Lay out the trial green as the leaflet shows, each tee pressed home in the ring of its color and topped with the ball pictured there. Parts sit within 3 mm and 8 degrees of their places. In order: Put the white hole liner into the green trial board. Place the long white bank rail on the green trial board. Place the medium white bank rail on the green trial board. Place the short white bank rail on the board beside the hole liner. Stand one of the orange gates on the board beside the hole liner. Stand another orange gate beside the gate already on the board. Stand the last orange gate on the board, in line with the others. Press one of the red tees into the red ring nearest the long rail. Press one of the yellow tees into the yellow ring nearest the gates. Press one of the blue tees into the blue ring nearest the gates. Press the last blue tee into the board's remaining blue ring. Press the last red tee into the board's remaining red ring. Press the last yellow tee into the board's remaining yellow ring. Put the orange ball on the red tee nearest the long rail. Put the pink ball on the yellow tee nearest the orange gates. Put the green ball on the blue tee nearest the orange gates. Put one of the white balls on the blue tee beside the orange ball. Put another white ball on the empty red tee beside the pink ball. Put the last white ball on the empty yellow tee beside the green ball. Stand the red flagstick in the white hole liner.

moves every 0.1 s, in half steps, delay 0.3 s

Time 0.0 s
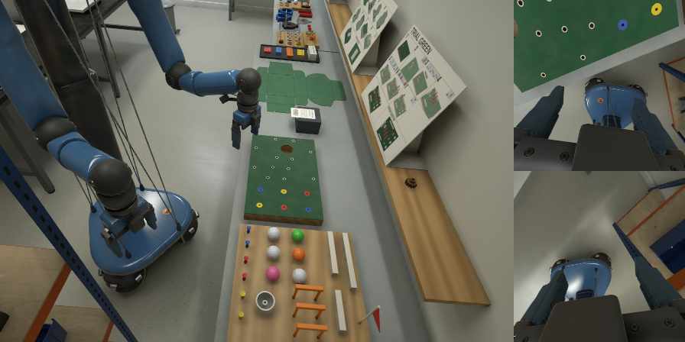C545 R435676358500600500439500421094e378637411 L503676462500600500439500421094e441641506

hold
B501499502
B503498508
B505496516
B508493523
B512491531
B514490538
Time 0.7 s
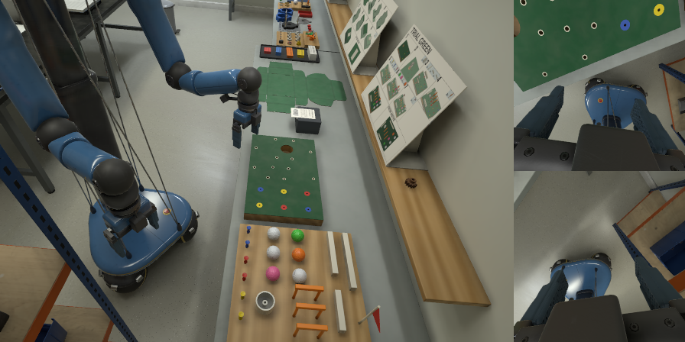C545 R440676359500600500442500418094e380637410 L504676465500600500442500418094e441641507

B516488545
B519486552
B522485558
B523483563
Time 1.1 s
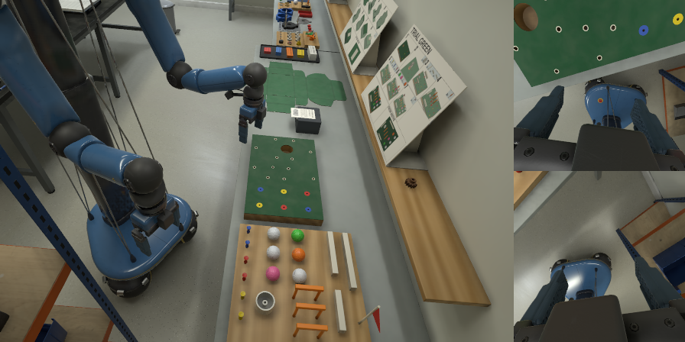C545 R456676361500600500451500413094e392637405 L509676474500600500451500413094e441641509

B525482568
B527481572
B528481575
B529480578
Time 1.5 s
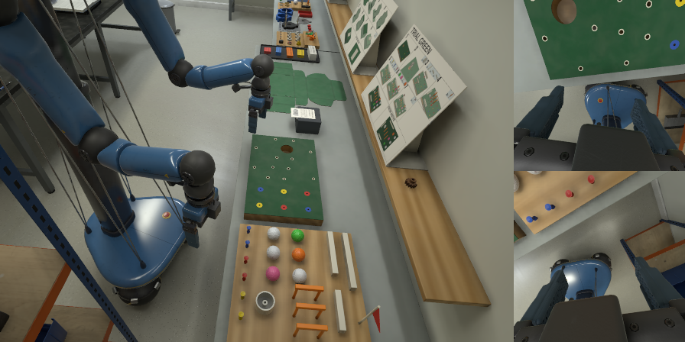C545 R484676370500600500468500405094e414637402 L515676491500600500468500405094e442641512

L500500502 B530479581
B530479582
B530479582
B530479581
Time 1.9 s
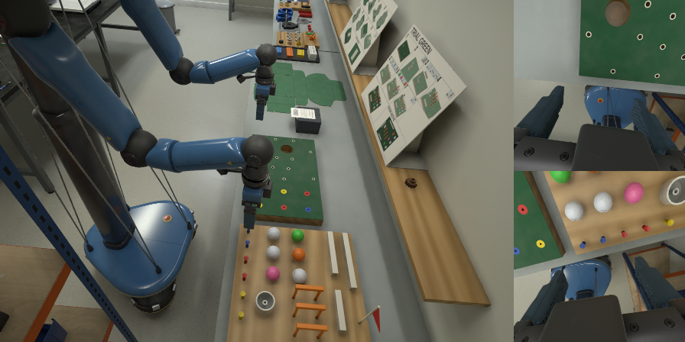C545 R517676389500600500492500400094e441637403 L518676514500600500492500400094e442641517

B530479581
B529480579
B528481576
B527481573
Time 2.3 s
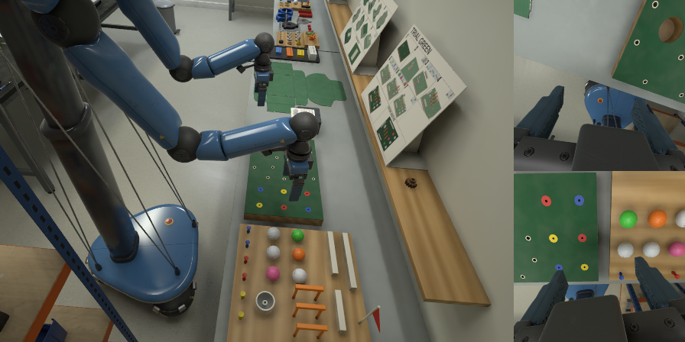C545 R545676416500600500517500401094e468637411 L515676537500600500517500401094e440641522

B526482569
R498498500 B524483564
B521485558
B519486553
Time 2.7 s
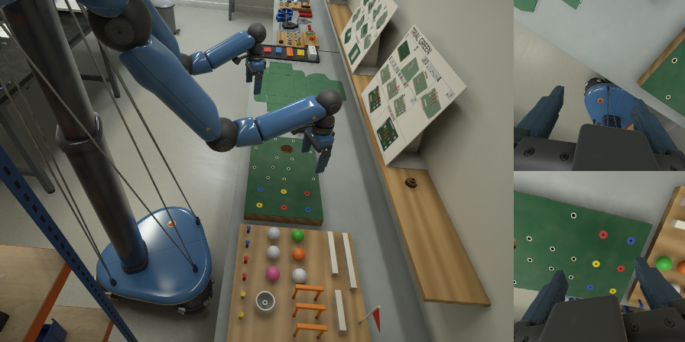C545 R564676447500600500539500408094e490637424 L507676558500600500539500408094e438641526

B517487546
B514489540
B511491533
B509493525
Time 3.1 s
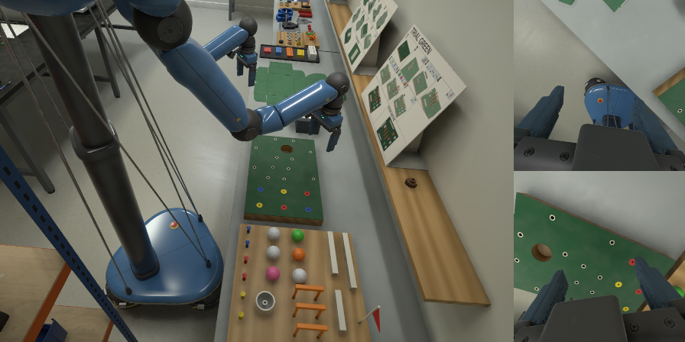C545 R573676471500600500553500415094e504637436 L499676571500600500553500415094e436641528

B506495517
B503498510
hold
hold
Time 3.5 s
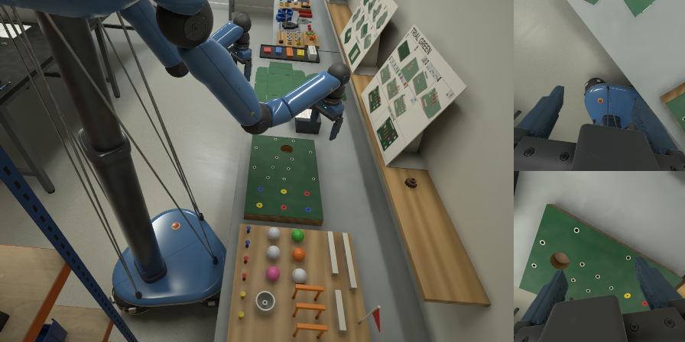C545 R576676483500600500560500420094e509637443 L494676577500600500560500420094e434641529

hold
hold
hold
hold
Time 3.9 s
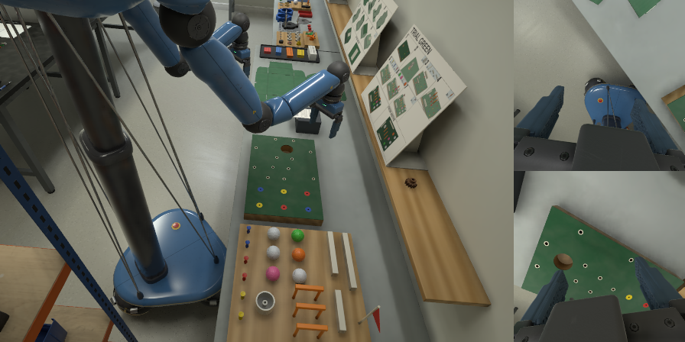C545 R575676484500600500561500420094e510637443 L493676578500600500561500420094e434641529

R500506500e500508500 L500506500e500508500
R498516500e500518500 L498518500e500518500
R498522500e500522500 L498522500e500522500
R500514500e500516500 L500514500e500516500
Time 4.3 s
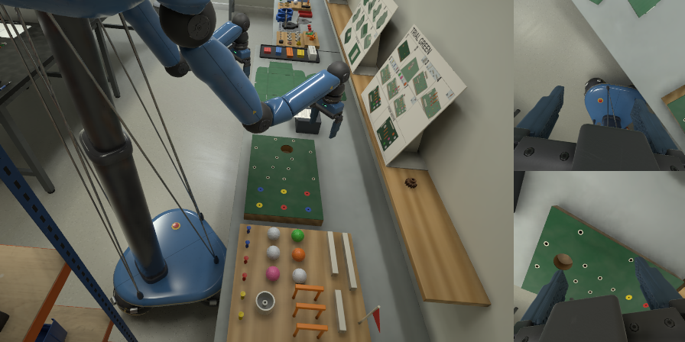C545 R576677484500600500560500420094e510637443 L493676578500600500560500420094e434642529

hold
hold
hold
hold
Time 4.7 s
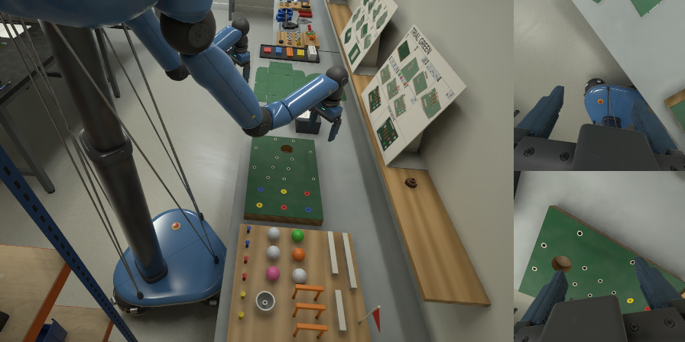C545 R576680484500600500560500420094e510641443 L493680578500600500560500420094e434645529

R488504490500512500500 L496500502
R477508483500524500500 L494500506500498500500
R471510477500530500500 L488498512500496500500
R469510473500532500500 L483498519500494500500
R469512473500532500500 L477500523500492500500
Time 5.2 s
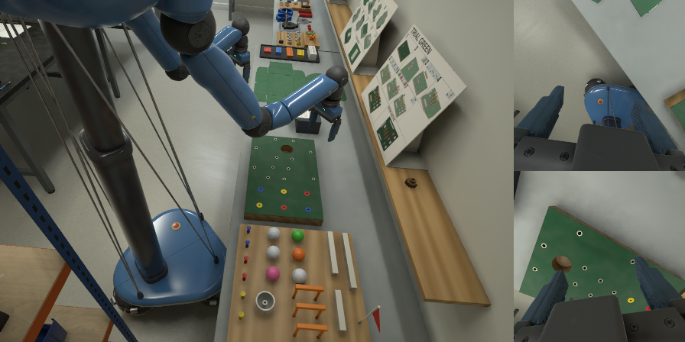C545 R574680483500600500555500417094e507642442 L493680578500600500561500420094e434645529

R469512475500534500500 L473500527500490500500
R469512477500534500500 L469500531500488500500
R471510477500534500500 L465500533500488500500
R473510477500532500500 L461500536500488500500
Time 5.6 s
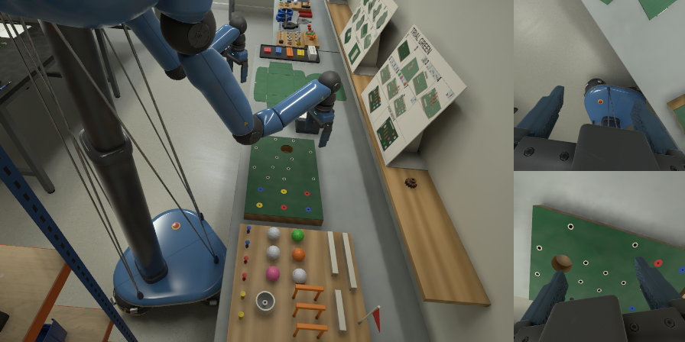C545 R567683477500600500534500406094e500646437 L489680582500600500565500424094e432645531

R471510477500532502500 L459498536500486500500
R469510475500534502500 L459498536500486500500
R469512473500534500500 L457500534502486500500
R469512473500532500500 L455500532502486500500
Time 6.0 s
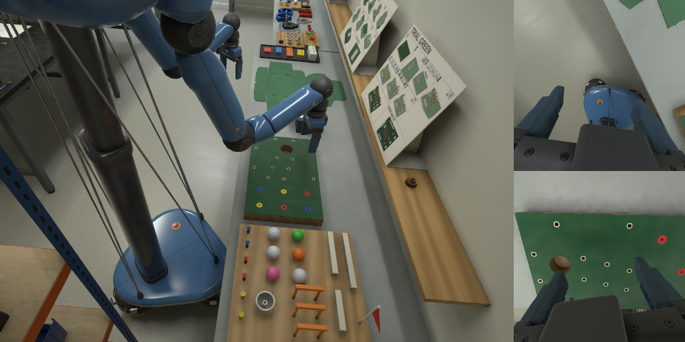C545 R560685472500600500505500400094e494649433 L480680591500600500573499431094e430645534

R467512473500532500500 L455498532500486502500
R465512471500534500500 L457498530500488502500
R465514471500534500500 L459500528500488500500
R467512473500532500500 L461500524500490500500
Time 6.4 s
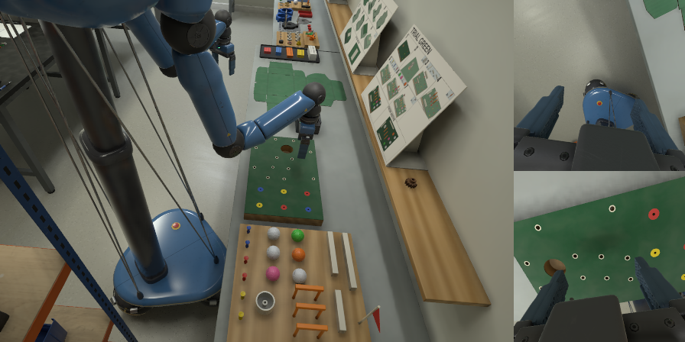C545 R554688467500600500483500402094e486652428 L471680598500600500579500438094e426645536

R469510475500532500500 L465500519500490500500
R473510477500528500500 L471500515500492500500
R477508481498522500500 L476500513500494500500
R486506489498514502500 L482498509500494500500
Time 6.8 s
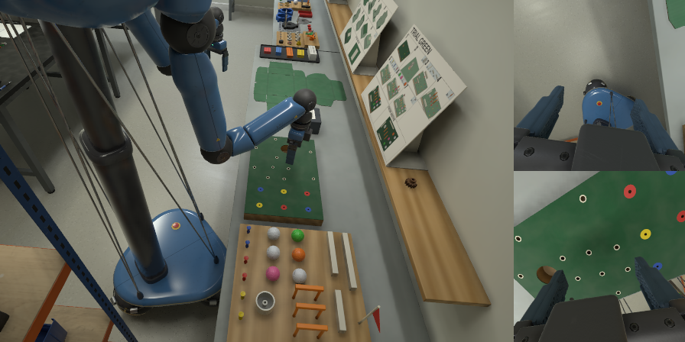C545 R546691460500600501455501411094e478654423 L462680604500600500584500446094e423645538

R496502496500506502500 L490498506
R500500498500502500500 L496500502
R500500500
hold
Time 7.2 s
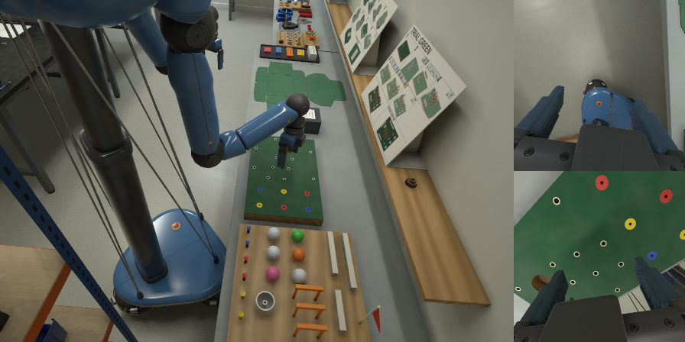C545 R542692457500600500445500416094e474654421 L458679606501600500586499450094e422645539

hold
R499500482500504500478
R500502460500510500500
R501502434500516500500
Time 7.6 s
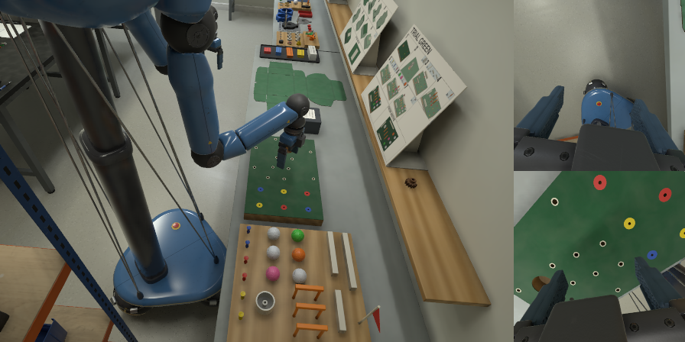C545 R542692457500600500445500417094e474654421 L458680606500600500586499450094e422645539

R503502414500520500500
R502504400500524500500
R500504394500526500500
R496504392500524500500
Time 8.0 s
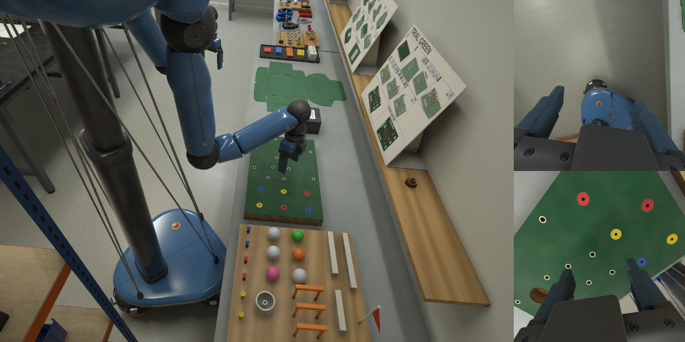C545 R543693444500600500436500423072e470654418 L458680606500600500586499450094e422645539

R494504394498524500500
R494504394498526500500
R492504392498526500500
R488504392498526500500
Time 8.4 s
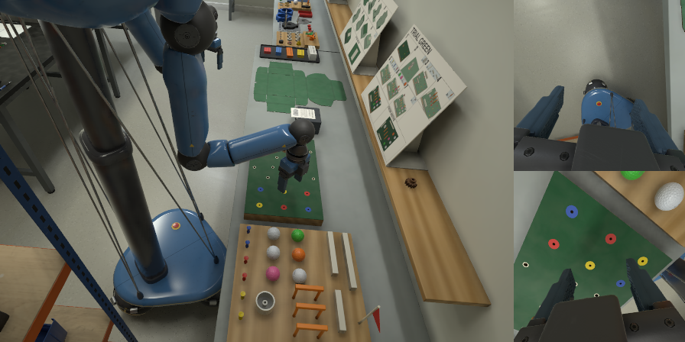C545 R542694421500600501423501437072e464654418 L458680606500600500586499450094e422645539

R486504392498526500500
R484504393498526500500
R480504393498526500500
R478504395496526500500
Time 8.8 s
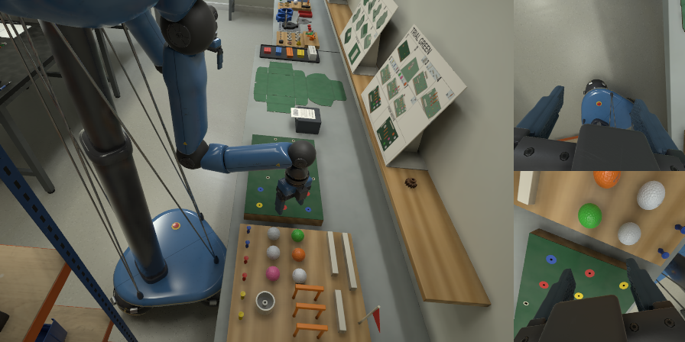C545 R539694398500600502412501453072e465654419 L458680606500600500586499450094e422645539

R478504395496526502500
R474504395498526502500
R472504395498526500500
R470504395498526500500
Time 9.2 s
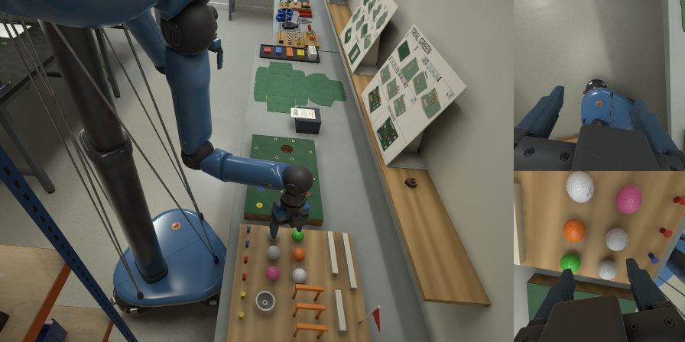C545 R534696375500600501404500471072e469654418 L458680606500600500586499450094e422645539

R468504397498526500500
R464504397498526500500
R464508401498524502500
R471528423500518502500
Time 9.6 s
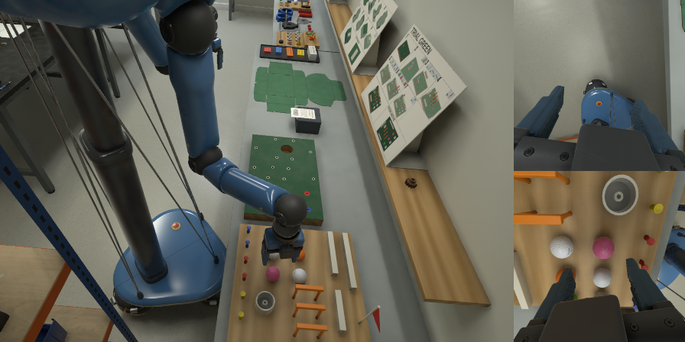C545 R526697350501600501400501493072e475654411 L458680606500600500586499450094e422645539

R480548449500514500500
R491548474
R498536492
R502520500
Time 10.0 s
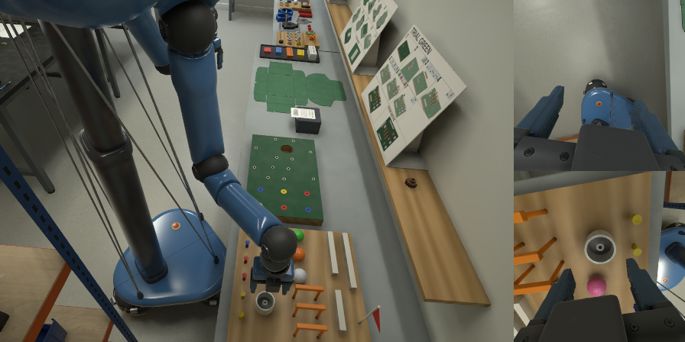C545 R521703336500600501400500505072e478652402 L458679606500600500586499450094e422645539

R500508500
R500502500
hold
hold
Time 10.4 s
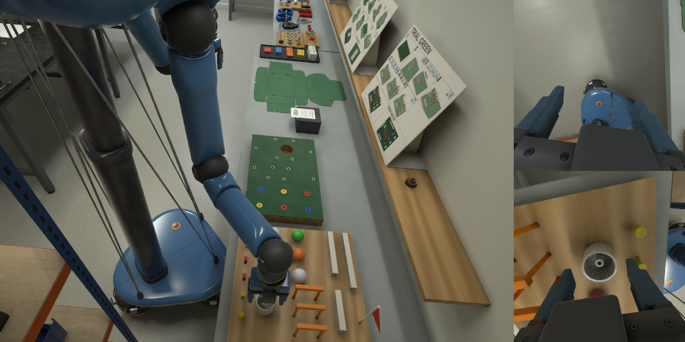C545 R521708335500600501400500506072e478652402 L458680606500600500586499450094e422645539

R500508500
R500518500498500502500
R500520502
R502516502
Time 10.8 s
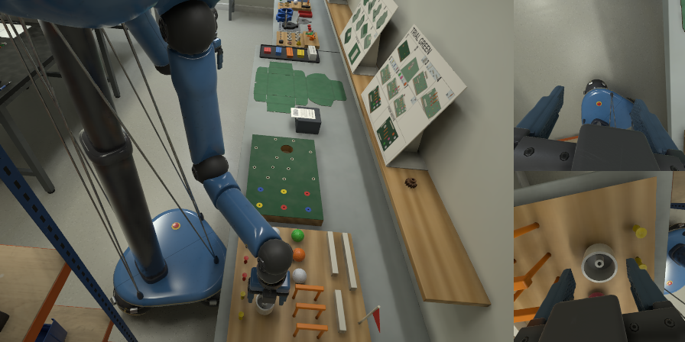C545 R521710335500600500400500506072e478652402 L458680606500600500586499450094e422645539

R500508500
hold
R500500498500500500460
R500500500500500500460
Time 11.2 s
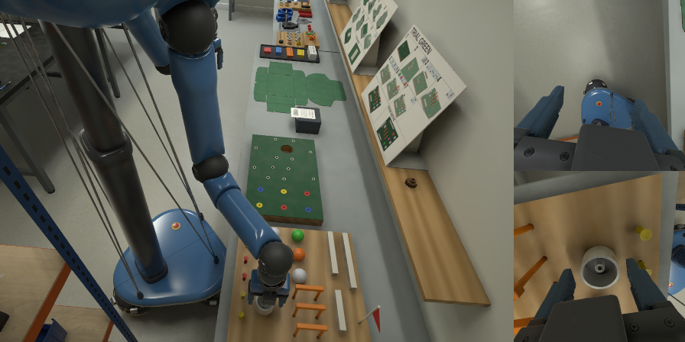C545 R521712335499600500400499506072e478652403 L458680606500600500586499450094e422645539

R500500500500500500460
R500498500500500500460
R500498500500500500460
R500500500500500500490
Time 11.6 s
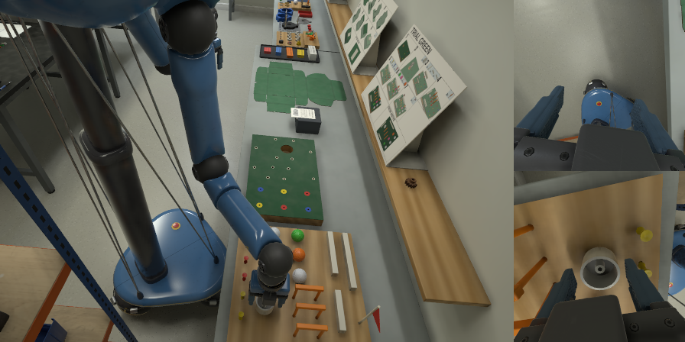C545 R521712335499600500400499506054e479652402 L458680606500600500586499450094e422645539

R500500500500500500490
R500500500500500498490
hold
R498498500500500500500
hold
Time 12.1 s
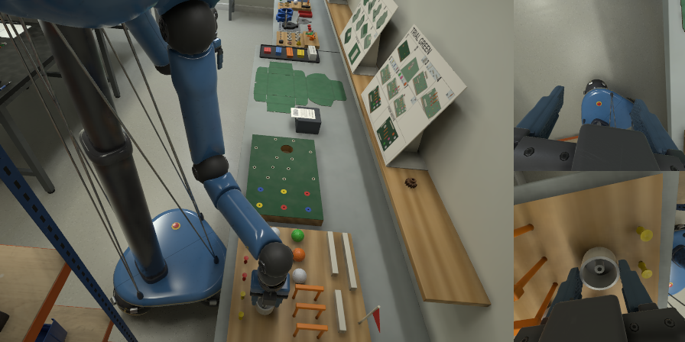C545 R521712335500600500400500506052e478652403 L458680606500600500586500450094e422645539

R500500500
hold
hold
hold
R500480502
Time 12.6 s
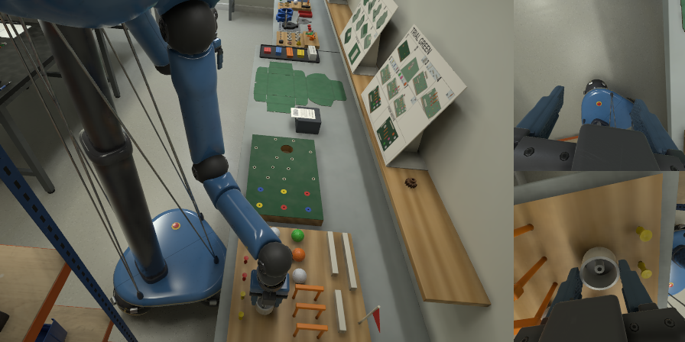C545 R521712335500600500400500506052e478652403 L458680606500600500586499450094e422645539

R504460508
R513446532
R520444557
R529462581
R536484599
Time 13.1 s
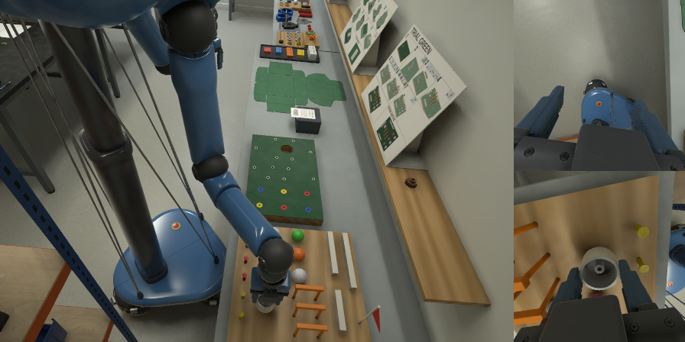C545 R522707336500600500400500506052e478653404 L458680606500600500586500450094e422645539

R536496605
R534500605
R534502605
R532502605
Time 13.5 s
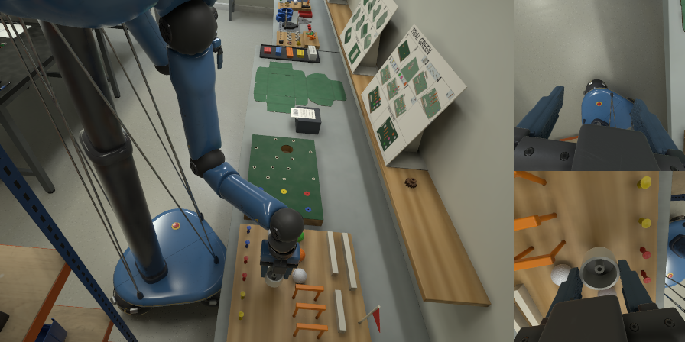C545 R529700358500600499400500506052e474654413 L458680606500600500586500450094e422645539

R530502605
R528500607
R526500607
R524502609
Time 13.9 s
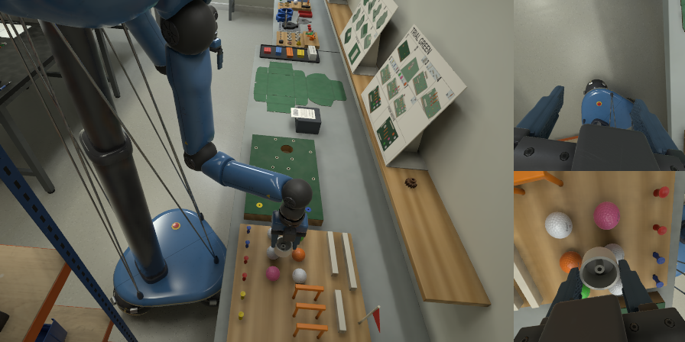C545 R536700378499600499400500506052e468654419 L458680606500600500586500450094e422645539

R524502609
R522502609
R518506607
R516508609
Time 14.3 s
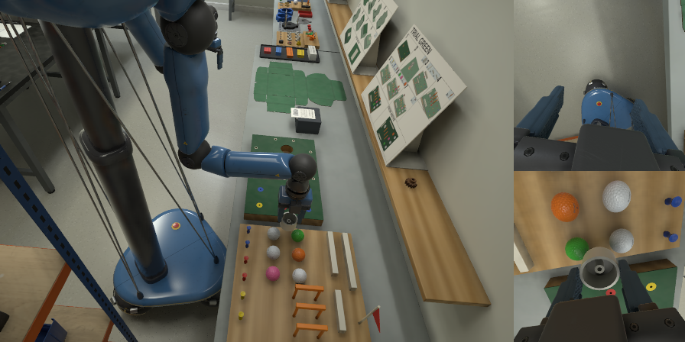C545 R542700401500600499400500506052e465654419 L458680606500600500586500450094e422645539

R516506609
R514506610
R512506612
R508508610
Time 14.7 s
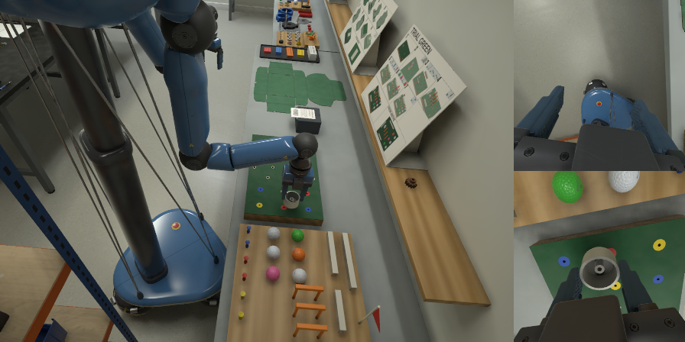C545 R546701425500600499400500506052e468654418 L458680606500600500586500450094e422645539

R508508612
R506506612
R504506612
R502508610
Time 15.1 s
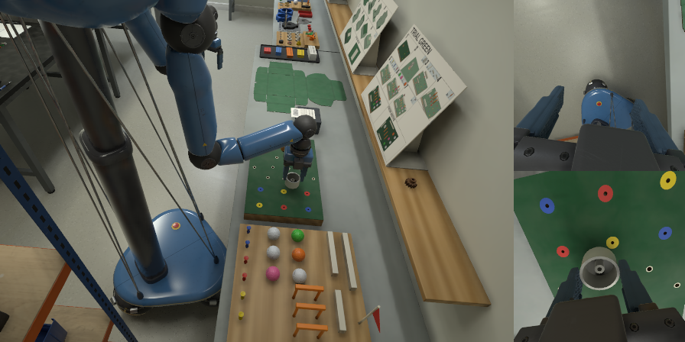C545 R549703452500600499400500506052e476654421 L458680606500600500586500450094e422645539

R500506610
R498506610
R496506606
R496504598
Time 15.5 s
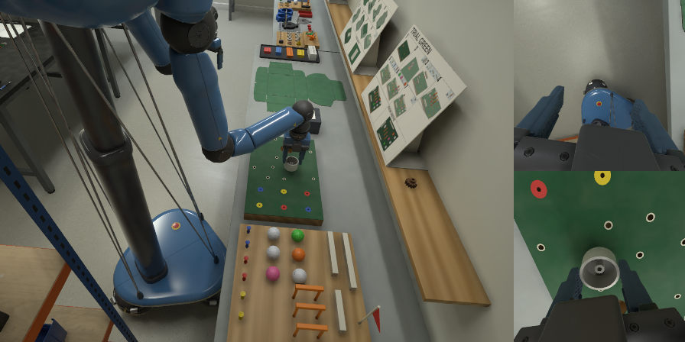C545 R549704476500600499400500506052e485652430 L458680606500600500586500450094e422645539

R497502574
R498502546
R499502522
R500500508
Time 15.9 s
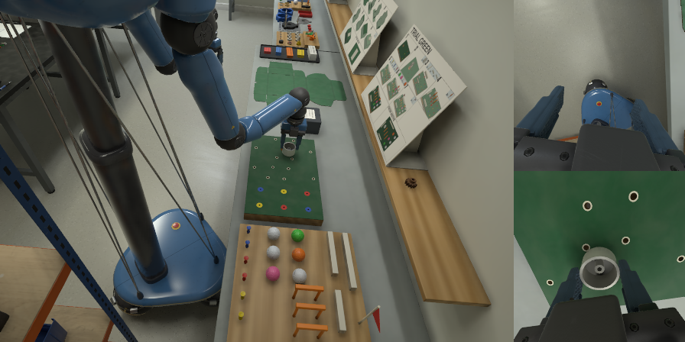C545 R549705495500600499400500506052e492648441 L458680606500600500586500450094e422645539

hold
hold
hold
R498506502
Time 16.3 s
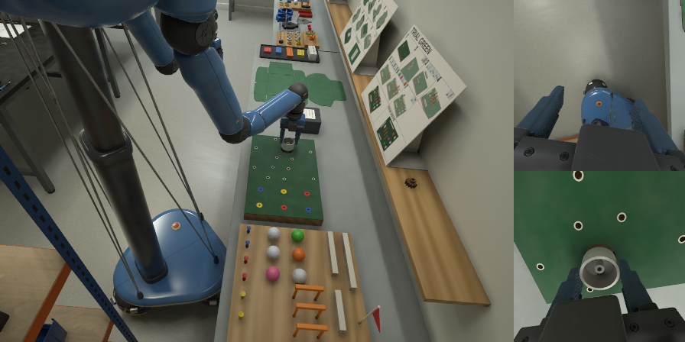C545 R549706499500600500400500506052e493648442 L458680606500600500586499450094e422645539

R498512502
R500514500
R500514500
R500514500
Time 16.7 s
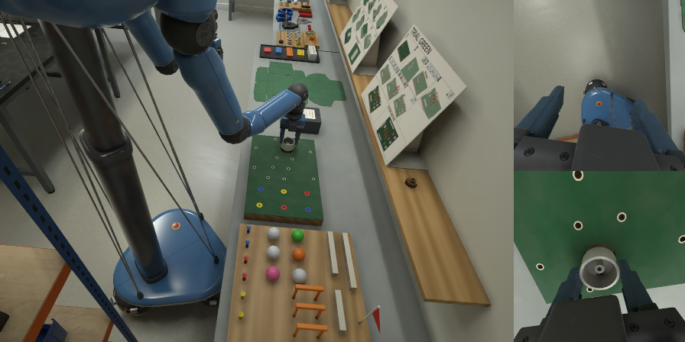C545 R549707499500600500400500506052e493648442 L458680606500600500586499450094e422645539

R500510500
R500504500
hold
hold
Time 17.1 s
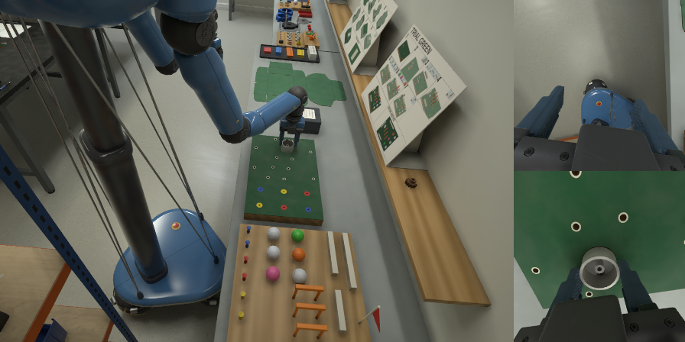C545 R549710499500600500400500506052e493647443 L458680606500600500586499450094e422645539

R498510498
R498522498
R500524500
R500520502502500500510
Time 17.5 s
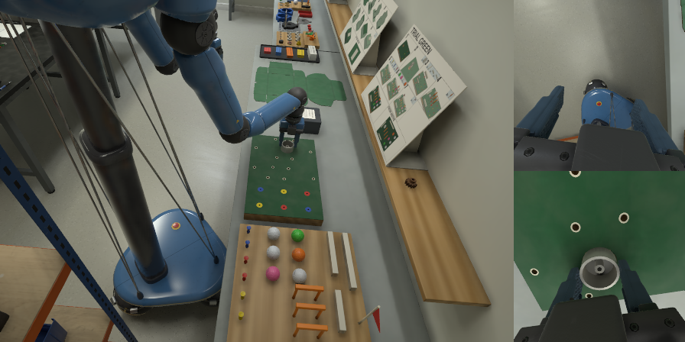C545 R549711499500600500400500506052e493647443 L458680606500600500586499450094e422645539

R500512500500500500509
hold
hold
hold
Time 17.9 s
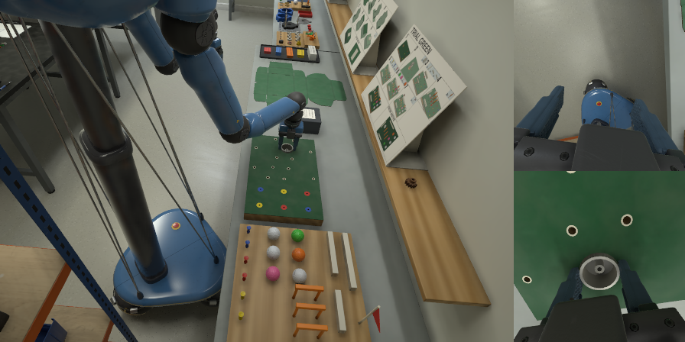C545 R549716499500600500400500506052e493647443 L458680606500600500586499450094e422645539

hold
R500496498500500500475
R500482496
R504468488
R514470455
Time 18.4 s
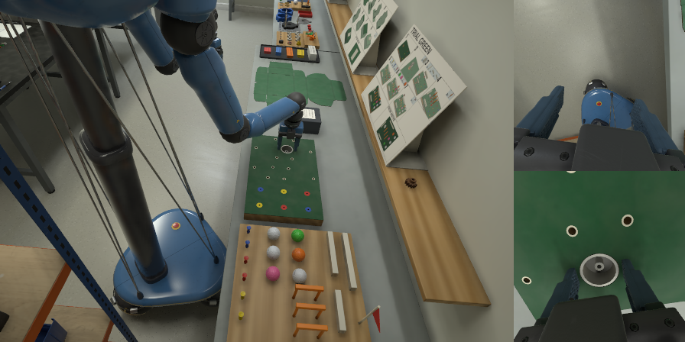C545 R549716499500600500400500506054e493647443 L458680606500600500586499450094e422645539

R525480421
R530488403
R532492397
R532494397500500500500
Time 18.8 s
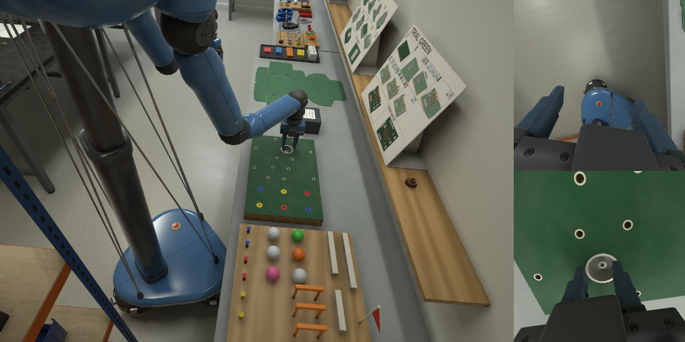C545 R552710490500600500400500506036e491649437 L458680606500600500586499450094e422645539

R532494397
R532494397
R532494397
R534494397
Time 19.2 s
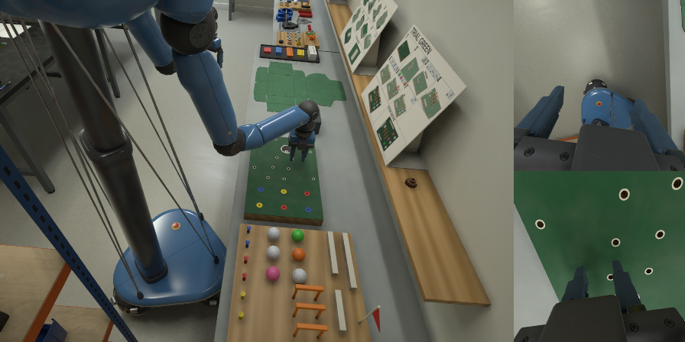C545 R558708470500600501400500506036e488651429 L458680606500600500586499450094e422645539

R534494395
R532494395
R532492397
R534492397
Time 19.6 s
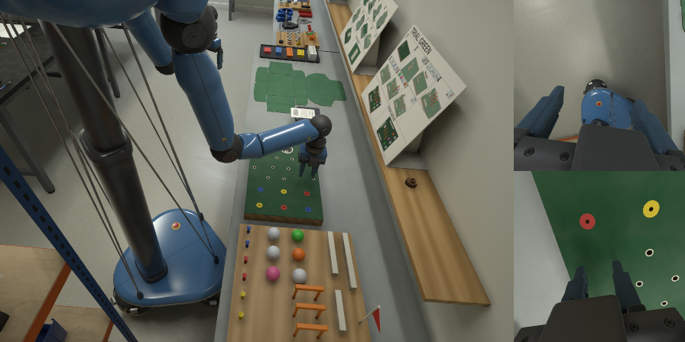C545 R565707447500600501400500506036e488652423 L458680606500600500586499450094e422645539

R534492395
R534494397
R532494397
R534492397
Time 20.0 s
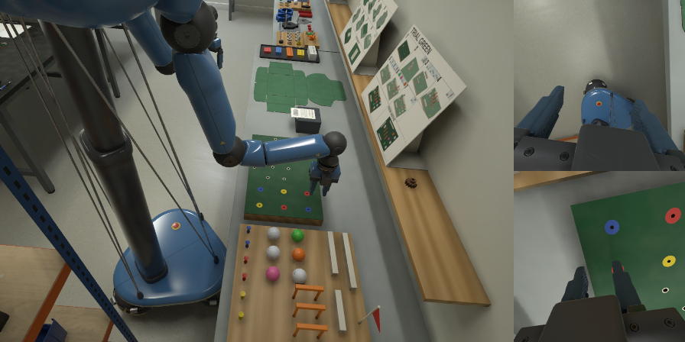C545 R572705424500600501400500506036e493651419 L458680606500600500586499450094e422645539

R534492397
R534492397
R532492397
R530492401
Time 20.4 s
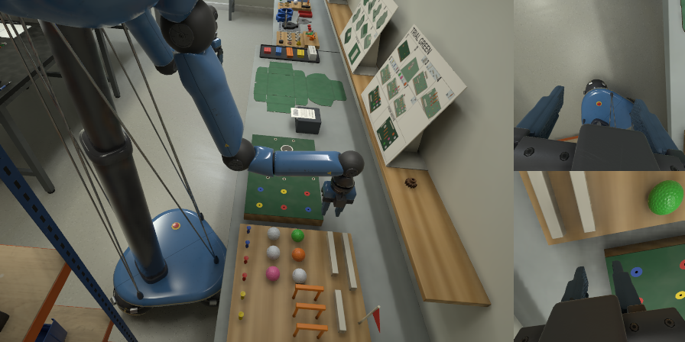C545 R578704401500600501400500506036e501648412 L458680606500600500586499450094e422645539

R529494409
R521494433
R514496457
R507496480
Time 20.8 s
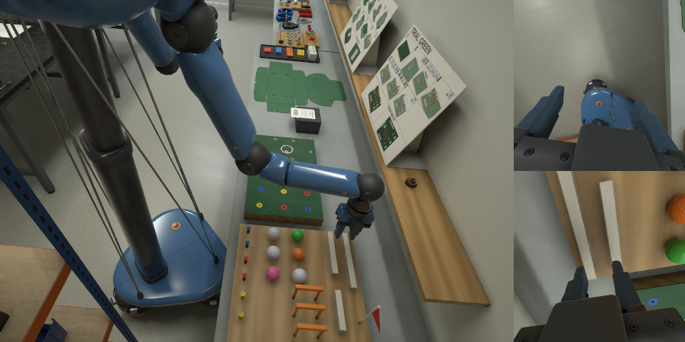C545 R585703379500600501400500506036e511642403 L458680606500600500586499450094e422645539

R502498494 L498500502
R500498498
hold
R500500500
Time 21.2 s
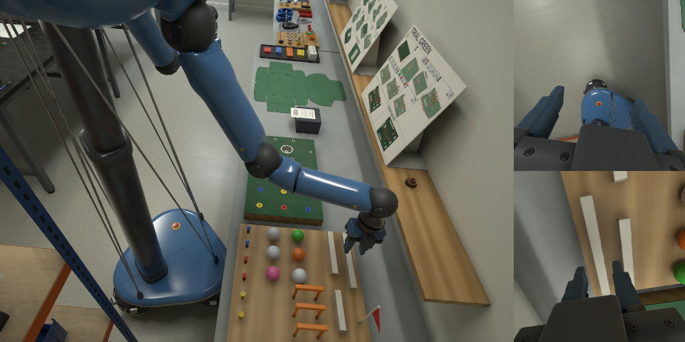C545 R588702370500600500400500506036e514640400 L458680606500600500586499450094e422645539

hold
hold
hold
R500512500
R500526500
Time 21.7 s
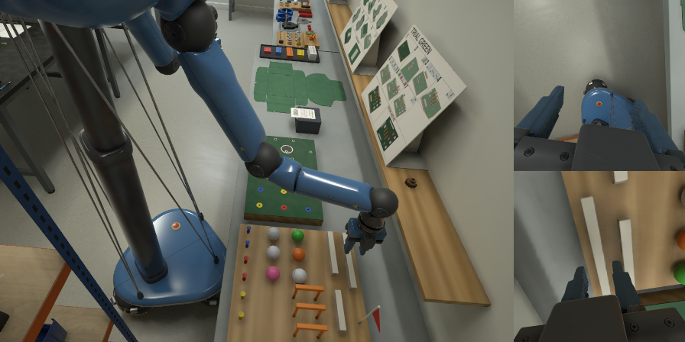C545 R588702370500600500400500506036e514640400 L458680606500600500586500450094e422645539

R500538500
R500544500
R500544500
R500542500
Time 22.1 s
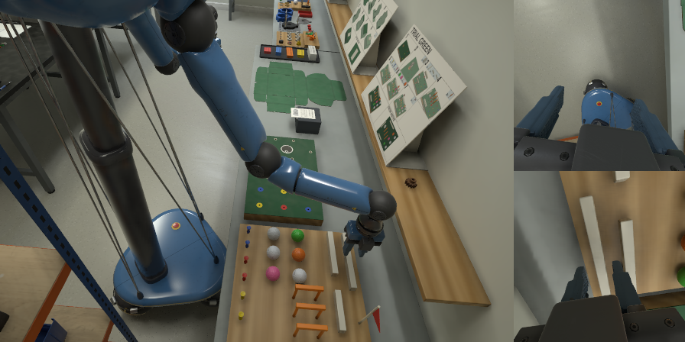C545 R588707370500600500400500506036e514640400 L458680606500600500586499450094e422645539

R500536500
R500526500
R500512500
hold
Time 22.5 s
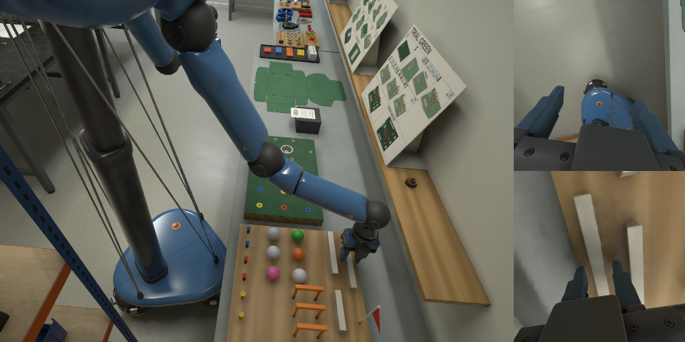C545 R588717370500600500400499506036e516639399 L458680606500600500586499450094e422645539

R500500500
R498500500500500500464
hold
R500500500
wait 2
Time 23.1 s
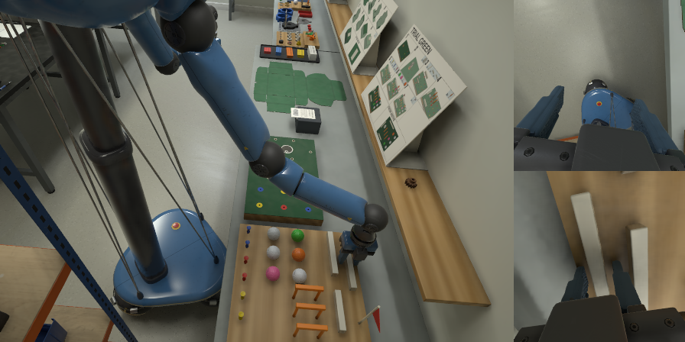C545 R588718370500600500400500506036e516638399 L458680606500600500586499450094e422645539

hold
hold
hold
R500482500
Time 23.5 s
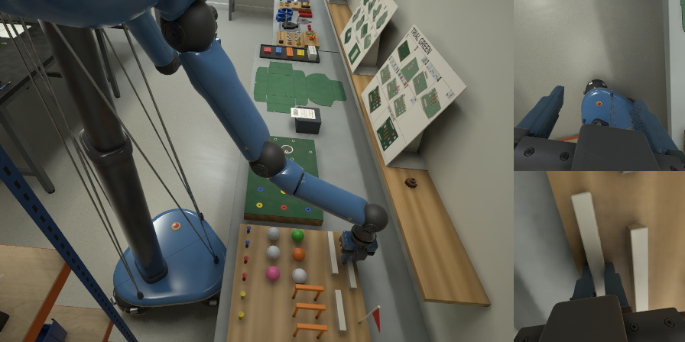C545 R588719370500600500400500506017e517638399 L458680606500600500586500450094e422645539

R500464504
R499458530
R498462560
R499478588
R500490604
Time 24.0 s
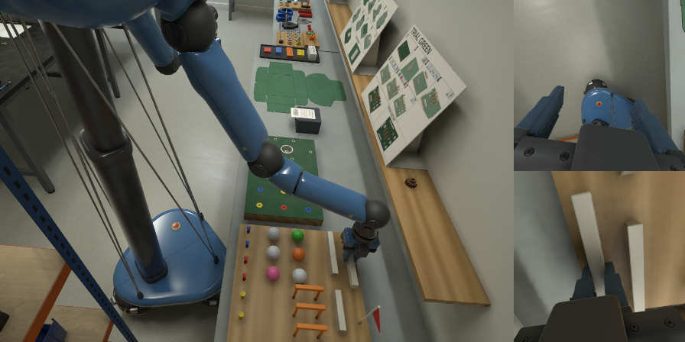C545 R588711375500600500400500506017e514640401 L458679606500600500586500450094e422645539

R496496610
R494498608
R492498608
R488498609
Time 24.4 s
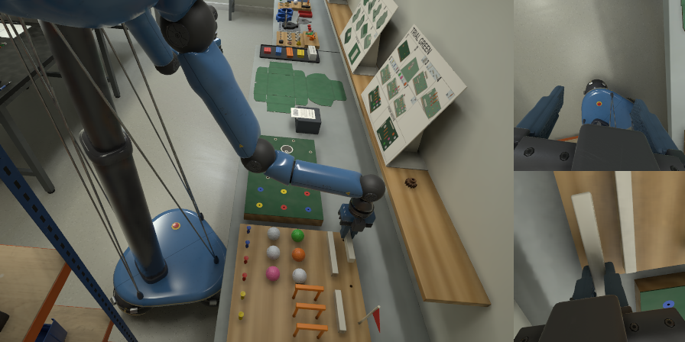C545 R588709394500600500400500506017e510644410 L458680606500600500586500450094e422645539

R486498609
R486496609
R484496609
R480496607
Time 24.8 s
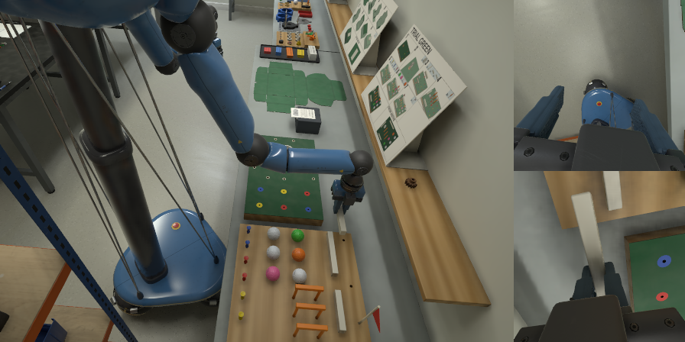C545 R586709422500600500400500506017e506646418 L458680606500600500586500450094e422645539

R476498607
R476498605
R474498605
R472498605
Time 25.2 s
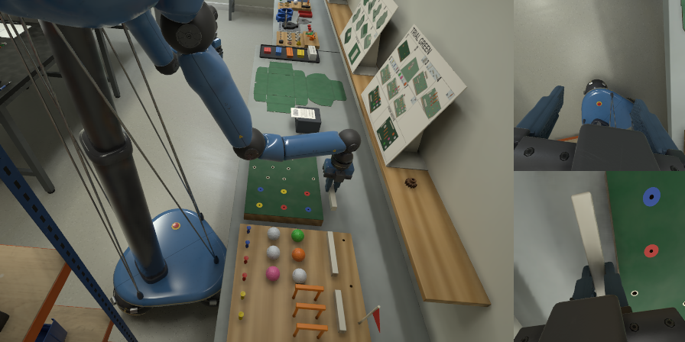C545 R581708446500600500400500506017e504647426 L458680606500600500586500450094e422645539

R472498599
R473498591
R479498569
R486498543
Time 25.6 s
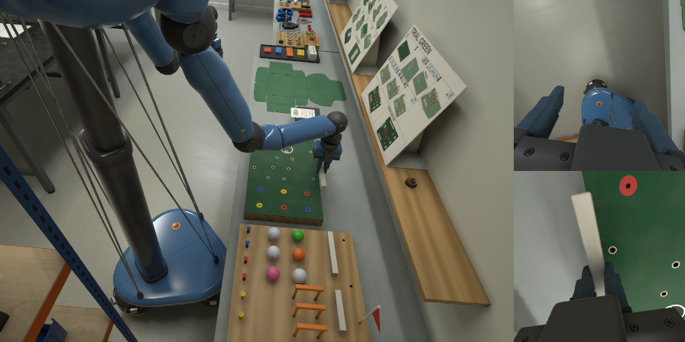C545 R576708465500600500400500506017e503646433 L458680606500600500586500450094e422645539

R493498520
R498498506
hold
hold
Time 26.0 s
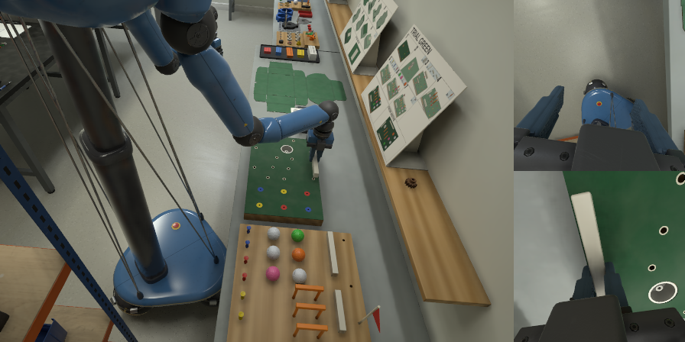C545 R573708477500600500400500506017e504645437 L458680606500600500586499450094e422645539

R500500500
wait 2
R500506500
R498514500
R498518500
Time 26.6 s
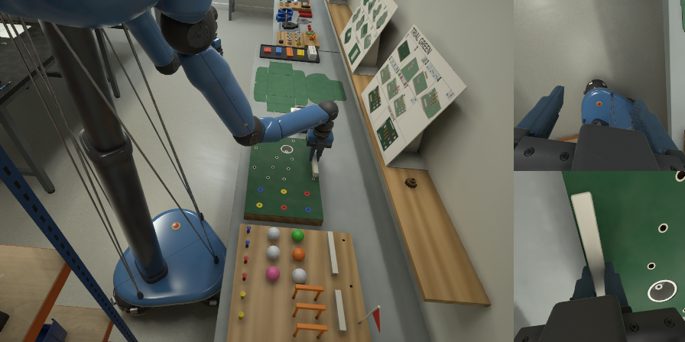C545 R573708477500600500400500506017e504645437 L458680606500600500586499450094e422645539

R500516500
R500520500
R500526500
R500518500
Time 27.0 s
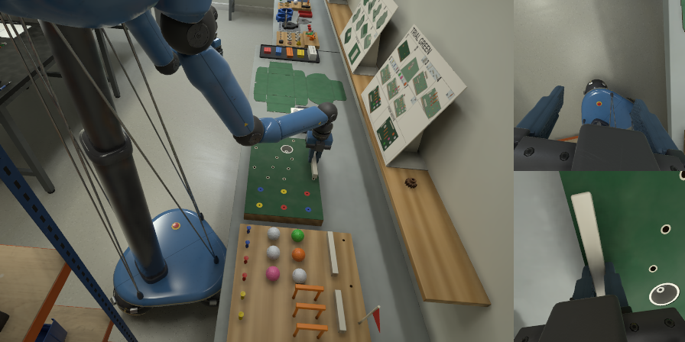C545 R573711477500600500400500506017e504645438 L458680606500600500586499450094e422645539

hold
hold
R500504500500500500515
hold
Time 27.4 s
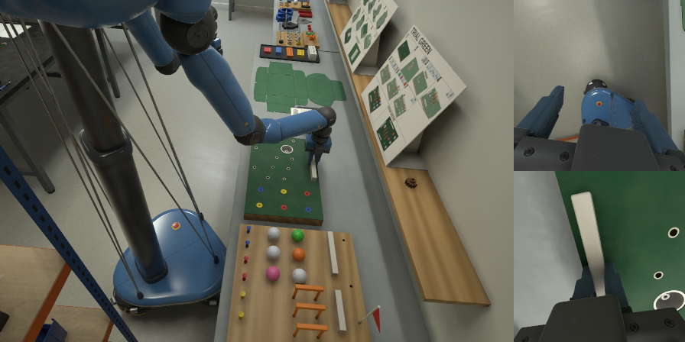C545 R573715477500600500400500506017e504645438 L457680606500600500586499450094e422645539

hold
hold
hold
hold
R500488500
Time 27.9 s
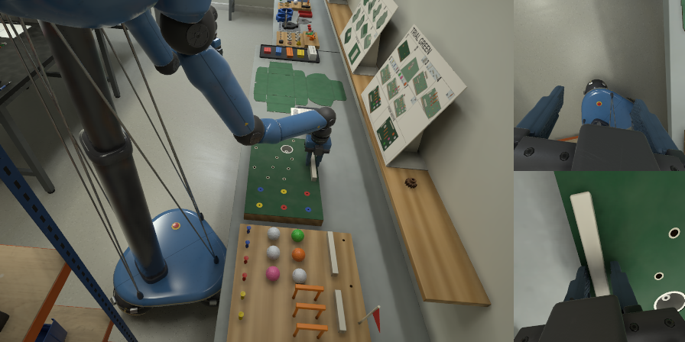C545 R573715477500600500400500506032e504645438 L458680606500600500586499450094e422645539

R500472500
R499464484500500500504
R500464454
R503472426
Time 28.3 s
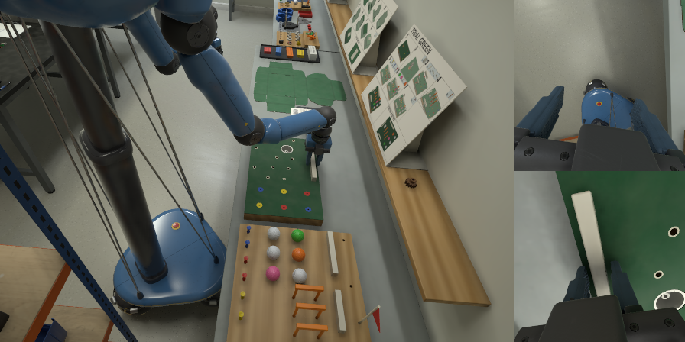C545 R573711476500600500400500506032e504645438 L458680606500600500586499450094e422645539

R504486408
R502496400
R502498398
R504498398
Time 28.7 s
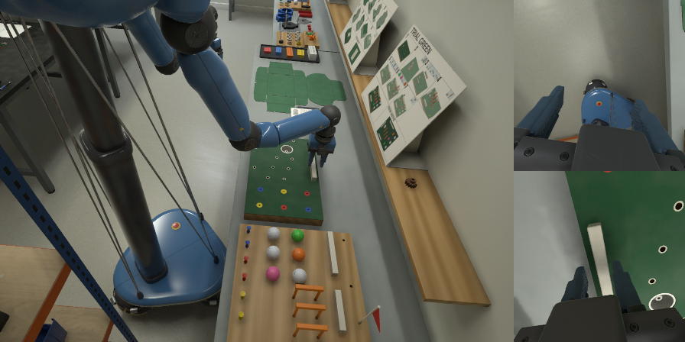C545 R574707462500600500400500506036e500648431 L458680606500600500586499450094e422645539

R504498398
R504498398
R504498398
R504498398
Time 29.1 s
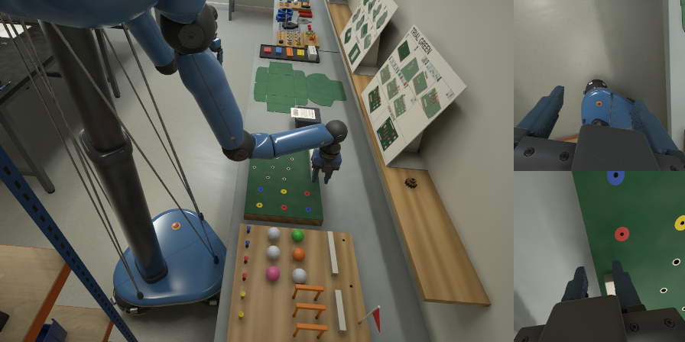C545 R574706437500600500400500506036e496650423 L458680606500600500586499450094e422645539

R504498398
R504498398
R504496398
R504496398
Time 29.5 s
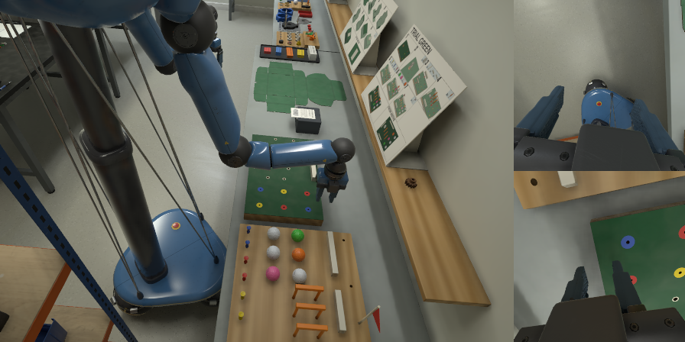C545 R575706414500600501400500506036e495650418 L458680606500600500586499450094e422645539

R504498398
R504498402
R504498408
R503496424
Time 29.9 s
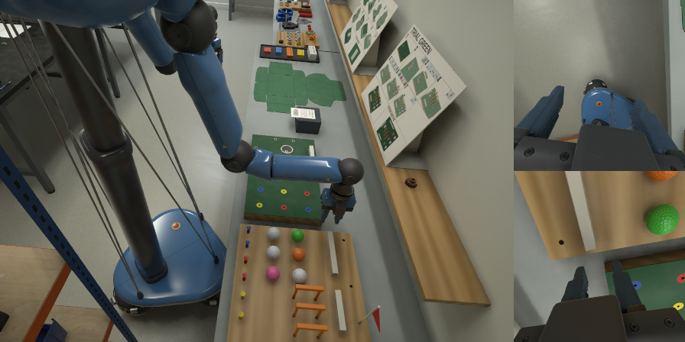C545 R575705391500600500400500506036e498649411 L458680606500600500586499450094e422645539

R500498450
R501498472
R502498488
R500498496
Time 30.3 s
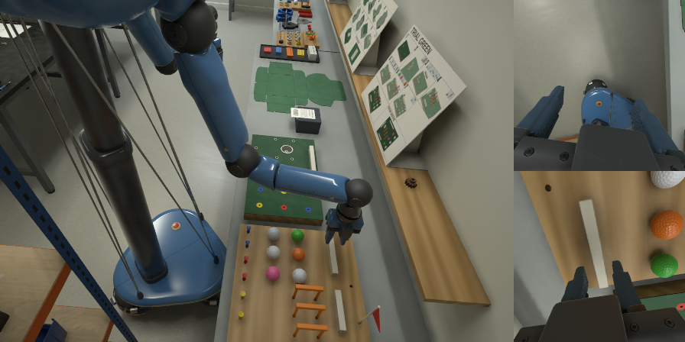C545 R576705378500600500400500506036e501647406 L458679606500600500586499450094e422645539

hold
hold
hold
R502516500
R502534498
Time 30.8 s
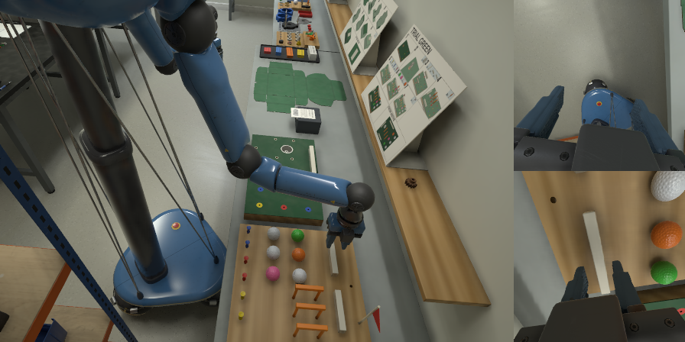C545 R576705376500600500400500506036e501647405 L458680606500600500586499450094e422645539

R500544498
R500548500
R500544500
R500534500
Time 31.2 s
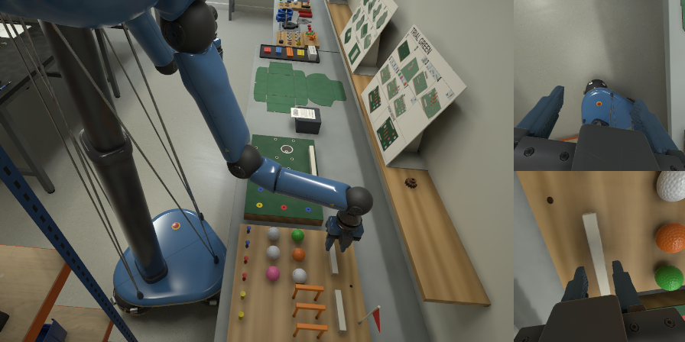C545 R576711376499600500400499506036e502647405 L458680606500600500586499450094e422645539

R500518500
hold
hold
R498498500500500500464
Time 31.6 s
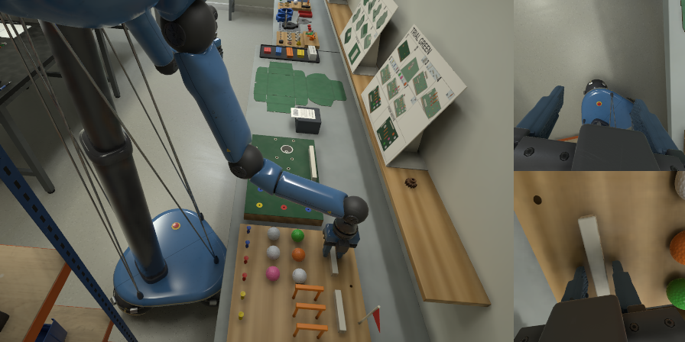C545 R576719376500600500400500506036e503647405 L458680606500600500586500450094e422645539

hold
R500500500
hold
hold
hold
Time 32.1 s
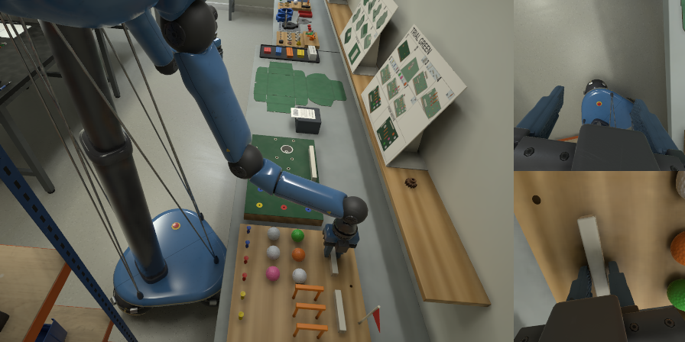C545 R576719376500600500400500506017e503647405 L458680606500600500586499450094e422645539

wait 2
R500484500
R498466504
R493456522
R484454549
R475468575
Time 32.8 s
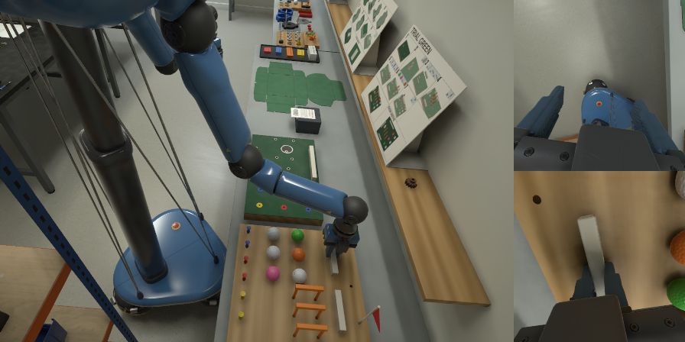C545 R576716376500600500400500506017e502647405 L458680606500600500586500450094e422645539

R467486591
R462498598
R460500600
R460500598
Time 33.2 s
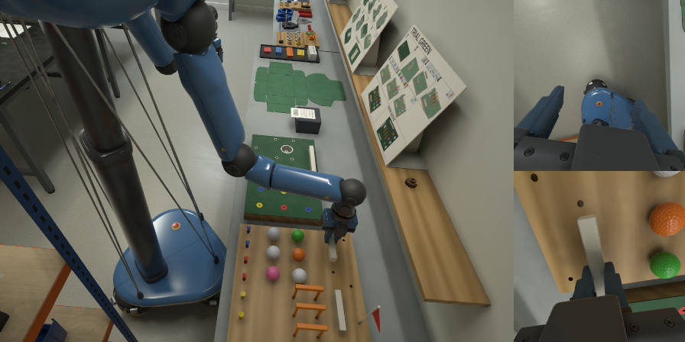C545 R571708391500600499400500506017e494650411 L458680606500600500586500450094e422645539

R458500596
R454500596
R452500596
R450500594
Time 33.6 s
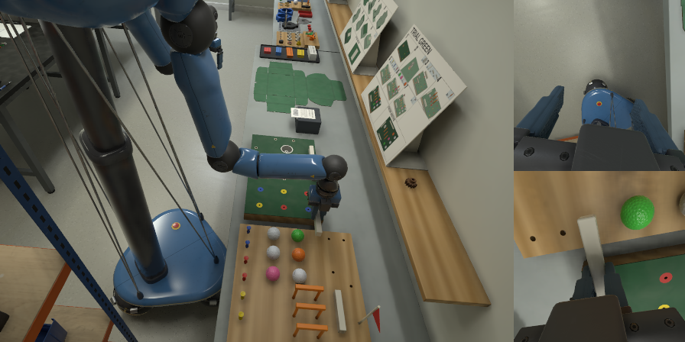C545 R562708413500600499400500506017e483653417 L458680606500600500586500450094e422645539

R450500592
R447500590
R445500590
R441500588
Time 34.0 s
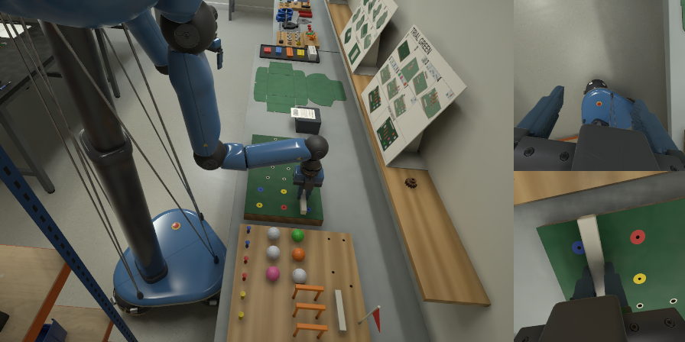C545 R552708434500600499400500506017e473654419 L458680606500600500586500450094e422645539

R441500588
R439500586
R437500584
R435500583
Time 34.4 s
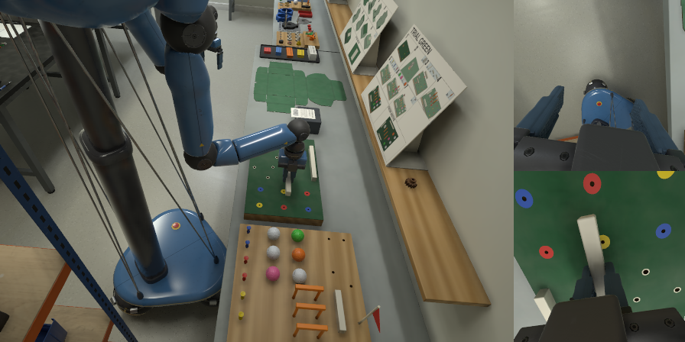C545 R539708453500600499400500506017e468654418 L458680606500600500586500450094e422645539

R433500583
R435500577
R441500568
R456500552
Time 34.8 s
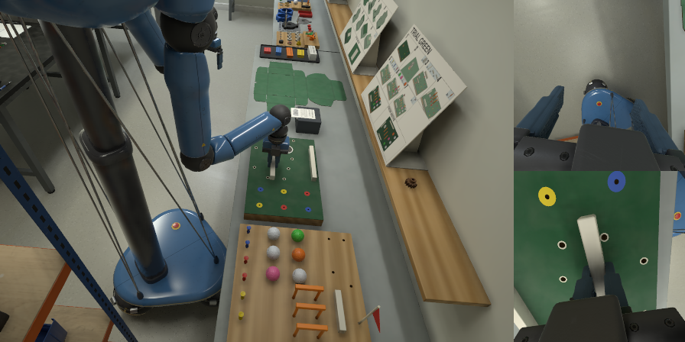C545 R527708469500600499400500506017e468654417 L458680606500600500586500450094e422645539

R473500533
R487500519
R494500508
hold
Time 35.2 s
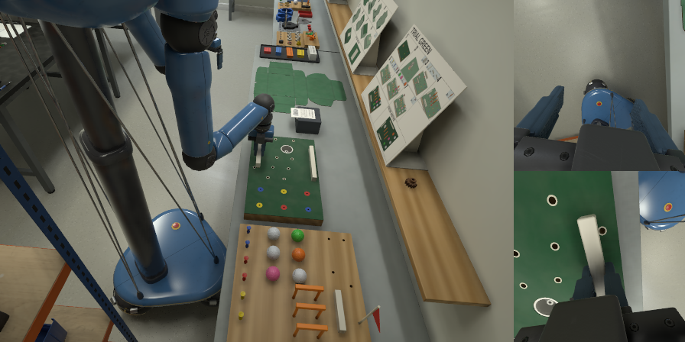C545 R515708483500600500400500506017e469654418 L458680606500600500586499450094e422645539

hold
R498506498
R498512496
R498516498
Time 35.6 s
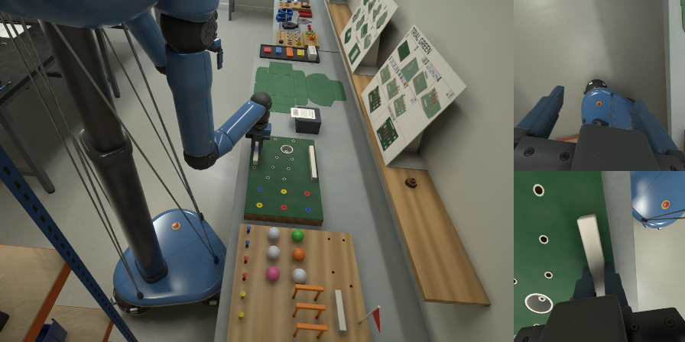C545 R515708484500600500400500506017e469654419 L458680606500600500586500450094e422645539

R500516500
R500520500
R500524500
R500516500
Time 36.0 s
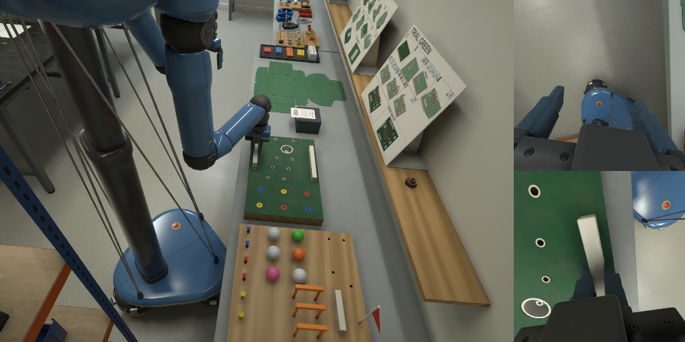C545 R514711484500600500400500506017e469654418 L458680606500600500586499450094e422645539

hold
hold
R500502500502500500515
hold
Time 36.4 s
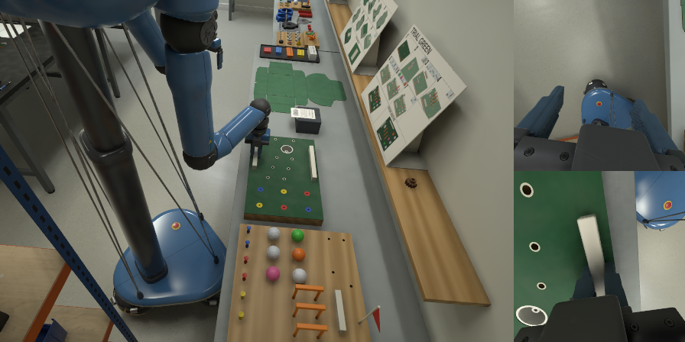C545 R514715484500600500400500506017e469654418 L457680606500600500586499450094e422645539

hold
hold
hold
hold
R500488500
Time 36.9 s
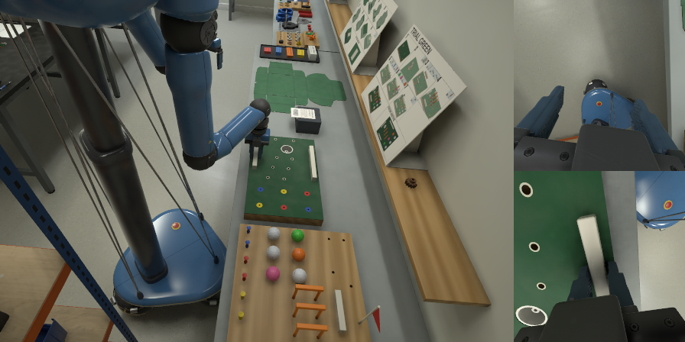C545 R514715484500600500400500506032e469654418 L458680606500600500586499450094e422645539

R500470500
R509462484500500500504
R528464455
R547474428
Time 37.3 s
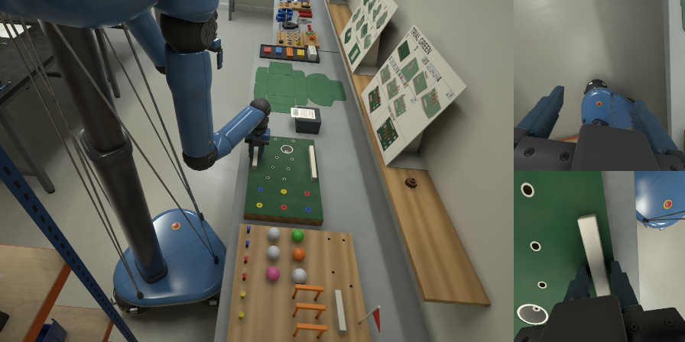C545 R514712484500600501400500506032e469654418 L458680606500600500586499450094e422645539

R557486414
R558494408
R558496406498500498500
R554498404 L500500500
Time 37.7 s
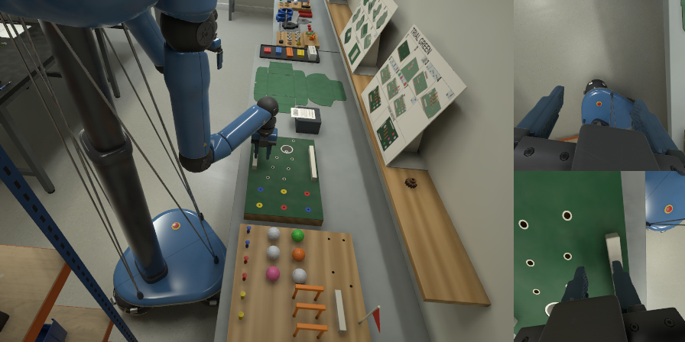C545 R525706467499600501400499506036e465654415 L458680606500600500586499450094e422645539

R554496404
R554496404
R552496402
R550496400
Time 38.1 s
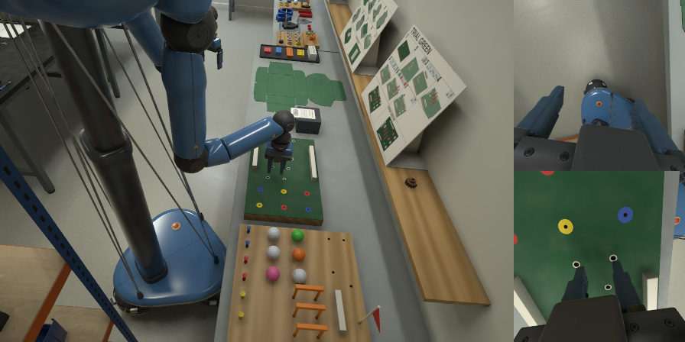C545 R537705446500600501400500506036e463654415 L458680606500600500586499450094e422645539

R548496398
R546496398
R544496398
R544496396
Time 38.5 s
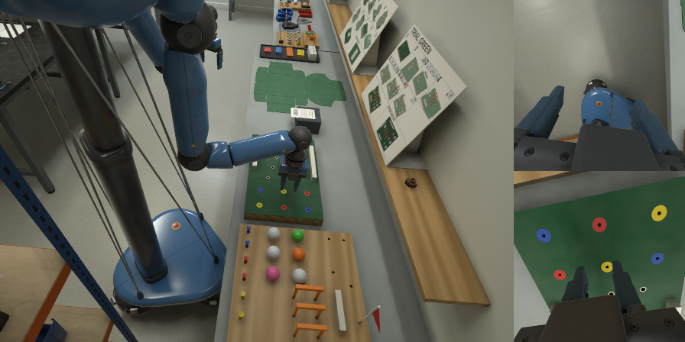C545 R546704427500600501400500506036e467654418 L458680606500600500586499450094e422645539

R542494396
R540494394
R538496394
R536496393
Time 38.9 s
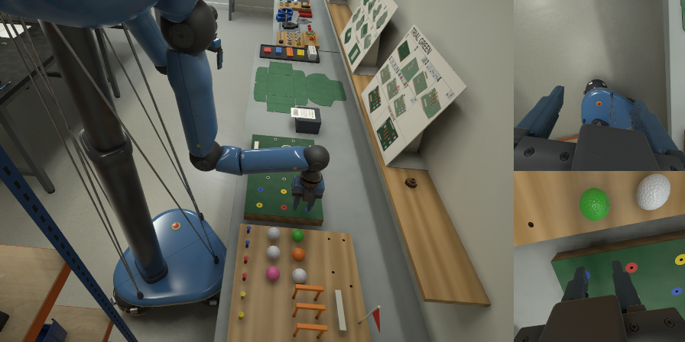C545 R555703405500600501400500506036e476654417 L458680606500600500586499450094e422645539

R534496393
R532494393
R530494393
R528494391
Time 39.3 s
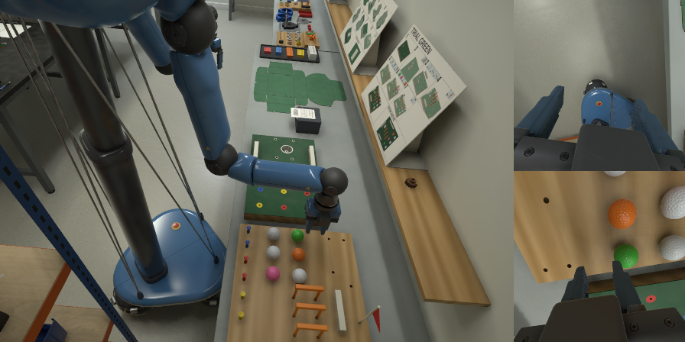C545 R562703382500600501400500506036e488652410 L458680606500600500586499450094e422645539

R526496393
R524496391
R522494391
R518498397
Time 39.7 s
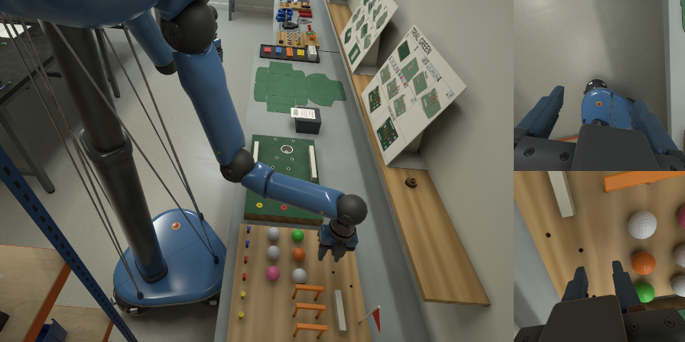C545 R568702358500600501400500506036e500647399 L458680606500600500586499450094e422645539

R516510405
R511522432
R505528468
R502526492
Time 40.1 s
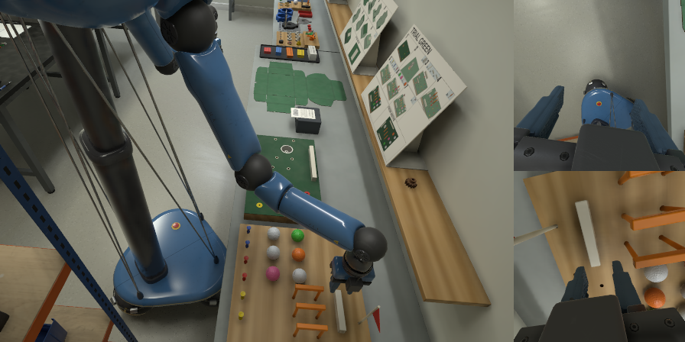C545 R572703335500600501400500506036e510637385 L458680606500600500586499450094e422645539

R500514500
R500504500
hold
hold
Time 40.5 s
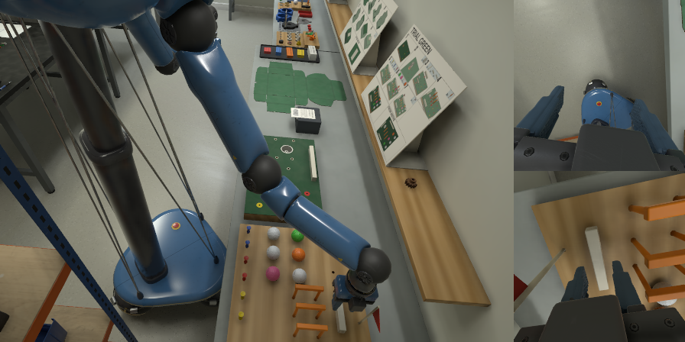C545 R573708331500600500400500506036e512634381 L458680606500600500586499450094e422645539

hold
R502512508
R504524512
R504534512
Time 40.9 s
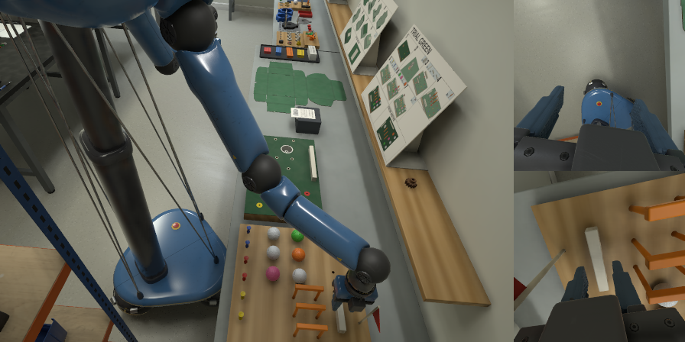C545 R573708331500600500400500506036e512634381 L458680606500600500586500450094e422645539

R502538508
R500534504
R500528500
R500516500
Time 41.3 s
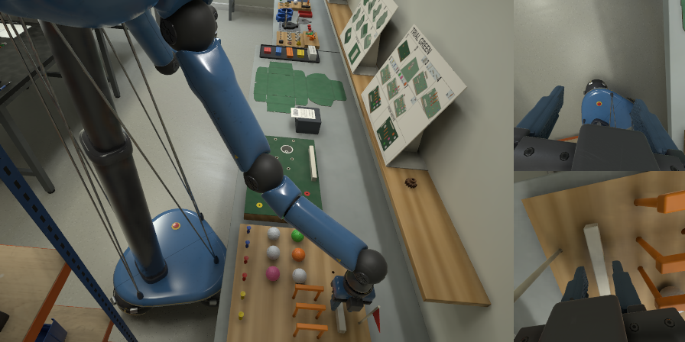C545 R573716333500600500400500506036e514633381 L458680606500600500586499450094e422645539

hold
hold
R500498500500500500464
hold
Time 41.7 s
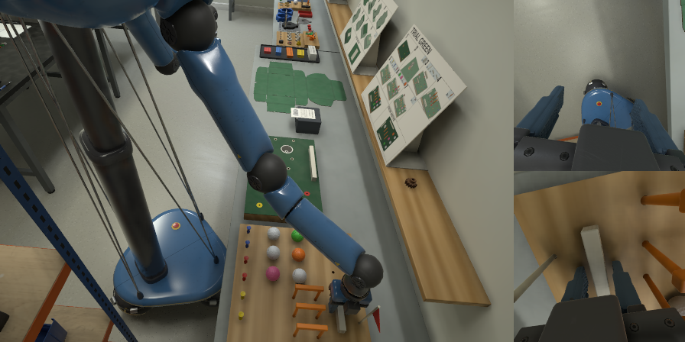C545 R574719333500600500400500506036e515632380 L458680606500600500586500450094e422645539

hold
hold
hold
R500500500
hold
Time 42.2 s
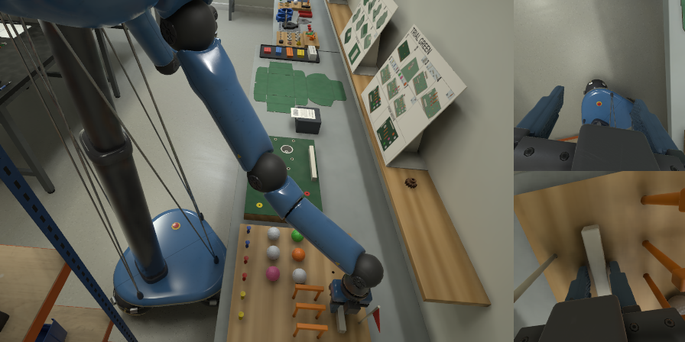C545 R573719333500600500400500506018e515632380 L458680606500600500586499450094e422645539

hold
R500482500
R500460500
R500434502
R498420510
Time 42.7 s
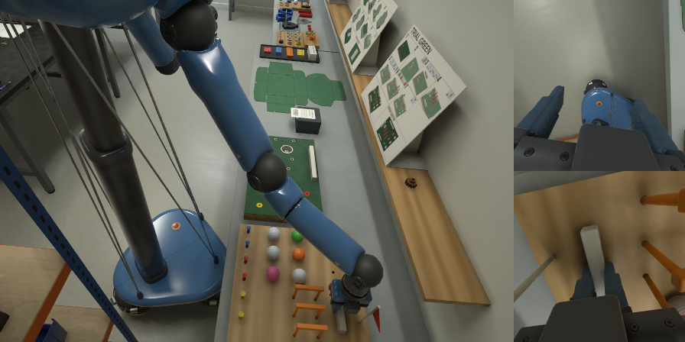C545 R573717333500600500400500506017e515632381 L458680606500600500586500450094e422645539

R492436540500490502500
R487464577500480502500
R484486599500474500500
R482498609502472500500
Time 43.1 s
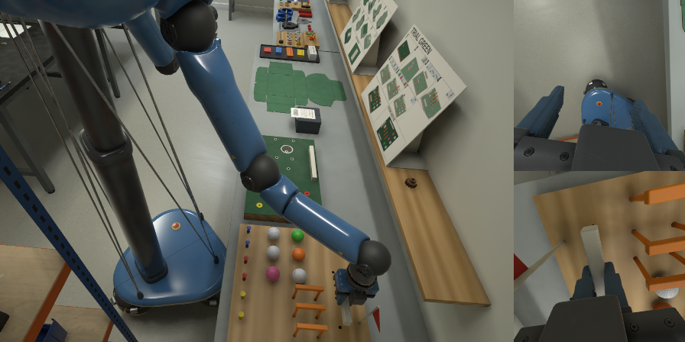C545 R573703337500600500400500503017e510638386 L458679606500600500586500450094e422645539

R480502611502472502500
R480502611500474502500
R482502611500474500500
R480504611502472500500
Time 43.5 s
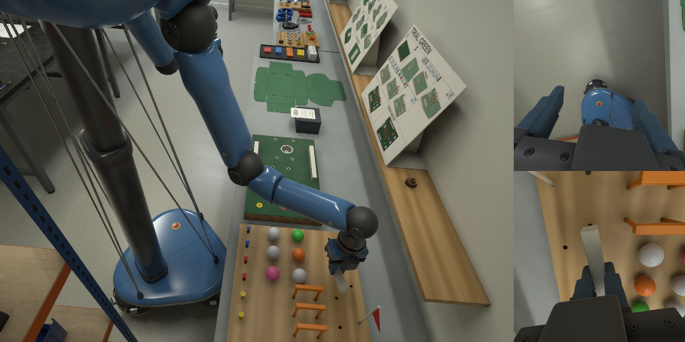C545 R570701359500600500401500483017e500647400 L458680606500600500586500450094e422645539

R480502609502472500500
R482502609502474500500
R482502611502474502500
R482502609502472502500
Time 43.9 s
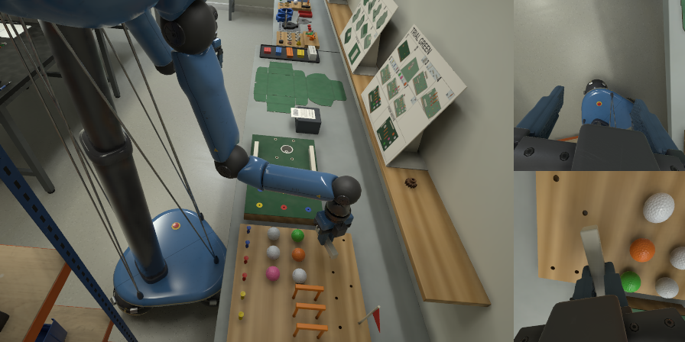C545 R565701387500600499408500461017e491651410 L458680606500600500586500450094e422645539

R482502609500472500500
R482502611500472500500
R482502611502472500500
R482500609502474500500
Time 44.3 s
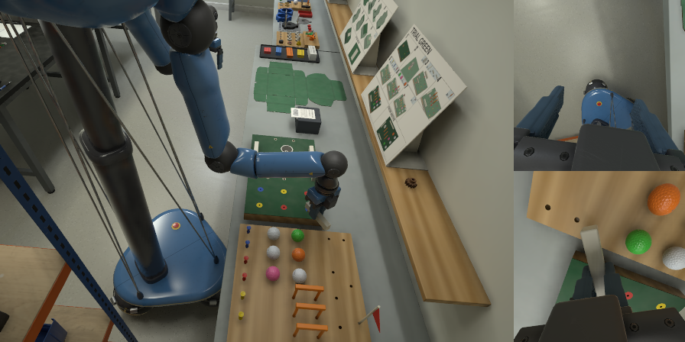C545 R562701408500600499416500445017e483653416 L458680606500600500586500450094e422645539

R482502609502474500500
R482502611502472500500
R482502609502472500500
R482500609502474500500
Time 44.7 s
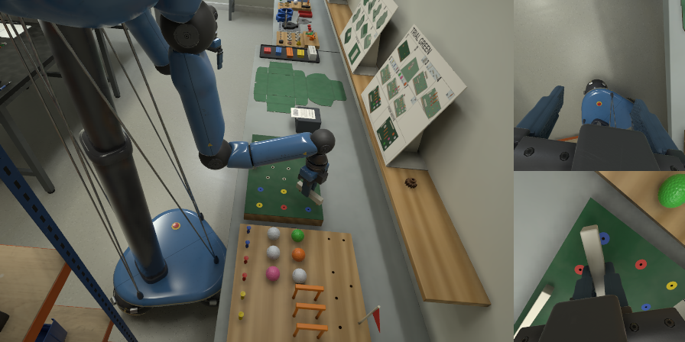C545 R558702435500600499431500427017e480654420 L458680606500600500586500450094e422645539

R482500611502474502500
R482502611502472502500
R484504609502472500500
R484506607500472500500
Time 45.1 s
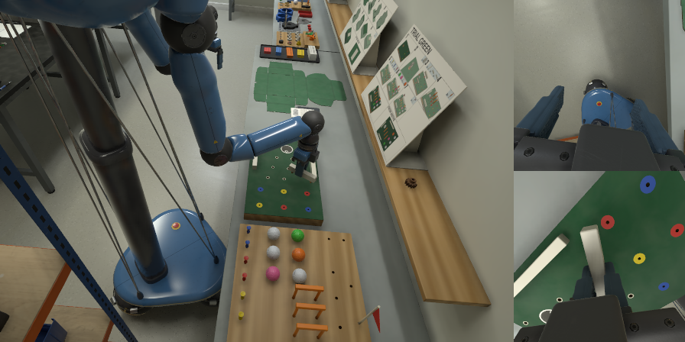C545 R554702456500600500446500416017e482653424 L458680606500600500586500450094e422645539

R484510609500474500500
R484512611502474500500
R482512611502472500500
R482512609502472500500
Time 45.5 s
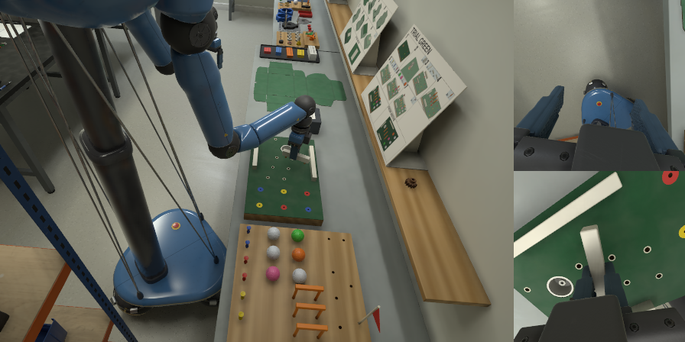C545 R551704479500600499464499407017e487651432 L458680606500600500586500450094e422645539

R484512605502474500500
R486510595502478500500
R489508570502484500500
R494504546502490500500
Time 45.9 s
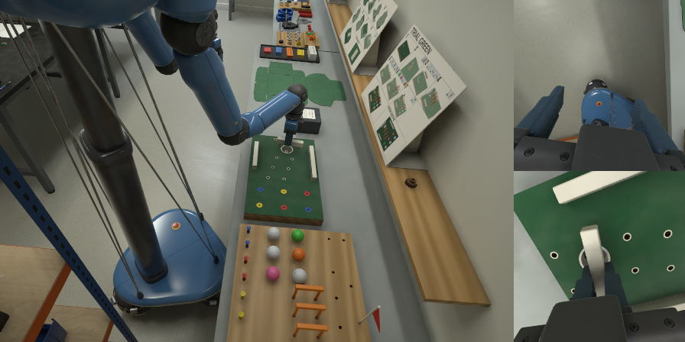C545 R547707506500600499486500401017e493647444 L458680606500600500586500450094e422645539

R497500524502494500500
R498500508
hold
hold
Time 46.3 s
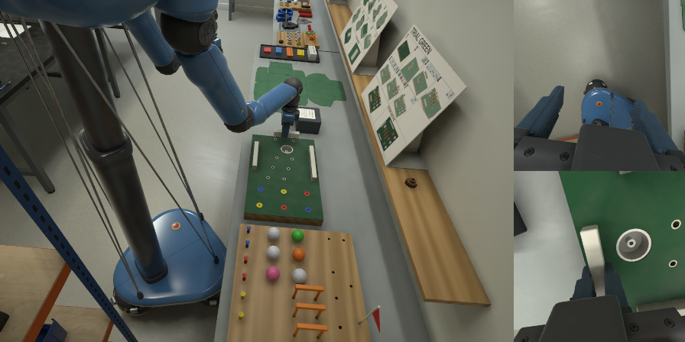C545 R546708514500600500493500400017e496643452 L458680606500600500586499450094e422645539

hold
R498506500
R496514498498498500500
R496518498
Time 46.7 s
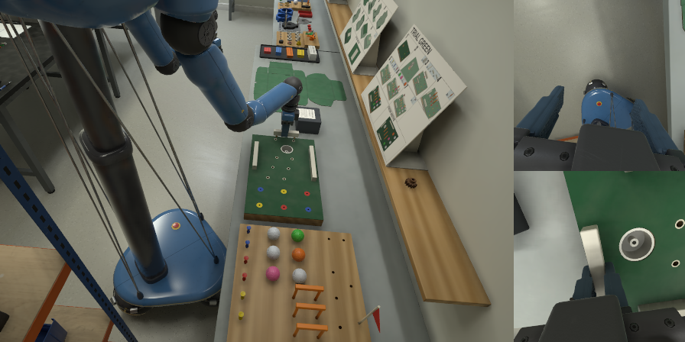C545 R546708515500600501493501400017e496643452 L458680606500600500586499450094e422645539

R498516500500500500500
R500520500
R500524500
R500516498
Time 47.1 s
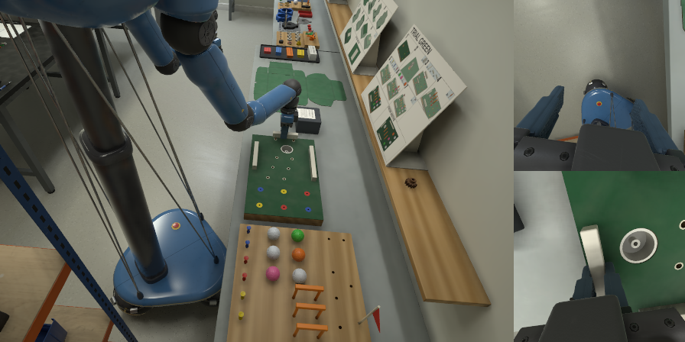C545 R545712514500600500494500400017e496643452 L458680606500600500586499450094e422645539

hold
hold
R498502500500500500515
hold
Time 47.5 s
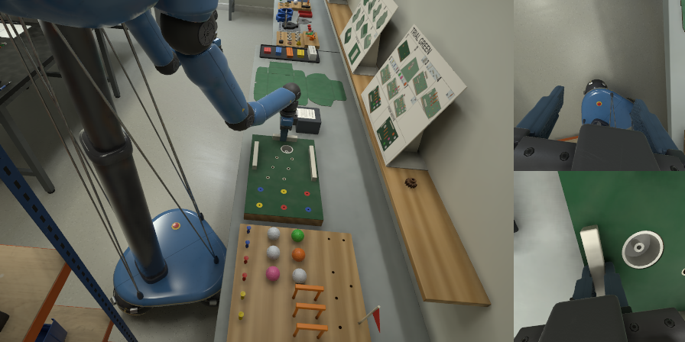C545 R545715515500600500494500400017e496643453 L457680606500600500586499450094e422645539

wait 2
R500502498
hold
R500490500
R500472500
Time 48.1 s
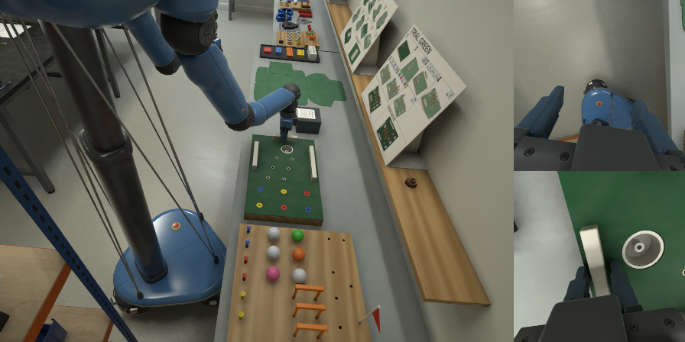C545 R545715514500600500494500400032e496643453 L458680606500600500586499450094e422645539

R499462482
R502460452
R503470422
R504482402
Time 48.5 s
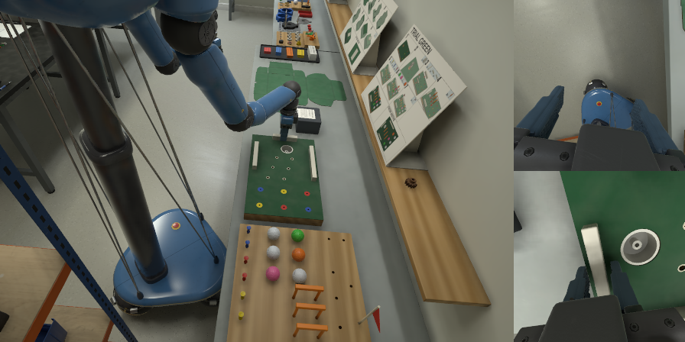C545 R545709512500600500494500400032e495644451 L458680606500600500586499450094e422645539

R504490394
R504492394
R504494392
R504494392
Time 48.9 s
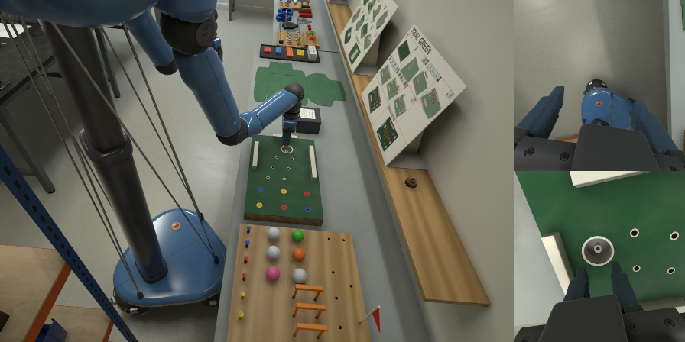C545 R546705491500600501494501400032e489650437 L458680606500600500586499450094e422645539

R504492394
R504492394
R504494392
R504494392
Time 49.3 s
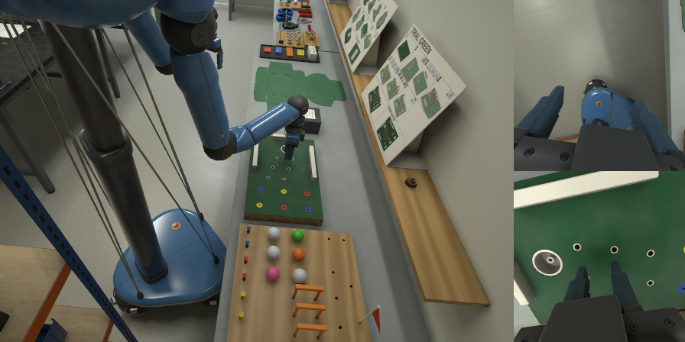C545 R546703470500600501494501400032e480653426 L458680606500600500586499450094e422645539

R504492392
R504492394
R504492394
R504494392
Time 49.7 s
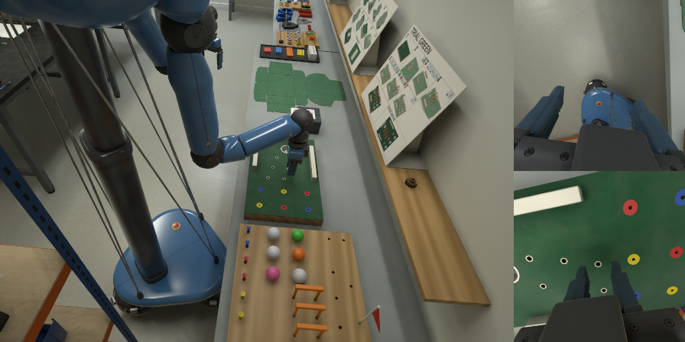C545 R547702447500600501494501400032e472654419 L458680606500600500586499450094e422645539

R506492392
R504492392
R504492392
R506492392
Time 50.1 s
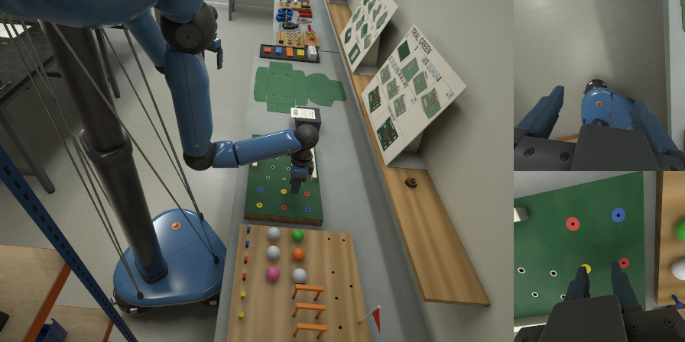C545 R547700424500600501494501400032e469654418 L458680606500600500586499450094e422645539

R506492392
R504494392
R504492392
R504492392
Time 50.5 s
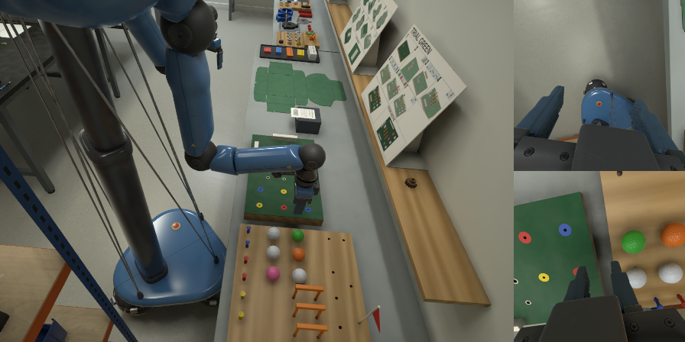C545 R548698397500600501494501400032e471654417 L458680606500600500586499450094e422645539

R506492392
R506492390
R506492390
R506492392
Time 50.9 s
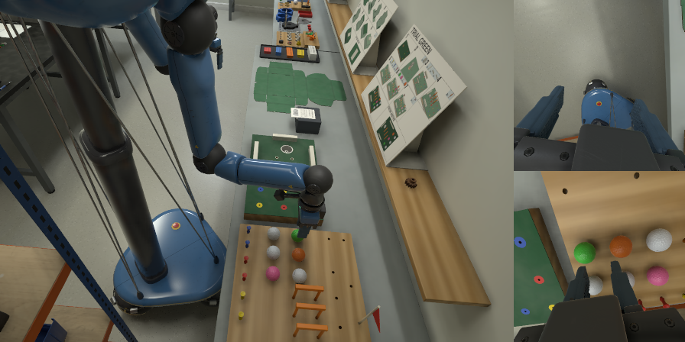C545 R549697377500600501494501400032e479654413 L458680606500600500586499450094e422645539

R504490394
R504492400
R503494418
R502494444
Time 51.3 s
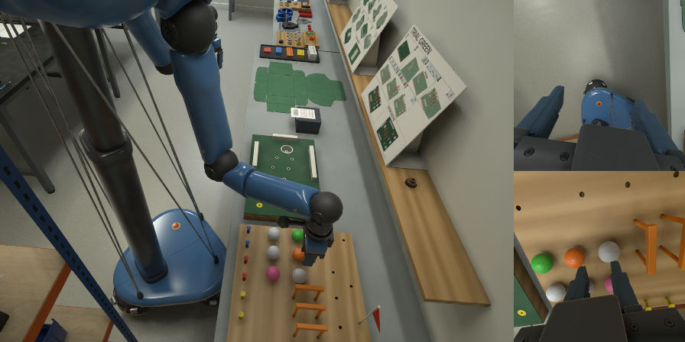C545 R549695354500600501494501400032e488651403 L458680606500600500586499450094e422645539

R501496468
R501498486
R502498496
hold
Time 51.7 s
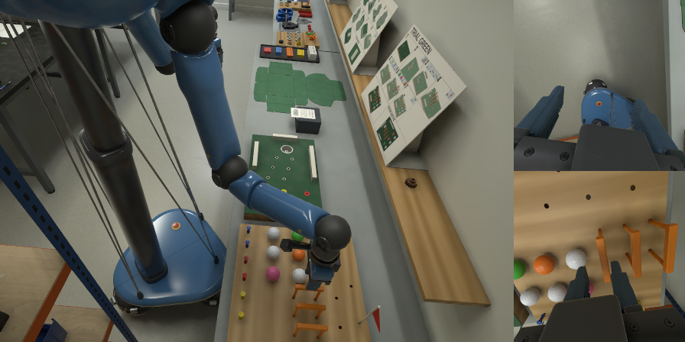C545 R550694340500600501494501400032e493648395 L458680606500600500586499450094e422645539

hold
R500512500
R500526500
R500538500
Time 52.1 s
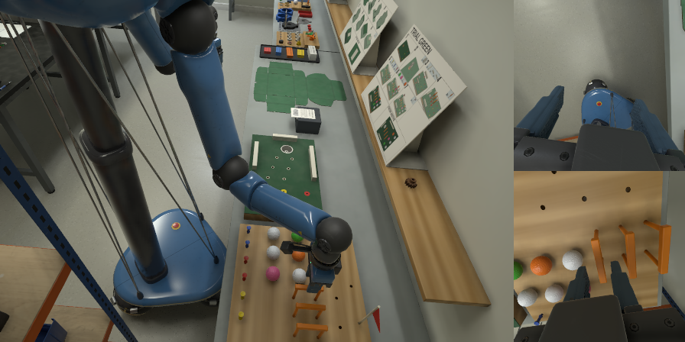C545 R550694340500600500494500400032e493648395 L458680606500600500586499450094e422645539

R500542500
R500542500
R500540500
R500534500
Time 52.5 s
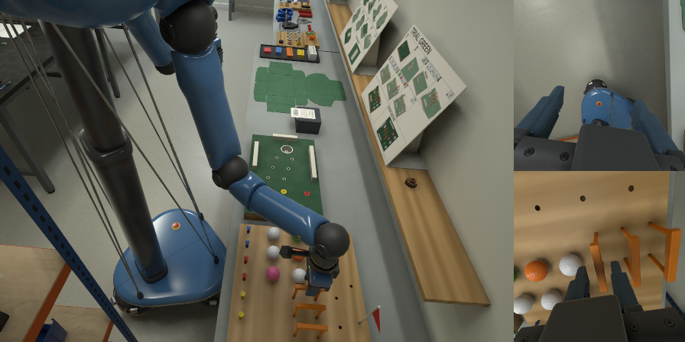C545 R550702340500600500494500400032e493648395 L458680606500600500586499450094e422645539

R500528500
hold
R500504500
hold
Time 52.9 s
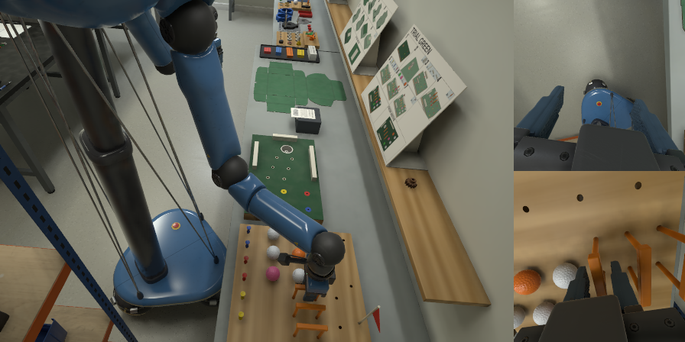C545 R550710340500600500494500400032e492648395 L458680606500600500586499450094e422645539

R498500500500500500468
hold
hold
hold
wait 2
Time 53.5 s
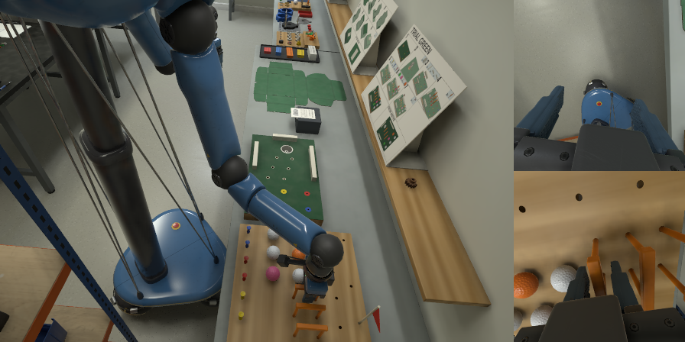C545 R550710340500600500494500400021e492648395 L458680606500600500586499450094e422645539

R500496500
R500482500
R500464500
R500444506
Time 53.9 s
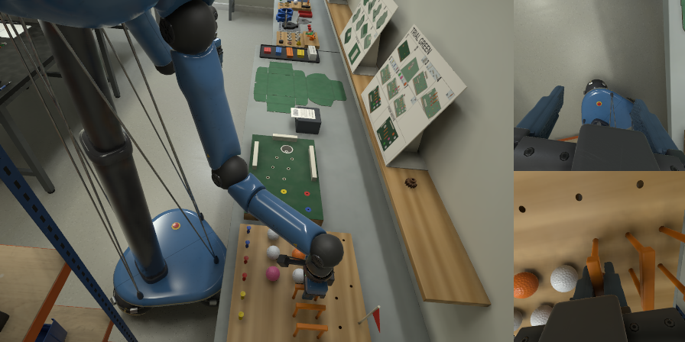C545 R550710340500600500494500400015e492648395 L458680606500600500586499450094e422645539

R499430518
R498438548
R495456578
R496478598
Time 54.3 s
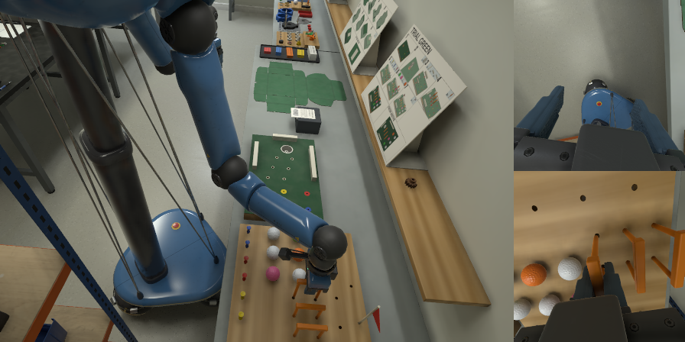C545 R550697343500600500494500400015e492649396 L458680606500600500586500450094e422645539

R494494608
R494502610
R494502606
R494502606
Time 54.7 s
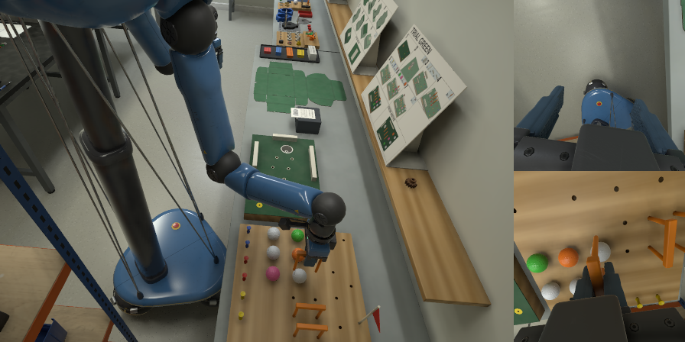C545 R549692362500600499494499400015e485652406 L458680606500600500586500450094e422645539

R494502608
R494502608
R494502608
R494504608
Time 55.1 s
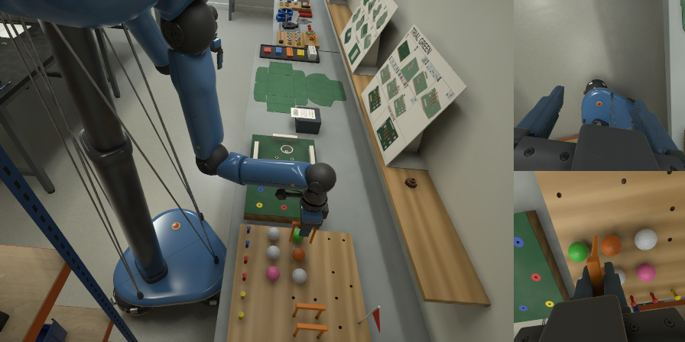C545 R548692385500600499494499400015e477654415 L458680606500600500586500450094e422645539

R496506608
R496508608
R494508608
R494508608
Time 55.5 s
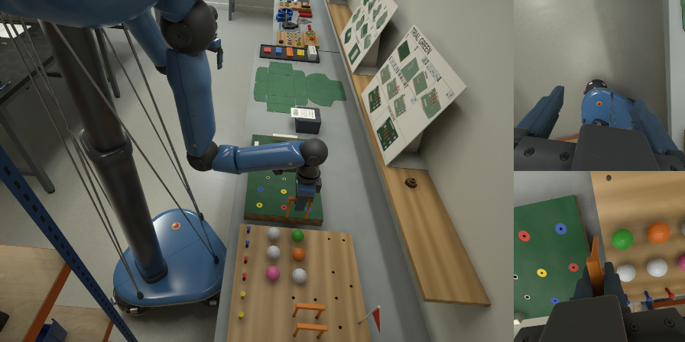C545 R548693412500600499494499400015e471654418 L458680606500600500586500450094e422645539

R494508608
R496508608
R496510608
R496510608
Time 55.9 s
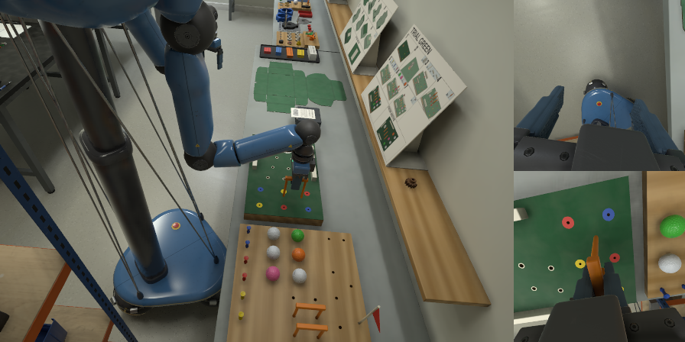C545 R547695432500600499494499400015e470654418 L458680606500600500586500450094e422645539

R494508608
R496508608
R496508608
R496508604
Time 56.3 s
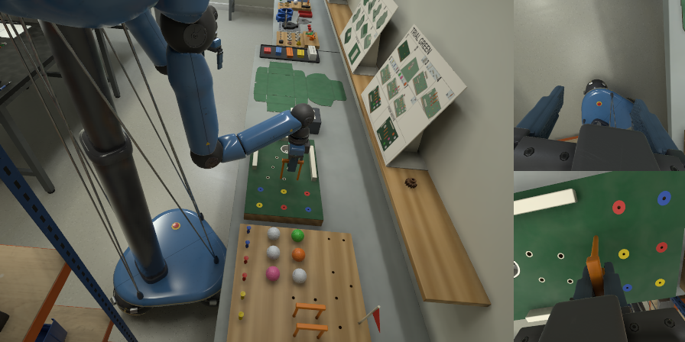C545 R546697456500600499494499400015e476654421 L458680606500600500586500450094e422645539

R496508594
R497506570
R498504544
R499502522
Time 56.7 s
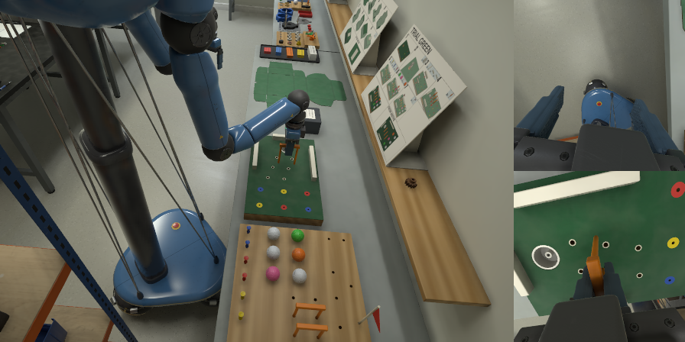C545 R545698480500600499494499400015e483652429 L458680606500600500586500450094e422645539

R498500508500500500500
hold
hold
hold
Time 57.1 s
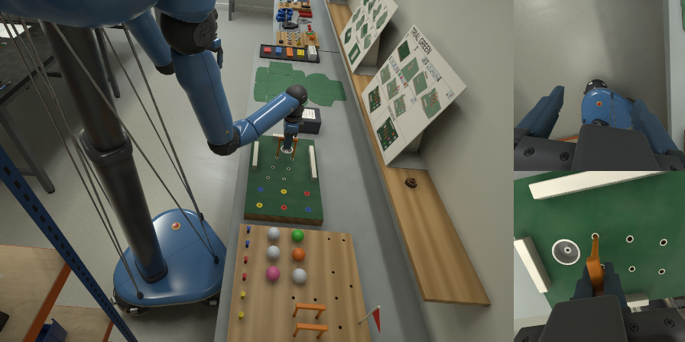C545 R545699484500600500494500400015e485652432 L458680606500600500586500450094e422645539

R500504502
R500510502
R500512500
R500514498
R500514498
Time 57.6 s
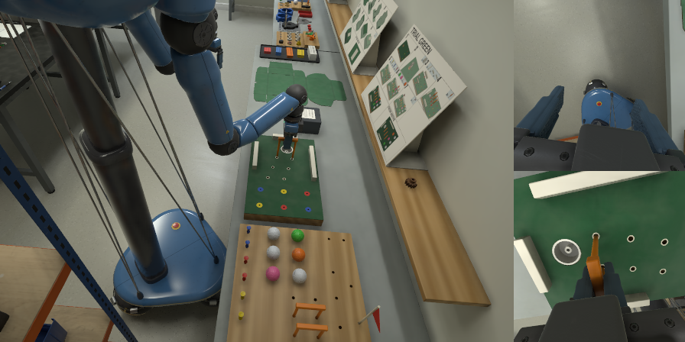C545 R545700485500600500494500400015e485652433 L458680606500600500586499450094e422645539

R500512500
hold
R500502500
hold
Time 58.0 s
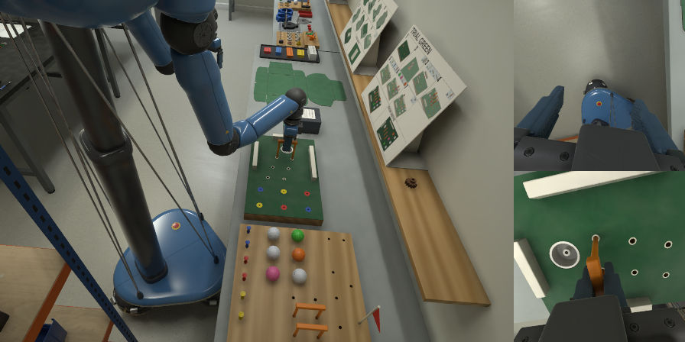C545 R545703484500600500494500400015e485652432 L458680606500600500586499450094e422645539

hold
R500512500
R500526500
R500532500
R500528500502500500512
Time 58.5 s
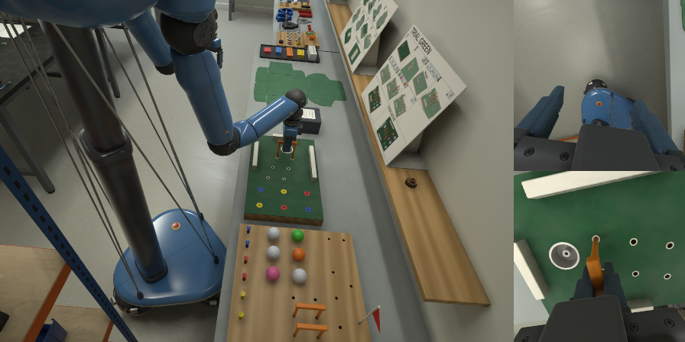C545 R545704485500600500494500400015e485652432 L458680606500600500586499450094e422645539

R500516500
hold
R500502500
hold
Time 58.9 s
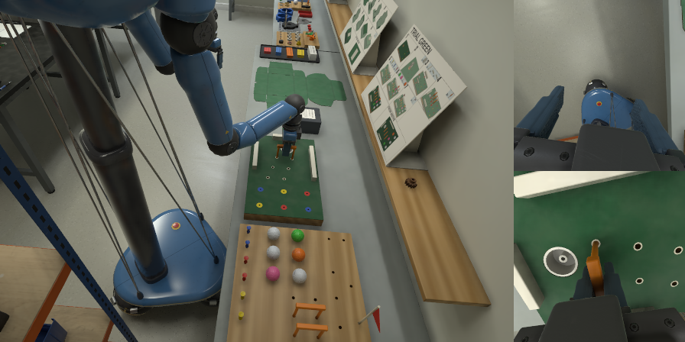C545 R545710485499600500494500400015e485652432 L458680606500600500586499450094e422645539

hold
R500496500
R500480498
R500462498500500500504
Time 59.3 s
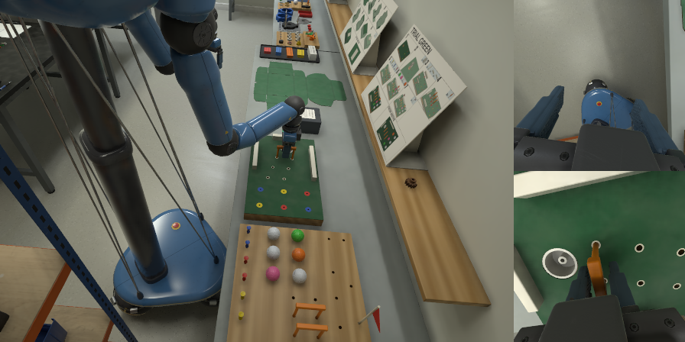C545 R545710485500600500494500400027e485652432 L458680606500600500586499450094e422645539

R500440492
R499428480
R502450444
R503480410498500500500
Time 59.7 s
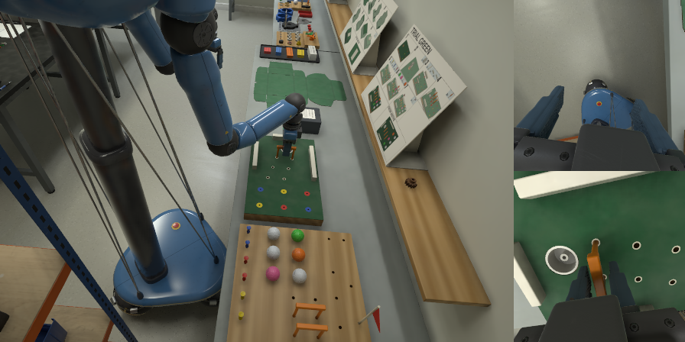C545 R545702484500600501494501400031e485652432 L458680606500600500586499450094e422645539

R502496394
R504500390
R504500392
R504500392
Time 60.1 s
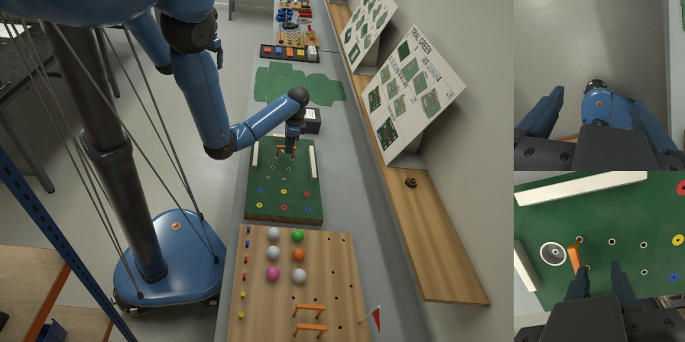C545 R545696467500600500494500400031e480653425 L458680606500600500586499450094e422645539

R504500392
R504500392
R504500392
R504500392
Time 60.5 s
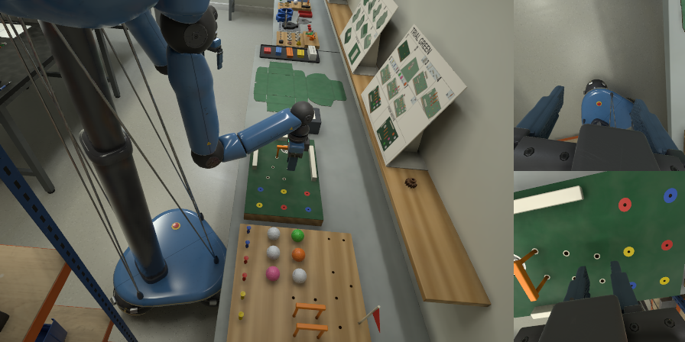C545 R546695446500600501494501400031e472654419 L458680606500600500586499450094e422645539

R504500392
R504500392
R504498392
R504498392
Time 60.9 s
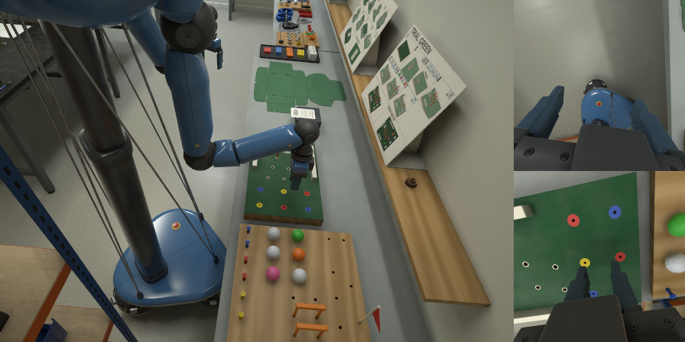C545 R547695420500600501494501400031e469654418 L458680606500600500586499450094e422645539

R504500392
R504500392
R504500392
R504500392
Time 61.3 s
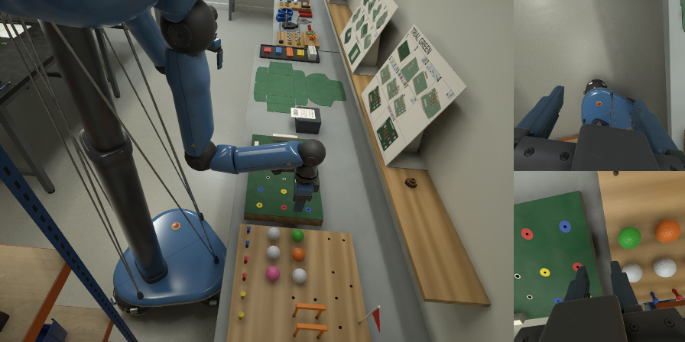C545 R547695400500600501494501400031e472654417 L458680606500600500586499450094e422645539

R504498392
R506498392
R506498390
R504500390
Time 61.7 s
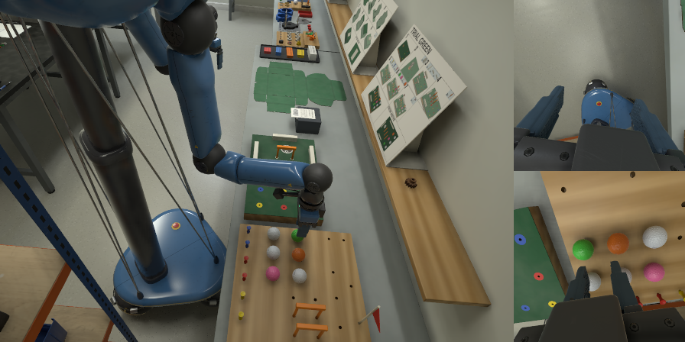C545 R548695376500600501494501400031e480653412 L458680606500600500586499450094e422645539

R504500392
R504498392
R504498398
R504498408
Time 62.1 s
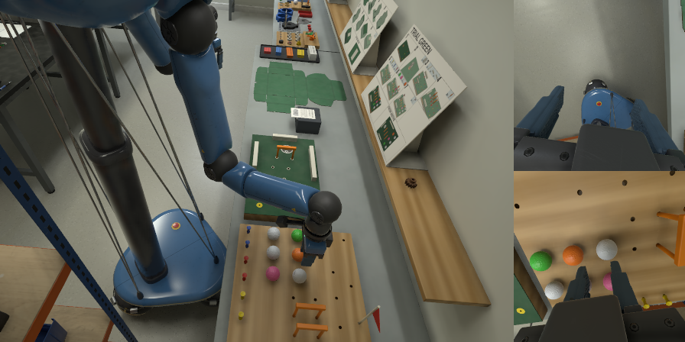C545 R548695350500600500494500400031e489650401 L458680606500600500586499450094e422645539

R503498430
R502498456
R499498478
R500498492
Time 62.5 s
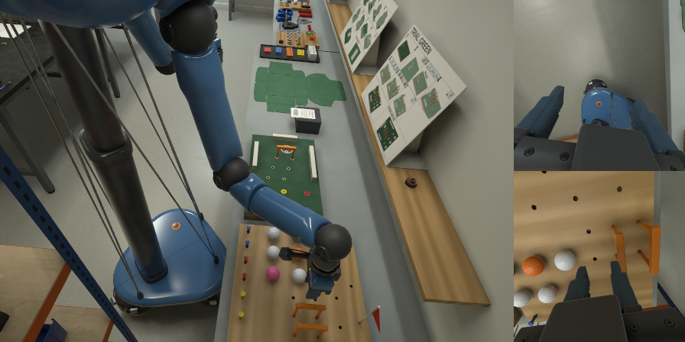C545 R549694332500600500494500400031e495645389 L458680606500600500586499450094e422645539

R500500498
hold
hold
R500512500
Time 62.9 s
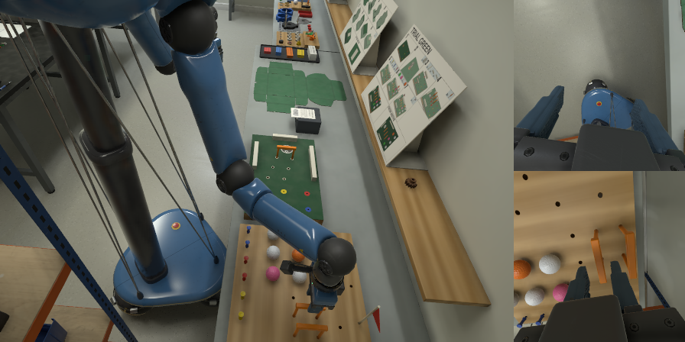C545 R549694328500600500494500400031e496644387 L458680606500600500586499450094e422645539

R500526500
R500536500
R500540500
R500542500
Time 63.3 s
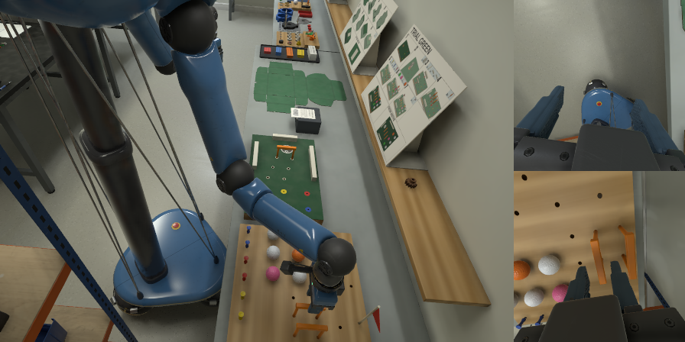C545 R549696327500600500494500400031e496644387 L458680606500600500586499450094e422645539

R500540500
R500534500
R500526500
R500514500
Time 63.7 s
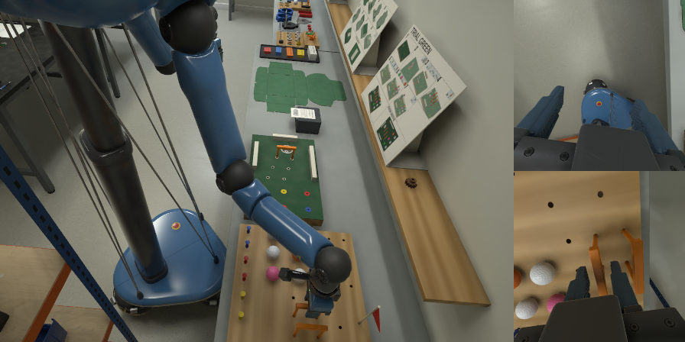C545 R549705328500600500494500400031e496644387 L458680606500600500586499450094e422645539

hold
hold
R500500500500500500468
hold
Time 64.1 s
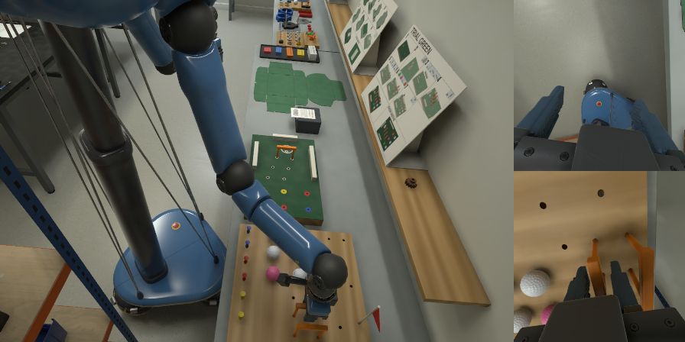C545 R549710328500600500494500400031e496644387 L458680606500600500586499450094e422645539

hold
hold
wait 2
R498496500
R498482500
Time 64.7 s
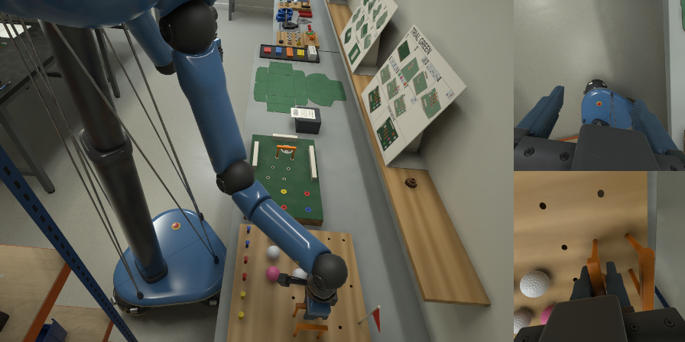C545 R549710327500600500494500400016e496644387 L458680606500600500586500450094e422645539

R500466502
R498450512
R497440528
R496446558
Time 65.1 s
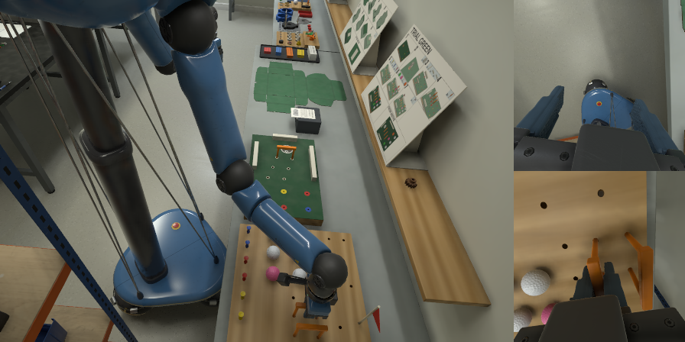C545 R549707328500600500494500400015e496645387 L458680606500600500586500450094e422645539

R493458586
R492472600
R492482602502500500500
R492492604
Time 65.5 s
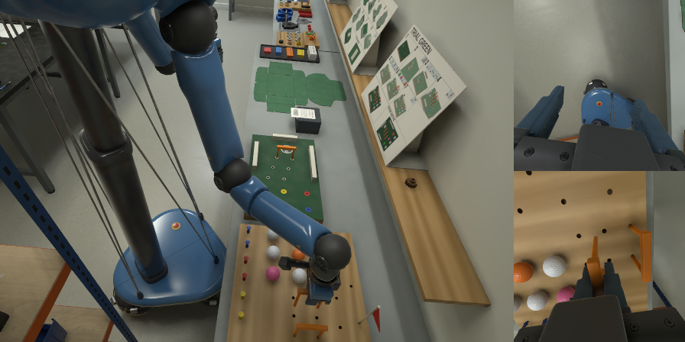C545 R548695339500600499494499400015e492648395 L458679606500600500586500450094e422645539

R492498604
R492502604
R492502604
R492500606
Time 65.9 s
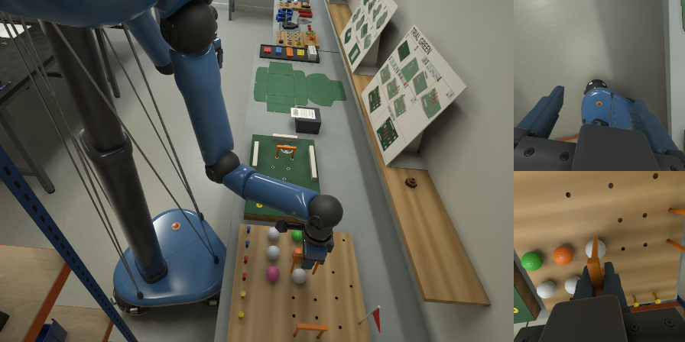C545 R547692359500600499494499400015e484652407 L458680606500600500586500450094e422645539

R492500606
R492502604
R492502604
R492504604
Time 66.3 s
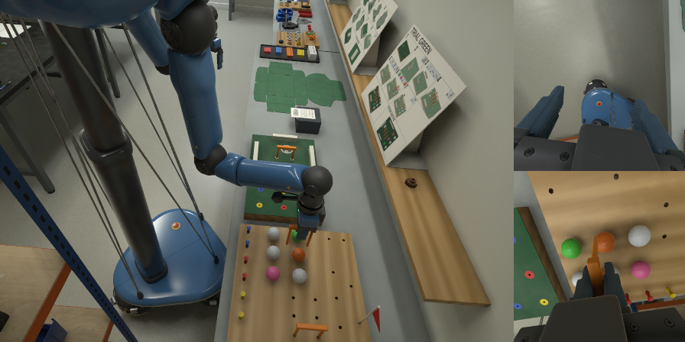C545 R546692382500600499494499400015e474654416 L458680606500600500586500450094e422645539

R492506604
R492508604
R492508604
R492510604
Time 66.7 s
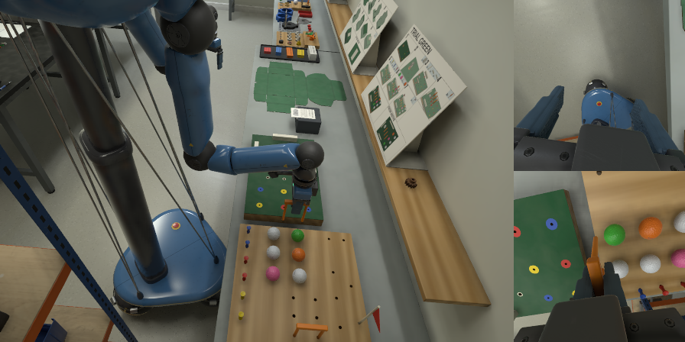C545 R544693405500600499494499400015e467654418 L458680606500600500586500450094e422645539

R494510606
R494510606
R492510604
R492510604
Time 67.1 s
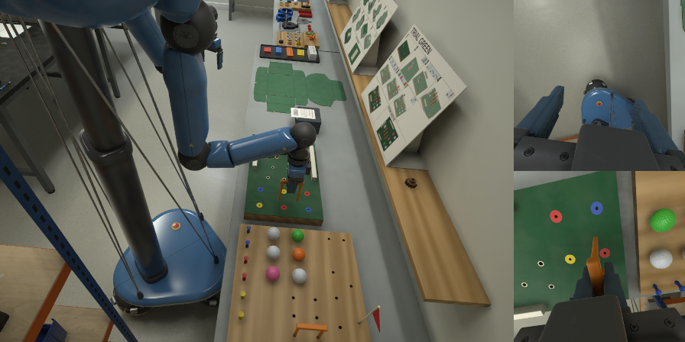C545 R543694428500600499494499400015e466654417 L458680606500600500586500450094e422645539

R492510604
R494508598
R495508590
R497506568
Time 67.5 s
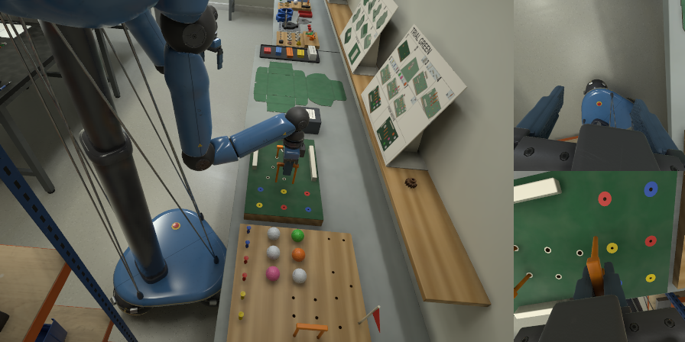C545 R541696451500600499494499400015e471654419 L458680606500600500586500450094e422645539

R498504544
R499502522
R498500508
hold
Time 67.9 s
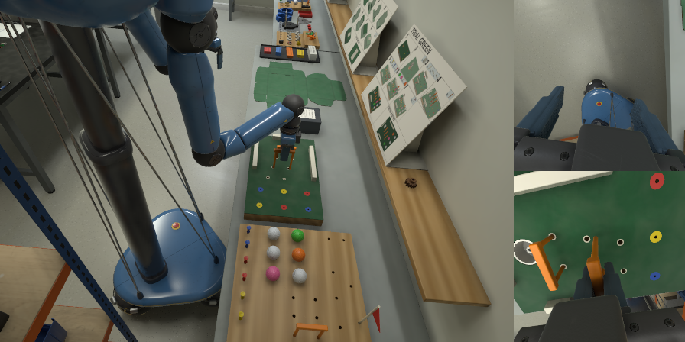C545 R540698468500600500494500400015e476654423 L458680606500600500586500450094e422645539

R500500500
hold
hold
R500506500
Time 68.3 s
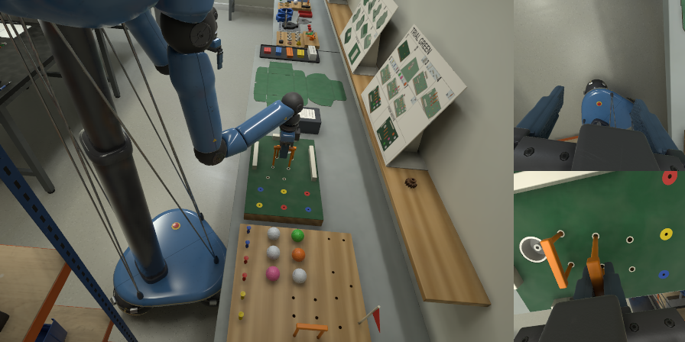C545 R540698469500600500494500400015e476654423 L458680606500600500586499450094e422645539

R500514500
R500516500
R500514500
R500514500
R500512500
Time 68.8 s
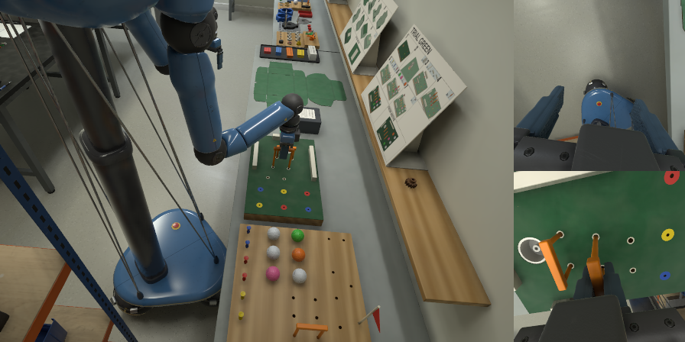C545 R540700470500600500494500400015e476654423 L458680606500600500586499450094e422645539

R498508500
hold
hold
hold
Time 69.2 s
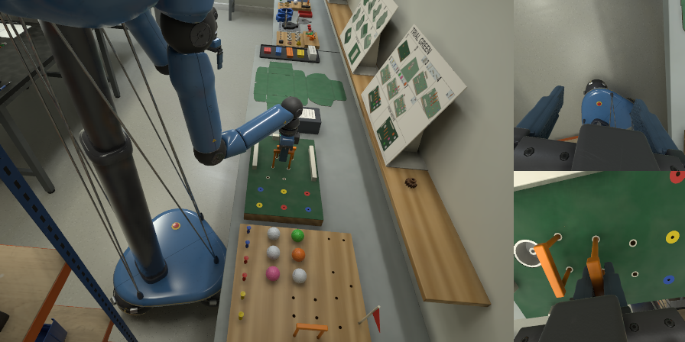C545 R540703470500600500494500400015e476654423 L458680606500600500586499450094e422645539

R502512500
R502526500
R500530500
R500528500500500500512
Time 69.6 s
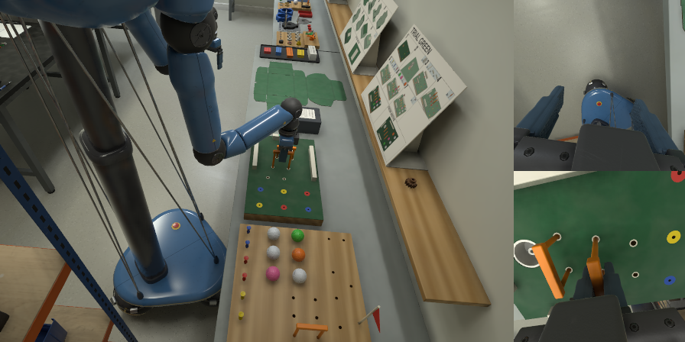C545 R540705470500600500494500400015e476654423 L458680606500600500586499450094e422645539

R500518500
hold
hold
R500496498
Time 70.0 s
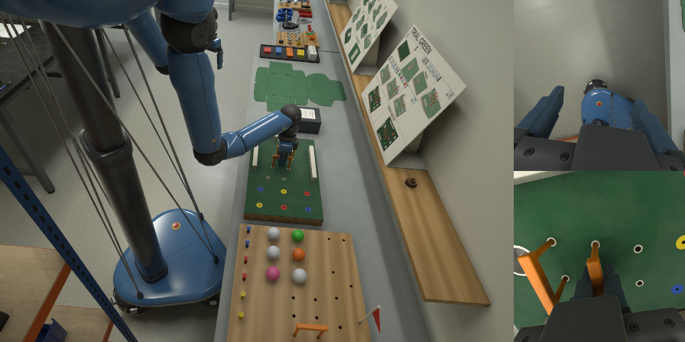C545 R540710470500600500494500400027e476654423 L458680606500600500586499450094e422645539

R500482500
R498462498500500500504
R500438494
R501428480
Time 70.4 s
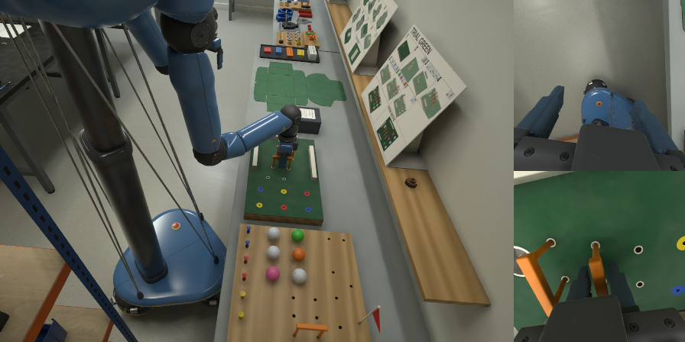C545 R540708470500600500494500400031e476654423 L458680606500600500586500450094e422645539

R504450446
R505480412
R506496396
R506498394
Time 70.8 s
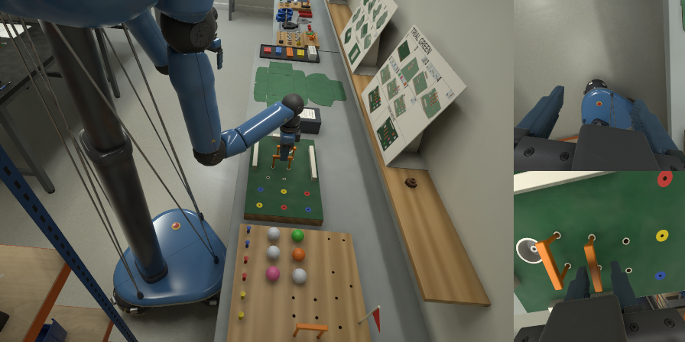C545 R541696461500600500494500400031e475654422 L458680606500600500586499450094e422645539

R506500394
R506500394
R508500394
R506500394
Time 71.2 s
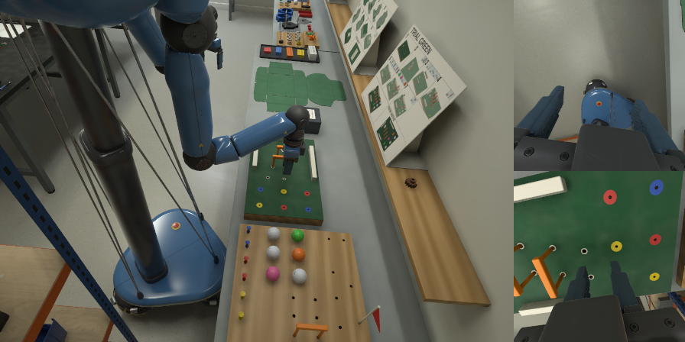C545 R542695441500600501494501400031e467654417 L458679606500600500586499450094e422645539

R506500394
R508500394
R508498394
R508498392
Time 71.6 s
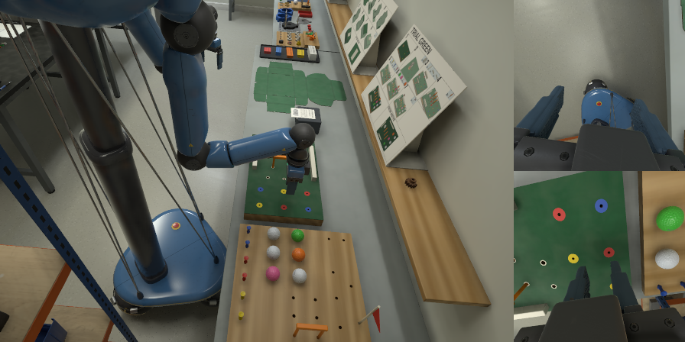C545 R543695415500600501494501400031e465654418 L458680606500600500586499450094e422645539

R506500392
R506500394
R508500394
R508498392
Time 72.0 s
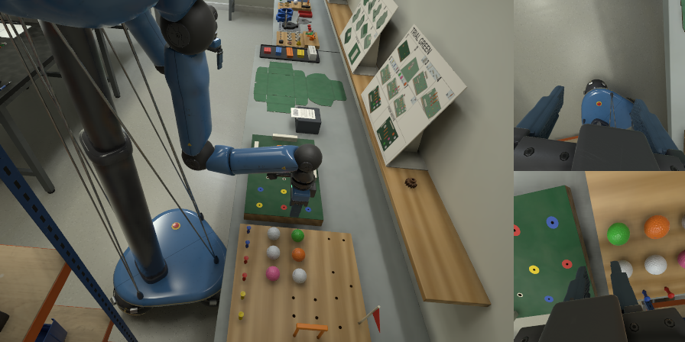C545 R544695392500600501494501400031e470654418 L458680606500600500586499450094e422645539

R508498392
R508500394
R508500394
R506498394
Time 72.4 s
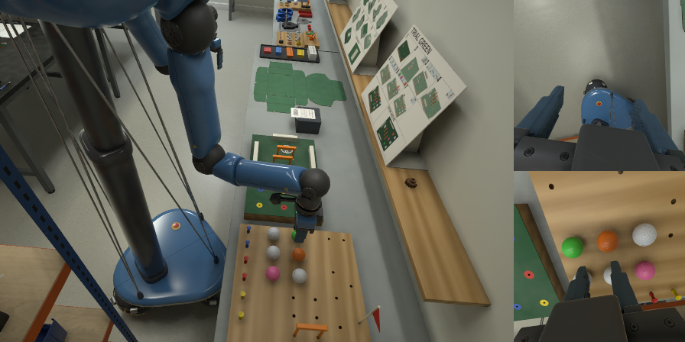C545 R545695372500600501494501400031e479653412 L458680606500600500586499450094e422645539

R506498392
R508498392
R508498394
R506498396
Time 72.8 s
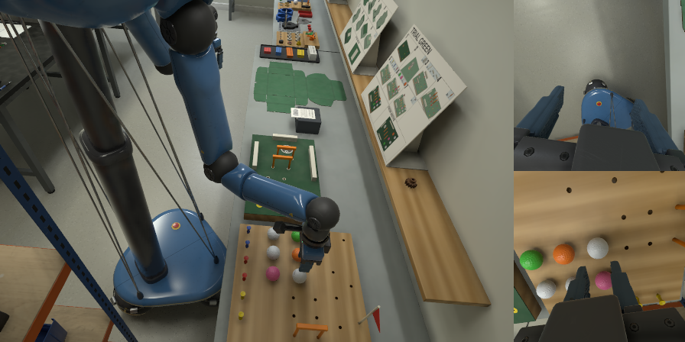C545 R547695349500600500494500400031e488651401 L458680606500600500586499450094e422645539

R506498400
R507498410
R505498432
R502498458
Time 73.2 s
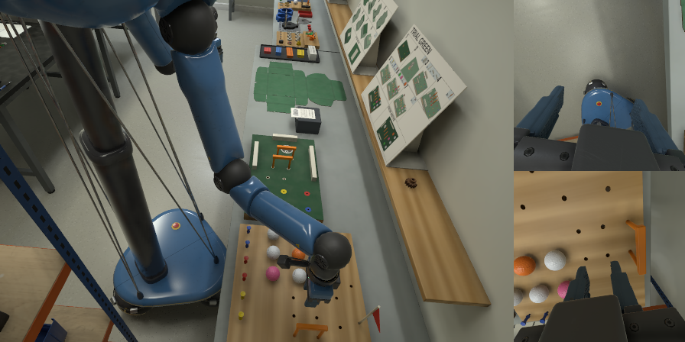C545 R548695323500600500494500400031e496644386 L458680606500600500586499450094e422645539

R501498480
R500498492
hold
hold
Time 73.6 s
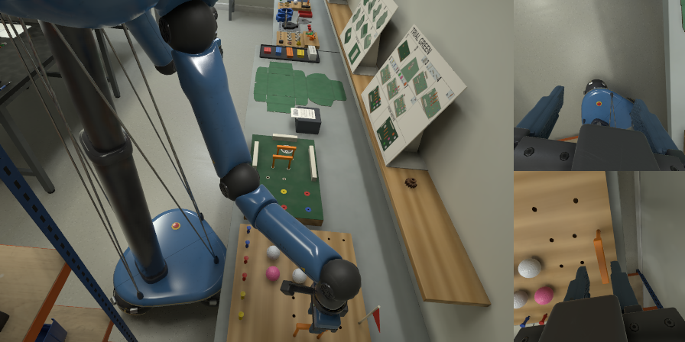C545 R548694315500600500494500400031e500639378 L458679606500600500586499450094e422645539

hold
R500514500
R500528500
R498536500
R500540500
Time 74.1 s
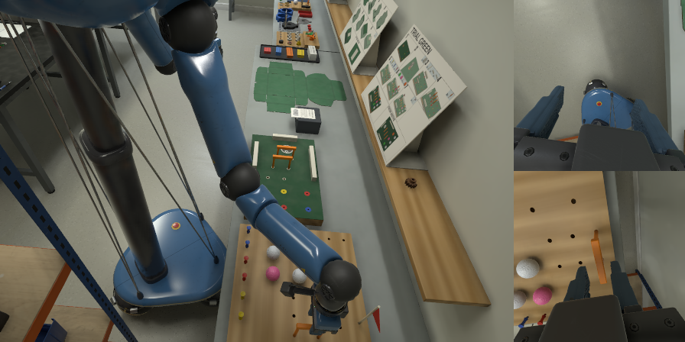C545 R549695315500600500494500400031e500639378 L458680606500600500586499450094e422645539

R500542500
R500540500
R500534500
R500526500
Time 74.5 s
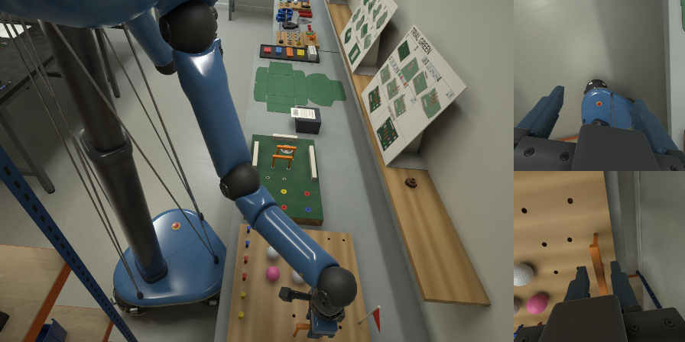C545 R548704315500600500494500400031e500639378 L458680606500600500586499450094e422645539

R500514500
hold
hold
R498500500500500500468
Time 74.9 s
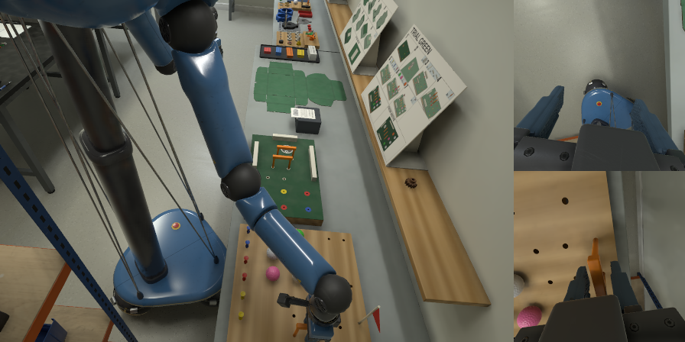C545 R548710315500600500494500400031e500638377 L458680606500600500586499450094e422645539

hold
hold
hold
hold
hold
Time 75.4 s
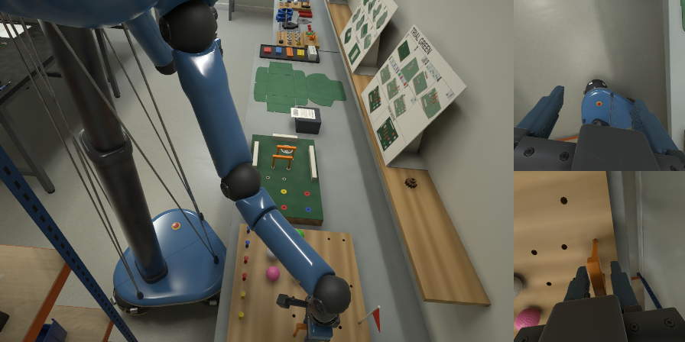C545 R548710315500600500494500400020e500639378 L458680606500600500586499450094e422645539

R500496500
R500482500
R500464502
R503450520
R504444542
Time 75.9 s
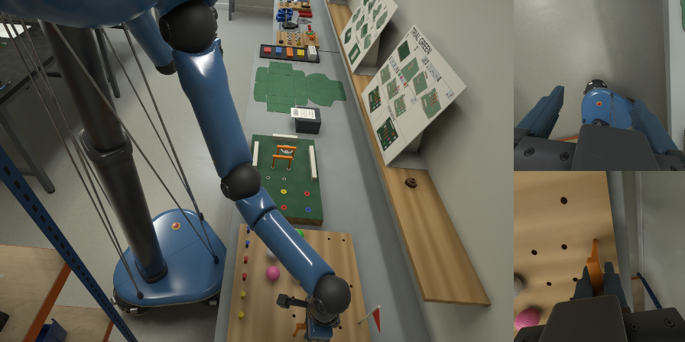C545 R548710315500600500494500400015e500639378 L458680606500600500586500450094e422645539

R505454572
R506464596502500500500
R506472608
R504476610
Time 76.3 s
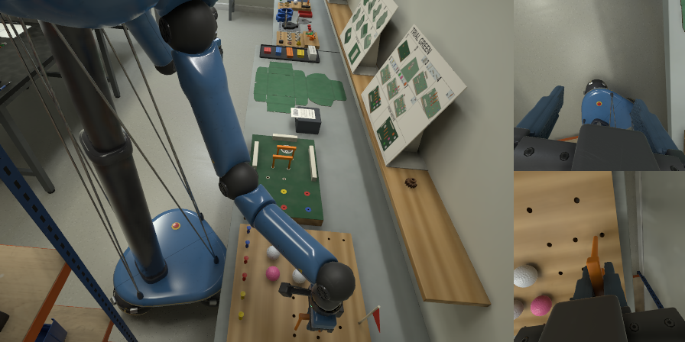C545 R549699321500600499494499400015e497643385 L458679606500600500586500450094e422645539

R502486612
R500496612
R496500612
R496500612
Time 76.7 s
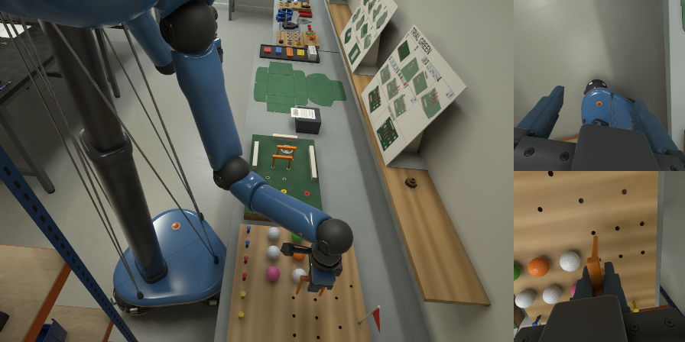C545 R550693348500600499494500400015e491649399 L458680606500600500586500450094e422645539

R494500612
R492500612
R490502612
R488502611
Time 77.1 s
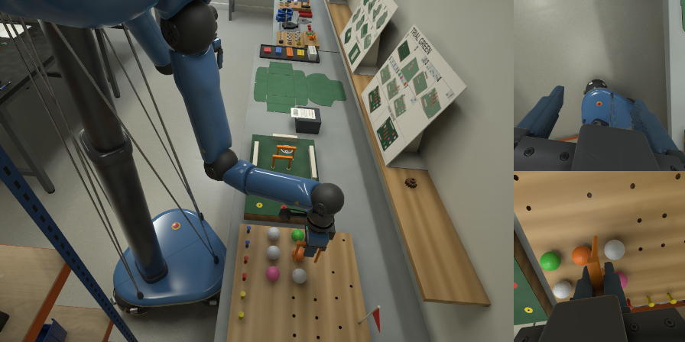C545 R550692372500600500494500400015e482653410 L458680606500600500586500450094e422645539

R484502611
R484504611
R482508611
R480510609
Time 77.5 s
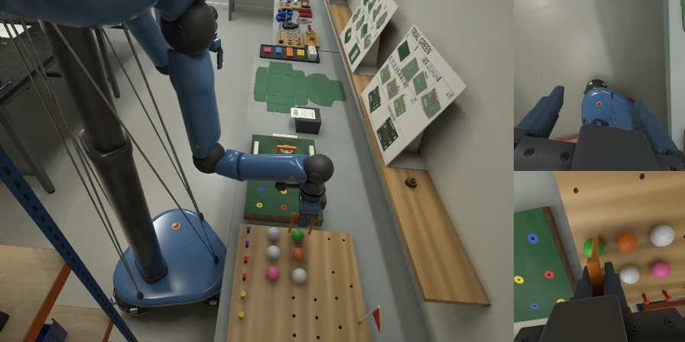C545 R548692396500600499494499400015e473654417 L458680606500600500586500450094e422645539

R476512609
R476512609
R474512609
R472512607
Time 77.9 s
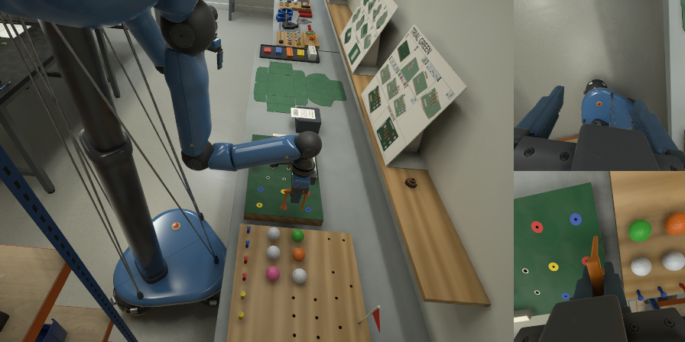C545 R544694417500600499494499400015e466654418 L458680606500600500586500450094e422645539

R472514603
R474512595
R479508571
R486506545
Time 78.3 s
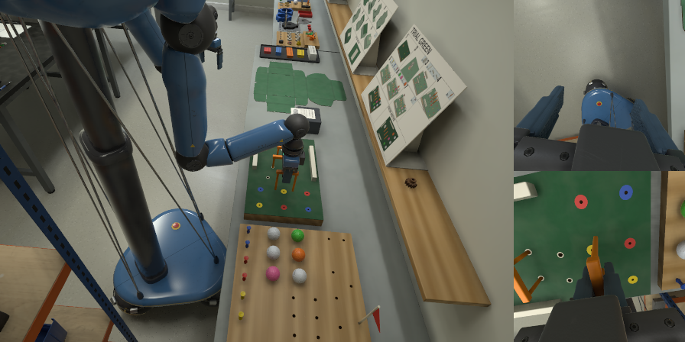C545 R538697443500600499494499400015e464654416 L458680606500600500586500450094e422645539

R493504524
R498502510
hold
hold
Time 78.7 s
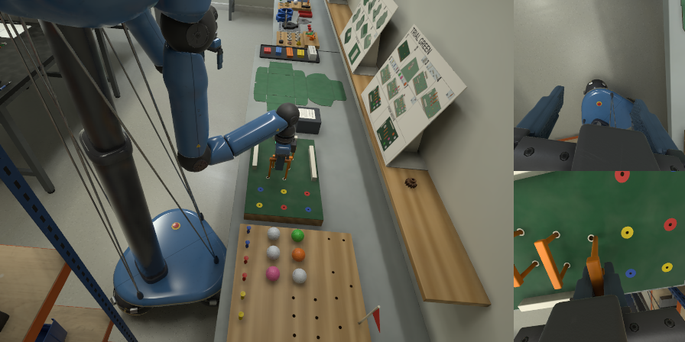C545 R535698455500600500494500400015e466654416 L458680606500600500586500450094e422645539

R498506500
R498512502
R498514502
R500514500
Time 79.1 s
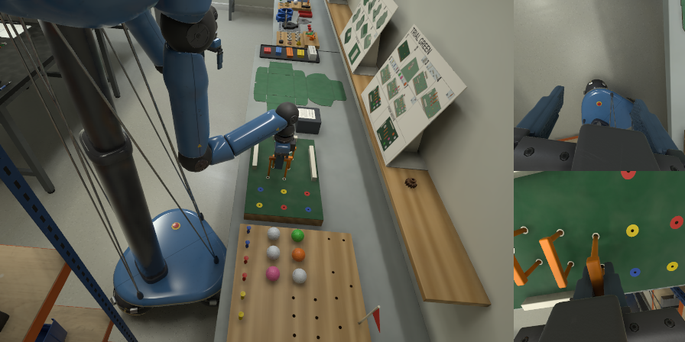C545 R535699455500600500494500400015e466654416 L458680606500600500586499450094e422645539

R500514498
R500512500
R500508500
hold
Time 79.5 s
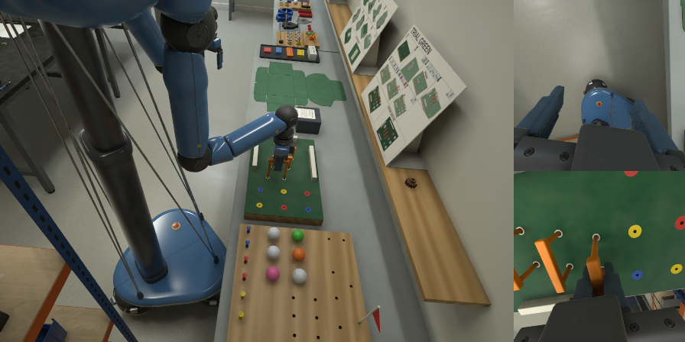C545 R534703455500600500494500400015e465654416 L458680606500600500586499450094e422645539

hold
hold
R500512500
R500526500
R500532500
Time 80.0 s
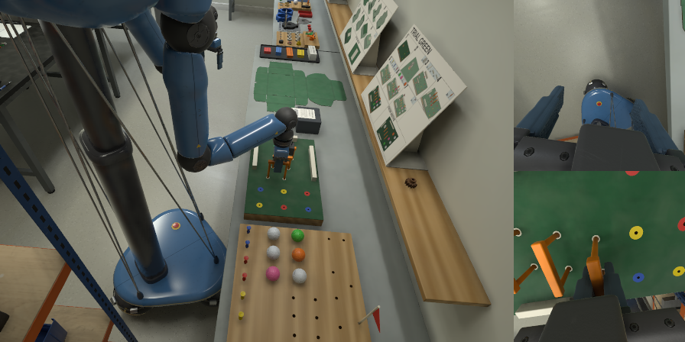C545 R534703455500600500494500400015e465654416 L458680606500600500586499450094e422645539

R500528500500500500512
R498516500
R500504500
hold
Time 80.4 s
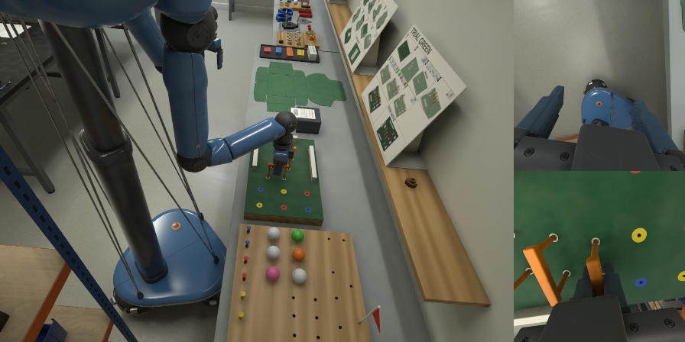C545 R535709455500600500494500400015e465654416 L458680606500600500586499450094e422645539

R500498500
R500484500
R500464498500500500507
R502440494
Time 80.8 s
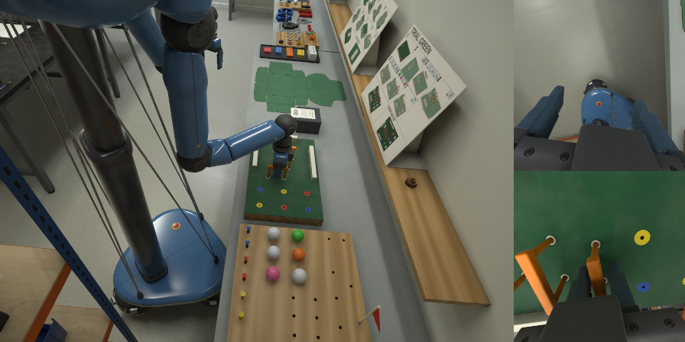C545 R535710455500600500494500400027e465654416 L458680606500600500586499450094e422645539

R503428484
R514452451
R523486419
R524506401
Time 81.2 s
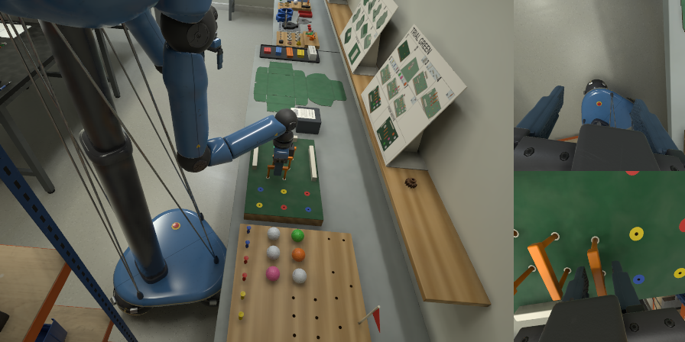C545 R535700454500600500494500400034e465654416 L458680606500600500586499450094e422645539

R522512397
R520514397
R516512397
R512512397
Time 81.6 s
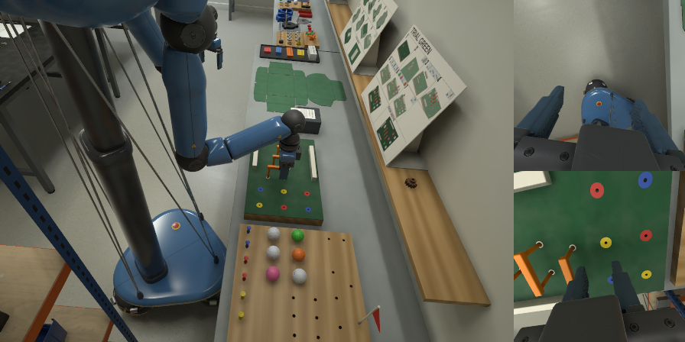C545 R540698434500600501494501400034e463654417 L458680606500600500586499450094e422645539

R508514398
R504514398
R500514396
R496514396
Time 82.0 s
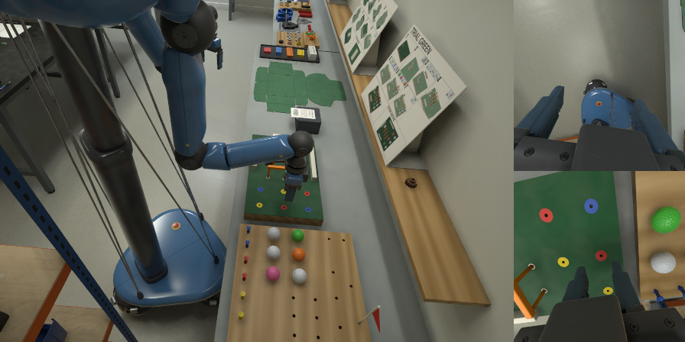C545 R542700414500600501494501400034e464654418 L458680606500600500586499450094e422645539

R492514396
R488514396
R484512399
R480512405
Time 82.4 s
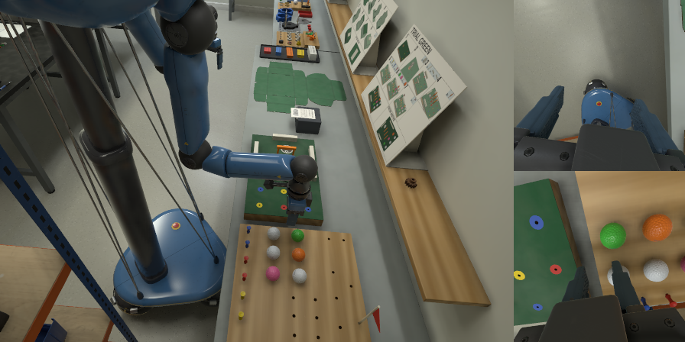C545 R542703392500600501494501400034e468654418 L458680606500600500586499450094e422645539

R481512413
R485508435
R490504458
R495502480
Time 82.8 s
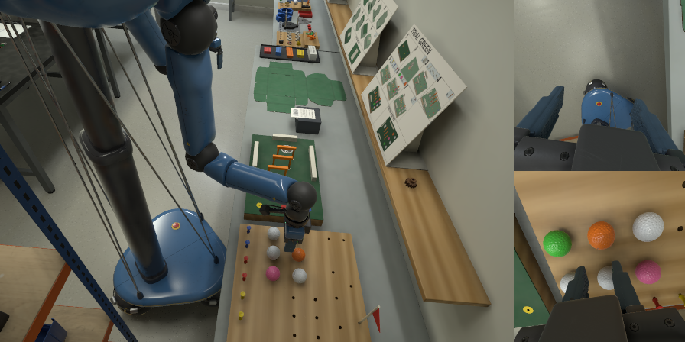C545 R538706371500600501494501400034e473654415 L458680606500600500586499450094e422645539

R498502492
hold
hold
hold
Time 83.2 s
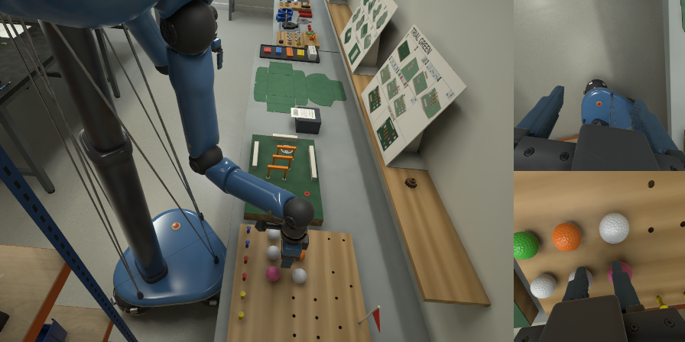C545 R536707363500600501494501400034e474654413 L458680606500600500586499450094e422645539

B498502500
B492508500
B483517500
B475524500
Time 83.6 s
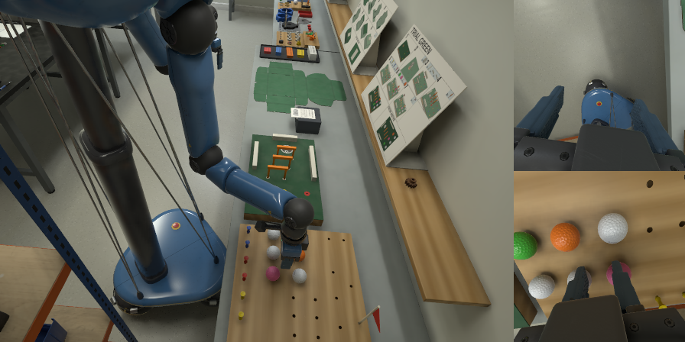C545 R536707363500600500494500400034e474654414 L457680606500600500586500450094e422645539

B471529501
B470530501
B472528500
B476523500
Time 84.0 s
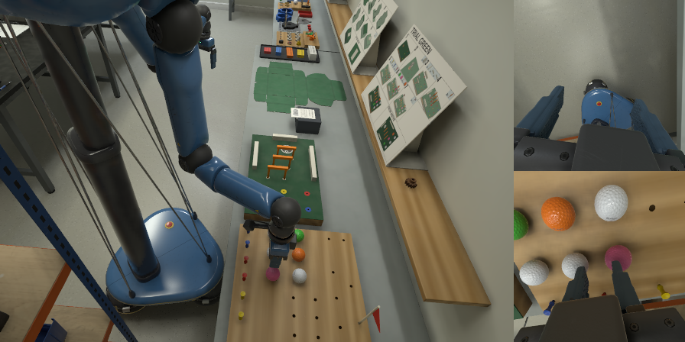C545 R522707365500600500494500400034e460654415 L444680608500600500586500450094e408645541

B484516500
B493507500
hold
hold
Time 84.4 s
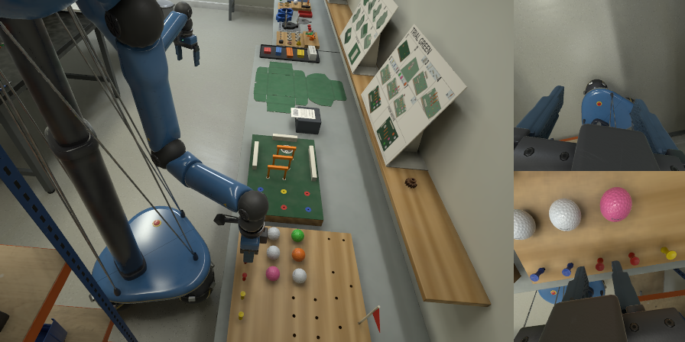C545 R507706367500600500494500400034e446654417 L428680610501600500587499450094e393645543

hold
hold
R496496500
hold
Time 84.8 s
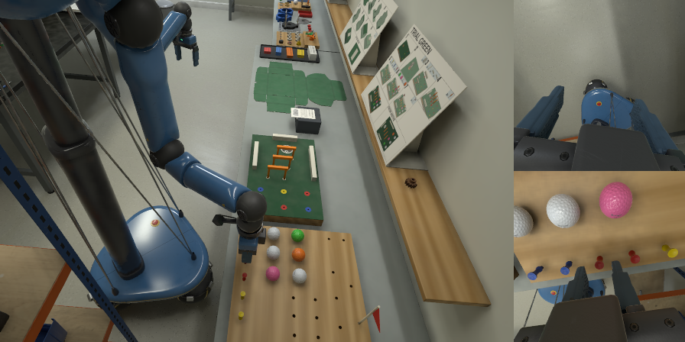C545 R508707367500600500494500400034e445654417 L429680610500600500586500450094e393645543

hold
hold
R502512500
R500524500
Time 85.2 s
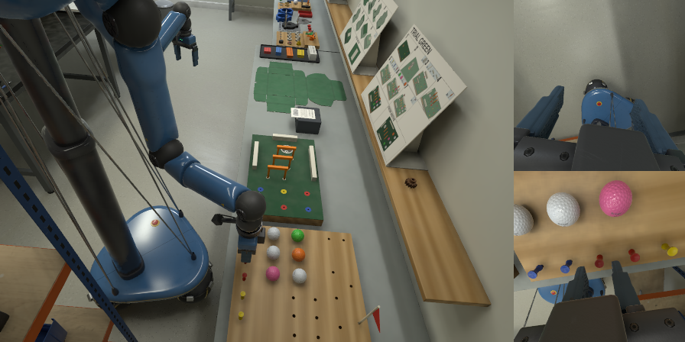C545 R507707367500600500494500400034e445654417 L428680610500600500587499450094e393645543

R498534500
R500536500
R500532500
R500524500
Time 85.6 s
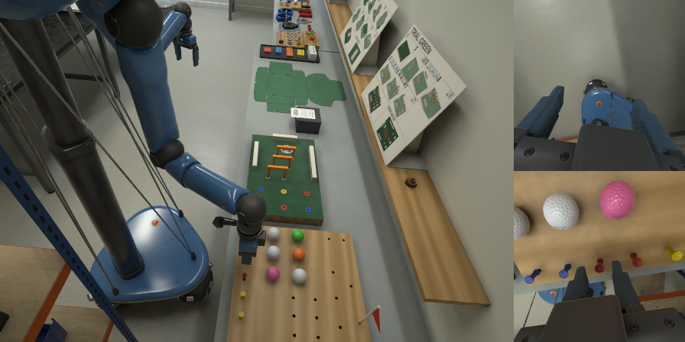C545 R507713367500600500494500400034e445654417 L428680610500600500586499450094e393645543

R500514500
hold
hold
R500498500500500500465
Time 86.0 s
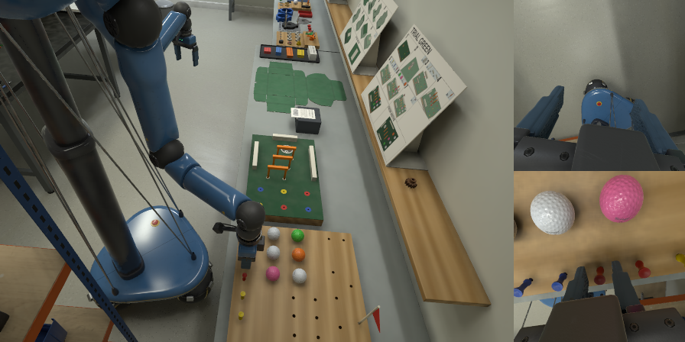C545 R507717367500600500494500400034e445654417 L428680610500600500587499450094e393645543

hold
R500500500
hold
hold
hold
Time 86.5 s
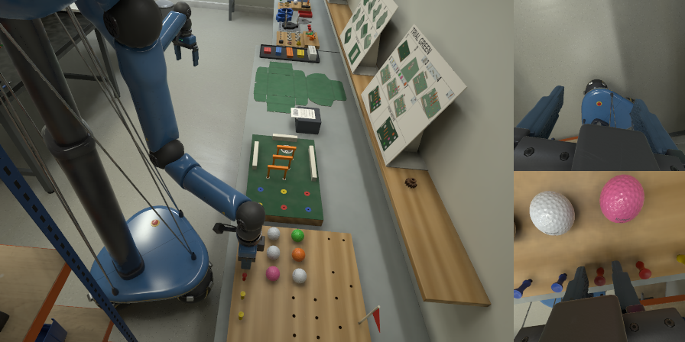C545 R507717367500600500494500400032e445654417 L428680610500600500587499450094e393645543

R500496500
R500482500
R502466502
R508450512
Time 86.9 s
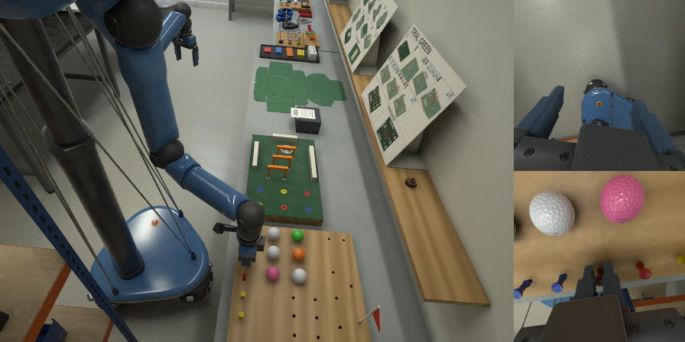C545 R507717367500600500494500400014e445654417 L428680610500600500586499450094e393645543

R521440527
R540444550
R555458570
R563472582
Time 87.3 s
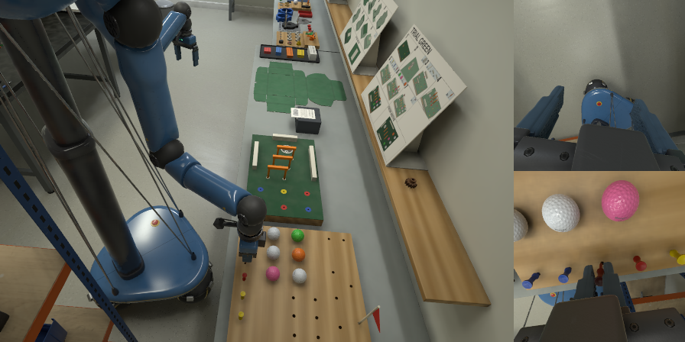C545 R509708369500600500494500400014e446654418 L428680610500600500587500450094e393645543

R567484583
R567494585
R567498585
R567502585
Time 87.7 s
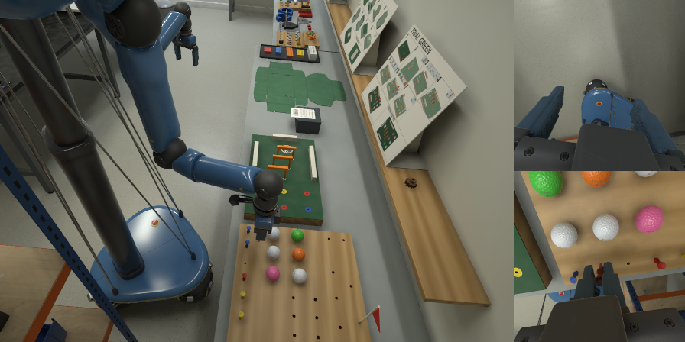C545 R521700384500600499494499400014e450654417 L428680610500600500587500450094e393645543

R567502585
R567504585
R567506585
R567506585
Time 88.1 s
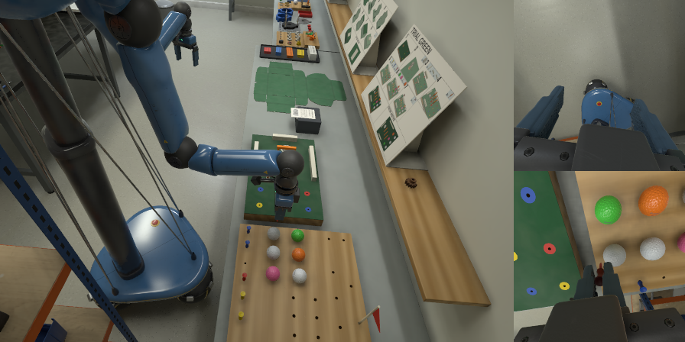C545 R536700403499600500494500400014e460652418 L428680610500600500586500450094e393645543

R567506583
R565506580
R559504574
R542504554
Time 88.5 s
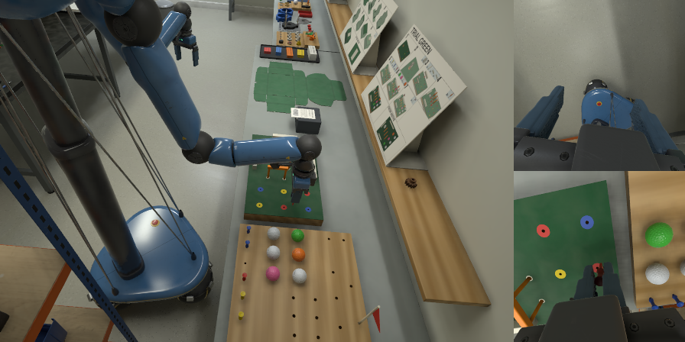C545 R551701421499600500494500400014e473648422 L428680610500600500587500450094e393645543

R527502535
R515500517
hold
R500500500
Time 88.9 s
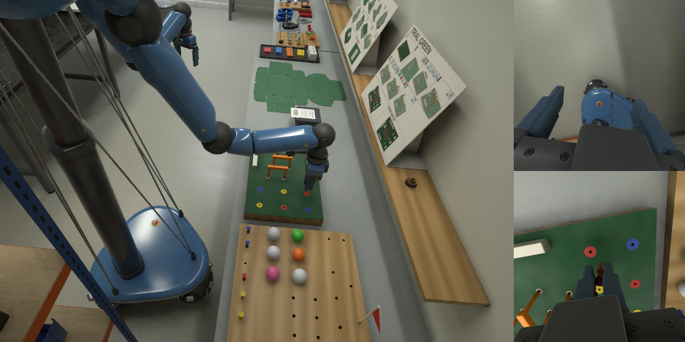C545 R562702435499600500494500400014e483643427 L429680610500600500587500450094e393645543

hold
hold
R498512500502500496500
R498524500506500492500
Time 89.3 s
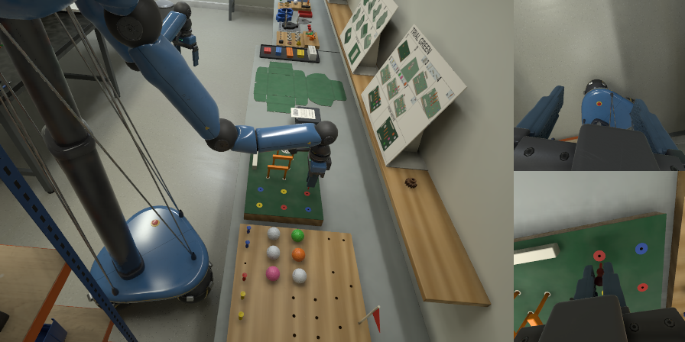C545 R563702437500600500494500400014e484643427 L428680610500600500587499450094e393645543

R498526500506500492500
R500522500504500494500
R500520500
R500520500
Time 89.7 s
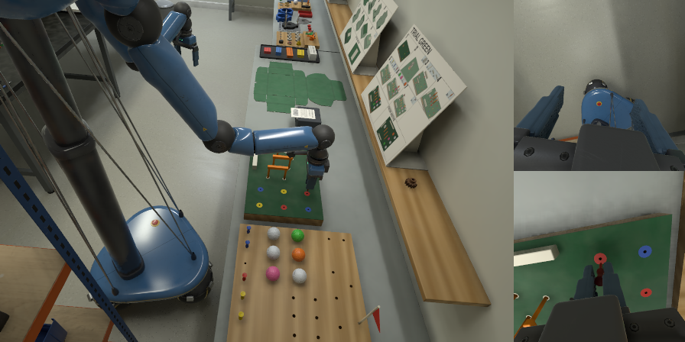C545 R563706437504600503494503400014e481644426 L428680610500600500587499450094e393645543

R500524500
R500526500
R500522500
R498518500
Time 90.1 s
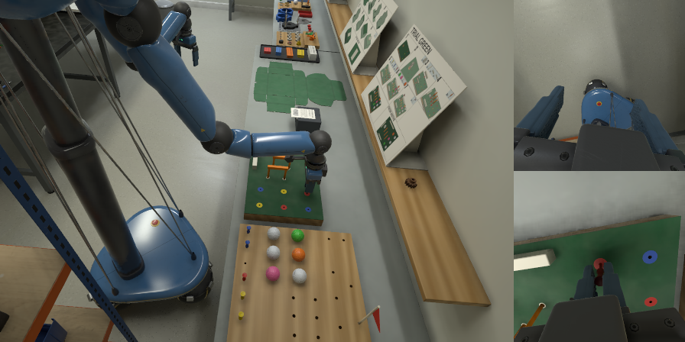C545 R563711437505600504494504400014e481644426 L428680610500600500587499450094e393645543

R498516500
R498518500
R498518500
hold
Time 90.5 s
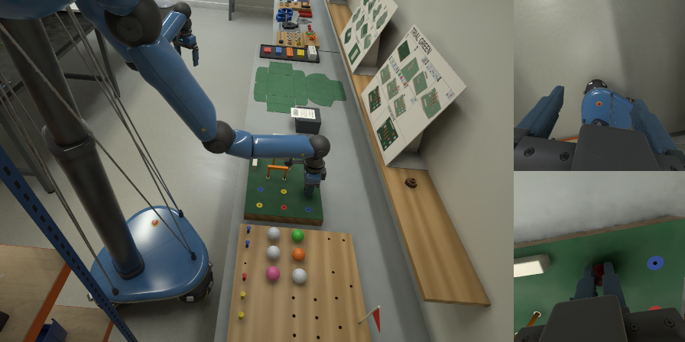C545 R563714437506600504494504400014e482644426 L428679610501600500586499450094e393645543

hold
R496506500
R496496500
R496494500
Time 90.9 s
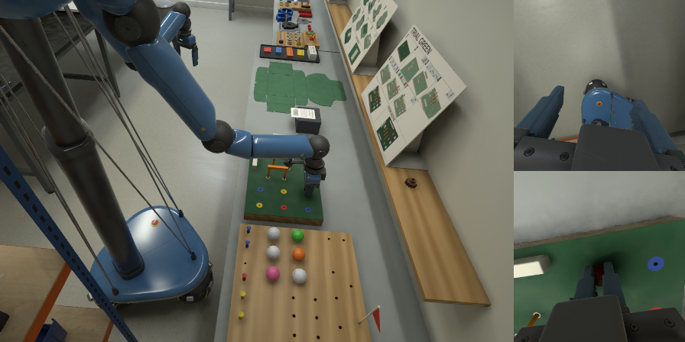C545 R564714437506600504494504400014e482644426 L428680610501600500586499450094e393645543

hold
hold
R496494500500500500514
hold
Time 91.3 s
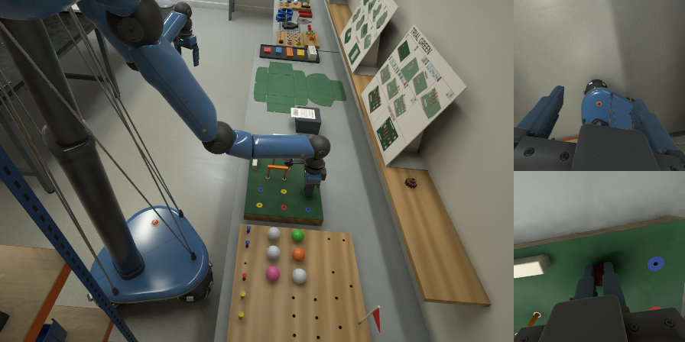C545 R564714437505600504494504400014e481644426 L429680610500600500586500450094e393645543

hold
hold
hold
hold
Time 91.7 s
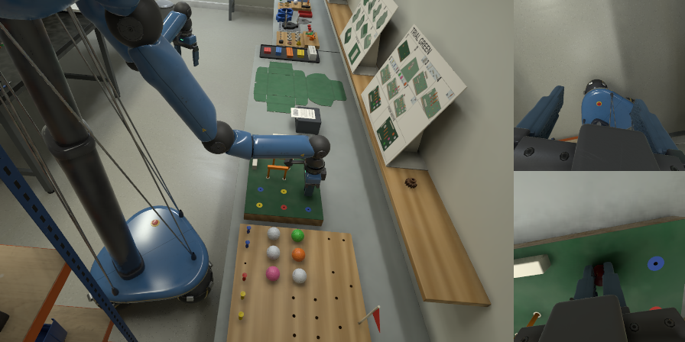C545 R563714437505600504494504400026e481644426 L429680610500600500587500450094e393645543

R502498500
R502484500
R498468494500500500506
R483464473
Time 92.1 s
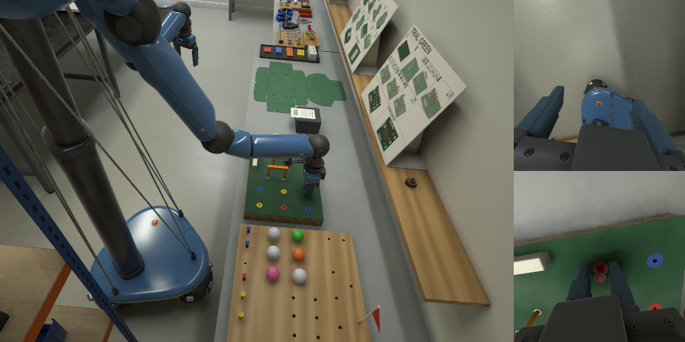C545 R563714437505600504494504400028e481644426 L428680610500600500587499450094e393645543

R468468447
R457482426498500502500
R451494414
R448500410
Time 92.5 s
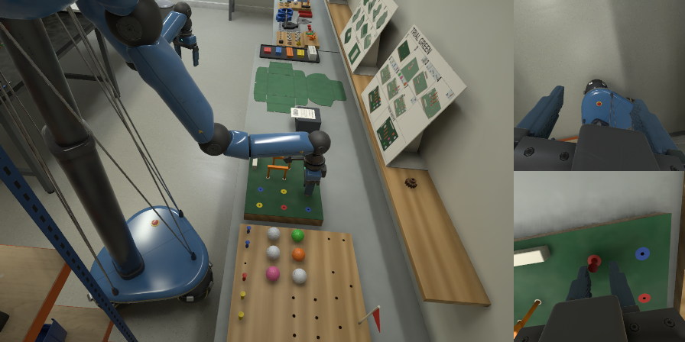C545 R559706429505600504494504400034e477647424 L428680610500600500586499450094e393645543

R448502410
R448502410498500502500
R446502410
R446500410498500502500
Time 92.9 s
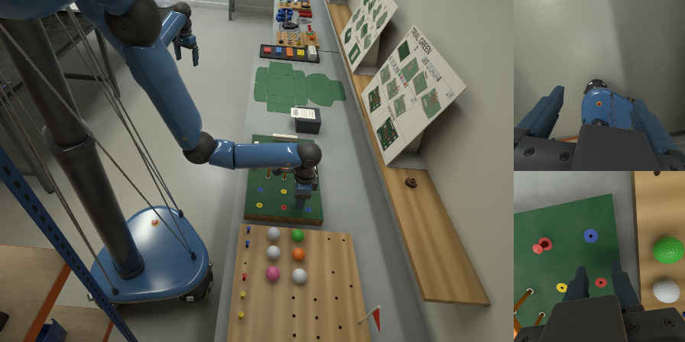C545 R547706410504600503494504400034e466650419 L428680610500600500586499450094e393645543

R446500410
R448502410498500502500
R449502412
R449500412496502502500
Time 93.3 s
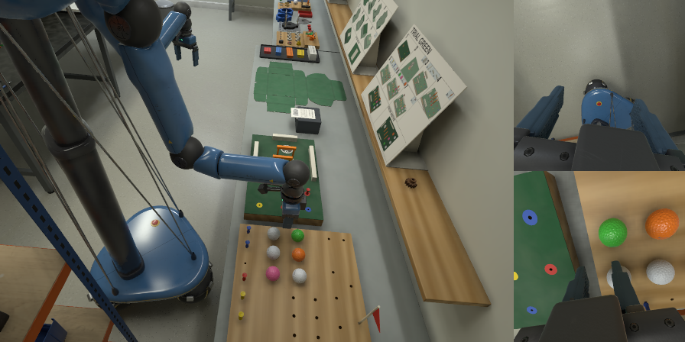C545 R535706390503600503494503400034e459652416 L428680610500600500587499450094e393645543

R448502410
R448502410498500502500
R448500410
R448500410498500504500
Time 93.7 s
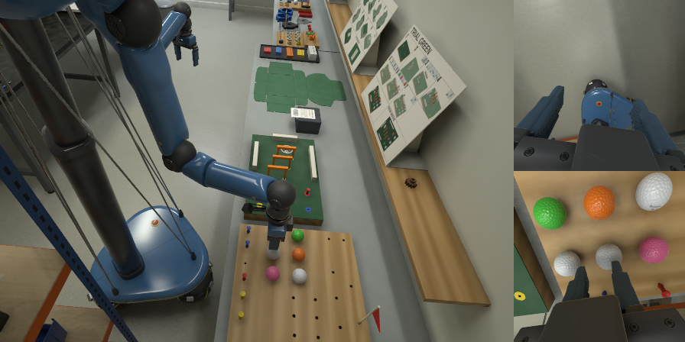C545 R523707370502600502493502400034e455653413 L428680610500600500587499450094e393645543

R448500410
R453500416
R455500424496500502500
R468500443
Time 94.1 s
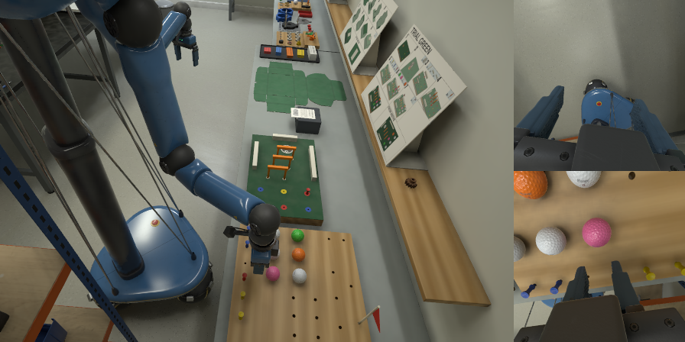C545 R513707353501600501494501400034e455652408 L428680610500600500587499450094e393645543

R481500465
R489500482
R496498492
hold
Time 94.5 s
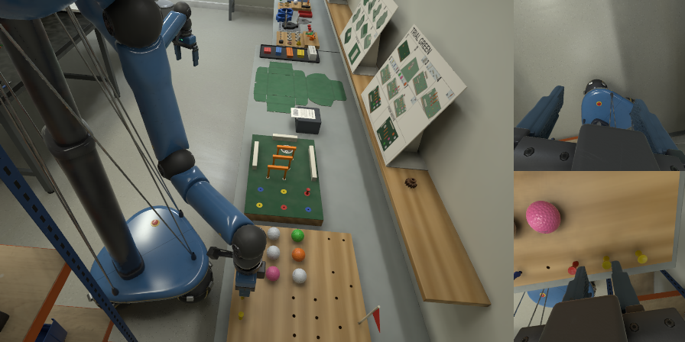C545 R505707341500600500494500400034e455651403 L428680610500600500587499450094e393645543

hold
hold
R502512500
R502524500
R502532500
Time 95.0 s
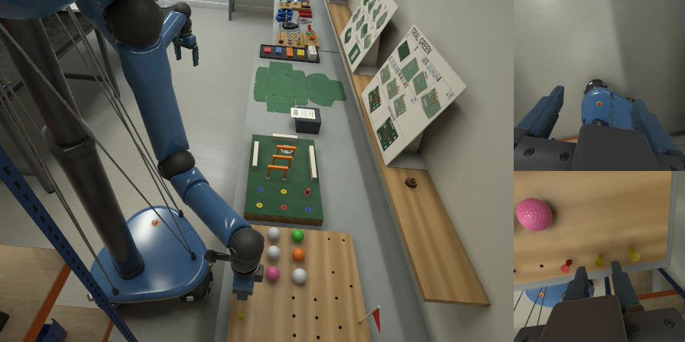C545 R505707340500600500494500400034e455651402 L428680610500600500587499450094e393645543

R502536500
R500532500
R500524500
R500514500
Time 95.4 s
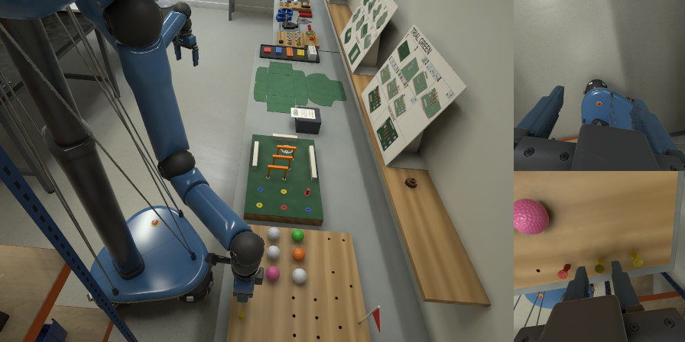C545 R505712340500600500494500400034e456651402 L428680610500600500587499450094e393645543

hold
hold
R498498500500500500466
hold
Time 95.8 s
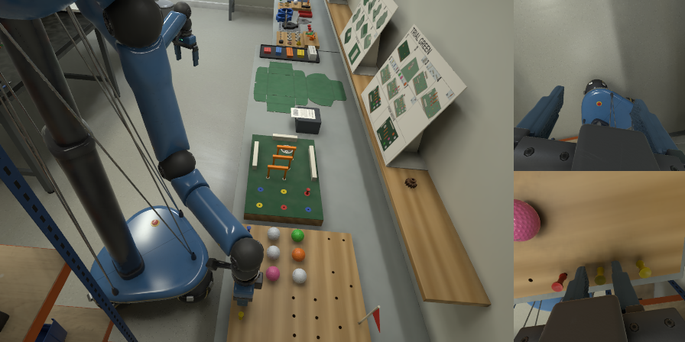C545 R505717340500600500494500400034e456651402 L428680610500600500587499450094e393645543

R500500500
hold
hold
hold
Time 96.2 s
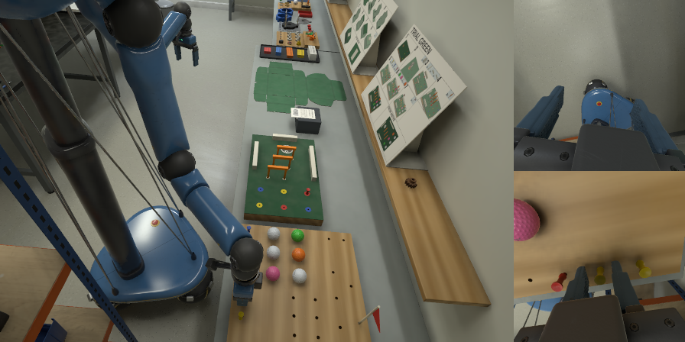C545 R505717340500600500494500400031e456651402 L428680610500600500587499450094e393645543

hold
hold
R500496500
R500484500
R500468502
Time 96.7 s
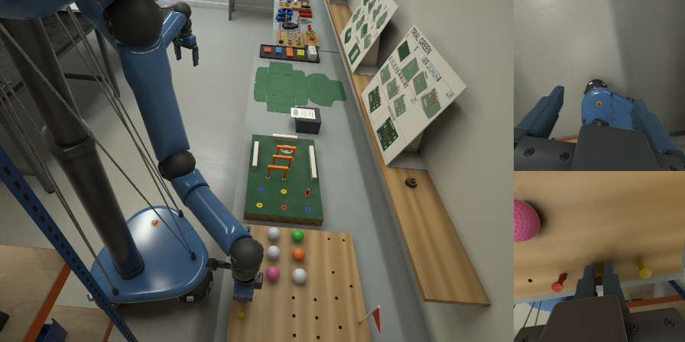C545 R505717340500600500494500400014e456651402 L428680610500600500587499450094e393645543

R502448508
R507436518
R516446547
R525462577
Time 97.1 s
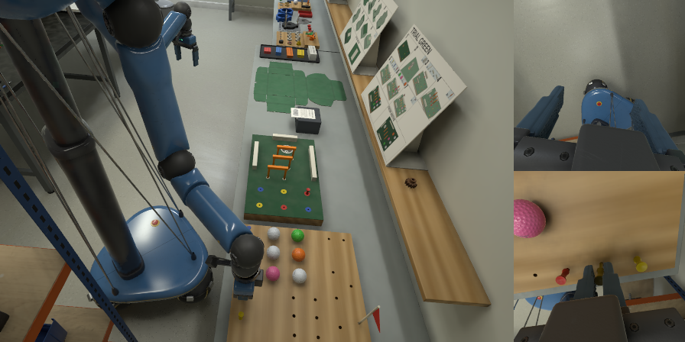C545 R506710340500600499494499400014e455651403 L428680610500600500587500450094e393645543

R532478591
R534488597502500500500
R534494599
R534496597
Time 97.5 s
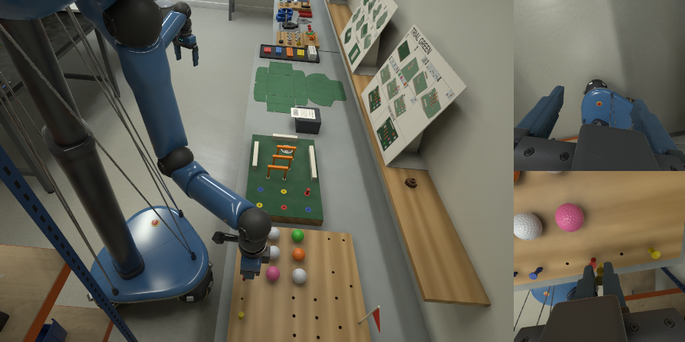C545 R511701355500600499494499400014e453652409 L428680610500600500587500450094e393645543

R534496597
R534498597
R534500597
R534500597
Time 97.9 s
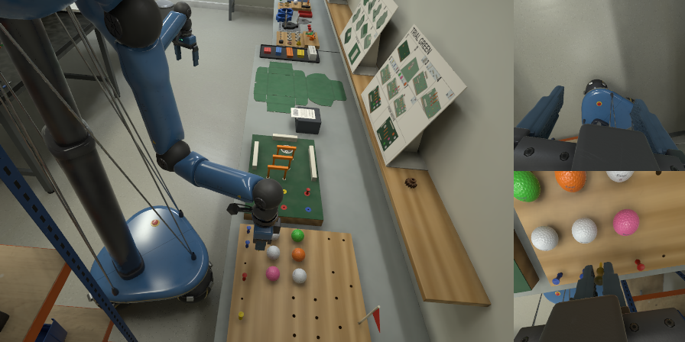C545 R519699379500600499493499400014e450653416 L428680610500600500587500450094e393645543

R536500597
R536502599
R536504599
R534506597
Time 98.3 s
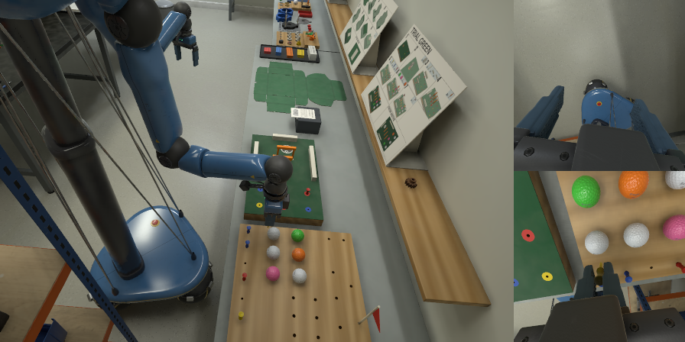C545 R526699397500600499493499400014e450654419 L428680610500600500586500450094e393645543

R534508597
R536508597
R534506593
R529506583
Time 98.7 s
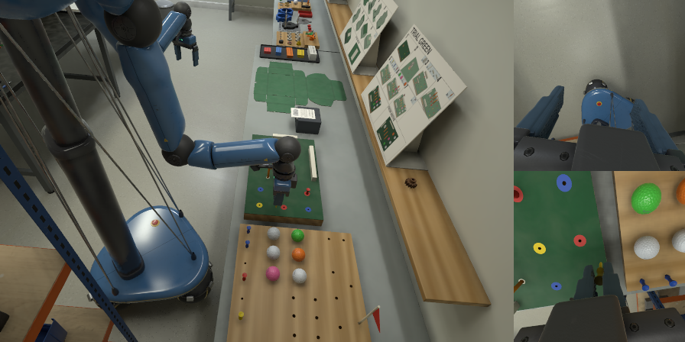C545 R534700418500600499493499400014e455653421 L428680610500600500586500450094e393645543

R520504561
R513502538
R509500520
R502500508
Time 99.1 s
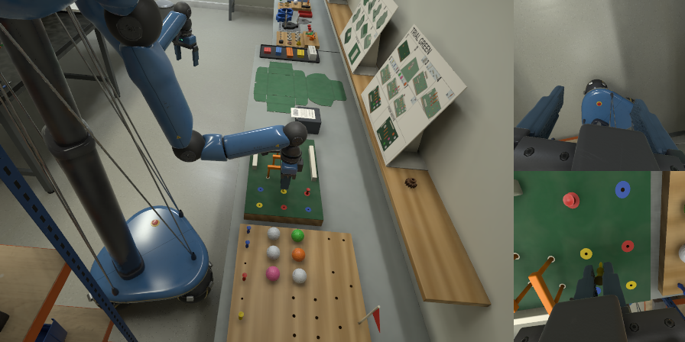C545 R540702436500600499493499400014e461652425 L428680610500600500587500450094e393645543

R500500502
hold
hold
R500512500504500498500
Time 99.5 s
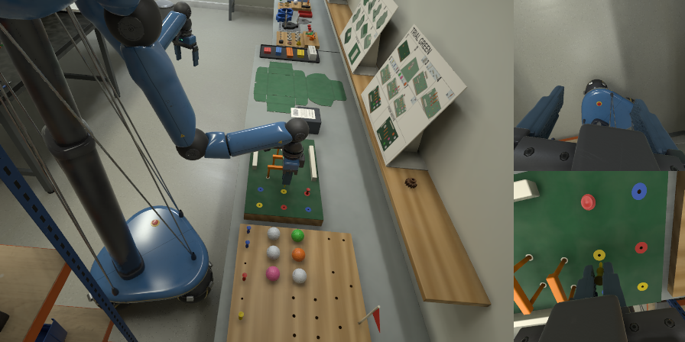C545 R541702438500600500493500400014e463651426 L428680610500600500587499450094e393645543

R500524500506500494500
R500526498506500494500
R500522500
R498522500
R500522500
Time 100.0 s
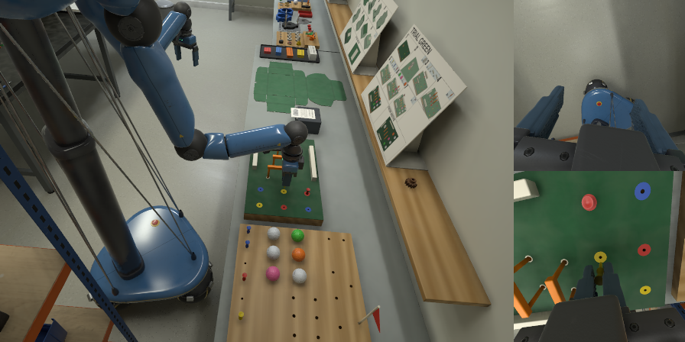C545 R541706438503600503494503400014e461652425 L428680610500600500587499450094e393645543

R500524500
R500526500
R498524500
R500518500
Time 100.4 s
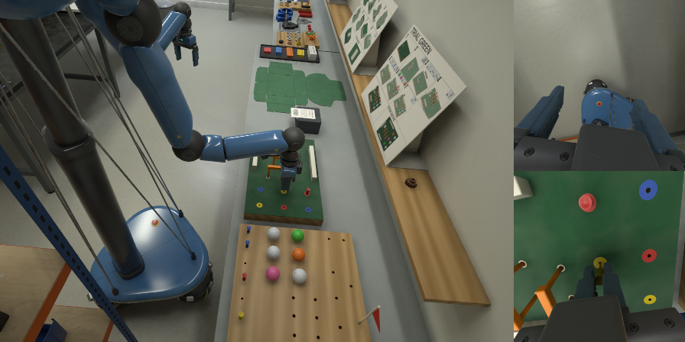C545 R541710438503600504494504400014e460652425 L428680610500600500587499450094e393645543

R500516500
R500518500
R498518500
hold
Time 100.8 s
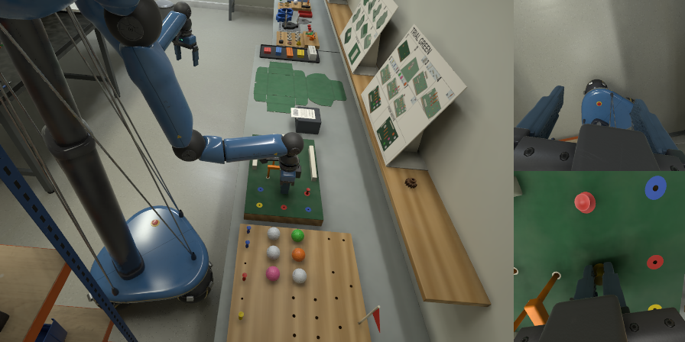C545 R541714438504600504494504400014e461652425 L428679610500600500586499450094e393645543

hold
R498506500
R498496500
R498494500
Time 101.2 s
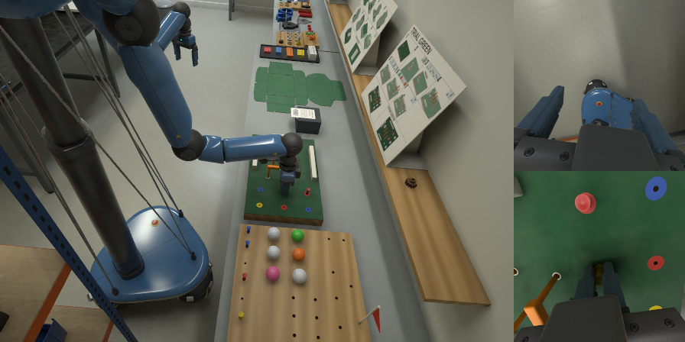C545 R541715438504600504494504400014e460652425 L428680610501600500586499450094e393645543

hold
hold
hold
R500494500500500500514
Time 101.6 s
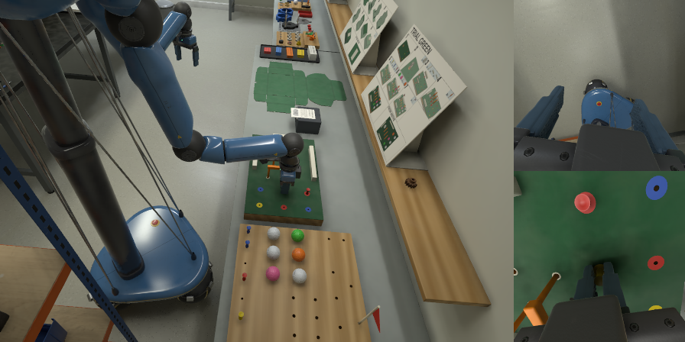C545 R541715438503600504494504400014e460652425 L429680610500600500586500450094e393645543

hold
hold
hold
R498490498
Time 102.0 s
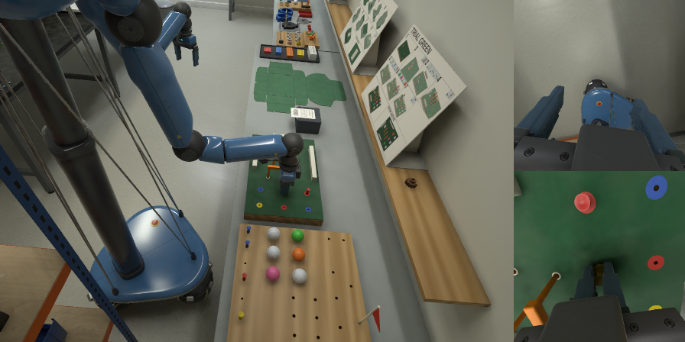C545 R541714438503600504494504400016e460652425 L429680610500600500587500450094e393645543

R498476498
R489466486500500500506
R475466465
R458476442
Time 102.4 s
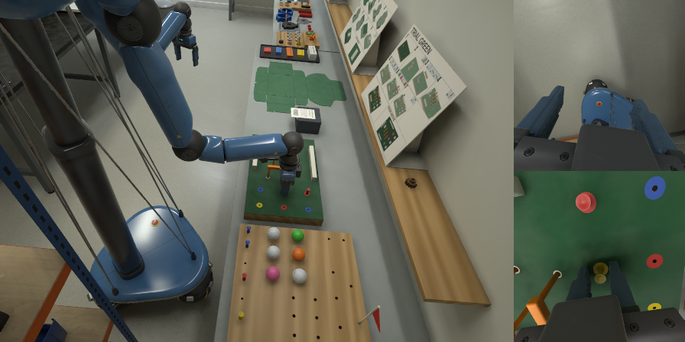C545 R541712438504600504494504400028e460652425 L428680610500600500587499450094e393645543

R447490426498500502500
R441500418
R441502418496500502500
R441502418496500504500
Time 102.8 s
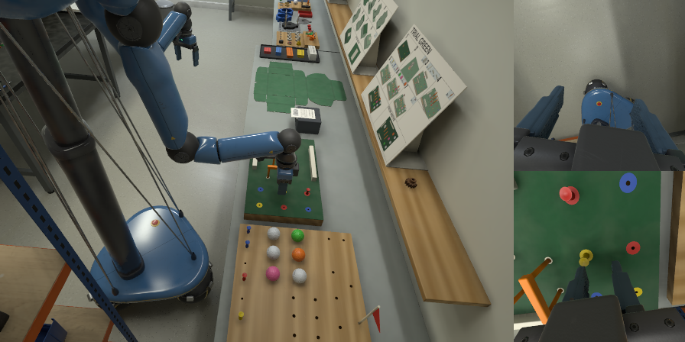C545 R533706427503600503494504400034e451654422 L428680610500600500586499450094e393645543

R441502418
R441504420496500502500
R445504424496500502500
R456502438
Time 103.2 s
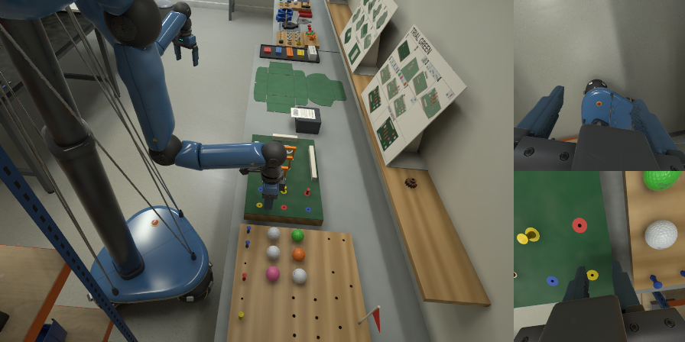C545 R521706411502600502494502400034e440654422 L428680610500600500587499450094e393645543

R470500457
R485500475
R494502488498500502500
R498500496
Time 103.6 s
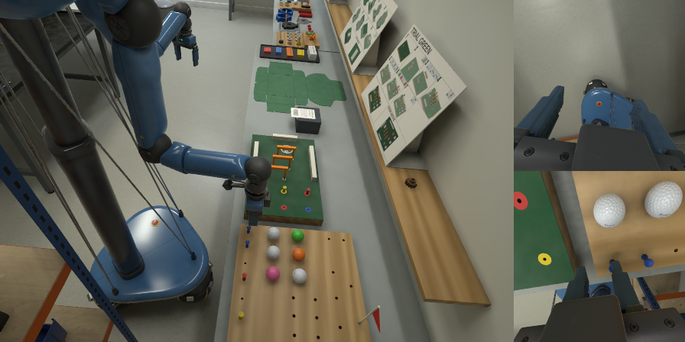C545 R510707396501600501494501400034e435654424 L428680610500600500587499450094e393645543

hold
hold
hold
R500512500
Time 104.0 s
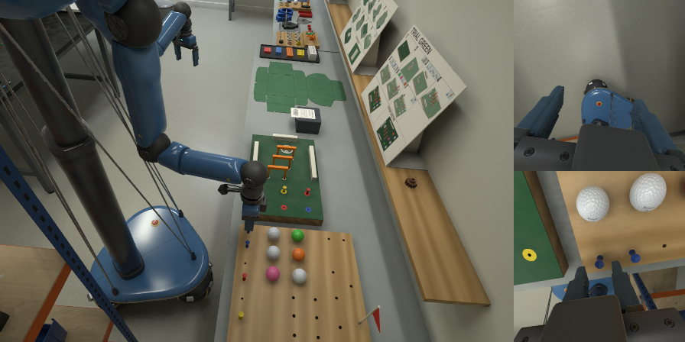C545 R509707394500600500494500400034e435654424 L428680610500600500587500450094e393645543

R498524500
R498532500498500500500
R500536500
R500532500
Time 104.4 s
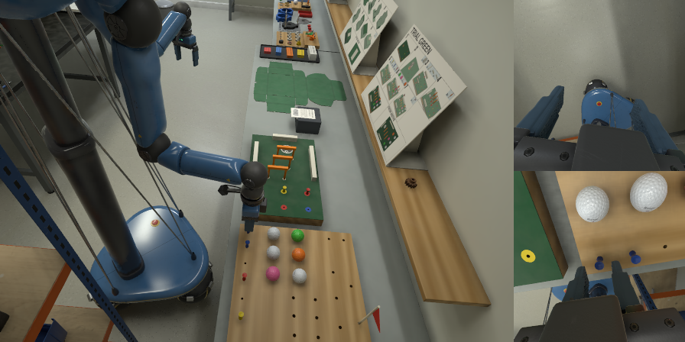C545 R509709394500600500494500400034e435654424 L428680610500600500587499450094e393645543

R500524500
R500512500
R500504500
hold
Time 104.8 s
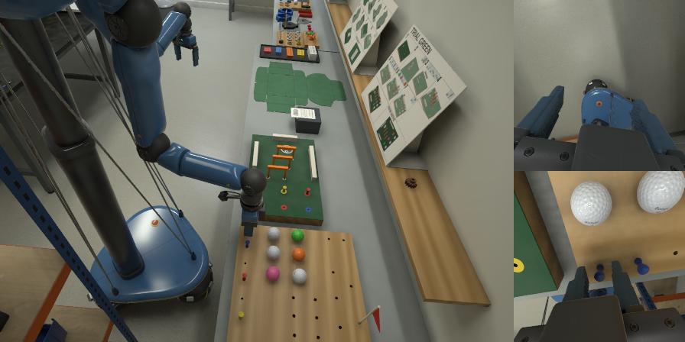C545 R509717394500600500494500400034e434654424 L428680610500600500587499450094e393645543

R500500500500500500466
hold
hold
hold
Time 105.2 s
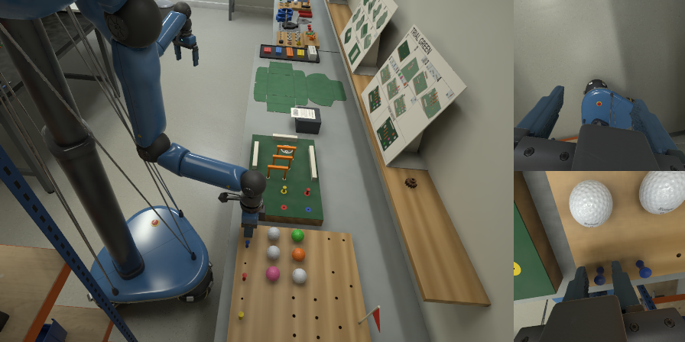C545 R509717394500600500494500400034e434654424 L428680610500600500587499450094e393645543

hold
hold
R500490500
R500476500
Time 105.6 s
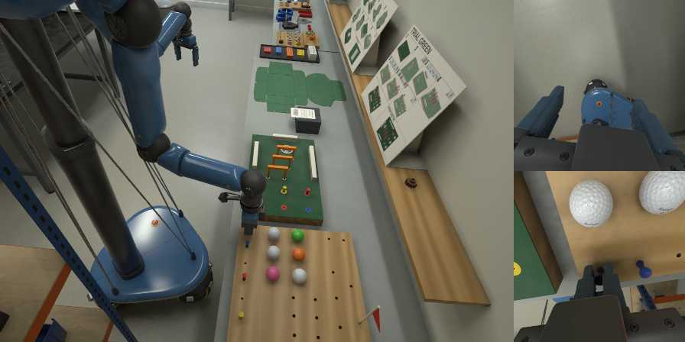C545 R509717395500600500494500400014e434654424 L428680610500600500587499450094e393645543

R500464504
R503452514
R507454536
R515468567
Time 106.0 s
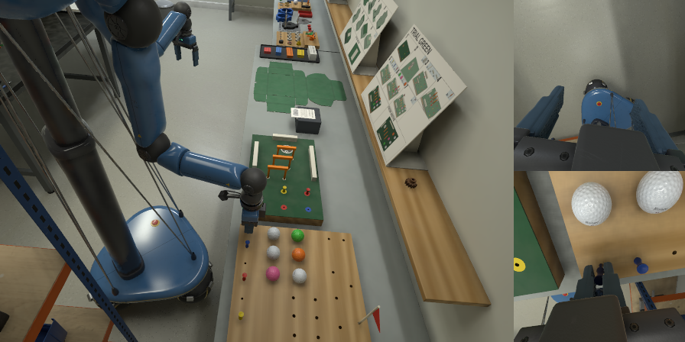C545 R509711395500600499494499400014e434654424 L428680610500600500587500450094e393645543

R517482587
R520488593
R522492595
R522492595
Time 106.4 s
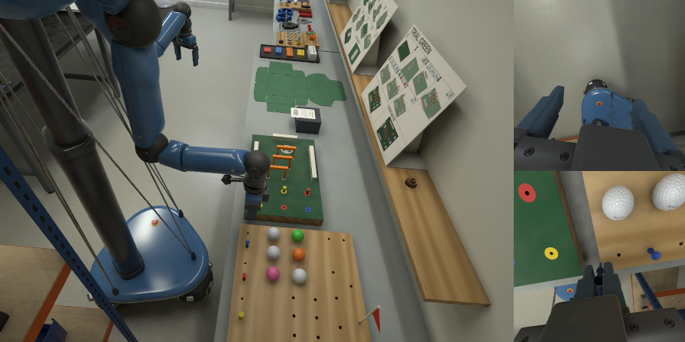C545 R512705408500600499494499400014e434654423 L428680610500600500587500450094e393645543

R520492591
R517492583
R515494567
R512496546
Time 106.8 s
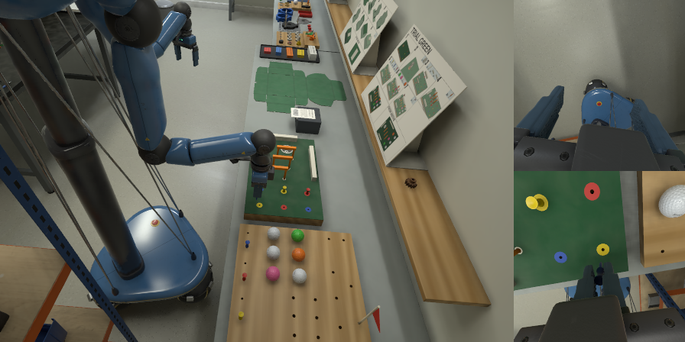C545 R516703428500600499494499400014e437654422 L428680610500600500586500450094e393645543

R507498526
R502500512
hold
hold
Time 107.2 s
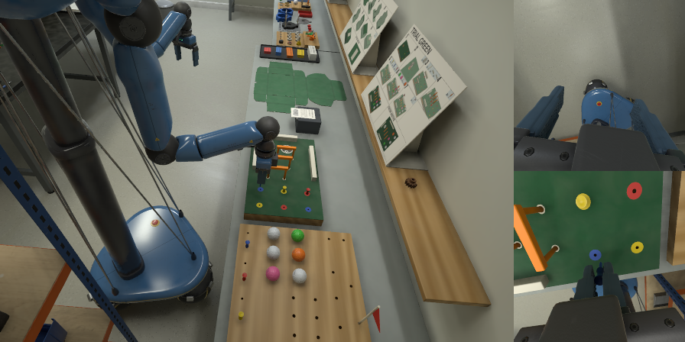C545 R519702439500600499494499400014e442654422 L428680610500600500586500450094e393645543

hold
R500512502504498498500
R502524502508498496500
R500526500506500496500
R500522500
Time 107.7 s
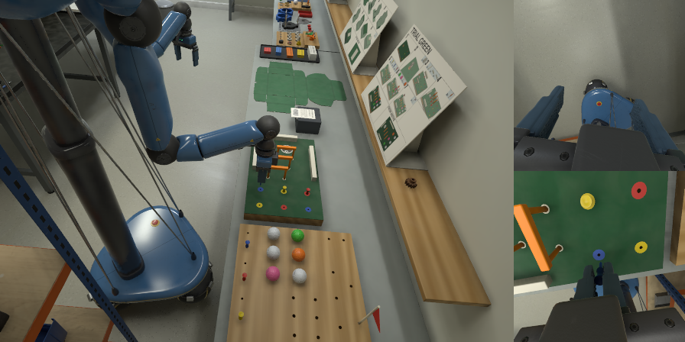C545 R519702440500600500494500400014e441654422 L428680610500600500587499450094e393645543

R500520500502500498500
R500520500
R500524500
R500526500
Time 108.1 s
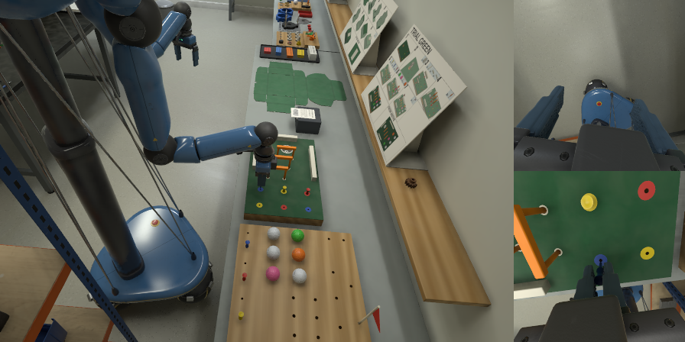C545 R519708440503600504494504400014e440654422 L428680610500600500587499450094e393645543

R500522500
R500518500
R500516500
R500518500
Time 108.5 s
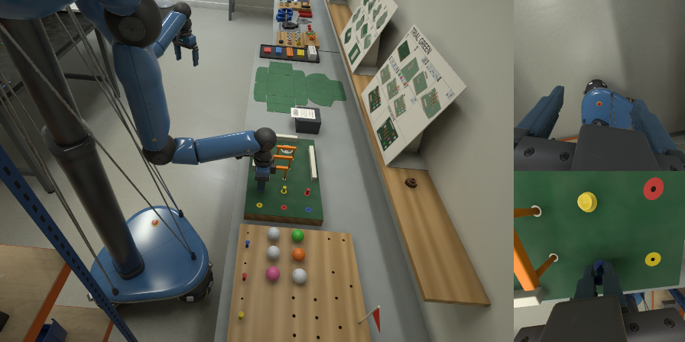C545 R519713440503600504494504400014e439654422 L428680610500600500587499450094e393645543

hold
R498516500
hold
hold
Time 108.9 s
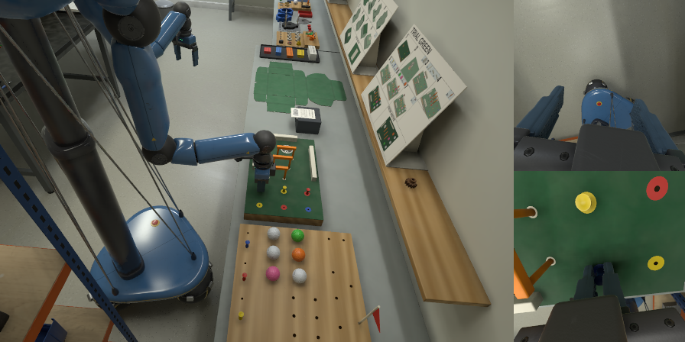C545 R519715440504600504494504400014e439654422 L428679610501600500586499450094e393645543

R498504500
R498496500
R498494500
hold
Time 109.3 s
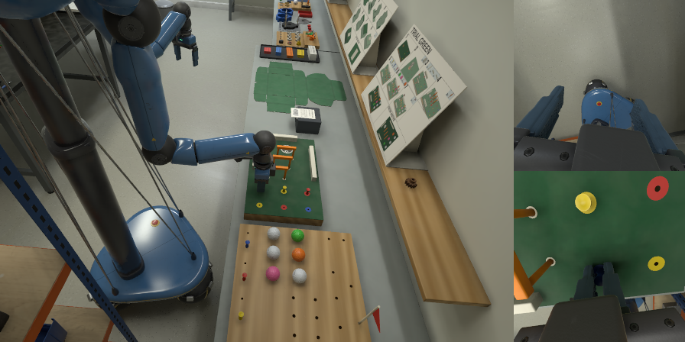C545 R519715440504600504494504400014e439654422 L428680610501600500586499450094e393645543

hold
hold
R500492500500500500514
hold
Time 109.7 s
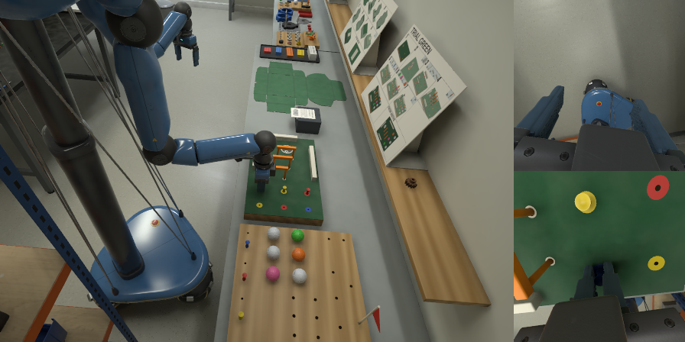C545 R519715440503600504494504400014e439654422 L429680610500600500587500450094e393645543

hold
hold
R498492500
R500474500
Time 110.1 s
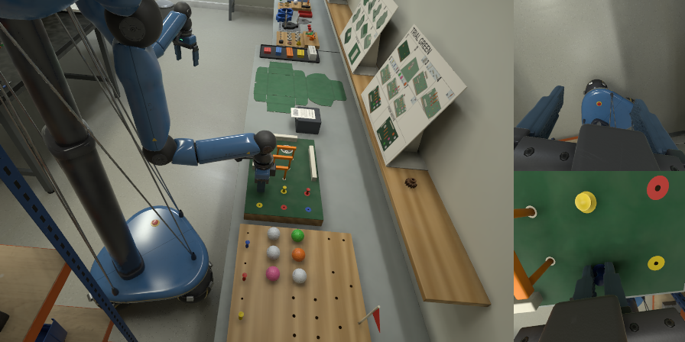C545 R519714440503600504494504400028e439654422 L429679610500600500587500450094e393645543

R497464480500500502506
R490466446
R485478419498500500500
R480492403496500500500
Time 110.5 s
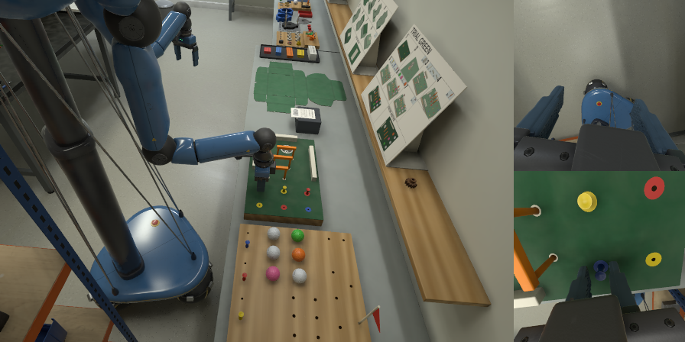C545 R519710440503600504494504400033e439654422 L428680610500600500587499450094e393645543

R480500393496500502500
R480502391
R480504393496500502500
R480504393
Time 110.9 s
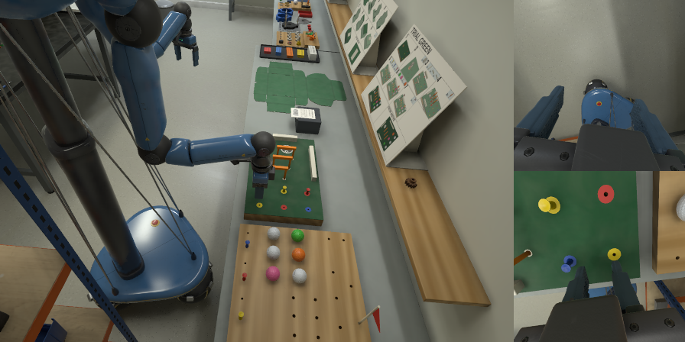C545 R515706418502600503494503400034e435654422 L428680610500600500587499450094e393645543

R482502395496500502500
R482502399
R485502417
R490502442
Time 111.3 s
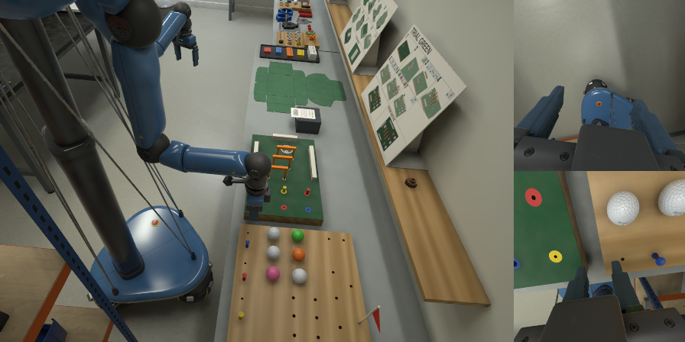C545 R511706398501600502494502400034e436654423 L428680610500600500587499450094e393645543

R495500466496500502500
R497500484
R500500494
R500500498
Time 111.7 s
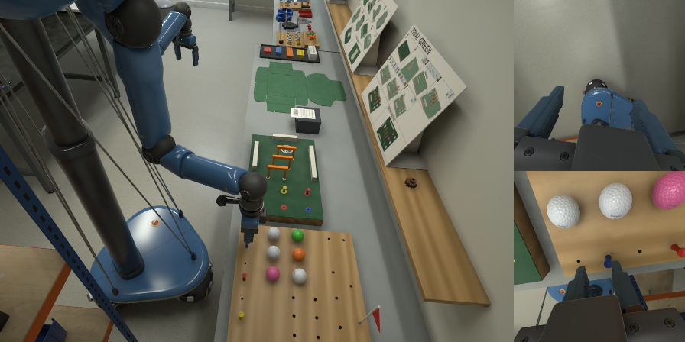C545 R508707382501600501494501400034e440654422 L428679610500600500587499450094e393645543

hold
hold
R498512500
R498524502
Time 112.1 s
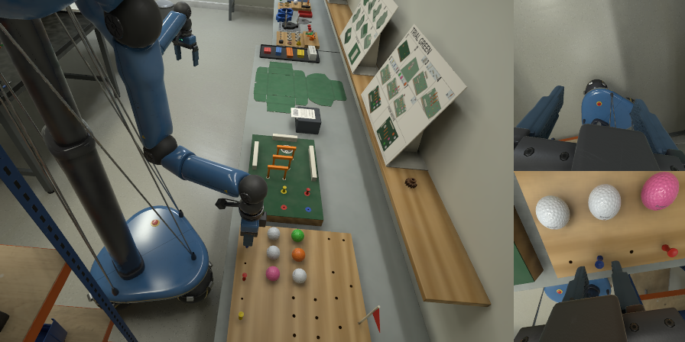C545 R508707381500600500494500400034e440654422 L428680610500600500587499450094e393645543

R498532502
R500536500
R500532500
R500524500500502498500
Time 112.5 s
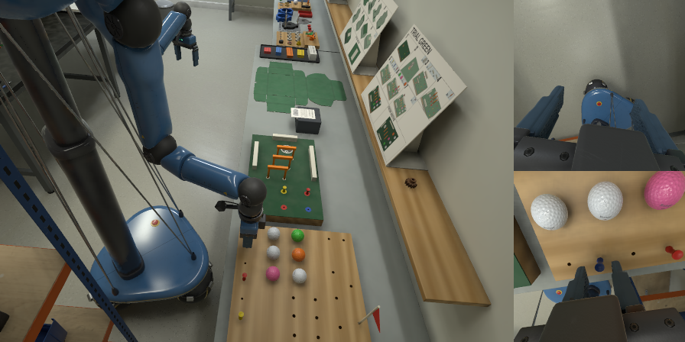C545 R508711381500600500494500400034e439654422 L428680610500600500586499450094e393645543

R500512500
R498502500500500500500
hold
R500500500500500500466
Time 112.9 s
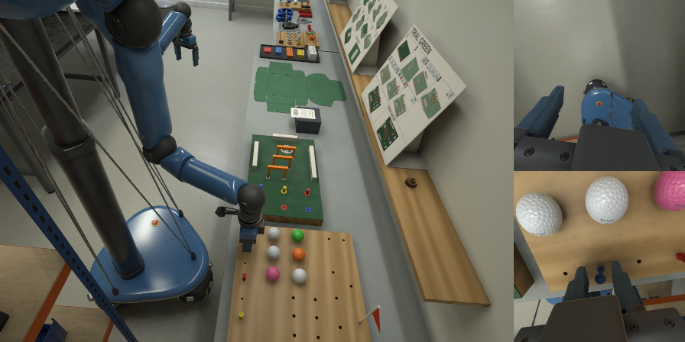C545 R508717381500600500493500400034e439654422 L428680610500600500587500450094e393645543

hold
hold
hold
hold
hold
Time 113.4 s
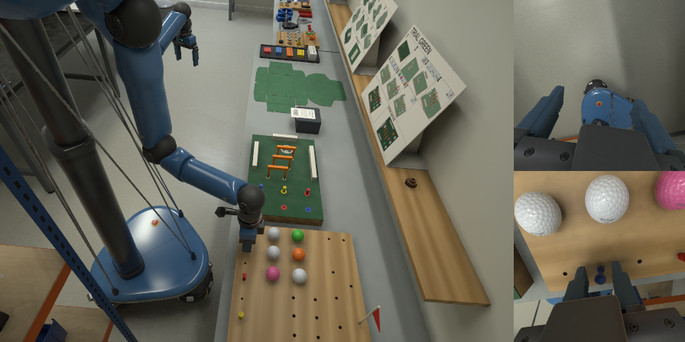C545 R508717381500600500494500400017e439654422 L428680610500600500587499450094e393645543

R500490500
R500474500
R506454504
R518440511
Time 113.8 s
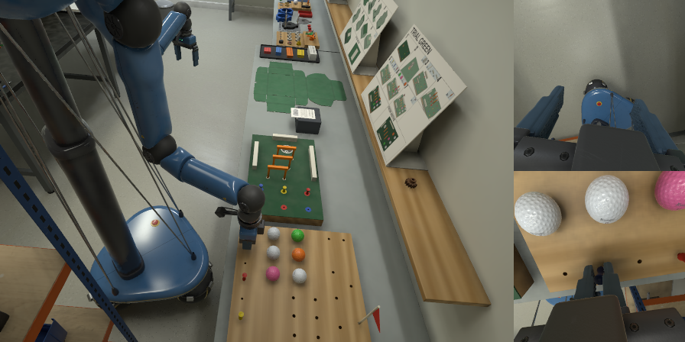C545 R508716381500600500494500400014e439654422 L428680610500600500587499450094e393645543

R539438527
R562448544
R578466557
R586482561
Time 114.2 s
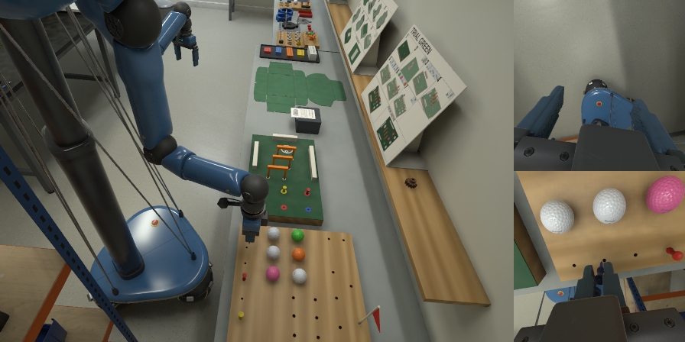C545 R512704384501600500494500400014e442654421 L428680610500600500587499450094e393645543

R588494563
R588498563
R588502563
R588506563
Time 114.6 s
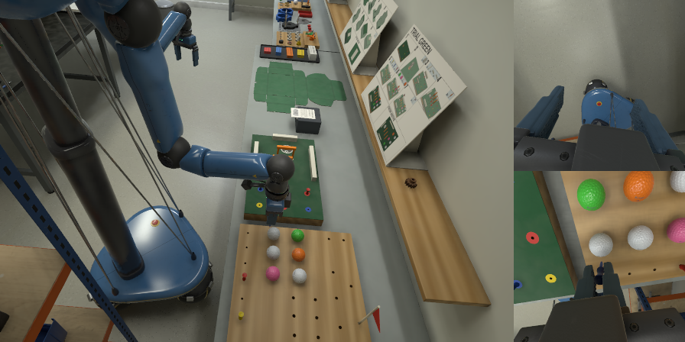C545 R531699397500600500494500400014e454653418 L428680610500600500586500450094e393645543

R586508561
R582508557
R568506547
R547504534
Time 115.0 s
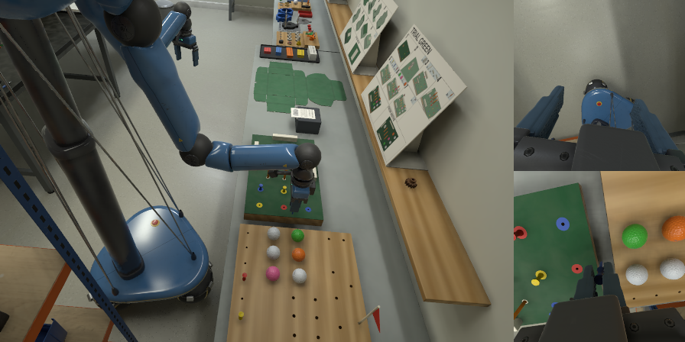C545 R552701412500600500494500400014e471649419 L428680610500600500587500450094e393645543

R527504517
R510502508
R504500502
hold
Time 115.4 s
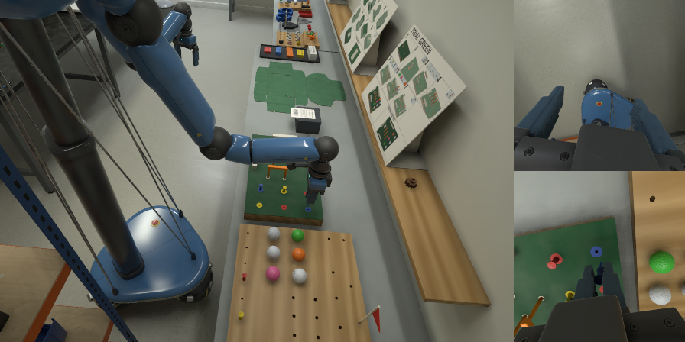C545 R561702418500600500494500400014e481644421 L429680610500600500586500450094e393645543

hold
hold
R500512500506500498500
R500524500510500498500
R498526498508500498500
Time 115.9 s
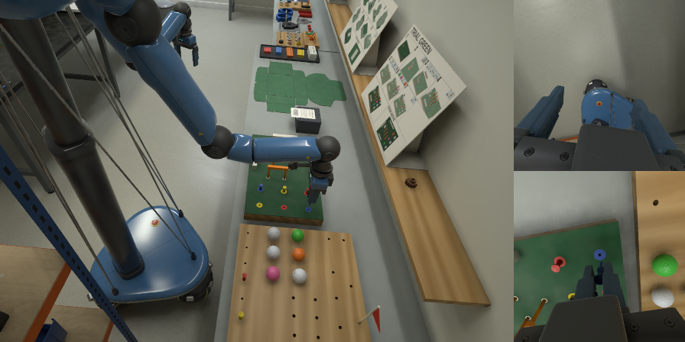C545 R562702418500600500494500400014e482644421 L428680610500600500587499450094e393645543

R500522500506500498500
R500520500
R500520500
R500524500
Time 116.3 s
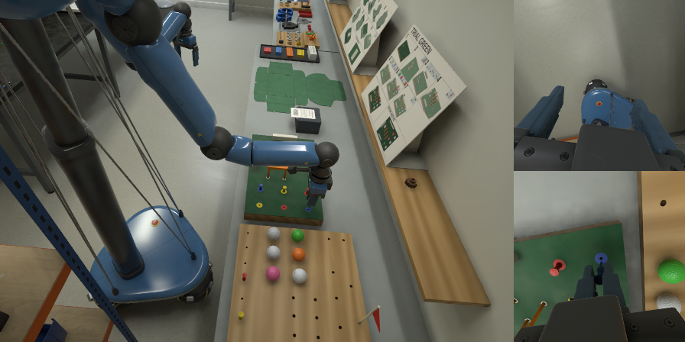C545 R562706418502600506494506400014e481644419 L428680610500600500587499450094e393645543

R500528500
R500524500
R500518500
R500516500
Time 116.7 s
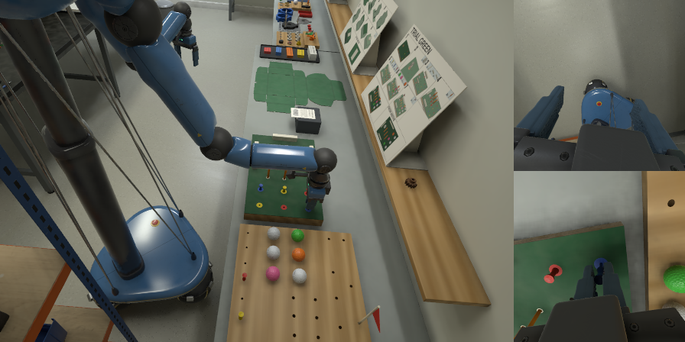C545 R562712418502600506494507400014e482644419 L428680610500600500587499450094e393645543

R498518500
hold
hold
hold
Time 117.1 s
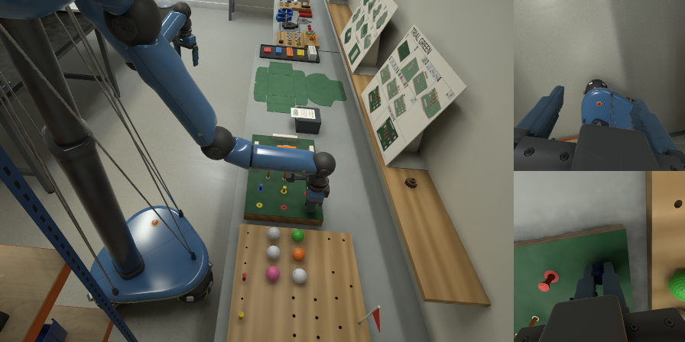C545 R562714418503600506494507400014e482644419 L428680610501600500586499450094e393645543

R498506500
R498496498
R500494500
R500494500
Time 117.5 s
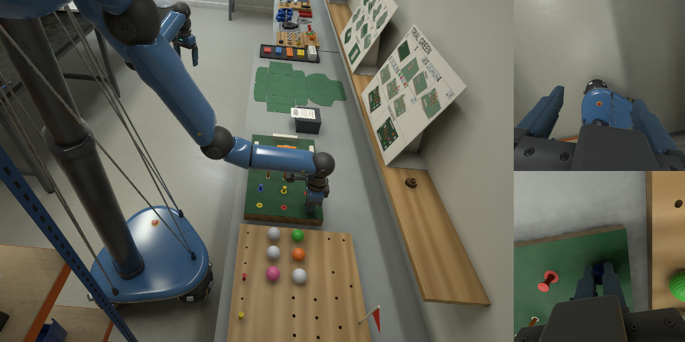C545 R562714419503600506494507400014e482644419 L428680610501600500586499450094e393645543

hold
hold
R500494500500500500514
hold
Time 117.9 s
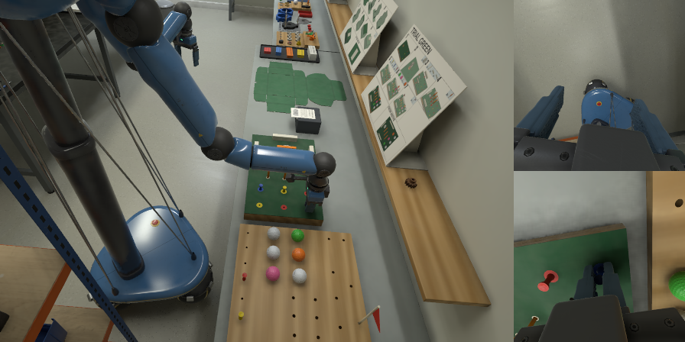C545 R562714419502600506494507400014e482644419 L429680610500600500586500450094e393645543

hold
hold
hold
hold
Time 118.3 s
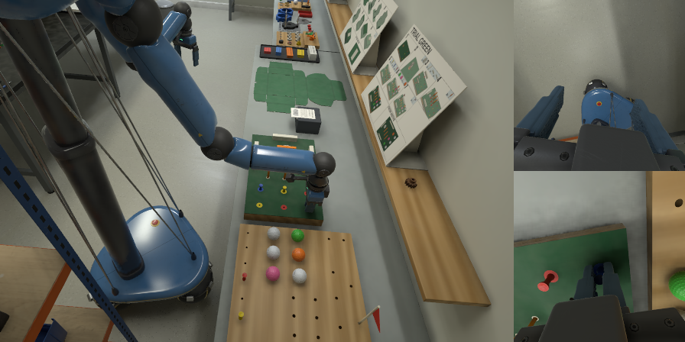C545 R562714418502600506494506400014e482644419 L429680610500600500586500450094e393645543

R498498498
R500482498
R496466494500500500506
R475464473
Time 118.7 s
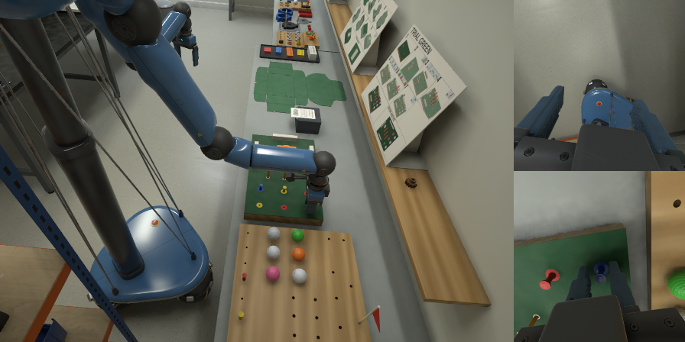C545 R562713419502600506494506400028e482644419 L428680610500600500587499450094e393645543

R452472446498500500500
R437486426
R431496417498500502500
R429502415
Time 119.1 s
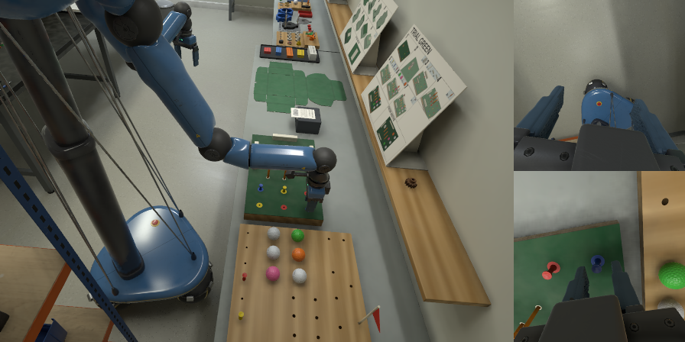C545 R558707414502600506494506400034e476647418 L429680610500600500586500450094e393645543

R429504415496500502500
R429504417
R429502415
R429500415496500500500
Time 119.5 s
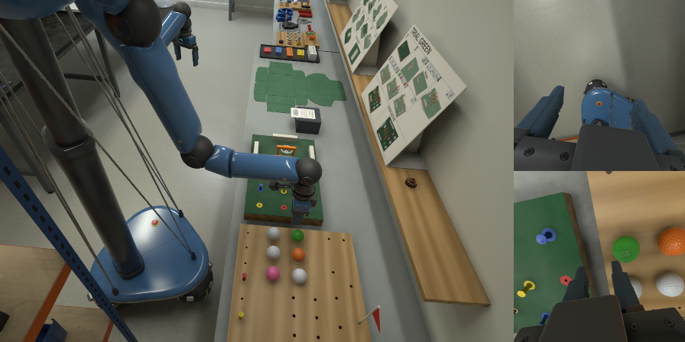C545 R543706396502600505494505400034e464651415 L428680610500600500586499450094e393645543

R429500415496500502500
R427502415496500502500
R429504415496500502500
R433502419
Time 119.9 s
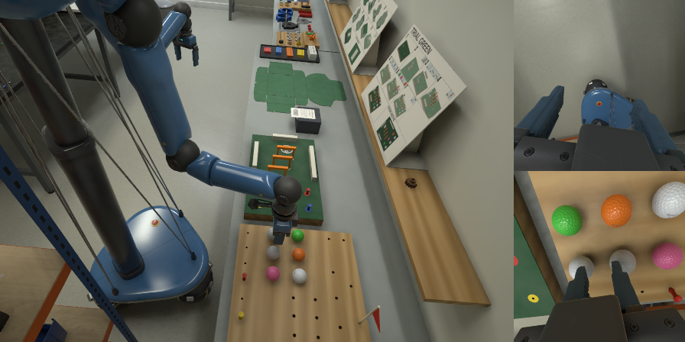C545 R525706376501600503494503400034e455653413 L428680610500600500587499450094e393645543

R439502424496500502500
R454502444
R471500465
R485500483
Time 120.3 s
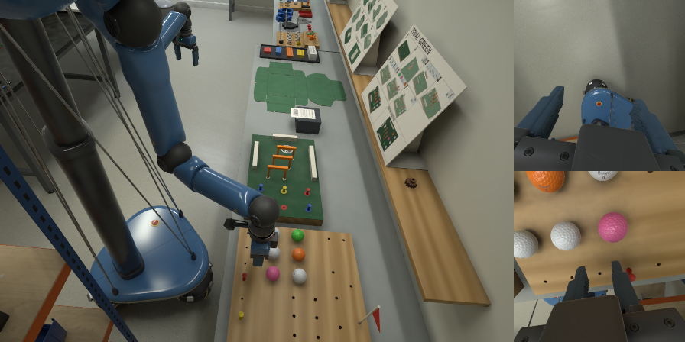C545 R512707360501600501494502400034e451653412 L428680610500600500587499450094e393645543

R494500492
hold
hold
hold
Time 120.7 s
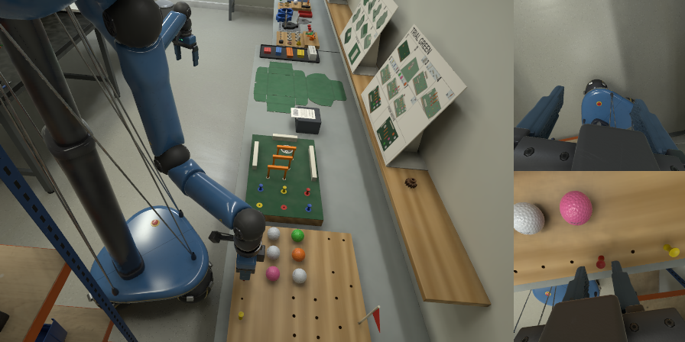C545 R506707353500600500494500400034e451653411 L428680610500600500587499450094e393645543

R500512500
R500524500
R500532500
R500536500
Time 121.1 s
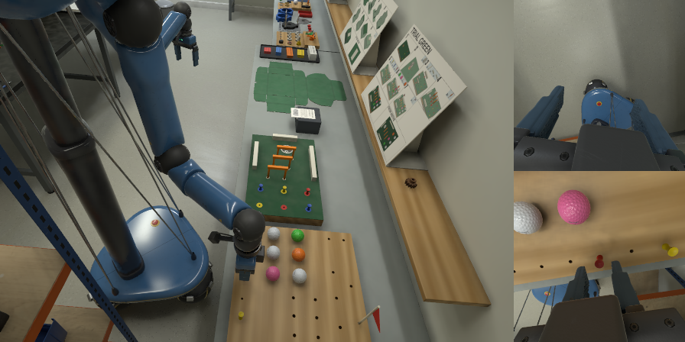C545 R506708353500600500494500400034e451653411 L428680610500600500587499450094e393645543

R500532500
R500522500
R500512500
hold
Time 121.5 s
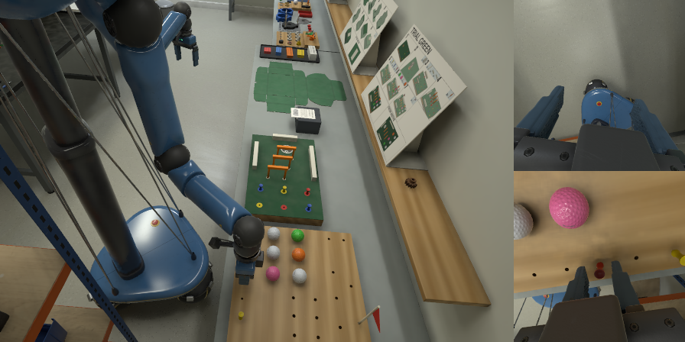C545 R506715353500600500494500400034e451653411 L428680610500600500587499450094e393645543

hold
R500498500500500500466
hold
hold
hold
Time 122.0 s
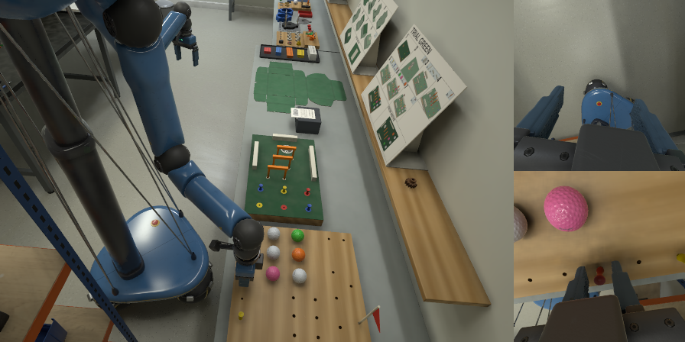C545 R506717353500600500494500400034e451653411 L428680610500600500587499450094e393645543

hold
hold
R500498500
R500484500
R500466502
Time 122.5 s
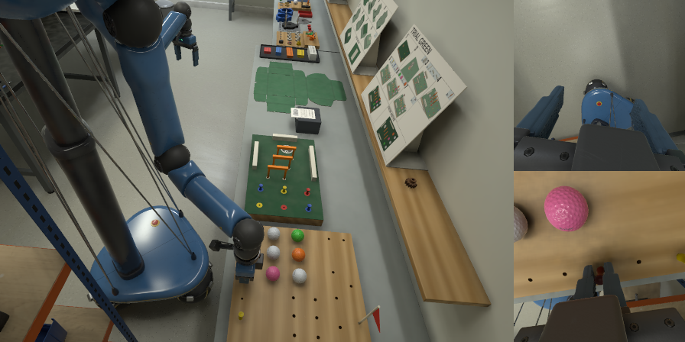C545 R506717353500600500494500400014e451653411 L428680610500600500587499450094e393645543

R506452512
R513446530
R526452557
R539464579
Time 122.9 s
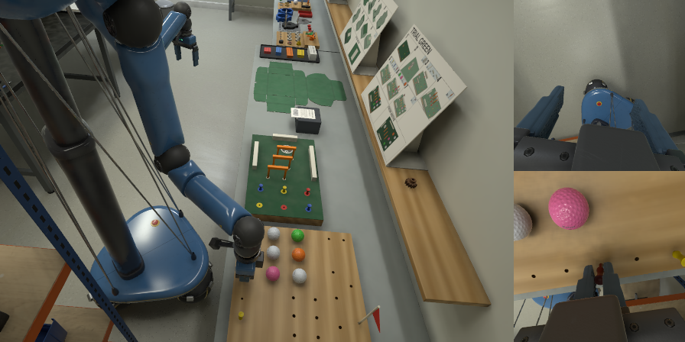C545 R506712354500600500494500400014e450653411 L428680610500600500586500450094e393645543

R545472588
R546476590
R546486592
R546494594
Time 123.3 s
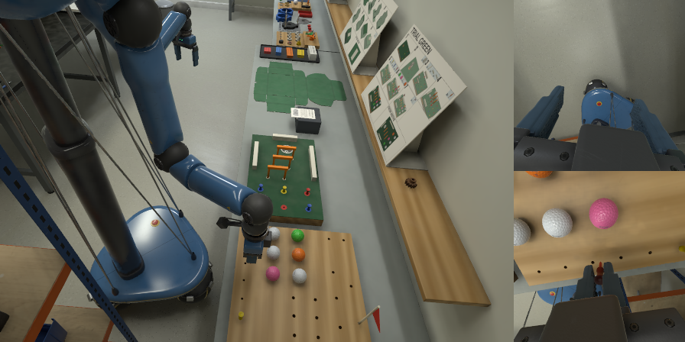C545 R513702367500600499494499400014e450653415 L428680610500600500587500450094e393645543

R548498594
R548500592
R548502592
R548506594
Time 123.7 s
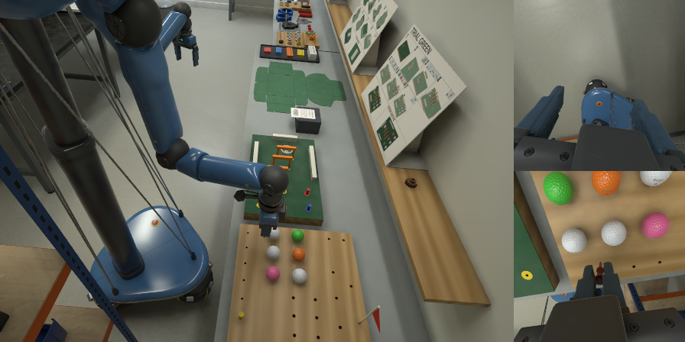C545 R523699388500600499494499400014e451653418 L428680610500600500586500450094e393645543

R545508588
R539510581
R530508559
R519506537
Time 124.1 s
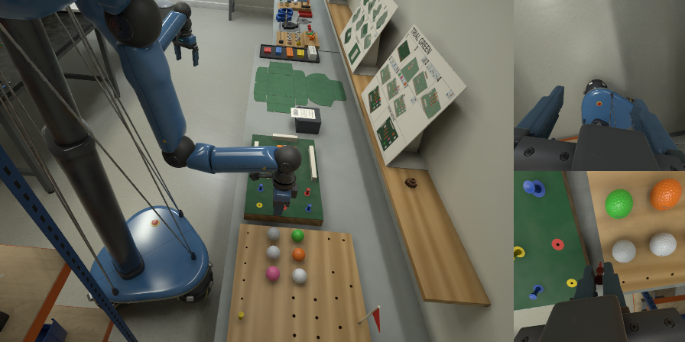C545 R534700408500600500494499400014e456653420 L428680610500600500587500450094e393645543

R511502518
R504502508
hold
hold
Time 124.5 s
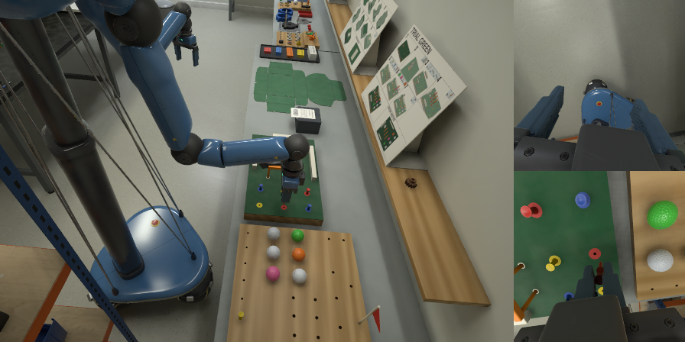C545 R540702419500600500494500400014e460652421 L428680610500600500586500450094e393645543

hold
R500512500502500498500
R500524500504500496500
R500526498504500496500
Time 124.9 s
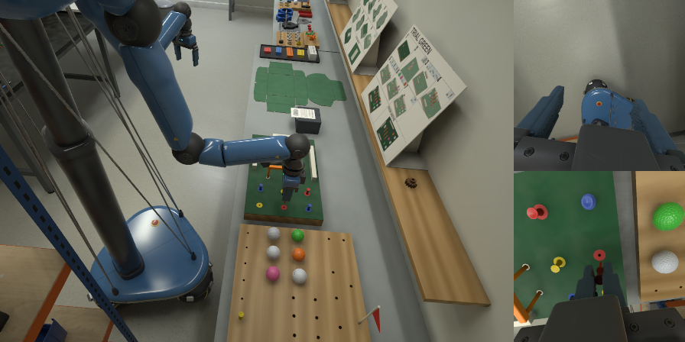C545 R540702420500600500494500400014e461652421 L428680610500600500587499450094e393645543

R500522498504500496500
R500520500
R500520500
R500524500
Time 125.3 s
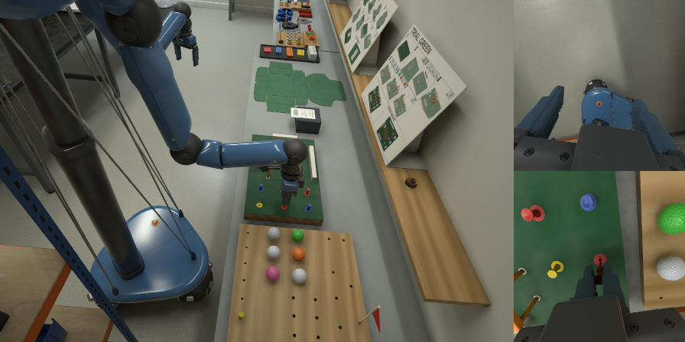C545 R540708419503600503494503400014e459652421 L428680610500600500587499450094e393645543

R500526500
R500524500
R500518500
R500514500
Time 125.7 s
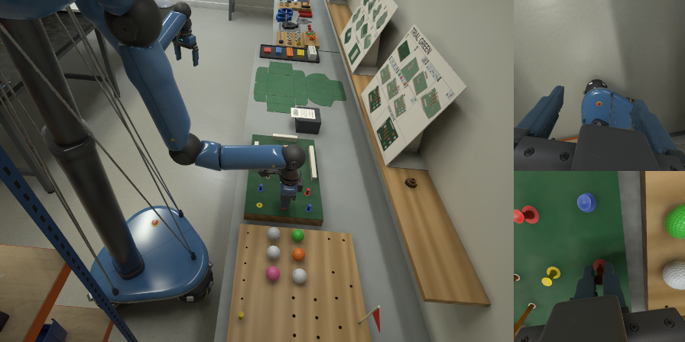C545 R540713420503600503494504400014e458652421 L428680610500600500587499450094e393645543

R498518500
hold
R498518498
hold
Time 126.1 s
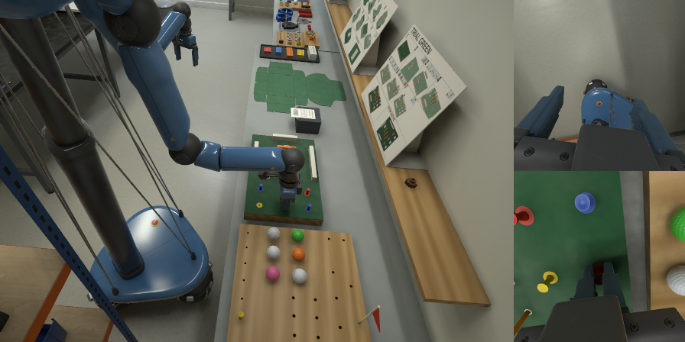C545 R540714420504600503494504400014e459652421 L428680610501600500587499450094e393645543

hold
R498504498
R498494498
hold
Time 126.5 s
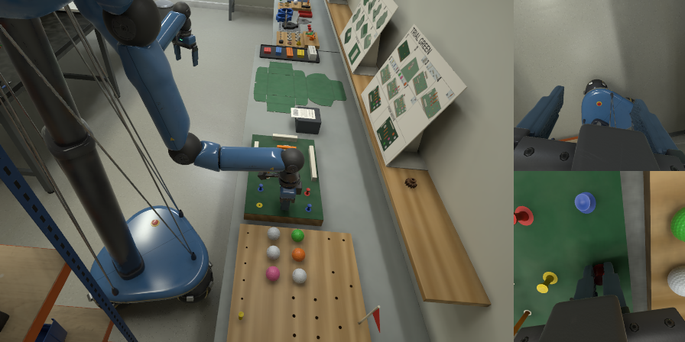C545 R540714420504600503494504400014e459652421 L428680610501600500587499450094e393645543

R498492500
hold
hold
R500492498500500500514
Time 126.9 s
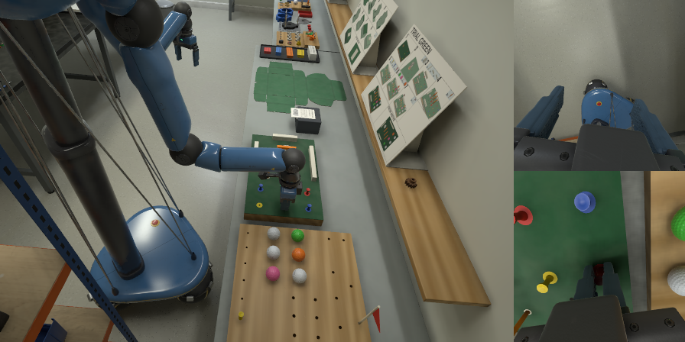C545 R540714420503600503494504400014e458653421 L429680610500600500586500450094e393645543

hold
hold
hold
hold
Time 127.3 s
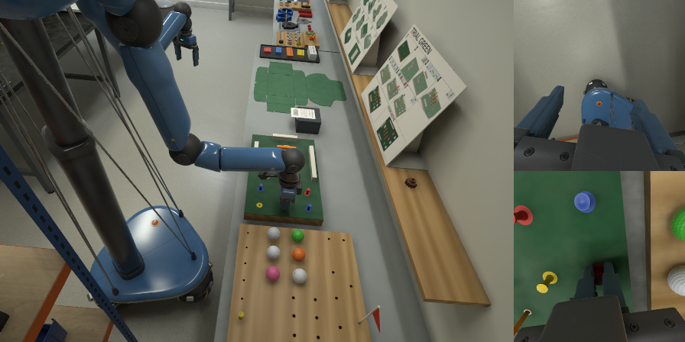C545 R540714420503600503494504400014e458652421 L429680610500600500587500450094e393645543

hold
R498500500
R500486502
R498468496500500500506
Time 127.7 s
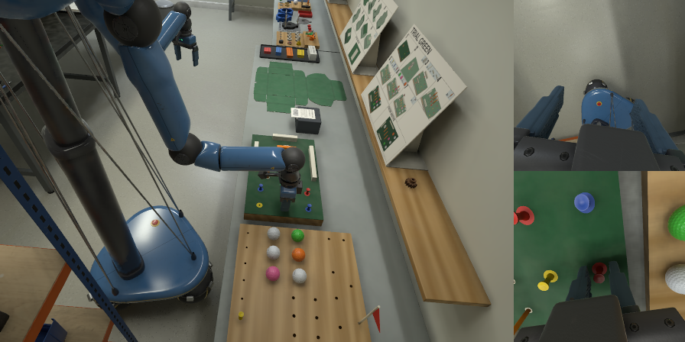C545 R540713419503600503494504400028e458652421 L428680610500600500586499450094e393645543

R489462472
R478468445
R471482421
R466496409498500502500
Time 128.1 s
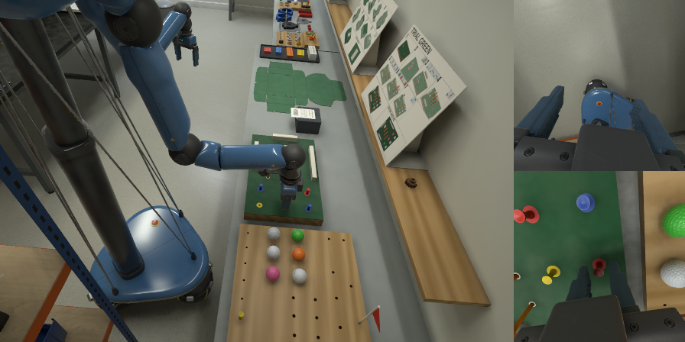C545 R539708417503600503494503400034e457653421 L429680610500600500586500450094e393645543

R464502403
R466502403
R464502403498500502500
R464500403
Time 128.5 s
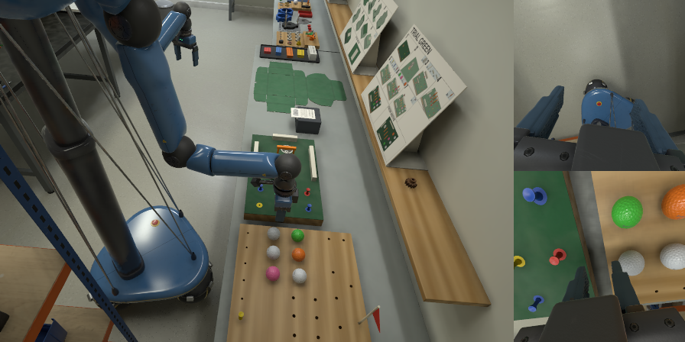C545 R532706398503600503494503400034e453653418 L428680610500600500587499450094e393645543

R464500403
R464502403496500502500
R464502403
R466500403
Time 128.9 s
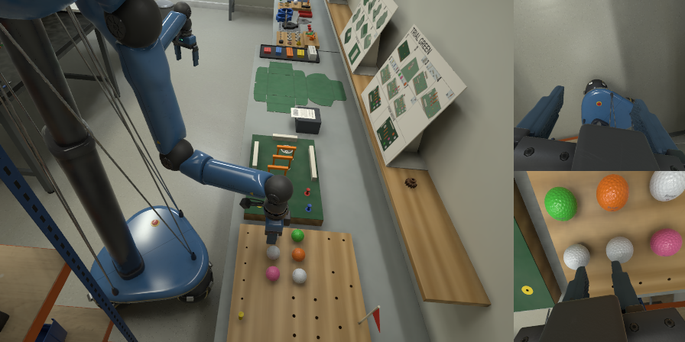C545 R524706377502600503494503400034e453653414 L428680610500600500587499450094e393645543

R466500401
R464502401
R464500403496500502500
R466500405
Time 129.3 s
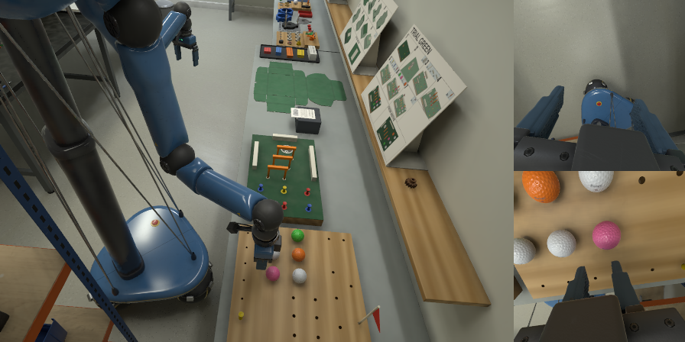C545 R516706356501600502494502400034e455652408 L428680610500600500587499450094e393645543

R468500409
R471500419
R478500441
R487500462
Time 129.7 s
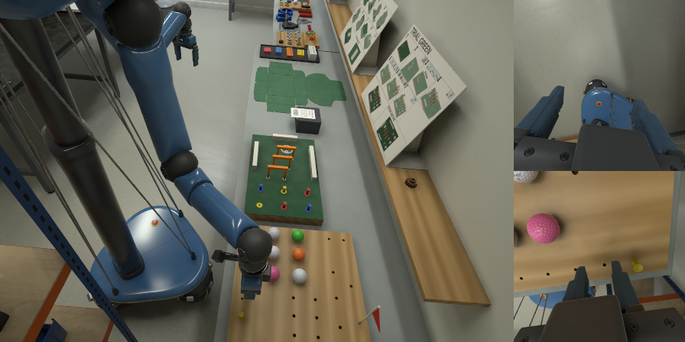C545 R507707333501600501494501400034e458649398 L428680610500600500586499450094e393645543

R493498480
hold
hold
R500500500
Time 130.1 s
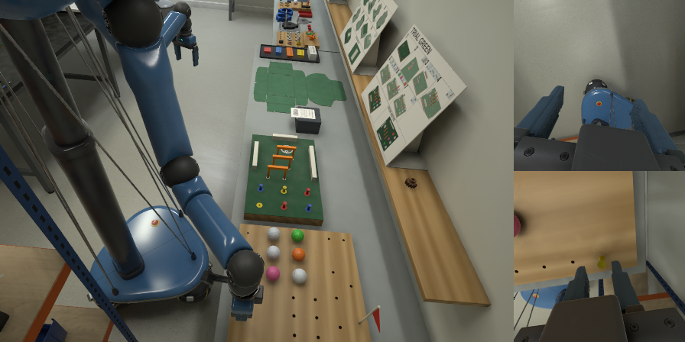C545 R504707326501600500494500400034e460647392 L428680610500600500587499450094e393645543

hold
hold
R500512500
R500524502500500502500
R500532502
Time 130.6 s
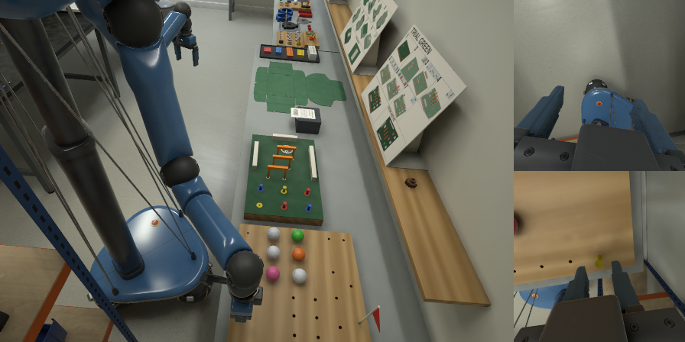C545 R504707326500600500494500400034e460647392 L428680610500600500586499450094e393645543

R500536500
R500532500
R500524500
R500512500
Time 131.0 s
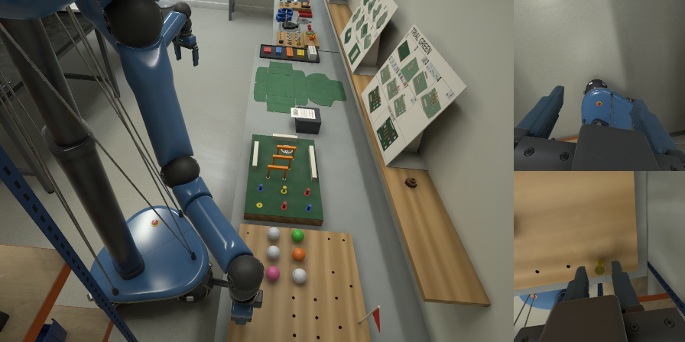C545 R504713326499600500494500400034e460647392 L428680610500600500587499450094e393645543

R498504500
hold
R500500500500500500466
R500500500
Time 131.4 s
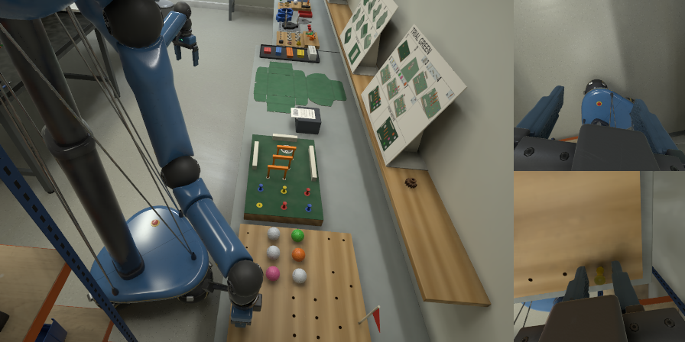C545 R504717326500600500494500400034e460646391 L428680610500600500587499450094e393645543

hold
hold
hold
hold
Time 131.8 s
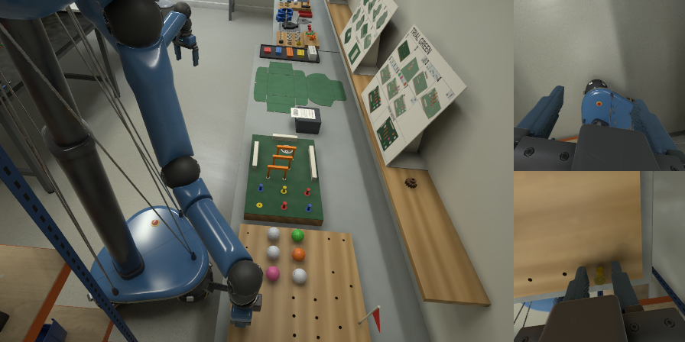C545 R504717326500600500494500400018e460647391 L428680610500600500587499450094e393645543

R500490500
R500476500
R500462508
R503452522
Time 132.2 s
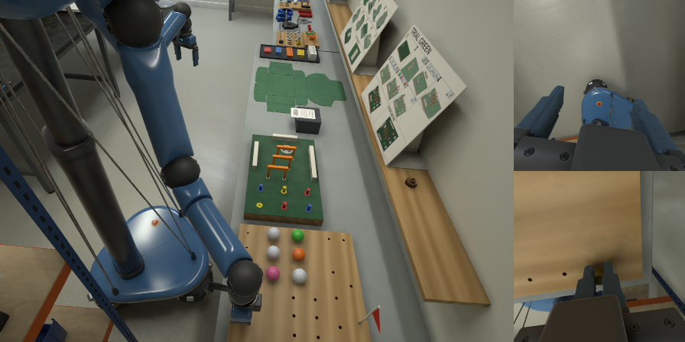C545 R504716326500600500494500400014e460647391 L428680610500600500587499450094e393645543

R506456546
R509476578500500500500
R514492598
R514496604
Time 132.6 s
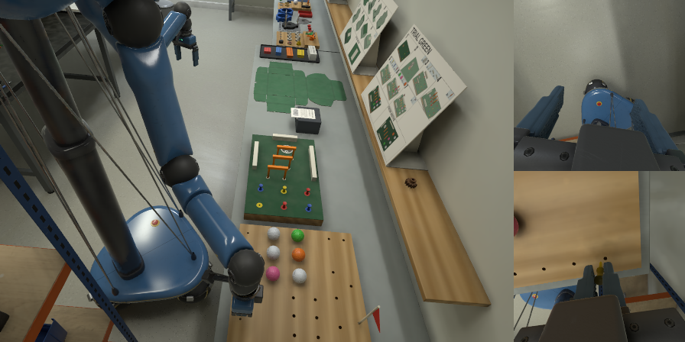C545 R505707331500600500494500400014e459648396 L428679610500600500587500450094e393645543

R514496602
R512496602
R512496602
R512496602
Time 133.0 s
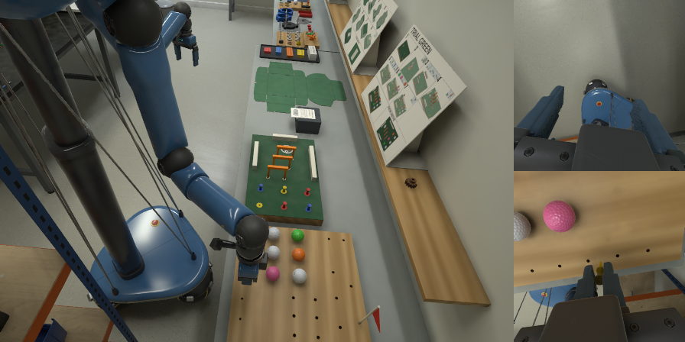C545 R508705353500600499494499400014e452653410 L428680610500600500587500450094e393645543

R514496602
R514496602
R514496602
R514496602
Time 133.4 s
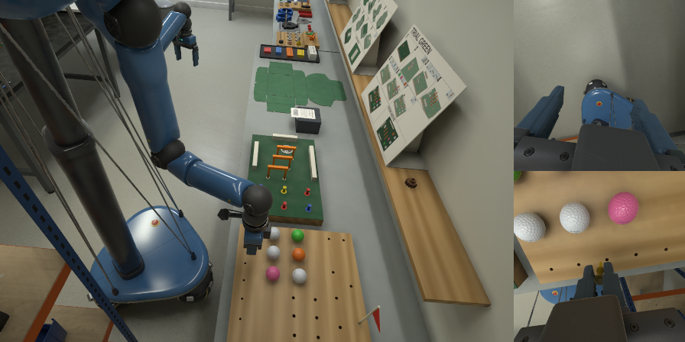C545 R512704378500600499494499400014e445654419 L428680610500600500587500450094e393645543

R514496600
R514496600
R514496598
R512496594
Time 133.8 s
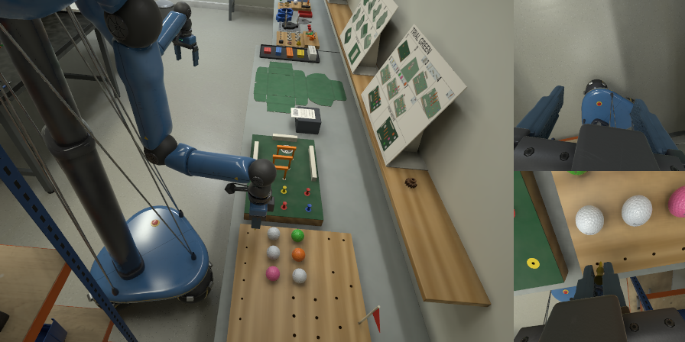C545 R514703397500600499494499400014e439654422 L428680610500600500587500450094e393645543

R511496576
R508498552
R505500530
R503500514
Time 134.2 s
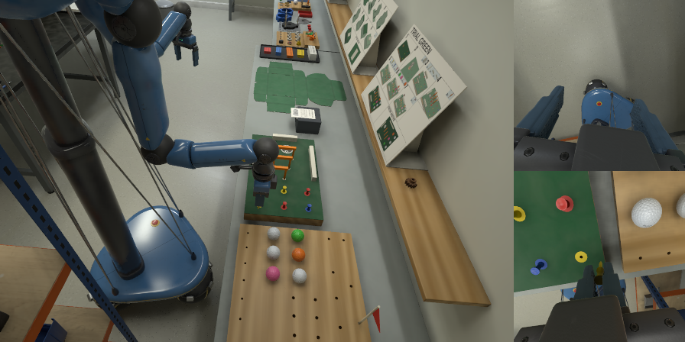C545 R517702417500600499494499400014e438654422 L428680610500600500587500450094e393645543

hold
hold
hold
R502512500504500498500
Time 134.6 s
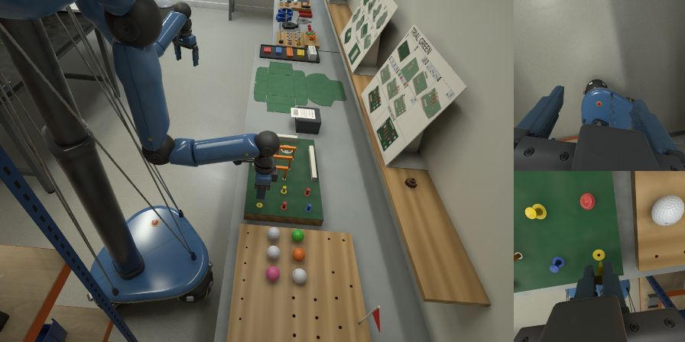C545 R518702421500600500494500400014e439654422 L428680610500600500586499450094e393645543

R502524502506500496500
R500526502504500496500
R498520500
R498520500502500498500
R500520500
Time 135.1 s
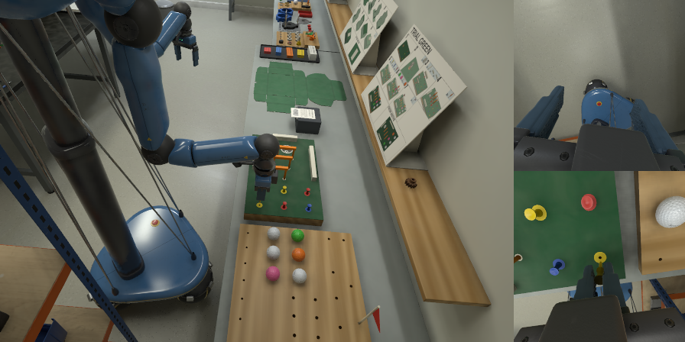C545 R518705421501600503494503400014e438654422 L428680610500600500587499450094e393645543

R500524500
R500526500
R500522500
R500518498
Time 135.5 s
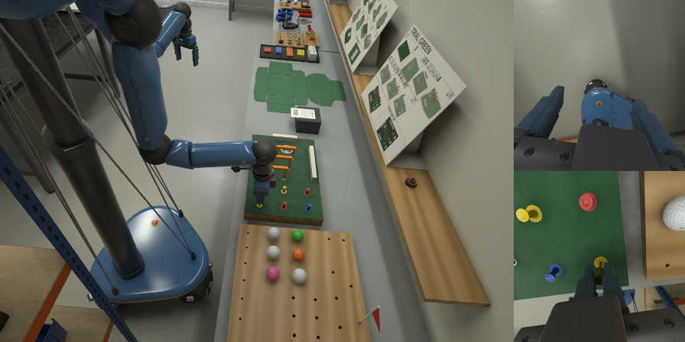C545 R518710421503600504494504400014e437654422 L428680610500600500587499450094e393645543

R500516498
R500518500
R500518500
hold
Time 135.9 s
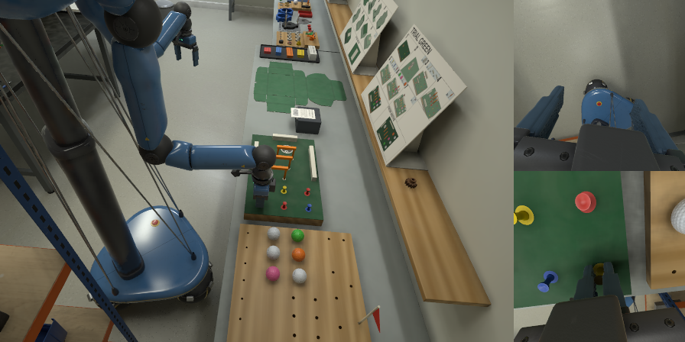C545 R518714421503600504494504400014e437654422 L428680610501600500587499450094e393645543

hold
hold
R498504500
R498496500
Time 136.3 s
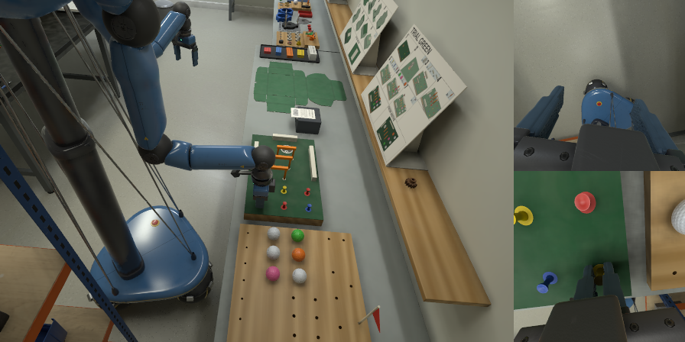C545 R518715421503600504494504400014e437654422 L428680610501600500586499450094e393645543

R500494500
hold
R500492500
hold
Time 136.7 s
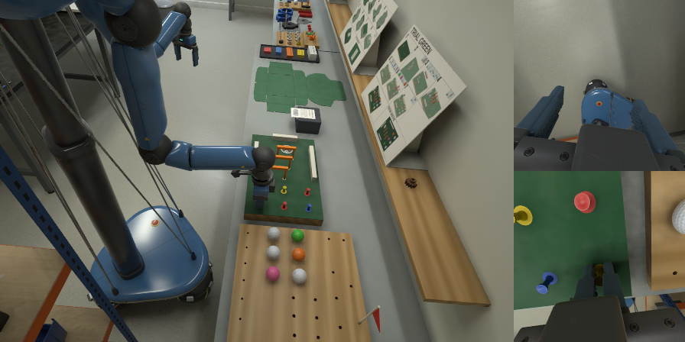C545 R518715421503600504494504400014e436654422 L429680610500600500587500450094e393645543

R500492500500500500514
hold
hold
hold
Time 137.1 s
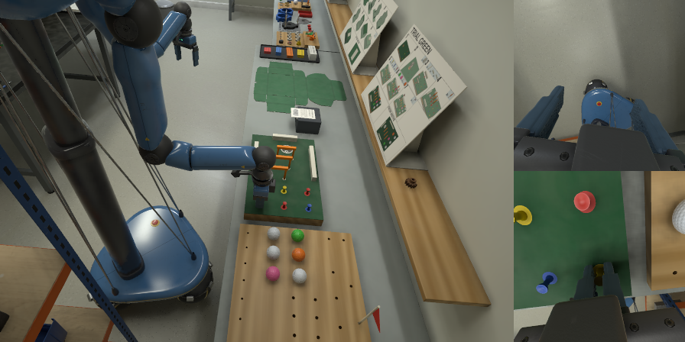C545 R518715421502600504494504400014e437654422 L429679610500600500587500450094e393645543

R498498500
R498484500
R502470494500500500532
R517466471
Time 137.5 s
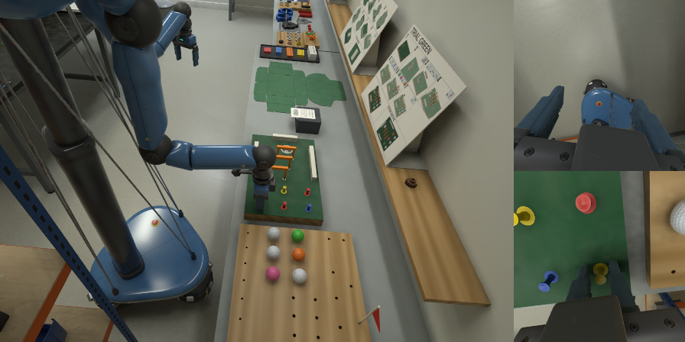C545 R518714421503600504494504400028e437654422 L428680610500600500587499450094e393645543

R534470447498500502500
R547484428
R555496416498500502500
R557502412
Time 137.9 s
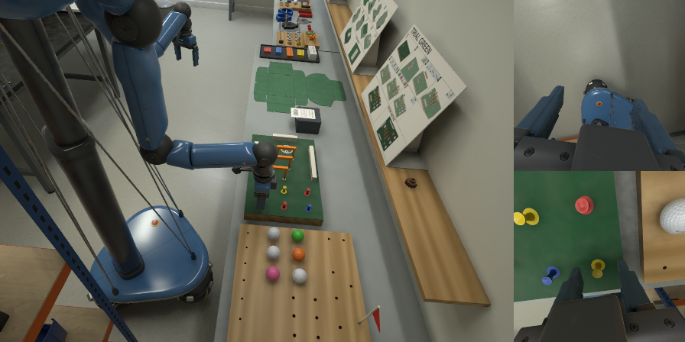C545 R521707417503600503494504400060e441654422 L428680610500600500586499450094e393645543

R557502412498500502500
R555502412496500500500
R555500412496500500500
R553500416
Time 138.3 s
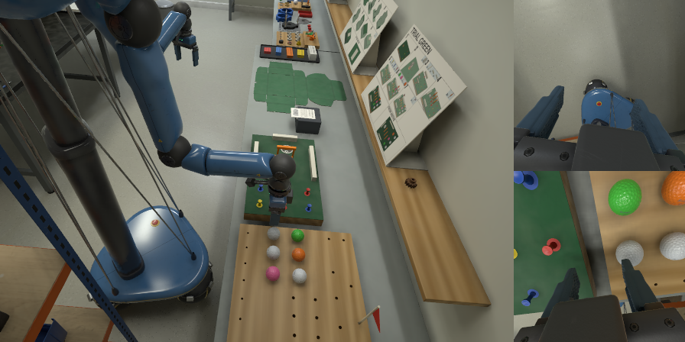C545 R532707399501600503494503400060e457653417 L428680610500600500586499450094e393645543

R547500426496500500500
R536500445
R523500465498500500500
R511500482
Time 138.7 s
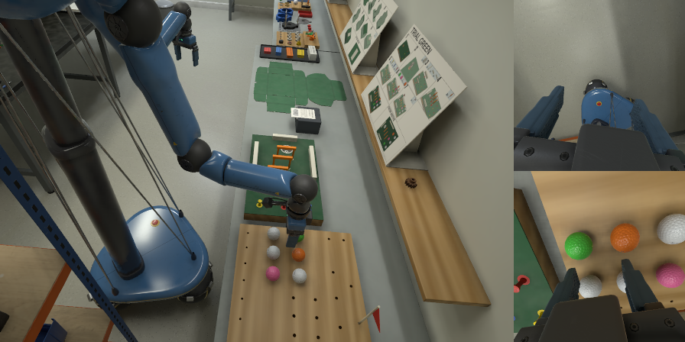C545 R544707380500600501494501400060e471648409 L428680610500600500587499450094e393645543

hold
R500498500
hold
hold
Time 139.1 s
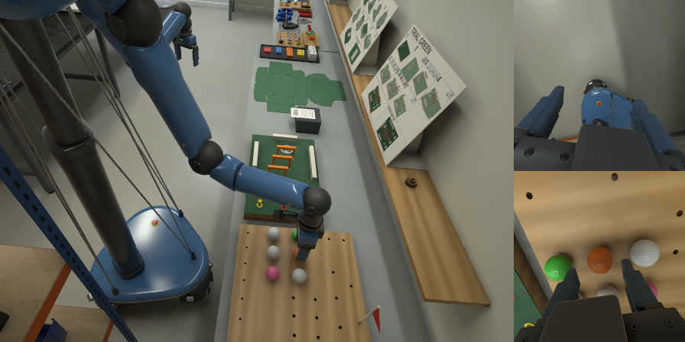C545 R548707373500600500494500400060e475645406 L429680610500600500586500450094e393645543

R500512500
R498526500
R498534500
R500536500
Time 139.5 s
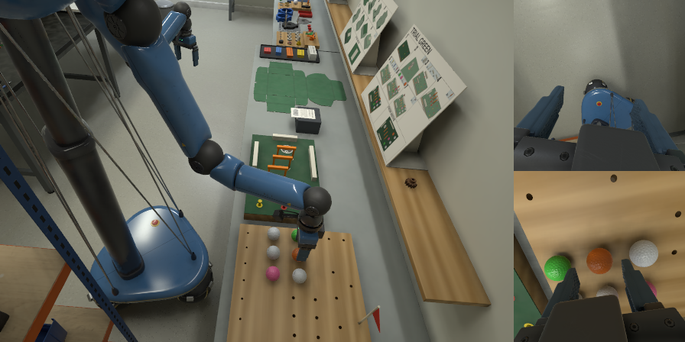C545 R548707373500600500494500400060e475645406 L428680610500600500587499450094e393645543

R500532500
R500526500
R500514500
hold
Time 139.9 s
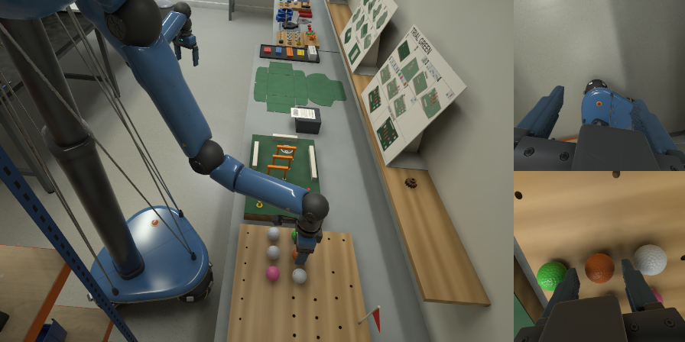C545 R548715373500600500494500400060e476645405 L428680610500600500587499450094e393645543

hold
R500498500500500500460
R500500500500500500460
R500500500500500500460
R500500500500500500460
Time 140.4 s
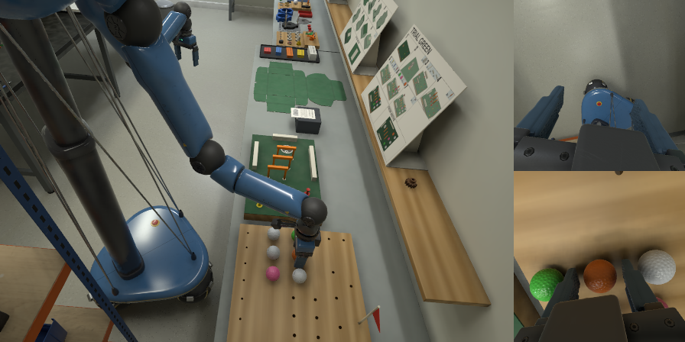C545 R548718373500600500494500400060e476645405 L428680610500600500587499450094e393645543

R500498500500500500460
R500500500500500500490
R500496500500500500490
R500480500500500500490
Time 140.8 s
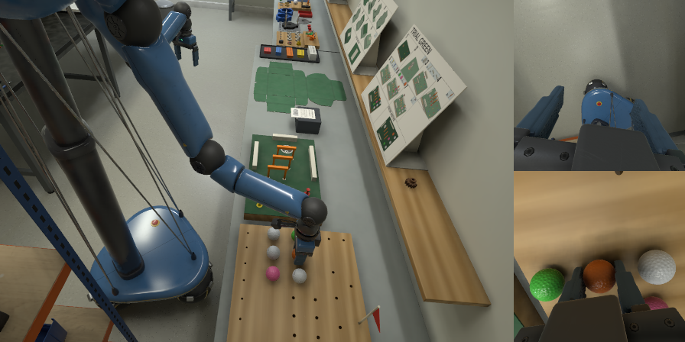C545 R548718373500600500494500400041e476645405 L428680610500600500586500450094e393645543

R500462502
R503444514
R505436534
R513454566
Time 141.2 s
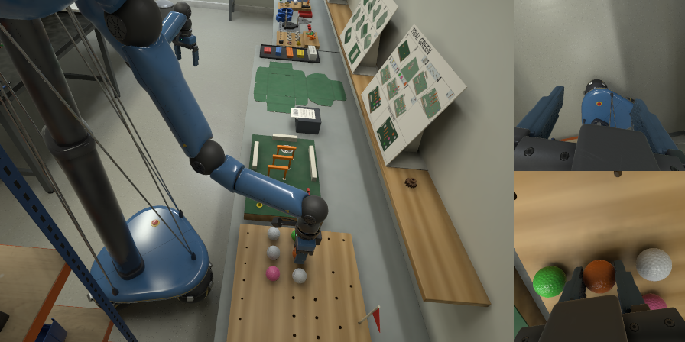C545 R548712373500600500494500400041e476645406 L428680610500600500587500450094e393645543

R520482593
R524498605
R524500605
R522500605
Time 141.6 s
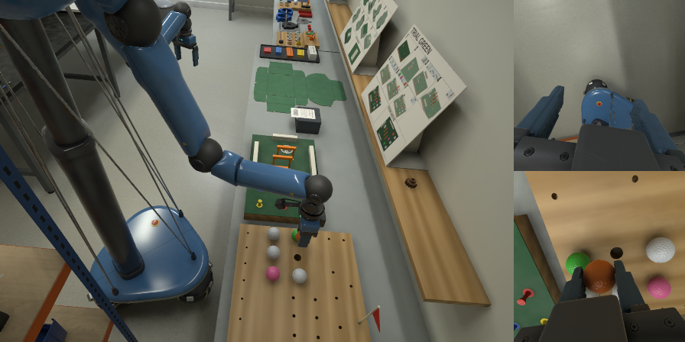C545 R551704386500600499494499400041e475646411 L428680610500600500587500450094e393645543

R522498605
R522498605
R522498603
R522498599
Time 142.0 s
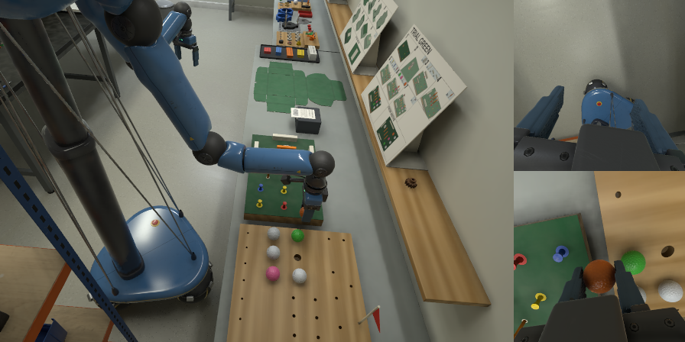C545 R557704410500600499494499400041e477646418 L429680610500600500586500450094e393645543

R522500591
R515504565
R507506538
R505504518
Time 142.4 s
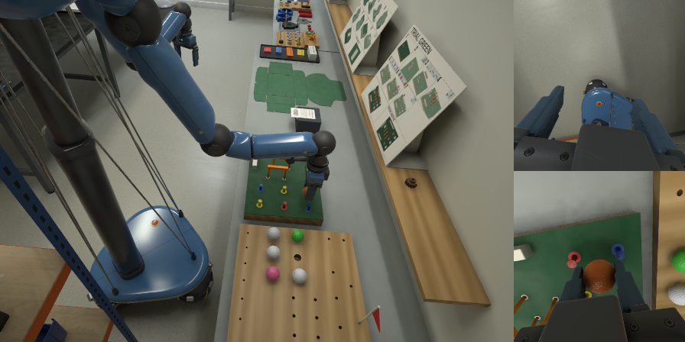C545 R562704432500600499494499400041e482644425 L428680610500600500587500450094e393645543

hold
R498500500
hold
R500500500
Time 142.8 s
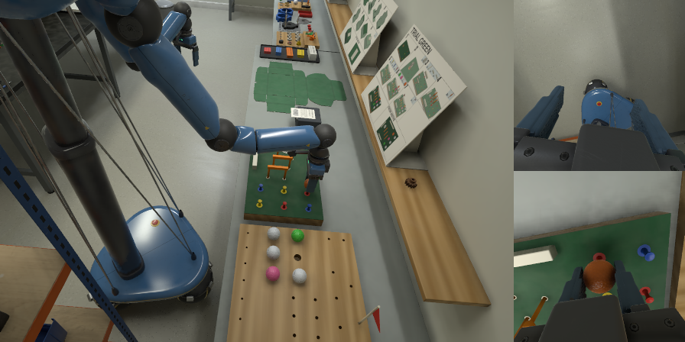C545 R563705437500600500494500400041e484643427 L428680610500600500586500450094e393645543

hold
hold
R500502498
R500506498
R500508500
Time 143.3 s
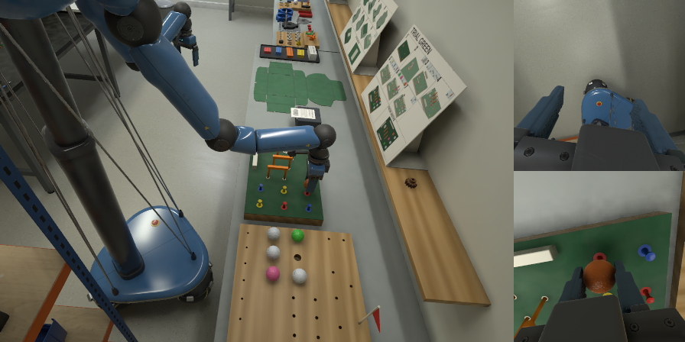C545 R563705437500600500494500400041e484643427 L428680610500600500587499450094e393645543

R500506500500500500513
hold
hold
R498500500
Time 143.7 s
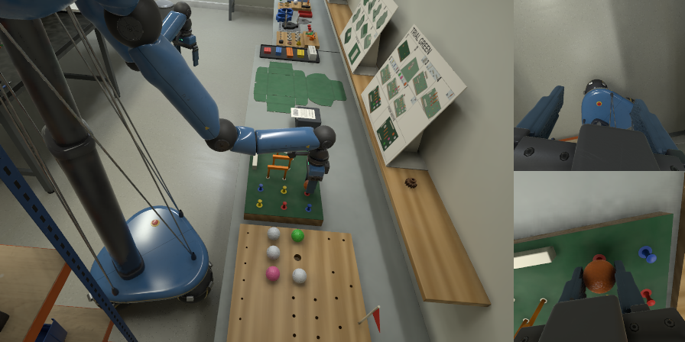C545 R563707437500600500494500400041e484643427 L428680610500600500587500450094e393645543

hold
hold
R500496500
R500482500
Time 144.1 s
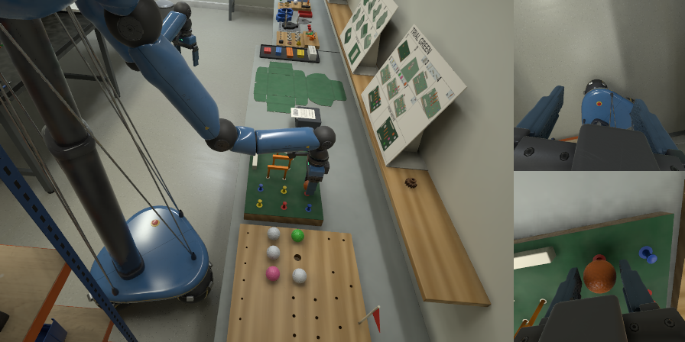C545 R563707437500600500494500400054e484643427 L428680610500600500587499450094e393645543

R498466496500500500506
R491454480
R482450459
R471468433
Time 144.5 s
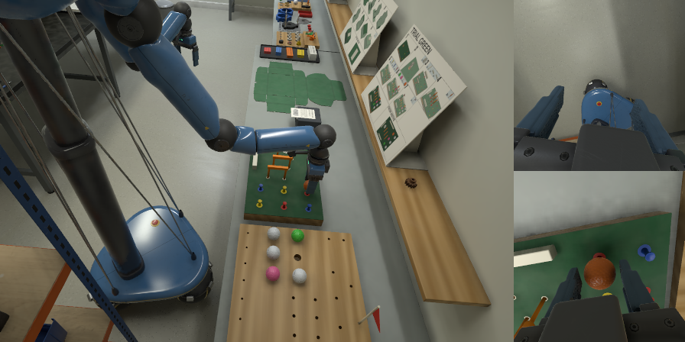C545 R563703437500600500494500400054e483643427 L428680610500600500587500450094e393645543

R463492411
R458504404
R458508404
R460512405
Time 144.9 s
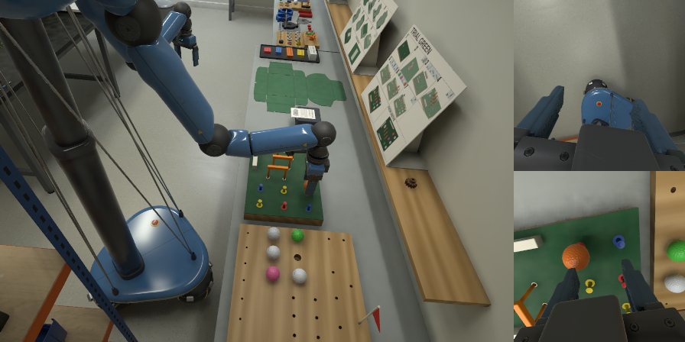C545 R556697420500600500494500400060e477646422 L428680610500600500586499450094e393645543

R460516405
R458518406
R458518406
R460516405
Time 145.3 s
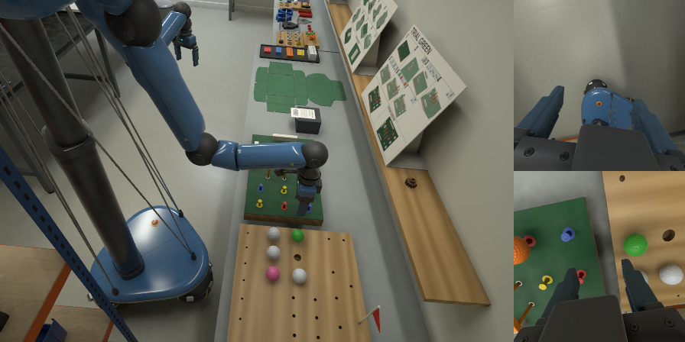C545 R548699402500600500494500400060e470649416 L428680610500600500587499450094e393645543

R460516405
R458516406
R458516406
R463516411
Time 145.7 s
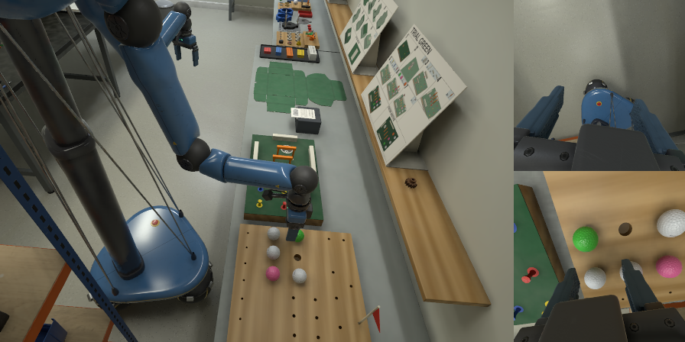C545 R537703379500600500494500400060e465650412 L428680610500600500587499450094e393645543

R467514419
R474510441
R483506463
R493504480
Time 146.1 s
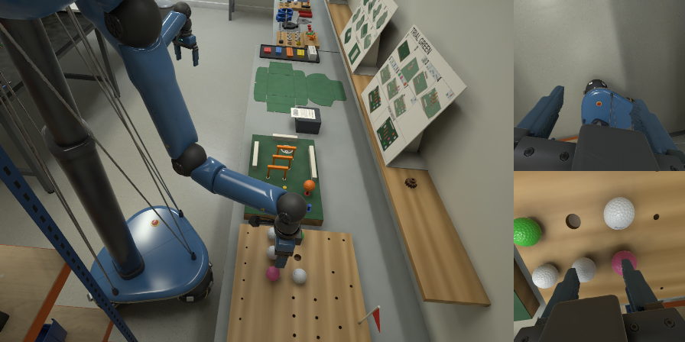C545 R530706362500600500494500400060e463650406 L428680610500600500587499450094e393645543

R498500492
hold
hold
hold
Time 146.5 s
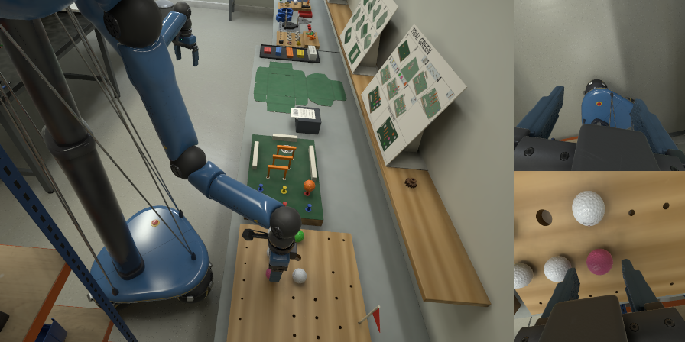C545 R527707356500600500494500400060e463649404 L428680610500600500587499450094e393645543

R500512500
R498524502
R498532502
R500536500
R500532500
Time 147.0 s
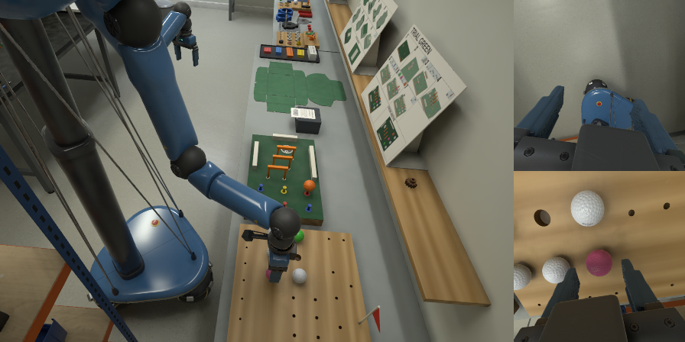C545 R527710357500600500494500400060e463649404 L428680610500600500586499450094e393645543

R500524500
R500514500
hold
hold
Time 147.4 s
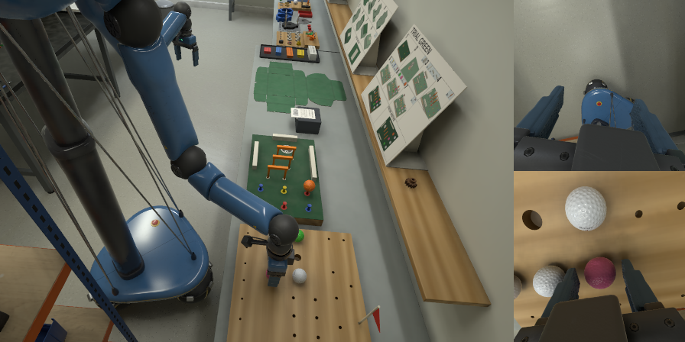C545 R527717357500600500494500400060e464649404 L428680610500600500587499450094e393645543

R498498500500500500460
R498498500500500500460
R500500500500500500460
hold
R500500500500500500460
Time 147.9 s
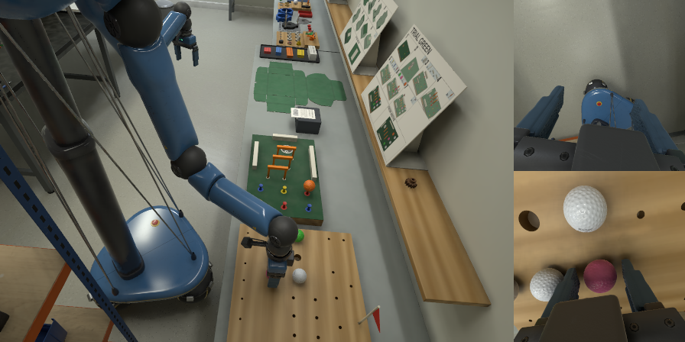C545 R527717357500600500494500400060e463649404 L428680610500600500587499450094e393645543

R500500500500500500460
R500496500500500500490
R500482500500500500490
R500466502500500500490
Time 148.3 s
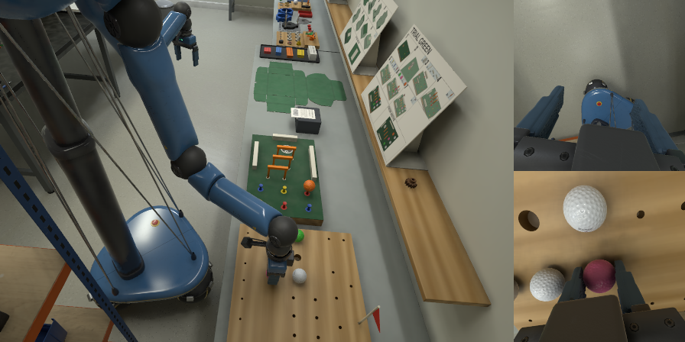C545 R527718357500600500494500400041e464649404 L428680610500600500587499450094e393645543

R500444512
R503434526
R508454558
R513480586
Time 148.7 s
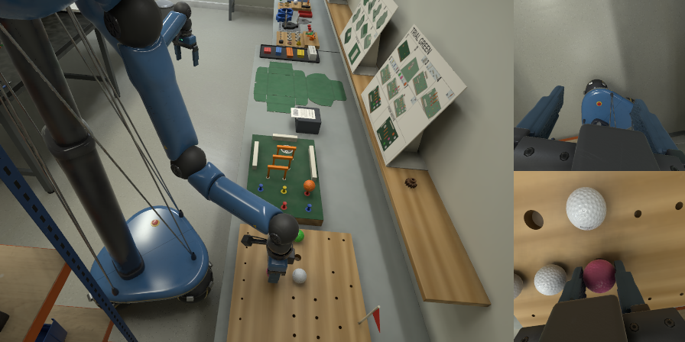C545 R527710358500600500494500400041e463650405 L428680610500600500587500450094e393645543

R516494599
R516498601
R516500601
R516500599
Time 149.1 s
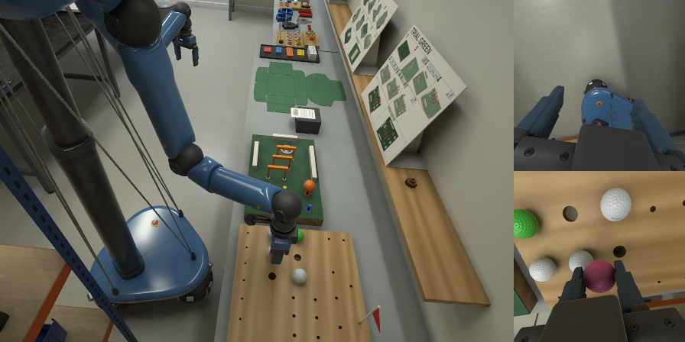C545 R530704374500600499494499400041e460651412 L428680610500600500587500450094e393645543

R516500599
R516500599
R516500601
R516500601
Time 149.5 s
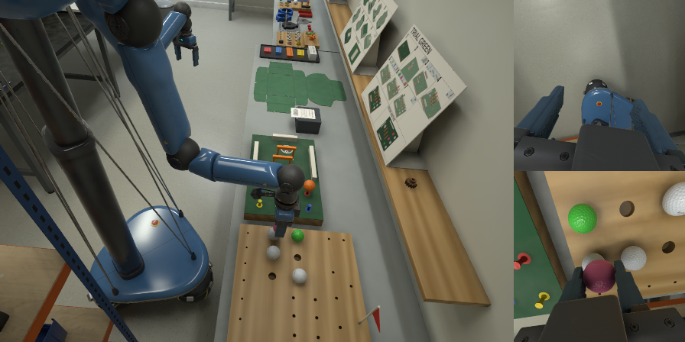C545 R533704394500600499494499400041e457652417 L428680610500600500587500450094e393645543

R516500599
R516500599
R514498594
R513498584
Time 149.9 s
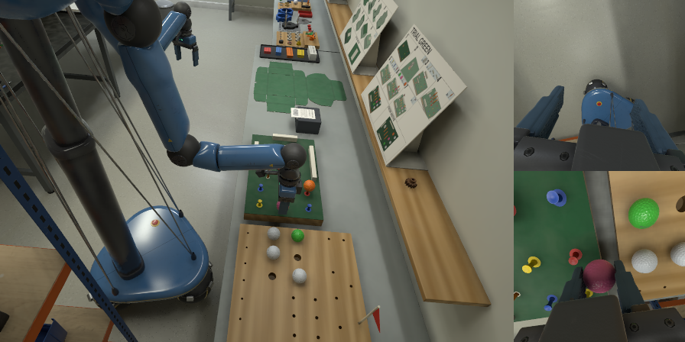C545 R537704416500600499494499400041e458652421 L428680610500600500587500450094e393645543

R510504560
R507508536
R505504516
R500500506
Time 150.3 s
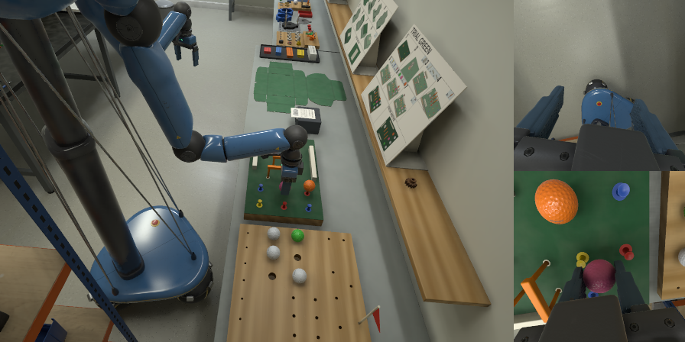C545 R540704436500600499494499400041e462652425 L428680610500600500587500450094e393645543

hold
hold
hold
R500504498
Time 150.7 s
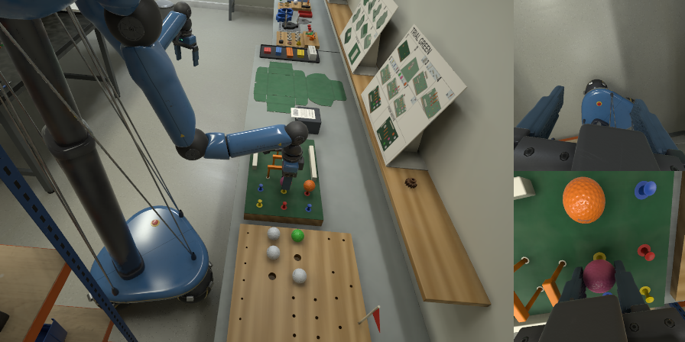C545 R541705439500600500494500400041e462651426 L428680610500600500586500450094e393645543

R502510498
R500510498
R500506498502500498513
hold
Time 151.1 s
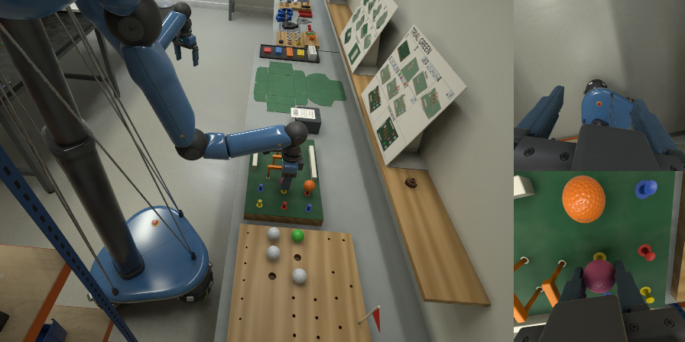C545 R541706438500600500494500400041e462651425 L428680610500600500587499450094e393645543

R500500500500500500500
hold
R500498500
R500484500
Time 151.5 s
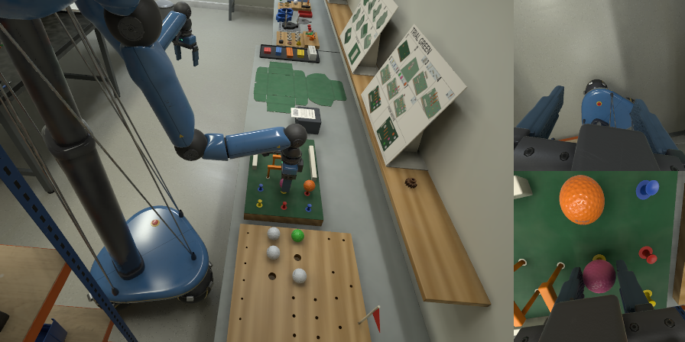C545 R541707438500600500494501400054e462651425 L428680610500600500587499450094e393645543

R500468496500500500506
R503452482
R507448464
R512468436
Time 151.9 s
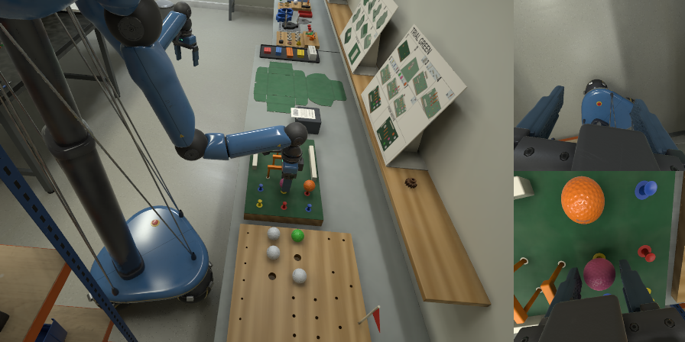C545 R541704438500600500494500400060e462651425 L428680610500600500587500450094e393645543

R517492411
R518508403
R518514403
R516524405
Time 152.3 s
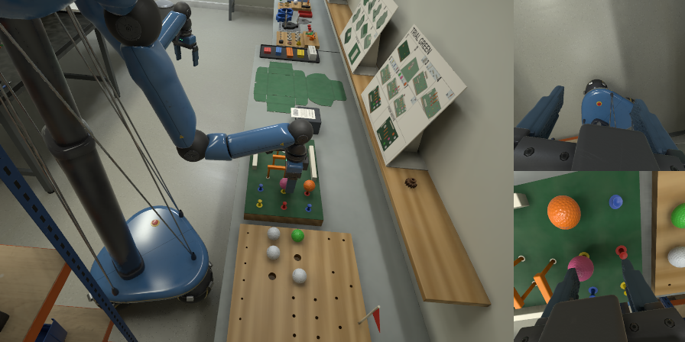C545 R543697425500600501494501400060e464651422 L428680610500600500586499450094e393645543

R517532409
R517534415
R513532423
R510522444
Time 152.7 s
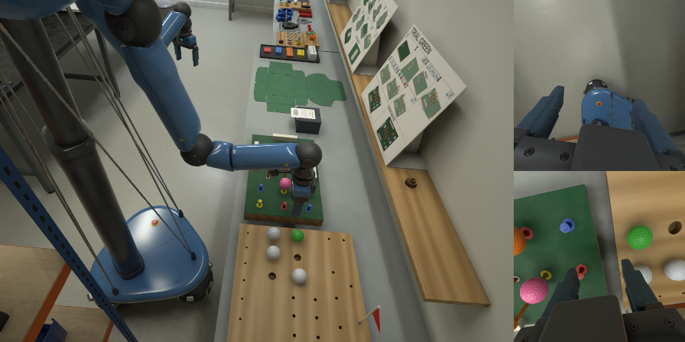C545 R547702404500600501494501400060e469649417 L428680610500600500586499450094e393645543

R507514466
R505506482
hold
hold
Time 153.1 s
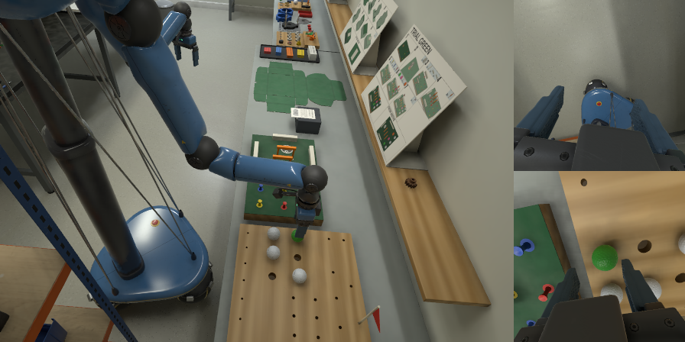C545 R549707391500600501494501400060e472648413 L428680610500600500587500450094e393645543

R498500500
hold
hold
R500512500
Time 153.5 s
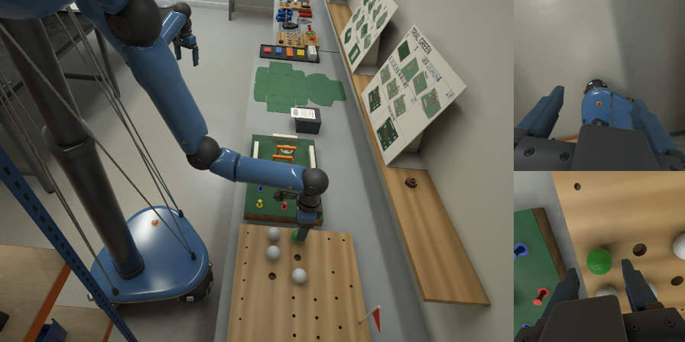C545 R549707390500600500494500400060e473648412 L428680610500600500587499450094e393645543

R500524500
R500532500
R500536500
R500532500
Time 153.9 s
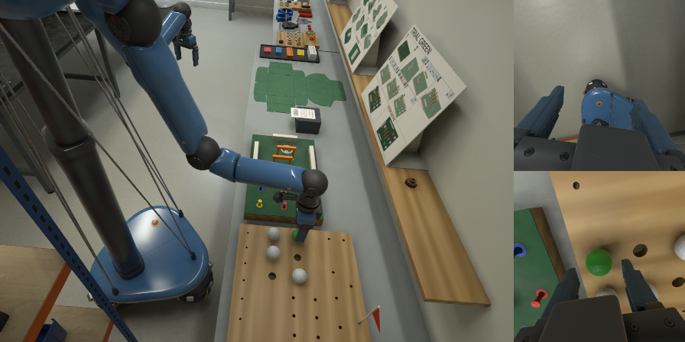C545 R549710390500600500494500400060e473648412 L428680610500600500586499450094e393645543

R500524500
R500514500
hold
hold
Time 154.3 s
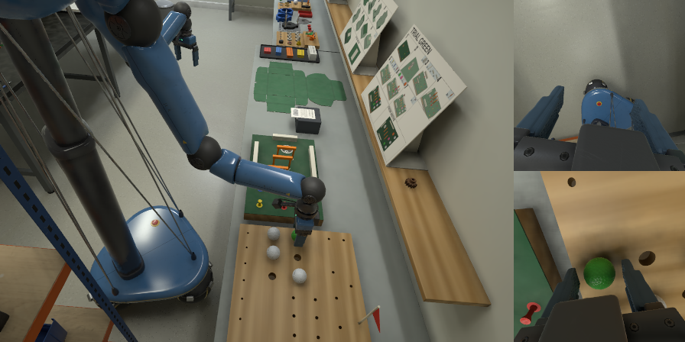C545 R549717390500600500494500400060e473647412 L428680610500600500587499450094e393645543

R498498500500500500460
R498498500500500500460
R500500500500500500460
R500500500500500500460
R500500500500500500460
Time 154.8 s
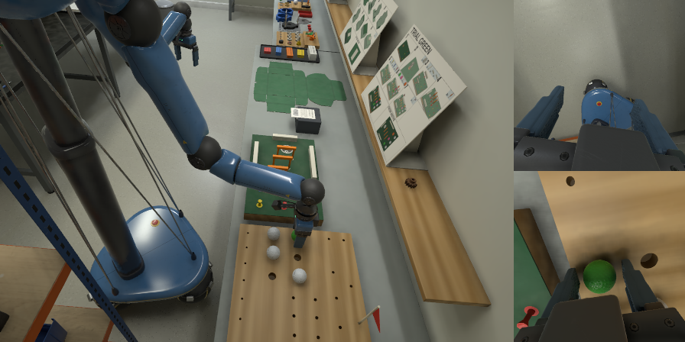C545 R549718390500600500494500400060e473647412 L428680610500600500587499450094e393645543

R500500500500500500490
R500496500500500500490
R500484500500500500490
R498468502
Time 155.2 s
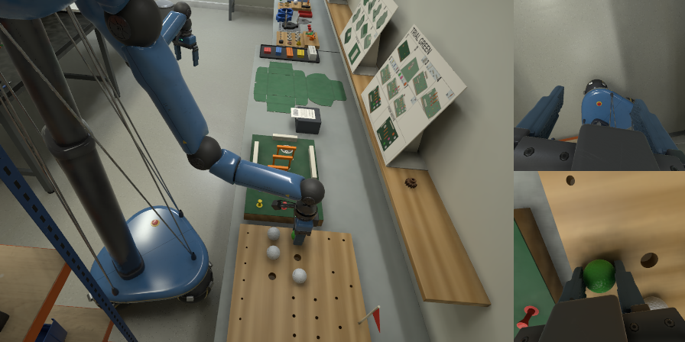C545 R549718390500600500494500400041e473647412 L428680610500600500587499450094e393645543

R487452521
R474444541
R462448558
R455454570
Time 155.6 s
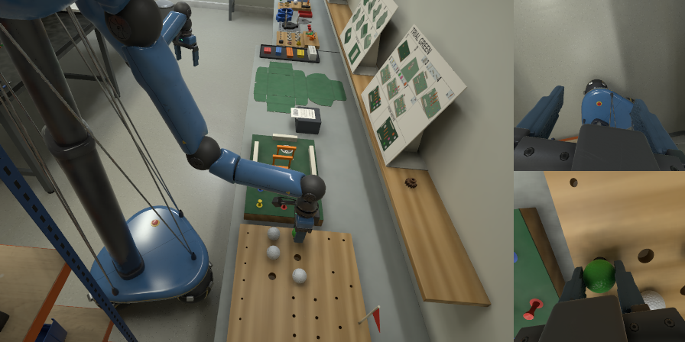C545 R548711392500600500494500400041e471648413 L429680610500600500587500450094e393645543

R451464578
R451470580
R449474582
R449480582
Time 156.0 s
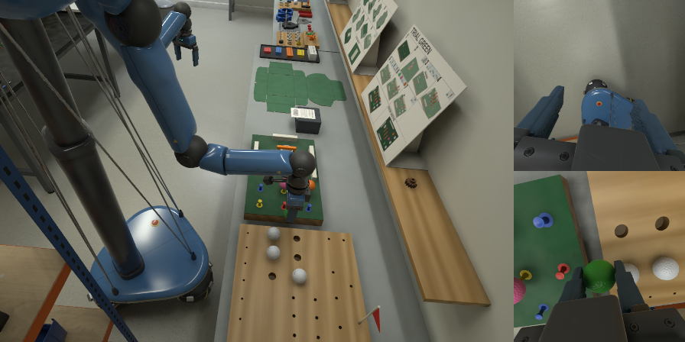C545 R539701406500600500494500400041e461652419 L428680610500600500587500450094e393645543

R449498582
R449516580
R453526574
R460530564
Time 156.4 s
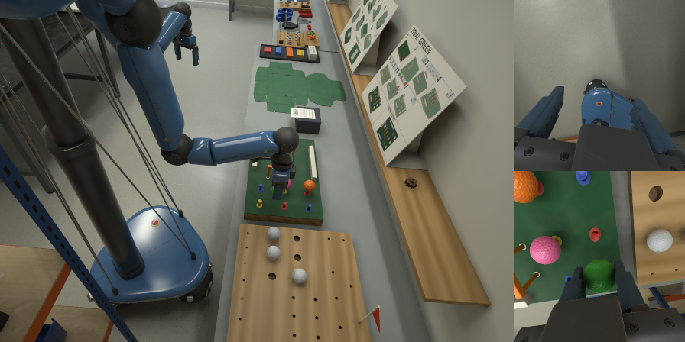C545 R528697424500600500494500400041e450654422 L428680610500600500586500450094e393645543

R474528543
R485522525
R492512512
R496506504
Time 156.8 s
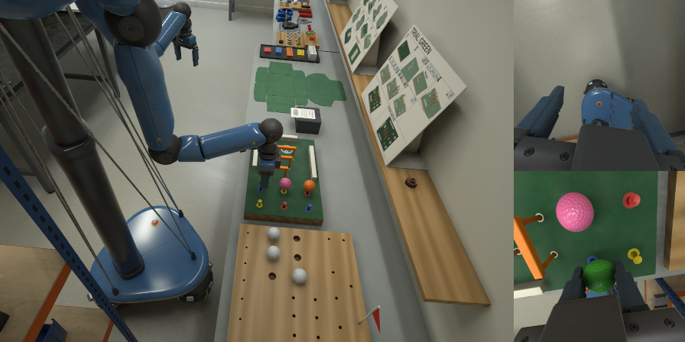C545 R520704438500600500494500400041e442654422 L428680610500600500587499450094e393645543

hold
R500500500
hold
hold
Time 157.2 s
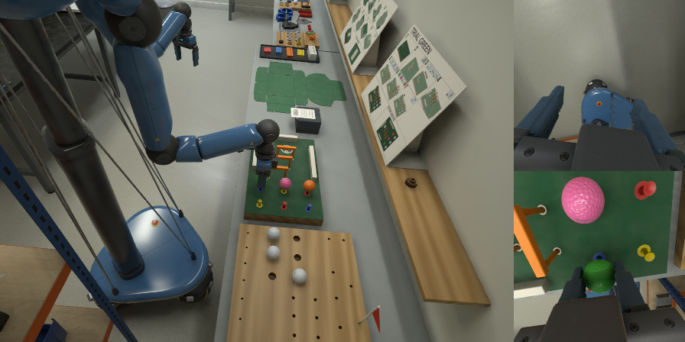C545 R519705440500600500494500400041e441654422 L428680610500600500587499450094e393645543

R500502500
R500506500
R498508500
R498506500500500500513
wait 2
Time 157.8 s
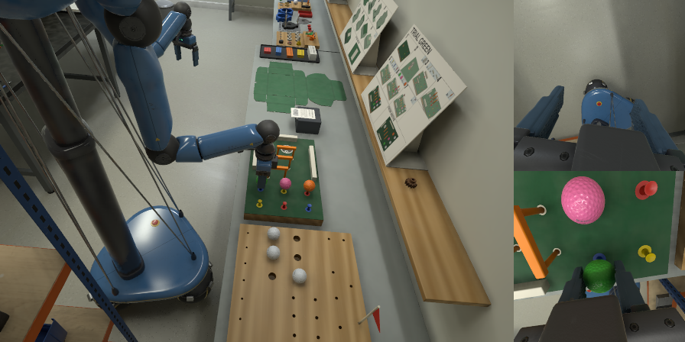C545 R519706440500600500494500400041e441654422 L428680610500600500587499450094e393645543

hold
R500498500
R500482500
R502464496500500500506
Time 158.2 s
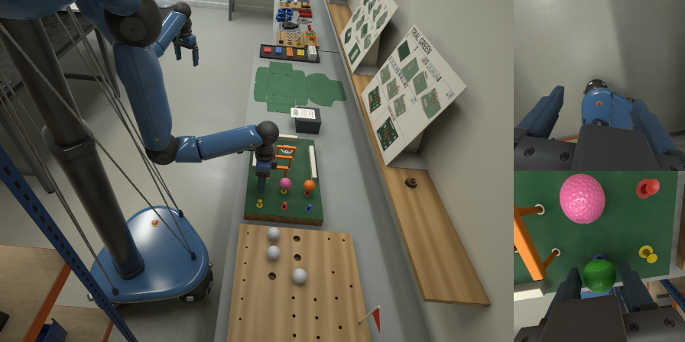C545 R519707440500600500494500400054e441654422 L428680610500600500587499450094e393645543

R507452480
R514452457
R525470431
R531492409
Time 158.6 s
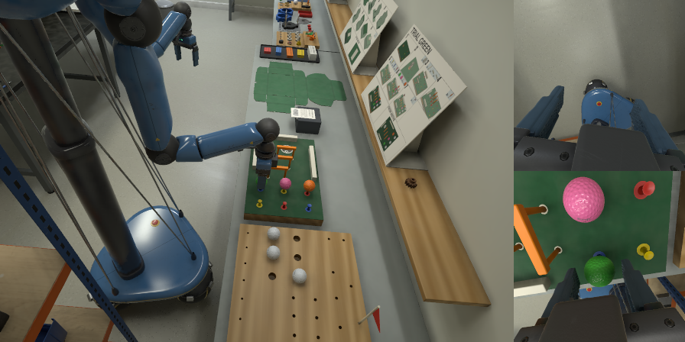C545 R520700438500600500494500400060e442654422 L428680610500600500587499450094e393645543

R534504401
R536508401
R534512401
R534516401
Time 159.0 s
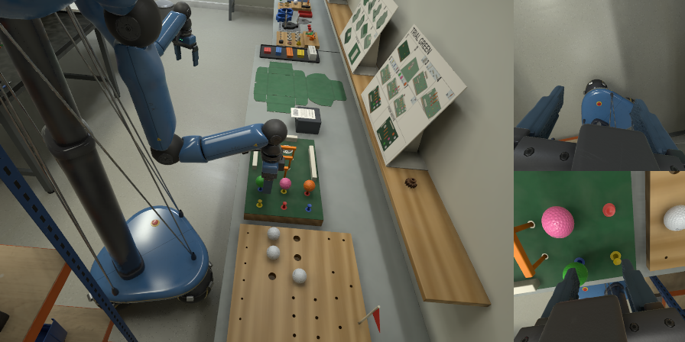C545 R526697420500600501494501400060e448654422 L428680610500600500587499450094e393645543

R534516401
R534516401
R534518401
R536518401
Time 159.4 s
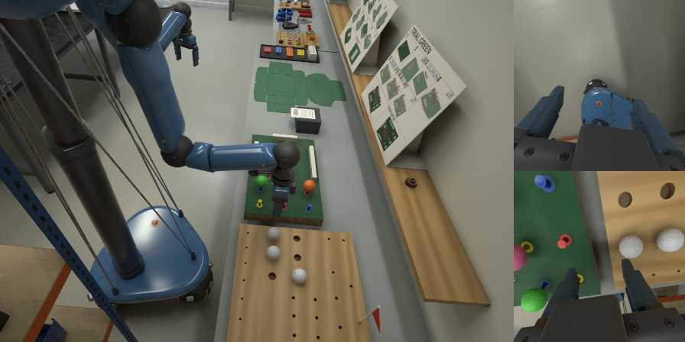C545 R532699401500600501494501400060e457653417 L428680610500600500587499450094e393645543

R536516401
R534516401
R532516407
R529514415
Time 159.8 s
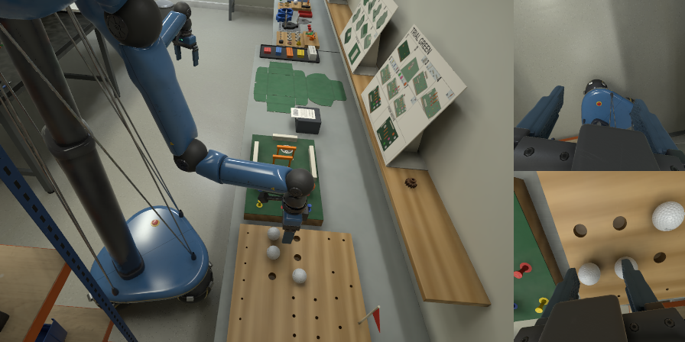C545 R539703379500600501494501400060e468649409 L428680610500600500586499450094e393645543

R522510437
R515506461
R507502480
R504500492
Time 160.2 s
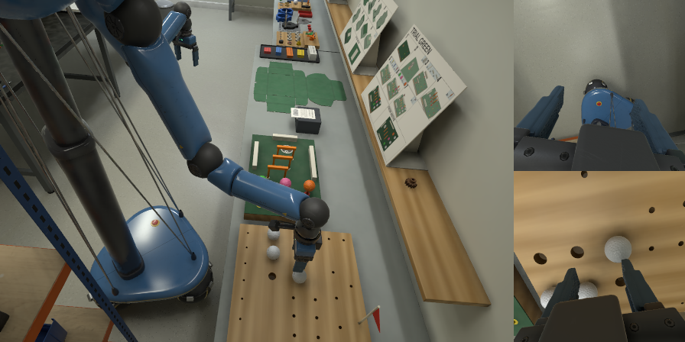C545 R546706359500600501494501400060e478643399 L428680610500600500586499450094e393645543

hold
hold
hold
R498512500
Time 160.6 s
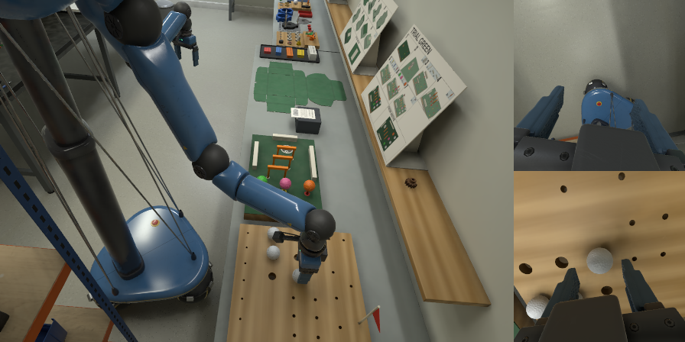C545 R547707355500600500494500400060e480641397 L428680610500600500587499450094e393645543

R498524500
R498534500
R500536500
R500534500
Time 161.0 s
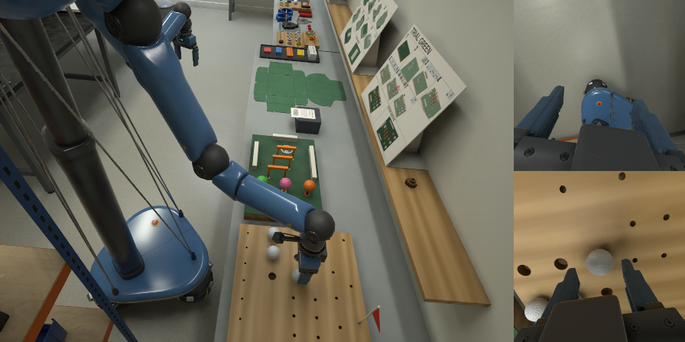C545 R547710355500600500494500400060e480641397 L428680610500600500586499450094e393645543

R500526500
R500512500
R500502500
hold
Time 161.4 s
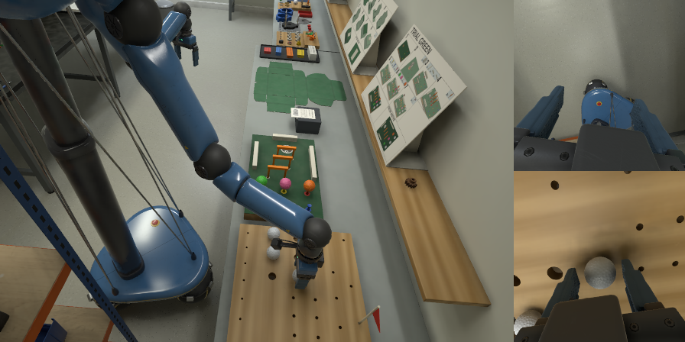C545 R547717355500600500494500400060e481640396 L428680610500600500587499450094e393645543

R500500500498500498460
R500500500498500500460
R500500500500500500460
R500498498500500500460
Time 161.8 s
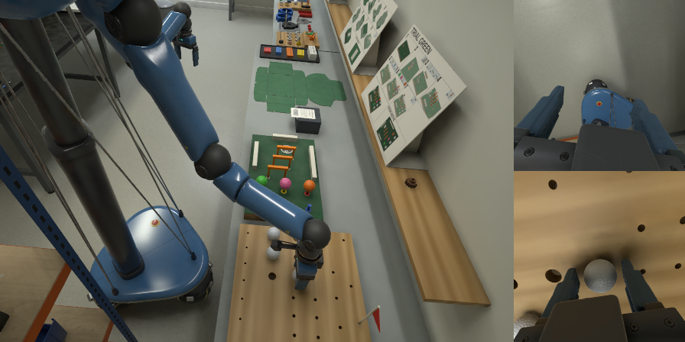C545 R547718355500600500494500400060e481641397 L428680610500600500587499450094e393645543

R498500500500500500460
R500500500500500500490
R500490500500500500490
R500476500500500500490
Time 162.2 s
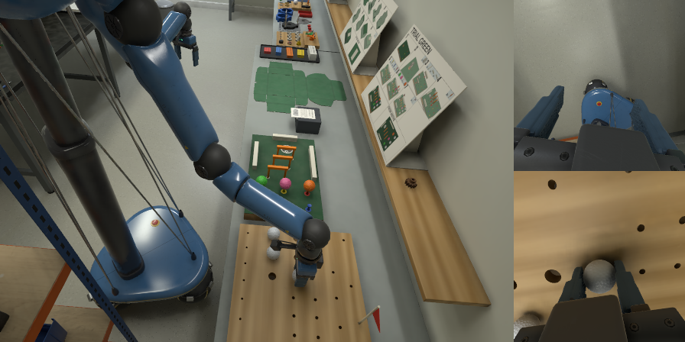C545 R547718355500600499494499400041e481641397 L428680610500600500586500450094e393645543

R503466518
R510468550
R515474575
R519480589
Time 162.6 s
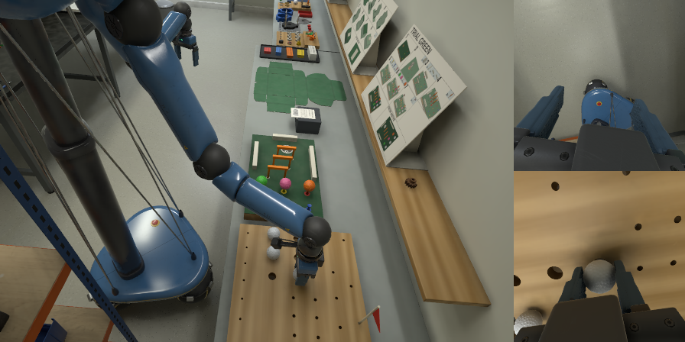C545 R548712358500600499494499400041e480642398 L428679610500600500586500450094e393645543

R522486595
R522486597
R520486595
R520486595
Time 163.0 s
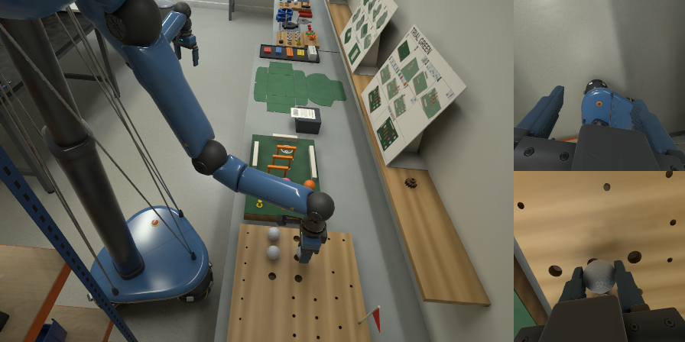C545 R552709375500600499494499400041e478644406 L428680610500600500587500450094e393645543

R522486595
R522486597
R520488593
R517494585
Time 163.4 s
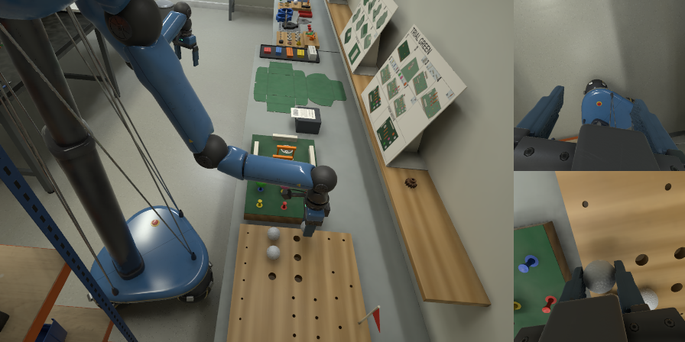C545 R557705399500600499494499400041e478645414 L428680610500600500586500450094e393645543

R515500569
R512504546
R507506522
R502504508
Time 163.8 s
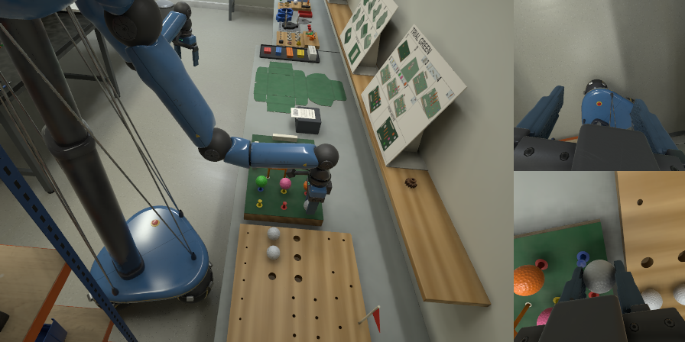C545 R561704416500600499494499400041e481645420 L428680610500600500587500450094e393645543

hold
hold
hold
hold
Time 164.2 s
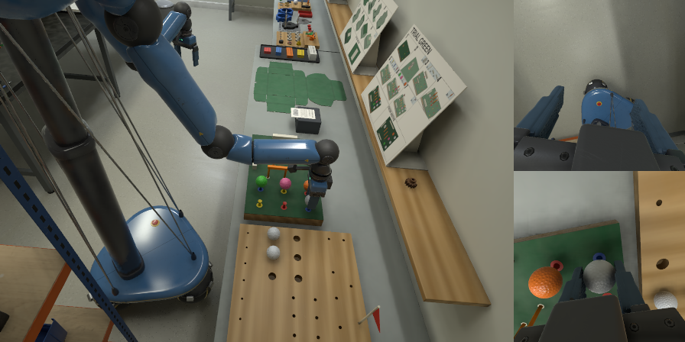C545 R562705418500600499494500400041e482644421 L428680610500600500587499450094e393645543

R500502500
R500506500
R500508500502498500500
R500506500502498500513
R500502500
R500500500
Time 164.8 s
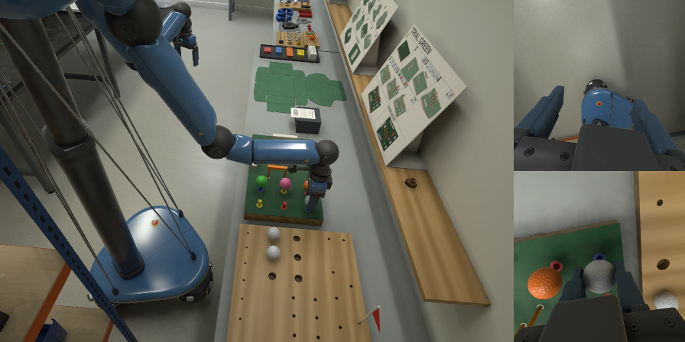C545 R562706418500600500494500400041e482644421 L428680610500600500587499450094e393645543

hold
hold
hold
R500496500
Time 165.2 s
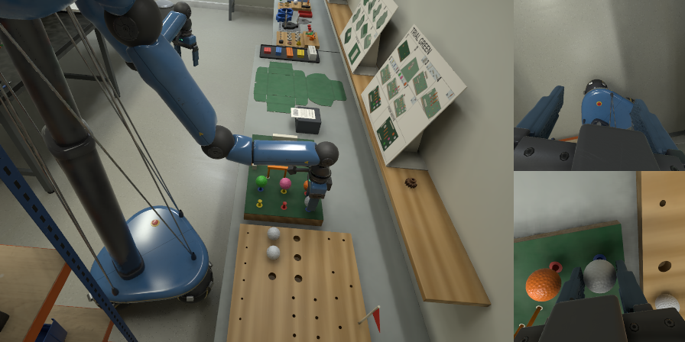C545 R562707418500600500495500400054e482644421 L428680610500600500587499450094e393645543

R500482500
R496464498500500500506
R481452485
R463452467
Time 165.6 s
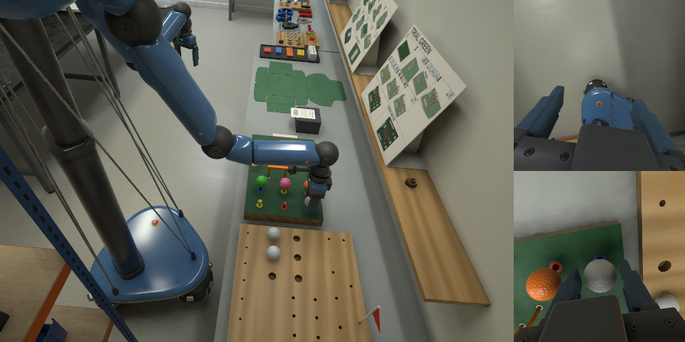C545 R562705418500600500495500400054e482644421 L428680610500600500587500450094e393645543

R442474450
R426502437
R419522433
R421532435
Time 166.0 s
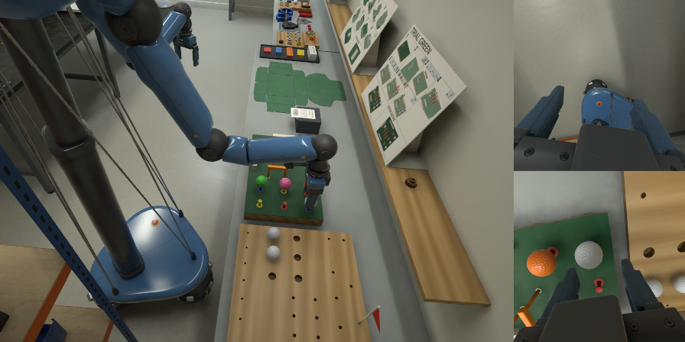C545 R554697412500600500494500400060e475647419 L428680610500600500587499450094e393645543

R428536439
R436536444
R452528460
R471516475
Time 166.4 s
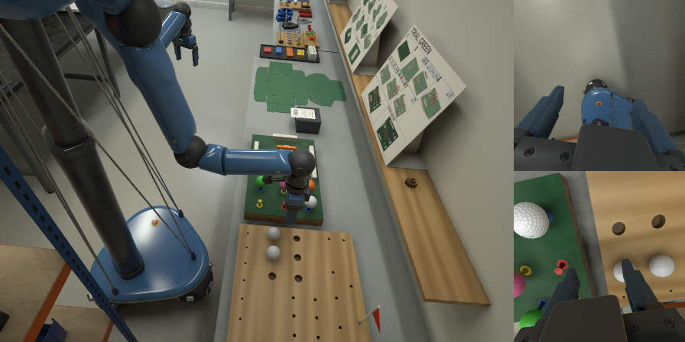C545 R537703398500600501495501400060e460652417 L428680610500600500587499450094e393645543

R485508487
R494504494
hold
hold
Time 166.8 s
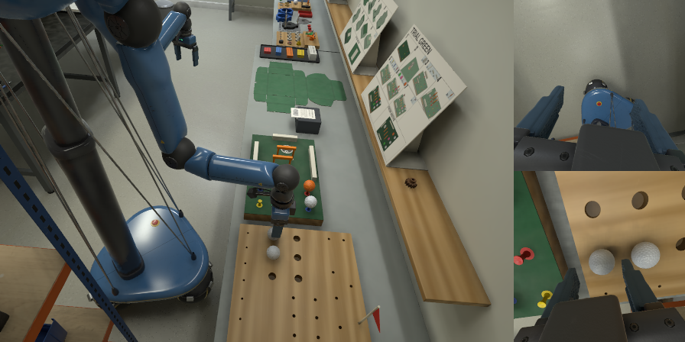C545 R529707391500600501495501400060e454653417 L428680610500600500587499450094e393645543

R498512500500502500500
R498524500
R498532500
R500536500498500500500
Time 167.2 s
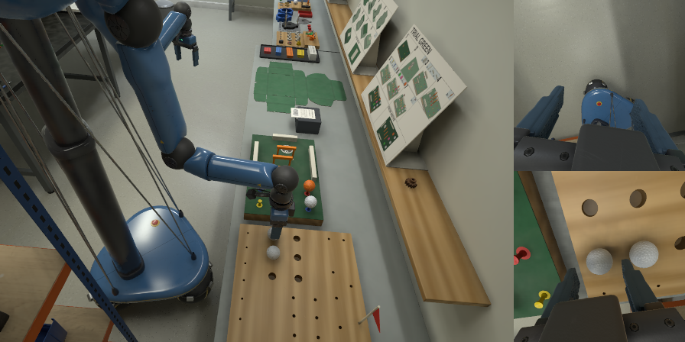C545 R529708391500600500494500400060e454653417 L428680610500600500587499450094e393645543

R500534500
R500524500
R500512500
hold
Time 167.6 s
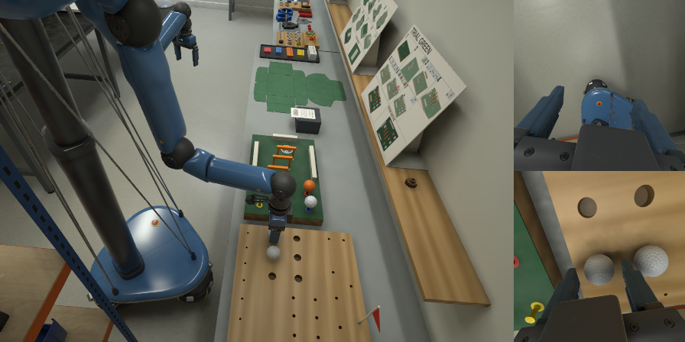C545 R529716391500600500494500400060e454653417 L428680610500600500587499450094e393645543

hold
R500500500500500500460
R500500500500500500460
R500500500500500500460
R500500500500500500460
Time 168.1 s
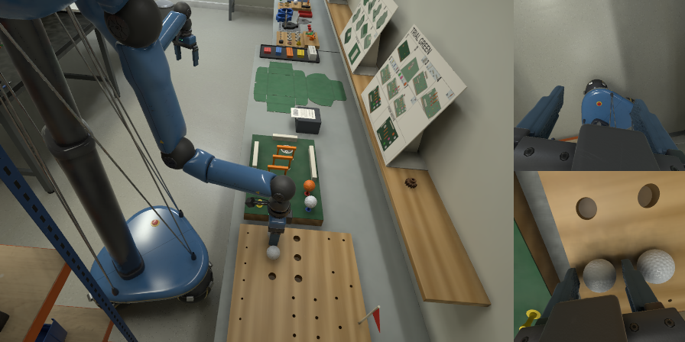C545 R529718391500600500494500400060e454653417 L428680610500600500587499450094e393645543

R500500500500500500490
R500500500500500500490
R500496500500500500490
R500484500
R500468506
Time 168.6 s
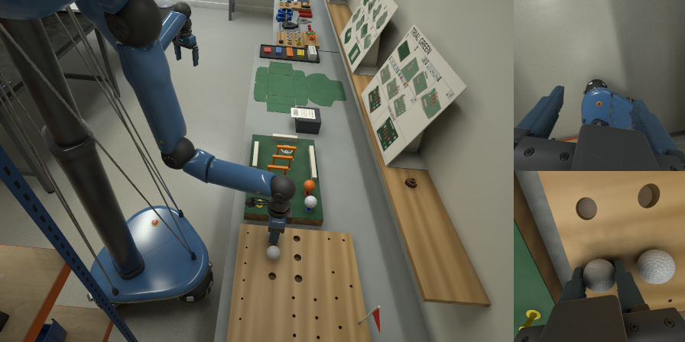C545 R529718391500600499494499400041e454653417 L428680610500600500586499450094e393645543

R509458528
R520456553
R527458573
R529466583
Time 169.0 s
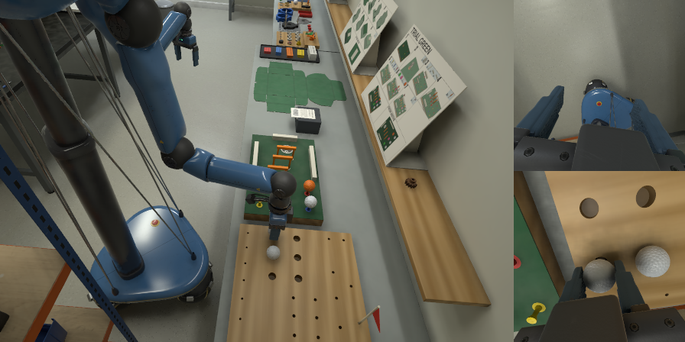C545 R531710396500600499494499400041e453653418 L428680610500600500587500450094e393645543

R531478583502500500500
R529490575
R520500553
R511506532
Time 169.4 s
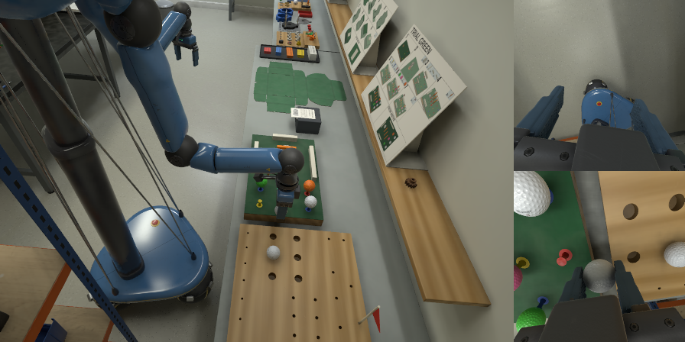C545 R537704411500600499494499400041e457653420 L428680610500600500587500450094e393645543

R505504516
R502502506
hold
hold
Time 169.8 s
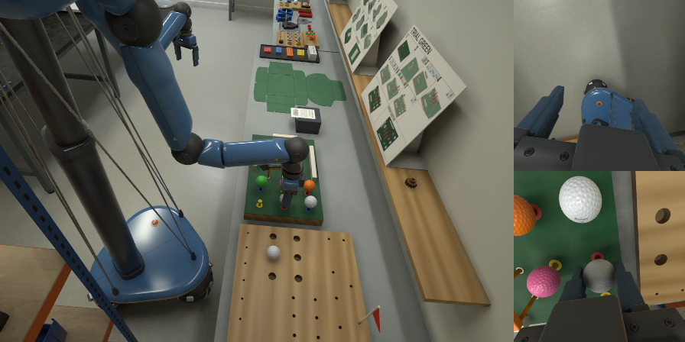C545 R540705420500600500494500400041e460652421 L428680610500600500586500450094e393645543

hold
R498502498
R498506498
R498508500
R498506500500500500513
R500504500
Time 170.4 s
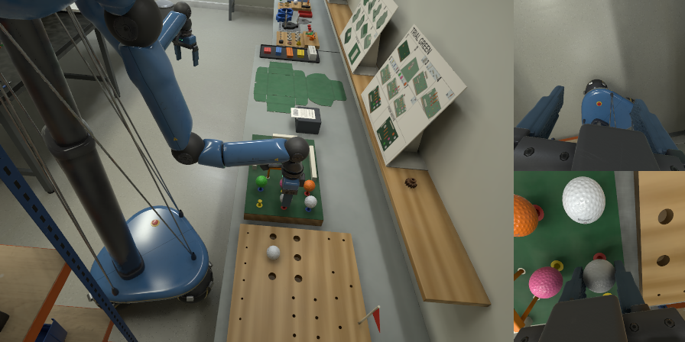C545 R540706420500600500494500400041e460652421 L428680610500600500587499450094e393645543

hold
hold
hold
hold
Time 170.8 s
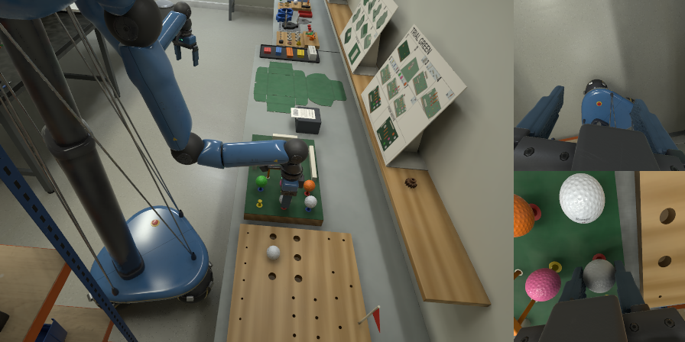C545 R540707420500600500494500400051e460652421 L428680610500600500587499450094e393645543

R498496500
R498484500
R500468496500500500506
R497452484
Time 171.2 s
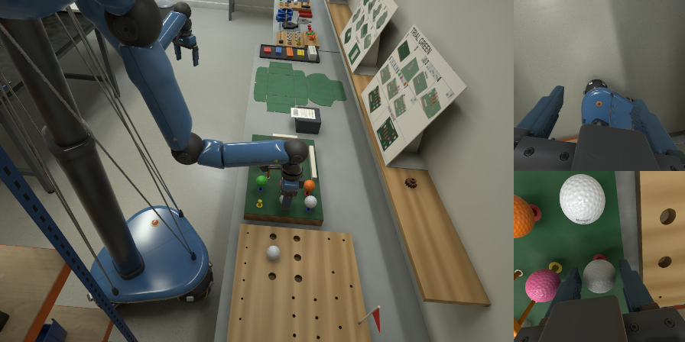C545 R540707420500600500494500400054e460652421 L428680610500600500587500450094e393645543

R491448466
R484468439
R479492415
R478504407
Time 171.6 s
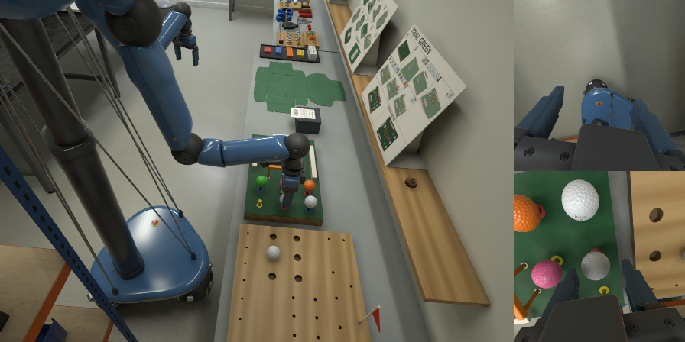C545 R539698416500600500494500400060e460652421 L428680610500600500587499450094e393645543

R478510407
R478524409
R479534411
R481536419
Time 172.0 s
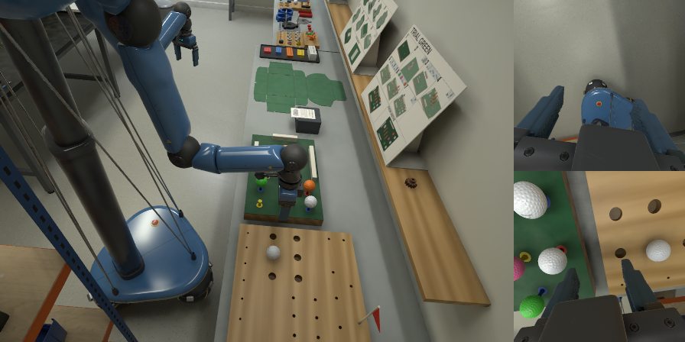C545 R534697397500600500494500400060e458652417 L428680610500600500587499450094e393645543

R483532429
R488524446
R493516466
R495508484
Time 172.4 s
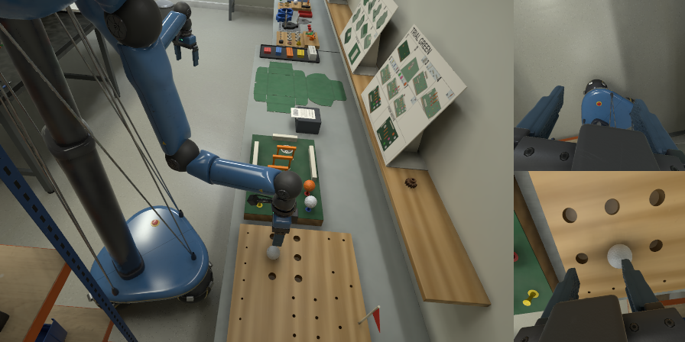C545 R529705379500600501494501400060e458652413 L428680610500600500587499450094e393645543

R498502494
hold
hold
hold
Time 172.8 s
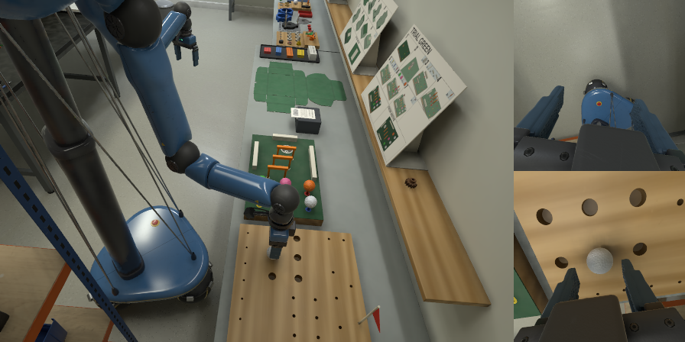C545 R528707374500600500494500400060e458652412 L428680610500600500587499450094e393645543

R500512500
R500524500
R500534500
R500538500
R500534500
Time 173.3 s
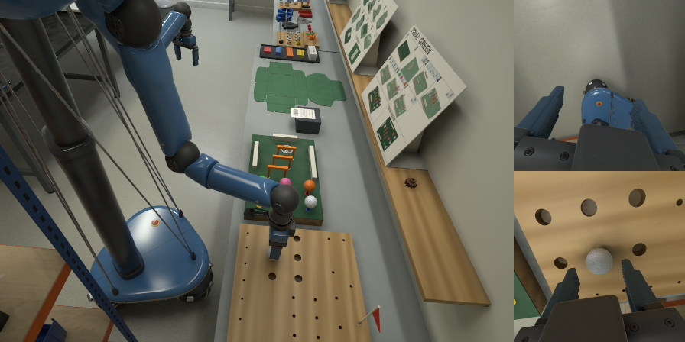C545 R528709374500600500494500400060e458652412 L428680610500600500586499450094e393645543

R500524500
R500512500
hold
hold
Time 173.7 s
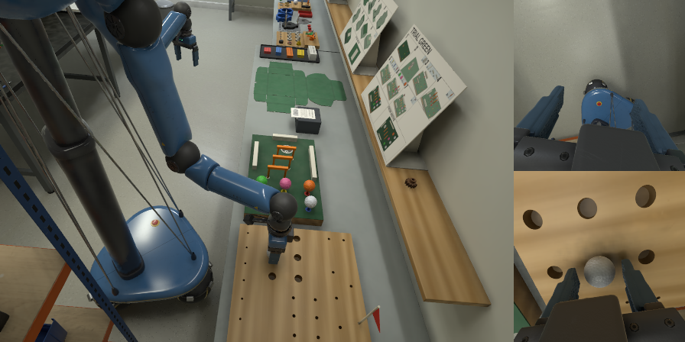C545 R528717374500600500494500400060e458652412 L428680610500600500587499450094e393645543

R500500500500500500460
R500500500500500500460
R500500500500500500460
R500498500500500500460
R498500500500500500460
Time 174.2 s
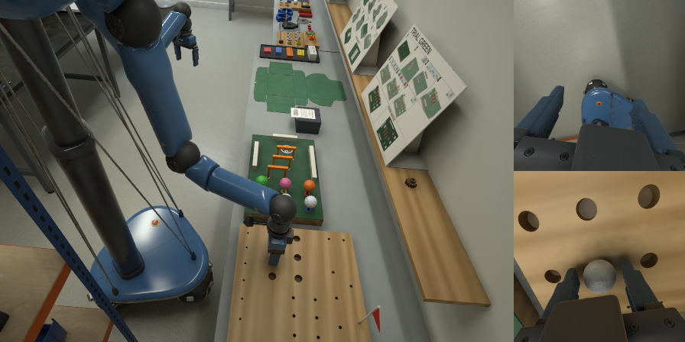C545 R528718374500600500494500400058e458652412 L428680610500600500587499450094e393645543

R498500500500500500490
R500496500500500500490
R500480500500500500490
R498464506
R489462538
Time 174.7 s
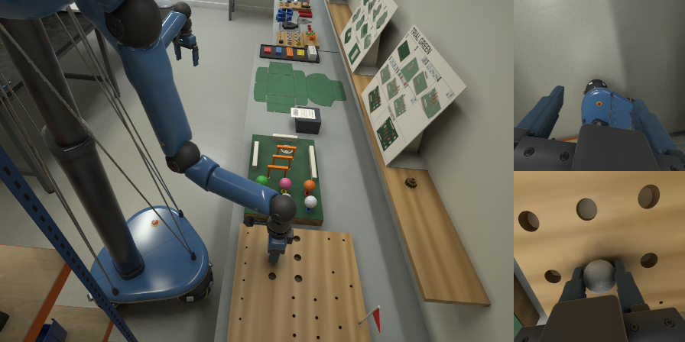C545 R528718374500600500494500400041e458652412 L428680610500600500587499450094e393645543

R483468575
R478472595
R476474603
R476478605
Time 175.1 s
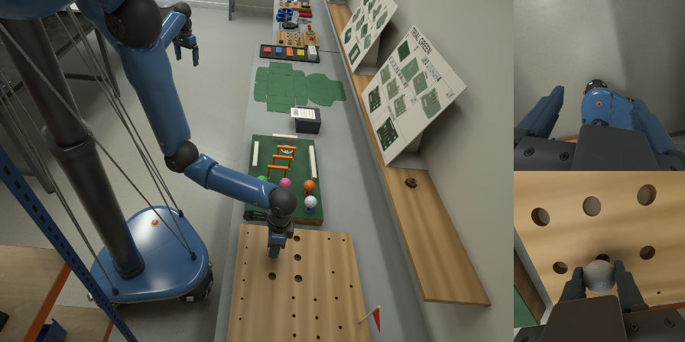C545 R527711380500600500494500400041e453653416 L429679610500600500587500450094e393645543

R476480603
R478486599
R479494591
R485502567
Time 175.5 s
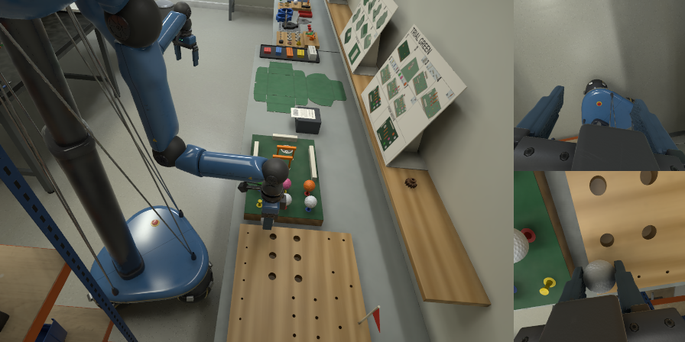C545 R522705402500600499494499400041e443654421 L428680610500600500587500450094e393645543

R492506540
R497506520
hold
hold
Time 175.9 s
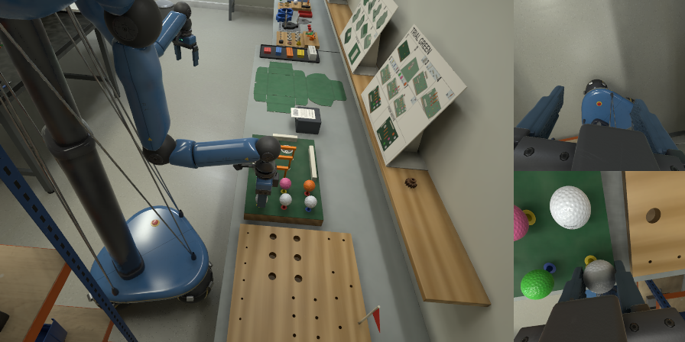C545 R518704419500600499494499400041e439654422 L428680610500600500586500450094e393645543

R500500500
hold
hold
R500504502
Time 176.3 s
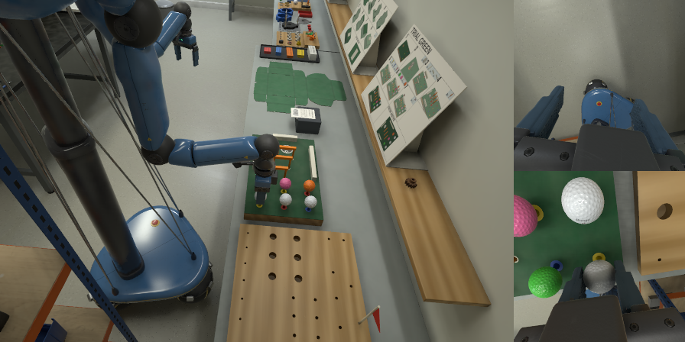C545 R518705421500600500494500400041e438654422 L428680610500600500587500450094e393645543

R500508502
R500508500
R500506500500500500513
hold
hold
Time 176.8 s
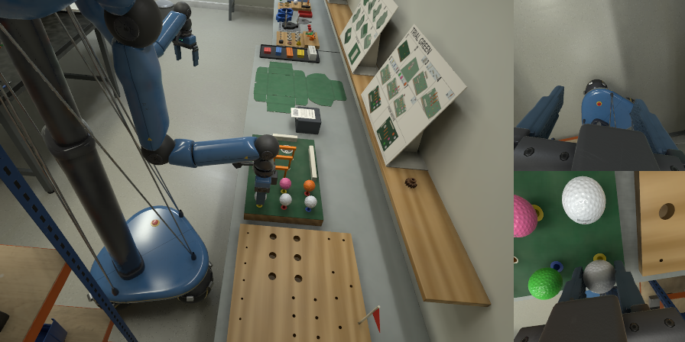C545 R518706421500600500494500400041e438654422 L428680610500600500587499450094e393645543

hold
hold
hold
R500496498
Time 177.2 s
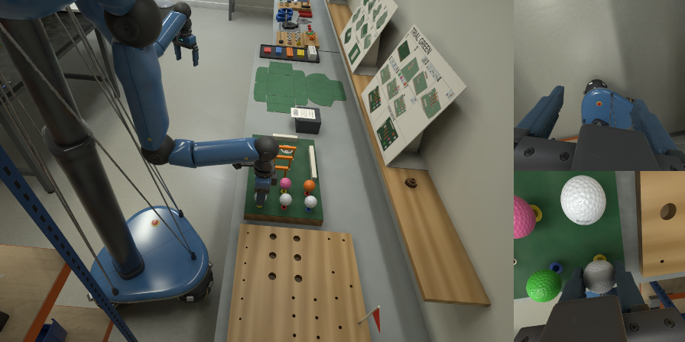C545 R518707421500600500494500400045e438654422 L428680610500600500586499450094e393645543

R500482498
R500464498500500500476
R504450490500504500500
R511448478500512500500
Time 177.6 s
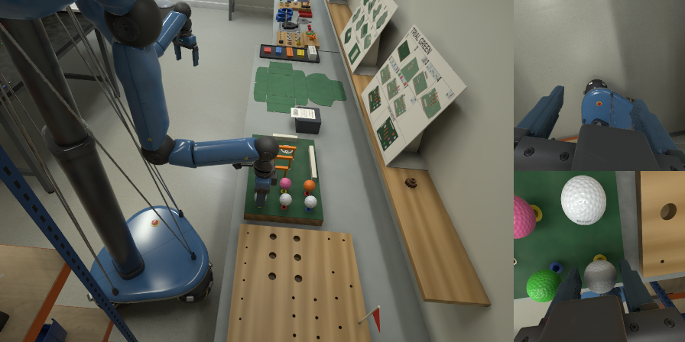C545 R518706421500600500494500400054e438654422 L428680610500600500587499450094e393645543

R520462457500522500500
R528478439500530500500
R531484431500534502500
R531486429500534502500
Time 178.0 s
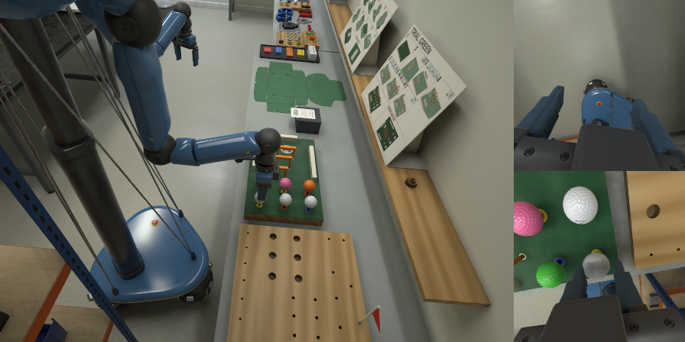C545 R520696417500600500487500401030e442654422 L428680610500600500587499450094e393645543

R531486429500534500500
R531486429500536500500
R531486429498536500500
R533486429498534500500
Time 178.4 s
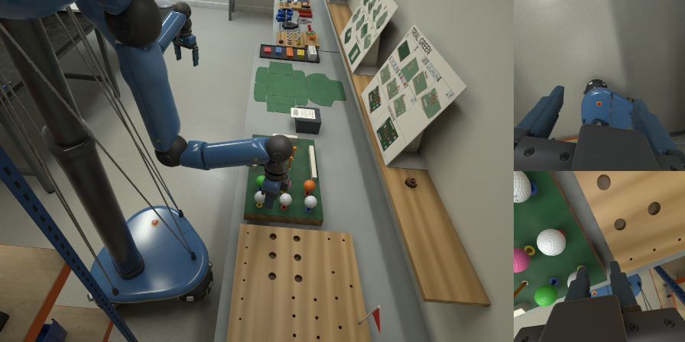C545 R526693402500600501463500407030e452653419 L428680610500600500586499450094e393645543

R533486431500534500500
R531486431500534500500
R531486431498534500500
R531484429498536498500
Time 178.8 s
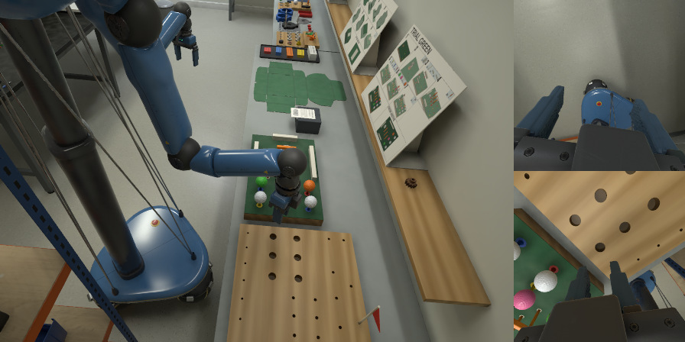C545 R534689385500600501437500423030e463651413 L428680610500600500587499450094e393645543

R531484431498536498500
R531486431500534500500
R531486431500534500500
R531486429498534500500
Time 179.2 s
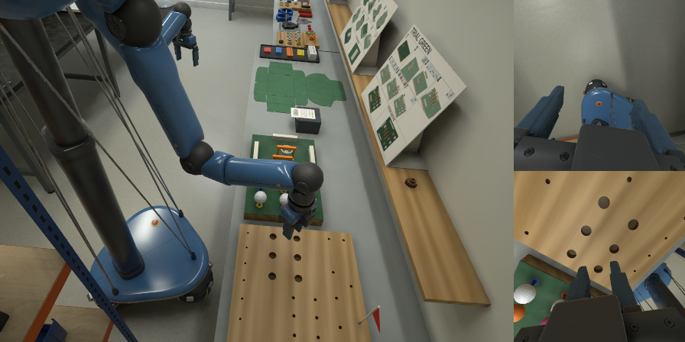C545 R541686369500600500418500443030e472647405 L428680610500600500586499450094e393645543

R531486433498534500500
R530486435500534500500
R530486435500534498500
R530484435500534498500
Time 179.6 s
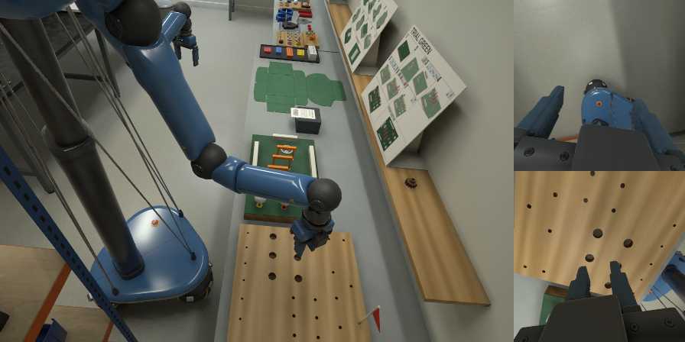C545 R547684355499600500407500463030e482640395 L428680610500600500587499450094e393645543

R531484431498534500500
R533484431498532500500
R526488445500524498500
R517492463500516498500
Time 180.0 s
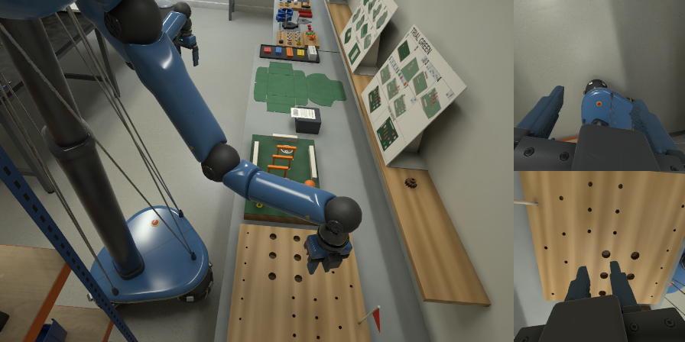C545 R554681341500600501401500489030e490630385 L428680610500600500586499450094e393645543

R507496480498510500500
R502496492
hold
hold
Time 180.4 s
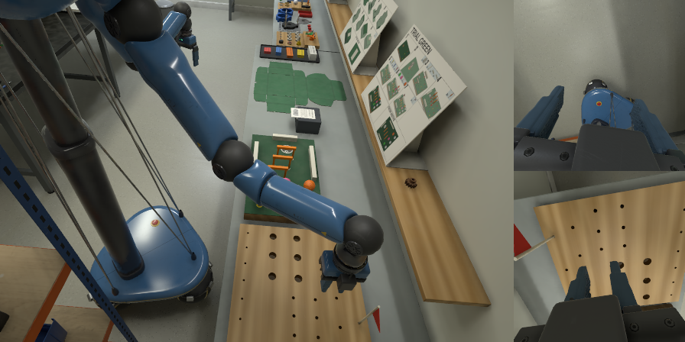C545 R559679330500600500400500506030e496621379 L428680610500600500586500450094e393645543

hold
hold
B502497500
R500500500 B509488500
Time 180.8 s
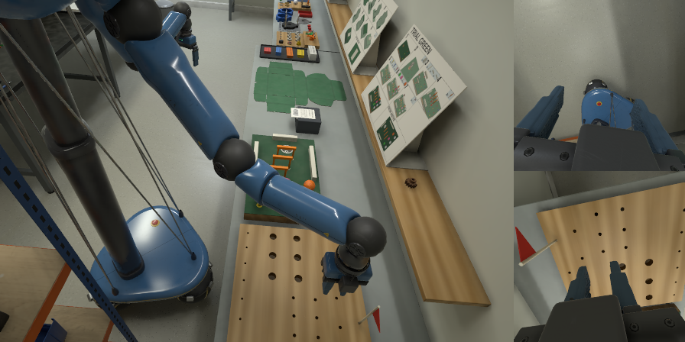C545 R559678330500600500400500506030e496621379 L428680610500600500587499450094e393645543

B518476500
B524466500
B528462500
B528462500
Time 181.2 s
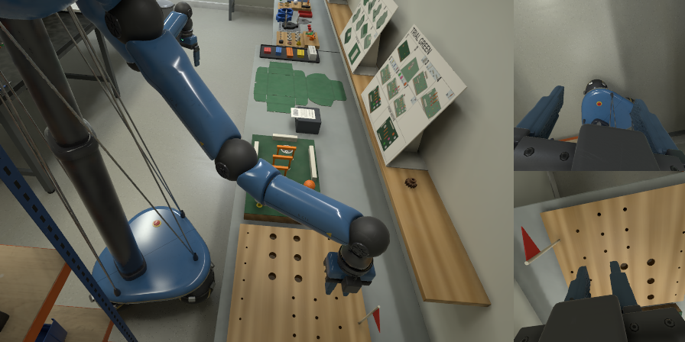C545 R563677328501600500400501506030e502621377 L433680609501600499587499450094e399645541

B523468500
B515479500
B506492500
hold
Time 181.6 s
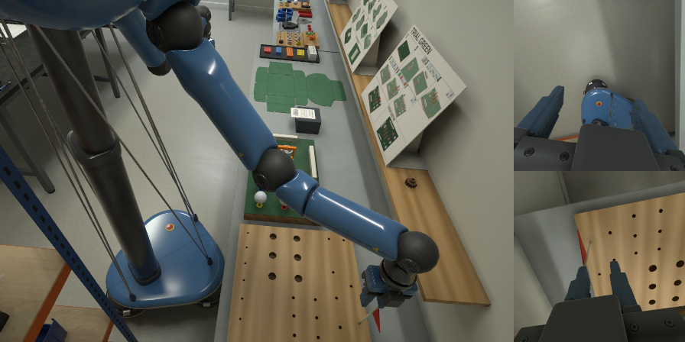C545 R586680321499600500400499506030e521621371 L455680602500600500586500450094e418645535

hold
hold
hold
hold
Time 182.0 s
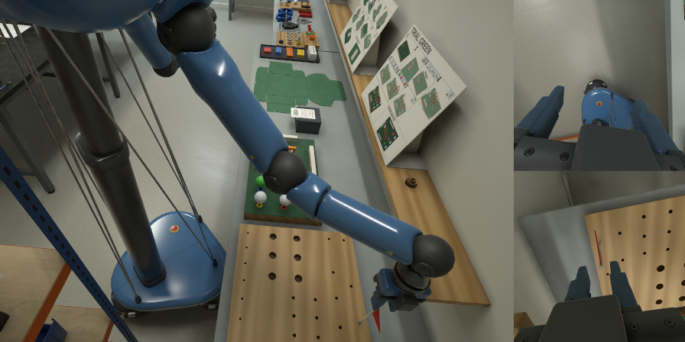C545 R585678322500600500400500506030e523621370 L455680602501600500587499450094e420645535

hold
hold
hold
hold
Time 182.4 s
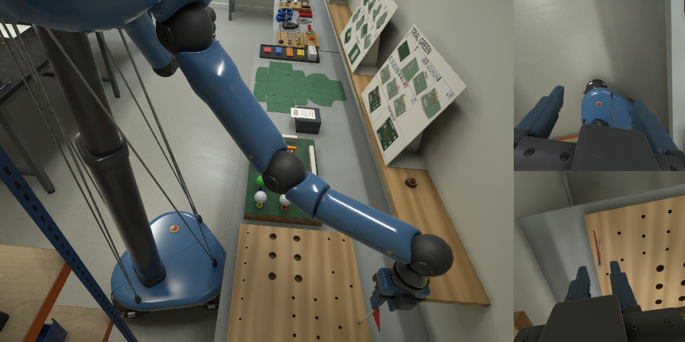C545 R587679321499600500400499506030e523621370 L457680602500600500586500450094e421645535

R496516502
R498538504
R500550504
R500550500
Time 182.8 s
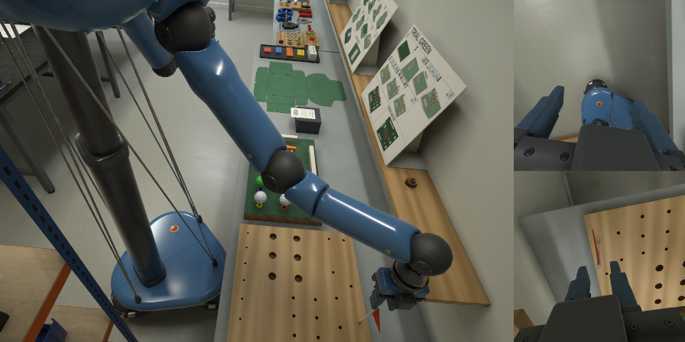C545 R585681322500600500400500506030e523621370 L456680602501600500587499450094e420645535

R498544500
R498534500
R498518500
R500506500
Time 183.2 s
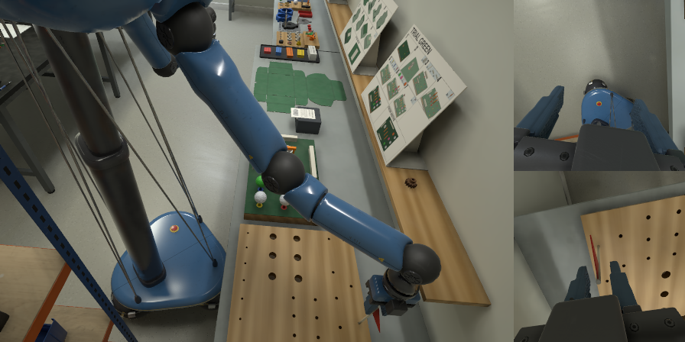C545 R586691322499600500400499506030e523621370 L456680602500600500586500450094e421645535

hold
R500500500500500500470
hold
hold
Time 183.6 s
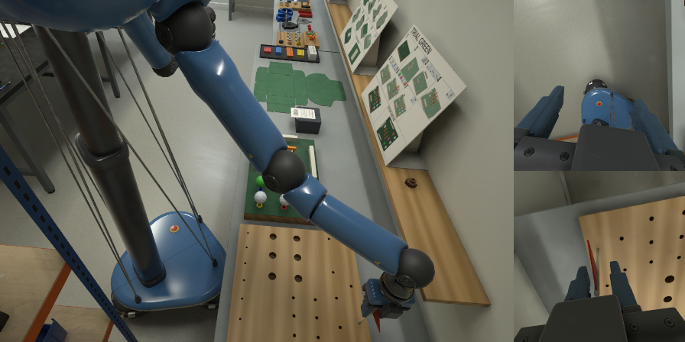C545 R586693322500600500400500506030e523620370 L456680602500600500587499450094e421645535

hold
hold
hold
hold
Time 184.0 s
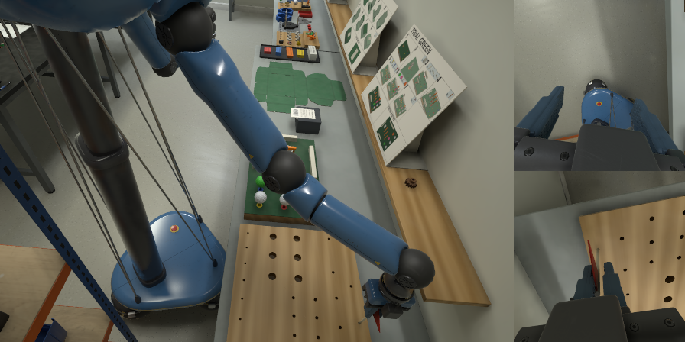C545 R586693322500600500400500506006e523621370 L456680602500600500587500450094e421645535

hold
R498484500
R498466502
R499452518
R497450538
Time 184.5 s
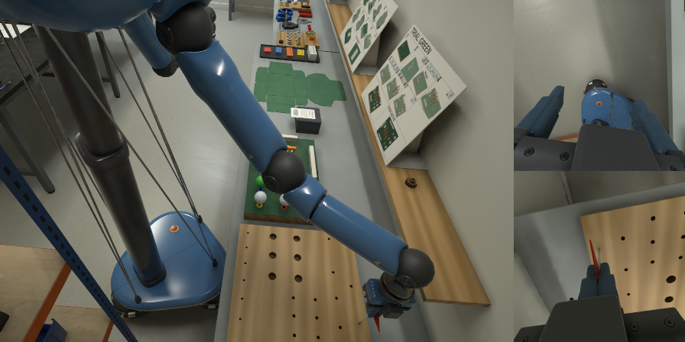C545 R586693322501600500400501506005e523621371 L456680602500600500587500450094e421645535

R501464568500500500500
R504482594
R502494606
R500494608500500500500
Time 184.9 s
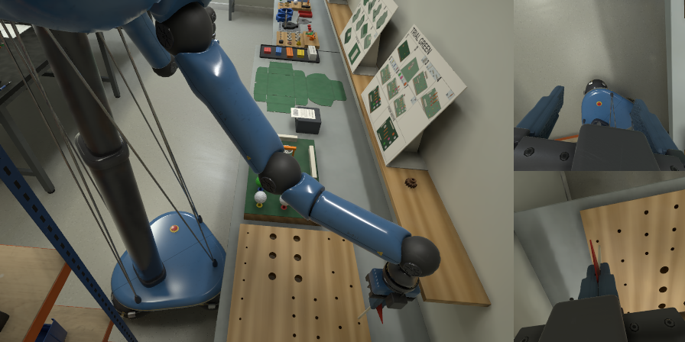C545 R586683327500600499400500506005e520627376 L456679602500600500586500450094e421645535

R498494608
R498494606500500502500
R496494604
R494494604498500500500
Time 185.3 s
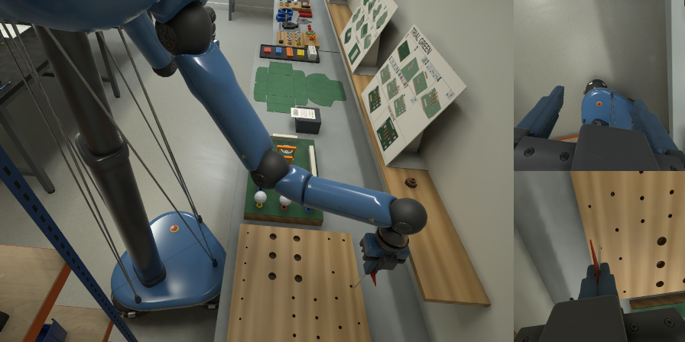C545 R586681353501600499400501506005e515637389 L456680602500600500586500450094e421645535

R492494604
R492494606
R490492604
R488494605500500498500
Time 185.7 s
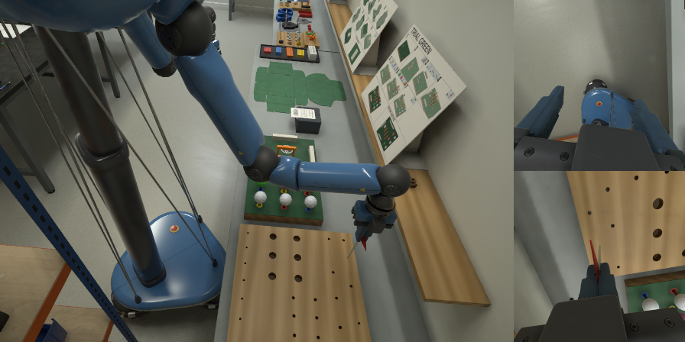C545 R585680373500600497400500506005e511642400 L456680602500600500586500450094e421645535

R488494603500500494500
R486494603500500492500
R484492603502500492500
R484492603502500494500
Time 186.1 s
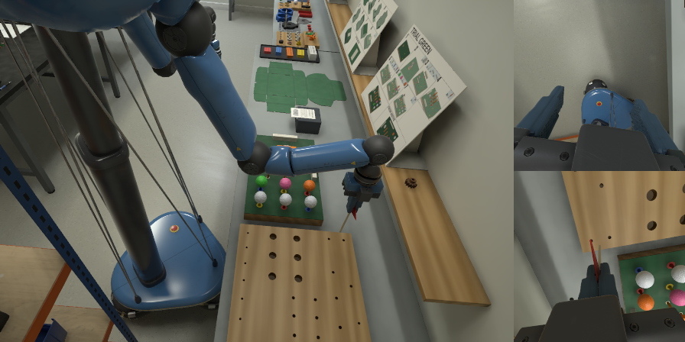C545 R583678400502600496400502506005e506645409 L456680602500600500586500450094e421645535

R482494603502500494500
R482494603502500494500
R478494603504500496500
R478492603504500496500
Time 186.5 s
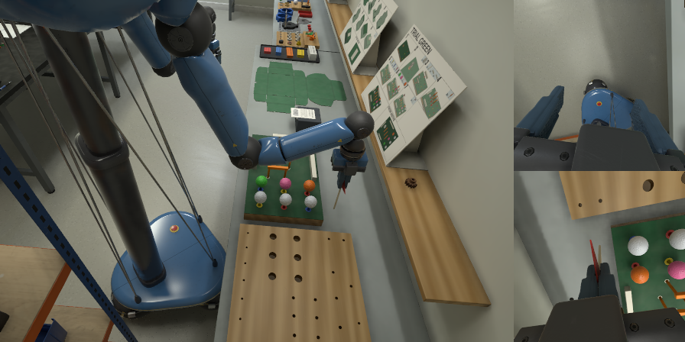C545 R580677420507600496400507506005e501648417 L456680602500600500586500450094e421645535

R476494603504500498500
R472496601
R472498601502500502500
R470500601502500502500
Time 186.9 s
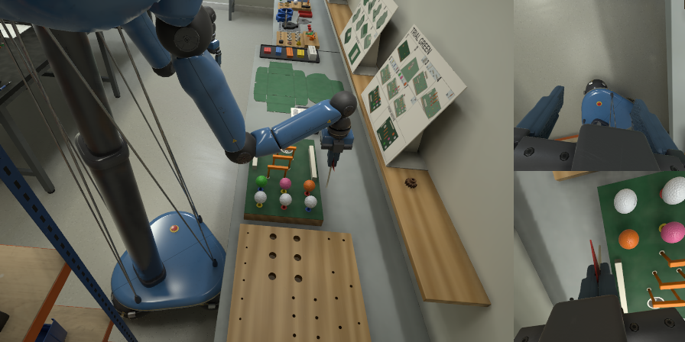C545 R575676443511599498401511507005e498648424 L456680602500600500586500450094e421645535

R468502599502500504500
R466504599502498506500
R466510597498500508500
R464516593494500510500
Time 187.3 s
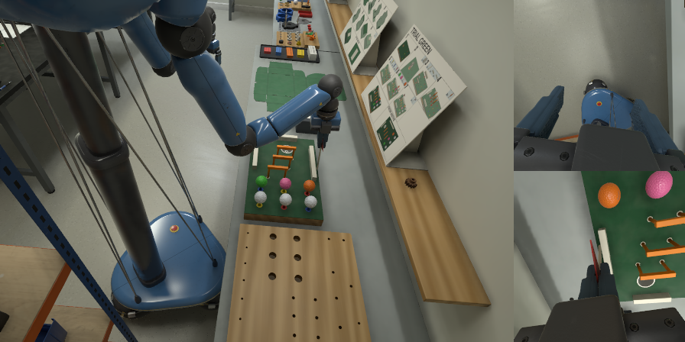C545 R569676465510600499401510507005e498647431 L456680602500600500586500450094e421645535

R463516589494500510500
R465516581494500510500
R474512559496500506500
R485506537
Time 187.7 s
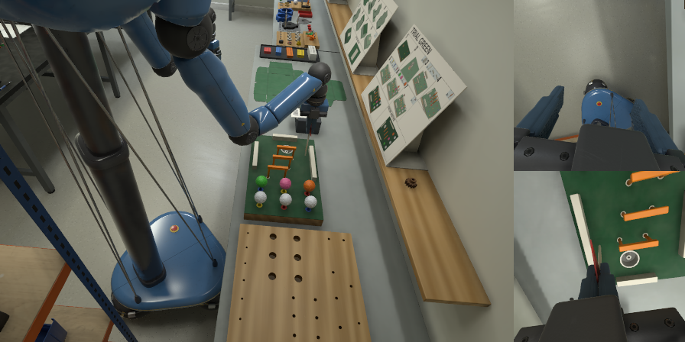C545 R562678486503600496400503507005e501643442 L456680602500600500586500450094e421645535

R493502516
R496500506
hold
hold
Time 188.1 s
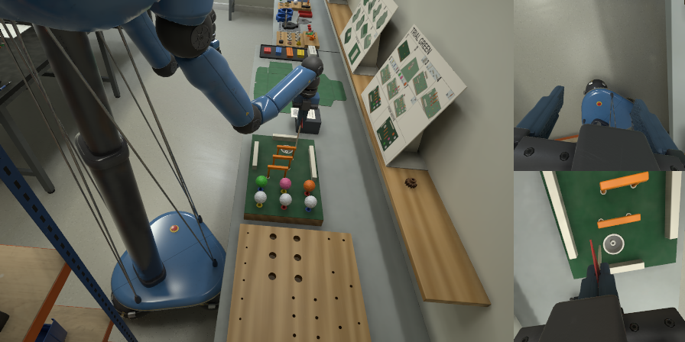C545 R557681498500600493400500507005e502641447 L456680602500600500586499450094e421645535

hold
hold
hold
R500498498
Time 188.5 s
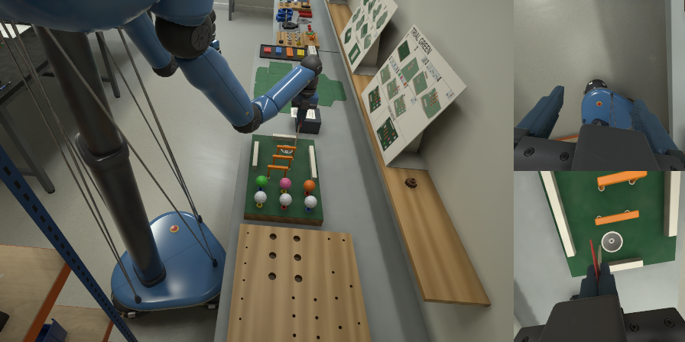C545 R557681499500600494400500507005e502641447 L456680602500600500586499450094e421645535

hold
hold
hold
R488502500
R474504501
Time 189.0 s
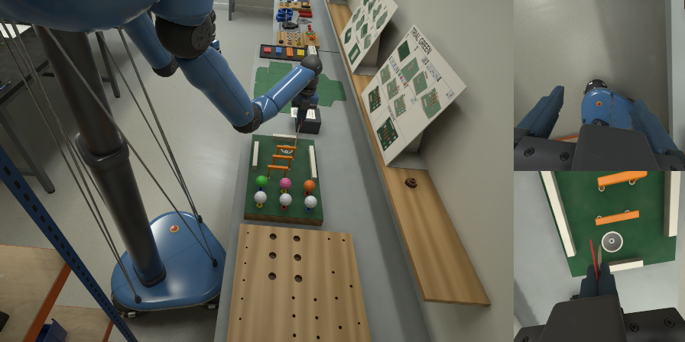C545 R557681498500600494400500507005e502641447 L456680602500600500586499450094e421645535

R466508501
R464514501
R476518503
R490520500
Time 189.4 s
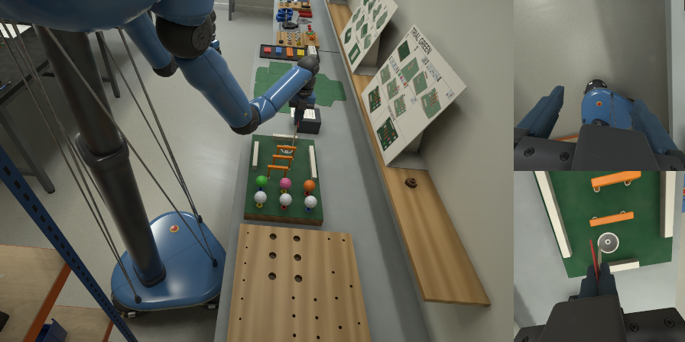C545 R551682499500600494400500507005e499642446 L456680602500600500586499450094e421645535

R498512500
R500506500
hold
hold
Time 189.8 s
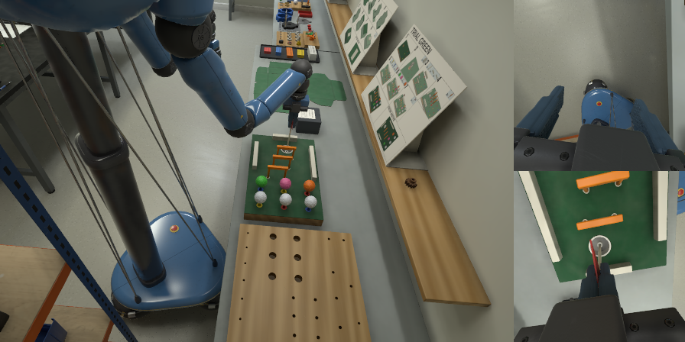C545 R549685499500600494400500507005e496644445 L456680602500600500586499450094e421645535

R500498500
hold
hold
R500502500
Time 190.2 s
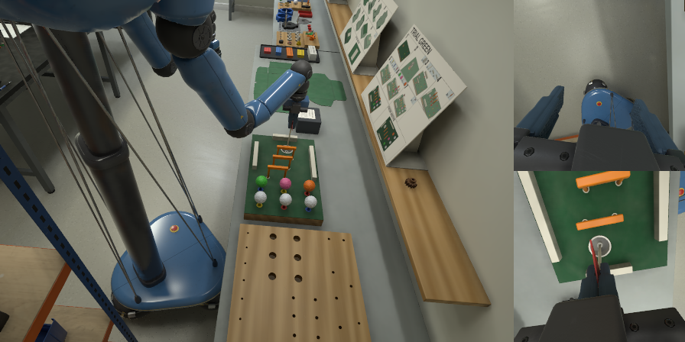C545 R549686499500600494400500507005e496644445 L456680602500600500586499450094e421645535

R500506500
R498510500
R498514500
R498514500
R500512500
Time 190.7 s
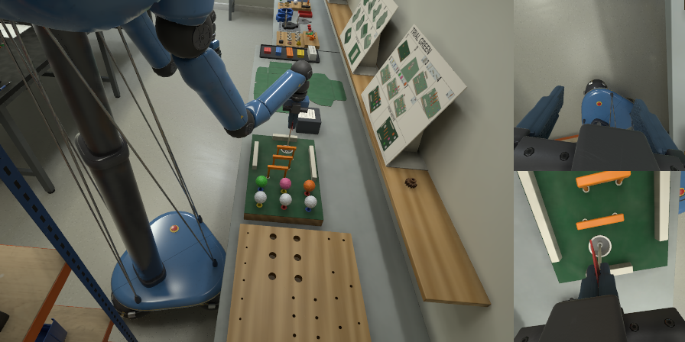C545 R549687499500600494400500507005e496644445 L456680602500600500586499450094e421645535

hold
hold
hold
R500504500
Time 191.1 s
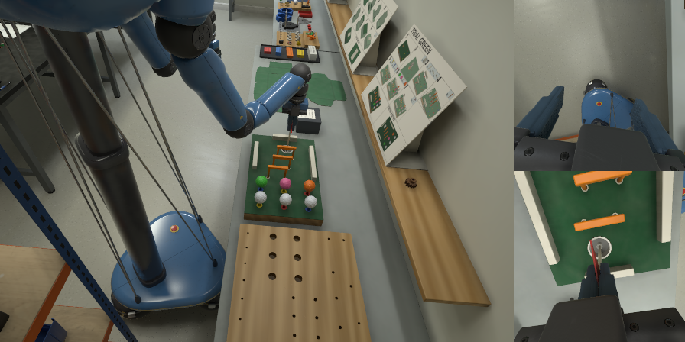C545 R549690499500600494400500507005e496644445 L456680602500600500586499450094e421645535

R500510500
R500512500
R500512500500500500519
hold
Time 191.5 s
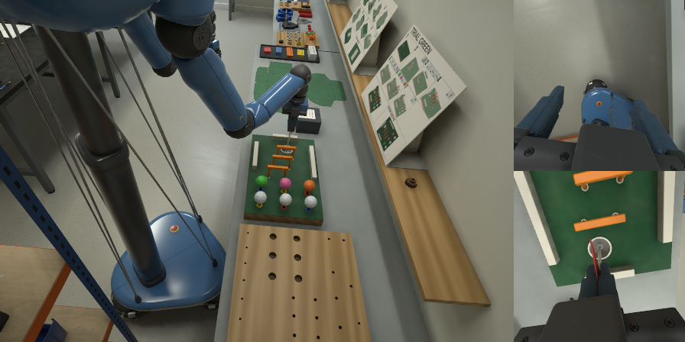C545 R549691499499600494400500507005e496644445 L456680602500600500586499450094e421645535

hold
hold
hold
hold
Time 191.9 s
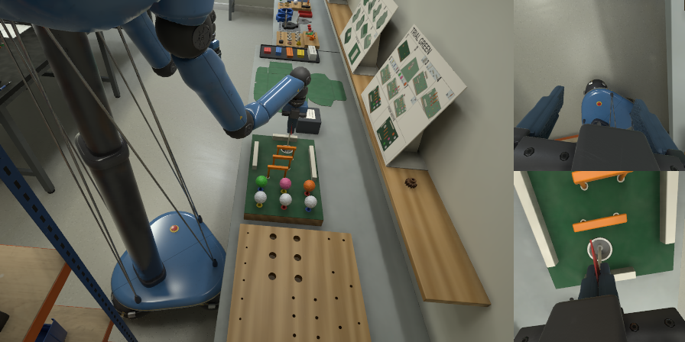C545 R549692499499600494400500507023e496644445 L456680602500600500586499450094e421645535

R498498502
R501494518506500500500
R502486540510500500540
R502478560508500500540
R505472576506500500540
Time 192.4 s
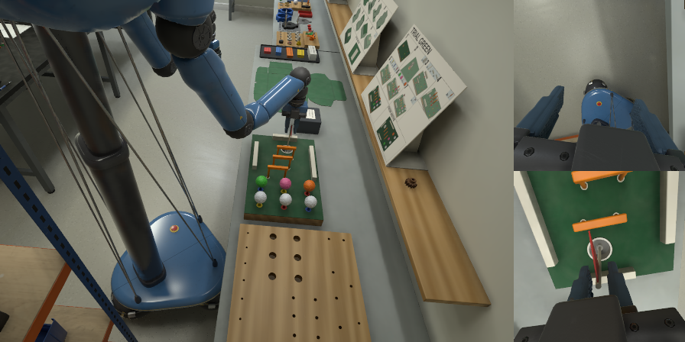C545 R549692500499600494400500507024e496644445 L456680602500600500586499450094e421645535

R505470586504500500540
R503468586502500500540
R503472566500500500540
R502482544500500500534
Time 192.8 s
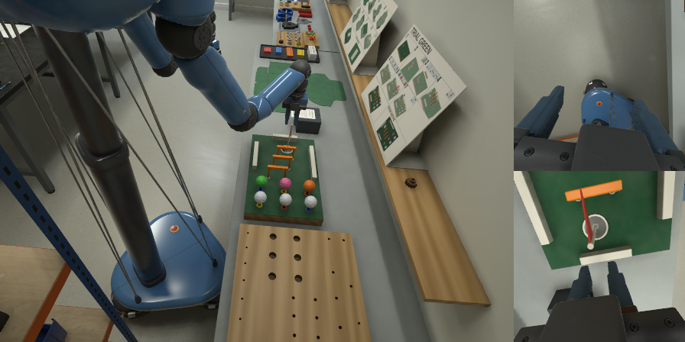C545 R550687514500600500400500507038e500637455 L456680602500600500586500450094e421645535

R501490520
R500496504
hold
hold
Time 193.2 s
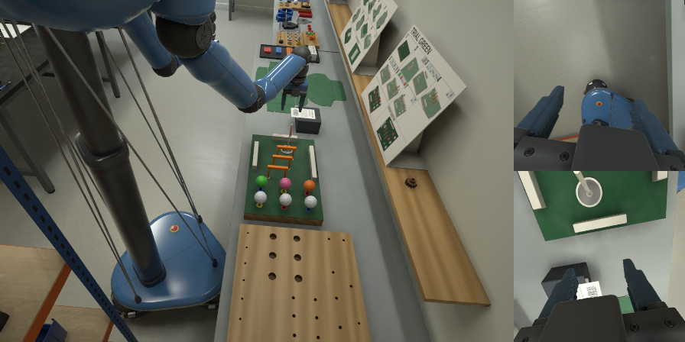C545 R550682527500600500400500507075e504630463 L456680602500600500586499450094e421645535

hold
hold
hold
hold
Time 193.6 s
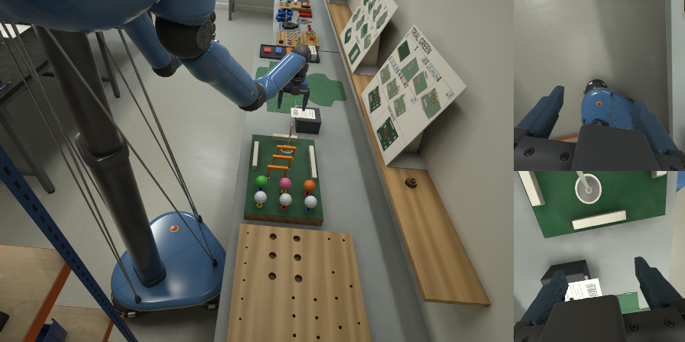C545 R551682527500600500400500507094e504631463 L456680602500600500586500450094e421645535

hold
hold
hold
hold
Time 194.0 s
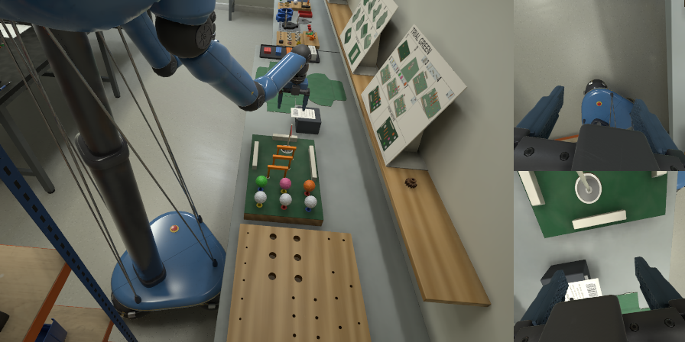C545 R551682527500600500400500507094e504631463 L456680602500600500586499450094e421645535

hold
hold
hold
hold
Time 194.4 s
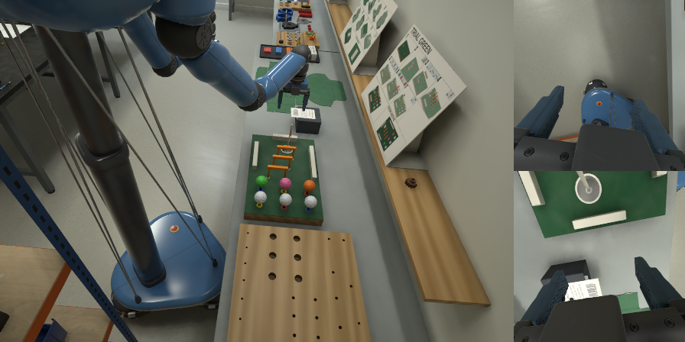C545 R551682527500600500400500507094e504631463 L456680602500600500586499450094e421645535

hold
hold
hold
hold
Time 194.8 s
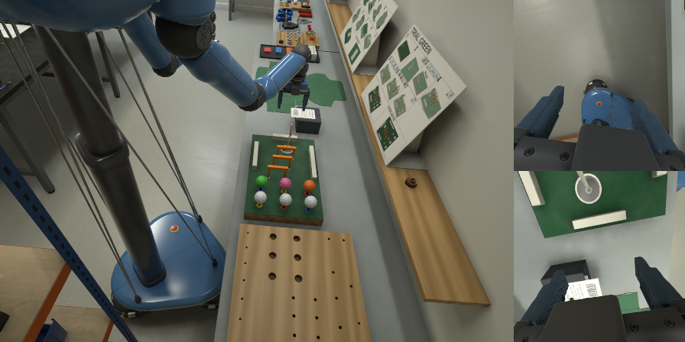C545 R551682527500600500400500507094e504631463 L456680602500600500586499450094e421645535

done
